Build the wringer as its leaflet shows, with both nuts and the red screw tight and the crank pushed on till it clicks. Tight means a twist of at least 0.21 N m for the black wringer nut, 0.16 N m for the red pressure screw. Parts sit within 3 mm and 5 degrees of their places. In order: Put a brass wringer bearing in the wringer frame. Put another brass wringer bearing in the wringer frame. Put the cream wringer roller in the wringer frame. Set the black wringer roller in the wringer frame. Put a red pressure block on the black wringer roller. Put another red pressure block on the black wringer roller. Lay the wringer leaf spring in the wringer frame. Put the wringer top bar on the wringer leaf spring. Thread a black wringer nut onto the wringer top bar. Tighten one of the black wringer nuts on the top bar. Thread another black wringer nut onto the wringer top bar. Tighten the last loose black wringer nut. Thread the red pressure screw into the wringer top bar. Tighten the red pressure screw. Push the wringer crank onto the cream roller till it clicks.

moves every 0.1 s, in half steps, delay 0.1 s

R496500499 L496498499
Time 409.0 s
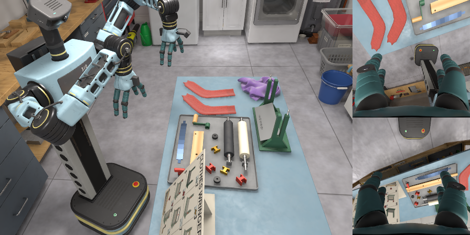C541 R448642435500600499543501590112t519434631i519566631m481566631r481434631e402621386 L486639513501600500458501409112t519566631i519434631m481434631r481566631e440590573

R498496498 L496496501
R498488498e500490500 L498488500e502488498
R498476500e500476500 L498476500e502476498
R496462501e500462500 L498460498e504460497
R496448501e500450500 L496448499e502450498
R496436499e500442502 L496436499e501442496
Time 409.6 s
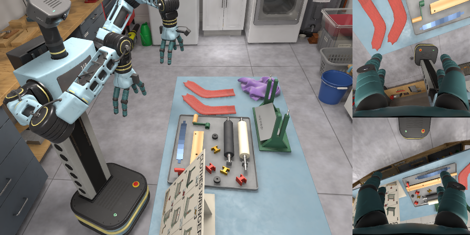C541 R448639435500600499543501590112t519434631i519566631m481566631r481434631e402618386 L487636513501600500458501409112t519566631i519434631m481434631r481566631e440587573

R496430499e501438504 L496430499e499440496
R498434498e503440504 L496432499e501440496
R498438498e502442502 L496438499e501440496
R498442498e500444500 L498442498e502440498
R496442499e500442500 L498442498e502440498
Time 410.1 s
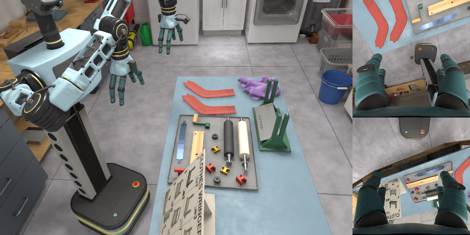C541 R448627435500600499543501590112t519434631i519566631m481566631r481434631e402607386 L486623513501600500458501409112t519566631i519434631m481434631r481566631e440576573

R496440499e500442500 L498440500e502440498
R496440501e500442500 L496438501e502440498
R496438501e500442502 L496438501e502440498
R496442501e500442500 L496442499e502442498
R498442498e500444500 L496442499e504442497
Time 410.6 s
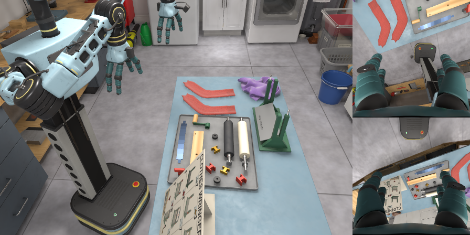C541 R448615435500600499543501590112t519434631i519566631m481566631r481434631e402595386 L486611513501600500458501409112t519566631i519434631m481434631r481566631e440564573

R498442498e500442500 L498440498e502442498
R498442498e500444500 L498440498e502442498
R496442499e500444500 L496442499e502442498
R496444499e500444500 L496444499e502442498
R496442499e500444500 L496442499e502442498
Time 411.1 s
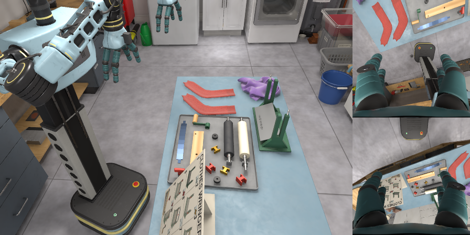C541 R448604435500600499543501590112t519434631i519566631m481566631r481434631e402583386 L487600513501600500458501409112t519566631i519434631m481434631r481566631e440553573

R496444499e500444500 L496442501e502442498
R496448501e500446500 L496448501e504444499
R496458501e500454498 L496458501e504448499
R496472501e500468498 L496472499e504464499
hold
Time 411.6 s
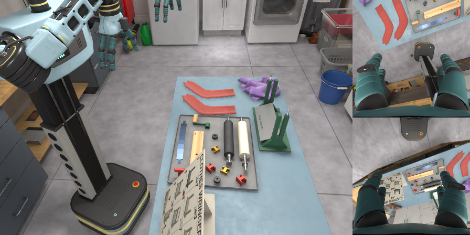C541 R448593435500600499543501590112t519434631i519566631m481566631r481434631e402573386 L486590513501600500458501409112t519566631i519434631m481434631r481566631e440542573

R498494498
hold
hold
hold
hold
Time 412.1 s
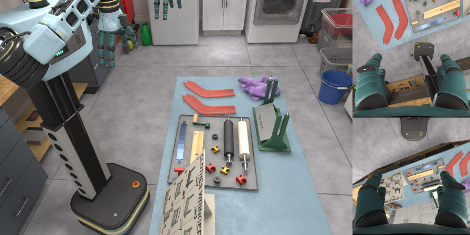C541 R448591435500600499543501590112t519434631i519566631m481566631r481434631e402571386 L486588513501600500458501409112t519566631i519434631m481434631r481566631e440540573

B500500498
B502502492
B504505483
B506507473
L502500500 B507509463
B509512454
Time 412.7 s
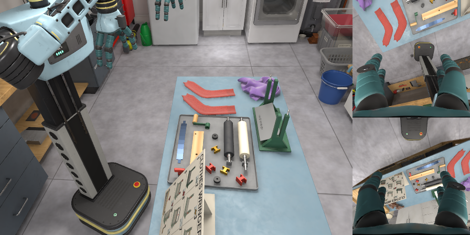C541 R447591432500600499547501588112t519434631i519566631m481566631r481434631e400571385 L489588508501600500454501411112t519566631i519434631m481434631r481566631e445539570

B511514446
B513516439
B515517432
B516519425
B517520421
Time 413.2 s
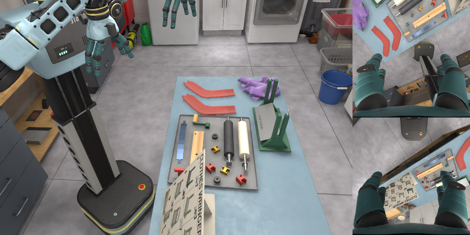C541 R443591420500600499563501578112t519434631i519566631m481566631r481434631e387571383 L499588487501600500437501422112t519566631i519434631m481434631r481566631e468539556

B518520417
B519521415
B519521414
B519521414
B519521415
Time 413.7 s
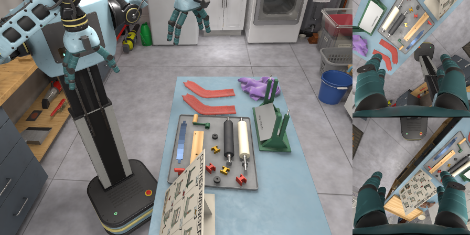C541 R432591404499600499583501556112t519434631i519566631m481566631r481434631e367571385 L505588451501600500417501444112t519566631i519434631m481434631r481566631e496539527

B518521418
B517520421
B516518426
B515517432
B513515439
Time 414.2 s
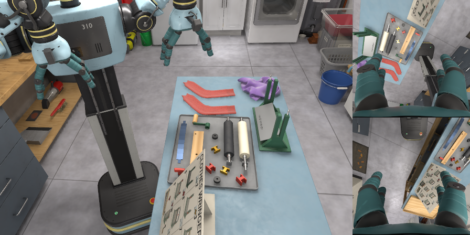C541 R418591392499600499595501530112t519434631i519566631m481566631r481434631e350570393 L501588417501600500405501470112t519566631i519434631m481434631r481566631e513539492

B511514446
B509512454
B508509463
B506507473
B504504483
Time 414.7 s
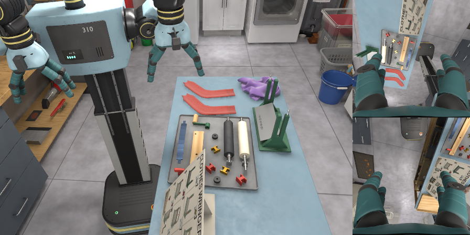C541 R407591387499600499599501512112t519434631i519566631m481566631r481434631e340570400 L493588396501600500401501487112t519566631i519434631m481434631r481566631e519539468

hold
hold
hold
hold
hold
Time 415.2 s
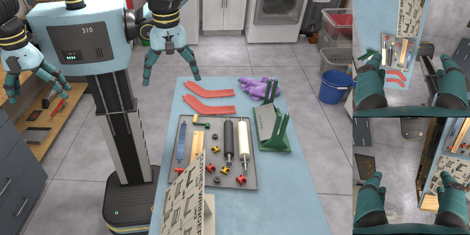C541 R404591386499600499600501509112t519434631i519566631m481566631r481434631e338570401 L491588393501600499400501490112t519566631i519434631m481434631r481566631e519540463

hold
hold
hold
hold
hold
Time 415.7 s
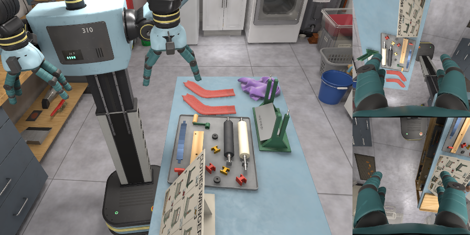C541 R405591386499600499600501509112t519434631i519566631m481566631r481434631e339570401 L491588393501600499400501490112t519566631i519434631m481434631r481566631e519539463

E509505
E532518
E565536
E593552
E604559
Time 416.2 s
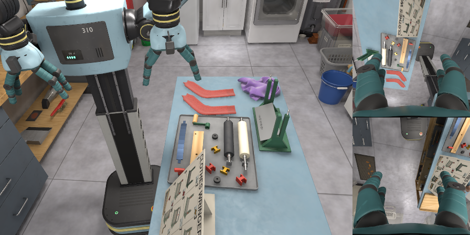C541 R404591386499600499600501509112t519434631i519566631m481566631r481434631e339570401 L491588393501600499400501490112t519566631i519434631m481434631r481566631e519540463

E593553
E563536
hold
hold
hold
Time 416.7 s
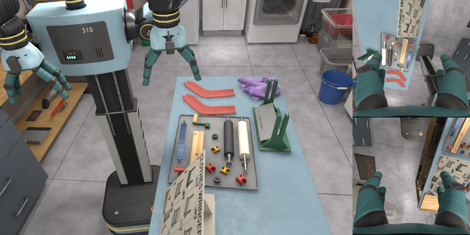C541 R405591386499600499600501509112t519434631i519566631m481566631r481434631e339570401 L491588393501600499400501490112t519566631i519434631m481434631r481566631e519540463

hold
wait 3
L500502503500502500500
L504512505501506502500
L512530505503512503500e525530492
L522548508502518506500e540554492
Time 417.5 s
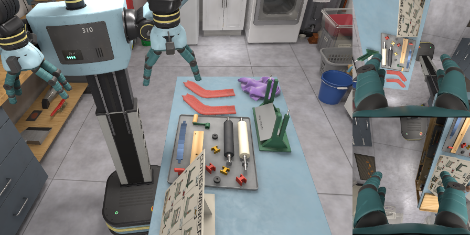C541 R404591386499600499600501509112t519434631i519566631m481566631r481434631e339570401 L491588393501600500400501491112t519566631i519434631m481434631r481566631e520540463

L533570511504524507500e556578495
L543588517502530509500e564600501
L549606521500532513500e569622510
L554618530497534513500e566640526
L557628541495532512500e557656543
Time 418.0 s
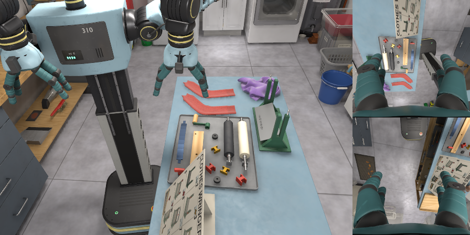C541 R405591386499600499600501509112t519434631i519566631m481566631r481434631e339571401 L498602395495600502400495508112t519566631i519434631m481434631r481566631e530555463

L561634551492528509500e544664562
L563638562491522508500e528668583
L566636575490516503500e504662601
L567630590492508499500e482650616
L569620601495502494500e465630626
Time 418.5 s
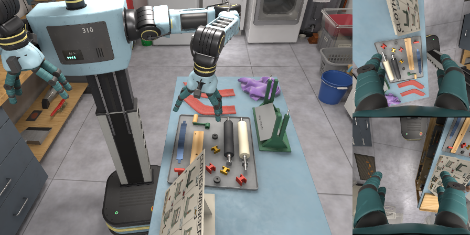C541 R405591386499600499600501509112t519434631i519566631m481566631r481434631e338570401 L510629404487599498404488527112t519566631i519434631m481434631r481566631e538588476

L567606611497496490500e449606626
L561592616501492486500e439584624
L555576616504490483500e435564612
L546560608507490484500e436546595
L537544594508490485500
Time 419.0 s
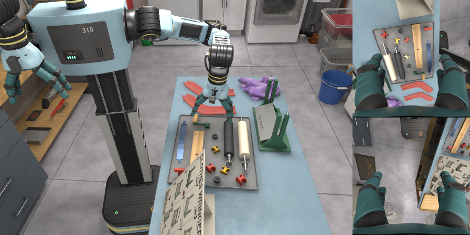C541 R405591387499600499600501509112t519434631i519566631m481566631r481434631e338571401 L524650425493600495403494525112t519566631i519434631m481434631r481566631e529610501

L526530575508492488500
L514518548
L506508526503498495500
hold
hold
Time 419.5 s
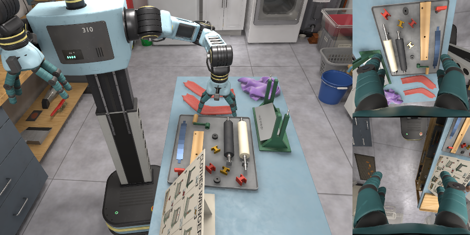C541 R405591387499600499600501509112t519434631i519566631m481566631r481434631e339571401 L529657439500600499402500520112t519566631i519434631m481434631r481566631e520614513

hold
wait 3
L495496504
hold
hold
hold
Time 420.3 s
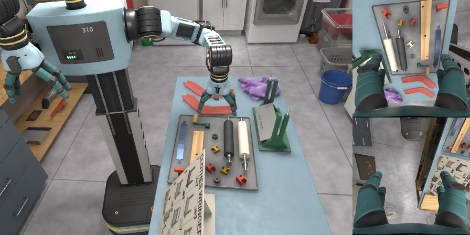C541 R405591386499600499600501509112t519434631i519566631m481566631r481434631e338570401 L529657439501600499402501520112t519566631i519434631m481434631r481566631e520614513

L497502503t500499500i500501500m500501500r500499500
L496516501500508500500t500488500i500512500m500512500r500488500
L493536501500520500500e495506504
L491568502500536500500t500489500i500511500m500511500r500489500e485520504
L490596503500552500500t500489500i500511500m500511500r500489500e481524505
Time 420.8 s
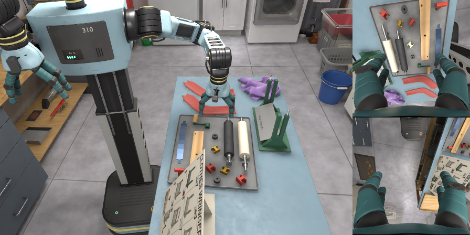C541 R405591386499600499600501509112t519434631i519566631m481566631r481434631e338571401 L529660439501600499403501526095t519555631i519444631m481444631r481556631e520614513

L491616502500564500500t500489500i500511500m500511500r500489500e476536502
L491626502499568498500t500489500i500511500m500511500r500489500e485526497
L492630499497570500500t500489500i500511500m500511500r500489500e496516493
L492630499497572500500t500489500i500511500m500511500r500489500e508504485
L492628499497570500500t500489500i500511500m500511500r500489500e515502477
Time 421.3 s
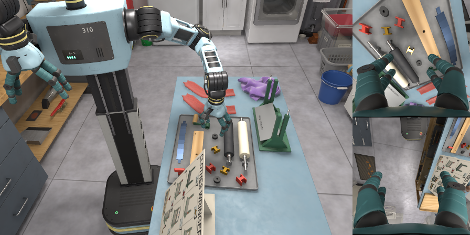C541 R405591386499600499600501509112t519434631i519566631m481566631r481434631e339571401 L528683439500600500423500563064t519539631i519459632m481459632r481541632e517619513

L491622502499564498500t500489500i500511500m500511500r500489500e522496471
L490602503499550498500t500495500i500510500m500510500r500490500e522496471
L494580505499534498500t500496500i500505500m500505500r500495500
L497552505t500497499i500503499m500503499r500497499
L498532504498508501500t500493498i500508498m500508498r500492498
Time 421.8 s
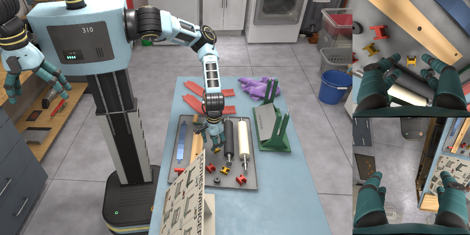C541 R405591386499600499600501509112t519434631i519566631m481566631r481434631e339571401 L527705439500600500451500587040t519528632i519471632m481471632r481529632e520619508

L498516504t500499500i500502500m500502500r500498500
hold
Lt500503501
Li500499500m500499500r500501500
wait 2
L500502503
L500508503499498498500
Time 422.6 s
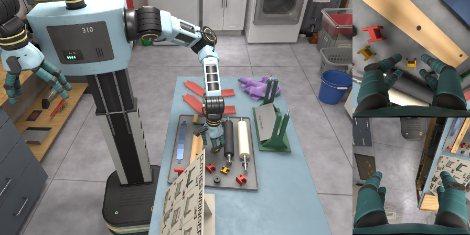C541 R405591386499600499600501509112t519434631i519566631m481566631r481434631e339571401 L527708439499600499452500588036t519526631i519474631m481474631r481526631e521620507

L500522503
L498534501
L497540503
L498536504
L500528503
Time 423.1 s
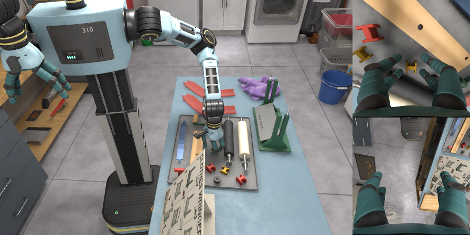C541 R405591386499600499600501509112t519434631i519566631m481566631r481434631e339571401 L527713439500600499452501588036t519527631i519474631m481474631r481526631e520621506

L500518503
L500510503
hold
hold
Lt500494500i500506500m500506500r500494500
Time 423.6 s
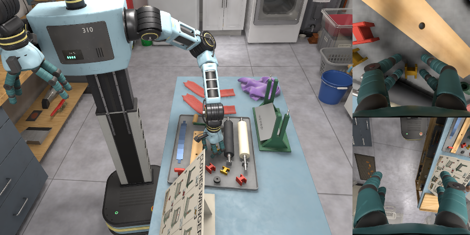C541 R405591386499600499600501509112t519434631i519566631m481566631r481434631e339571401 L527717439500600499452501588036t519527631i519474631m481474631r481526631e520623505

Lt500488500i500512500m500512500r500488500
Lt500488500i500512500m500512500r500488500
Lt500499499i500502499m500502499r500498499
Lt500500498i500503498m500505497r500495497
Lt500497497i500507496m500511495r500489495
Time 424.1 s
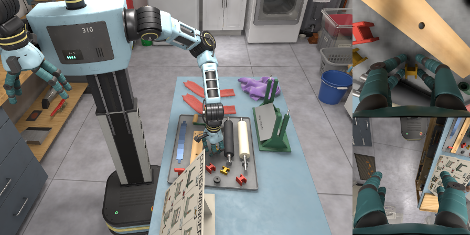C541 R405591386499600499600501509112t519434631i519566631m481566631r481434631e339571401 L527717439500600499452501588016t519516631i519484631m481480632r481520632e520623505

Lt500493498i500511496m500514495r500486495
Lt500495498
Li500504498
hold
hold
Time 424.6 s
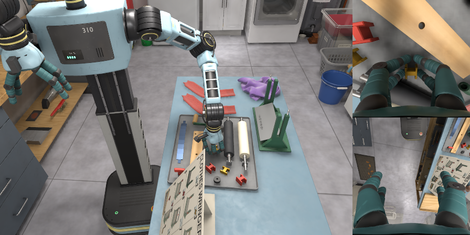C541 R405591386499600499600501509112t519434631i519566631m481566631r481434631e339571401 L527717439500600499452501588002t519511628i519493626m481481630r481519630e520623505

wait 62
L498490501
L500480503500498500500e499496506
L505454506500488500500e500486518
L510430512500472500500e494480531
L521412522500446500500i500500501e486478546
L531406534500422500500e471486553
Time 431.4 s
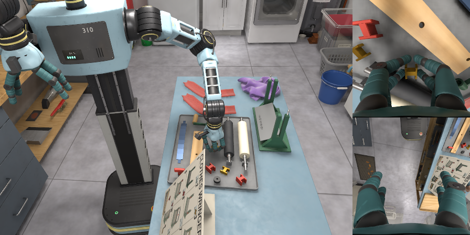C541 R405591386499600499600501509112t519434631i519566631m481566631r481434631e339571401 L528712440500600499447501585002t519511628i519493626m481481630r481519630e519621507

L542418543500400500500
L550432547500386500500
L555448550502378499500
L556456552502376499500e452526527
L556458552502374499500e453530519
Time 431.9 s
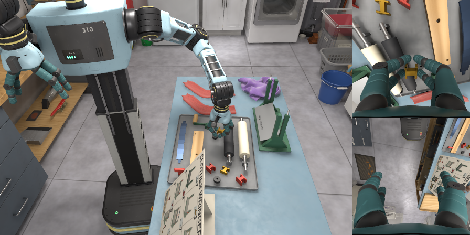C541 R404591387499600499600501509112t519434631i519566631m481566631r481434631e338571401 L536697447500600498407501537002t519511628i519493627m481481630r481519630e512620517

L554460552500374500500e455532512
L554460552499374498500e460530505
L554462552500374497500e466530500
L554462552502376499500e474530493
L554460552500376500500e480528488
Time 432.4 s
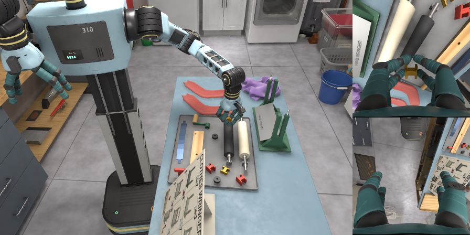C541 R405591386499600499600501509112t519434631i519566631m481566631r481434631e339571401 L546689457502600499411501454002t519511628i519493627m481481630r481519630e503626520

L552460550500376500500e483528483
L552460550500374500500e488526479
L552460550500374500500
L552458550500374500500e508506488
L551458551500376500500e514500491
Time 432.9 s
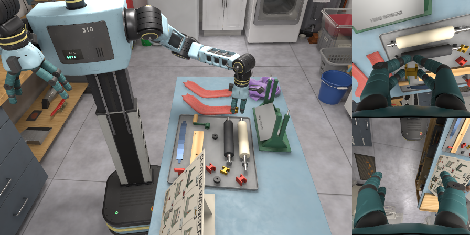C541 R405591386499600499600501509112t519434631i519566631m481566631r481434631e338570401 L557681466502600500476500403002t519511628i519493627m481481630r481519630e500631517

L552458553500376500500e521486500
L552458553499376498500e523486496
L554458552499376498500e528478503
L554458552500376500500e529480497
L552458550500376500500e533472501
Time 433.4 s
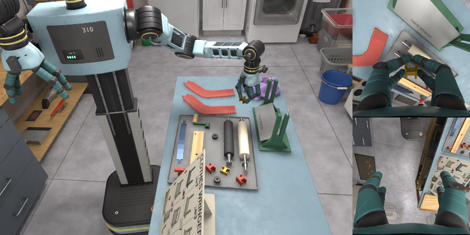C541 R405591386499600499600501509112t519434631i519566631m481566631r481434631e338571401 L568673475501600500558499418002t519511628i519493627m481481630r481519630e503630516

L552458550500376500500e532478494
L551458551499376498500e531474497
L552456553499376498500e532474494
L551458554499376498500
L552458553498376501500e536470490
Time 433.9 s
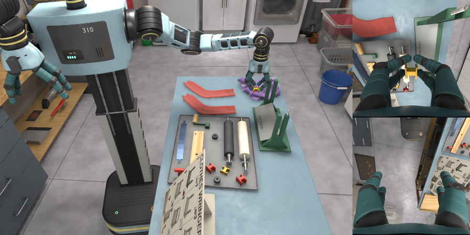C541 R405591386499600499600501509112t519434631i519566631m481566631r481434631e338571401 L580665485501600500599499490002t519511628i519493627m481481630r481519630e509625516

L552460553497376500500e537470488
L554462552499376498500
L554466552499376498500
L552478550500376500500e537468479
L549492550500380500500e536468480
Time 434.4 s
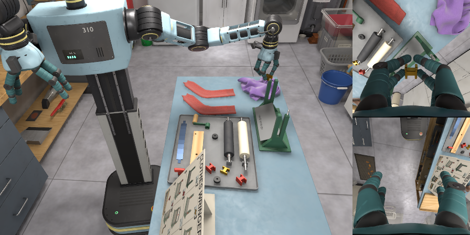C541 R405591386499600499600501509112t519434631i519566631m481566631r481434631e338571401 L591658496501600499573500568002t519511628i519493627m481481630r481519630e517620513

L542512543500396500500
L534530534499418498500
L521544522499446498500
L509550511
L501544504
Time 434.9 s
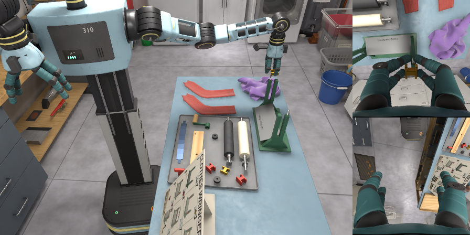C541 R405591386499600499600501509112t519434631i519566631m481566631r481434631e338571401 L600660504500600498515502599002t519511628i519493627m481481630r481519630e522615509

L498530501
L497516503
hold
hold
hold
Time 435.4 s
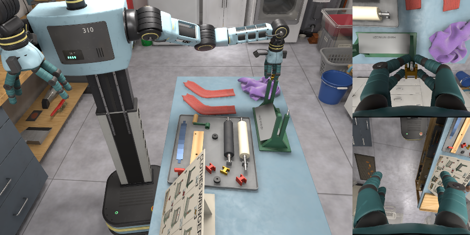C541 R405591386499600499600501509112t519434631i519566631m481566631r481434631e338571401 L600667504501600498510502599002t519511628i519493627m481481630r481519630e522617508

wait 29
L497500503501500502500
L497502503503500503500
L497508503
L495516504
L495526504500498497500
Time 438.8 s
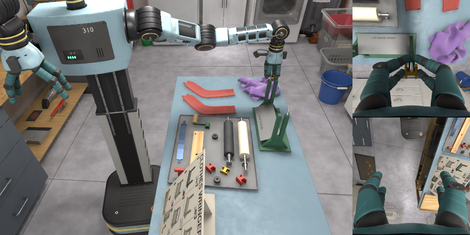C541 R405591386499600499600501509112t519434631i519566631m481566631r481434631e338571401 L600667504500600499511501599002t519511628i519493627m481481630r481519630e523617507

L495536504499498490500
L494546502497500474500
L493552501494500458500
L491556502492500447500
L491556502492500441500e393584522
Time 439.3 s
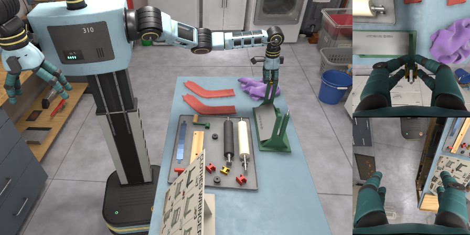C541 R405591386499600499600501509112t519434631i519566631m481566631r481434631e338571401 L600675505510600499510500599002t519511628i519493627m481481630r481519630e517623510

L491558502492500444500
L493562501493500448500
L493564501495500463500
L494566499
L496564501
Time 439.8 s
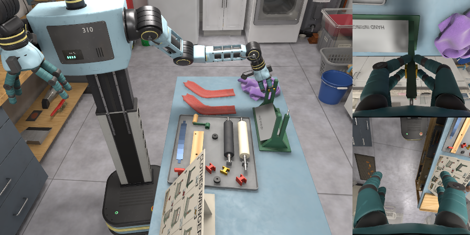C541 R404591386499600499600501509112t519434631i519566631m481566631r481434631e339571401 L600686504544590495510501599002t519511628i519493627m481481630r481519630e498637512

L496562501
L497550503
L497540503
L497526503
L497518503
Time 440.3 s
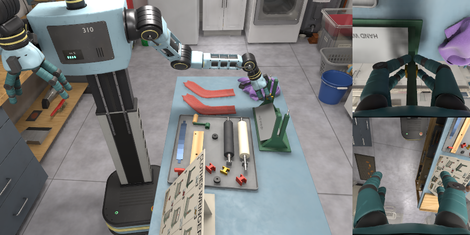C541 R405591386499600499600501509112t519434631i519566631m481566631r481434631e339571401 L600698504548588494510501599002t519511628i519493627m481481630r481519631e497639509

hold
hold
hold
hold
hold
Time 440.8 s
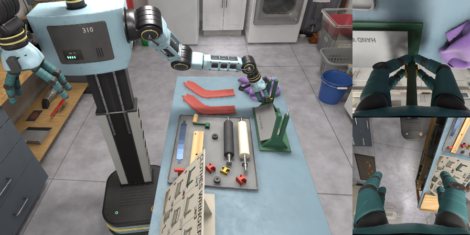C541 R405591386499600499600501509112t519434631i519566631m481566631r481434631e338571401 L600700504547588494510501599002t519511628i519493627m481481630r481519631e497639509

hold
Lt500500501
Lt500504501i500495501m500507497r500492497
Lt500512503i500485504m500498500r500502500
Lt500516503i500479504m500491501r500509501
Lt500513502i500482503m500490501r500510501
Lr500509500
Lt500503500m500496500r500504500
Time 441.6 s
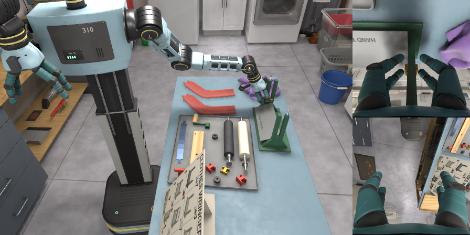C541 R405591386499600499600501509112t519434631i519566631m481566631r481434631e339571401 L600700504547588494510501599034t519526631i519476631m481475631r481525631e497639509

hold
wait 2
L493490501
L484476503
L471450506
L460424508
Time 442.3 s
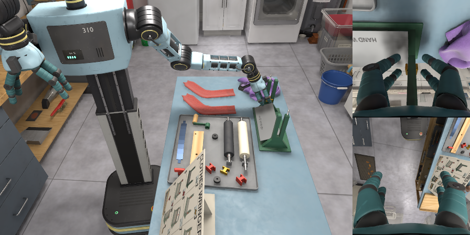C541 R405591386499600499600501509112t519434631i519566631m481566631r481434631e339571401 L599699504547588494510501599041t519529631i519471631m481471631r481529631e496640509

L450398505500504500500
L446380498500508500500
L449376483500516500500
L452382464500526500500m500501500r500499500
L449412439501542502500
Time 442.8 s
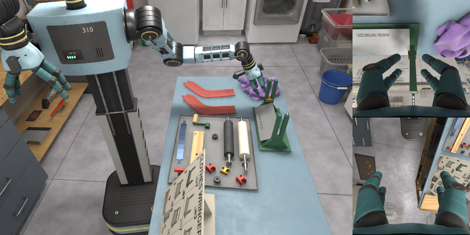C541 R404591387499600499600501509112t519434631i519566631m481566631r481434631e339571401 L591680504548588493513501599041t519529631i519471631m481471631r481529631e487638517

L441448417503556503500
L433490397503568503500e478498508
L426520387503574503500t500499500i500501500m500502500r500498500
L424538381501578504500m500501500r500499500
L426546377501578504500m500500499
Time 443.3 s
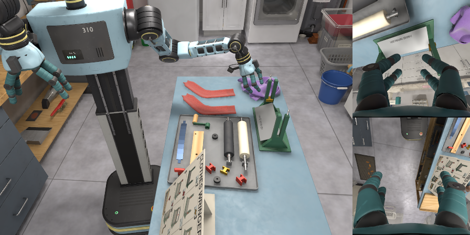C541 R405591386499600499600501509112t519434631i519566631m481566631r481434631e339571401 L579671488542588479547499588041t519529631i519471631m481472631r481528631e483636521

L427550376501578504500m500499500r500501500
L429552372503578503500r500501500
L429552372501580502500
L428552373501580502500
L427550376503580503500m500501500
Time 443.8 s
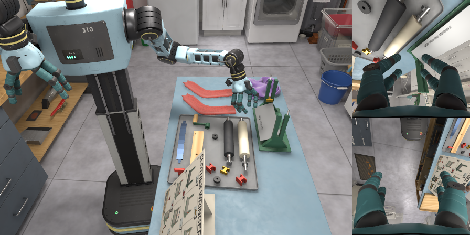C541 R405591386499600499600501509112t519434631i519566631m481566631r481434631e339571401 L565681462525590464585498553040t519528631i519472631m481471631r481528631e483637519

L426548377503578503500
L426546377503578503500
L426546374503578503500r500499500
L428548373503580503500e567512434
L429550372503578503500e568514420
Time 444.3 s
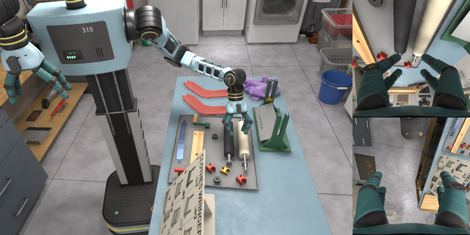C541 R405591386499600499600501509112t519434631i519566631m481566631r481434631e339571401 L551691437502591458600499503040t519528631i519472631m481472631r481529631e493638513

L432550375503576503500e566512408
L435548382501572502500e561510405
L449544405501558502500e548506413
L462540433500542500500e530506430
L478534464500524500500
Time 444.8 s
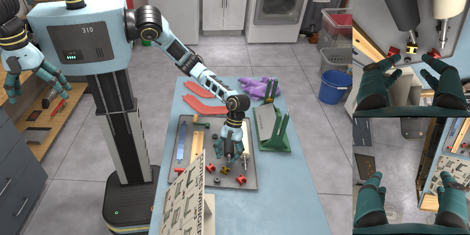C541 R405591386499600499600501509112t519434631i519566631m481566631r481434631e338571401 L537701413480592465589502454040t519528631i519472631m481472631r481528631e505641497

L487526485
hold
hold
hold
L498500501
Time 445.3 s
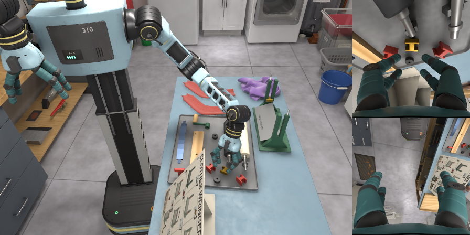C541 R405591387499600499600501509112t519434631i519566631m481566631r481434631e338570401 L534706408477592467584502445040t519528631i519472631m481472631r481528631e507641491

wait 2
L498502501500502500500
L498510501
L500522500
L499534498500500497500
L499536498
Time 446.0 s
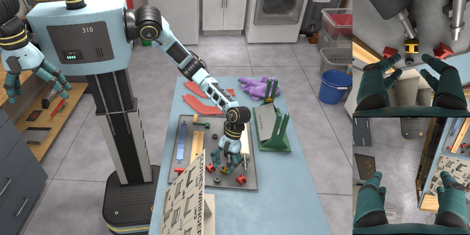C541 R405591386499600499600501509112t519434631i519566631m481566631r481434631e338570401 L534708408476592468583502444040t519528631i519472631m481472631r481528631e507641490

L497534503
L497526503
L497518503
hold
hold
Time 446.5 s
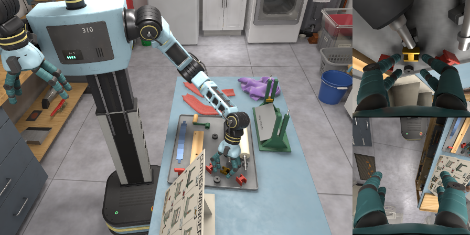C541 R405591386499600499600501509112t519434631i519566631m481566631r481434631e338570401 L535714407477592468583501445040t519528631i519472631m481472631r481528631e506642488

hold
Lt500495500i500505500m500505500r500495500
hold
Lt500495500i500505500m500505500r500495500
Lt500495500i500505500m500505500r500495500
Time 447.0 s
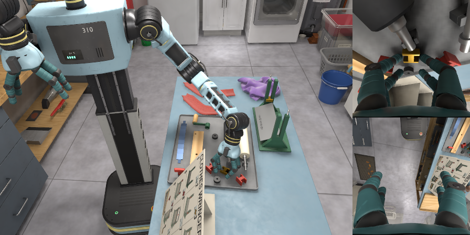C541 R405591386499600499600501509112t519434631i519566631m481566631r481434631e338570401 L535715407477592468583501445032t519524631i519476631m481476631r481524631e506643488

Lt500495500i500505500m500505500r500495500
Lt500495500i500505500m500505500r500495500
Lt500495500i500505500m500505500r500495500
Lt500495500i500505500m500505500r500495500
Lt500495500i500505500m500505500r500495500
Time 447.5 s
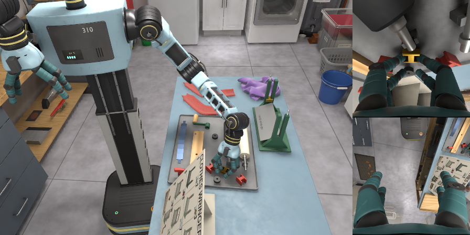C541 R405591386499600499600501509112t519434631i519566631m481566631r481434631e338570401 L535715407477592468583501445018t519517631i519482631m481482631r481517631e506643488

Lt500495500i500505500m500505500r500495500
Lt500497500i500502500m500505500r500495500
Lt500500499i500500499m500505500r500495500
Lt500500499i500500499m500505500r500495500
Lm500505500r500495500
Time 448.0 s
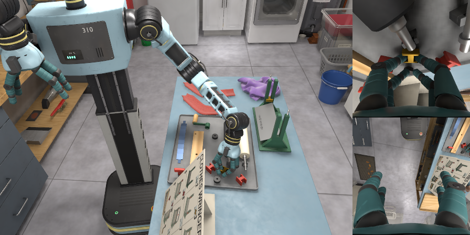C541 R405591386499600499600501509112t519434631i519566631m481566631r481434631e338570401 L535715407477592468583501445014t519514631i519484631m481489631r481510631e506643488

Lm500505500r500495500
Lt500499500i500502500m500502499r500498499
Lt500495499i500507498m500506497r500494497
L498494501t500492497i500512495m500511494r500489494
L498486501t500491497i500514495m500512494r500488494
L497474503500502500500t500492497
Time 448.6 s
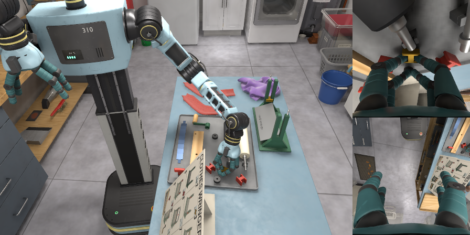C541 R405591386499600499600501509112t519434631i519566631m481566631r481434631e338570401 L535715407477592468583501445008t519512630i519487630m481494630r481506630e506643488

L497464505500504500500
L493462511500512500500
L490470519498524501500
L486480527498536501500e511490509
L483490533498544501500
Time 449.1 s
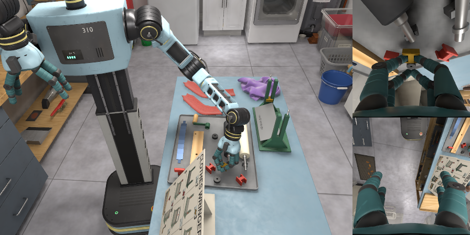C541 R405591386499600499600501509112t519434631i519566631m481566631r481434631e338570401 L534709409475592469579501438008t519511630i519487630m481494630r481506630e508641491

L481496537500548500500
L480498538500550500500
L478498539500550500500
L478498539500550500500
L480498538500550500500
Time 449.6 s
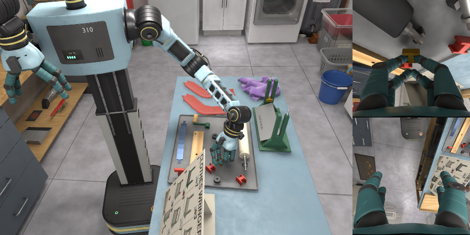C541 R405591386499600499600501509112t519434631i519566631m481566631r481434631e338570401 L530708416466592479555501416008t519511630i519487630m481494630r481506630e510638493

L478498536500552500500
L477498538501552502500
L477498538501550502500
L478498539500550500500e511490504
L478498539500550500500e509490505
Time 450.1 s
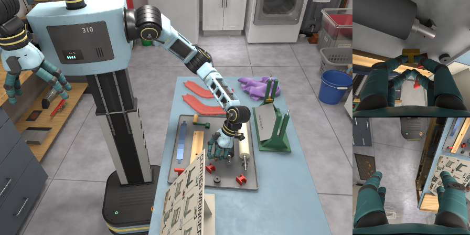C541 R405591386499600499600501509112t519434631i519566631m481566631r481434631e338571401 L525708424461592492523501403008t519511630i519487630m481494630r481506630e514635494

L480502535500546500500e507492502
L482510531500540500500
L487520522500528500500
L493530514
L495532507
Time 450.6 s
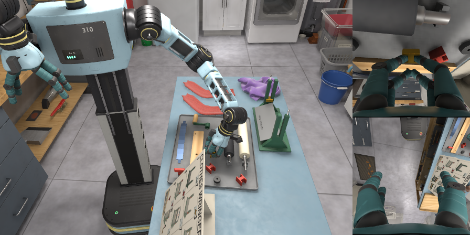C541 R405591386499600499600501509112t519434631i519566631m481566631r481434631e338570401 L522711430460592503496501400008t519511630i519487630m481494630r481506630e515634495

L498524504500502500500
L498516504t500497499i500506498m500506498r500494498
Lt499500500i500499500m500501500r500501500
L498502501t500502500i500498500m500498500r500502500
Lt500504500i500496500m500496500r500504500
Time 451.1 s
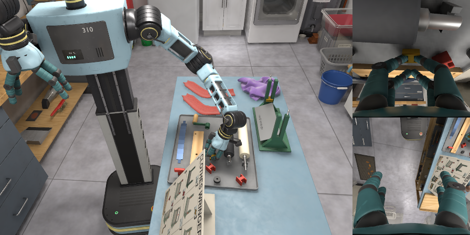C541 R405591386499600499600501509112t519434631i519566631m481566631r481434631e338570401 L522715431460592504494501400010t518512630i519486630m481493631r481507631e514635493

Lt500511500i500489500m500486500r500514500
Lt500519500i500481500m500481500r500519500
L498498501t500514500i500483500m500483500r500517500
Lt500506500i500494500
Li500501500m500495500r500505500
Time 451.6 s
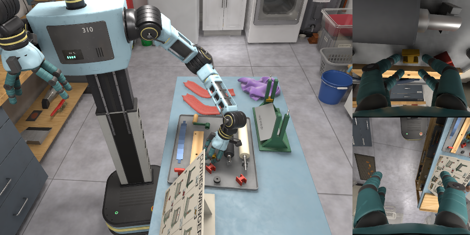C541 R405591386499600499600501509112t519434631i519566631m481566631r481434631e338570401 L522715430460592503494501400044t518529631i519469631m481475631r481525631e514635493

hold
hold
hold
L498486501
L498474501502498499500m500501500r500499500
L500452503503486495500t500497500i500506499m500506499r500494499
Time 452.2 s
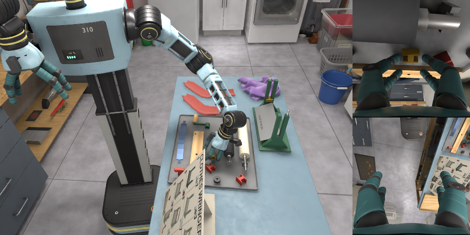C541 R405591386499600499600501509112t519434631i519566631m481566631r481434631e338570401 L522714430460592503494501400041t518529631i519472631m481473631r481528631e514635493

L499438506506466492500t500501500i500500501m500500501r500500501
L501432510511438485500t500497499i500505499m500505499r500495499e485490554
L503434516517412480500t500500501i500500501m500499500r500501500e470498561
L507444518522392476500i500499500m500499500r500501500e459506557
L508458519524382475500t500500501i500498501e453512547
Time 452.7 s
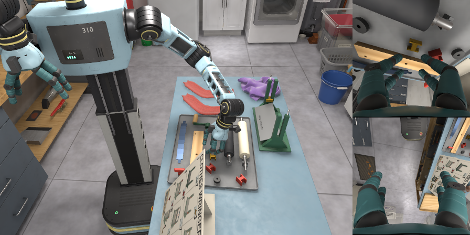C541 R405591386499600499600501509112t519434631i519566631m481566631r481434631e338571401 L523703431468595497528507404036t518527631i519475631m481476630r481524631e513632501

L508480516522378474500i500499500e450520534
L508500516524378472500e446528519
L507516515524380472500m500499500
L506524513522388474500
L502532512516408479500
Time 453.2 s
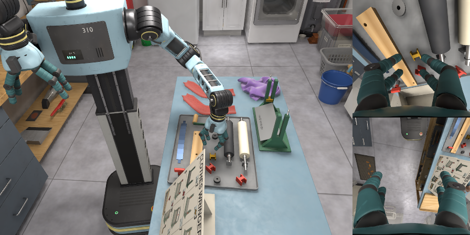C541 R405591386499600499600501509112t519434631i519566631m481566631r481434631e339571401 L526701434490599496590507457037t518527631i519474631m481474631r481526631e503636508

L499534508513434484500
L499532506508462491500
L500524503
L498514501
L498506501500498500500
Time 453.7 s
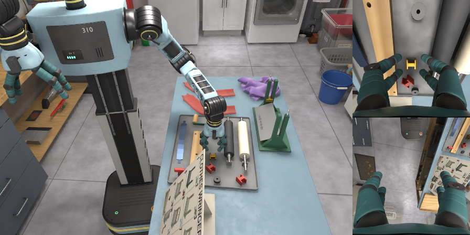C541 R405591386499600499600501509112t519434631i519566631m481566631r481434631e339571401 L527707435499600501600501493037t518527631i519474631m481474631r481526631e497641506

hold
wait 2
L497504503499500498500
L498512501499498498500
L498526501
L501538502
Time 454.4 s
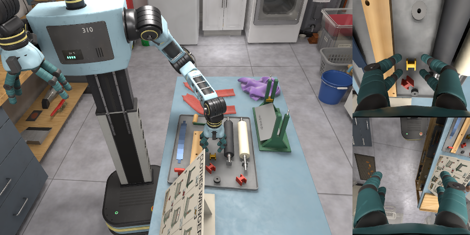C541 R405591386499600499600501509112t519434631i519566631m481566631r481434631e339571401 L527709435499600501600501494037t518527631i519474631m481474631r481526631e497641506

L500542503
L497540503
L496530501
L496520501
hold
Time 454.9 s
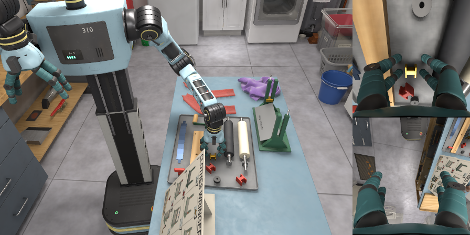C541 R405591386499600499600501509112t519434631i519566631m481566631r481434631e339571401 L527716435499600501600501494037t518527631i519474631m481474631r481526631e496643504

hold
hold
L498500501t500494500i500506500m500505500r500494500
Lt500488500i500512500m500511500r500488500
Lt500487500m500511500
Lt500494500m500508500
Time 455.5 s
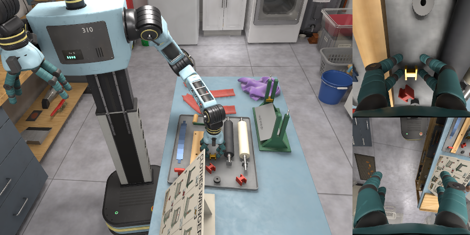C541 R405591386499600499600501509112t519434631i519566631m481566631r481434631e339571401 L527717435500600501600501494028t518522631i519478631m481477631r481522631e496643504

Lt500500498i500502498m500504498r500496498
Lt500499497i500505497m500509496r500491496
Lt500495497i500509495m500514494r500486494
Lm500513495
Li500505498
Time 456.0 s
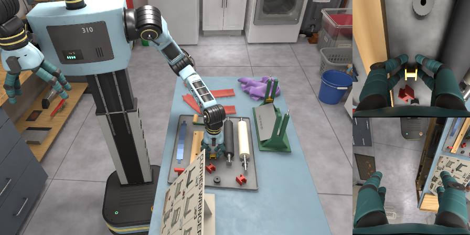C541 R405591386499600499600501509112t519434631i519566631m481566631r481434631e339571401 L527718435499600501600501494010t518514629i519488628m481480631r481519631e496643504

hold
hold
hold
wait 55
L498490501
L500478503500498500500
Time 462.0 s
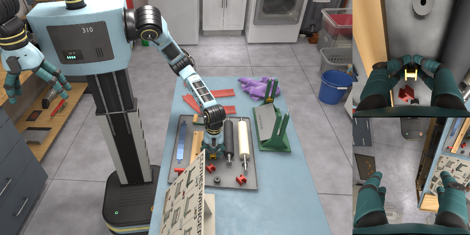C541 R405591386499600499600501509112t519434631i519566631m481566631r481434631e339571401 L527718435499600501600501494001t518511628i519493626m481480631r481519631e496643504

L508448504500494500500
L518422506500486500500
L540400508500470500500e508494504
L565392509499454498500e524488498
L587390508499438498500e544482490
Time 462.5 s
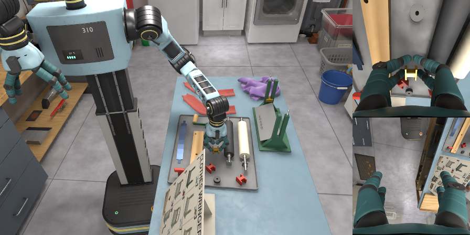C541 R405591386499600499600501509112t519434631i519566631m481566631r481434631e339571401 L531705436499600500600501504001t518511628i519493626m481480631r481519631e497641505

L603390508500428500500e567468486
L613394510500422500500e575458484
L615394513500420500500e577452483
L617396515499418498500e578446481
L618394513499418498500e579440479
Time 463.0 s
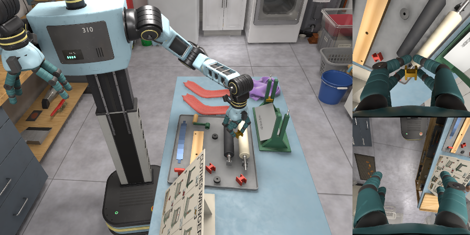C541 R405591386499600499600501509112t519434631i519566631m481566631r481434631e339570401 L552685438499600500586501551001t518511628i519493626m481480631r481519631e508635503

L618394513499418498500e576436473
L620394512499418498500e571438464
L620400512499418498500e570430459
L618410511499418498500e565430453
L608440511499424498500
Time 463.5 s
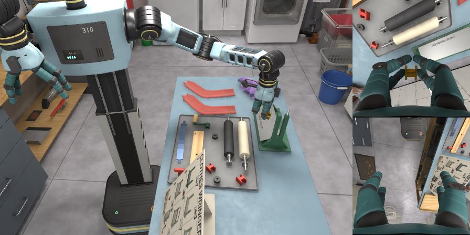C541 R405591386499600499600501509112t519434631i519566631m481566631r481434631e338571401 L576665441500600499545501589001t518511628i519493626m481480631r481519631e523624498

L591474510500436497500
L562512508500456497500
L534534506
L511538504
L501530504
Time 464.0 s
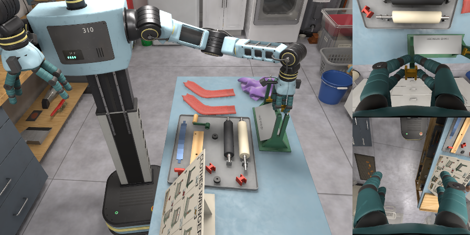C541 R405591386499600499600501509112t519434631i519566631m481566631r481434631e338571401 L591663442500600499511501599001t518511628i519493626m481480631r481519631e530615490

L497518503
L497508503
hold
hold
hold
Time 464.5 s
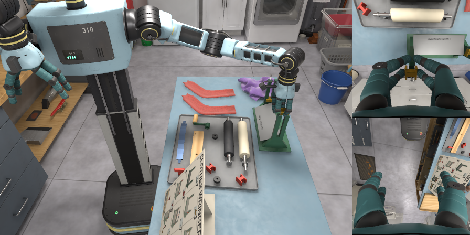C541 R405591386499600499600501509112t519434631i519566631m481566631r481434631e338571401 L592666442501600499511501599001t518511628i519493626m481480631r481519631e530616490

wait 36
L495498504499498498500
L495502507499498496500
L495508507
L497516505500498497500
L497524505500498497500
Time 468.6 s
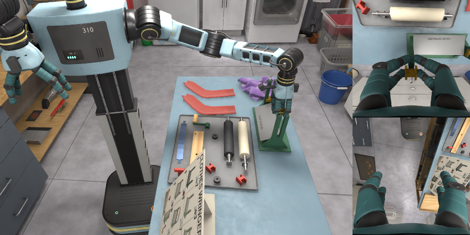C541 R405591386499600499600501509112t519434631i519566631m481566631r481434631e338571401 L591667443503600498510501599001t518511628i519493626m481480631r481519631e529617491

L498534504499498496500
L495542504497500484500
L494552505495500473500
L491556505495500457500
L490560506493500448500
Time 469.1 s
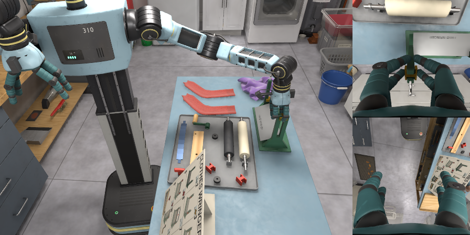C541 R405591386499600499600501509112t519434631i519566631m481566631r481434631e338571401 L592675443511599498510501600001t518511628i519493626m481480631r481519631e527620493

L491560505492500444500
L493564504494500445500
L493564501494500458500
L493568501495500473500
L493570501496502485500
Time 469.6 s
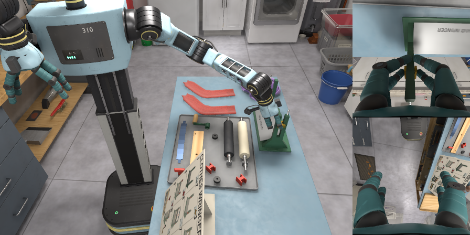C541 R404591386499600499600501509112t519434631i519566631m481566631r481434631e338571401 L592687443544590495510501600001t518511628i519493626m481480631r481518630e516629502

L493568504
L494556502
L496542501
L496528501
L496516501
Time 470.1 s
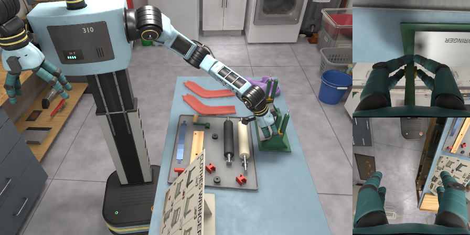C541 R405591386499600499600501509112t519434631i519566631m481566631r481434631e338571401 L592699443547588493510502599001t518511628i519493626m481480631r481518630e513633501

L497508503
hold
hold
hold
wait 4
Lt500503501i500497502m500511497r500491497
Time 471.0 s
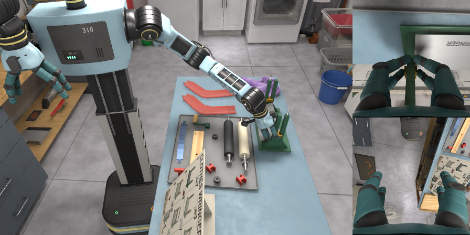C541 R405591386499600499600501509112t519434631i519566631m481566631r481434631e338571401 L591701443547588493511502599001t518511628i519493626m481480631r481518630e513633500

Lt500510502i500488503m500502499r500500499
Lt500516502i500480504m500494500r500509500
Lt500515502i500481503m500491500r500511501
Li500487502m500491500r500510501
Lm500495501r500505501
Lr500502500
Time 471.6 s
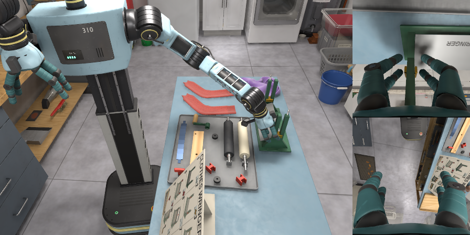C541 R404591386499600499600501509112t519434631i519566631m481566631r481434631e338571401 L591701443547588493511502599037t518528631i519474631m481473631r481527631e513633500

hold
hold
L493488504
L485476504
L472454507
L461434506t500501500i500499500r500501500
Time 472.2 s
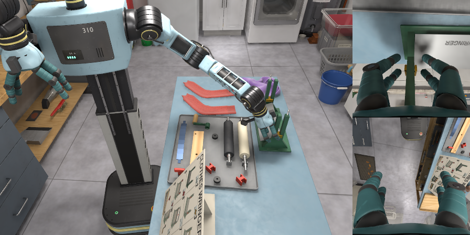C541 R405591386499600499600501509112t519434631i519566631m481566631r481434631e338571401 L590699443547588493511502599041t518529631i519471631m481470632r481529631e512633501

L450420508503506500500
L445420509505516503500t500503500i500497500m500498499r500502500
L445442512513540510500
L449474514520564515500t500503500i500497500m500497500r500503500
L453504516527588519500e522442539
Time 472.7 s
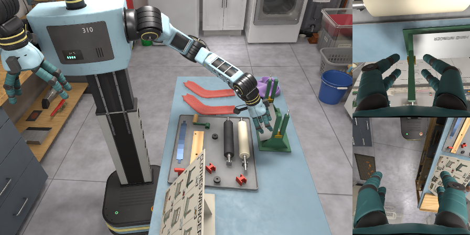C541 R404591386499600499600501509112t519434631i519566631m481566631r481434631e338571401 L581686444545589491522499598046t518531631i519469631m481469631r481531631e510630510

L454524517529600522500t500502500i500498500m500498500r500503500e529442528
L456534519532608526500i500498500e524460514
L457538517532610526500r500501500e524474498
L459538516530610527500e520492483
L459538513530608527500e529488476
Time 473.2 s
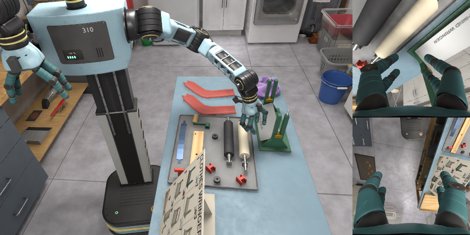C541 R405591387499600499600501509112t519434631i519566631m481566631r481434631e339571401 L572691447522597487579490560050t518533631i519467631m481467631r481533631e514621515

L461538512529606525500e534484469
L463540512528598521500
L471538512521578516500
L478536508516554513500
L485528504509530508500
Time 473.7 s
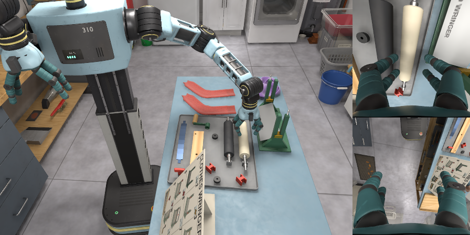C541 R405591386499600499600501509112t519434631i519566631m481566631r481434631e338570401 L564700449502600498600498497050t518533631i519467631m481467631r481533631e520618510

L491522502
hold
hold
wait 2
L497504503499500498500
L497512503
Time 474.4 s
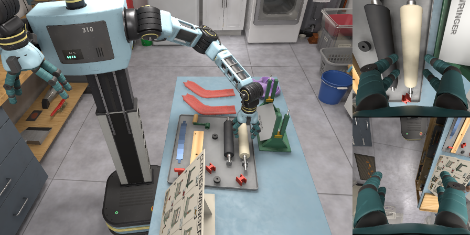C541 R405591386499600499600501509112t519434631i519566631m481566631r481434631e338570401 L563704449499600501599501488050t518533631i519467631m481467631r481533631e521618507

L498528504
L500542503
L500548503
L498546501
L497536503
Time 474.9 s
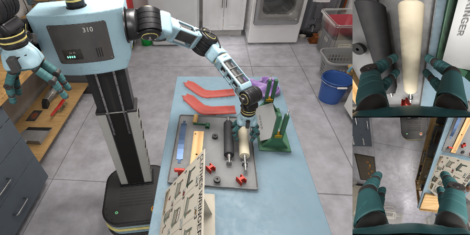C541 R405591386499600499600501509112t519434631i519566631m481566631r481434631e338570401 L563709449499600501599501488050t518533631i519467631m481467631r481533631e521621505

L497524503
L497512503
hold
Lm500498500
Lt500494500i500504500m500504500r500494500
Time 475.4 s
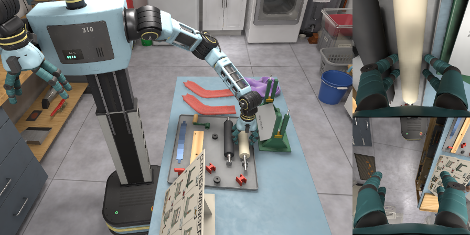C541 R405591386499600499600501509112t519434631i519566631m481566631r481434631e338570401 L563714449499600501599501488049t518533631i519468631m481468631r481533631e521623503

Lt500489500i500505500m500505500r500489500
hold
Lt500498499i500507499m500507499r500494499
Lt500491496i500521494m500521494r500483494
Lt500482493i500533487m500533487r500471488
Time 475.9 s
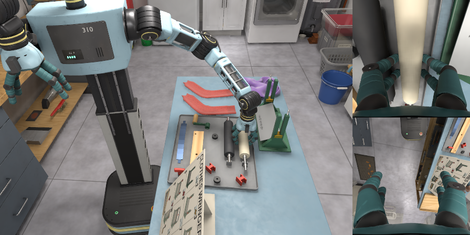C541 R404591386499600499600501509112t519434631i519566631m481566631r481434631e338570401 L563715449499600501599501488039t518527631i519471631m481471631r481527631e521623503

Lt500480493i500534486m500534486r500469486
Li500532487m500532487r500469487
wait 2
L498488501
L500478503
L505452503
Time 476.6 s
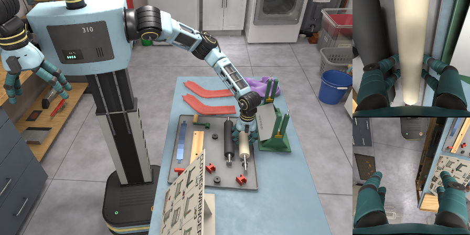C541 R405591386499600499600501509112t519434631i519566631m481566631r481434631e338570401 L563715449499600501599501488036t518526630i519473630m481473630r481526631e521623503

L513426510
L525394518
L537376526e501468533
L547362531e491490526
L554358536e488500517
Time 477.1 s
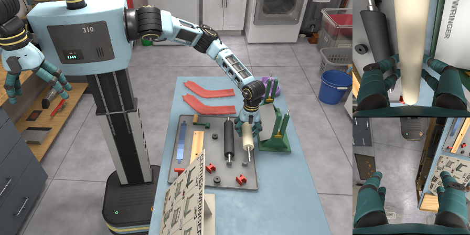C541 R405591386499600499600501509112t519434631i519566631m481566631r481434631e338570401 L567701451500600500599500488036t518526630i519473630m481473630r481526631e522617508

L556356539e495504507
L557358541e505498496
L563364544503498500500
L571372548
L586392553
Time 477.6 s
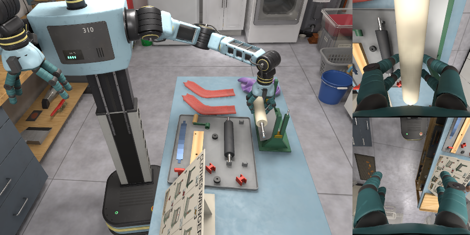C541 R405591386499600499600501509112t519434631i519566631m481566631r481434631e338571401 L578674458500600500599500488036t518526630i519474630m481473630r481526631e520617510

L597414557
L594452557500498500500
L581486550
L552516535
L529534520
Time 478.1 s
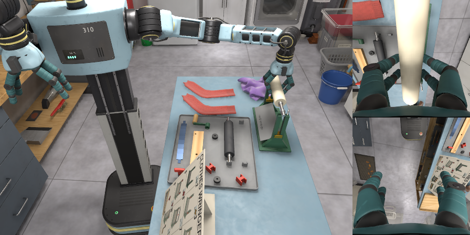C541 R405591386499600499600501509112t519434631i519566631m481566631r481434631e338571401 L596660468498600501599502489036t518526630i519474630m481473630r481526631e528608504

L511532509
L501524504
L497512503
hold
hold
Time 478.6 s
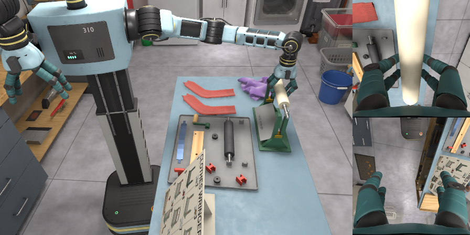C541 R405591386499600499600501509112t519434631i519566631m481566631r481434631e338571401 L600666470499600501599501490036t518526630i519474630m481473630r481526631e529608502

hold
hold
L495496504
L494500505
L494510505
L493520504
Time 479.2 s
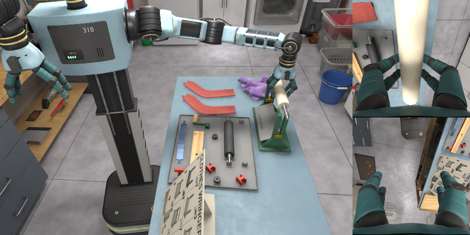C541 R405591386499600499600501509112t519434631i519566631m481566631r481434631e338571401 L600667471499600501599501490036t518526630i519474630m481473630r481526631e529609502

L494524502
L496526501
L496534501
L496542501
L497552503
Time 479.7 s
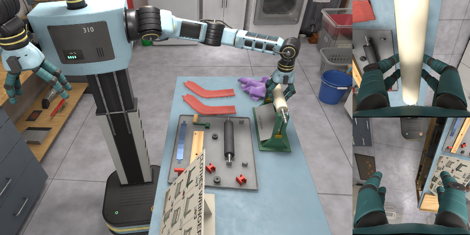C541 R405591386499600499600501509112t519434631i519566631m481566631r481434631e338571401 L600672471499600501599501490036t518526630i519474630m481473630r481526631e529610501

L498558504
L495562504
L495562504
L496562501
L497558503
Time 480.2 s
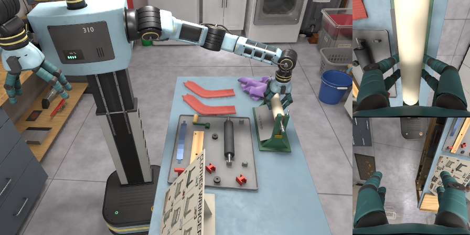C541 R405591386499600499600501509112t519434631i519566631m481566631r481434631e338571401 L600685471499600501599501490036t518526630i519474630m481474630r481526631e529613497

L497550503
L497540503
L496526501
L496514501t500482494i500532486m500532486
hold
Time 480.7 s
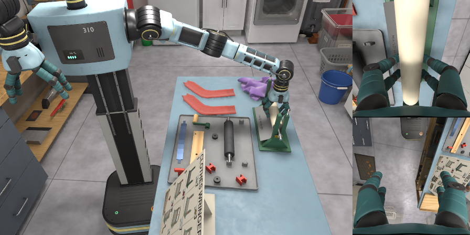C541 R405591386499600499600501509112t519434631i519566631m481566631r481434631e338571401 L600696471499600501599501490036t518526630i519474630m481474630r481526631e529616491

hold
hold
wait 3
L494492502
hold
hold
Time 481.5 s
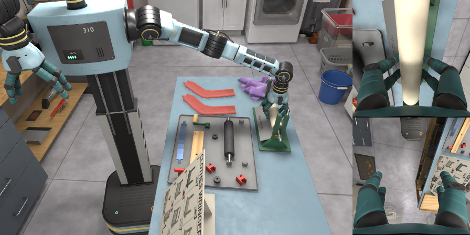C541 R405591386499600499600501509112t519434631i519566631m481566631r481434631e338571401 L600697471499600501599501490036t518526630i519474630m481474630r481526631e529617491

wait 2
L496496501t500491498i500517495m500517495r500484495
Lt500499500i500499500m500499500r500499500
Lt500502500i500498500m500498500r500502500
Lt500504500i500496500m500496500r500504500
Lt500510500i500491500m500491500r500510500
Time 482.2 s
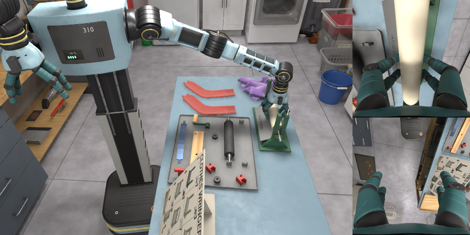C541 R405591386499600499600501509112t519434631i519566631m481566631r481434631e338571401 L600697471499600501599501490040t518528630i519472631m481472631r481528631e529617491

Lt500511500i500490500m500490500r500511500
Lt500507500i500493500m500493500r500508500
Lt500502501r500503500
L497498503
hold
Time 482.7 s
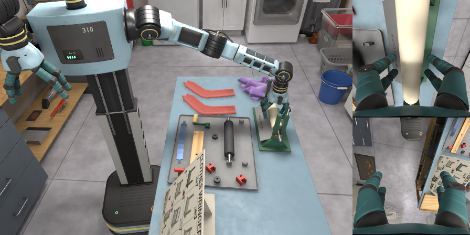C541 R405591386499600499600501509112t519434631i519566631m481566631r481434631e338571401 L600697471499600501599501490059t518538630i519463631m481463631r481538631e529616490

hold
hold
L497484503
L497470503
L487448500
L474432493t500499500i500501501m500501501r500499500e483492558
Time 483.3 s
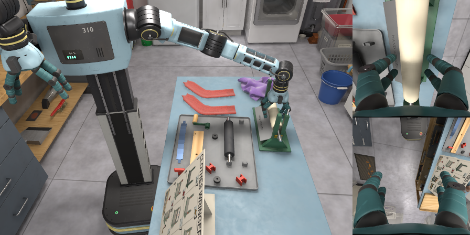C541 R405591386499600499600501509112t519434631i519566631m481566631r481434631e338571401 L600695471499600501599501490059t518538631i519462631m481462631r481538631e529616492

L443430482t500496500i500507500m500507500r500493500
L416436474t501500500i500501500m500501500r500499500
L391456466t500496499i500507499m500507499r500493499
L377476462t500499500i500499500m500499500r500501500
L370508460
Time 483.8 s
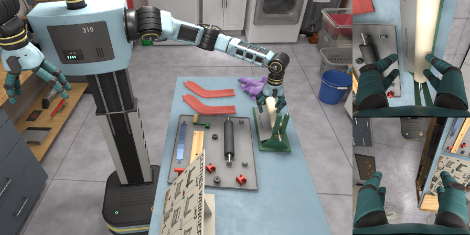C541 R405591387499600499600501509112t519434631i519566631m481566631r481434631e338571401 L589684467500600501599500490054t519536631i519466631m481466631r481535631e523616506

L370532457500502503500
L372552459t500501500
L373562457
L376568460
L381568464497502503500e461536509
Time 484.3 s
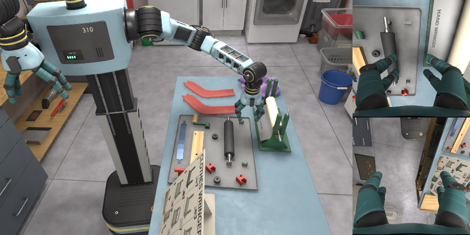C541 R405591386499600499600501509112t519434631i519566631m481566631r481434631e339571401 L565689459501600502599500489054t518535631i519465631m481465631r481535631e514620515

L405562470
L431554480
L461540488
L481528495
hold
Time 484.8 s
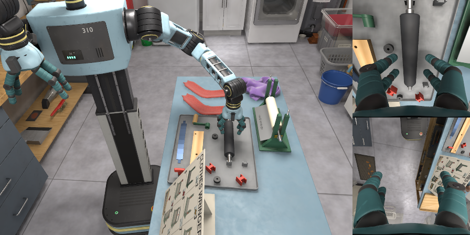C541 R404591386499600499600501509112t519434631i519566631m481566631r481434631e339571401 L548701453500600501599500488054t518536631i519465631m481465631r481535631e508626516

hold
hold
hold
hold
hold
L500500503
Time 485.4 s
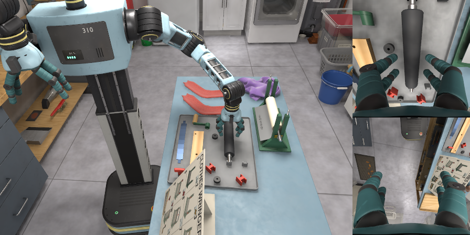C541 R404591386499600499600501509112t519434631i519566631m481566631r481434631e339571401 L547703453499600501599501488054t518536631i519465631m481465631r481535631e508627516

L501500502
hold
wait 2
L498506501
L498514501
L500528500
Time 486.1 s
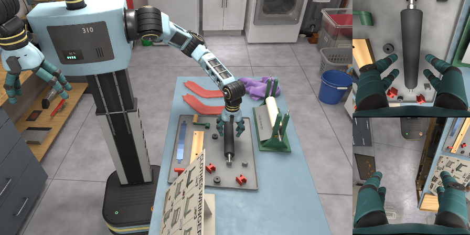C541 R405591386499600499600501509112t519434631i519566631m481566631r481434631e339571401 L547704452499600501599501488054t518536631i519465631m481465631r481535631e508627516

L500542500
L499546498
L498544501
L498532501500498500500
L497522503
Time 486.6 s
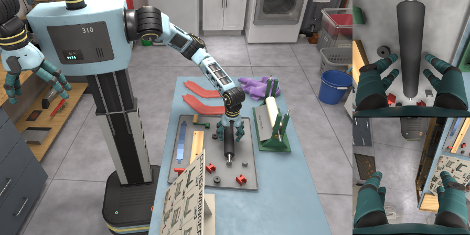C541 R405591386499600499600501509112t519434631i519566631m481566631r481434631e339571401 L548711452499600501599501488054t518536631i519465631m481465631r481535631e508629513

hold
hold
hold
Lt500494500i500506500m500506500r500494500
Lt500488500i500512500m500512500r500488500
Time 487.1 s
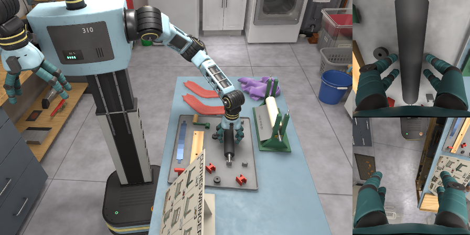C541 R405591386499600499600501509112t519434631i519566631m481566631r481434631e339571401 L548714452499600501599501489054t518535631i519465631m481465631r481535631e508630512

Lt500488500r500488500
Lt500494499i500509499m500509499r500491499
Lt500489496i500520494m500520494r500482494
Lt500480493i500532487m500533487r500470488
Lt500478492i500535485m500535485r500467486
Li500534485
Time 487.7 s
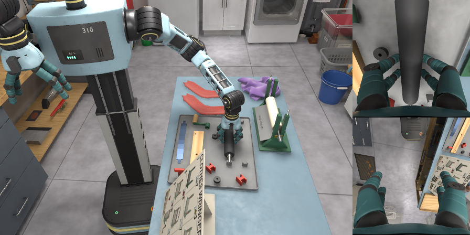C541 R405591386499600499600501509112t519434631i519566631m481566631r481434631e339571401 L547714452499600501599501489037t518526630i519473631m481473631r481526631e508630512

hold
Lt500480493
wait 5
L498494501
hold
hold
L498488501
L500476503
L505454503
L515432508
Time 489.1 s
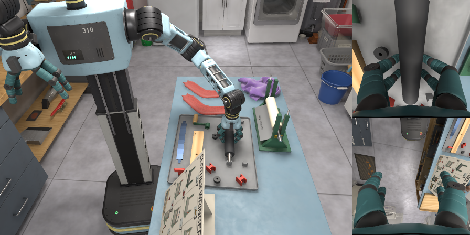C541 R405591386499600499600501509112t519434631i519566631m481566631r481434631e338571401 L548713452499600501599501489036t518526630i519473631m481473631r481526631e508630512

L534408513
L555396522
L574388529
L584384534e525468502
L589382535e521484490
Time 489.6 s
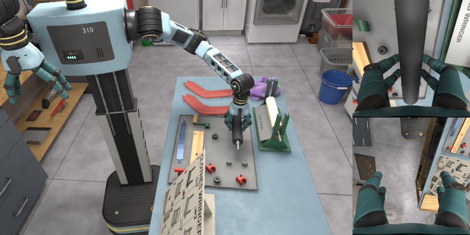C541 R405591386499600499600501509112t519434631i519566631m481566631r481434631e338571401 L557695456499600501599501489036t518526630i519473631m481473631r481526631e511624516

L589380535e524486485
L591380534
L592382535
L593382537500498500500
L595386538
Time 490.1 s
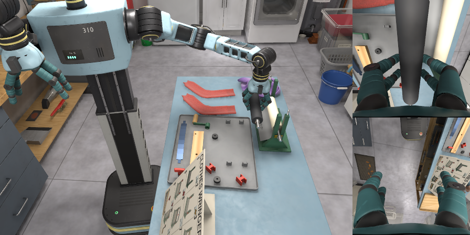C541 R405591386499600499600501509112t519434631i519566631m481566631r481434631e338571401 L575673462499600501599501489036t518526630i519473631m481473631r481526631e516619514

L601402543
L604424543
L596460543
L578494537
L550524526
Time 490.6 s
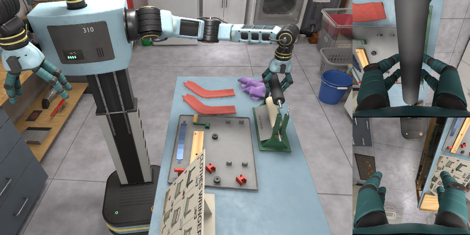C541 R405591386499600499600501509112t519434631i519566631m481566631r481434631e338571401 L595658470498600500599502489036t518526630i519473631m481473631r481526631e526609507

L526540515502498496500
L508536506
L500526503
L497512503
hold
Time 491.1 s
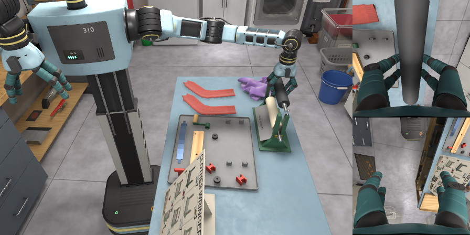C541 R405591386499600499600501509112t519434631i519566631m481566631r481434631e338571401 L601665472499600501600501490036t518526630i519473631m481473631r481526631e529608502

L497498503
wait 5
L494494502
hold
hold
L494494502
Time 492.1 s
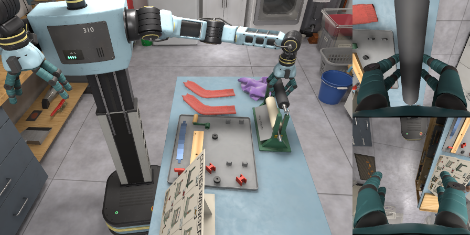C541 R405591386499600499600501509112t519434631i519566631m481566631r481434631e338571401 L601666472499600501600501490036t518526630i519473631m481473631r481526631e529608502

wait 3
L496498501
L496504498498500501500
L496516498
L496524498
L496528501
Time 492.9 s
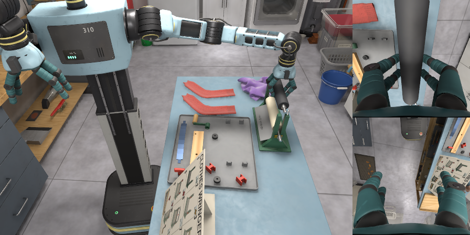C541 R405591386499600499600501509112t519434631i519566631m481566631r481434631e338571401 L600667472499600500600501490036t518526630i519473631m481473631r481526631e529609502

L497530503
L497536503499500498500
L497544503
L497552503
L497554503
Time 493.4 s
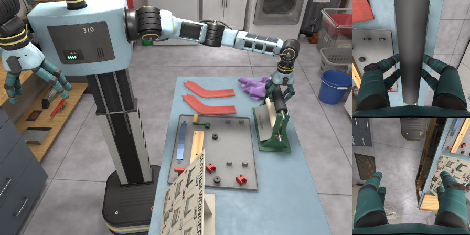C541 R405591386499600499600501509112t519434631i519566631m481566631r481434631e338571401 L600675472499600500600501490036t518526630i519473631m481473631r481526631e529611500

L497548503
L497536503
L497524503
L496512501
hold
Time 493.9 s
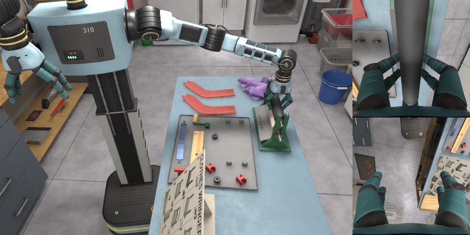C541 R405591386499600499600501509112t519434631i519566631m481566631r481434631e338571401 L601685472499600500600501490036t518526630i519473631m481473631r481526631e529613497

L496498501
Lt500481494m500534484
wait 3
L497498503t500485496i500526490m500526490r500475491
Lt500495499i500509498m500509498r500491498
Lt500501500i500499500m500499500r500501500
Lt500503500i500497500m500497500r500503500
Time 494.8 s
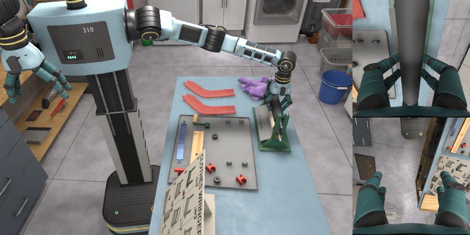C541 R405591386499600499600501509112t519434631i519566631m481566631r481434631e338571401 L601686472499600500600501490037t518526630i519473631m481473631r481526631e529613496

Lt500505500i500495500m500495500r500505500
Lt500511500i500490500m500490500r500511500
hold
Lt500506500i500494500m500494500r500507500
Lr500502500
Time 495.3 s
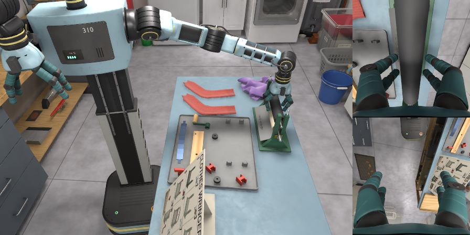C541 R405591386499600499600501509112t519434631i519566631m481566631r481434631e338571401 L601686472499600500600501490056t518537631i519464631m481464631r481536631e529613496

hold
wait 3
L497484503
L496468501t500499500i500501500m500501500r500499500
L491442495500498500500t500495500i500507500m500507500r500493500
L480424483500496500500i500504500m500504500r500496500e495488528
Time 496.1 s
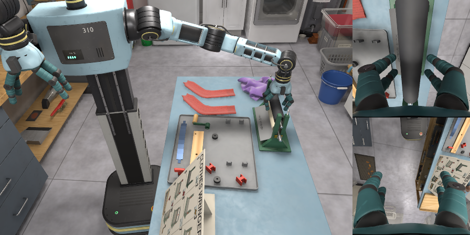C541 R405591386499600499600501509112t519434631i519566631m481566631r481434631e338571401 L600685472499600500600501490060t518538630i519462631m481462631r481538631e529613497

L461412457500488500500t500494500i500510499m500510499r500491499e489496530
L442410431500482500500i500502500m500503500r500497500
L426414411500476500500t500496500i500507499m500507499r500493499
L416422396501472502500i500501501m500501501r500498501
L412446388501470502500t500496499i500507499m500507499r500494499
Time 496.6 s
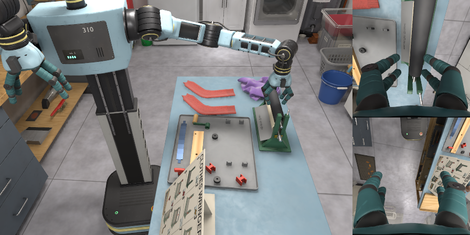C541 R405591387499600499600501509112t519434631i519566631m481566631r481434631e338571401 L593669462500600500600500499045t518531631i519470630m481470631r481530631e527612503

L412470386500470503500t500497501i500501501m500501501r500499501
L412506388500470503500t500496500i500506499m500506499r500494499
L413536390500472503500t500499501i500499501m500499501r500501501
L416564396498472501500r500501500
L420582398498474501500
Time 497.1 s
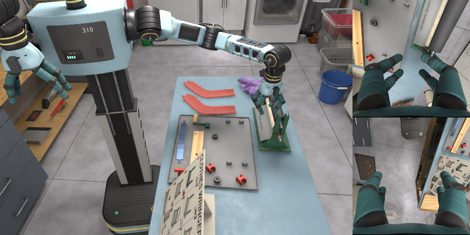C541 R405591386499600499600501509112t519434631i519566631m481566631r481434631e338571401 L577665441500600501598500519035t518526631i519475630m481475631r481525631e527614500

L422592401498474501500
L424598402497474503500m500499500
L425600404497474500500e499532430
L425600404497474500500e491542424
L429596406497474500500e480554417
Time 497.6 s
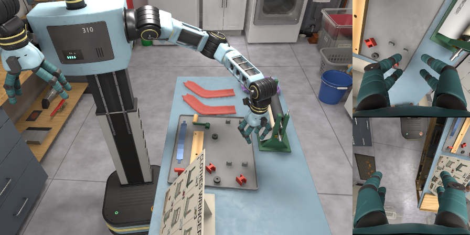C541 R405591386499600499600501509112t519434631i519566631m481566631r481434631e338571401 L562683421499600502593500536037t518527631i519473631m481473631r481527631e529617489

L432592409497476500500e471558415
L443582422497482500500
L455570443497488500500
L473552468
L486534486497496500500
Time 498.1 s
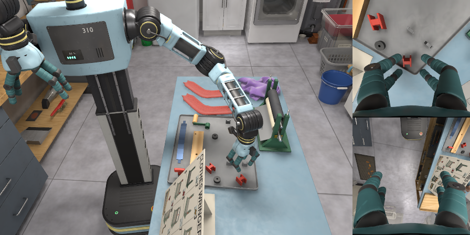C541 R405591386499600499600501509112t519434631i519566631m481566631r481434631e338571401 L551701404498600502587501549037t518527631i519473631m481473631r481527631e524628474

L495518497
hold
hold
hold
hold
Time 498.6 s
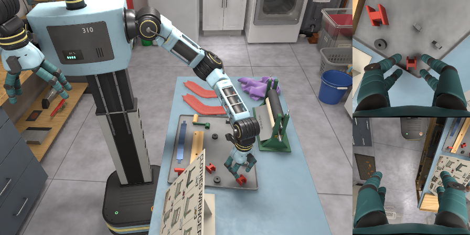C541 R405591386499600499600501509112t519434631i519566631m481566631r481434631e338571401 L549706402498600500586501551037t518527631i519473631m481473631r481527631e522630472

hold
hold
L500498503
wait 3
L498504501
L500510503
L498522504
L498530504499498498500
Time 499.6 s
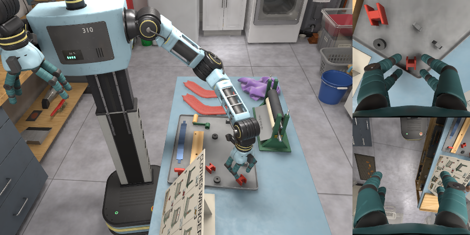C541 R405591386499600499600501509112t519434631i519566631m481566631r481434631e338571401 L549706402498600500586501551037t518527631i519473631m481473631r481527631e522630472

L497534503
L497532503
L497524503
L497516503
L497508503
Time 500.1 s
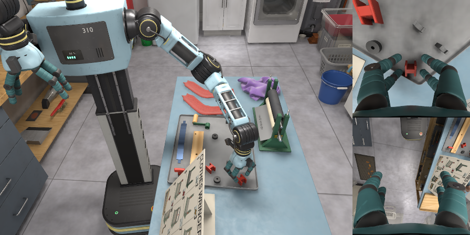C541 R405591386499600499600501509112t519434631i519566631m481566631r481434631e338571401 L549713403499600500586501551037t518527631i519473631m481473631r481527631e520632470

hold
hold
Lt500494500i500506500m500507500r500495500
L498498501t500488500i500512500m500513500r500488500
Lt500488500i500513500m500513500
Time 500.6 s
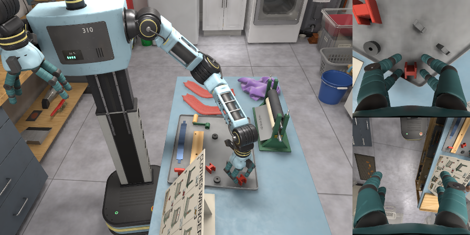C541 R405591386499600499600501509112t519434631i519566631m481566631r481434631e338571401 L549714403499600500586501551036t518526631i519474631m481474631r481526631e520632470

Lt500495500i500506500m500506500r500489500
Lt500495500i500506500m500501499r500501500
Lt500497499i500504498m500508497r500494498
Lt500493497i500511495m500516494r500487495
Lt500490495i500516492m500522491r500479492
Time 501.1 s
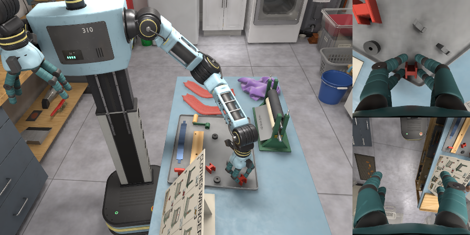C541 R405591386499600499600501509112t519434631i519566631m481566631r481434631e338571401 L549714403499600500586501551011t518514631i519486631m481480632r481521632e520632469

Li500515493m500523491r500478491
Li500509495m500522491
Li500507497
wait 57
L498490501
L498480504
L506462516500496500500
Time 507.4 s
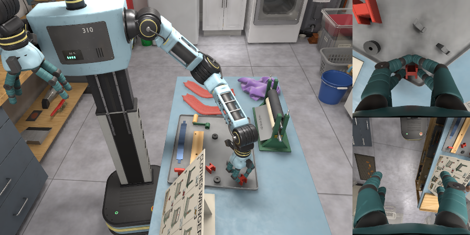C541 R405591386499600499600501509112t519434631i519566631m481566631r481434631e338571401 L549714402499600500586501551000t518508628i519496627m481482631r481520631e520632469

L514446535500492500500
L530434564500484500500
L542426588500478500500e530458582
L550420604500474500500e524454592
L553418610500472500500e514456595
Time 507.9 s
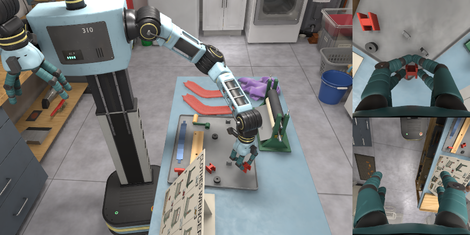C541 R405591386499600499600501509112t519434631i519566631m481566631r481434631e338571401 L554703412499600499581501559000t518508628i519496627m481482631r481520631e525627479

L557416612502472499500e506460591
L558416613502472499500
L556416614502470499500
L553418617502470499500
L552420618502470499500
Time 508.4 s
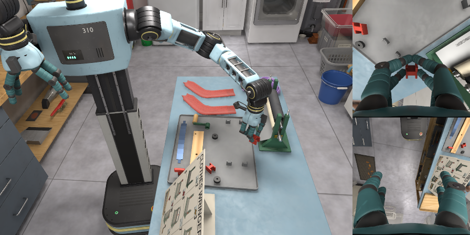C541 R405591386499600499600501509112t519434631i519566631m481566631r481434631e338571401 L566687434500600498568501573000t518508628i519496627m481482631r481520631e525620498

L553424620502470499500
L552424618502470499500
L553426617502470499500
L554430621502468499500
L558436626502468499500
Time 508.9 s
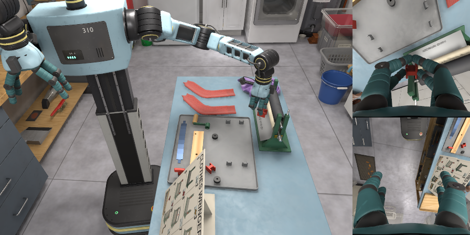C541 R405591386499600499600501509112t519434631i519566631m481566631r481434631e338571401 L576672456501600498552501585000t518508628i519496627m481482631r481520631e520617510

L559444630502468499500
L559448633502468499500e493490516
L559452633502466499500e495496507
L556454633502466499500
L555458631500466500500
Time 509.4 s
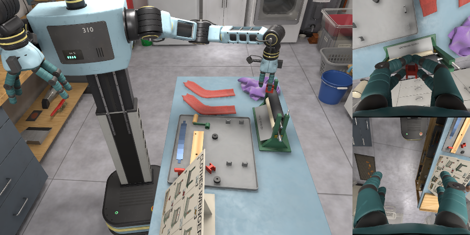C541 R405591387499600499600501509112t519434631i519566631m481566631r481434631e338571401 L588661481501600498533501595000t518508628i519496627m481482631r481520631e518615515

L554462624502468499500
L547480606500472497500
L536502584500478497500e515490487
L522526555e510510481
L512542529e505520481
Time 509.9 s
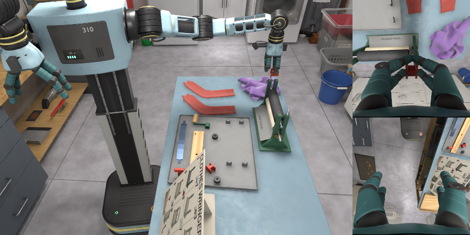C541 R405591387499600499600501509112t519434631i519566631m481566631r481434631e338571401 L598656502502600498514502599000t518508628i519496627m481482631r481520631e520610515

L503540513
L499530506
L498516504
hold
hold
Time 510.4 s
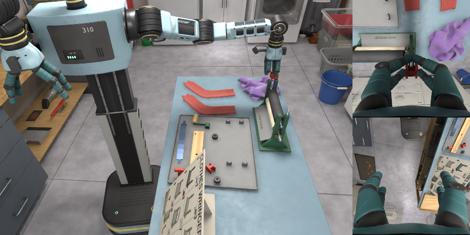C541 R405591386499600499600501509112t519434631i519566631m481566631r481434631e338571401 L600663505502600498513501599000t518508628i519496627m481482631r481520631e521613513

hold
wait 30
L497500500503498503500
L496502498504496507500
L496510498505496509500
L499516498504496507500
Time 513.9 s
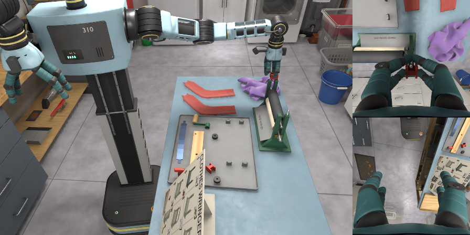C541 R405591386499600499600501509112t519434631i519566631m481566631r481434631e338571401 L599663505501600499512501599000t518508628i519496627m481482631r481520631e521613512

L497526500
L497536500
L496544501
L496550501
L496546501
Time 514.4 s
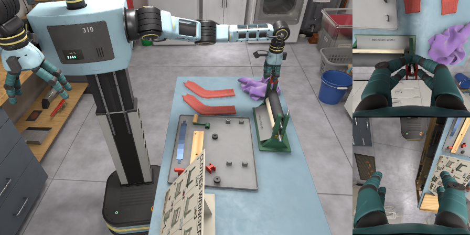C541 R405591386499600499600501509112t519434631i519566631m481566631r481434631e338571401 L600669504498600501510499600000t518508628i519496627m481482631r481520631e523613509

L496538501
L496526501
L495516504
L497508503
hold
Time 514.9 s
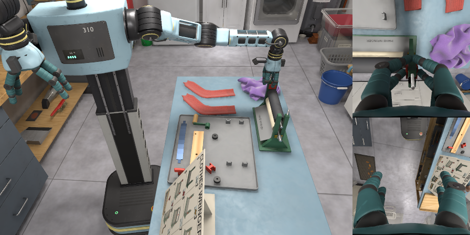C541 R405591386499600499600501509112t519434631i519566631m481566631r481434631e338571401 L600676504498600501510499600000t518508628i519496627m481482631r481520631e523615508

hold
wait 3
L494498502
hold
hold
hold
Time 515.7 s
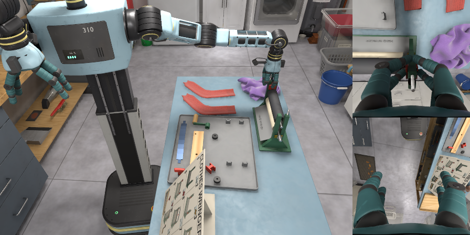C541 R405591386499600499600501509112t519434631i519566631m481566631r481434631e338571401 L600677504498600501510499600000t518508628i519496627m481482631r481520631e523615508

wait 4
Lt500497499i500506497m500520492r500480492
Lt500503500i500498500m500512495r500487495
Lt500511502i500486503m500500498r500498498
Lt500515503i500481504m500495500r500503500
Lm500494500r500504500
L496498501m500495500
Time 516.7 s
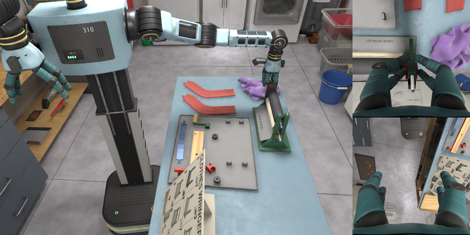C541 R405591386499600499600501509112t519434631i519566631m481566631r481434631e338571401 L599677504498600501510499600014t518517630i519486629m481480631r481521631e523615508

Lm500497500
Lm500499500
Lr500499500
Lr500499500
hold
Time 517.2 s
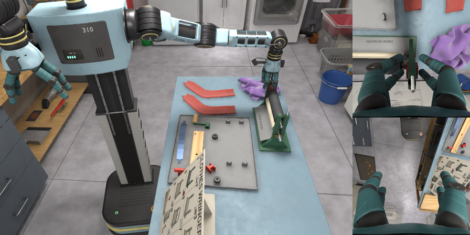C541 R405591386499600499600501509112t519434631i519566631m481566631r481434631e338571401 L599677504498600501510499600030t518523631i519477631m481477631r481524631e523615508

hold
Lm500499501
L497494503
L498482501
L498462501
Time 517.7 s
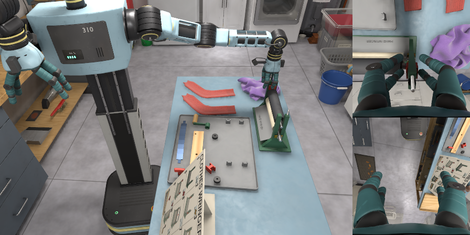C541 R405591386499600499600501509112t519434631i519566631m481566631r481434631e338571401 L599677504498600501510499600030t518523631i519477631m481476631r481523631e523615508

L495436497500502500500
L487416487500504500500t500501500i500499500r500501500
L469406469499510498500e485498526
L452416449497514497500i500498500
L433448429496520495500r500501500
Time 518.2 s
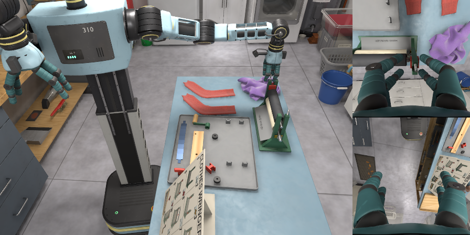C541 R405591386499600499600501509112t519434631i519566631m481566631r481434631e338571401 L597663501499600501513499599032t518524631i519476631m481476632r481524631e522613511

L420486413495522497500t500501500m500499499r500501500
L412522401495526497500
L412542394495526497500t500501500i500499500r500501500
L413552393495528497500m500499500
L413554396493528495500t500501500i500499500m500499500r500501500
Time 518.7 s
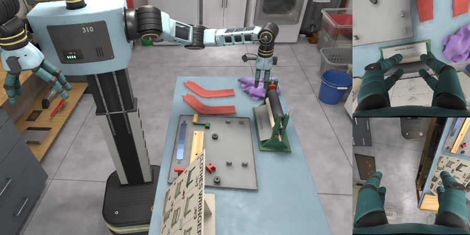C541 R405591386499600499600501509112t519434631i519566631m481566631r481434631e338571401 L583663483503600499528500596034t518525631i519475631m481475631r481525631e513621516

L411556397492528496500
L410556395492528496500t500501500i500499500m500498500r500502500
L409556394492528496500t500501500i500499500r500501500
L407556392493530495500m500499500
L406556394493528495500
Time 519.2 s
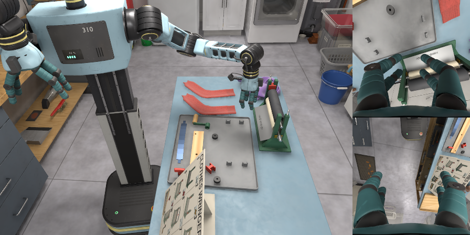C541 R404591386499600499600501509112t519434631i519566631m481566631r481434631e338570401 L566674462506600495545502589036t518526631i519474631m481473631r481527631e506628516

L406556394493528495500
L409554394493528495500
L410554393493528495500
L410554390493530495500
L411556387493528495500
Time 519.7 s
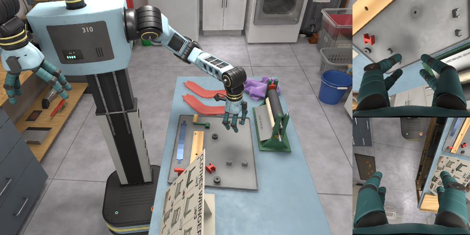C541 R405591386499600499600501509112t519434631i519566631m481566631r481434631e339570401 L549685441509599491561502579037t518527631i519473631m481473631r481527631e503633512

L409556388493528495500
L409556391492528494500
L408556397492528494500
L417554407493526495500
L437550428495520497500
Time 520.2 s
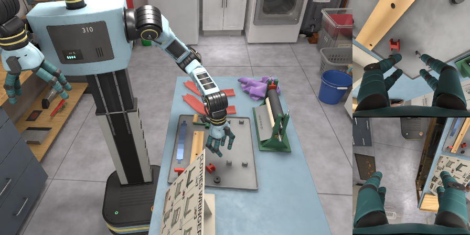C541 R405591386499600499600501509112t519434631i519566631m481566631r481434631e339570401 L532696419511598486575501566037t518527631i519473631m481473631r481527631e504639502

L457542452496514498500
L477534475
L489522491
L495512497
hold
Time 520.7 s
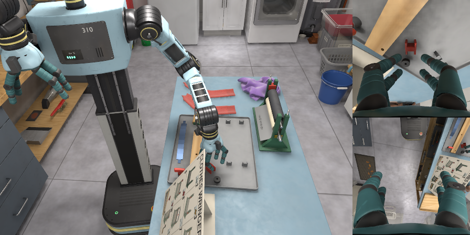C541 R405591386499600499600501509112t519434631i519566631m481566631r481434631e339570401 L526704411511598484580501560037t518527631i519473631m481473631r481527631e503642495

hold
hold
L498504501
L497510503e509496498
L497522503500500497500e516492497
L497532503e515494496
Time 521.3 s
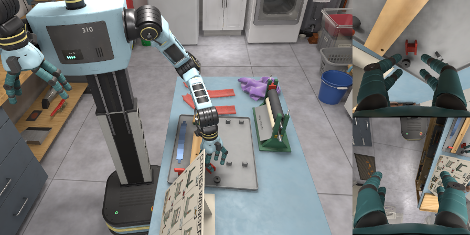C541 R405591386499600499600501509112t519434631i519566631m481566631r481434631e339570401 L525705410511598483580502560037t518527631i519473631m481473631r481527631e503642495

L498536501
L497536500
L498528501
L498518501
L498508501
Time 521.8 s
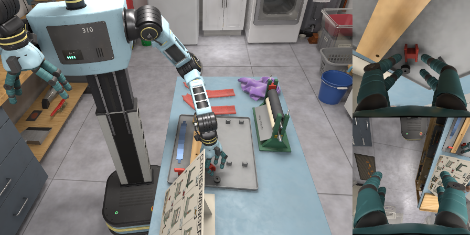C541 R405591386499600499600501509112t519434631i519566631m481566631r481434631e339571401 L525712410512598484580500560037t518527631i519473631m481473631r481527631e504642494

hold
hold
Lt500494500i500506500m500505500r500494500
Lt500488500i500512500m500511500r500488500
Lt500487500i500512500m500512500r500488500
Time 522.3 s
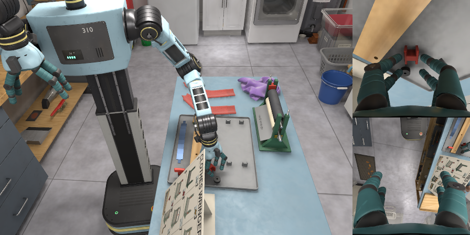C541 R405591386499600499600501509112t519434631i519566631m481566631r481434631e339571401 L525713410512598483580501560032t518524631i519476631m481475631r481524631e504642494

Lt500494500i500510500m500511500r500494500
Lt500500499i500500499m500505500r500494499
Lt500496499i500504499m500501500r500498500
Lt500490497i500511496m500506498r500491497
Lt500485495i500519493m500513494r500486494
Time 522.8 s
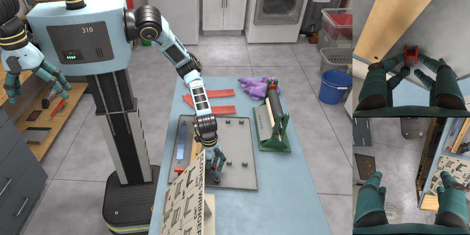C541 R404591386499600499600501509112t519434631i519566631m481566631r481434631e339571401 L525713410512598483580501560024t518519632i519479632m481486631r481514631e504642494

Lt500484494i500524491m500517492r500482492
Li500525490r500487494
Lm500509495r500491495
L497496503i500524490
L497488503
L508474506500498500500
L522454513500494500500
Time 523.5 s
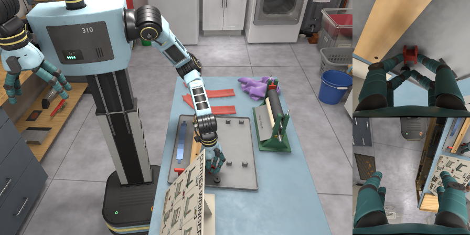C541 R405591386499600499600501509112t519434631i519566631m481566631r481434631e339571401 L525713410512598483580501560021t518517631i519479632m481493628r481505628e504642494

L544436521500486500500
L565424531500478500500
L587416539500472500500
L600412544501470502500
L605412545501468502500
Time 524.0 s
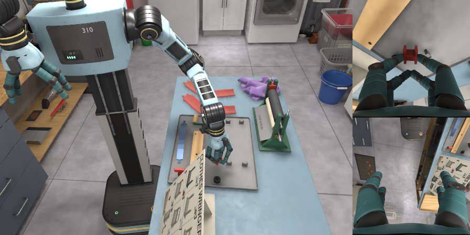C541 R405591386499600499600501509112t519434631i519566631m481566631r481434631e339571401 L534701415513598484574501567021t518517631i519479632m481493628r481505627e507639498

L607412544501468502500
L606412542501466502500
L606412542502466499500
L604412543502466499500
L605412545502466499500
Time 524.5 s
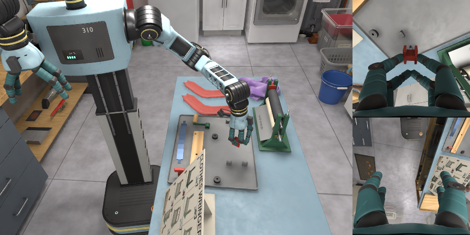C541 R405591386499600499600501509112t519434631i519566631m481566631r481434631e338571401 L556684423515598488557502582021t518517631i519479632m481494628r481505627e513634499

L605410545502466499500
L604408546500466500500
L601408546501468502500
L601410546501466502500
L605418545503466500500
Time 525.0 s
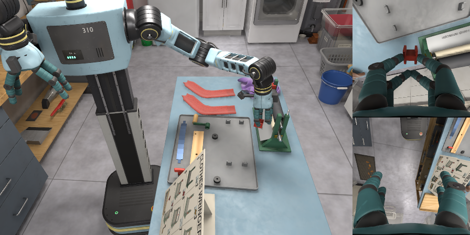C541 R405591386499600499600501509112t519434631i519566631m481566631r481434631e338571401 L577667432516598491537502593021t518517631i519479632m481493628r481505627e520628496

L609430547502464499500
L601454543502468499500
L585484536502472499500
L559514527502480499500
L533534514
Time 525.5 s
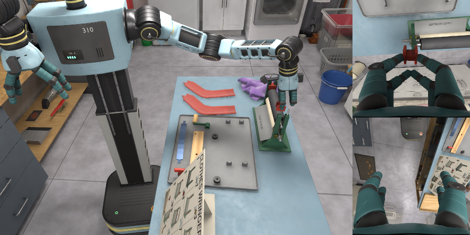C541 R405591386499600499600501509112t519434631i519566631m481566631r481434631e338571401 L597655440516599496516501599021t518517631i519479632m481493628r481505627e529619489

L514540507
L503532503
L498520501500500497500
hold
hold
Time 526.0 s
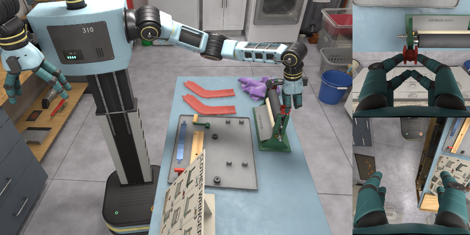C541 R405591386499600499600501509112t519434631i519566631m481566631r481434631e338571401 L602662442517599497511501599021t518517631i519479632m481493628r481505627e529618487

hold
L497500503
hold
hold
L494500502497500497500
L494502502496500493500
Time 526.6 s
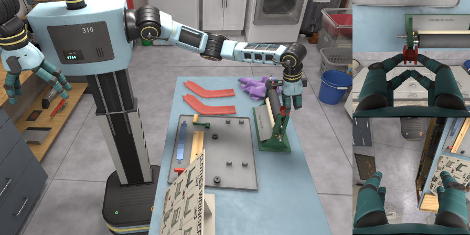C541 R405591386499600499600501509112t519434631i519566631m481566631r481434631e338571401 L602662442518598497511501599021t518517631i519479632m481493628r481505627e529618488

L493508504494500490500
L494514502
L494524502495500494500
L496534501
L496544501
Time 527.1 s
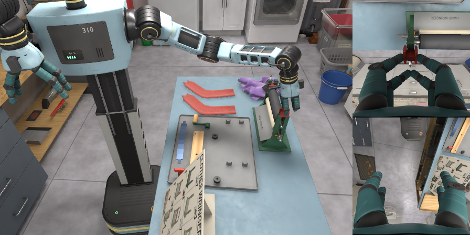C541 R404591386499600499600501509112t519434631i519566631m481566631r481434631e338571401 L601665442522597494511503599021t518517631i519479632m481493628r481505627e527621490

L496552501
L494550502
L494544502500500500500
L494530502
L494520502
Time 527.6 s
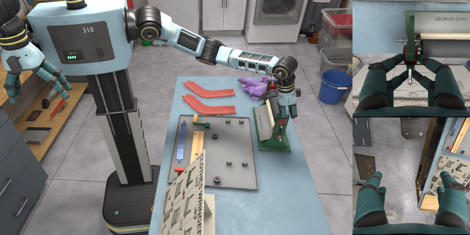C541 R405591386499600499600501509112t519434631i519566631m481566631r481434631e338571401 L601675442523597494511503599021t518517631i519479632m481493628r481505627e525624490

hold
hold
hold
hold
L497498503
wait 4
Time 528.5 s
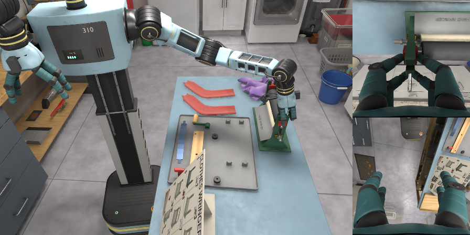C541 R405591386499600499600501509112t519434631i519566631m481566631r481434631e338571401 L601677442523597494511503599021t518517631i519479632m481493628r481505627e525625489

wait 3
Lt500490497i500518494m500506497r500494497
Lt500497499i500505498m500502499r500498499
Lt500501500i500499500m500499500r500501500
L497498503t500503500i500497500m500497500r500503500
Lt500506500i500495500m500493501r500507501
Lt500508500i500494499m500489502r500513502
Lt501508500i500497500m500488503r500513503
Lt501508500i500502499m500491502r500511502
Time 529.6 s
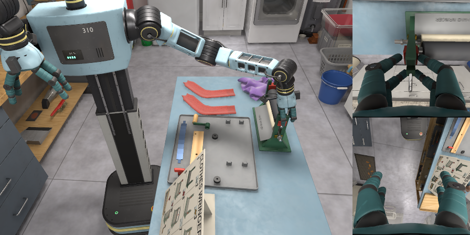C541 R404591386499600499600501509112t519434631i519566631m481566631r481434631e338571401 L601677441523597494511503599031t518520631i519473632m481485629r481514629e525625489

Lt501508500m500494501
Lr500504501
Lt500507501
Li500501500m500498500
Lt500507502
hold
Lt500508502
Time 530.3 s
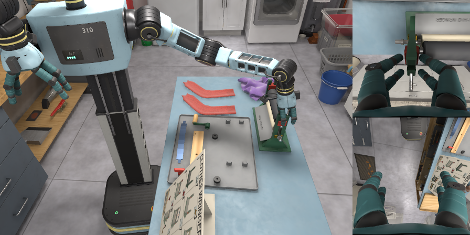C541 R404591386499600499600501509112t519434631i519566631m481566631r481434631e338571401 L601676441523597494511504599030t519523630i519476631m481476631r481523631e525625489

hold
Lt500508502
hold
L498492507
L498480507t499508502
L495456507500502500500
L491432505500504500500r500501500
L471418503503514500500t500496499
L444418505504526502500t501494499
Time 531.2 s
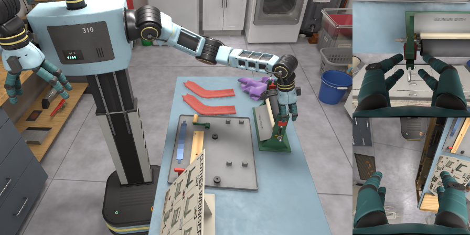C541 R405591387499600499600501509112t519434631i519566631m481566631r481434631e338571401 L601671442523597494512504599038t518531633i519476631m481476631r481523631e525624491

L415444508507540505500t501494499
L395484512508550506500i500499500
L379522515509558508500
L372548518509562508500
L366560518509562508500
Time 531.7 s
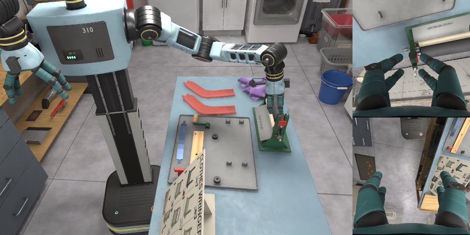C541 R404591386499600499600501509112t519434631i519566631m481566631r481434631e338571401 L586663443519598492536500593032t519524631i519476631m481476631r481524631e520626499

L364566518509562508500
L361568517509560508500
L359570519509560508500
L359568521509558508500
L360566523506558508500
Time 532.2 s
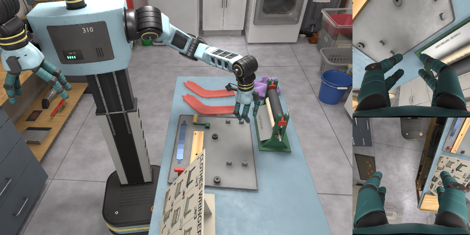C541 R405591386499600499600501509112t519434631i519566631m481566631r481434631e338571401 L559676446512599493571496571032t519524631i519476631m481476631r481524631e508630512

L360564526506556508500
L358562527506556508500
L360560529506554508500
L360558529508554506500
L361558530508552506500
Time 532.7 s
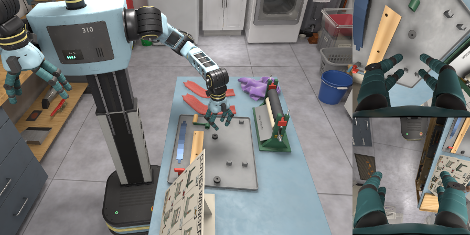C541 R405591386499600499600501509112t519434631i519566631m481566631r481434631e339571401 L532689450506600495592496539032t519524631i519476631m481476631r481524631e496628523

L361558530508552506500
L362556532506550508500
L367556531506548508500
L386552525505540506500
L414550519505530506500
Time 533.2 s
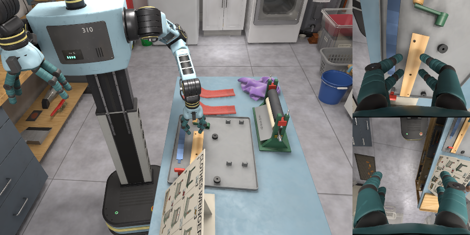C541 R404591386499600499600501509112t519434631i519566631m481566631r481434631e339571401 L505700455502600499600498505032t519524631i519476631m481476631r481524631e490623529

L446540514503520503500
L472532510
hold
L495510504
hold
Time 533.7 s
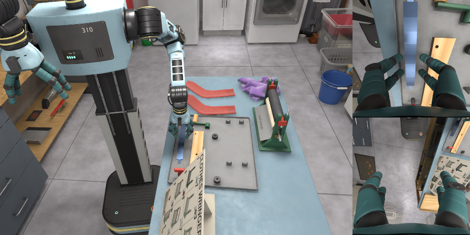C541 R404591386499600499600501509112t519434631i519566631m481566631r481434631e339571401 L494708458500600501600500490032t519524631i519476631m481476631r481524631e489624529

hold
hold
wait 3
L501500502
hold
hold
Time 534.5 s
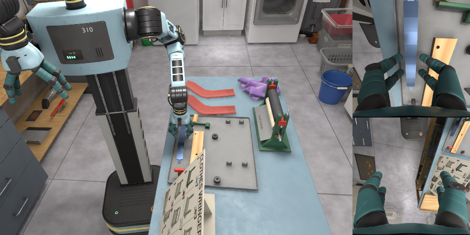C541 R404591386499600499600501509112t519434631i519566631m481566631r481434631e339571401 L494709458499600501600501490032t519524631i519476631m481476631r481524631e489624529

hold
L500498503
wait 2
L498500501
L497504503
L497510503500498500500
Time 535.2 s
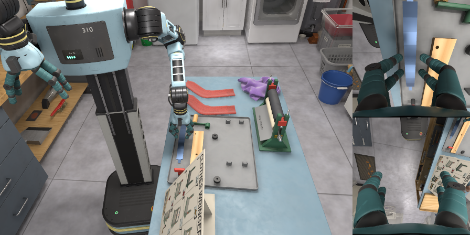C541 R404591386499600499600501509112t519434631i519566631m481566631r481434631e339571401 L494709458500600501600501490032t519524631i519476631m481476631r481524631e489624529

L497518503e503506495
L497524503
L498528504
L500524503498500501500
L500520503
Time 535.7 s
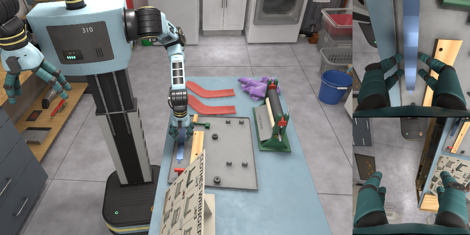C541 R404591386499600499600501509112t519434631i519566631m481566631r481434631e339571401 L494713458499600501600501491032t519524631i519476631m481476631r481524631e489626528

L498512501
hold
hold
Lt500498500i500501500r500498500
Lt500488500i500512500m500511501r500489500
Lr500489500
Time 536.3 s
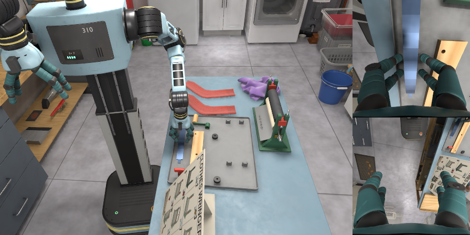C541 R404591386499600499600501509112t519434631i519566631m481566631r481434631e339571401 L494715458499600500600501491032t519524631i519476631m481476631r481524631e489626528

Lt500494499i500507500m500504500r500494499
Lt500495497i500506497m500505497r500495497
Lt500490495i500513494m500513494r500487494
Lt500486494i500521491m500521491r500480491
hold
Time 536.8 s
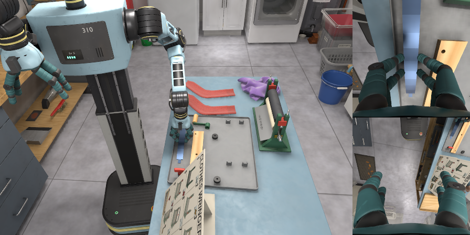C541 R404591386499600499600501509112t519434631i519566631m481566631r481434631e339571401 L494715458499600500600501491023t519519631i519479631m481479631r481519631e489626528

Lr500481493
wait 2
L498490501
L503478503
L519458505
L540442508
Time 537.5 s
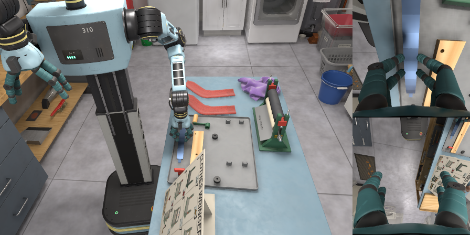C541 R405591386499600499600501509112t519434631i519566631m481566631r481434631e339571401 L494714458499600501600501491022t519518631i519480631m481480631r481518631e489626528

L571428511
L598424514e524462514
L617422515e503482510
L628420516e482510500
L631420516e473536486
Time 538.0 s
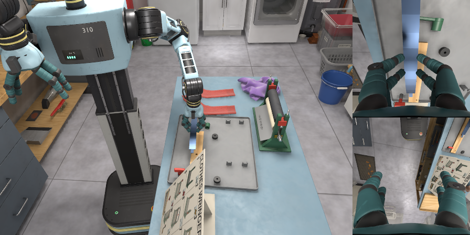C541 R405591386499600499600501509112t519434631i519566631m481566631r481434631e339571401 L511700460498600500600502491022t519518631i519480631m481480631r481518631e493619531

L632422517502502499500e478552471
L632424520e502548465
L632424520e532528463
L633424522
L633424522
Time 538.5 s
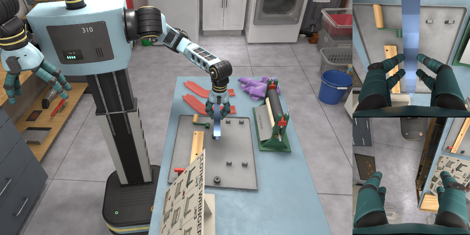C541 R404591386499600499600501509112t519434631i519566631m481566631r481434631e339571401 L537685464498600501599502490022t519518631i519480631m481480631r481518631e491626527

L632424520
L630424519
L629422517
L629422517
L629422517
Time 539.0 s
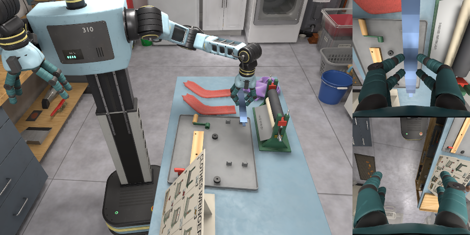C541 R405591386499600499600501509112t519434631i519566631m481566631r481434631e338571401 L563671467498600501599502490022t519518631i519479631m481480631r481518631e506623521

L630422519
L632422518
L630428519
L618444516500500497500
L600468513
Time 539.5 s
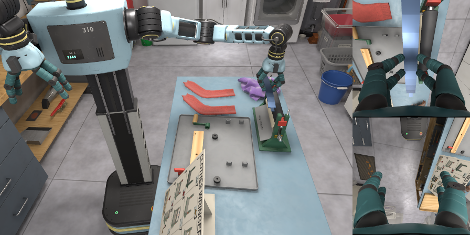C541 R405591386499600499600501509112t519434631i519566631m481566631r481434631e338571401 L590656471497600500599503490022t519518631i519479631m481480631r481518631e523612510

L566498510
L538522508
L514530507503500497500
L504526505
L498514504i500521491
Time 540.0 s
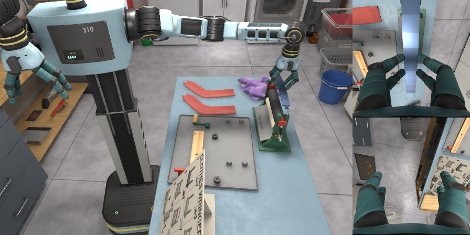C541 R405591386499600499600501509112t519434631i519566631m481566631r481434631e338571401 L601658472497600501599503490022t519518631i519479631m481480631r481518631e530606501

hold
hold
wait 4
L494496502
hold
hold
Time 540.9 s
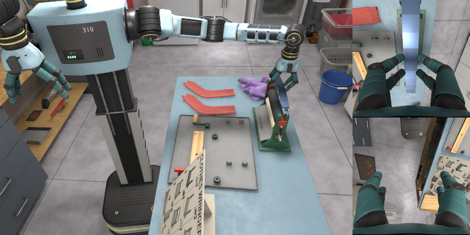C541 R405591386499600499600501509112t519434631i519566631m481566631r481434631e338571401 L601659472498600501599502490022t519518631i519480631m481480631r481518631e530606501

hold
hold
L495500504499500498500t499488496
L495504507
L495516507
L495526507499500498500
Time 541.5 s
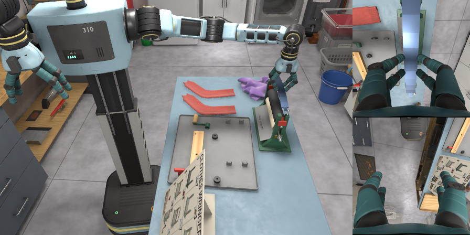C541 R405591386499600499600501509112t519434631i519566631m481566631r481434631e338571401 L601660472499600501599501490022t518518631i519480631m481480631r481518631e530607502

L495532504
L497532503
L497532503
L495532504
L495530504
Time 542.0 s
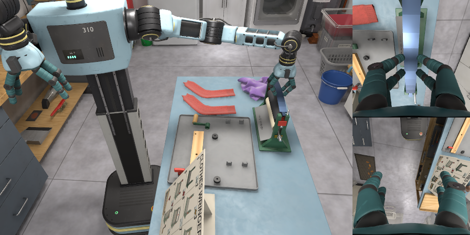C541 R405591386499600499600501509112t519434631i519566631m481566631r481434631e338571401 L601666472499600501599501490022t518518631i519480631m481480631r481518631e529609502

L495528504
L495522504
L498516504t500487495i500519493m500516494r500482492
L498510501t500493498i500507498m500508497r500491496
L498498501i500506499m500508498
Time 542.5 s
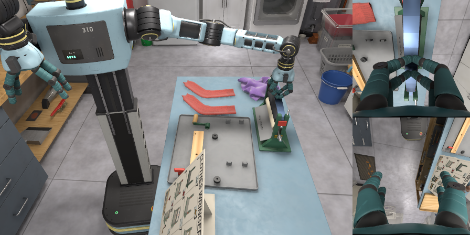C541 R404591387499600499600501509112t519434631i519566631m481566631r481434631e338571401 L600671473499600500599501490000t518507627i519495625m481494626r481506627e529610501

hold
Lt501494499i500507498m500508497r500491496
Li500508497m500509496r500490496
Lt500494498r500489496
Lt500506503i500493504m500493504r500507504
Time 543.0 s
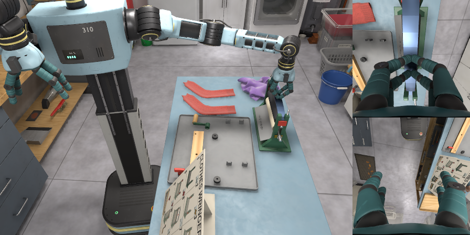C541 R405591386499600499600501509112t519434631i519566631m481566631r481434631e338571401 L601670472499600501599501489000t519506628i519495627m481494627r481506628e529610501

L497498503
L497494503t500508503i500492504m500492504r500508503
L496484501t500508502i500494502m500494502r500507502
L493468498t500507501i500495501m500495501r500507501
L473458489t500508500i500492500m500492500r500508500
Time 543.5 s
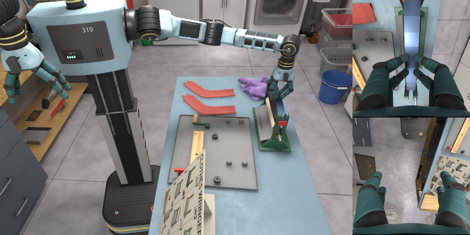C541 R405591386499600499600501509112t519434631i519566631m481566631r481434631e338571401 L600669472499600500599501490011t518515631i519487631m481487631r481513631e529610501

L445456478t500501500i500497500m500497500r500503500
L411472465t500507500i500491500m500491500r500508500
L383490454t500501500i500497500m500497500r500502500
L370516447t500510500i500489500m500490500r500510500
L364536444t500502500i500498500m500498500r500502500
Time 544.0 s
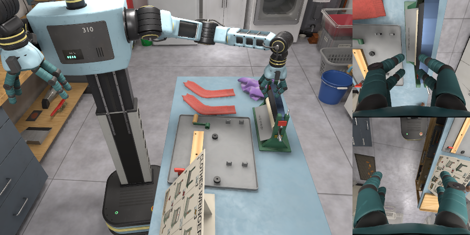C541 R404591386499600499600501509112t519434631i519566631m481566631r481434631e338571401 L587664466500600501599500490026t518522631i519479631m481478631r481521631e524612509

L364552444t500511500i500488500m500489500r500512500
L364562444t500502500i500498500m500498500r500502500
L363566445500502503500t500511500i500488500m500488500r500512500
L364566444t500501500i500498500m500498500r500502500e459538511
L367566447t500508500i500492500m500491500r500509500
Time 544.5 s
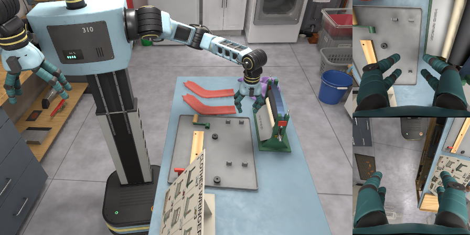C541 R405591386499600499600501509112t519434631i519566631m481566631r481434631e338570401 L562674455501600502599500489048t518532632i519468631m481469632r481531632e514619516

L370566450
L371568452
L370570450
L368570448
L367568447
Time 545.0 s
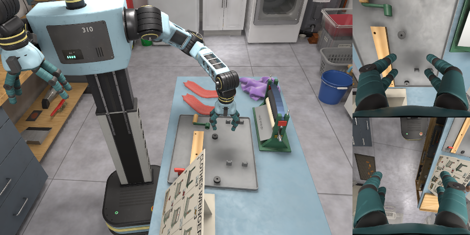C541 R405591386499600499600501509112t519434631i519566631m481566631r481434631e338570401 L537688445500600502599500489059t518538632i519463631m481462631r481538631e508626516

L370568447
L377566449498502501500
L396564459
L422558472
L450548484
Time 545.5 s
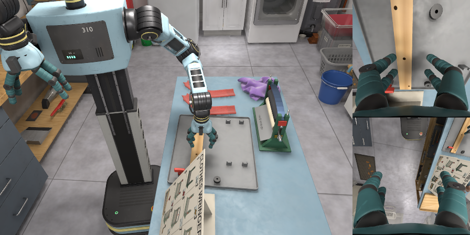C541 R404591386499600499600501509112t519434631i519566631m481566631r481434631e339570401 L513702435500600502599500488059t518538632i519463631m481462631r481538631e504634511

L475534492
L490520498
hold
hold
hold
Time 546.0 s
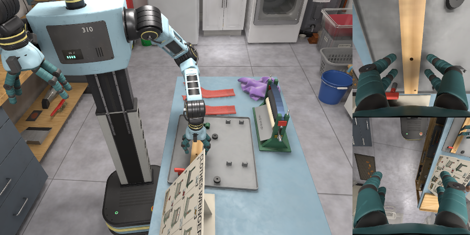C541 R405591386499600499600501509112t519434631i519566631m481566631r481434631e339570401 L509708433499600501599501488059t518538632i519463631m481462631r481538631e502637508

hold
hold
hold
L500500503
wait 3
L499504498
L499512498
L499524498
L497534500
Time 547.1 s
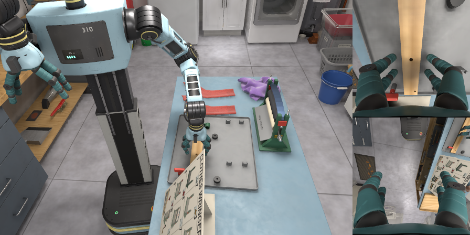C541 R404591386499600499600501509112t519434631i519566631m481566631r481434631e339570401 L509709433499600501599501488059t518538632i519463631m481462631r481538631e502637508

L497538500
L498536501
L500530503
L500522503
hold
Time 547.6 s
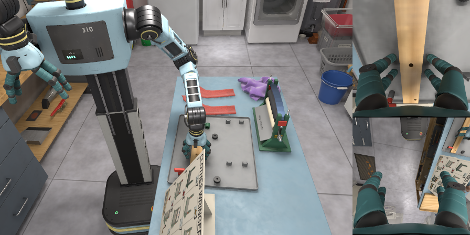C541 R405591386499600499600501509112t519434631i519566631m481566631r481434631e339570401 L509716433499600501599501488059t518538632i519463631m481462631r481538631e501639506

hold
hold
Lt500495500i500506500m500506500r500494500
Lt500489500i500512500m500512500r500488500
Lt500488500i500512500
Lt500497499i500504499m500504499r500496499
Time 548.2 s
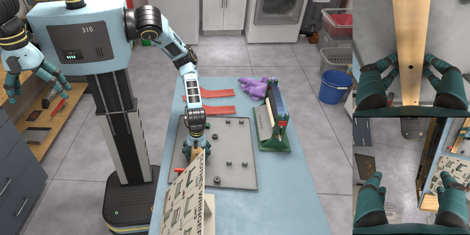C541 R405591386499600499600501509112t519434631i519566631m481566631r481434631e339570401 L509717433499600501599501488050t518534632i519467632m481466632r481534632e501639506

Lt500492497i500515496m500514496r500486496
Lt500482494i500528490m500528490r500473490
Lt500477492i500535486m500535486r500465486
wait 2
L498490501i500535486
L501480502
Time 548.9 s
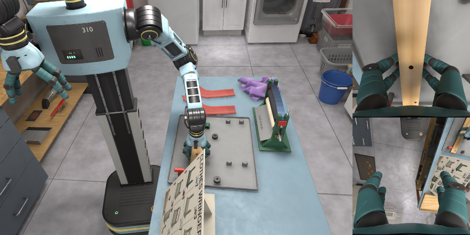C541 R405591386499600499600501509112t519434631i519566631m481566631r481434631e339570401 L509717433499600501599501488041t518529630i519471631m481471631r481529631e501639506

L514462507
L533444514
L560430525
L585422536e524462532
L601420543
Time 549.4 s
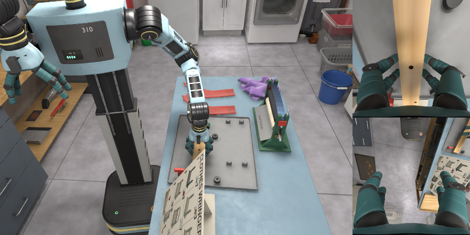C541 R404591386499600499600501509112t519434631i519566631m481566631r481434631e339570401 L514710434499600501599501488041t518529630i519471631m481471631r481529631e503636509

L607418546500498500500
L608416551
L607414554
L607414554
L609416552
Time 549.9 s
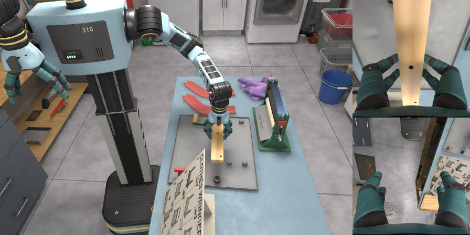C541 R405591386499600499600501509112t519434631i519566631m481566631r481434631e338570401 L534694443499600500599501489041t518528630i519471631m481471631r481528631e507627515

L610416551
L612414550
L610416551
L609418550
L609418550
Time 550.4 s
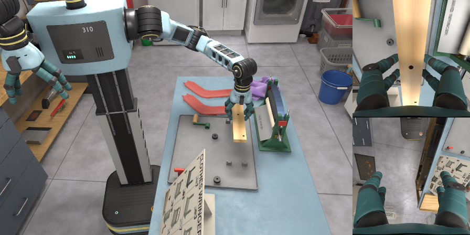C541 R405591386499600499600501509112t519434631i519566631m481566631r481434631e338570401 L557678453499600500599501489041t518528630i519471631m481471631r481528631e512620517

L608416548502498499500
L609416547
L609416547
L612422550
L612430550
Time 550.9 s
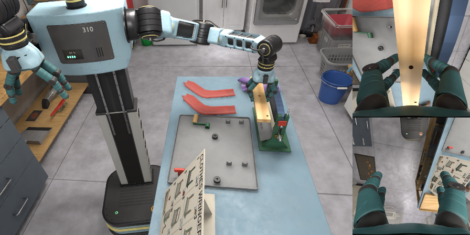C541 R405591386499600499600501509112t519434631i519566631m481566631r481434631e338570401 L579662462498600501599502490041t518528630i519471631m481471631r481529631e521613513

L602450547
L586474540e539472450
L558502529e524494457
L534524519
L515530511
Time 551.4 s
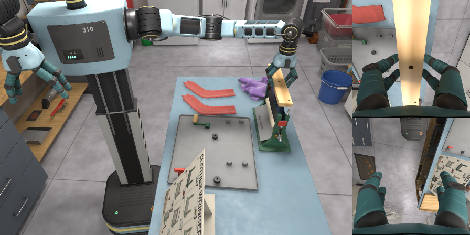C541 R405591386499600499600501509112t519434631i519566631m481566631r481434631e338571401 L598653471498600500599502490041t518528630i519471631m481471631r481529631e529606504

L504526507
L501514504t500480494i500535485
L497506503
hold
hold
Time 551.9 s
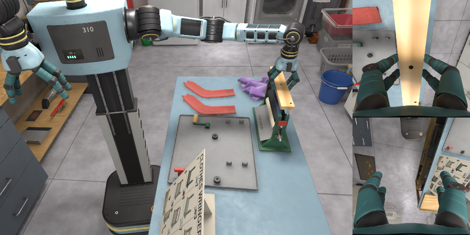C541 R405591386499600499600501509112t519434631i519566631m481566631r481434631e338571401 L600658472499600501599501490041t518529630i519471631m481471631r481529631e530607502

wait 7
L495500504
L497502505498498501500
L497506505
L497508505
L497510503
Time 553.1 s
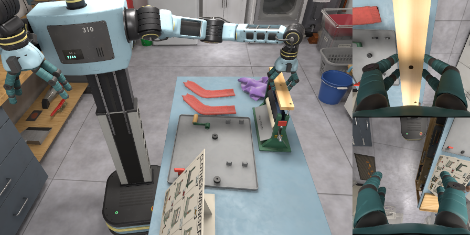C541 R405591386499600499600501509112t519434631i519566631m481566631r481434631e338571401 L600659472498600501600502490041t518529630i519471631m481471631r481529631e529608502

L497512503
L497512503
L497514503
L497514503
L497514503
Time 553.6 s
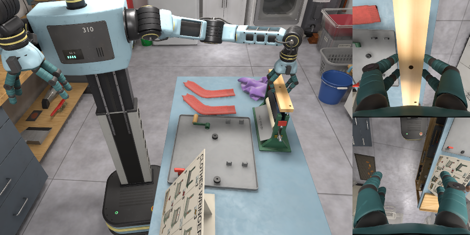C541 R405591386499600499600501509112t519434631i519566631m481566631r481434631e338571401 L600662472498600501600502491041t518529630i519471631m481471631r481529631e529608502

L497512503
L497512503
L497512503
L497512503
L497510503
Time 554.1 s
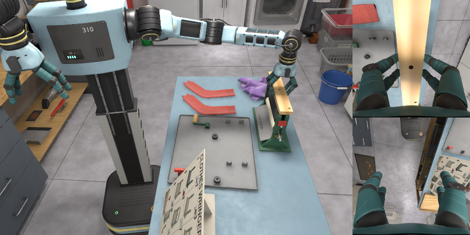C541 R405591386499600499600501509112t519434631i519566631m481566631r481434631e338570401 L600665472498600500600502491041t518529630i519471631m481471631r481529631e529609501

L497510503
L497510503
L497510503
L497508503
L497506503
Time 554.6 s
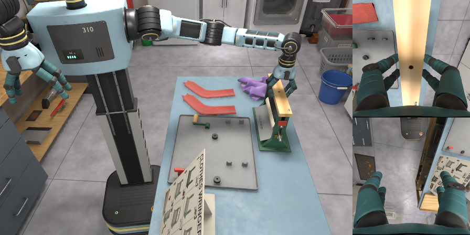C541 R405591386499600499600501509112t519434631i519566631m481566631r481434631e338570401 L600668472498600501600502491041t518529630i519471631m481471631r481529631e529610501

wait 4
Lt500490498i500519495m500518495r500482495
Lt500501500i500501500m500501500r500501500
Lt500502500i500498500m500498500r500502500
Lt500504500i500496500m500496500r500504500
Lt500507500i500492500m500492500r500507500
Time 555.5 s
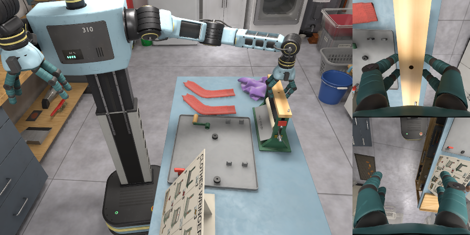C541 R404591386499600499600501509112t519434631i519566631m481566631r481434631e338570401 L600669472498600501600502491045t518531630i519470631m481469631r481531631e529610501

Lt500508501i500492500r500508500
Lt500505501i500495500r500505500
Lm500498500
hold
Lt500499500
hold
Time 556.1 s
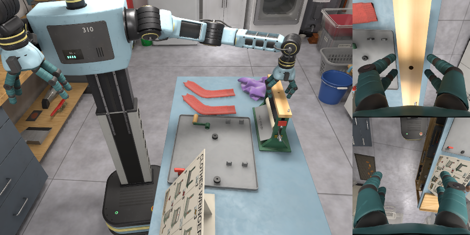C541 R405591386499600499600501509112t519434631i519566631m481566631r481434631e338570401 L600669472498600501600502491060t518539631i519462631m481462631r481538631e529610501

hold
L498486501
L494470499i500501500m500501500r500499500
L481452495499492498500t500496500i500507500m500507500r500493500
L458442493500484500500t500495500i500505500m500505500r500495500
L425448485500468500500t500495500i500504500m500504500
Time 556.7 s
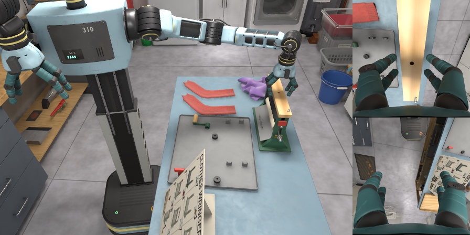C541 R405591386499600499600501509112t519434631i519566631m481566631r481434631e338570401 L599664472499600500600501492055t518536631i519465631m481465631r481535631e529609502

L395462478500454500500t500493499i500509499m500509499r500491499
L377486475500444500500t500497500i500503500m500503500r500497500e442554549
L372510474501442502500t500494499i500509499m500509499r500491499e435560541
L379542476500444503500t500498501i500501501m500501501r500499501
L387570477500450503500t500495499i500508499m500508499r500492499
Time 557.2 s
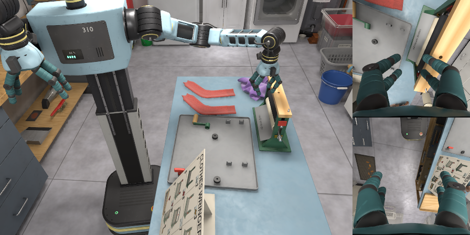C541 R404591387499600499600501509112t519434631i519566631m481566631r481434631e338570401 L580660467500600501597499524039t518528630i519473631m481473630r481527630e519617512

L394590479498452504500t500501501i500498501m500498501r500502501
L397600479498454504500t500501500i500498500
L398606478497456503500
L398610478498456501500m500498500
L398612478498458501500
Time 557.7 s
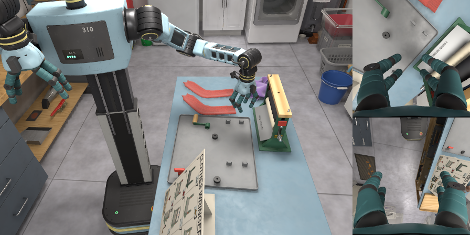C541 R405591386499600499600501509112t519434631i519566631m481566631r481434631e338570401 L560678463499600500584500554039t518528631i519473631m481472631r481528631e505628516

L400610480498458501500
L401606478498458501500
L407600479500460500500
L426586483500468500500
L447570490500478500500
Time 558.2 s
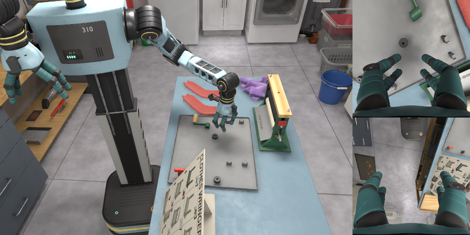C541 R405591386499600499600501509112t519434631i519566631m481566631r481434631e339570401 L541700459499600500566500575040t518528631i519472631m481472631r481528631e491637516

L472550495
L486532499
L496516501
hold
hold
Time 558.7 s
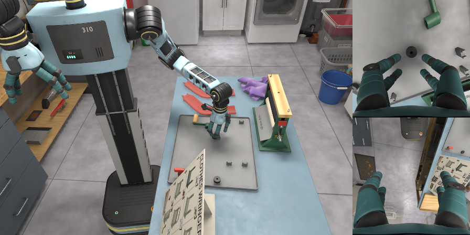C541 R405591386499600499600501509112t519434631i519566631m481566631r481434631e339570401 L536708457499600500560500580040t518528631i519472631m481472631r481528631e485640514

hold
hold
hold
hold
L501498502
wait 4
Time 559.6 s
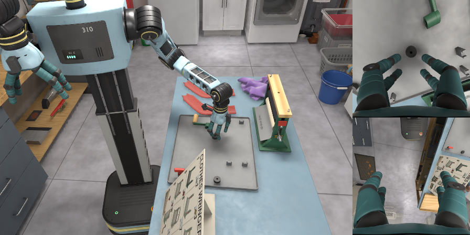C541 R405591386499600499600501509112t519434631i519566631m481566631r481434631e339570401 L537708457499600500560501580040t518528631i519472631m481472631r481528631e486640514

L498504501
L498510501
L498522501
L501532502
L501536502
L498534501
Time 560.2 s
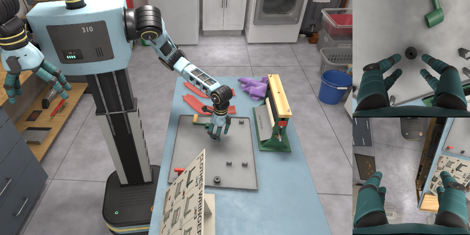C541 R405591386499600499600501509112t519434631i519566631m481566631r481434631e339570401 L537712457499600500560501580040t518528631i519472631m481472631r481528631e486641513

L498526501
L497518503
L498510501
hold
hold
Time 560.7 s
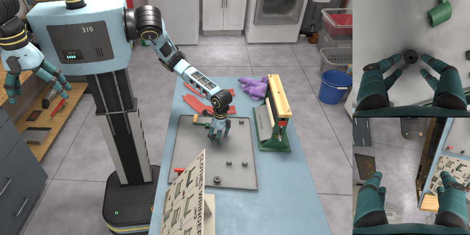C541 R405591386499600499600501509112t519434631i519566631m481566631r481434631e339570401 L537717457499600500560501580040t518528631i519472631m481472631r481528631e486642512

Lt500494500i500506500m500506500r500494500
Lt500488500i500512500m500512500r500488500
Lt500488500i500512500m500512500r500488500
Lt500489500i500511500m500511500r500489500
Lt500498499i500505498m500504498r500496498
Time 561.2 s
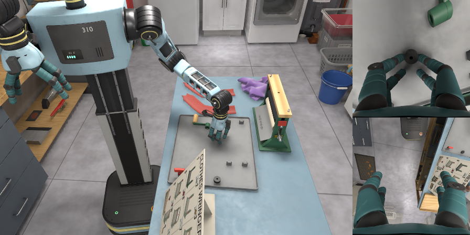C541 R405591386499600499600501509112t519434631i519566631m481566631r481434631e339570401 L537717457499600500560501580023t518519632i519479632m481482631r481518631e486642512

Lt500494497i500513495m500508496r500491496
Lt500489495i500520491m500514493r500486493
Lt500489495m500512494
Lt500486495i500521492m500511495r500489495
Li500520492m500507497r500493497
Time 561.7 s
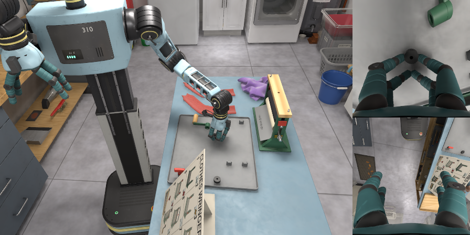C541 R405591386499600499600501509112t519434631i519566631m481566631r481434631e339570401 L537717457499600500560501580021t518519630i519481631m481494626r481506627e486642512

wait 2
L498490504
L499478506500498500500
L510456515499488498500
L525434526499476498500e496494511
L549416543500460500500e502494509
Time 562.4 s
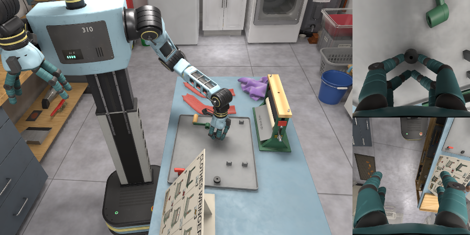C541 R405591386499600499600501509112t519434631i519566631m481566631r481434631e339570401 L537714458499600500559501581021t518518630i519481631m481494627r481506627e486641512

L569402554498446501500
L581398565498436501500
L586396572500432500500e541476515
L588396575500430500500e549468519
L588394575502430499500e561454527
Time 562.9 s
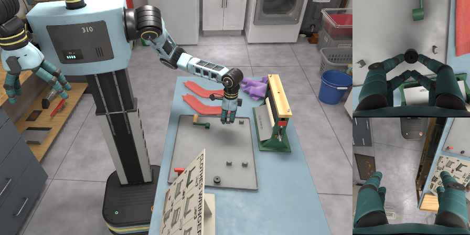C541 R405591386499600499600501509112t519434631i519566631m481566631r481434631e339570401 L550696468499600498528502596021t518518630i519481631m481494627r481506627e488639514

L590394573500430500500e561456517
L589394572500430500500
L590394573500430500500e565456503
L592392572502430499500e569446505
L594394572502430499500
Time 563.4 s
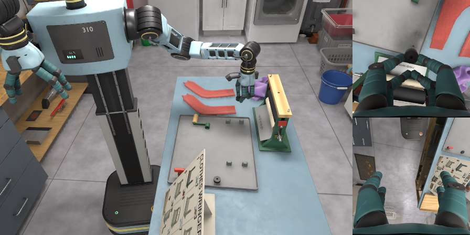C541 R405591387499600499600501509112t519434631i519566631m481566631r481434631e338570401 L568676483500600498481502598020t518518630i519481631m481494627r481506627e500631517

L598400574500428497500
L602414579500424497500
L606430583500418497500
L605452585502418499500
L599472581502422499500
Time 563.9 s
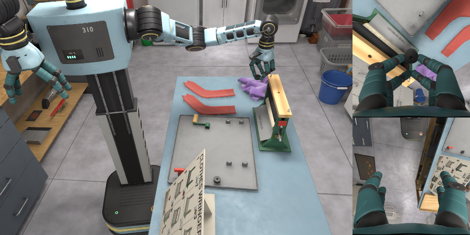C541 R405591386499600499600501509112t519434631i519566631m481566631r481434631e338571401 L588657498500600498435502576020t518518630i519481631m481494627r481506627e515620515

L577498564503438497500
L553516544503456497500
L527524527
L512522514
hold
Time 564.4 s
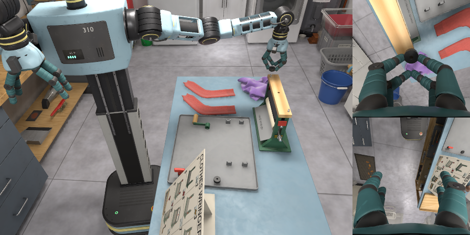C541 R405591386499600499600501509112t519434631i519566631m481566631r481434631e338571401 L603656509500600498411501545020t518518630i519481631m481494627r481506627e526609507

hold
hold
hold
L497500503
hold
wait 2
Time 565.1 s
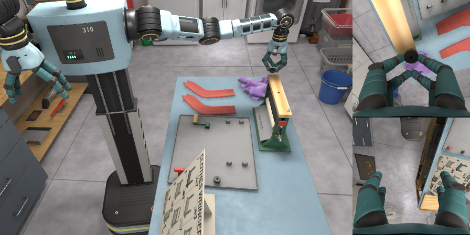C541 R405591386499600499600501509112t519434631i519566631m481566631r481434631e338571401 L603658510501600499410502544020t518518630i519481631m481494627r481506627e526610507

L494498502
hold
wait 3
L497500503499496498500
L494500502499488498500
L494502502499482498500
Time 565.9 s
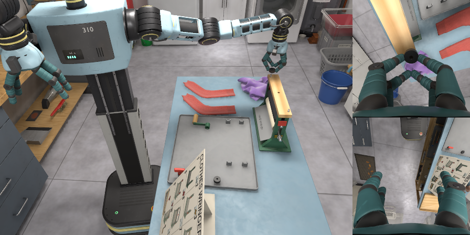C541 R405591386499600499600501509112t519434631i519566631m481566631r481434631e338571401 L603658510502600499410502543020t518518630i519481631m481494627r481506627e526610507

L493504504499478498500
L494508502499482498500
L494512502
L496514501500494500500
L494514502
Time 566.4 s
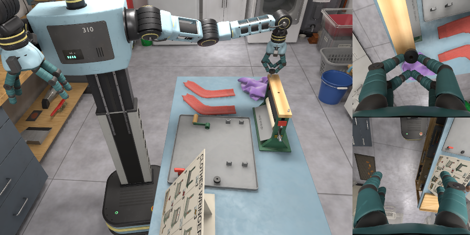C541 R405591386499600499600501509112t519434631i519566631m481566631r481434631e338571401 L602660510503600499406503533020t518518630i519481631m481494627r481506627e525612508

L495512504
L495512504
L497512503
L496510501
L496506501
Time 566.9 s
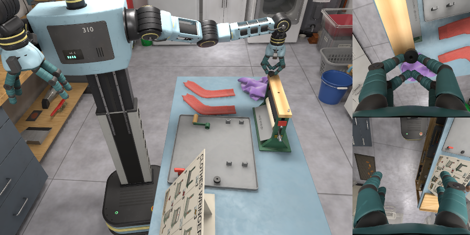C541 R405591386499600499600501509112t519434631i519566631m481566631r481434631e338571401 L602663510502600499405503531020t518518630i519481631m481494627r481506627e524613508

hold
L496502501
hold
hold
L505502496500550500500t500489496
L512500493500598500500
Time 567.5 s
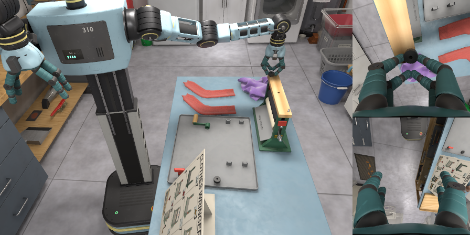C541 R405591387499600499600501509112t519434631i519566631m481566631r481434631e338571401 L602663510503600499405503532020t518517630i519481631m481494627r481506627e524613507

L516500484501640502500
L515500480501656502500t501489497m500506498r500494498
L511500475503660500500e519478479
L505500472502662499500e513486484
L497500471502662499500e505496493
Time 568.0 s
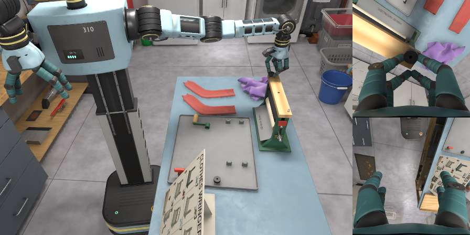C541 R405591387499600499600501509112t519434631i519566631m481566631r481434631e338571401 L606663506500600498468502595020t519518631i519481631m481494627r481506627e528607505

L490500472502662499500e498502504
L484500474502662499500
L478500477500662500500
L472500482500664500500e484514521
L468500487500664500500e481516524
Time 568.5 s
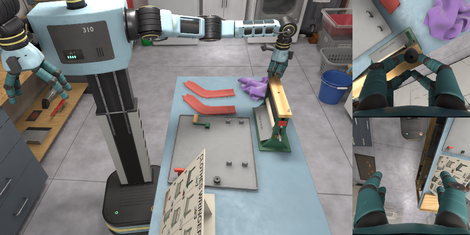C541 R405591386499600499600501509112t519434631i519566631m481566631r481434631e338571401 L605663500499600500570500571020t519518631i519482631m481494627r481506627e527607506

L466498494500664500500e478520524
L466498500500662500500e476518525
L467498507500662500500e478512526
L469500513500662500500e478514524
L473500520500662500500e480508522
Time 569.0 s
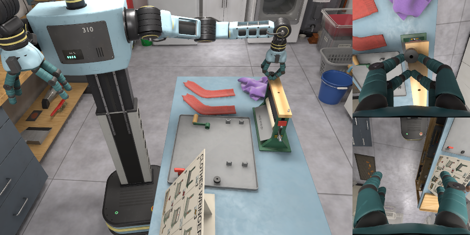C541 R404591386499600499600501509112t519434631i519566631m481566631r481434631e338571401 L599663498500600501595500470020t519518631i519482631m481494627r481506627e523611511

L476500525500662500500e483512517
L482500528500664500500e487504516
L487500532500664500500e491506511
L496500532500664500500e496496508
L501500533500662500500e500500500
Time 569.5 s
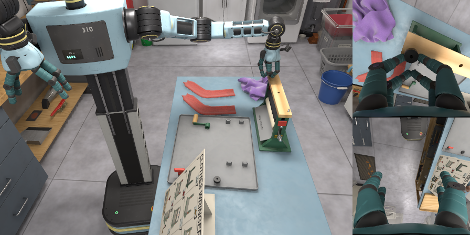C541 R404591387499600499600501509112t519434631i519566631m481566631r481434631e338570401 L594663503501600500516500401020t519518631i519482631m481494627r481506627e519612515

L509500529502662499500e507494496
L515498527502662499500e511496488
L521500522502664499500e517486486
L521500516500656500500t500491497i500514495m500504498r500496498e521478485
L518500509500614500500t500497499i500505498m500501499r500499499
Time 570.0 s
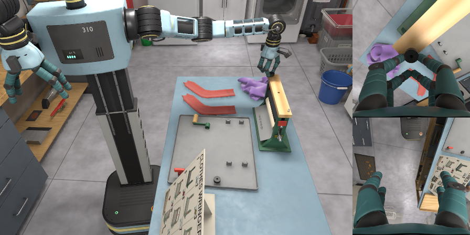C541 R405591387499600499600501509112t519434631i519566631m481566631r481434631e339570401 L596663509501600499419501441020t519518631i519482631m481494627r481506627e520612515

L508498504500566500500t500501500i500499500m500499500r500501500
L503498500t500504500i500497500m500497500r500503500
Lt500505500i500496500m500495500r500505500
Lt500509500i500492500m500486502r500514502
Lt500505500i500492500m500485503r500515503
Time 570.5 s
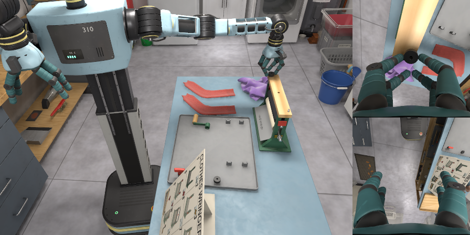C541 R405591386499600499600501509112t519434631i519566631m481566631r481434631e338571401 L599663510501600499403501476029t519522631i519477631m481490627r481510628e522609513

Li500497500m500487503r500513503
L494498502500492500500i500501500r500508502
L489498499500454500500i500502500m500496501
L482498494500410500500
L478500490500376500500e484528503
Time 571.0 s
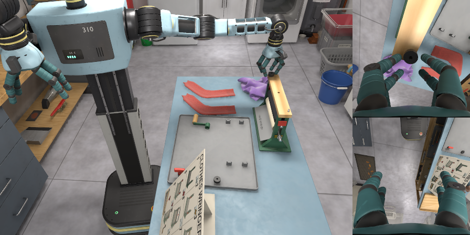C541 R405591386499600499600501509112t519434631i519566631m481566631r481434631e338571401 L598663509501600499406501466037t519526631i519473631m481475631r481525631e522609514

L479500484500358500500m500499500r500501500e485536494
L482500481500352500500e490536488
L489500478500350500500e495532481
L494498477500350500500e501528476
L498498476500350500500
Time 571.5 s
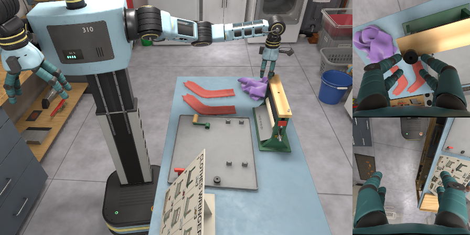C541 R405591386499600499600501509112t519434631i519566631m481566631r481434631e338571401 L595664505501600501474501403036t519526631i519474631m481474631r481526631e519615513

L502498477500350500500e506512479
L506498479500350500500e510504481
L509498482500350500500e513494484
L513498484500350500500e516488484
L517498489500350500500e519486482
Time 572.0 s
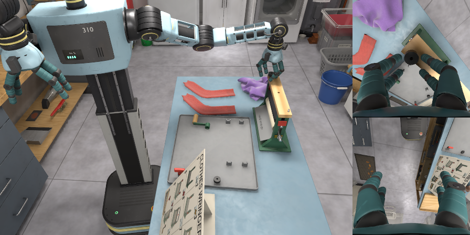C541 R405591386499600499600501509112t519434631i519566631m481566631r481434631e338571401 L596664500500600501569501428036t519526631i519474631m481474631r481526631e520618509

L519500492499350498500e520488481
L522498498499350498500e520484481
L521500503499350498500
L519498507500350500500
L517498512500350500500e520482481
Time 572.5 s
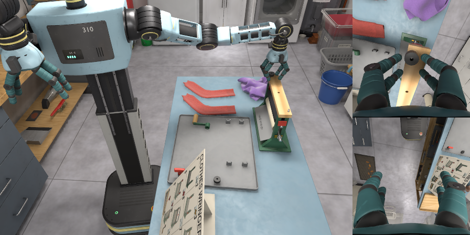C541 R405591386499600499600501509112t519434631i519566631m481566631r481434631e338570401 L601664499499600500598501522036t519526631i519474631m481474631r481526631e524615506

L517498514500350500500
L514498517500350500500e517478489
L510498521500350500500e514482491
L505498525500350500500e509486495
L501498526500350500500e504486502
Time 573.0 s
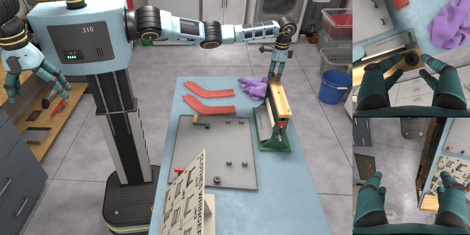C541 R405591386499600499600501509112t519434631i519566631m481566631r481434631e338571401 L605664502499600499532501595036t519526631i519474631m481474631r481526631e527612502

L496498527500350500500e501494502
L491498526500350500500e496500508
L486498524500350500500e492506512
L484498521500350500500e486512512
L481498518500358500500t500494500i500506500m500505500r500494500e486518509
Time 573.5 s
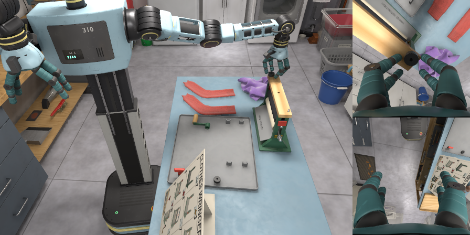C541 R405591386499600499600501509112t519434631i519566631m481566631r481434631e338571401 L604664508500600499436501577036t519526631i519474631m481474631r481526631e527611504

L485498513500396500500t500488500i500512500m500511500r500488500
L488498507500440500500t500488500i500512500m500511500r500488500
L494498502t500495500i500508500r500493500
Lt500497498i500506497m500503498r500497498
Lt500492496i500513494m500507496r500492495
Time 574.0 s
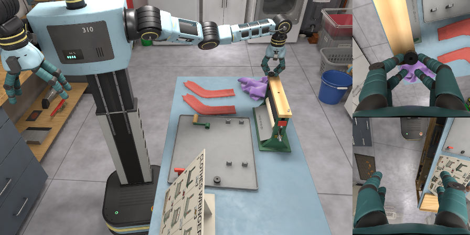C541 R404591386499600499600501509112t519434631i519566631m481566631r481434631e338571401 L602663509501600499405501531023t519519632i519479632m481485631r481515631e525614505

Lt500489495i500518492m500511494r500488494
Li500517493
Lt500487496i500519493m500508497r500492497
hold
hold
L504498499500548500500
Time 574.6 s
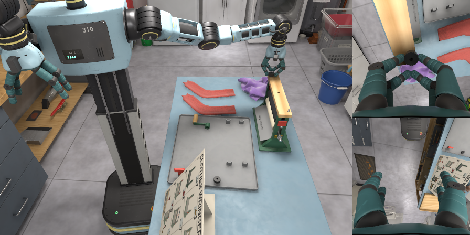C541 R405591386499600499600501509112t519434631i519566631m481566631r481434631e338571401 L602664509501600499405501530021t519519631i519481631m481493626r481506626e525614505

L510498494500596500500
L514498488500638500500
L513500481500654500500
L508498478499658498500
L504498476499660498500e506490495
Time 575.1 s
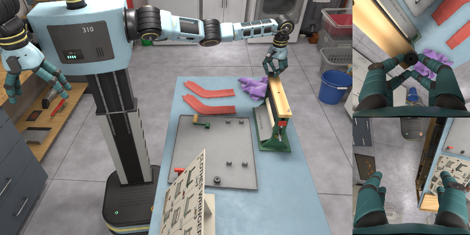C541 R405591387499600499600501509112t519434631i519566631m481566631r481434631e338571401 L604664508500600499439501579021t519518631i519481631m481493627r481506627e527610505

L498498476499660498500e502496499
L492498475500662500500e500500500
L486498477500662500500
L481498480500662500500
L476498484500660500500
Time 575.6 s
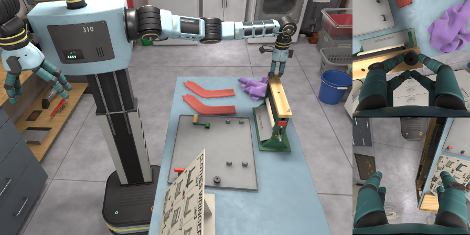C541 R405591386499600499600501509112t519434631i519566631m481566631r481434631e338571401 L605664502499600499542501591021t519518631i519481631m481493627r481506627e527609505

L473498486500660500500
L471498493500660500500e481512524
L470498499500660500500e480514522
L470498504500660500500e479520518
L469498510500660500500e480516519
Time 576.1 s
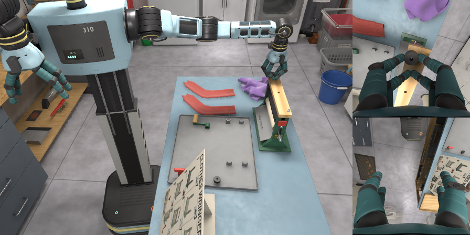C541 R405591386499600499600501509112t519434631i519566631m481566631r481434631e338571401 L601664499500600501600500504021t519519631i519481631m481493627r481506627e524610510

L474498516498660501500e481508518
L478496521498660501500e484506516
L482496525500662500500e489506512
L486498527500662500500e492504509
L495498528500662500500e497500503
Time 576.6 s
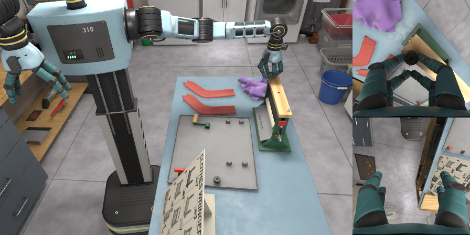C541 R405591386499600499600501509112t519434631i519566631m481566631r481434631e338571401 L596664501500600501549500413021t519519631i519481631m481493627r481506627e520612514

L500498528500660500500e502496499
L506498526500660500500e508492494
L511498525500660497500e512492493
L517498520500662497500e516482492
L518498516500654497500t500490497i500514496m500504499r500496499e518480490
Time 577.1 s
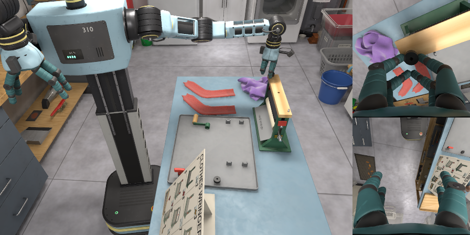C541 R404591386499600499600501509112t519434631i519566631m481566631r481434631e338570401 L596664507501600500445500416021t519519631i519481631m481493627r481506627e520612514

L515498511502612499500t500497499i500505499m500501500r500499500e516480492
L508496506500564500500t500501500i500499500m500499500r500501500
L503498503500526500500t500503500i500497500m500497500r500503500
L498498501t500505500i500495500m500495500r500505500
Lt500507499i500492499m500488502r500514502
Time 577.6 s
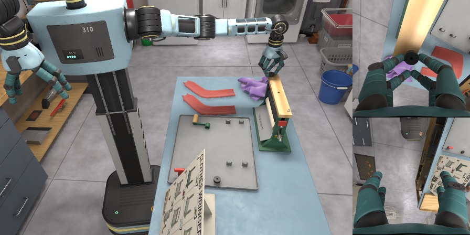C541 R405591386499600499600501509112t519434631i519566631m481566631r481434631e338571401 L599664509501600499404501472025t519521631i519479631m481492627r481507627e522609513

Lt500505500i500496500m500486503r500515503
Lt499502500m500488503r500513503
L496498501500492500500m500492502r500508502
L490498498500454500500r500505501
L485498494500410500500m500497501
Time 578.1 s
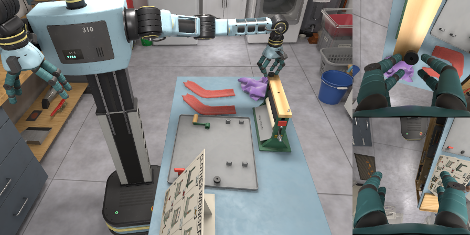C541 R404591386499600499600501509112t519434631i519566631m481566631r481434631e338571401 L599664509501600499404501473036t519527631i519474631m481477630r481523630e522609513

L480498491500374500500e486526502
L478498487500358500500e486532496
L483498483500352500500e491532489
L488500479498350501500e494530484
L492500478498350501500e500528479
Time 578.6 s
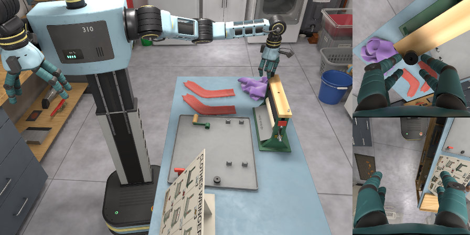C541 R405591386499600499600501509112t519434631i519566631m481566631r481434631e338570401 L596664507501600500449501414036t518526631i519474631m481474631r481525631e520613514

L496500477500350500500e504526473
L500500479500350500500e506516476
L506498479500350500500e510506478
L510498484500350500500e516492484
L514496486500350500500
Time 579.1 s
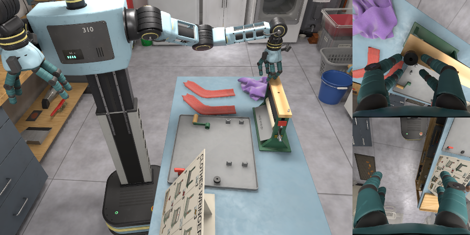C541 R405591386499600499600501509112t519434631i519566631m481566631r481434631e338571401 L596664501501600501547501412036t518526631i519474631m481474631r481525631e520618510

L517498489500350500500e519486482
L519498492500350500500e519488476
L520498496500350500500e520482481
L520498502500350500500e520482481
L519498507500350500500
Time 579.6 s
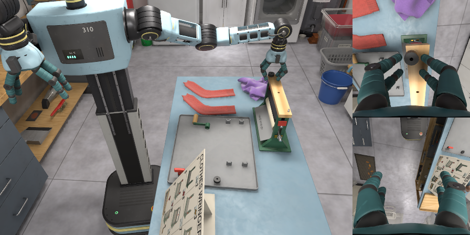C541 R405591386499600499600501509112t519434631i519566631m481566631r481434631e338571401 L600664499499600501600501495036t518526631i519474631m481474631r481525631e524616506

L517498512499350498500e518480485
L517498517499350498500
L512496521500350500500
L508498525500350500500
L505496525500350500500e509486495
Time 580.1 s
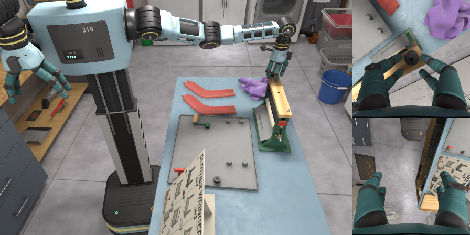C541 R405591386499600499600501509112t519434631i519566631m481566631r481434631e338570401 L605664501499600499556501583036t518526631i519474631m481474631r481525631e527612503

L499498527500350500500
L495498528500350500500
L489498527500350500500
L484498524500350500500
L480498519500350500500
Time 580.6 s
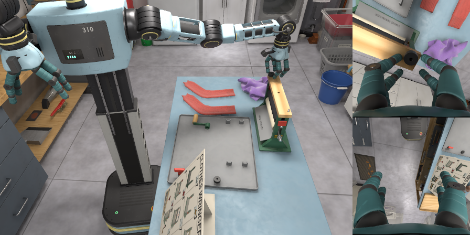C541 R405591386499600499600501509112t519434631i519566631m481566631r481434631e338571401 L605664507500600498459501591036t518526631i519474631m481474631r481525631e528611503

L479498515500358500500t500494500i500506500m500506500r500495501
L483498511500396500500t500488500i500512500m500512500r500489501
L488498507500440500500t500488500i500512500m500512500r500489500
Lt500499499i500502499m500502499r500498499
L495500504t500498498i500508496m500504497r500496497
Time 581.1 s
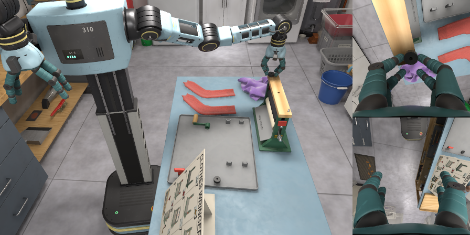C541 R405591386499600499600501509112t519434631i519566631m481566631r481434631e338570401 L602663509501600499405501530023t518519632i519480632m481483631r481518631e525615504

Lt500493496i500516493m500509495r500490495
Lt500490496i500519492m500513494r500486494
Lr500489496
Lt500489496i500519493m500508497r500493497
Lt500490497m500505499r500496499
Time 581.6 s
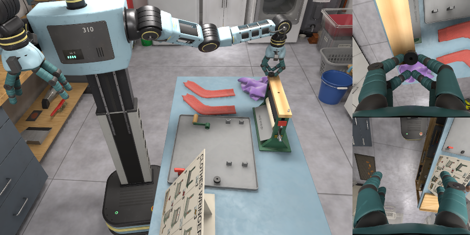C541 R405591386499600499600501509112t519434631i519566631m481566631r481434631e338571401 L601664510501600499404501527021t518518630i519480631m481493626r481507626e525615504

hold
hold
L503498497500548500500
L509498492500598500500
L514498488500640500500
L514498483500654500500
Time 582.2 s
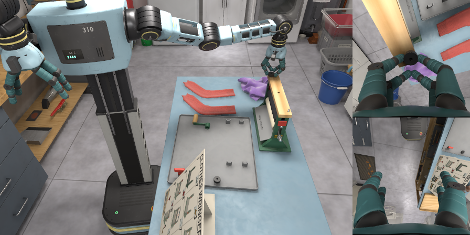C541 R405591387499600499600501509112t519434631i519566631m481566631r481434631e338571401 L603664509501600499415501553021t518518630i519480631m481494627r481507627e526614504

L509498480500660500500
L506498476500660500500
L498498476500662500500
L492498475499662498500e498502504
L486498477499662498500
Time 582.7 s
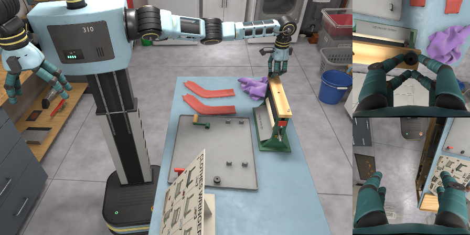C541 R405591386499600499600501509112t519434631i519566631m481566631r481434631e338571401 L606664504499600499507501600021t518518630i519481631m481494627r481507627e528609504

L481498480499660498500
L476498484500660500500
L473498486500662500500
L471498493500662500500
L470498499500662500500e481510524
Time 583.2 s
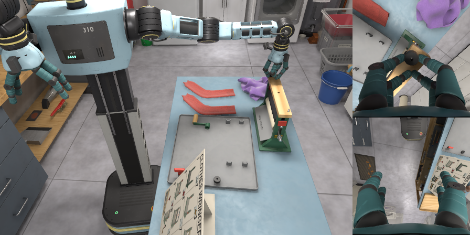C541 R405591386499600499600501509112t519434631i519566631m481566631r481434631e338571401 L602664499499600501592500539021t518519631i519482631m481494627r481507627e525610508

L470498504500660500500e481512521
L471498509500660500500e483516517
L473498515500660500500e484510518
L477498519500662500500e486506517
L481498521500662500500e489506512
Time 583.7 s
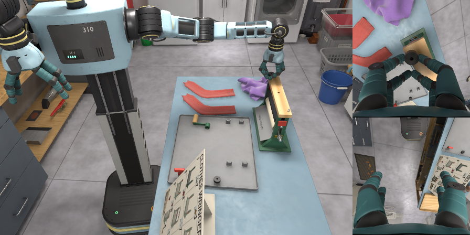C541 R405591386499600499600501509112t519434631i519566631m481566631r481434631e338570401 L597664500501600501577500436021t518519631i519482631m481494627r481507627e521612513

L486498524500662500500e492502509
L493500526500660500500e497502503
L499500527500660500500t500488496i500517494e501496502
L503500526500662500500e506496495
L509500524502662499500e512492493
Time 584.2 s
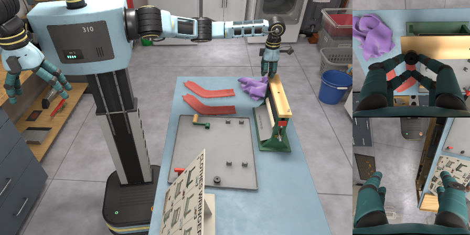C541 R405591387499600499600501509112t519434631i519566631m481566631r481434631e338571401 L595664505501600500478500403021t518519630i519481631m481494627r481507627e519612515

L515500521502662499500e516492484
L517498517502654499500t500492497i500514495m500503498r500497498e518486485
L513498510500614500500t500497499i500505498m500501499r500499499
Lt500501500i500499500m500499500r500501500
Lt500503500i500497500m500497500r500503500
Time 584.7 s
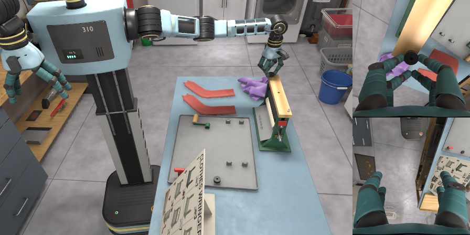C541 R405591387499600499600501509112t519434631i519566631m481566631r481434631e338570401 L598664509501600499406501465022t518519630i519480631m481494627r481507627e522610513

Lt500505500i500495500m500495501r500505501
Lt500508501i500493500m500486503r500513503
L497498503t500505500i500495500m500485503r500514503
Lt500502500i500498500m500487503r500512503
Lm500492502r500508502
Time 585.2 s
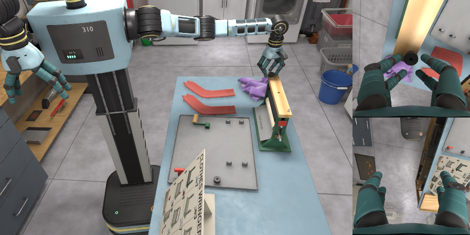C541 R405591386499600499600501509112t519434631i519566631m481566631r481434631e338570401 L598664509501600499404501471037t518526631i519473631m481481629r481519630e522610513

Lm500495501
L496500501500494500500
L492500499500456500500r500502500
L485500494500410500500
L482498491500374500500e486528499
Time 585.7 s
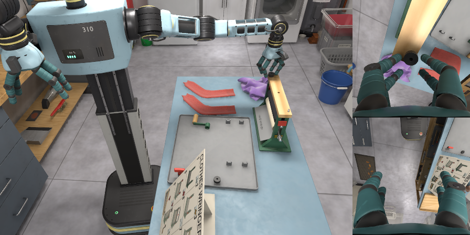C541 R405591386499600499600501509112t519434631i519566631m481566631r481434631e338570401 L598664509501600499408501461036t518526631i519473631m481474631r481525631e522610513

L481498487500358500500e486534493
L484498484500352500500e490534488
L486498480500350500500e494532484
L492498478500350500500e498528478
L496498477500350500500e502514483
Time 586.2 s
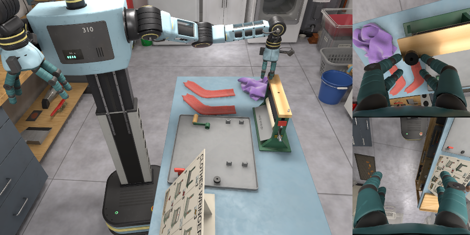C541 R405591386499600499600501509112t519434631i519566631m481566631r481434631e338571401 L595664505501600501480501402036t518526631i519474631m481474631r481526631e520616512

L500500479500350500500
L506498479500350500500e511496485
L510498481500350500500
L516496484500350500500e517488483
L518496490499350498500e522490479
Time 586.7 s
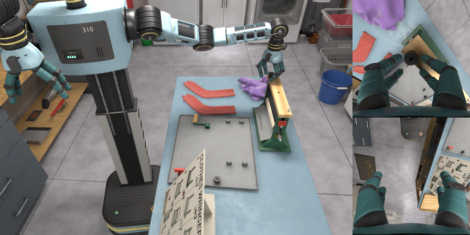C541 R405591386499600499600501509112t519434631i519566631m481566631r481434631e338571401 L597664500500600501573501432036t518526631i519474631m481474631r481526631e521618509

L520496493499350498500e521482482
L522496498499350498500e522482479
L521498503500350500500e523478481
L520498509500350500500e522478479
L519500513500350500500
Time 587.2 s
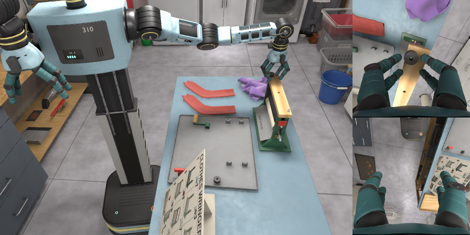C541 R405591386499600499600501509112t519434631i519566631m481566631r481434631e338570401 L602664499499600500596501527036t518526631i519474631m481474631r481526631e525615505

L517498517500350500500
L512498521500350500500e515480487
L508498522500350500500e511484491
L503498526500350500500e506486498
L498498525500350500500e501492502
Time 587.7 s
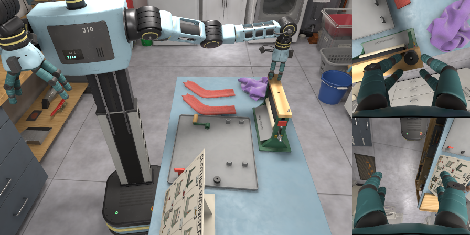C541 R405591386499600499600501509112t519434631i519566631m481566631r481434631e338571401 L606664503499600499527501596036t518526631i519474631m481474631r481526631e528611502

L493498526500350500500
L486498524500350500500
L485498523500350500500e490508513
L481498518500350500500e486516512
L480500517500358500500t500495500i500506500m500505500r500494500
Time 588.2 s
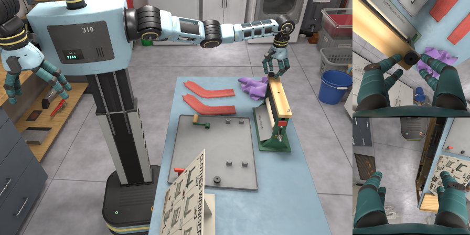C541 R405591386499600499600501509112t519434631i519566631m481566631r481434631e338571401 L604664508500600499432501573036t518526631i519474631m481474631r481526631e527611503

L483500511500396500500t500489500i500512500m500511500r500488500
L489500509500440500500t500489500i500512500m500511500
Lt500492500r500492500
Lt500497498i500506497m500503498r500497498
Lt500493496i500513494m500508496r500492496
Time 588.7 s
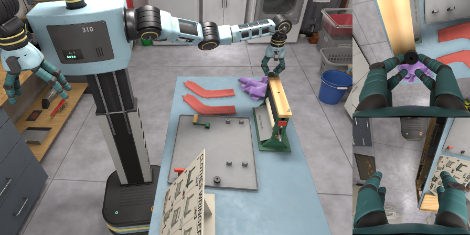C541 R404591386499600499600501509112t519434631i519566631m481566631r481434631e338570401 L601664510501600499403501525022t518519632i519480632m481485631r481515631e525614505

Lt500490495i500518492m500512494r500488494
Li500517493
Lt500487496i500518494m500508497r500492497
hold
Li500518493
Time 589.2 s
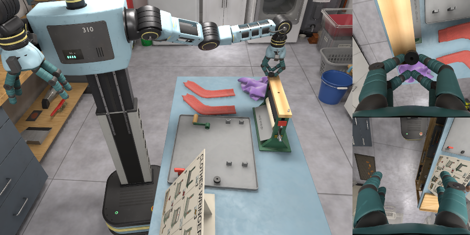C541 R405591386499600499600501509112t519434631i519566631m481566631r481434631e338570401 L602664510501600499403501525021t518519630i519482631m481494626r481506627e525614505

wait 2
L504498499500544500500
L509498495500590500500
L514498491500628500500
L514498486500644500500
L510498484500648500500
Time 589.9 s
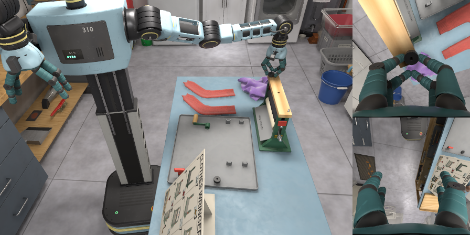C541 R405591386499600499600501509112t519434631i519566631m481566631r481434631e338570401 L603664509500600499418501558021t518519630i519481631m481494627r481506627e527612504

L507496481500650500500e509484489
L502498480499650498500
L496498480499650498500
L490498479499650498500
L486498480500650500500
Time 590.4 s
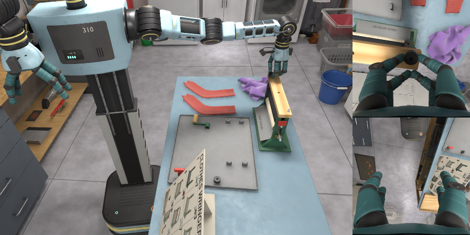C541 R405591386499600499600501509112t519434631i519566631m481566631r481434631e338571401 L606664504499600499506501600021t518518630i519481631m481494627r481506627e528609504

L483498483500650500500
L478498487500650500500e487506519
L474498491500650500500
L472498495500650500500e481514521
L470498499500650500500e480514522
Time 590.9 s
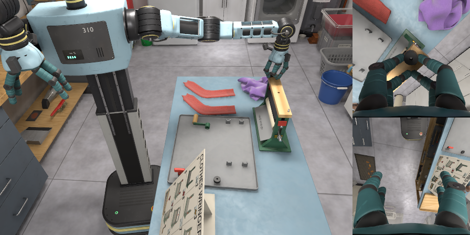C541 R405591386499600499600501509112t519434631i519566631m481566631r481434631e338571401 L603664499499600500588501547021t518518630i519481631m481494627r481506627e526609508

L471498503500650500500e480510522
L472498510500650500500e480512519
L475498513500650500500e483508520
L479498518500650500500e484508516
L481498521500650500500e486506514
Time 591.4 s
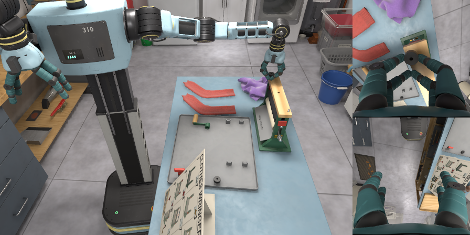C541 R405591386499600499600501509112t519434631i519566631m481566631r481434631e338571401 L598664499500600501586501449021t518518631i519481631m481494627r481506627e522611512

L486498524500650500500e489502512
L491498526500650500500e492504506
L496498527500650500500e495500504
L499500527500650500500e502502499
L505500525500650500500e505496496
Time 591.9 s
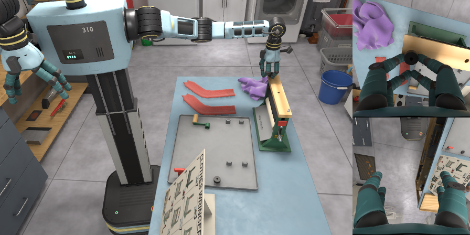C541 R405591386499600499600501509112t519434631i519566631m481566631r481434631e338571401 L595664504501600501501501400021t518518631i519481631m481494627r481506627e519612515

L509500524500650500500e509496489
L514498520500652500500e515486490
L517498517500644500500t500491498i500515495m500503499r500496499e517480489
L513498513500606500500t500497499i500505498m500501499r500499499
Lt500501500i500499500m500499500r500501500
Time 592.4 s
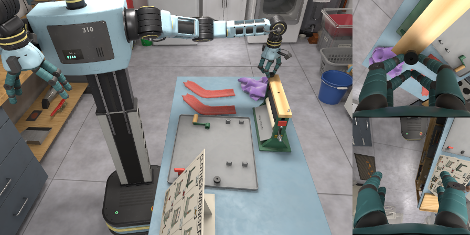C541 R405591387499600499600501509112t519434631i519566631m481566631r481434631e338571401 L597664509501600500415501447021t518518631i519481631m481493627r481506627e521611514

Lt500503500i500497500m500497500r500503500
Lt500505500i500495500m500495500r500505500
Lt500508500i500493500m500487503r500514503
Lt500505500i500495500m500486503r500515503
Lt500502500i500498500m500488503r500513503
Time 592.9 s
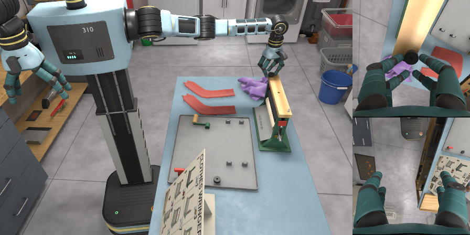C541 R405591386499600499600501509112t519434631i519566631m481566631r481434631e338571401 L598664510501600499404501471032t519524631i519476631m481488627r481512628e522609513

L496498501499492498500m500492502r500508502
L489498496499452498500t500499500
L484498493500404500500m500497501
L480498488500366500500e486530499
L479498484500348500500r500501500e488534492
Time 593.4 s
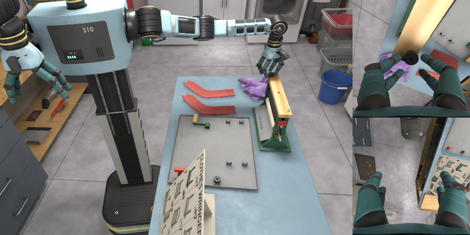C541 R405591386499600499600501509112t519434631i519566631m481566631r481434631e338571401 L597664509501600499412501452036t519526631i519474631m481475631r481525631e521610514

L482498479500342500500e490536485
L488498476500338500500e495532478
L494498477498338501500e503530472
L499498477498338501500e506516476
L505498478498338501500e510508478
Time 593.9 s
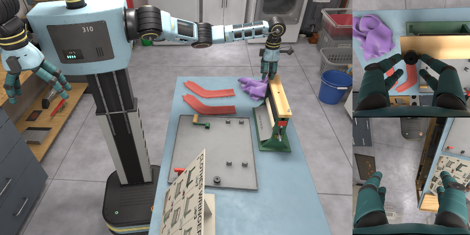C541 R405591386499600499600501509112t519434631i519566631m481566631r481434631e338570401 L595664504501600501499501400036t519526631i519474631m481475631r481526631e519617511

L510498481500338500500e514496483
L516498484500338500500e519492479
L519498489500340500500e520484481
L522498492500340500500e523482478
L523498496500340500500e525478479
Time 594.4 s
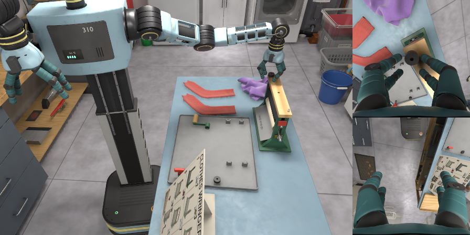C541 R405591386499600499600501509112t519434631i519566631m481566631r481434631e338570401 L598664500500600501589501454036t519526631i519474631m481475631r481526631e522617508

L523498502500338500500
L522498508500338500500
L520498512500338500500e520478478
L517498517500338500500
L512498521500338500500
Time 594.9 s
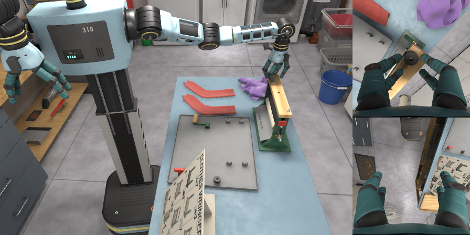C541 R405591386499600499600501509112t519434631i519566631m481566631r481434631e338571401 L604664500499600500581501558036t519526631i519474631m481475631r481526631e526613503

L508498525500338500500
L502498527500340500500e507488499
L497498528500340500500e501490507
L492498528500340500500
L485498526500338500500
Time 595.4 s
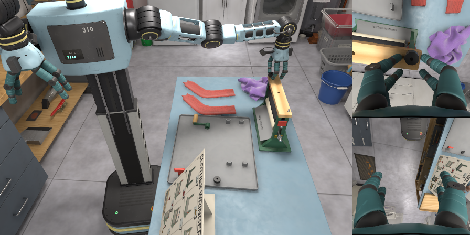C541 R405591386499600499600501509112t519434631i519566631m481566631r481434631e338571401 L606664505499600499485501599036t519526631i519474631m481475631r481526631e528611502

L480498522500338500500e486514517
L479498518500346500500t500494500i500507500m500506500r500494500
L482498513500388500500t500488500i500513500m500512500r500488500
L488500507500436500500t500488500i500513500m500512500r500488500
L493498504500474500500t500500499i500502499m500502499r500498499
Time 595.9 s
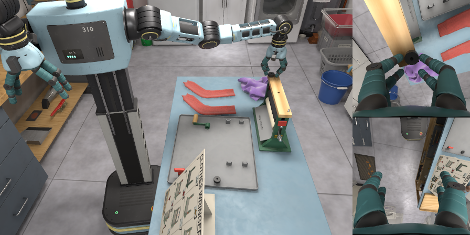C541 R405591386499600499600501509112t519434631i519566631m481566631r481434631e338570401 L602664509501600499407501536026t519521631i519479631m481479631r481521631e525613505

L497500503t500497497i500507496m500504497r500496497
Lt500492496i500515493m500509495r500491495
Lt500490496i500517492m500513494r500487494
Lt500488497i500517494m500512496r500489496
Lt500488496
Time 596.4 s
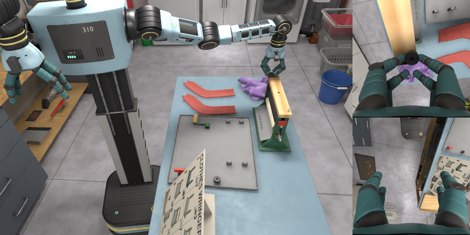C541 R405591386499600499600501509112t519434631i519566631m481566631r481434631e338570401 L602664509501600499403501525021t518520630i519482630m481491627r481509627e525614505

Lm500504499
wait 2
Lt500483494i500526488m500512494r500488494
Lt500478491i500532483m500518489r500482489
L500498500500516500500t500478490i500533482r500481488
L503498497500542500500t500477490i500534481m500519488r500481488
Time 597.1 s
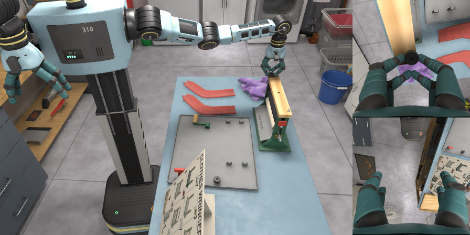C541 R405591386499600499600501509112t519434631i519566631m481566631r481434631e338570401 L602664510501600499403501526020t518519630i519482631m481495626r481506626e525614505

L507498496500568500500
L509498495500584500500
L509498492500590500500
L508498491500592500500
L507496489500592500500
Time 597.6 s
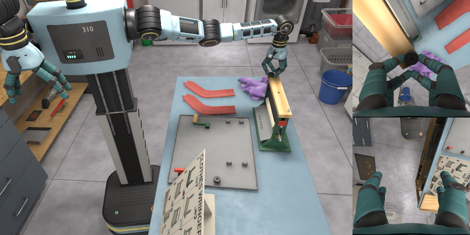C541 R405591386499600499600501509112t519434631i519566631m481566631r481434631e338570401 L604664508500600499426501567020t519518630i519482631m481495626r481506626e527611505

L505496488499592498500
L501496486499594498500
L501496486500594500500e504496492
L498496486500594500500
L496496485500592500500
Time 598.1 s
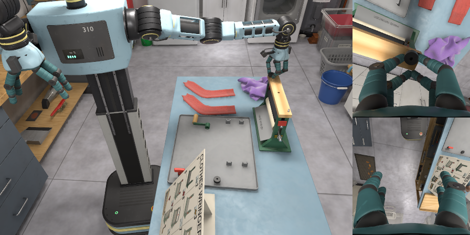C541 R405591387499600499600501509112t519434631i519566631m481566631r481434631e338570401 L606664505500600499481501598020t519518630i519482631m481495626r481506626e528608504

L496496485500592500500
L493498485500592500500
L490498488500592500500
L488498489500592500500
L488498489500588500500
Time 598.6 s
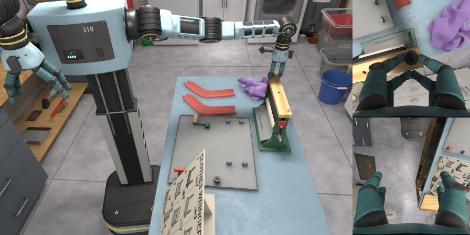C541 R405591387499600499600501509112t519434631i519566631m481566631r481434631e338571401 L605664502499600500542501591020t519518630i519482631m481495626r481506626e528608505

L487498490500584500500
L485498492500580500500
L486498493500578500500
L485498494500576500500e492506509
L485498497500576500500
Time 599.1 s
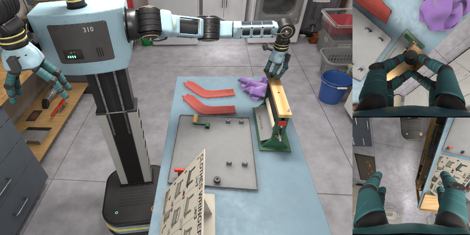C541 R405591387499600499600501509112t519434631i519566631m481566631r481434631e338571401 L603664500499600500585501553020t519518630i519482631m481495626r481506626e526608508

L485498497498576501500
L483498498500576500500e491512508
L483498501499576498500e489514509
L484498503499576498500e488512510
L483498504500576500500e491504511
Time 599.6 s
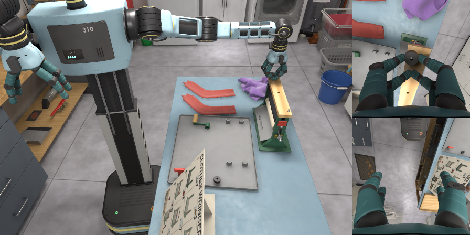C541 R405591386499600499600501509112t519434631i519566631m481566631r481434631e338571401 L601664499500600501600500504020t519518630i519482631m481495626r481506626e524610510

L484498506500576500500e492506509
L484498506500576500500e491510505
L485498507500576500500e492508506
L488498507500576500500e494500508
L488498507500576500500e495498509
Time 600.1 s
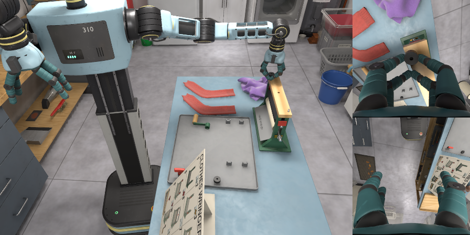C541 R405591386499600499600501509112t519434631i519566631m481566631r481434631e338570401 L598664499500600501588501453020t519518630i519482631m481495626r481506626e522612512

L489498509500576500500e494504505
L489496509500576500500e494508502
L491498511500576500500
L491498511500576500500
L492498512499576498500e495496509
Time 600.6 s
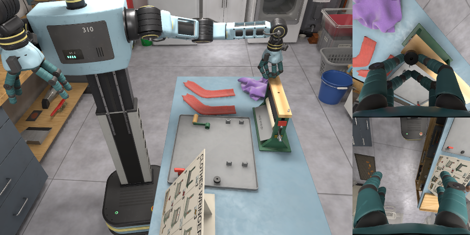C541 R405591387499600499600501509112t519434631i519566631m481566631r481434631e338571401 L596664501500600501554501416020t519518630i519482631m481495626r481506626e520612514

L493498514499576498500e495504504
L496498514500578500500e497504500
L497498513500576500500
L498498510500564500500
L499498508500548500500
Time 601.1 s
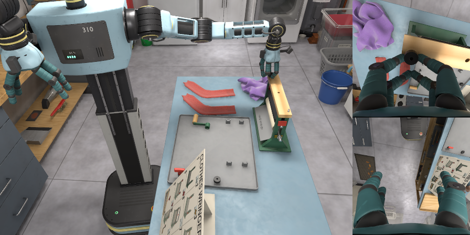C541 R404591386499600499600501509112t519434631i519566631m481566631r481434631e338571401 L595664504501600501505501400020t519518630i519482631m481495626r481506626e520612515

L498498507500536500500
L497498500500496500500
hold
hold
hold
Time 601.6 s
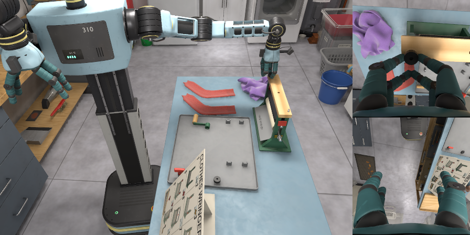C541 R405591387499600499600501509112t519434631i519566631m481566631r481434631e338571401 L595664504501600501496501400020t519518630i519482631m481495626r481506626e520611515

hold
Lt500483494i500527487m500514492r500485492
Lt500494499i500510497m500505498r500495498
Lt500501500i500499500m500499500r500501500
Lt500503500i500497500m500497500r500503500
L498500501t500505500i500496500m500495500r500505500
Lt499508500i500494499m500486502r500513502
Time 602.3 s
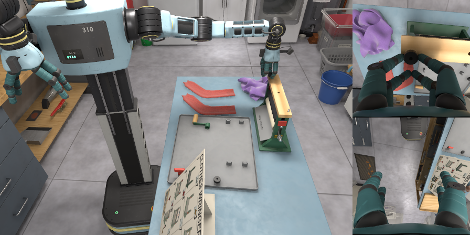C541 R404591386499600499600501509112t519434631i519566631m481566631r481434631e338571401 L595664504501600501497501400026t519521630i519479631m481493627r481508627e520612515

Lt499505500i500494499m500485503r500514503
Li500497500m500487504r500513504
Lm500491502
Lr500505502
hold
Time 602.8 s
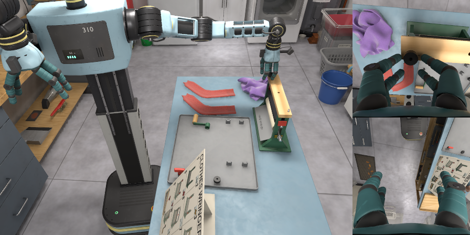C541 R405591386499600499600501509112t519434631i519566631m481566631r481434631e338571401 L595665504501600501497501400037t518526631i519473631m481476630r481523631e520612515

Lr500502500
Lm500499501
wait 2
L496484501t500500501
L493470498r500501500
L481452480500508500500
L465446459500516500500m500499500
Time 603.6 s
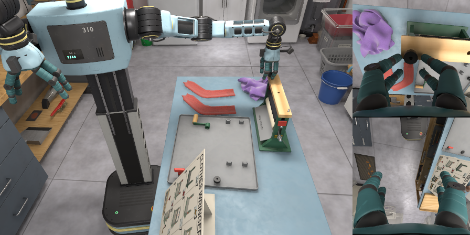C541 R405591386499600499600501509112t519434631i519566631m481566631r481434631e338571401 L595663504501600501497501400037t518527631i519474631m481474631r481526631e519611516

L444458427500526500500e479514515
L429478406500534500500t500501500i500499500r500501500e476524512
L419508391498540501500e474534506
L415534386498542501500
L414552384498542501500
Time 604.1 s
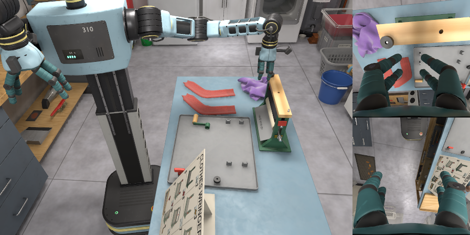C541 R404591386499600499600501509112t519434631i519566631m481566631r481434631e338571401 L585656490502600501480502402037t518527631i519473631m481473631r481527631e515614519

L414560384498542501500m500499500
L411564384497542503500
L411566384497542503500i500499500r500501500
L411566384497542503500
L414566384498542501500e508524470
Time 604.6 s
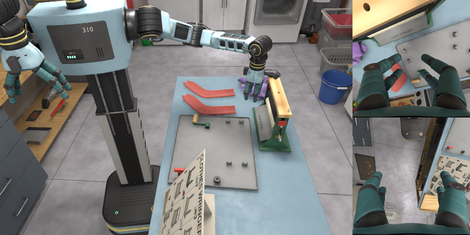C541 R405591386499600499600501509112t519434631i519566631m481566631r481434631e338570401 L569668467502600501453502412038t518527631i519473631m481472631r481527631e512619518

L415566386498542501500e515524462
L418564386498542501500
L418564386497542503500
L416562387497542503500
L415566386498542501500
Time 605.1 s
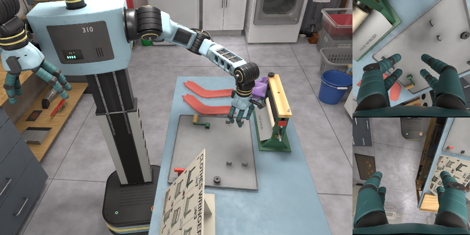C541 R405591386499600499600501509112t519434631i519566631m481566631r481434631e338570401 L553681445502600501430502428039t518527631i519472631m481472631r481528631e516623511

L415568386497542500500e528520422
L415566383497542500500e524524410
L417564385497542500500e516530403
L419560385497542500500e506534398
L426560393497540500500e493538399
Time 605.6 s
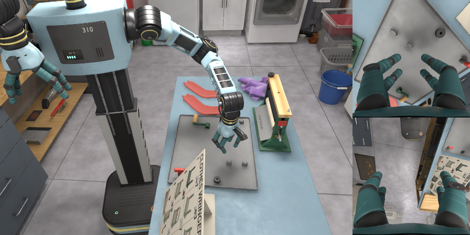C541 R405591386499600499600501509112t519434631i519566631m481566631r481434631e338570401 L537695422501600501413502451039t518527631i519472631m481472631r481528631e521627495

L440556412496532501500
L454550439496524501500
L472538466
L486526486
L493514498
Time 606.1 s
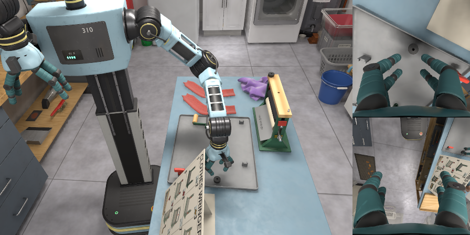C541 R405591386499600499600501509112t519434631i519566631m481566631r481434631e338570401 L526706406501600500405501470039t518527631i519472631m481472631r481528631e519633480

hold
hold
L498500501
hold
hold
L497504503
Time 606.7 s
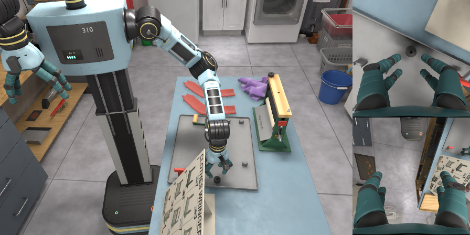C541 R405591386499600499600501509112t519434631i519566631m481566631r481434631e338570401 L525708405501600499404501471039t518527631i519472631m481472631r481528631e519634479

L497512503
L497524503
L497534503502500499500
L498538504
L498536504
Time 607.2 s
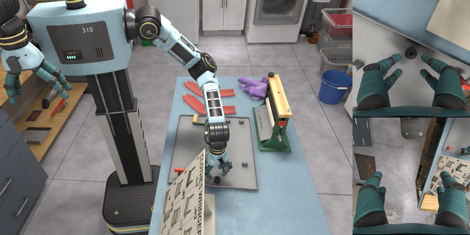C541 R405591386499600499600501509112t519434631i519566631m481566631r481434631e338570401 L525712405501600500404501471039t518527631i519472631m481472631r481528631e518635478

L498528504
L497520503
L497510503
hold
hold
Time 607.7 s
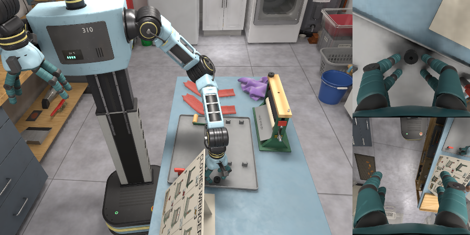C541 R405591386499600499600501509112t519434631i519566631m481566631r481434631e338570401 L525717406501600500404501471039t518527631i519472631m481472631r481528631e516636477

Lt500493500i500506500m500507500r500494500
Lt500487500i500512500m500513500r500488500
Lt500487500i500512500m500513500
Lt500494499i500511500m500506499r500489500
Lt500500499i500500499m500506499r500495500
Li500500499r500496500
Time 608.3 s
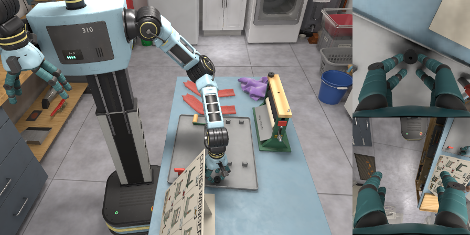C541 R405591386499600499600501509112t519434631i519566631m481566631r481434631e338570401 L525717406501600500404501471023t518518632i519479632m481484631r481517631e516636477

Lt500491498i500510497m500508498r500495498
Lt500486496i500519494m500513495r500488495
Lt500483494i500524491m500517492r500484492
hold
Lt500486494m500509495r500491495
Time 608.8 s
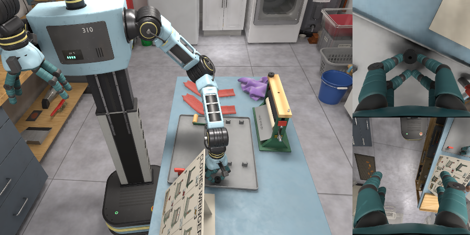C541 R405591386499600499600501509112t519434631i519566631m481566631r481434631e338570401 L525717406501600500404501471021t518516631i519479632m481495628r481507628e516636477

L498494501i500524491
L498488501
L505474503500490500500
L515458508500472500500e504494515
L530444517498446501500e505494525
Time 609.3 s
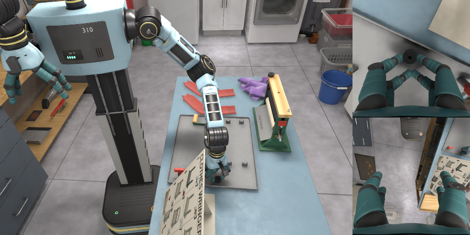C541 R405591386499600499600501509112t519434631i519566631m481566631r481434631e338570401 L525716406501600500405501470021t518516631i519479632m481495628r481507628e517636477

L546436527498418501500e503494531
L557432533498396501500e500496534
L562430537500382500500e494500531
L565432537500376500500e491504526
L565434537500372500500e487508519
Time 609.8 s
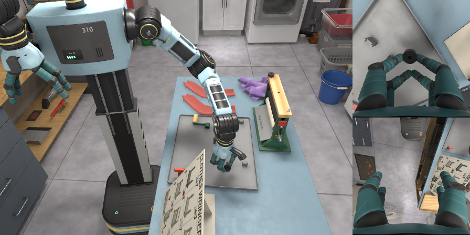C541 R405591386499600499600501509112t519434631i519566631m481566631r481434631e338570401 L534704410500600499433500426020t518516631i519479632m481495628r481507628e517635484

L565434537500372500500e487510513
L568434537500372500500
L568432537500374500500e504496505
L570432538500374500500e515484506
L569430536500374500500e522476505
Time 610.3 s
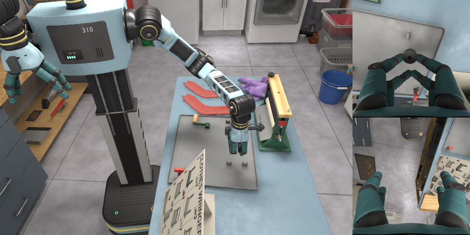C541 R405591386499600499600501509112t519434631i519566631m481566631r481434631e338570401 L547691416501600499513498401020t518516631i519479632m481495628r481507628e515636487

L566430536500372503500e528470505
L564430536500374503500e533464509
L565430537500374503500e532464507
L565430537498374501500e532462507
L565430537498374501500e529462504
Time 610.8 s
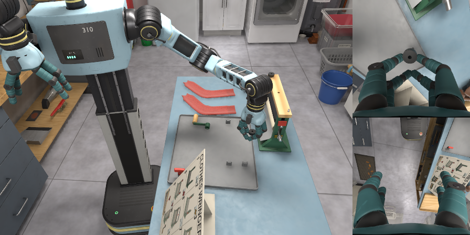C541 R405591386499600499600501509112t519434631i519566631m481566631r481434631e338571401 L561678422500600498584499445020t518515631i519479632m481495628r481507628e520630489

L564432536497374503500e528462503
L564434536497374503500e531458503
L564436536497374503500e529462497
L564438536498376504500e529458497
L564442536498376504500e525462489
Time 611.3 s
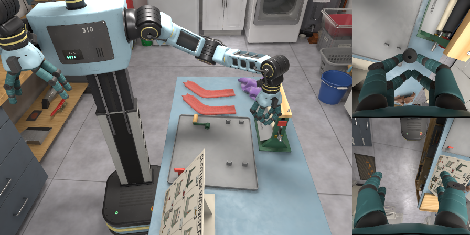C541 R405591386499600499600501509112t519434631i519566631m481566631r481434631e338571401 L575665429500600496596501528020t518515631i519479632m481495628r481507628e526623490

L565452537497376505500
L565462537497374505500
L568472537497374505500
L568480537498374504500t500488496
L566482536498374504500
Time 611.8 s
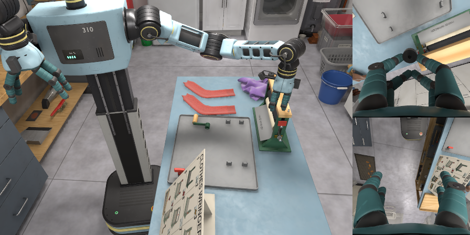C541 R405591386499600499600501509112t519434631i519566631m481566631r481434631e338570401 L589656437500600494541505591020t518515631i519479632m481495628r481507628e530617487

L564488536497378503500
L561492535497384503500
L551504530498402501500
L538518523498428501500
L522526513500456500500
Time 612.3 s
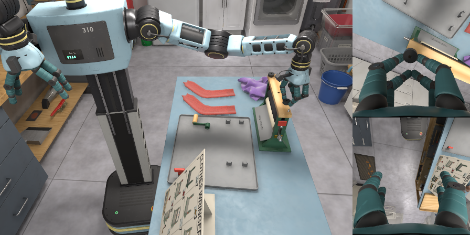C541 R405591386499600499600501509112t519434631i519566631m481566631r481434631e338571401 L602654444501600493462507592019t518516631i519480632m481495628r481507628e533612481

L508526506
L500518503
hold
hold
L497500503
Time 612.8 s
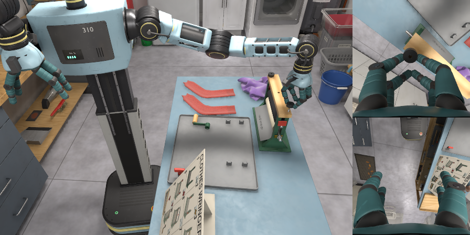C541 R405591386499600499600501509112t519434631i519566631m481566631r481434631e338571401 L605658445502600493445507583019t518516631i519480632m481495628r481507628e533611479

hold
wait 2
L495498504500492500500
L494500505502482499500
L492502506503472500500
L494504508506464501500
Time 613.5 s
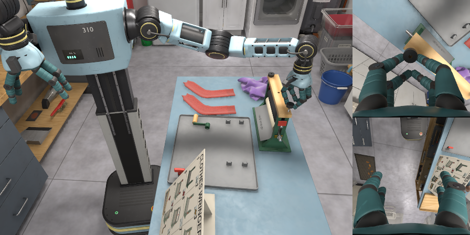C541 R405591386499600499600501509112t519434631i519566631m481566631r481434631e338570401 L605659445502600494443507582019t518516631i519480632m481495628r481507628e533612480

L494506508504470502500
L495508507503478500500t500487495i500523490
L495510507
L497512505
L495512504
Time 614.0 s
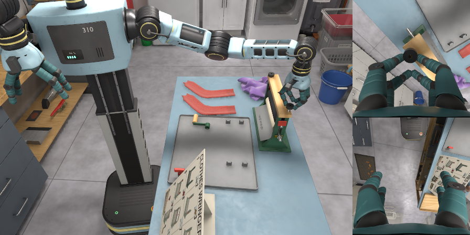C541 R405591386499600499600501509112t519434631i519566631m481566631r481434631e338570401 L604660446503600497429504570019t518516631i519480631m481495628r481507628e533613479

L497514503
L496512501
L497508503
L497504503
hold
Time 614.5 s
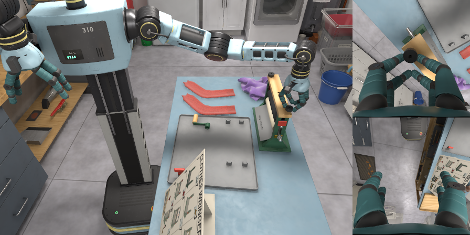C541 R405591386499600499600501509112t519434631i519566631m481566631r481434631e338571401 L604663446503600497428504570019t518516631i519480631m481495628r481507628e532614479

hold
hold
hold
L502500493501550502500
L507500486501598502500
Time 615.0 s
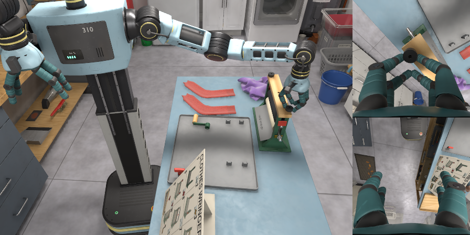C541 R405591386499600499600501509112t519434631i519566631m481566631r481434631e338570401 L604663446503600497429505570019t518516631i519480631m481495628r481507628e532614479

L508500478503640500500e519462466
L504500473503656500500e512466464
L498498470503660497500t501488496i499522491m500508496r500492496e510476468
L493498470503662497500e507480474
L487496472503662497500e504488483
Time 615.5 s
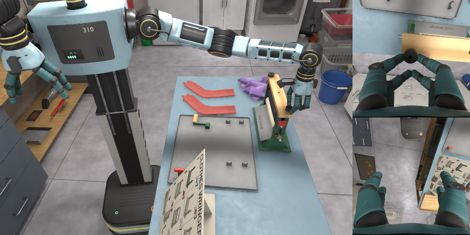C541 R405591386499600499600501509112t519434631i519566631m481566631r481434631e338571401 L606663441499600498513502599019t518516631i519481631m481495628r481507628e535607474

L479496475503664497500
L473496481502664499500
L469496484502664499500
L465498493500662500500
L463498500500660500500e495512535
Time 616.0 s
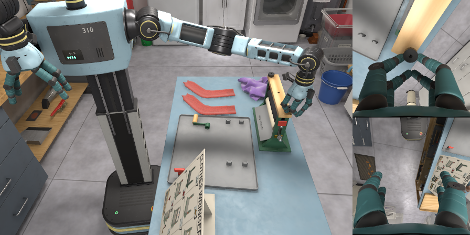C541 R404591386499600499600501509112t519434631i519566631m481566631r481434631e338571401 L603663435500600501595500532019t519516631i519481631m481495628r481507628e535606474

L464498507500660500500e494514536
L466496513500662500500e492514538
L469496518500662500500
L472496523500662500500
L479496528500662500500
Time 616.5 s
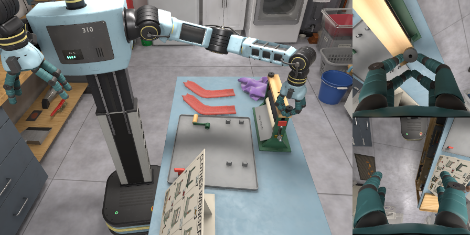C541 R404591386499600499600501509112t519434631i519566631m481566631r481434631e338570401 L596663436501600501572500430019t519516631i519481631m481495628r481507628e534609482

L486498533502662499500
L493498535502662499500
L500498534502662499500
L507496533500662500500
L514496530500662500500
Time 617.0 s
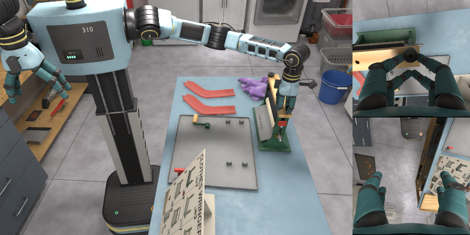C541 R404591386499600499600501509112t519434631i519566631m481566631r481434631e338570401 L593663443502600500470501404019t519516631i519481631m481495628r481507628e533608490

L519498526500662500500
L524498519502662499500
L526496512502662499500
L526496507502654499500t499491497i501516494m500506497r500494497
L520496502500612500500t500497499i500506498m500502499r500498499
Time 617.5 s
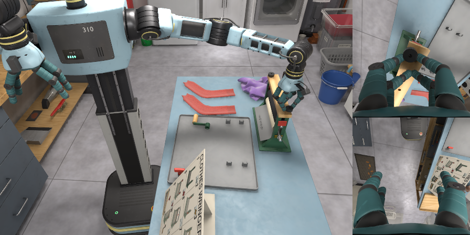C541 R405591387499600499600501509112t519434631i519566631m481566631r481434631e338570401 L598663448501600499401501483019t519516631i519481631m481495628r481507628e534604490

L510496499499566498500t500501500i500499500m500499500r500501500
Lt500504500i500497500m500497500r500503500
L497496500499508498500t500505500i500496500m500495500r500505500
Lt500510500i500490500m500485502r500513502
Lt500507500i500490500m500484503r500514503
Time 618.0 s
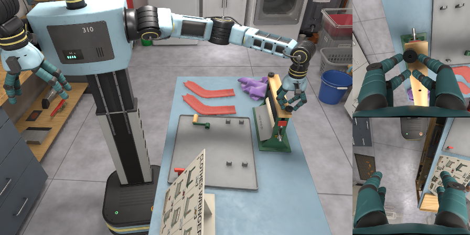C541 R404591386499600499600501509112t519434631i519566631m481566631r481434631e338571401 L600663448501600499403501522028t519520631i519476631m481491628r481511628e535602488

Li500496500m500486503r500512503
Li500502500r500508502
Li500504500m500495501
L495496504500492500500
L488498502500454500500e494512505
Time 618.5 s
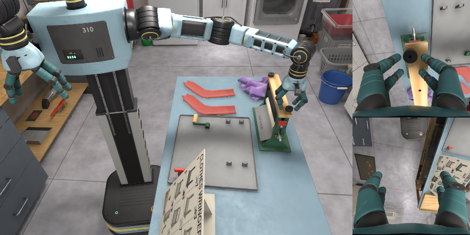C541 R405591386499600499600501509112t519434631i519566631m481566631r481434631e338570401 L601663448501600499402501522038t519526631i519472631m481475631r481525631e535602488

L479498500500410500500e492522509
L473500496500374500500
L472498492500358500500
L475498489498352501500
L479498484498350501500
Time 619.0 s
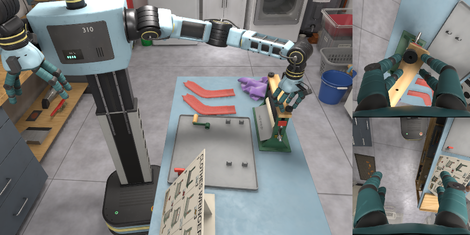C541 R405591386499600499600501509112t519434631i519566631m481566631r481434631e338570401 L597663446502600500410501457037t519526631i519473631m481474631r481525631e534605490

L483498483498350501500
L488498479500350500500
L490498479500350500500
L495498478500350500500
L500498479500350500500e501508473
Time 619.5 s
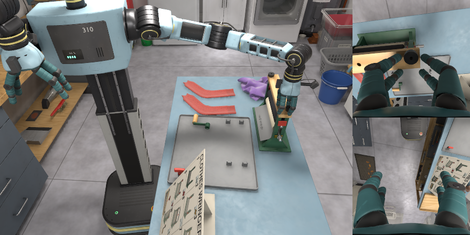C541 R405591386499600499600501509112t519434631i519566631m481566631r481434631e338570401 L594663442501600501490501401037t519526631i519473631m481474631r481525631e534608489

L505498481499350498500
L507498481499350498500
L513498484499350498500
L515498487498350501500
L519496492498350501500
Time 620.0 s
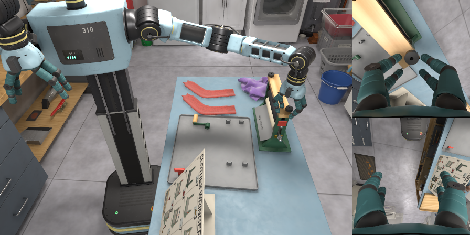C541 R405591386499600499600501509112t519434631i519566631m481566631r481434631e338571401 L597664437500600501580500440037t519526631i519473631m481474631r481525631e534609484

L522496498500350500500e504492461
L520496502500350500500e502496465
L519498507500350500500e497500469
L516498510499350498500
L516498516500350500500
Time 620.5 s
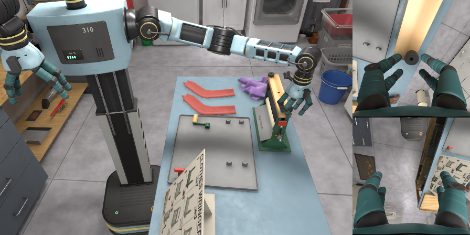C541 R405591386499600499600501509112t519434631i519566631m481566631r481434631e338571401 L602663436499600500593501537037t519526631i519473631m481474631r481525631e535607477

L514498520500350500500
L509496524500350500500
L506496526500350500500
L501496526500350500500e493514504
L496498527500350500500
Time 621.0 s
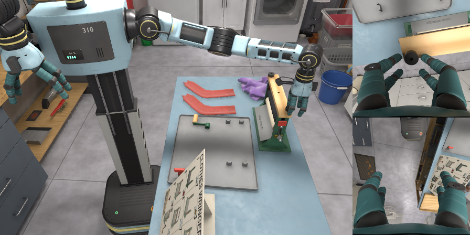C541 R405591386499600499600501509112t519434631i519566631m481566631r481434631e338571401 L605663441499600499517501599037t519526631i519473631m481474631r481525631e535607475

L489500525500350500500
L486500524500358500500t500493500i500507500m500506500r500493500
L487500519500396500500t500487500i500513500m500512500r500487500
L490498513500440500500t500487500i500513500m500512500r500487500
Lt500498499i500504499m500503499r500497499
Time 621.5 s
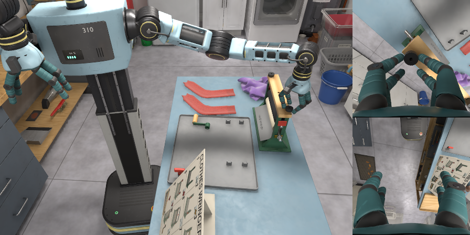C541 R405591386499600499600501509112t519434631i519566631m481566631r481434631e338571401 L603663445500600498432501573024t519519632i519479632m481481631r481518632e533612477

Lt500495497i500510496m500506497r500495497
Lt500491495i500517492m500511494r500490494
L497498503t500489495i500519492m500513494r500487494
Lt500486495i500520492m500512495r500488495
Lm500507498
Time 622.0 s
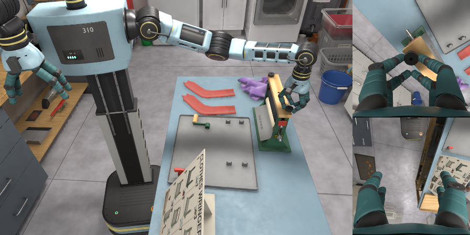C541 R405591386499600499600501509112t519434631i519566631m481566631r481434631e338571401 L603664445500600499428501569022t519519631i519481631m481493626r481506627e533612478

Lt500487496m500505498r500494498
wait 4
L495494504
hold
hold
hold
L499496498500546500500
L502496490500592500500
L504496483500630500500
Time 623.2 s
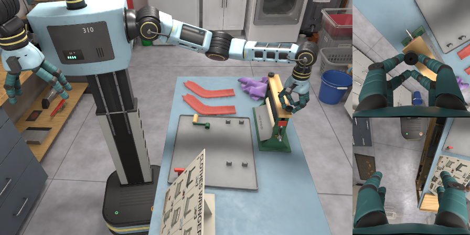C541 R405591386499600499600501509112t519434631i519566631m481566631r481434631e338571401 L603664445500600499430501572021t519518631i519481631m481493627r481506627e533612478

L503496479500644500500e508474475
L498494478499648498500
L492494478499650498500
L488494479500650500500
L485494482500650500500
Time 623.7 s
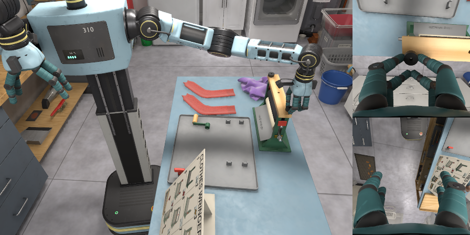C541 R405591386499600499600501509112t519434631i519566631m481566631r481434631e338571401 L605664441499600499516501599021t519518631i519481631m481493627r481506627e535608475

L479494484500650500500
L474494488500650500500e499502514
L472496492500650500500e495506519
L470496499500650500500e496510524
L471496503500650500500
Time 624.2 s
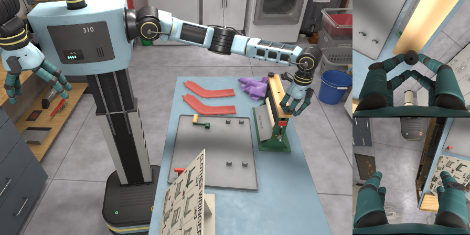C541 R405591386499600499600501509112t519434631i519566631m481566631r481434631e338571401 L602664436499600500593501537021t519519631i519481631m481493627r481506627e535607477

L470496507500650500500
L472494510500650500500
L474494516500650500500
L478494521500650500500
L482494523500650500500
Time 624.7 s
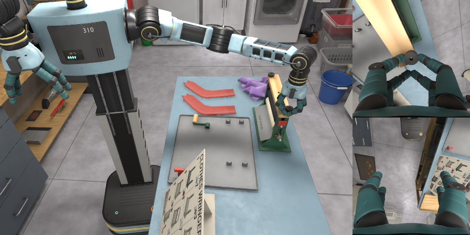C541 R405591386499600499600501509112t519434631i519566631m481566631r481434631e338571401 L597664437500600501580500440021t519519631i519481631m481493627r481506627e534608483

L486496524502650499500
L491496526502650499500
L496496527502650499500
L502494527500650500500
L508494525500650500500
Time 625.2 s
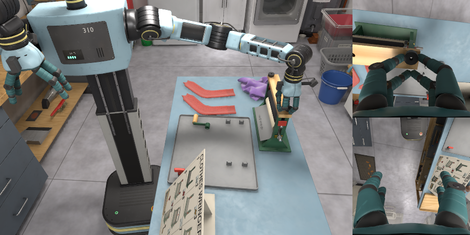C541 R405591386499600499600501509112t519434631i519566631m481566631r481434631e338571401 L594664441501600501490501401021t519519631i519481631m481493627r481506627e534607489

L511494522500650500500
L514496520500650497500
L516496516500650497500
L519496510500650497500
L518496506500642500500t500491497i500515495m500504498r500496498
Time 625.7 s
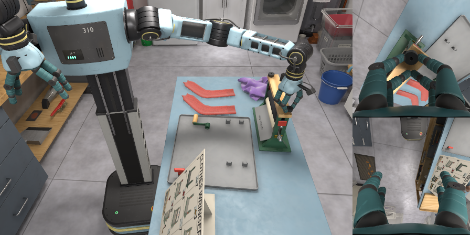C541 R405591386499600499600501509112t519434631i519566631m481566631r481434631e338571401 L597664446501600499410501457021t519518631i519481631m481493627r481506627e534604490

L514496504500604500500t500497499i500505498m500501499r500499499
L507496502500560500500t500501500i500499500m500499500r500501500
Lt500503500i500497500m500497500r500503500
Lt500505500i500495500m500495501r500505501
Lt500508500i500492500m500487503r500514503
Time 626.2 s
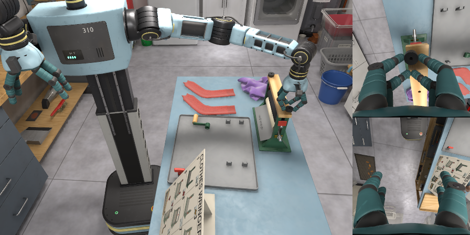C541 R405591386499600499600501509112t519434631i519566631m481566631r481434631e338571401 L601663447501600499402501521025t519520631i519479631m481492627r481507627e536601487

Lt500505500i500496500m500486503r500515503
Lm500488503r500513503
Lm500492502r500508502
Lr500505501
L494498502500492500500
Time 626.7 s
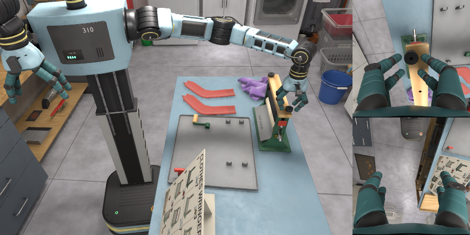C541 R405591386499600499600501509112t519434631i519566631m481566631r481434631e338571401 L601663447501600499402501522037t519527631i519473631m481477631r481523631e536601487

L487498503500452500500e494516505
L480498504500404500500m500499500
L474498501500366500500
L473498496500348500500
L475498489500342500500
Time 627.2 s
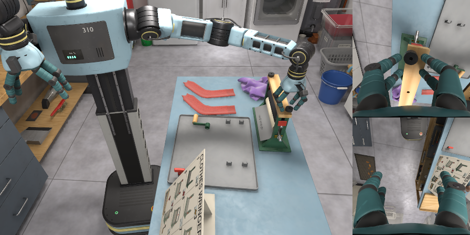C541 R405591386499600499600501509112t519434631i519566631m481566631r481434631e338571401 L598664446501600499401501483037t519527631i519473631m481475631r481525631e535604489

L477498485499338498500
L482496481499338498500
L486496480498338501500
L493496480498338501500
L498498478498338501500
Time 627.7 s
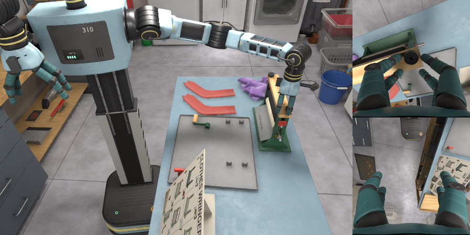C541 R405591386499600499600501509112t519434631i519566631m481566631r481434631e338571401 L594663443502600500470501405037t519527631i519473631m481474631r481526631e534607489

L503498479500338500500e503506469
L507496481500338500500
L512496483500338500500
L516496484499338498500
L518496490499338498500
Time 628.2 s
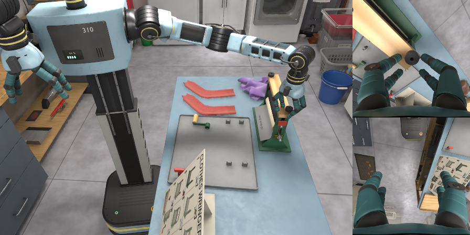C541 R405591386499600499600501509112t519434631i519566631m481566631r481434631e338571401 L596663438500600501572501430037t519527631i519473631m481474631r481526631e534608484

L522496495499340498500
L522498505500340500500e502496462
L523498509500338500500
L520498515498338501500
L515498518499338498500
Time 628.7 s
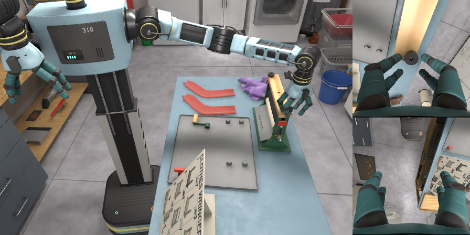C541 R405591386499600499600501509112t519434631i519566631m481566631r481434631e338571401 L602663437499600500595501532037t519527631i519473631m481474631r481526631e535607477

L512498524499340498500
L508496525500340500500
L502496527500338500500e496512498
L496498527500338500500e493520504
L491500526500338500500e491526511
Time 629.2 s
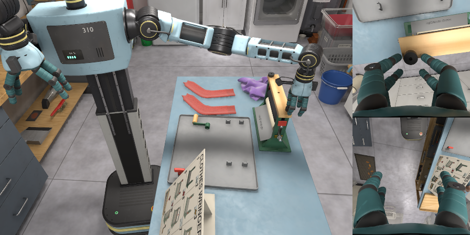C541 R405591386499600499600501509112t519434631i519566631m481566631r481434631e338571401 L605663441499600499514501599037t519527631i519473631m481474631r481526631e535607475

L486500524500346500500t499494500i500507500m500506500r500494500e490528513
L487498519500388500500t499488500i500513500m500512500r500488500e492522509
L490498513500436500500t500488500i500513500m500512500r500488500
Lt500498499i500503499m500503499r500497499
L495498504500492500500t500496498i500509496m500505497r500495497
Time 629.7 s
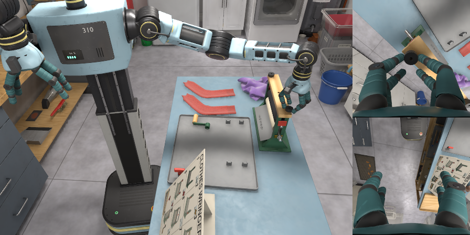C541 R405591386499600499600501509112t519434631i519566631m481566631r481434631e338571401 L603663445500600499431501572023t518519632i519480632m481483631r481517631e533612477

Lt500492496i500516493m500510495r500490495
L497498503t500489496i500519492m500514494r500486494
hold
Lt500488496i500520493m500508497r500492497
Lm500506498r500494498
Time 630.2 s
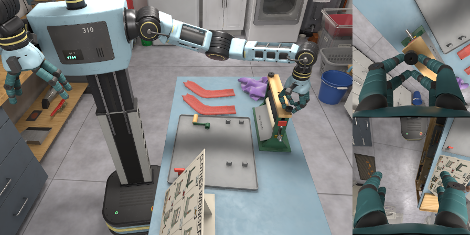C541 R405591386499600499600501509112t519434631i519566631m481566631r481434631e338571401 L603664445500600499428501570021t518519631i519481631m481494627r481506627e533612477

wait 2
L500496497500546500500
L505498491500590500500
L506496485500630500500
L503496482499644498500
L499496480499648498500
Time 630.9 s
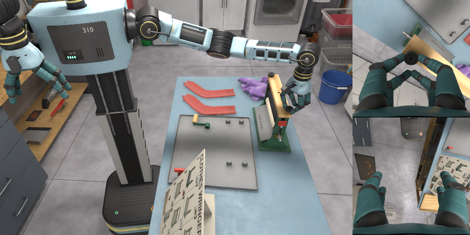C541 R405591387499600499600501509112t519434631i519566631m481566631r481434631e338571401 L604664444500600499458501591021t518518631i519481631m481494627r481506627e534609476

L492496478500650500500
L488496479500650500500e501494492
L485496482500650500500
L480498485500650500500
L477496488500650500500
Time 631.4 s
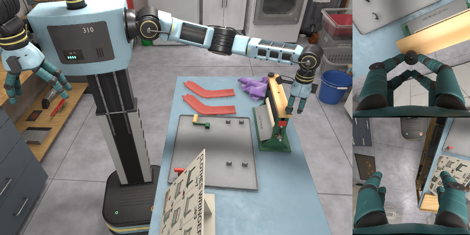C541 R405591386499600499600501509112t519434631i519566631m481566631r481434631e338571401 L604663438499600500555501584021t518519631i519481631m481494627r481506627e535606475

L474496493500650500500
L472496497500650500500
L471496503500650500500
L471496506500650500500e492510530
L472496510500650500500
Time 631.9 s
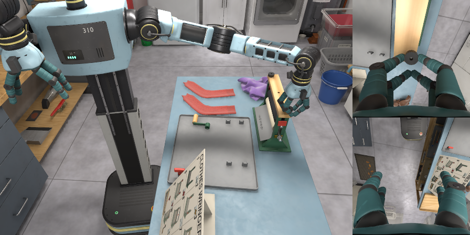C541 R405591386499600499600501509112t519434631i519566631m481566631r481434631e338571401 L600664436499600501600501497021t518519631i519481631m481494627r481506627e535607479

L474496516500650500500
L478496521500650500500
L481496524500650500500
L486496527500650500500
L490496529500650500500
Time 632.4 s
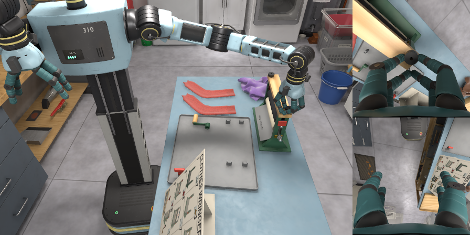C541 R405591386499600499600501509112t519434631i519566631m481566631r481434631e338571401 L595663438501600501549501413021t519519631i519481631m481494627r481506627e534608486

L496496527500650500500
L502496527502650499500
L505496525502650499500
L508496522502650499500
L513496518500650500500
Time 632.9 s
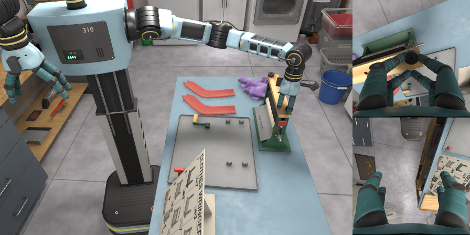C541 R405591386499600499600501509112t519434631i519566631m481566631r481434631e338571401 L595664444501600500451501413021t519519631i519481632m481494627r481506627e534606490

L516496513500650500500
L519496510500650500500
L518496506499644498500t500491497i500515494m500504498r500496498
L514496504499606498500t500497499i500505498m500501499r500499499
Lt500501500i500499500m500499500r500501500
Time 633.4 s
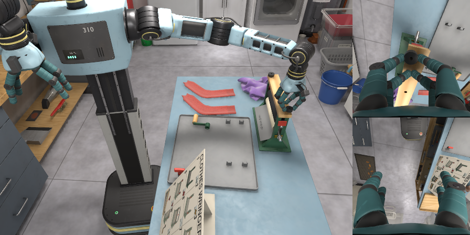C541 R405591386499600499600501509112t519434631i519566631m481566631r481434631e338571401 L599664447501600499400501496021t519518631i519481632m481494627r481506627e535602489

Lt500504500i500497500m500497500r500503500
Lt500505500i500496500m500495500r500505500
L497496503500502500500t500509500i500493499m500486502r500514502
L497498503t500505500i500495499m500485503r500515503
Lt500502500i500498499m500487503r500513503
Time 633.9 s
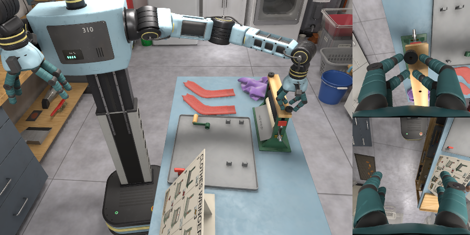C541 R404591386499600499600501509112t519434631i519566631m481566631r481434631e338571401 L601663447501600498403501522032t519524631i519476632m481488628r481512628e536601487

L495498504500492500500r500508502
L487498503500450500500m500496501
L480498504500404500500e492522512
L473498499500364500500
L471498496500348500500r500501500
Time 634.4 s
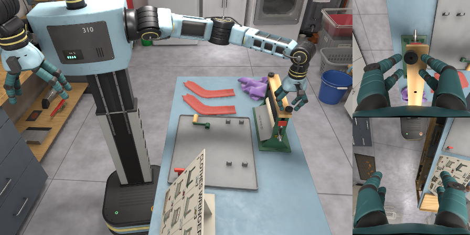C541 R405591386499600499600501509112t519434631i519566631m481566631r481434631e338571401 L600663447501600499400501503036t519526631i519474631m481475631r481525631e535602488

L474498491500340500500m500499500
L476498486500338500500
L480498483498338501500
L485498479498338501500
L494498477498338501500
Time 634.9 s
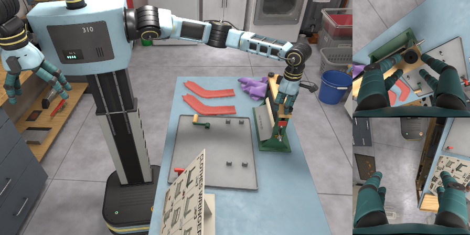C541 R405591386499600499600501509112t519434631i519566631m481566631r481434631e338570401 L595663444502600500450501414036t519526631i519474631m481474631r481526631e534607490

L498498476500338500500
L505498478500338500500e503504469
L509498480500338500500e503504466
L514496483499338498500e503502463
L517496486499340498500
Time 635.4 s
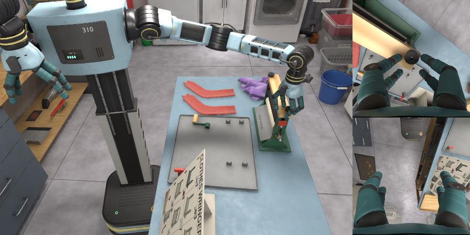C541 R405591386499600499600501509112t519434631i519566631m481566631r481434631e338571401 L595664438500600501554501416036t519526631i519474631m481474631r481526631e534608485

L519496492499340498500
L522498498500338500500
L521498503500338500500
L520498509498338501500
L520496515499338498500e501502473
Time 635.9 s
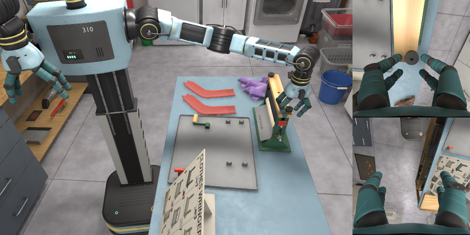C541 R405591386499600499600501509112t519434631i519566631m481566631r481434631e338570401 L600664436499600501599501511036t519526631i519474631m481474631r481526631e535607478

L518498519499338498500e500502479
L512498524500338500500e498506486
L506498526500340500500
L502498527500340500500
L497498528500340500500
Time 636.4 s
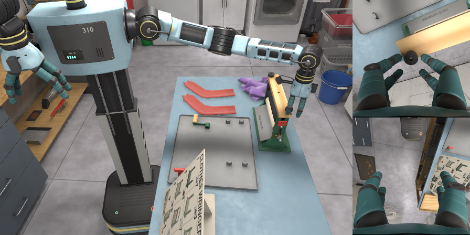C541 R405591386499600499600501509112t519434631i519566631m481566631r481434631e338571401 L605663440499600499535501594036t519526631i519474631m481474631r481526631e535607475

L492498528500338500500
L488498526500346500500t500495500i500505500m500505500r500495500e486528514
L488498520500386500500t500488500i500511500m500511500r500489500
Li500511500m500511500r500489500
L494500508500474500500t500490500i500511500m500511500r500490500
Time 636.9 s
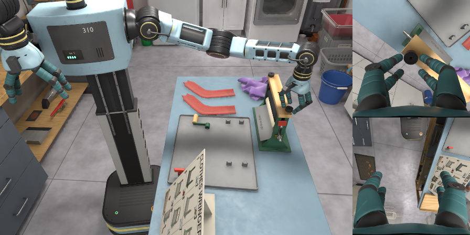C541 R405591386499600499600501509112t519434631i519566631m481566631r481434631e338571401 L604663445500600499437501577027t519521631i519478631m481478631r481522631e534611478

L495498504t500499499i500506498m500503499r500497499
Lt500494496i500513494m500507496r500493496
Lt500491495i500518492m500510494r500489494
hold
Lt500488496i500519493m500509496r500491496
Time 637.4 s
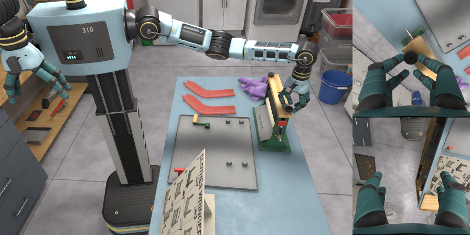C541 R405591386499600499600501509112t519434631i519566631m481566631r481434631e338571401 L603664445500600499428501570021t519518630i519480631m481490628r481510628e533612478

Lm500506498
Lr500495498
hold
hold
L500498497500546500500
L505496491500590500500
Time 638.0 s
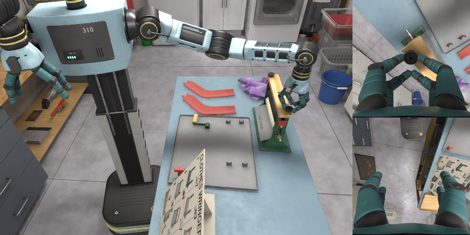C541 R405591386499600499600501509112t519434631i519566631m481566631r481434631e338571401 L603664445500600499429501570021t519518630i519480631m481494627r481506627e533612478

L506496485500630500500
L503496482500644500500
L496496480499648498500
L492496481499650498500
L487496482499650498500e501496494
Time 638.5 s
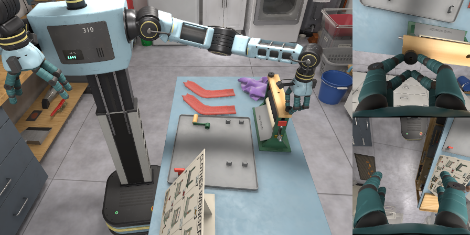C541 R405591386499600499600501509112t519434631i519566631m481566631r481434631e338571401 L605664441499600499507501600021t519518630i519480631m481494627r481506627e535607476

L483494483502650499500
L478496487502650499500
L475496489502650499500
L472496495500650500500
L470496499500650500500
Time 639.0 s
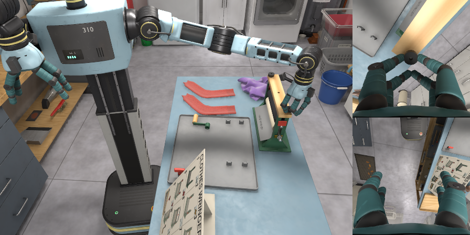C541 R405591386499600499600501509112t519434631i519566631m481566631r481434631e338570401 L603664437500600500589500546021t519518630i519480631m481494627r481506627e535606477

L470496504500650500500e496508527
L470496507500650500500e495510528
L472498513500650500500e495510528
L473498517502650499500
L477498522502650499500
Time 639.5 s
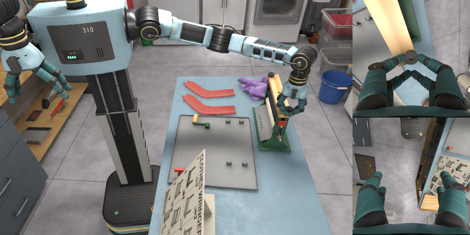C541 R405591386499600499600501509112t519434631i519566631m481566631r481434631e338571401 L597664436500600500585500448021t519518631i519481631m481494627r481506627e535608482

L481496527502650499500
L486496527500650500500
L490496529501650502500
L497496528501650502500
L502496527502650499500
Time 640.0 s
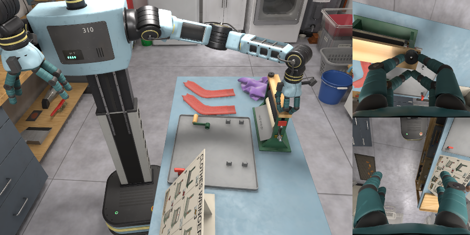C541 R405591386499600499600501509112t519434631i519566631m481566631r481434631e338571401 L594664441501600500500500400021t519519631i519481631m481494627r481506627e534608489

L506498526502650499500
L511498522499650498500
L514498520500650500500
L516498516500650500500
L519498510502650499500
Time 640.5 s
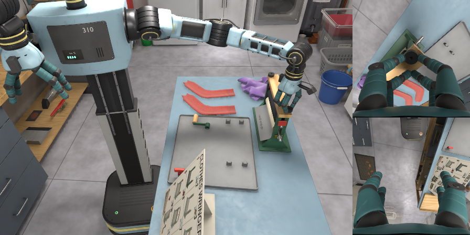C541 R405591386499600499600501509112t519434631i519566631m481566631r481434631e338571401 L597664446501600499415501448021t519518631i519481631m481494627r481506627e534605490

L518498506502644499500t500491497i500514495m500504498r500496498
L513498503502606499500t500497499i500505498m500501499r500499499
Lt500502500i500499500m500499500r500501500
Lt500504500i500498500m500497500r500503500
Lt500506500i500496500m500495500r500505500
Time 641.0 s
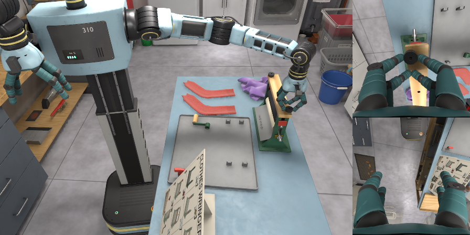C541 R405591386499600499600501509112t519434631i519566631m481566631r481434631e338571401 L600664447501600499402501521024t519519630i519479631m481493627r481508627e536601487

Lt500508501i500494500m500487503r500513503
Lt500504501i500494500m500486504r500514504
Li500498500m500487503r500513503
L495496504499492498500r500508502
L488496502497452500500m500495501r500505501
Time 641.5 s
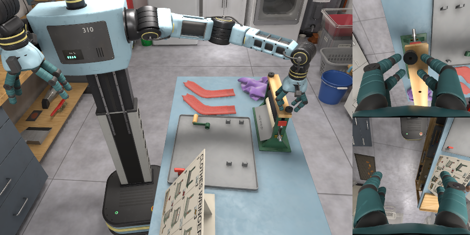C541 R405591386499600499600501509112t519434631i519566631m481566631r481434631e338571401 L600664447501600499402501522037t519526631i519473631m481478630r481522630e536601487

L480496504498404501500m500497501
L474496501498366501500e490524513
L472498497500348500500e490524513
L474498491500340500500e491526505
L477498488500338500500
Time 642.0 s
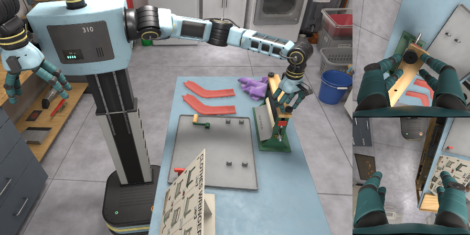C541 R405591386499600499600501509112t519434631i519566631m481566631r481434631e338570401 L597664446502600499412501453036t519526631i519473631m481475631r481525631e534604490

L483496483498338501500
L486496480498338501500
L492498478498338501500
L496498477500338500500
L502498477500338500500
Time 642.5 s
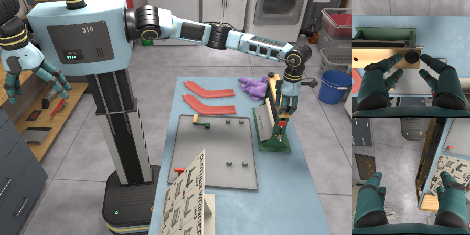C541 R405591386499600499600501509112t519434631i519566631m481566631r481434631e338570401 L594664441501600500502500400036t519526631i519473631m481474631r481526631e533608489

L508496478500338500500
L513496481499338498500e506500464
L517496486499338498500e506498461
L521496490500340500500e502494462
L522498498498340501500e505494462
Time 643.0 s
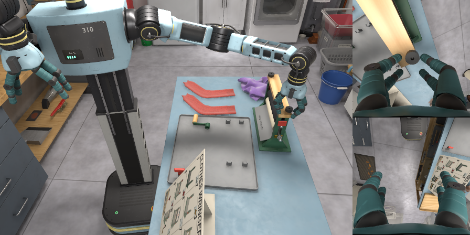C541 R405591386499600499600501509112t519434631i519566631m481566631r481434631e338571401 L597664437500600501590500457036t519526631i519473631m481474631r481526631e534608483

L523498502498340501500e503494463
L522498508499338498500
L522496513500338500500
L518498519500338500500
L514498523500338500500
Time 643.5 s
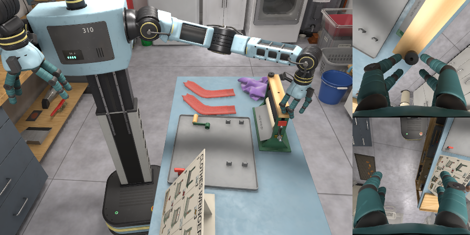C541 R405591386499600499600501509112t519434631i519566631m481566631r481434631e338571401 L603664437499600500579501561036t519526631i519473631m481474631r481526631e535606477

L509498524500338500500
L503498526500338500500e496512498
L498498525500340500500e493518504
L492498528500340500500e489526512
L486498527500348500500t500493500i500506500m500506500r500494500
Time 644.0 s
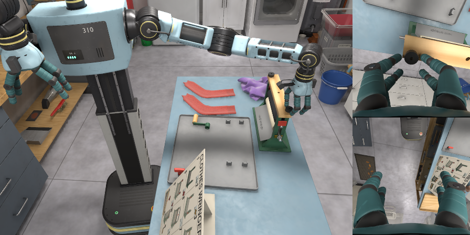C541 R405591386499600499600501509112t519434631i519566631m481566631r481434631e338571401 L605664442499600499481501598036t519526631i519473631m481474631r481526631e535607475

L487496522500386500500t500487500i500512500m500512500r500488500
Lt500487500i500512500m500512500
Lt500498499i500506500m500505500r500495500
L497498503t500496497i500507497m500503498r500497498
Lt500491495i500514493m500508495r500492495
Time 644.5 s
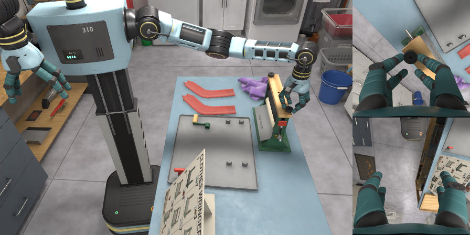C541 R404591387499600499600501509112t519434631i519566631m481566631r481434631e338571401 L603663445500600498429501570023t519519632i519479632m481485631r481515631e534611478

Lt500488495i500518492m500513493r500488494
Li500516493m500510495
Lt500486495i500517493m500508497r500492497
Lm500504499r500495499
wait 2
Lt500481492i500526488m500513493r500487493
Lt500477489i500533483m500519488r500481488
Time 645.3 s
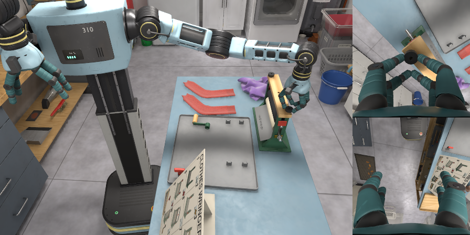C541 R405591386499600499600501509112t519434631i519566631m481566631r481434631e338570401 L603664445500600499429501570021t519518631i519481631m481494627r481506627e534611478

L498496501500514500500t500476489i500533482m500519488
L500498497500542500500t500476489i500534482m500519488r500481488
L502498493500568500500
L504498492500584500500
L502496490499590498500
L501496489499592498500
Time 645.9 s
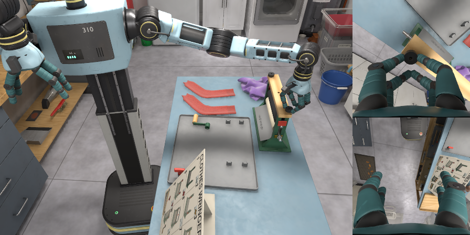C541 R405591387499600499600501509112t519434631i519566631m481566631r481434631e338570401 L604664444500600499452501588020t519517630i519481631m481495626r481505626e534609477

L497496487500592500500
L496496485500592500500
L493498485500592500500
L491496486500594500500
L488496486500594500500e499500493
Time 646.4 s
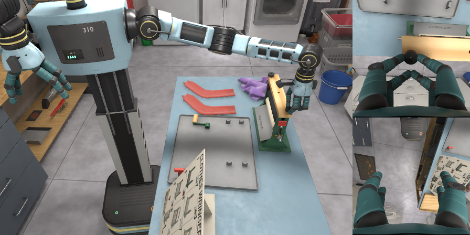C541 R405591387499600499600501509112t519434631i519566631m481566631r481434631e338571401 L605664441499600499513501599020t519517630i519481631m481495626r481505626e535606475

L487496487500594500500
L484498490499592498500
L482498491499592498500
L481498493500592500500
L479498494500592500500
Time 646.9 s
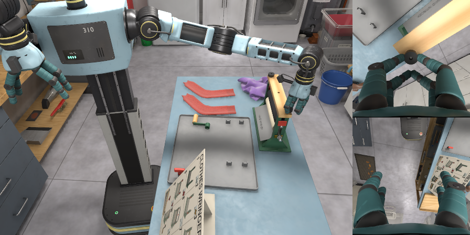C541 R405591386499600499600501509112t519434631i519566631m481566631r481434631e338571401 L604664438499600500569501572020t519517630i519481631m481495626r481505626e535606476

L479496497500588500500
L477496498500584500500
L479496500500580500500
L478498502500578500500
L480498504500576500500
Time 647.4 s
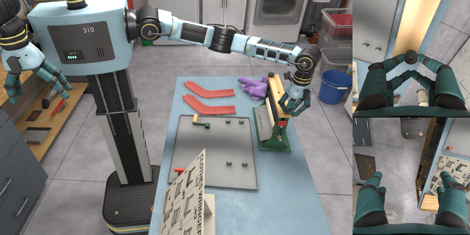C541 R405591386499600499600501509112t519434631i519566631m481566631r481434631e338571401 L601664436500600500598500520020t519517631i519481631m481495626r481505626e535606479

L478496505500576500500e496508514
L480496507500574500500e495510512
L481496508500574500500
L481496511500574500500
L482496513500576500500
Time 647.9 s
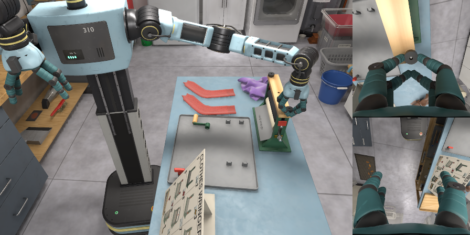C541 R405591386499600499600501509112t519434631i519566631m481566631r481434631e338571401 L598664436500600501595500468020t519518631i519482631m481495626r481505626e535607482

L482498513500576500500
L483498514500576500500
L486498514502576499500
L486498514502576499500
L487498516502576499500
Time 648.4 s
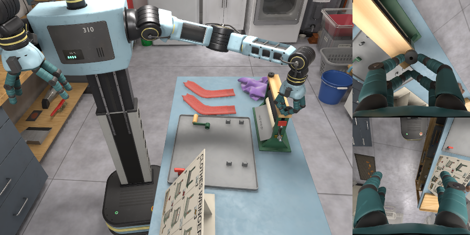C541 R405591386499600499600501509112t519434631i519566631m481566631r481434631e338571401 L596664437501600500566500425020t519518631i519482631m481495626r481505626e534608485

L490496516500576500500
L490496516500576500500
L490498516500576500500
L493498516500576500500
L494496518500576500500
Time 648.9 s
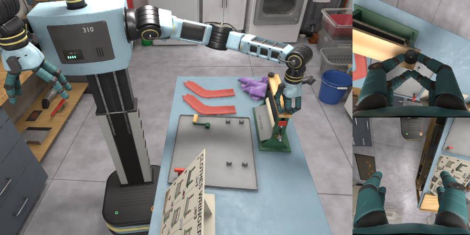C541 R405591386499600499600501509112t519434631i519566631m481566631r481434631e338570401 L594664440501600500520500402020t519518631i519481631m481495626r481505626e534608488

L496496517500576500500
L497496515502576499500
L500496516502576499500i501534481
L502496514502576499500
L502498514500576500500
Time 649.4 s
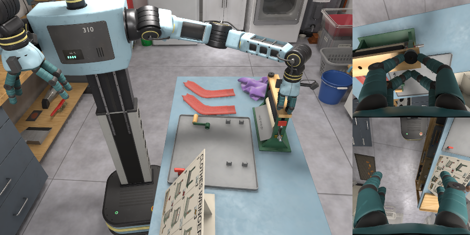C541 R405591386499600499600501509112t519434631i519566631m481566631r481434631e338570401 L594664443501600500469501405020t520517631i519481631m481495626r481505626e534607490

L503498513500574500500
L501498510500556500500
L501498507500536500500i501535480
L494498499500484500500i501535480
Li501535480
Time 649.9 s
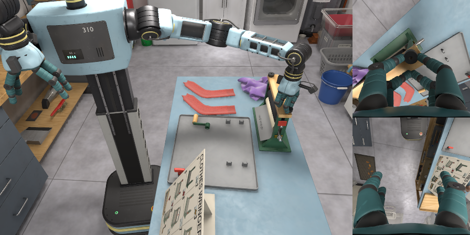C541 R405591386499600499600501509112t519434631i519566631m481566631r481434631e338570401 L595664445501600500432501426020t520517631i519481631m481495626r481505626e534605491

Li502535480
Li502535480
Li502535480
Lt499488496i501519493m500510495r500490495
Lt501500500i500501500m500501500r500501500
Lt500502500i500498500m500498500r500502500
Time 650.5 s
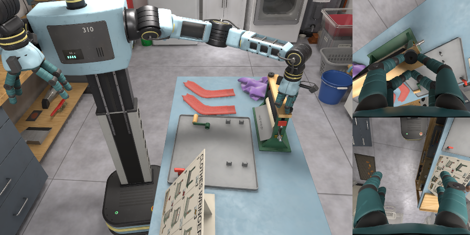C541 R405591386499600499600501509112t519434631i519566631m481566631r481434631e338570401 L595664444501600500441501419021t520518631i519480631m481495626r481506627e534605490

L497498503t500504500i500496500m500496500r500504500
Lt499508500i500493500m500488502r500511502
Lt499508500i500492500m500486503r500514503
Lt499504500i500497500m500486503r500514503
Lm500490502r500510502
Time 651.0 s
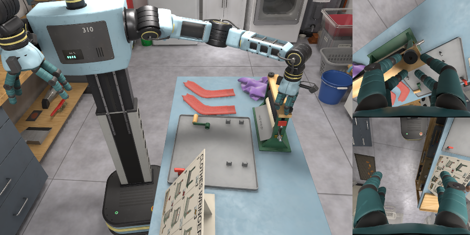C541 R405591386499600499600501509112t519434631i519566631m481566631r481434631e338570401 L595664444501600500441501419037t519526631i519472631m481483629r481517629e534605490

Li500502500m500494502
Lm500496501
Lr500502501
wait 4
L497498503
hold
hold
L498484501
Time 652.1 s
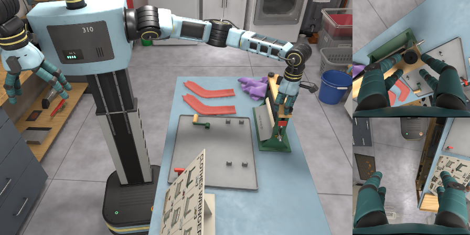C541 R405591386499600499600501509112t519434631i519566631m481566631r481434631e338570401 L595664444501600500441501419036t519526631i519474631m481474631r481526631e534605490

L493470498i500502500m500501500r500498500
L474454491500496500500t500499500i500501500r500499500
L447450484500492500500i500501500r500499500
L413460474500488500500t500496499i500506498m500506499r500494498
L385480466500484500500t499500500i500501500m500499500r500499500
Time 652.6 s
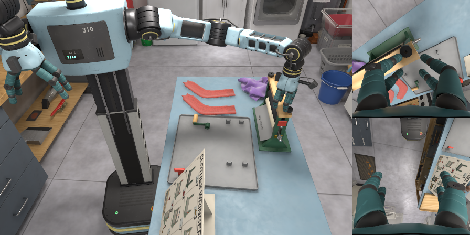C541 R405591386499600499600501509112t519434631i519566631m481566631r481434631e338570401 L591658442502600500443501418034t519525631i519475631m481475631r481525631e533606492

L366510461500482500500t500497500i500506499m500504500r500494499
L359536459500480503500t500501501i500499501m500499501r500501501
L358552457500480503500t500497499i500504499m500505499r500496499
L358558457500480503500t501500500i500500501m500500501r500501500
L356562456500480503500t500499500i500499500r500501500
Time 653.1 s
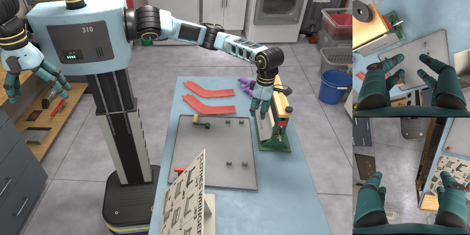C541 R404591386499600499600501509112t519434631i519566631m481566631r481434631e338570401 L566662434503600501453502412027t518523631i519479631m481479631r481520630e528613500

L355562454498482504500t500501500i500499500m500499500r500501500
L358564455498482504500t500499501i500499500r500501501e484534493
L359562456497482503500t500499500
L359562456497480503500
L358560455497480503500
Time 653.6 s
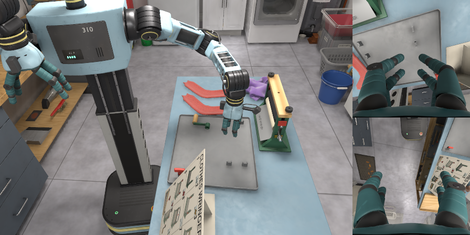C541 R405591386499600499600501509112t519434631i519566631m481566631r481434631e338570401 L539674425502600501465502406027t519522631i519478631m481478631r481522631e524619500

L359562453500480503500
L362562454500480503500e489542449
L363562455498482501500e479552444
L361560455497482503500e465564443
L363560455497482503500e454568442
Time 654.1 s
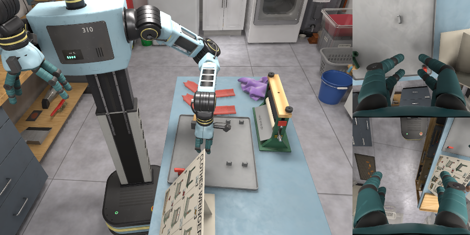C541 R405591386499600499600501509112t519434631i519566631m481566631r481434631e338570401 L513687415502600502478502403027t519522631i519478631m481478631r481522631e523626492

L370560457498482501500e444568442
L394556466498486501500
L420550476498490501500
L452538486
L475528495
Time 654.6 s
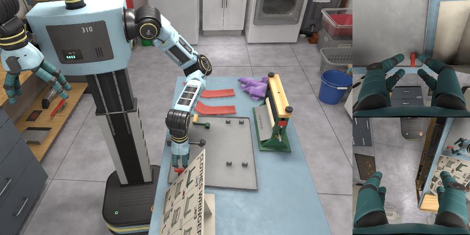C541 R404591386499600499600501509112t519434631i519566631m481566631r481434631e339570401 L491698408501600502488502401027t519522631i519478631m481478631r481522631e514638482

hold
hold
hold
hold
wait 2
L501500502
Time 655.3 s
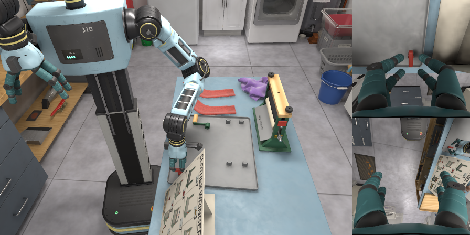C541 R404591386499600499600501509112t519434631i519566631m481566631r481434631e338570401 L489701407501600501488501401027t519522631i519478631m481478631r481522631e512640481

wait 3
L498498501
hold
hold
L497504503
L497510503502500499500
L497522503
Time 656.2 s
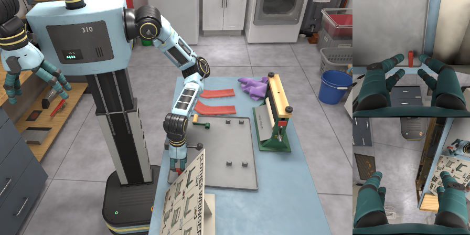C541 R404591386499600499600501509112t519434631i519566631m481566631r481434631e338570401 L490701407501600501488501401027t519522631i519478631m481478631r481522631e512640481

L497530503
L497534503
L498532501
L498524501
L498518501
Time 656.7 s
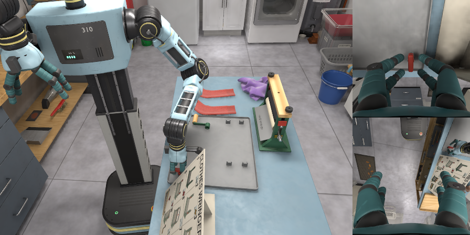C541 R404591386499600499600501509112t519434631i519566631m481566631r481434631e338570401 L490707407501600502488502401027t519522631i519478631m481478631r481522631e510641480

hold
hold
hold
Lt500496500i500504500m500504500r500494499
hold
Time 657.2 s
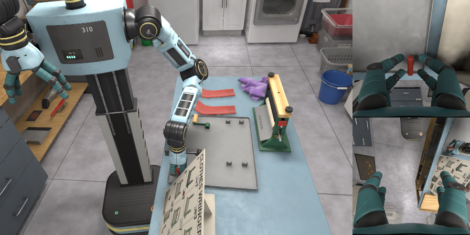C541 R404591386499600499600501509112t519434631i519566631m481566631r481434631e338570401 L490709407501600502488502401027t519522631i519478631m481478631r481522631e510641480

Lt500496500i500504500
Lt500496500i500504500m500504500r500496500
Lt500496500i500504500r500496500
Lt500496500i500504500m500504500
Lt500496500i500504500m500504500r500496500
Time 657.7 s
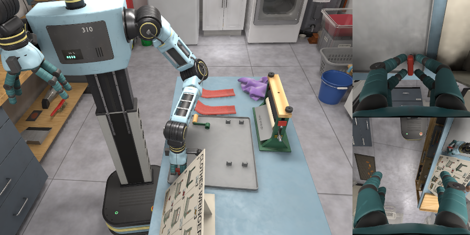C541 R404591386499600499600501509112t519434631i519566631m481566631r481434631e338570401 L490709407501600502488502401014t519515631i519484631m481484631r481515631e510641480

Lt500496500i500504500r500496500
Lt500496500i500504500m500504500r500496500
Lt500499499i500503499m500502499r500498499
Lt500494497i500510496m500509496r500491496
Lt500490495i500517492m500516492r500484492
Lt500488495i500519491m500518492r500482491
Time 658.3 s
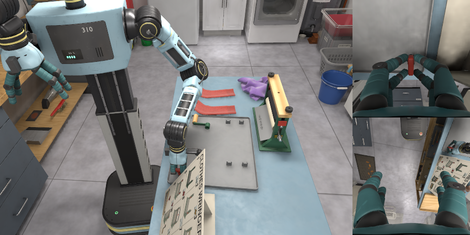C541 R404591386499600499600501509112t519434631i519566631m481566631r481434631e338570401 L490709407501600502488502401008t519512631i519487631m481487631r481512631e510641480

hold
Lr500483492
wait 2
L498492504
L498480504
L498460504
L502442506500496500500e509494505
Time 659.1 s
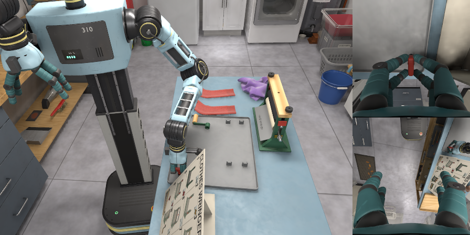C541 R404591386499600499600501509112t519434631i519566631m481566631r481434631e338570401 L489708408501600502489502401006t519511630i519488630m481488630r481511630e510641480

L521430516500478500500
L543426529502456499500
L573428546502426499500e527468551
L594432557500402497500e524464563
L611436564500386497500e511470572
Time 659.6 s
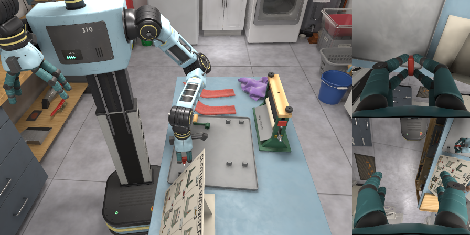C541 R404591386499600499600501509112t519434631i519566631m481566631r481434631e338570401 L497694412501600502514502401006t519511630i519488630m481488630r481511630e513638485

L617438569500378497500e503472573
L619438570500376497500e497474568
L618438573502376496500e503466563
L618440576502376496500e495474554
L619440577502376496500e499472548
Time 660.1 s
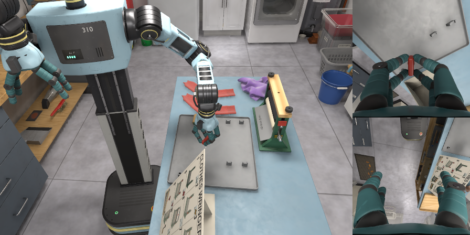C541 R405591386499600499600501509112t519434631i519566631m481566631r481434631e338570401 L520682424500600501582501442006t519511630i519488630m481488630r481511630e514632500

L619442577502374496500e499474540
L620440575502374496500e506472532
L620440572500374497500e508474522
L620438572499374496500e511474517
L620438575499376496500e515474511
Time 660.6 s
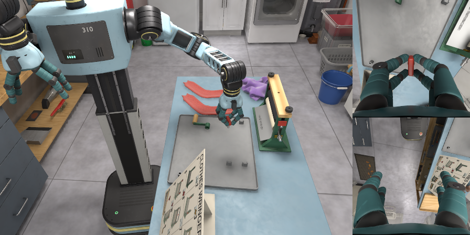C541 R405591386499600499600501509112t519434631i519566631m481566631r481434631e338570401 L544671439500600502597500523006t519511630i519488631m481488630r481511630e514627509

L620438575501376494500e521470506
L620438575499376496500e526472497
L620438572499374496500e532462494
L620438572499374496500e535464486
L621438573499374496500e539464478
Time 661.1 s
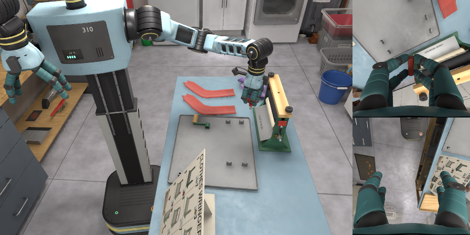C541 R405591386499600499600501509112t519434631i519566631m481566631r481434631e338570401 L569659453500600501548499588006t519511630i519488631m481488630r481511630e517621510

L620444575499374496500
L618452573499376496500
L613468570501380494500
L602484566501390494500
L576506551501416494500
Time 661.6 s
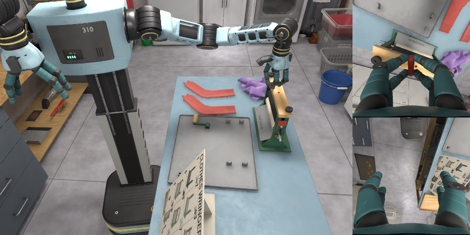C541 R405591386499600499600501509112t519434631i519566631m481566631r481434631e338571401 L592650467501600501467499594006t519511630i519488631m481488630r481511630e525615504

L551522536501442494500
L525526521
L510522512
L501514507500494497500
hold
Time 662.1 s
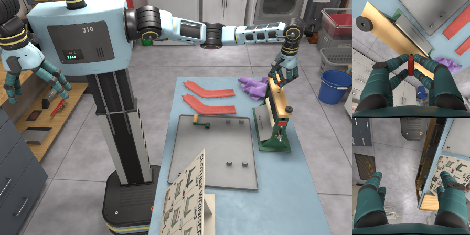C541 R405591386499600499600501509112t519434631i519566631m481566631r481434631e338571401 L601654473502600502439500579006t519511630i519488631m481488630r481511630e529612499

hold
hold
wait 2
L497498503500492500500
L495500504497484500500
L495502504497474500500
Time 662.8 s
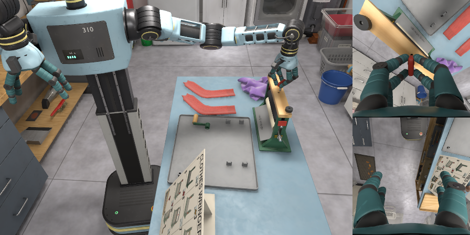C541 R405591386499600499600501509112t519434631i519566631m481566631r481434631e338571401 L601654473503600502437501578006t519511630i519488631m481488630r481511630e528612499

L494504502494470499500
L494508502497474500500
L495510504
L495514504
L495514504
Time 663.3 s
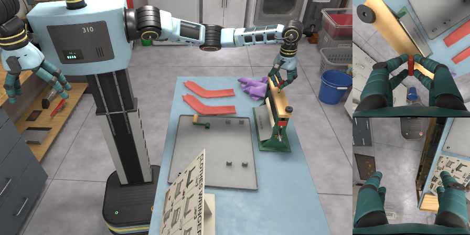C541 R405591386499600499600501509112t519434631i519566631m481566631r481434631e338571401 L600656473503600500426502567006t519511630i519488631m481488630r481511630e528614499

L497514503
L497514503
L497514503
L497514503
L498512501
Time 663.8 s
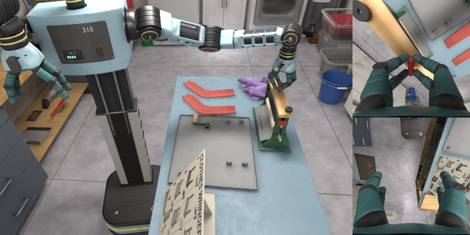C541 R405591386499600499600501509112t519434631i519566631m481566631r481434631e338571401 L600659474503600500425502566006t519511630i519488631m481488630r481511630e527615499

L498508501
L498504501
hold
Lt500490496i500518491
hold
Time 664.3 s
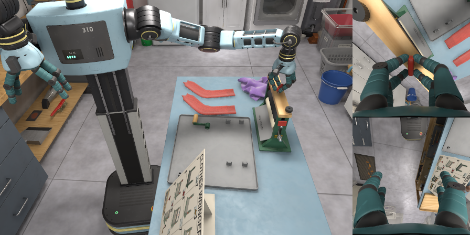C541 R404591387499600499600501509112t519434631i519566631m481566631r481434631e338571401 L600660474503600500425502566006t519511630i519488630m481488630r481511630e527615499

L498498501
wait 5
L497500503500548500500
L497500503498598501500
L498500504498638501500
L498500504500654503500
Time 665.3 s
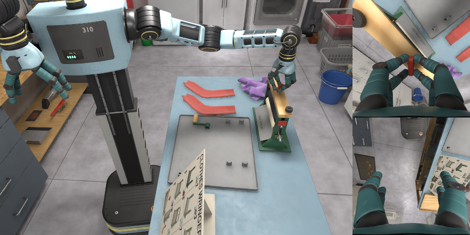C541 R405591386499600499600501509112t519434631i519566631m481566631r481434631e338571401 L600660474502600499439502579006t519511630i519488630m481488630r481511630e527614500

L500500503501660502500
L498500501501662502500
L498500501503662500500
L498502501503662500500
L498502501502662499500
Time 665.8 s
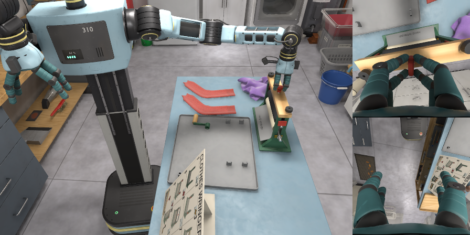C541 R404591387499600499600501509112t519434631i519566631m481566631r481434631e338571401 L601661473499600499540502592006t519511630i519488630m481488630r481511630e529609502

L498500501500660500500
L498500501500660500500e502498499
L498500501500660500500
L497500500500662500500
L496500501500662500500e500502497
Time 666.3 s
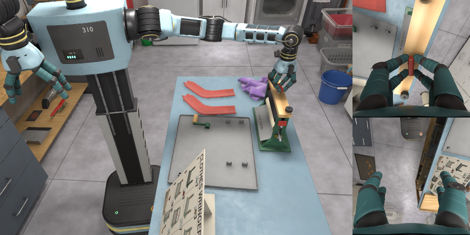C541 R405591387499600499600501509112t519434631i519566631m481566631r481434631e338571401 L600661472499600501600501506006t519511630i519488630m481488630r481511630e529607503

L496500501500662500500e499506496
L496500501500662500500
L496500501500662500500e496506498
L496500501499662498500
L496500501499660498500
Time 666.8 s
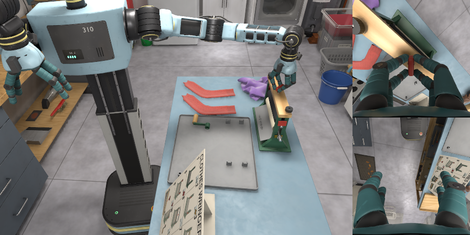C541 R405591386499600499600501509112t519434631i519566631m481566631r481434631e338571401 L600661472500600502551501414006t519511630i519488630m481488630r481511630e529607502

L496500501500660500500e500502497
L496500501500660500500
L496500501500662500500e500504497
L495500504498662501500e500504497
L495500504498662501500e500506497
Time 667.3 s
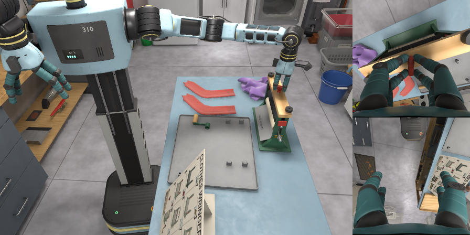C541 R405591386499600499600501509112t519434631i519566631m481566631r481434631e338570401 L599661473501600501447501416006t519511630i519488630m481488630r481511630e529607503

L495500504498660501500
L495500504500652500500t500493497i500514494m500512495r500487494
L497500503500612500500t500498499i500505498m500504498r500495498
L498500504500566500500t500501500i500499500m500499500r500501500
Lt500503500i500497500m500497500r500503500
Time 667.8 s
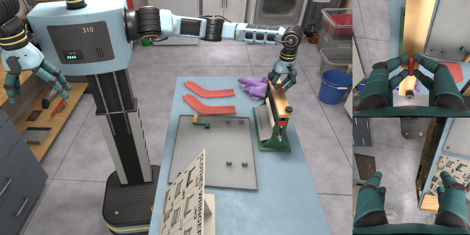C541 R405591386499600499600501509112t519434631i519566631m481566631r481434631e338571401 L600661473501600499400501503007t519511630i519488630m481488630r481511630e529606503

Lt500505500i500495500m500495500r500505500
L497500503t500518500i500483500m500482500r500518500
Lt500516501m500485501
Li500488500r500513500
Li500495500r500505500
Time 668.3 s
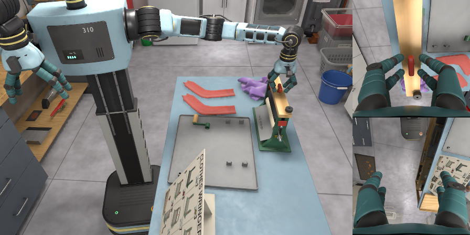C541 R405591386499600499600501509112t519434631i519566631m481566631r481434631e338571401 L600661474500600499401501515035t519526631i519475631m481475631r481525631e529606503

Li500499500
L497498503500492500500
L498498501500454500500m500499500
L498498501500410500500
L498498501500374500500e498516488
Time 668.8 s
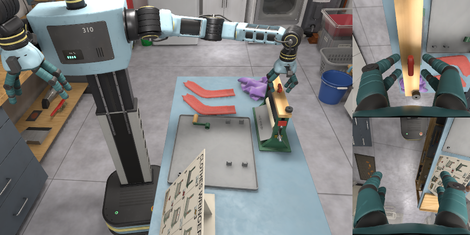C541 R405591386499600499600501509112t519434631i519566631m481566631r481434631e338571401 L600661474500600499400500510043t519530631i519470631m481471631r481530631e529606503

L497498503500358500500
L497498503500352500500
L497496503502350499500
L497496503502350499500
L496496501502350499500e497520487
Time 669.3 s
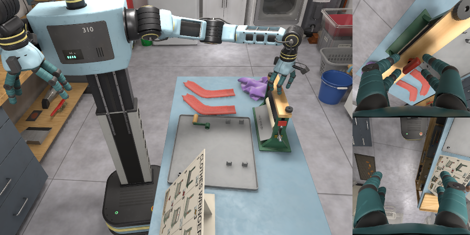C541 R405591386499600499600501509112t519434631i519566631m481566631r481434631e338571401 L599661473500600500432500427043t519530631i519470631m481470631r481530631e529609502

L496498501500350500500
L496498501500350500500
L497500503500350500500
L498500501502350499500
L498500501502350499500e496522480
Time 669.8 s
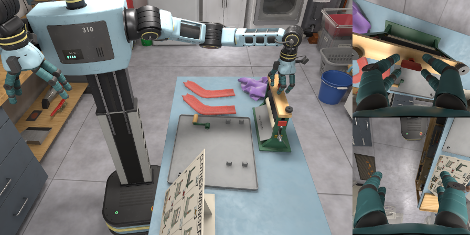C541 R405591386499600499600501509112t519434631i519566631m481566631r481434631e338570401 L599661472500600501527501404043t519530631i519470631m481470631r481530631e528612500

L496498501502350499500e498516486
L496498501500350500500
L496498501500350500500e500502497
L497498503500350500500
L498498504500350500500e503498497
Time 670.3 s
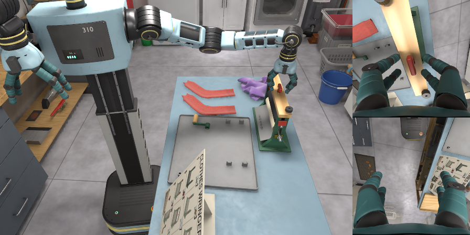C541 R405591386499600499600501509112t519434631i519566631m481566631r481434631e338571401 L600661472499600501596501473043t519530631i519470631m481470631r481530631e528616497

L498498504500350500500e503496497
L497500503500350500500
L498498501500350500500e502496499
L497498500500350500500
L498498501500352500500e503494500
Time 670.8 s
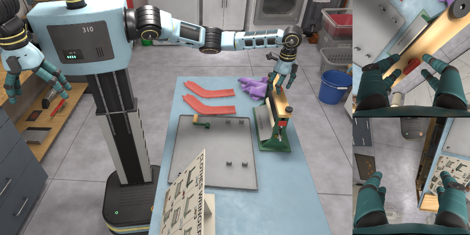C541 R405591386499600499600501509112t519434631i519566631m481566631r481434631e338570401 L601661473499600500573501569043t519530631i519470631m481470631r481530631e528616497

L497498503500350500500
L497498503500350500500e503494500
L497496503500350500500
L497496503500350500500
L497498503500358500500t500495500i500505500m500505500r500495500
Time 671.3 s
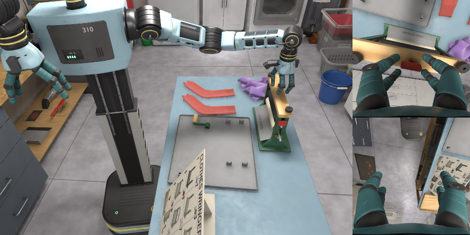C541 R405591386499600499600501509112t519434631i519566631m481566631r481434631e338570401 L601661473499600499479500598043t519530631i519470631m481470631r481530631e528615497

L497498503500396500500
L497498503500440500500t500495500m500505500
Lt500495500i500505500m500505500r500495500
Lt500495500i500505500m500505500r500495500
Lt500495500i500505500m500505500
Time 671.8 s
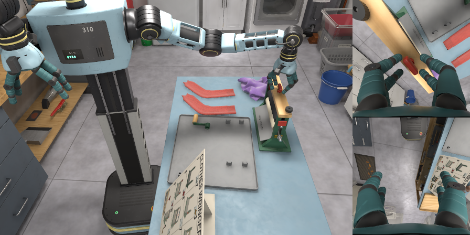C541 R405591386499600499600501509112t519434631i519566631m481566631r481434631e338570401 L600661474500600499424500565033t519524631i519475631m481475631r481525631e528617495

Lt500495500i500499500m500505500r500496500
Lt500495500i500499500m500505500r500501500
Lt500495500m500505500r500501500
Lt500495500m500505500
Lt500495500m500505500
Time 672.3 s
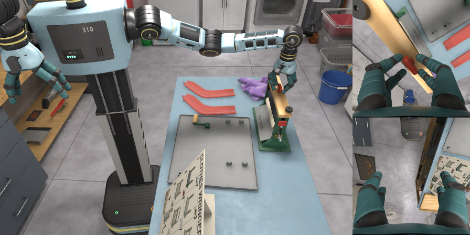C541 R405591386499600499600501509112t519434631i519566631m481566631r481434631e338570401 L600661474500600499423500564025t519516631i519475631m481482631r481523631e528617495

Lt500495500m500505500
Lt500495500m500505500
Lt500495500m500505500
Lt500495500m500505500
Lt500495500m500505500
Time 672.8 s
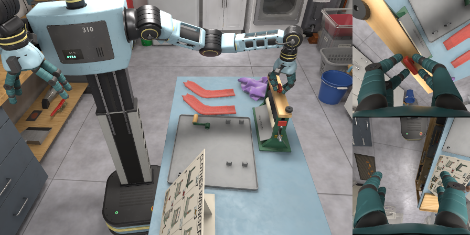C541 R405591386499600499600501509112t519434631i519566631m481566631r481434631e338570401 L600661474500600499423500564017t519509631i519475631m481489631r481523631e528617495

Lt500497500m500505500
Lt500497498i500507498m500505497r500493498
Lt500493496i500515496m500511494r500485496
Lt500489494i500522493m500516491r500479493
Lt500490495i500521493m500515492r500479493
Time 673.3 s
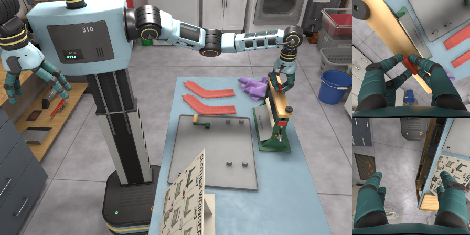C541 R405591386499600499600501509112t519434631i519566631m481566631r481434631e338570401 L600661474500600499423500564009t519503630i519477631m481496629r481521631e528617495

hold
Li500521493
Li500521492m500510494
Lr500481492
hold
Lt499494497
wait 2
L496494501
hold
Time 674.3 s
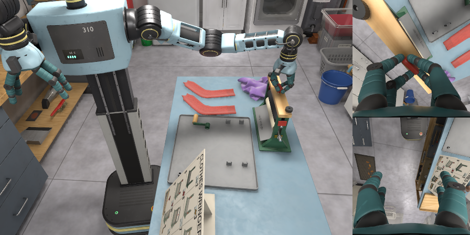C541 R405591386499600499600501509112t519434631i519566631m481566631r481434631e338570401 L600661474500600499423500564004t519499629i519479631m481500628r481519630e527617495

hold
hold
Lm500509495
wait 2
L494494502499548498500
L494494502499596498500
L496496501499638498500t500495498r500480492
L496496501500654500500t500496498
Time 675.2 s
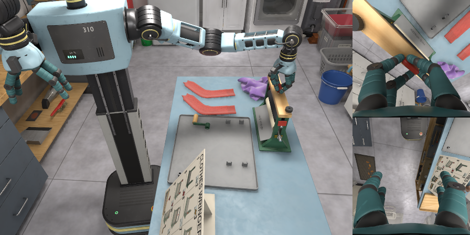C541 R405591386499600499600501509112t519434631i519566631m481566631r481434631e338570401 L600661474500600499444501583003t519498628i519479631m481500628r481519630e527617497

L496496501500658500500
L496496501500660500500m500508496
L496496501500660500500
L494496502500660500500
L494496502500660500500
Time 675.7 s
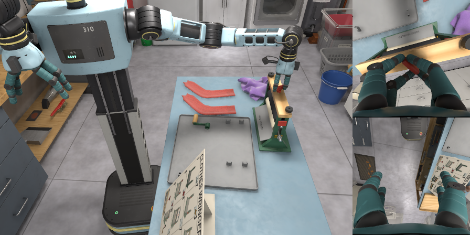C541 R405591386499600499600501509112t519434631i519566631m481566631r481434631e338571401 L601661473499600500547501588002t519498628i519480631m481501628r481520631e528612500

L494496502500660500500m500507496e504484507
L494496502500660500500
L494496502500660500500
L494496502500660500500
L494496502500660500500m500506497e504488502
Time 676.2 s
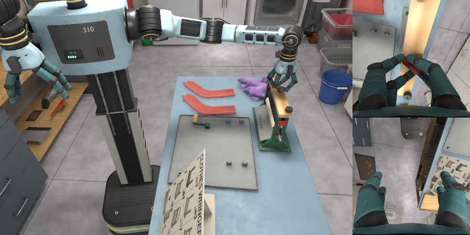C541 R405591386499600499600501509112t519434631i519566631m481566631r481434631e338571401 L600661472499600501600501499002t519498628i519480631m481501628r481520631e529609503

L494496502500660500500e503498497
L494496502500660500500
L494496502500660500500
L494498502500660500500t499497498m500505497e502502496
L494496502500660500500r500479491
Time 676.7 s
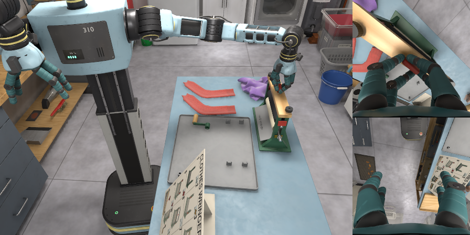C541 R405591386499600499600501509112t519434631i519566631m481566631r481434631e338571401 L600661472500600501545501411002t519498628i519480631m481501628r481520631e529607503

L494496502500660500500e499506496
L494496502498660501500e501504494
L495496504498660501500
L495496504498660501500
L495496504500660500500i500520491e500500497
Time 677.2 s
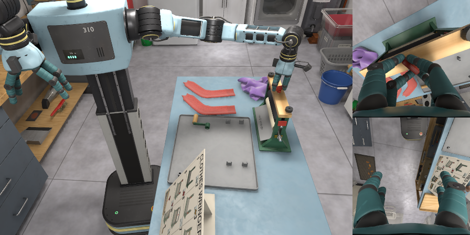C541 R405591386499600499600501509112t519434631i519566631m481566631r481434631e338571401 L599661473501600500442501419002t519498628i519480631m481501628r481519630e529607503

L495496504500660500500
L494496502500652500500t500498499i500516494m500504498r500484494
L494496502500612500500t500499500i500505499m500501500r500495499
Lt500501500i500499500m500499500r500501500
L495496504498526501500t500504500i500497500m500497500r500503500
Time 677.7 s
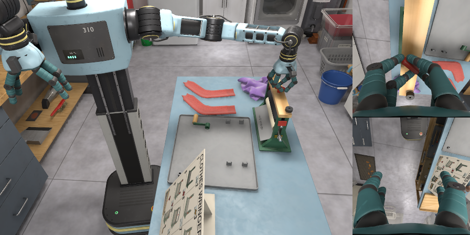C541 R405591386499600499600501509112t519434631i519566631m481566631r481434631e338571401 L599661474501600500400501503004t519498628i519478631m481501629r481520631e529606504

Lt500506500i500496500m500495500r500505500
Lt500523502i500484500m500474501r500517500
Lt500527503i500479499m500472502r500517500
L498498501t500523502i500486500r500510500
Li500498500m500488501r500501500
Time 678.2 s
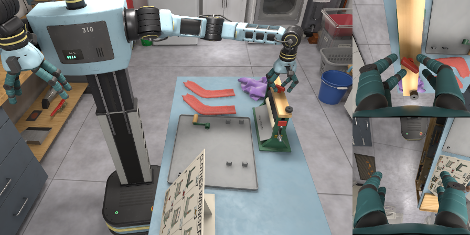C541 R405591386499600499600501509112t519434631i519566631m481566631r481434631e338571401 L599661474500600499400500509044t519522631i519461631m481478630r481535631e529606504

Lt500505500i500506500r500494500
L497498503502492499500i500510500
L497498503502454499500i500509500e498512494
L497498503500410500500
L497498503499374498500
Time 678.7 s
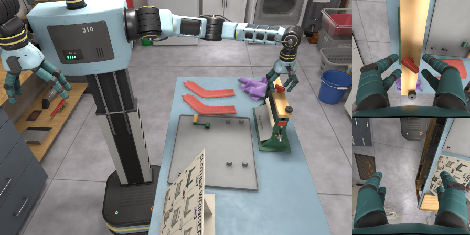C541 R405591386499600499600501509112t519434631i519566631m481566631r481434631e338571401 L599661474501600500400501498046t519530631i519468631m481471631r481531631e529606503

L497498503500358500500
L497498503502352499500
L496498501500352500500
L496498501500350500500e497520487
L497498500500350500500
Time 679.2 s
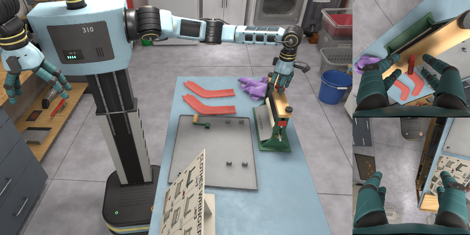C541 R405591386499600499600501509112t519434631i519566631m481566631r481434631e338571401 L599661473501600500445501417044t519530631i519470631m481471631r481530631e529609502

L497498503502350499500
L497498503502350499500
L497498503502350499500
L497498503500350500500e497522481
L497498503500350500500
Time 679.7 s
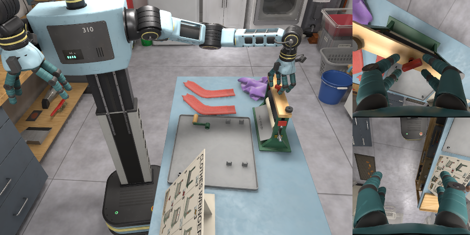C541 R405591386499600499600501509112t519434631i519566631m481566631r481434631e338571401 L599661472500600501543501409044t519530631i519470631m481471631r481530631e528613500

L498500501500350500500e498512486
L498500501500350500500
L497498500500350500500e500498497
L497498503500350500500
L497498503500350500500e503496500
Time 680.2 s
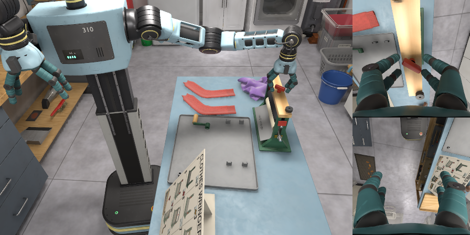C541 R405591386499600499600501509112t519434631i519566631m481566631r481434631e338571401 L600661472499600500599501489044t519530631i519470631m481471631r481530631e528616498

L497498503500350500500
L496498501500350500500e504494502
L496498501500350500500
L497498503500350500500e504494502
L497498503500350500500
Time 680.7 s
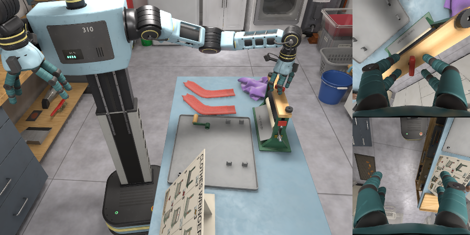C541 R405591386499600499600501509112t519434631i519566631m481566631r481434631e338570401 L600661473499600500561501580044t519530631i519470631m481471631r481530631e527616498

L498498501500350500500e503496497
L498498501500350500500
L498498501500350500500
L497498503500350500500
L497498503500358500500t500495500i500505500m500505500r500495500
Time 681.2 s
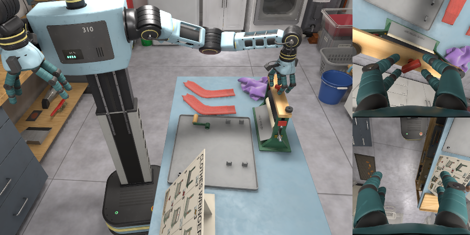C541 R405591386499600499600501509112t519434631i519566631m481566631r481434631e338570401 L600661473500600499464500593044t519530631i519470631m481471631r481530631e527616497

L497498503500396500500
Li500505500m500505500r500495500
L497498503500476500500t500495500i500505500m500505500r500495500
Li500505500m500505500r500495500
Lt500496500i500505500m500505500r500495500
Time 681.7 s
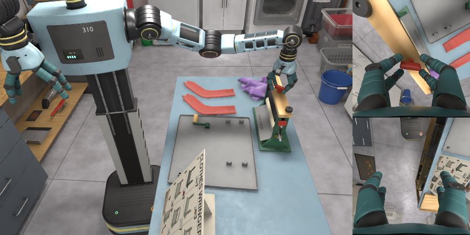C541 R405591386499600499600501509112t519434631i519566631m481566631r481434631e338570401 L600661474500600499420500559031t519523631i519476631m481477631r481524631e527618495

Lt500496500i500505500m500505500r500495500
Lt500496500i500505500m500505500r500495500
Lt500496500i500505500m500505500r500495500
Lt500496500i500505500m500505500r500495500
Lt500496500i500505500m500505500r500495500
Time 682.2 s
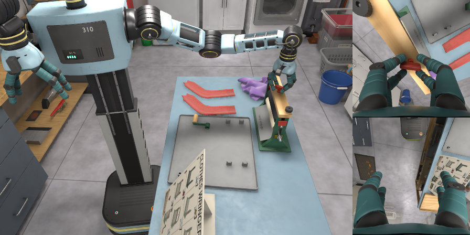C541 R405591386499600499600501509112t519434631i519566631m481566631r481434631e338570401 L600661474500600499419500559018t519517631i519483631m481484631r481517631e527618495

Lt500496500i500505500m500505500r500495500
Lt500496500i500505500m500505500r500495500
Lt500496500i500505500m500505500r500495500
Lt500496500i500505500m500505500r500495500
Lt500496500i500505500m500505500r500495500
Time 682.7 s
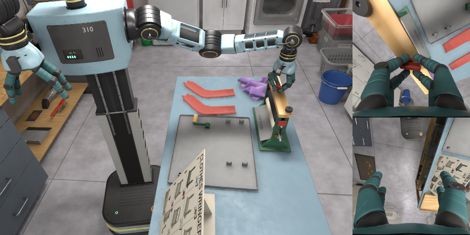C541 R405591386499600499600501509112t519434631i519566631m481566631r481434631e338570401 L600661474500600499419500559005t519511631i519490631m481491631r481510631e527618495

Lt500496500i500505500m500505500r500495500
Lt500495500i500504500
Lt500499500i500501499m500502499r500498499
Lt500496498i500508496m500508496r500492496
Lt500491496i500515493m500515493r500485493
Lt500487494i500521489m500521489r500479489
hold
Lt500488494
Lm500520489
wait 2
L498500501
hold
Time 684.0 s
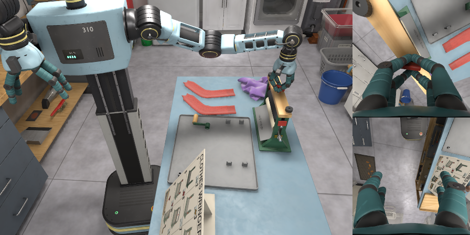C541 R405591386499600499600501509112t519434631i519566631m481566631r481434631e338570401 L600661474500600499419500559000t519506631i519496631m481495631r481506631e527618495

hold
hold
L498498501499548498500
L497498503499598498500
L497498503499640498500
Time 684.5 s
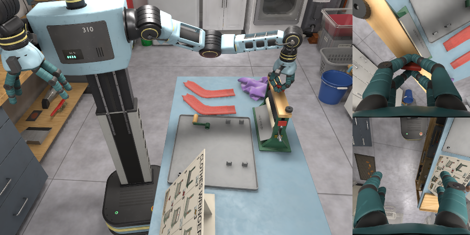C541 R405591386499600499600501509112t519434631i519566631m481566631r481434631e338570401 L600661474500600499426500567000t519506631i519496631m481495631r481506631e527618495

L497498503500656500500
L497498503498660501500
L496498501498660501500
L496500501500660500500
L496500501500662500500
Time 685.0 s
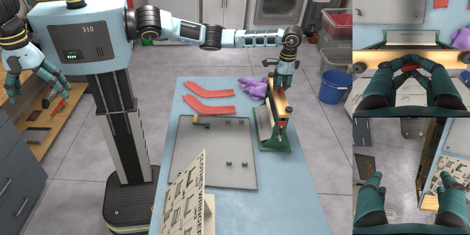C541 R405591387499600499600501509112t519434631i519566631m481566631r481434631e338570401 L601661473499600499521501598000t519506631i519496631m481495631r481506631e528614499

L496500501500662500500
L497500503500662500500
L497498503500662500500
L497498503500662500500
L497498503500662500500e502486506
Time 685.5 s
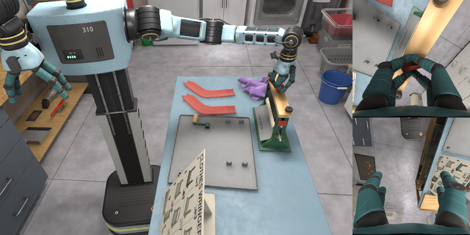C541 R404591386499600499600501509112t519434631i519566631m481566631r481434631e338570401 L600661472498600501597501525000t519506631i519496631m481495631r481506631e529609502

L498498504499662498500
L497498503499662498500e503500500
L497498503499662498500
L497500503500660500500e502498499
L498500501500660500500e501504494
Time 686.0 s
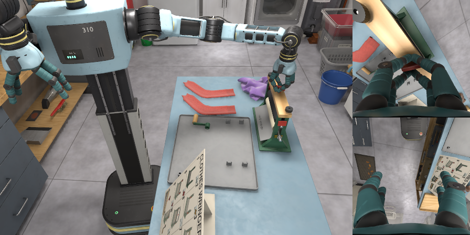C541 R405591386499600499600501509112t519434631i519566631m481566631r481434631e338571401 L599661472500600501566501425000t519506630i519496631m481495631r481506631e529607503

L498500501500662500500
L497500500500662500500
L497500503500662500500e500502497
L497498503498662501500
L497498503498662501500e500502497
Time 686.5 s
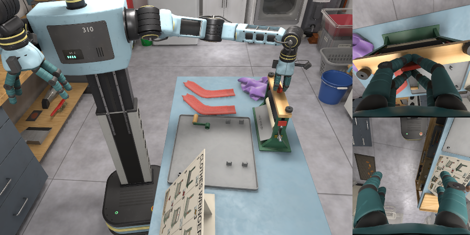C541 R405591386499600499600501509112t519434631i519566631m481566631r481434631e338571401 L599661473501600501463501407000t519506630i519495631m481495631r481506631e529607503

L497498503500662500500e502504496
L497498503500662500500
L497498503500654500500
L497498503500612500500t500497497i500509494m500509494r500490494
L497498503500564500500t500512500i500490499m500490499r500509499
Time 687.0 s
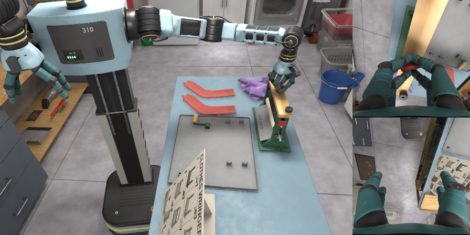C541 R405591386499600499600501509112t519434631i519566631m481566631r481434631e338571401 L600661474501600500401501489000t519506630i519495631m481495631r481506631e529607503

Lt500521501i500476500m500477500r500523500
Li500475501m500476500r500523500
L497498503t500519500m500479500
Lt500510500m500485500r500508500
Lt500504500m500495500
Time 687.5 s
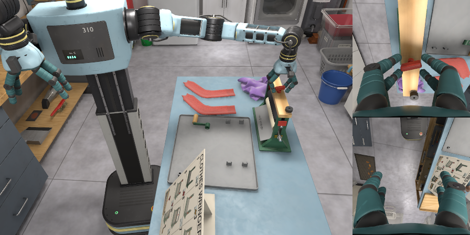C541 R405591386499600499600501509112t519434631i519566631m481566631r481434631e338571401 L600661474501600500400501508042t519530631i519472631m481471631r481528631e529606503

L497498503500492500500t500499500m500500501e502506493
L497498503500456500500t500498500m500503500e501510492
L497498503500410500500r500501500
L497498503500374500500
L496498501499358498500
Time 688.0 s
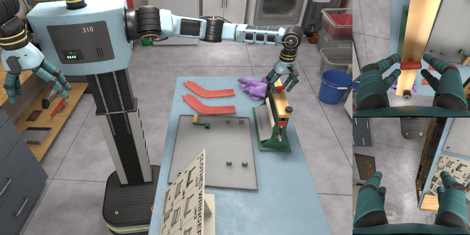C541 R405591386499600499600501509112t519434631i519566631m481566631r481434631e338571401 L599661474500600500402500481044t519531631i519470631m481470631r481530631e529607503

L498498501499352498500
L498498501499352498500e497522487
L497498503500350500500
L496500501500350500500
L496500501502350499500
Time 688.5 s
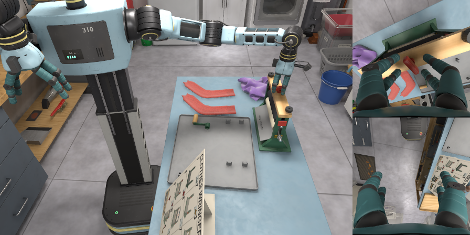C541 R405591386499600499600501509112t519434631i519566631m481566631r481434631e338571401 L599661473501600500464500407044t519531631i519470631m481470631r481530631e529611501

L497498503502350499500
L497498503500350500500
L497498503500350500500e499520480
L497498503500350500500
L496498501500350500500e500512487
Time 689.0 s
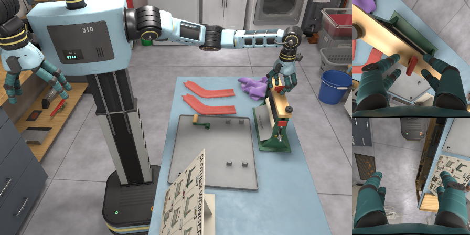C541 R405591386499600499600501509112t519434631i519566631m481566631r481434631e338571401 L599661472500600501561501421044t519531631i519470631m481470631r481530631e528614499

L497498503500350500500
L497498503501350502500e502494499
L497498503500350500500
L497498503500350500500e503494500
L497498503500350500500
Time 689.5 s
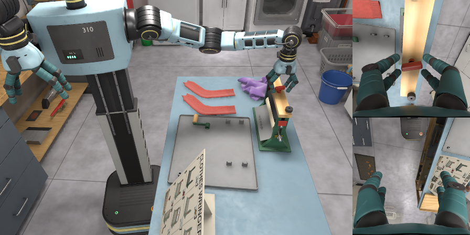C541 R405591386499600499600501509112t519434631i519566631m481566631r481434631e338570401 L600661472499600501599501511044t519531631i519470631m481470631r481530631e528616498

L497498503500350500500e502498499
L497498503500350500500
L498498501500350500500e503496500
L498498501500350500500
L497498503500350500500e504492502
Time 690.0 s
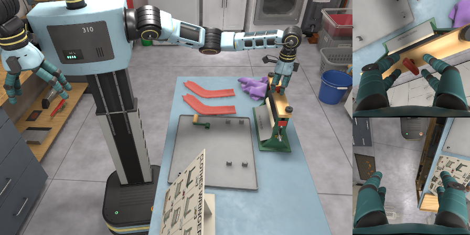C541 R405591386499600499600501509112t519434631i519566631m481566631r481434631e338571401 L601661473499600500542501591044t519531631i519470631m481470631r481530631e527616497

L496498501500350500500
L497496503500350500500
L497498503500350500500
L497498503500358500500t500495500i500505500m500505500r500495500
L496498501500396500500
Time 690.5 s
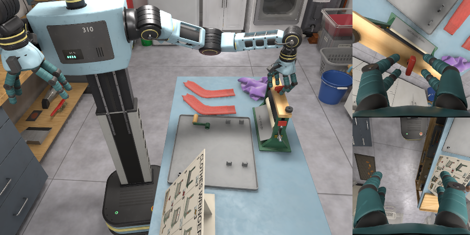C541 R405591386499600499600501509112t519434631i519566631m481566631r481434631e338570401 L600661474499600499444500583044t519530631i519470631m481470631r481530631e527617496

L497498503500440500500t500495500
Lt500495500i500505500m500505500r500495500
Lt500495500i500505500m500505500r500495500
Lt500495500r500495500
Lt500495500i500505500m500499500r500495500
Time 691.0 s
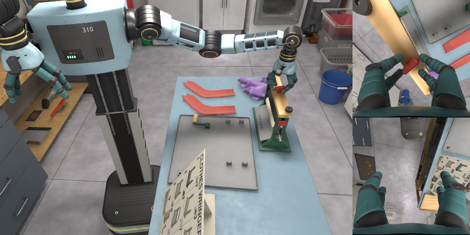C541 R405591386499600499600501509112t519434631i519566631m481566631r481434631e338570401 L600661474500600499419500558029t519522631i519477631m481476631r481523631e527618495

Lt500495500i500505500r500495500
Lt499500500r500495500
L497498500i500505500r500495500
Lt500502500i500504500r500495500
Li500504500r500495500
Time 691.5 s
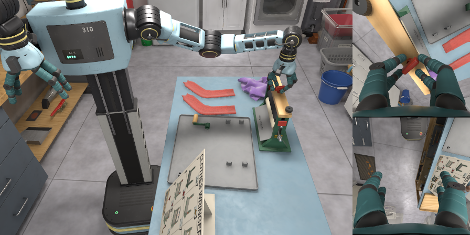C541 R404591386499600499600501509112t519434631i519566631m481566631r481434631e338570401 L600661474500600499419500558021t518521631i519483631m481474631r481516631e527618495

Li500504500r500495500
Li500504500r500495500
Li500504500r500495500
L497498503499526498500i500504500r500495500
L497498503499574498500i500504500r500495500
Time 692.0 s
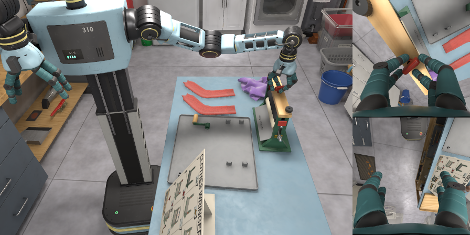C541 R405591386499600499600501509112t519434631i519566631m481566631r481434631e338570401 L600661474500600499419500559016t519521631i519489631m481474631r481509631e527618495

L497498503499618498500i500504500r500496500
L497498503500646500500i500505500
L497498503500656500500t500498500i500501500m500502500
L498498501500660500500t500493498i500507496m500509498r500491496
L497500503500662500500t500488496i500514492m500517495r500484491
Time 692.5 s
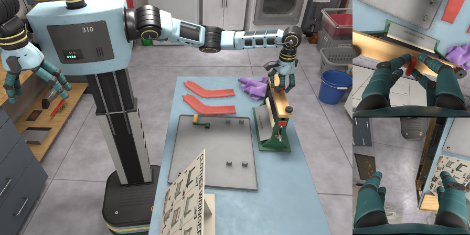C541 R405591387499600499600501509112t519434631i519566631m481566631r481434631e338570401 L600661473499600499488501599012t519521631i519492631m481475631r481506632e528615498

L498500501500662500500t500487495i500518490m500519494r500480489
L498498501500662500500t500489496e506482508
L498498501500662500500m500515495
L497498500500662500500
L497498500500662500500
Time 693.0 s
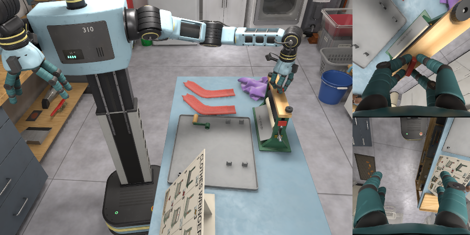C541 R405591387499600499600501509112t519434631i519566631m481566631r481434631e338571401 L601662473499600500583501556007t519517630i519494630m481480630r481505631e528611501

L494498499500662500500r500482490
L494498499500662500500
L493498501500662500500
L493498501500662500500e502498499
L493498501500662500500
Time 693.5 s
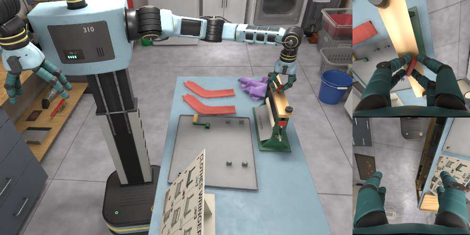C541 R405591386499600499600501509112t519434631i519566631m481566631r481434631e338571401 L600662472500600501587501451007t519517630i519494630m481481630r481505631e529607503

L491498502500662500500e500504497
L491498502500662500500e502506496
L491498502498662501500e500504497
L493498504498662501500e502498499
L493498504500662500500e502502496
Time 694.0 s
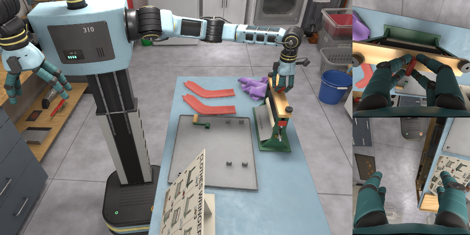C541 R405591386499600499600501509112t519434631i519566631m481566631r481434631e338571401 L600662472501600501495501400007t519517630i519494630m481480630r481505631e529607503

L493498504500662500500e502500496
L494498505500662500500e502496499
L494498505500662500500e502502496
L495498504500662500500e502502496
L497498505498634501500
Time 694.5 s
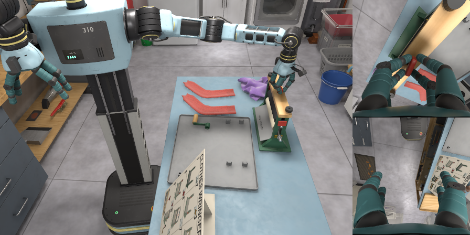C541 R405591386499600499600501509112t519434631i519566631m481566631r481434631e338571401 L599662473501600500409501459007t519517630i519494630m481480630r481505631e529607503

L497498505500588500500
hold
L498498504500516500500
hold
hold
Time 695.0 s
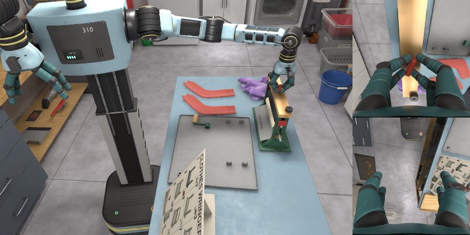C541 R404591386499600499600501509112t519434631i519566631m481566631r481434631e338571401 L599662473501600499400501508007t519517630i519494630m481480630r481505631e529607503

hold
Lt499493498i500512494m500511496r500486493
Lt500497499i500504498m500504499r500495498
Lt500501500i500499500m500499500r500501500
Lt500503500i500497500m500497500r500503500
Lt500505500i500495500m500495500r500505500
Lt500515500i500476500m500484500r500526499
L497498503m500488500r500524499
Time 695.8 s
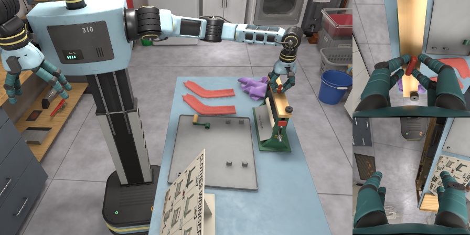C541 R405591387499600499600501509112t519434631i519566631m481566631r481434631e338570401 L600662474500600499400501508016t519522630i519490630m481476630r481509631e529607503

Lt499506500i500483500m500495500r500518499
Lm500502501r500507500
hold
L497498503500492500500
L497498503500452500500m500501500
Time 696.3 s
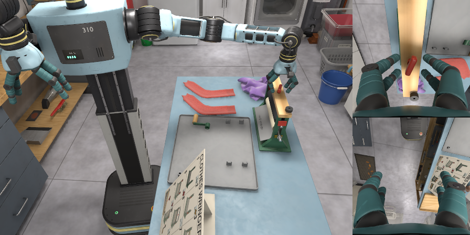C541 R405591386499600499600501509112t519434631i519566631m481566631r481434631e338571401 L600662474501600499400501508044t518531631i519470631m481469631r481530631e529607503

L497498503500404500500
L497498503500368500500
L497498503500350500500e498518488
L497498503500344500500
L498498501502342499500
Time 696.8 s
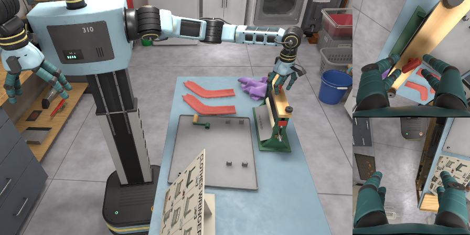C541 R405591386499600499600501509112t519434631i519566631m481566631r481434631e338571401 L599662473501600500419500442044t518531631i519470631m481470631r481530631e529608502

L497498503502342499500
L497498503502342499500e497520484
L496498501500342500500
L496498501500342500500
L496498501500342500500
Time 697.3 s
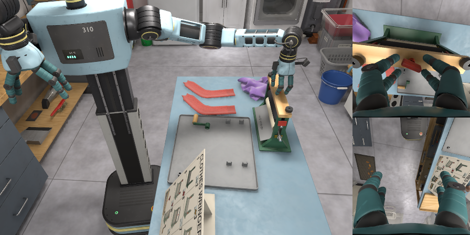C541 R405591386499600499600501509112t519434631i519566631m481566631r481434631e338570401 L599662473500600501513501401044t518530631i519470631m481470631r481530631e528612500

L497498503502342499500
L497498503502342499500
L497498503502342499500e501508492
L497498503500342500500e502502496
L497498503500342500500
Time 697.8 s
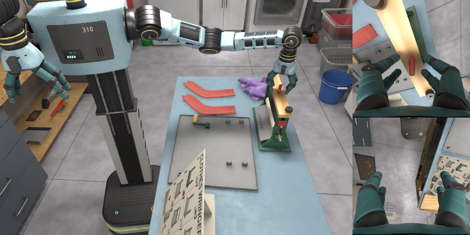C541 R405591386499600499600501509112t519434631i519566631m481566631r481434631e338570401 L600662472500600501594501465044t518530631i519470631m481470631r481530631e527616497

L497498503500342500500e503498497
L498498501500340500500
L498498501500340500500e504494499
L498498501500342500500
L497498503500342500500e503494500
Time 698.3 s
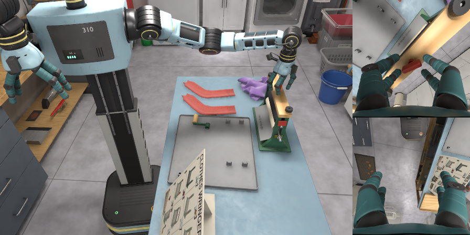C541 R405591386499600499600501509112t519434631i519566631m481566631r481434631e338571401 L600662473499600500575501566044t518530631i519470631m481470631r481530631e527616497

L496498501500342500500e501496502
L497498503500342500500
L497500503500342500500
L497498503500342500500
L497500503500350500500t500496501i500504501m500505500r500495500
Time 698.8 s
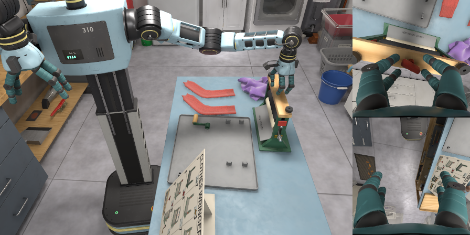C541 R405591386499600499600501509112t519434631i519566631m481566631r481434631e338571401 L600662474499600499477500597044t518531631i519470631m481470631r481530631e527616497

L497498500500390500500
L497498503500436500500t500495500i500505500m500505500r500495500
Lt500494500i500505500m500505500r500495500
L497498503t500494500i500506500m500505500r500495500
Lt500495500i500505500m500505500r500495500
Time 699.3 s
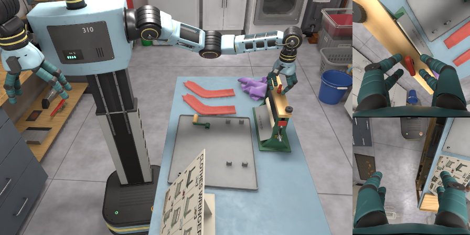C541 R405591386499600499600501509112t519434631i519566631m481566631r481434631e338571401 L600662474499600499426500568032t518524631i519475631m481476631r481524631e527618494

Lt500495500i500505500m500505500r500495500
Lt500494500i500506500m500505500r500495500
Lt500495500m500505500r500495500
Lt500494500i500500499m500505500r500495500
Lt500494500m500505500r500499500
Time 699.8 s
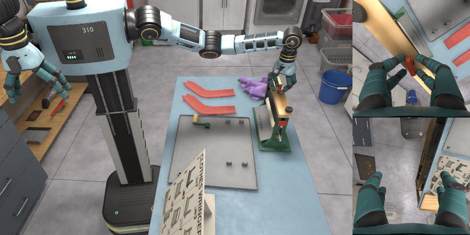C541 R405591386499600499600501509112t519434631i519566631m481566631r481434631e338571401 L600662474499600499426500567019t518516631i519481632m481483631r481518631e527618494

Lt500495500m500505500
Lt500494500m500505500
Lt500494500m500505500
Lt500494500i500499501m500505500
Lm500505500
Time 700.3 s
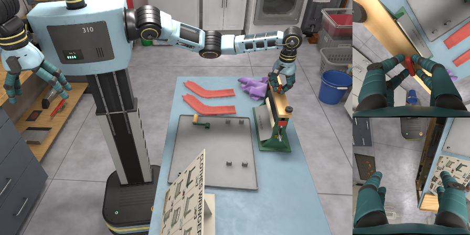C541 R405591386499600499600501509112t519434631i519566631m481566631r481434631e338571401 L600662474499600499426500567011t518507632i519479631m481490631r481518632e527619494

Lt500495497i500506498m500507497r500491497
Lt500487492i500520492m500519489r500478490
Lt500480487i500532484m500530480r500467482
Lt500480487i500533483m500532478r500466480
Li500531484
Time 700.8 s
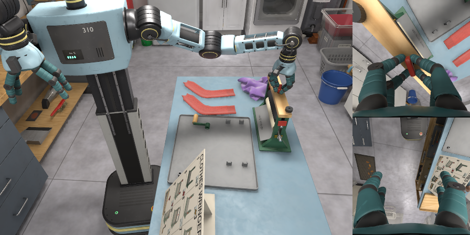C541 R405591386499600499600501509112t519434631i519566631m481566631r481434631e338571401 L600662474499600499426500567006t518504630i519481630m481492631r481515631e527619494

hold
hold
L497496503499536498500
L497496503499574498500
L497496503500606500500
L497496503500618500500
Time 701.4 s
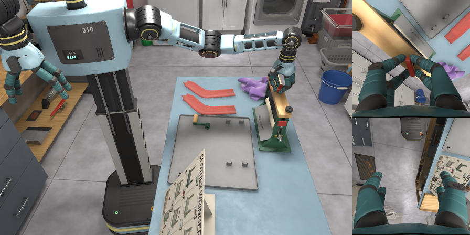C541 R405591386499600499600501509112t519434631i519566631m481566631r481434631e338571401 L600662474500600499442501582006t518504630i519482630m481492631r481515631e527618495

L498496501500620500500
L498496501498620501500
L496496501498622501500
L496496501500622500500
L496496501500622500500
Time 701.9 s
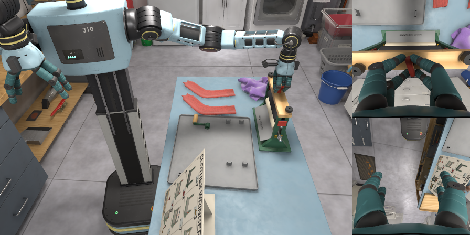C541 R405591387499600499600501509112t519434631i519566631m481566631r481434631e338571401 L601662473499600499520501598006t518504630i519482630m481492631r481515631e528615499

L496496501500618500500
L496496501500600500500
L494496499500578500500
L494496499500562500500
L494496499500554500500
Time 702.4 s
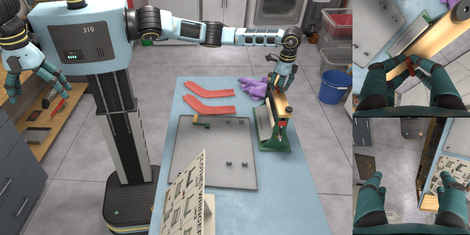C541 R405591387499600499600501509112t519434631i519566631m481566631r481434631e338571401 L601662473499600500579501562006t518504630i519482630m481492631r481515631e528611501

L493496501500552500500
L493496501500550500500
L494496499500550500500
L494496499500550500500
L494496499500550500500
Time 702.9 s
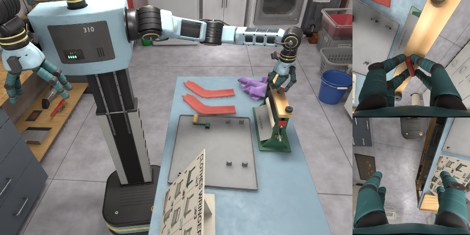C541 R405591387499600499600501509112t519434631i519566631m481566631r481434631e338571401 L601662473499600501595501530006t518504630i519482630m481492631r481515631e528610502

L493496501500552500500
L493496501500552500500
L493496501500550500500
L493496501500550500500
L494496502500550500500
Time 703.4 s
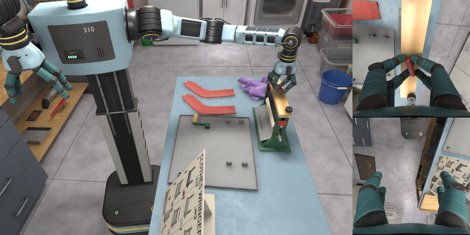C541 R405591386499600499600501509112t519434631i519566631m481566631r481434631e338571401 L601662472499600501600501495006t519505630i519482630m481492631r481515631e529609503

L493496501500550500500t500481489i500530485m500532478
L493496501500550500500
L493496501500550500500
L493496501500550500500
L493496501500550500500
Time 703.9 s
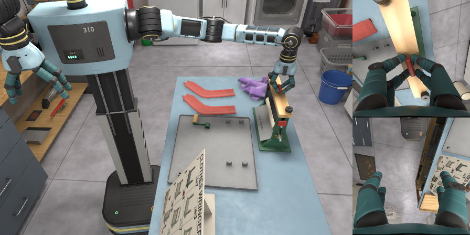C541 R405591386499600499600501509112t519434631i519566631m481566631r481434631e338571401 L600662472500600501592501462006t519505630i519482630m481493631r481515631e529607503

L493496501500550500500
L491496502500552500500
L493496504500552500500e502500496
L493496504500552500500e502502496
L493496504500550500500e501506494
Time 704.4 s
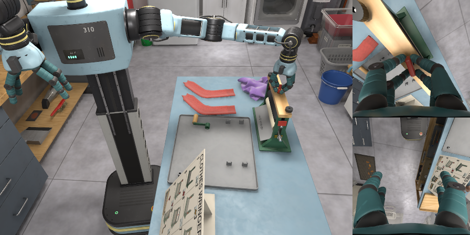C541 R405591386499600499600501509112t519434631i519566631m481566631r481434631e338571401 L600662472500600501574501432006t519504630i519482630m481493631r481515631e529606504

L493494504500550500500e501510492
L493494504500550500500e499510493
L493494504500542500500
L494496502500496500500
hold
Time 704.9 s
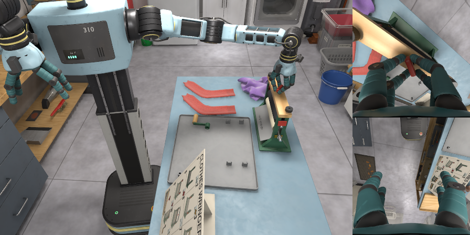C541 R405591386499600499600501509112t519434631i519566631m481566631r481434631e338571401 L600662472500600501549501413006t519504630i519481631m481494630r481516631e529608503

hold
Lt499481489i501529484m501531477r501467480
hold
Lt499483491i501525488m501528481r501471485
Lt500493497i500511496m500513494r500487495
Lt500501500i500499500m500499500r500501500
Lt500503500i500497500m500497500r500503500
Lt500504500i500496500m500496500r500504500
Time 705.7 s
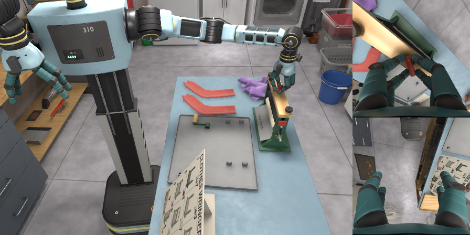C541 R405591386499600499600501509112t519434631i519566631m481566631r481434631e338571401 L600662472500600501556501417009t519507631i519481631m481491631r481517631e529608503

Lt500517500i500487500m500484500r500513500
Lt500519500i500489501m500486500r500513500
Lt500513500i500495500r500507500
Lt500504500i500503500r500498500
Lt500499500i500505500
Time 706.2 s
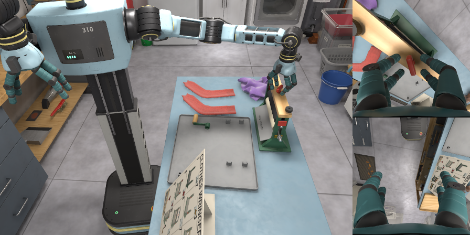C541 R405591386499600499600501509112t519434631i519566631m481566631r481434631e338571401 L600662472500600501557501418038t519525631i519471631m481477631r481529631e529608502

hold
hold
L497498503
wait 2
L497484503
L490470503
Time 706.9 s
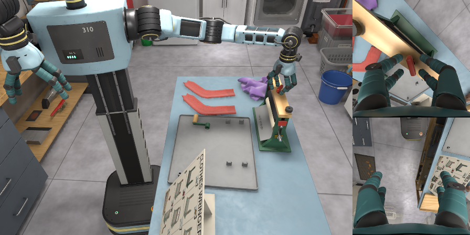C541 R405591386499600499600501509112t519434631i519566631m481566631r481434631e338571401 L600662472500600501557501418032t519524631i519476631m481476631r481524631e529608502

L471452509500494500500
L446446514500488500500i500499500r500501500
L411458522500478500500
L385480528500472500500t500501500
L368516532500468500500
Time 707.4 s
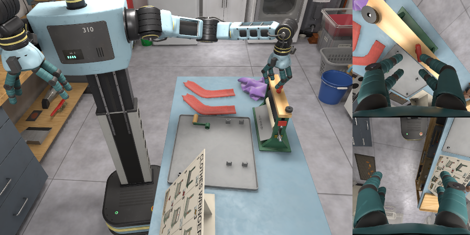C541 R405591386499600499600501509112t519434631i519566631m481566631r481434631e338571401 L591654474501600501563500422033t519524631i519475631m481476631r481525631e525610508

L364544530500466503500m500499500
L365568529500466503500
L370580525498466504500
L371586524498468504500
L379582523498470504500
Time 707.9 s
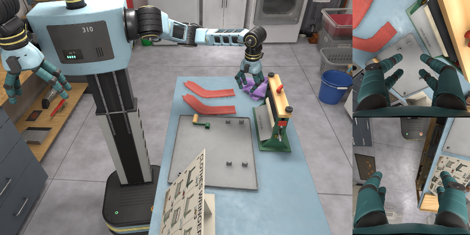C541 R405591386499600499600501509112t519434631i519566631m481566631r481434631e338570401 L566664479501600501579500438034t519525631i519475631m481475631r481525631e506620523

L408560517500478503500e423510533
L446534511e463482531
L470518507500492503500e489468527
L455530512498488501500e459502513
L423554520498480501500e413532505
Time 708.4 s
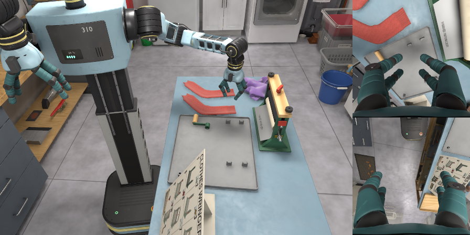C541 R404591386499600499600501509112t519434631i519566631m481566631r481434631e339570401 L552674482500600502586500448034t519525631i519475631m481475631r481525631e492622529

L392574527498474501500
L377584530500470500500e371518508
L372588531500468500500
L378590532500468500500
L379588530498468501500
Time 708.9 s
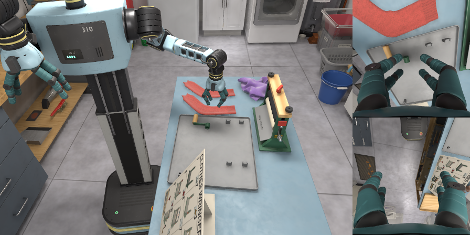C541 R404591386499600499600501509112t519434631i519566631m481566631r481434631e338570401 L532689487500600501594500465034t519525631i519475631m481475631r481525631e471626531

L384584527500470503500e399476501
L402574520500476503500e434468508
L428564513500484500500e469470513
L458548509500490500500e489482509
L480534507
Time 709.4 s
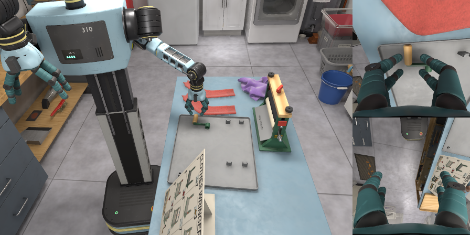C541 R404591386499600499600501509112t519434631i519566631m481566631r481434631e339570401 L512704491500600501598501481034t519525631i519475631m481475631r481525631e453622531

L494518502
hold
hold
L498500501
hold
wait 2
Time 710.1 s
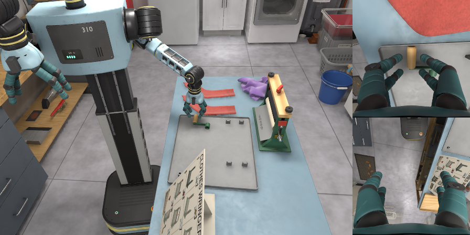C541 R404591386499600499600501509112t519434631i519566631m481566631r481434631e339570401 L511708491499600501599501483034t519525631i519475631m481475631r481525631e453622532

hold
L501500502
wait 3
L501506502
L501512502
L501524502
L498536501
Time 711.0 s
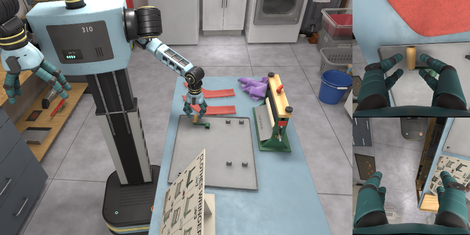C541 R404591386499600499600501509112t519434631i519566631m481566631r481434631e339570401 L511708491499600501599501483034t519525631i519475631m481475631r481525631e454622532

L498540501
L498538501
L498530501
L498520501
L498512501500500500500
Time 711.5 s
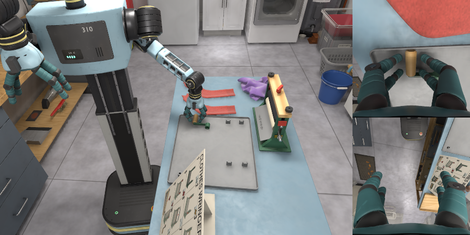C541 R404591386499600499600501509112t519434631i519566631m481566631r481434631e339570401 L511715491499600501599501483034t519525631i519475631m481475631r481525631e455625530

hold
hold
L500500503t500494500i500506500m500506500r500494500
Lt500488500i500512500m500512500r500488500
Lt500488500i500512500m500512500r500488500
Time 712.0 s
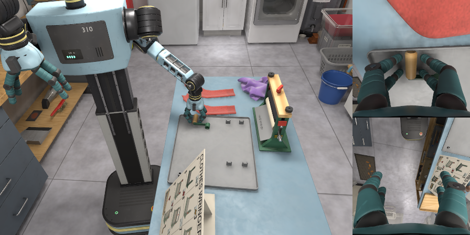C541 R404591386499600499600501509112t519434631i519566631m481566631r481434631e339570401 L511717491499600501599501483032t519524631i519476631m481475631r481524631e455626529

Lt500495499i500508498m500508498r500492498
Lt500491495i500517492m500517492r500484492
Lt500484491i500527486m500527486r500474486
Lt500483492
Lr500474487
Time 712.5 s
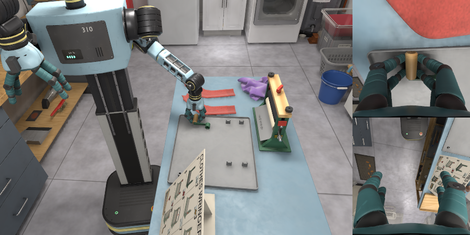C541 R404591386499600499600501509112t519434631i519566631m481566631r481434631e339570401 L511717491499600501599501483018t519517630i519483631m481483631r481517631e455626530

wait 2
L498492501
L499482498500502500500
L501466492501508502500
L506454479500520503500
L519452451502544506500
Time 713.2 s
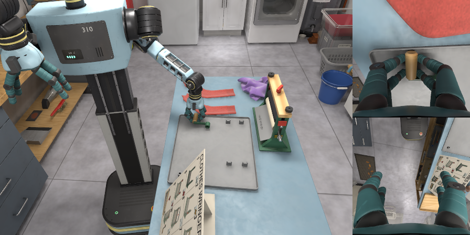C541 R404591386499600499600501509112t519434631i519566631m481566631r481434631e339570401 L511715491499600501598501482017t519517630i519483631m481483631r481517631e455625530

L533456421503570510500
L545464395506592513500
L555470379510602515500
L563476372512606514500
L567478368513604513500e674532415
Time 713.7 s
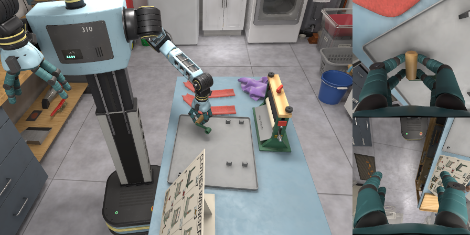C541 R404591387499600499600501509112t519434631i519566631m481566631r481434631e339570401 L517707476494600506580508441017t519517630i519483631m481483631r481517631e475627530

L573478372513602510500e661522397
L577478373514600507500
L582478380513598503500
L586478384513596500500
L592476389513594500500
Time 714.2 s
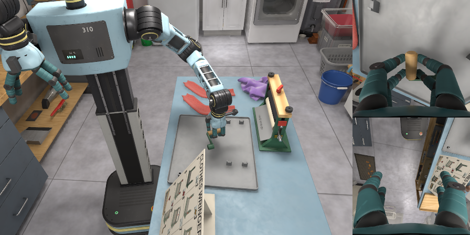C541 R405591386499600499600501509112t519434631i519566631m481566631r481434631e338570401 L531704451496598520522521405017t519517630i519483630m481483631r481517631e508631510

L596472394513592497500e583470378
L603470401512592495500e566468385
L606468406510590494500e549468396
L611470415511590491500e538468408
L614472421509590489500e527472417
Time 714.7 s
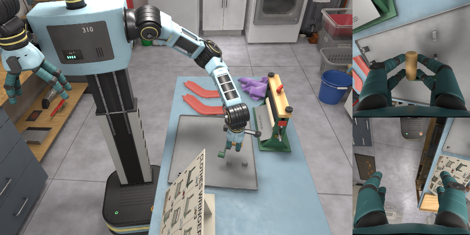C541 R405591386499600499600501509112t519434631i519566631m481566631r481434631e338570401 L551700430513595527461530413017t519517630i519483630m481483631r481517631e525625486

L619472427508590488500e519474429
L621470433507590489500e514476439
L623468441505588488500e511478451
L625468450504588486500
L627468462501586486500
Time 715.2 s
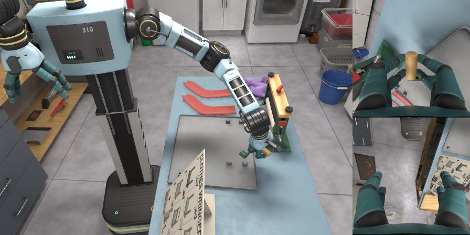C541 R405591386499600499600501509112t519434631i519566631m481566631r481434631e338570401 L576694416533592520421539452017t519517630i519483630m481483631r481517631e529620472

L627468472501584486500
L618474485500574487500
L604480497498562488500
L573490509498544491500
L543498517498526494500
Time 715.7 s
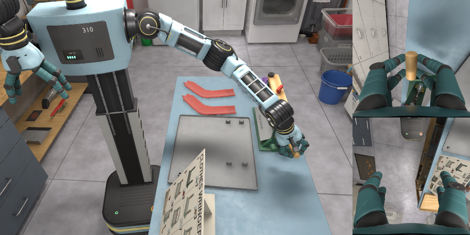C541 R405591386499600499600501509112t519434631i519566631m481566631r481434631e338570401 L601689410546589500411546499017t519517630i519483630m481483631r481517631e531615467

L517504520
L503504519497506497500
hold
hold
hold
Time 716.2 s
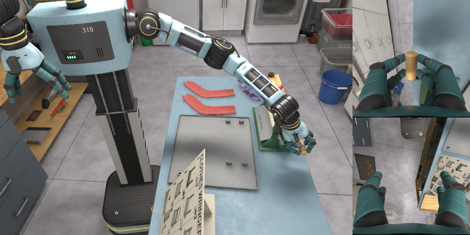C541 R405591386499600499600501509112t519434631i519566631m481566631r481434631e338570401 L607689413548588494413548509017t519517630i519483630m481483631r481517631e532614468

hold
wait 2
L495496504
L494496505
L494494505
hold
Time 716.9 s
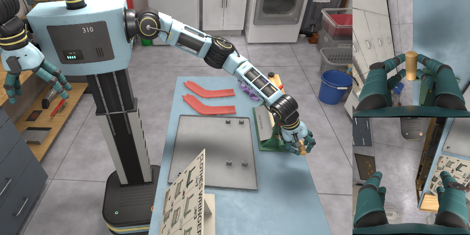C541 R405591386499600499600501509112t519434631i519566631m481566631r481434631e338570401 L607689413548588493413548509017t519517630i519483630m481483631r481517631e532614469

L495496504
hold
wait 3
L497496505501498502500
L497498505t500485494i500526487m500526487
L498498507
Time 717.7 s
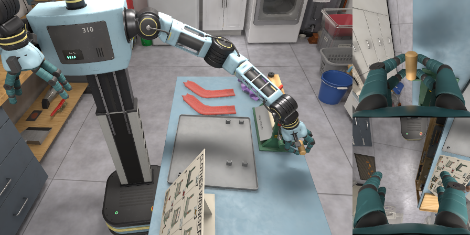C541 R405591386499600499600501509112t519434631i519566631m481566631r481434631e338570401 L607689413548588494413548509017t519517630i519484630m481483631r481517631e532614469

L499498508502500499500
L499498511
L497496513
L497496515
L499496514
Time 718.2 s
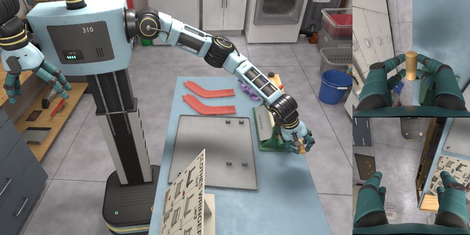C541 R405591386499600499600501509112t519434631i519566631m481566631r481434631e338570401 L607689415548588495413548509017t519517630i519484630m481483631r481517631e532614470

L499496514
L499498514
L500496516
L500498516
L500496516
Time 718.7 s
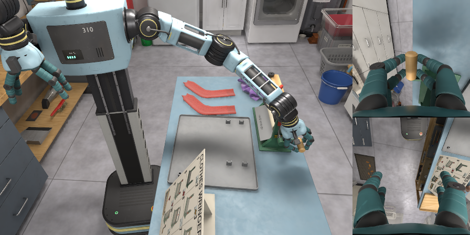C541 R405591386499600499600501509112t519434631i519566631m481566631r481434631e338570401 L607689417548588495413548509017t519517630i519484630m481484631r481517631e533613472

L499496514
L497496513
L497498513
L497498513e498506504
L497498513
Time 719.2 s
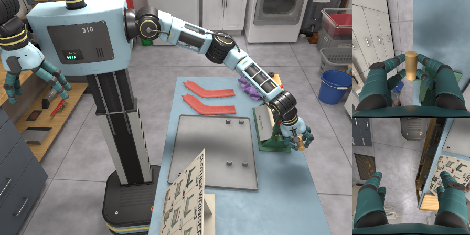C541 R405591386499600499600501509112t519434631i519566631m481566631r481434631e338570401 L608689419548588495413548509017t519517630i519483630m481484630r481517631e533612473

L497496513
L497496513
L497496513
hold
hold
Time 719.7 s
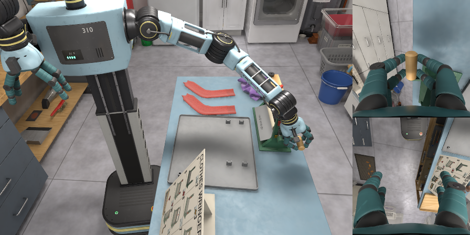C541 R404592386499600499600501509112t519434631i519566631m481566631r481434631e338570401 L608689419548588494413548509017t519517630i519484630m481484630r481517631e533612475

hold
L497496505500500500500
hold
hold
hold
hold
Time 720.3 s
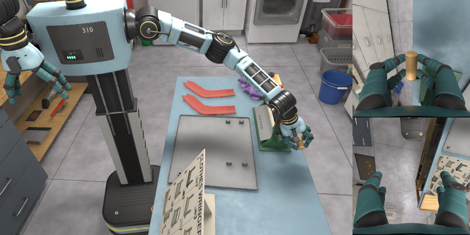C541 R405591386499600499600501509112t519434631i519566631m481566631r481434631e338570401 L608689420548588494413548509017t519517630i519484630m481484630r481517631e533612475

hold
L495498504
L496498501
L496498498
L496498495
hold
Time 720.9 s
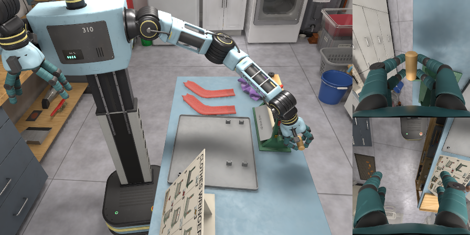C541 R405591387499600499600501509112t519434631i519566631m481566631r481434631e338570401 L608689419548588495413548509017t519517630i519484630m481484630r481517631e533612474

L496496495
hold
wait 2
L496496498
L496496501
L497496503
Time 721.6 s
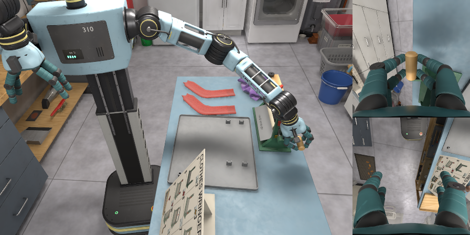C541 R405591387499600499600501509112t519434631i519566631m481566631r481434631e338570401 L608689419548588495413548509017t519517630i519484630m481484630r481517631e533613473

L497498503t500489496i500520491m500520491r500479491
L497498503t500496499i500507498m500507498r500493498
Lt500501500i500499500m500499500r500501500
Lt500503500i500497500m500497500r500503500
Lt500505500i500496500m500496500r500505500
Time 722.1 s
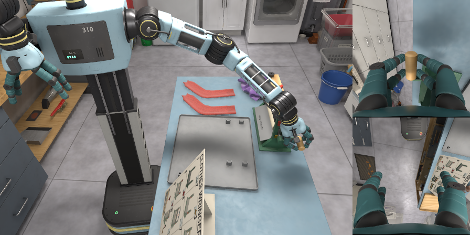C541 R405591386499600499600501509112t519434631i519566631m481566631r481434631e338570401 L608689419548588495413548509019t519518630i519482631m481482631r481518631e533613473

L497496503t500514501i500487500m500487500r500514500
Lt500511501r500512500
Li500491500m500491500r500508500
hold
Li500499500m500499500
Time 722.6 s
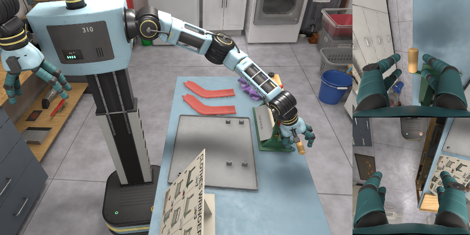C541 R405591386499600499600501509112t519434631i519566631m481566631r481434631e338570401 L608689419548588495413548509044t519530631i519470631m481470631r481530631e533612474

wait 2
L493488498
L485474494t500506500i500494500m500494500r500506500
L473452489t500510500i500490500m500490500r500511500
L460432486t500505500i500495500m500495500r500506500
L446406485t500513500i500486500m500486500r500514500e522426536
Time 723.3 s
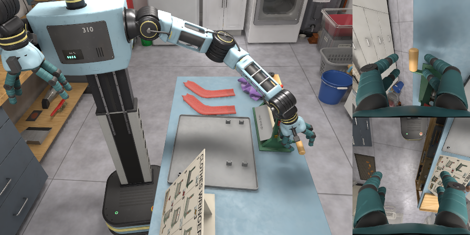C541 R405591386499600499600501509112t519434631i519566631m481566631r481434631e338570401 L606686418548588494413548509054t519536631i519465631m481465631r481535631e534610475

L432388484t500505500i500494500m500494500r500505500e516440541
L428376485t500516500i500484500m500484500r500516500
L431372490t500519500i500480500m500480500r500520500
L444388495i500481500m500481500r500519500
L457410499t500512499i500486499m500486499r500514499
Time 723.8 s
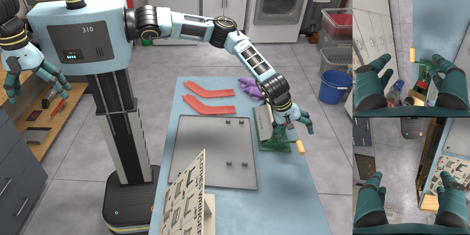C541 R404591386499600499600501509112t519434631i519566631m481566631r481434631e338570401 L595666414548588494413548509090t519554632i519448632m481448632r481552632e536601484

L473444502
L486470502
hold
hold
hold
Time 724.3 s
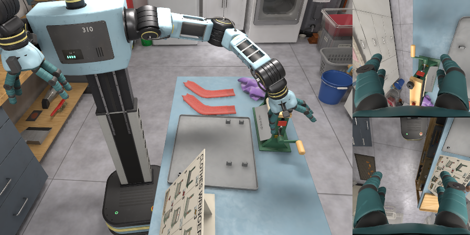C541 R405591386499600499600501509112t519434631i519566631m481566631r481434631e338570401 L590655414548588494413548509112t519566631i519434631m481434631r481566631e535602487

hold
hold
hold
hold
hold
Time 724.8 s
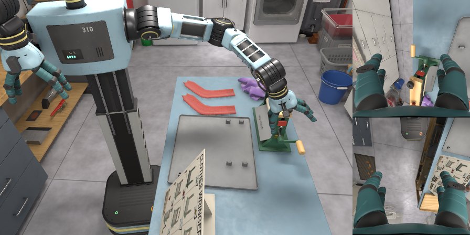C541 R405591386499600499600501509112t519434631i519566631m481566631r481434631e338570401 L590655414548588495413548509112t519566631i519434631m481434631r481566631e535602487

hold
hold
hold
hold
hold
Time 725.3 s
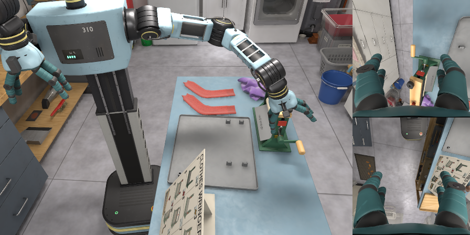C541 R405591386499600499600501509112t519434631i519566631m481566631r481434631e338570401 L590655414548588495413548509112t519566631i519434631m481434631r481566631e535602487

done
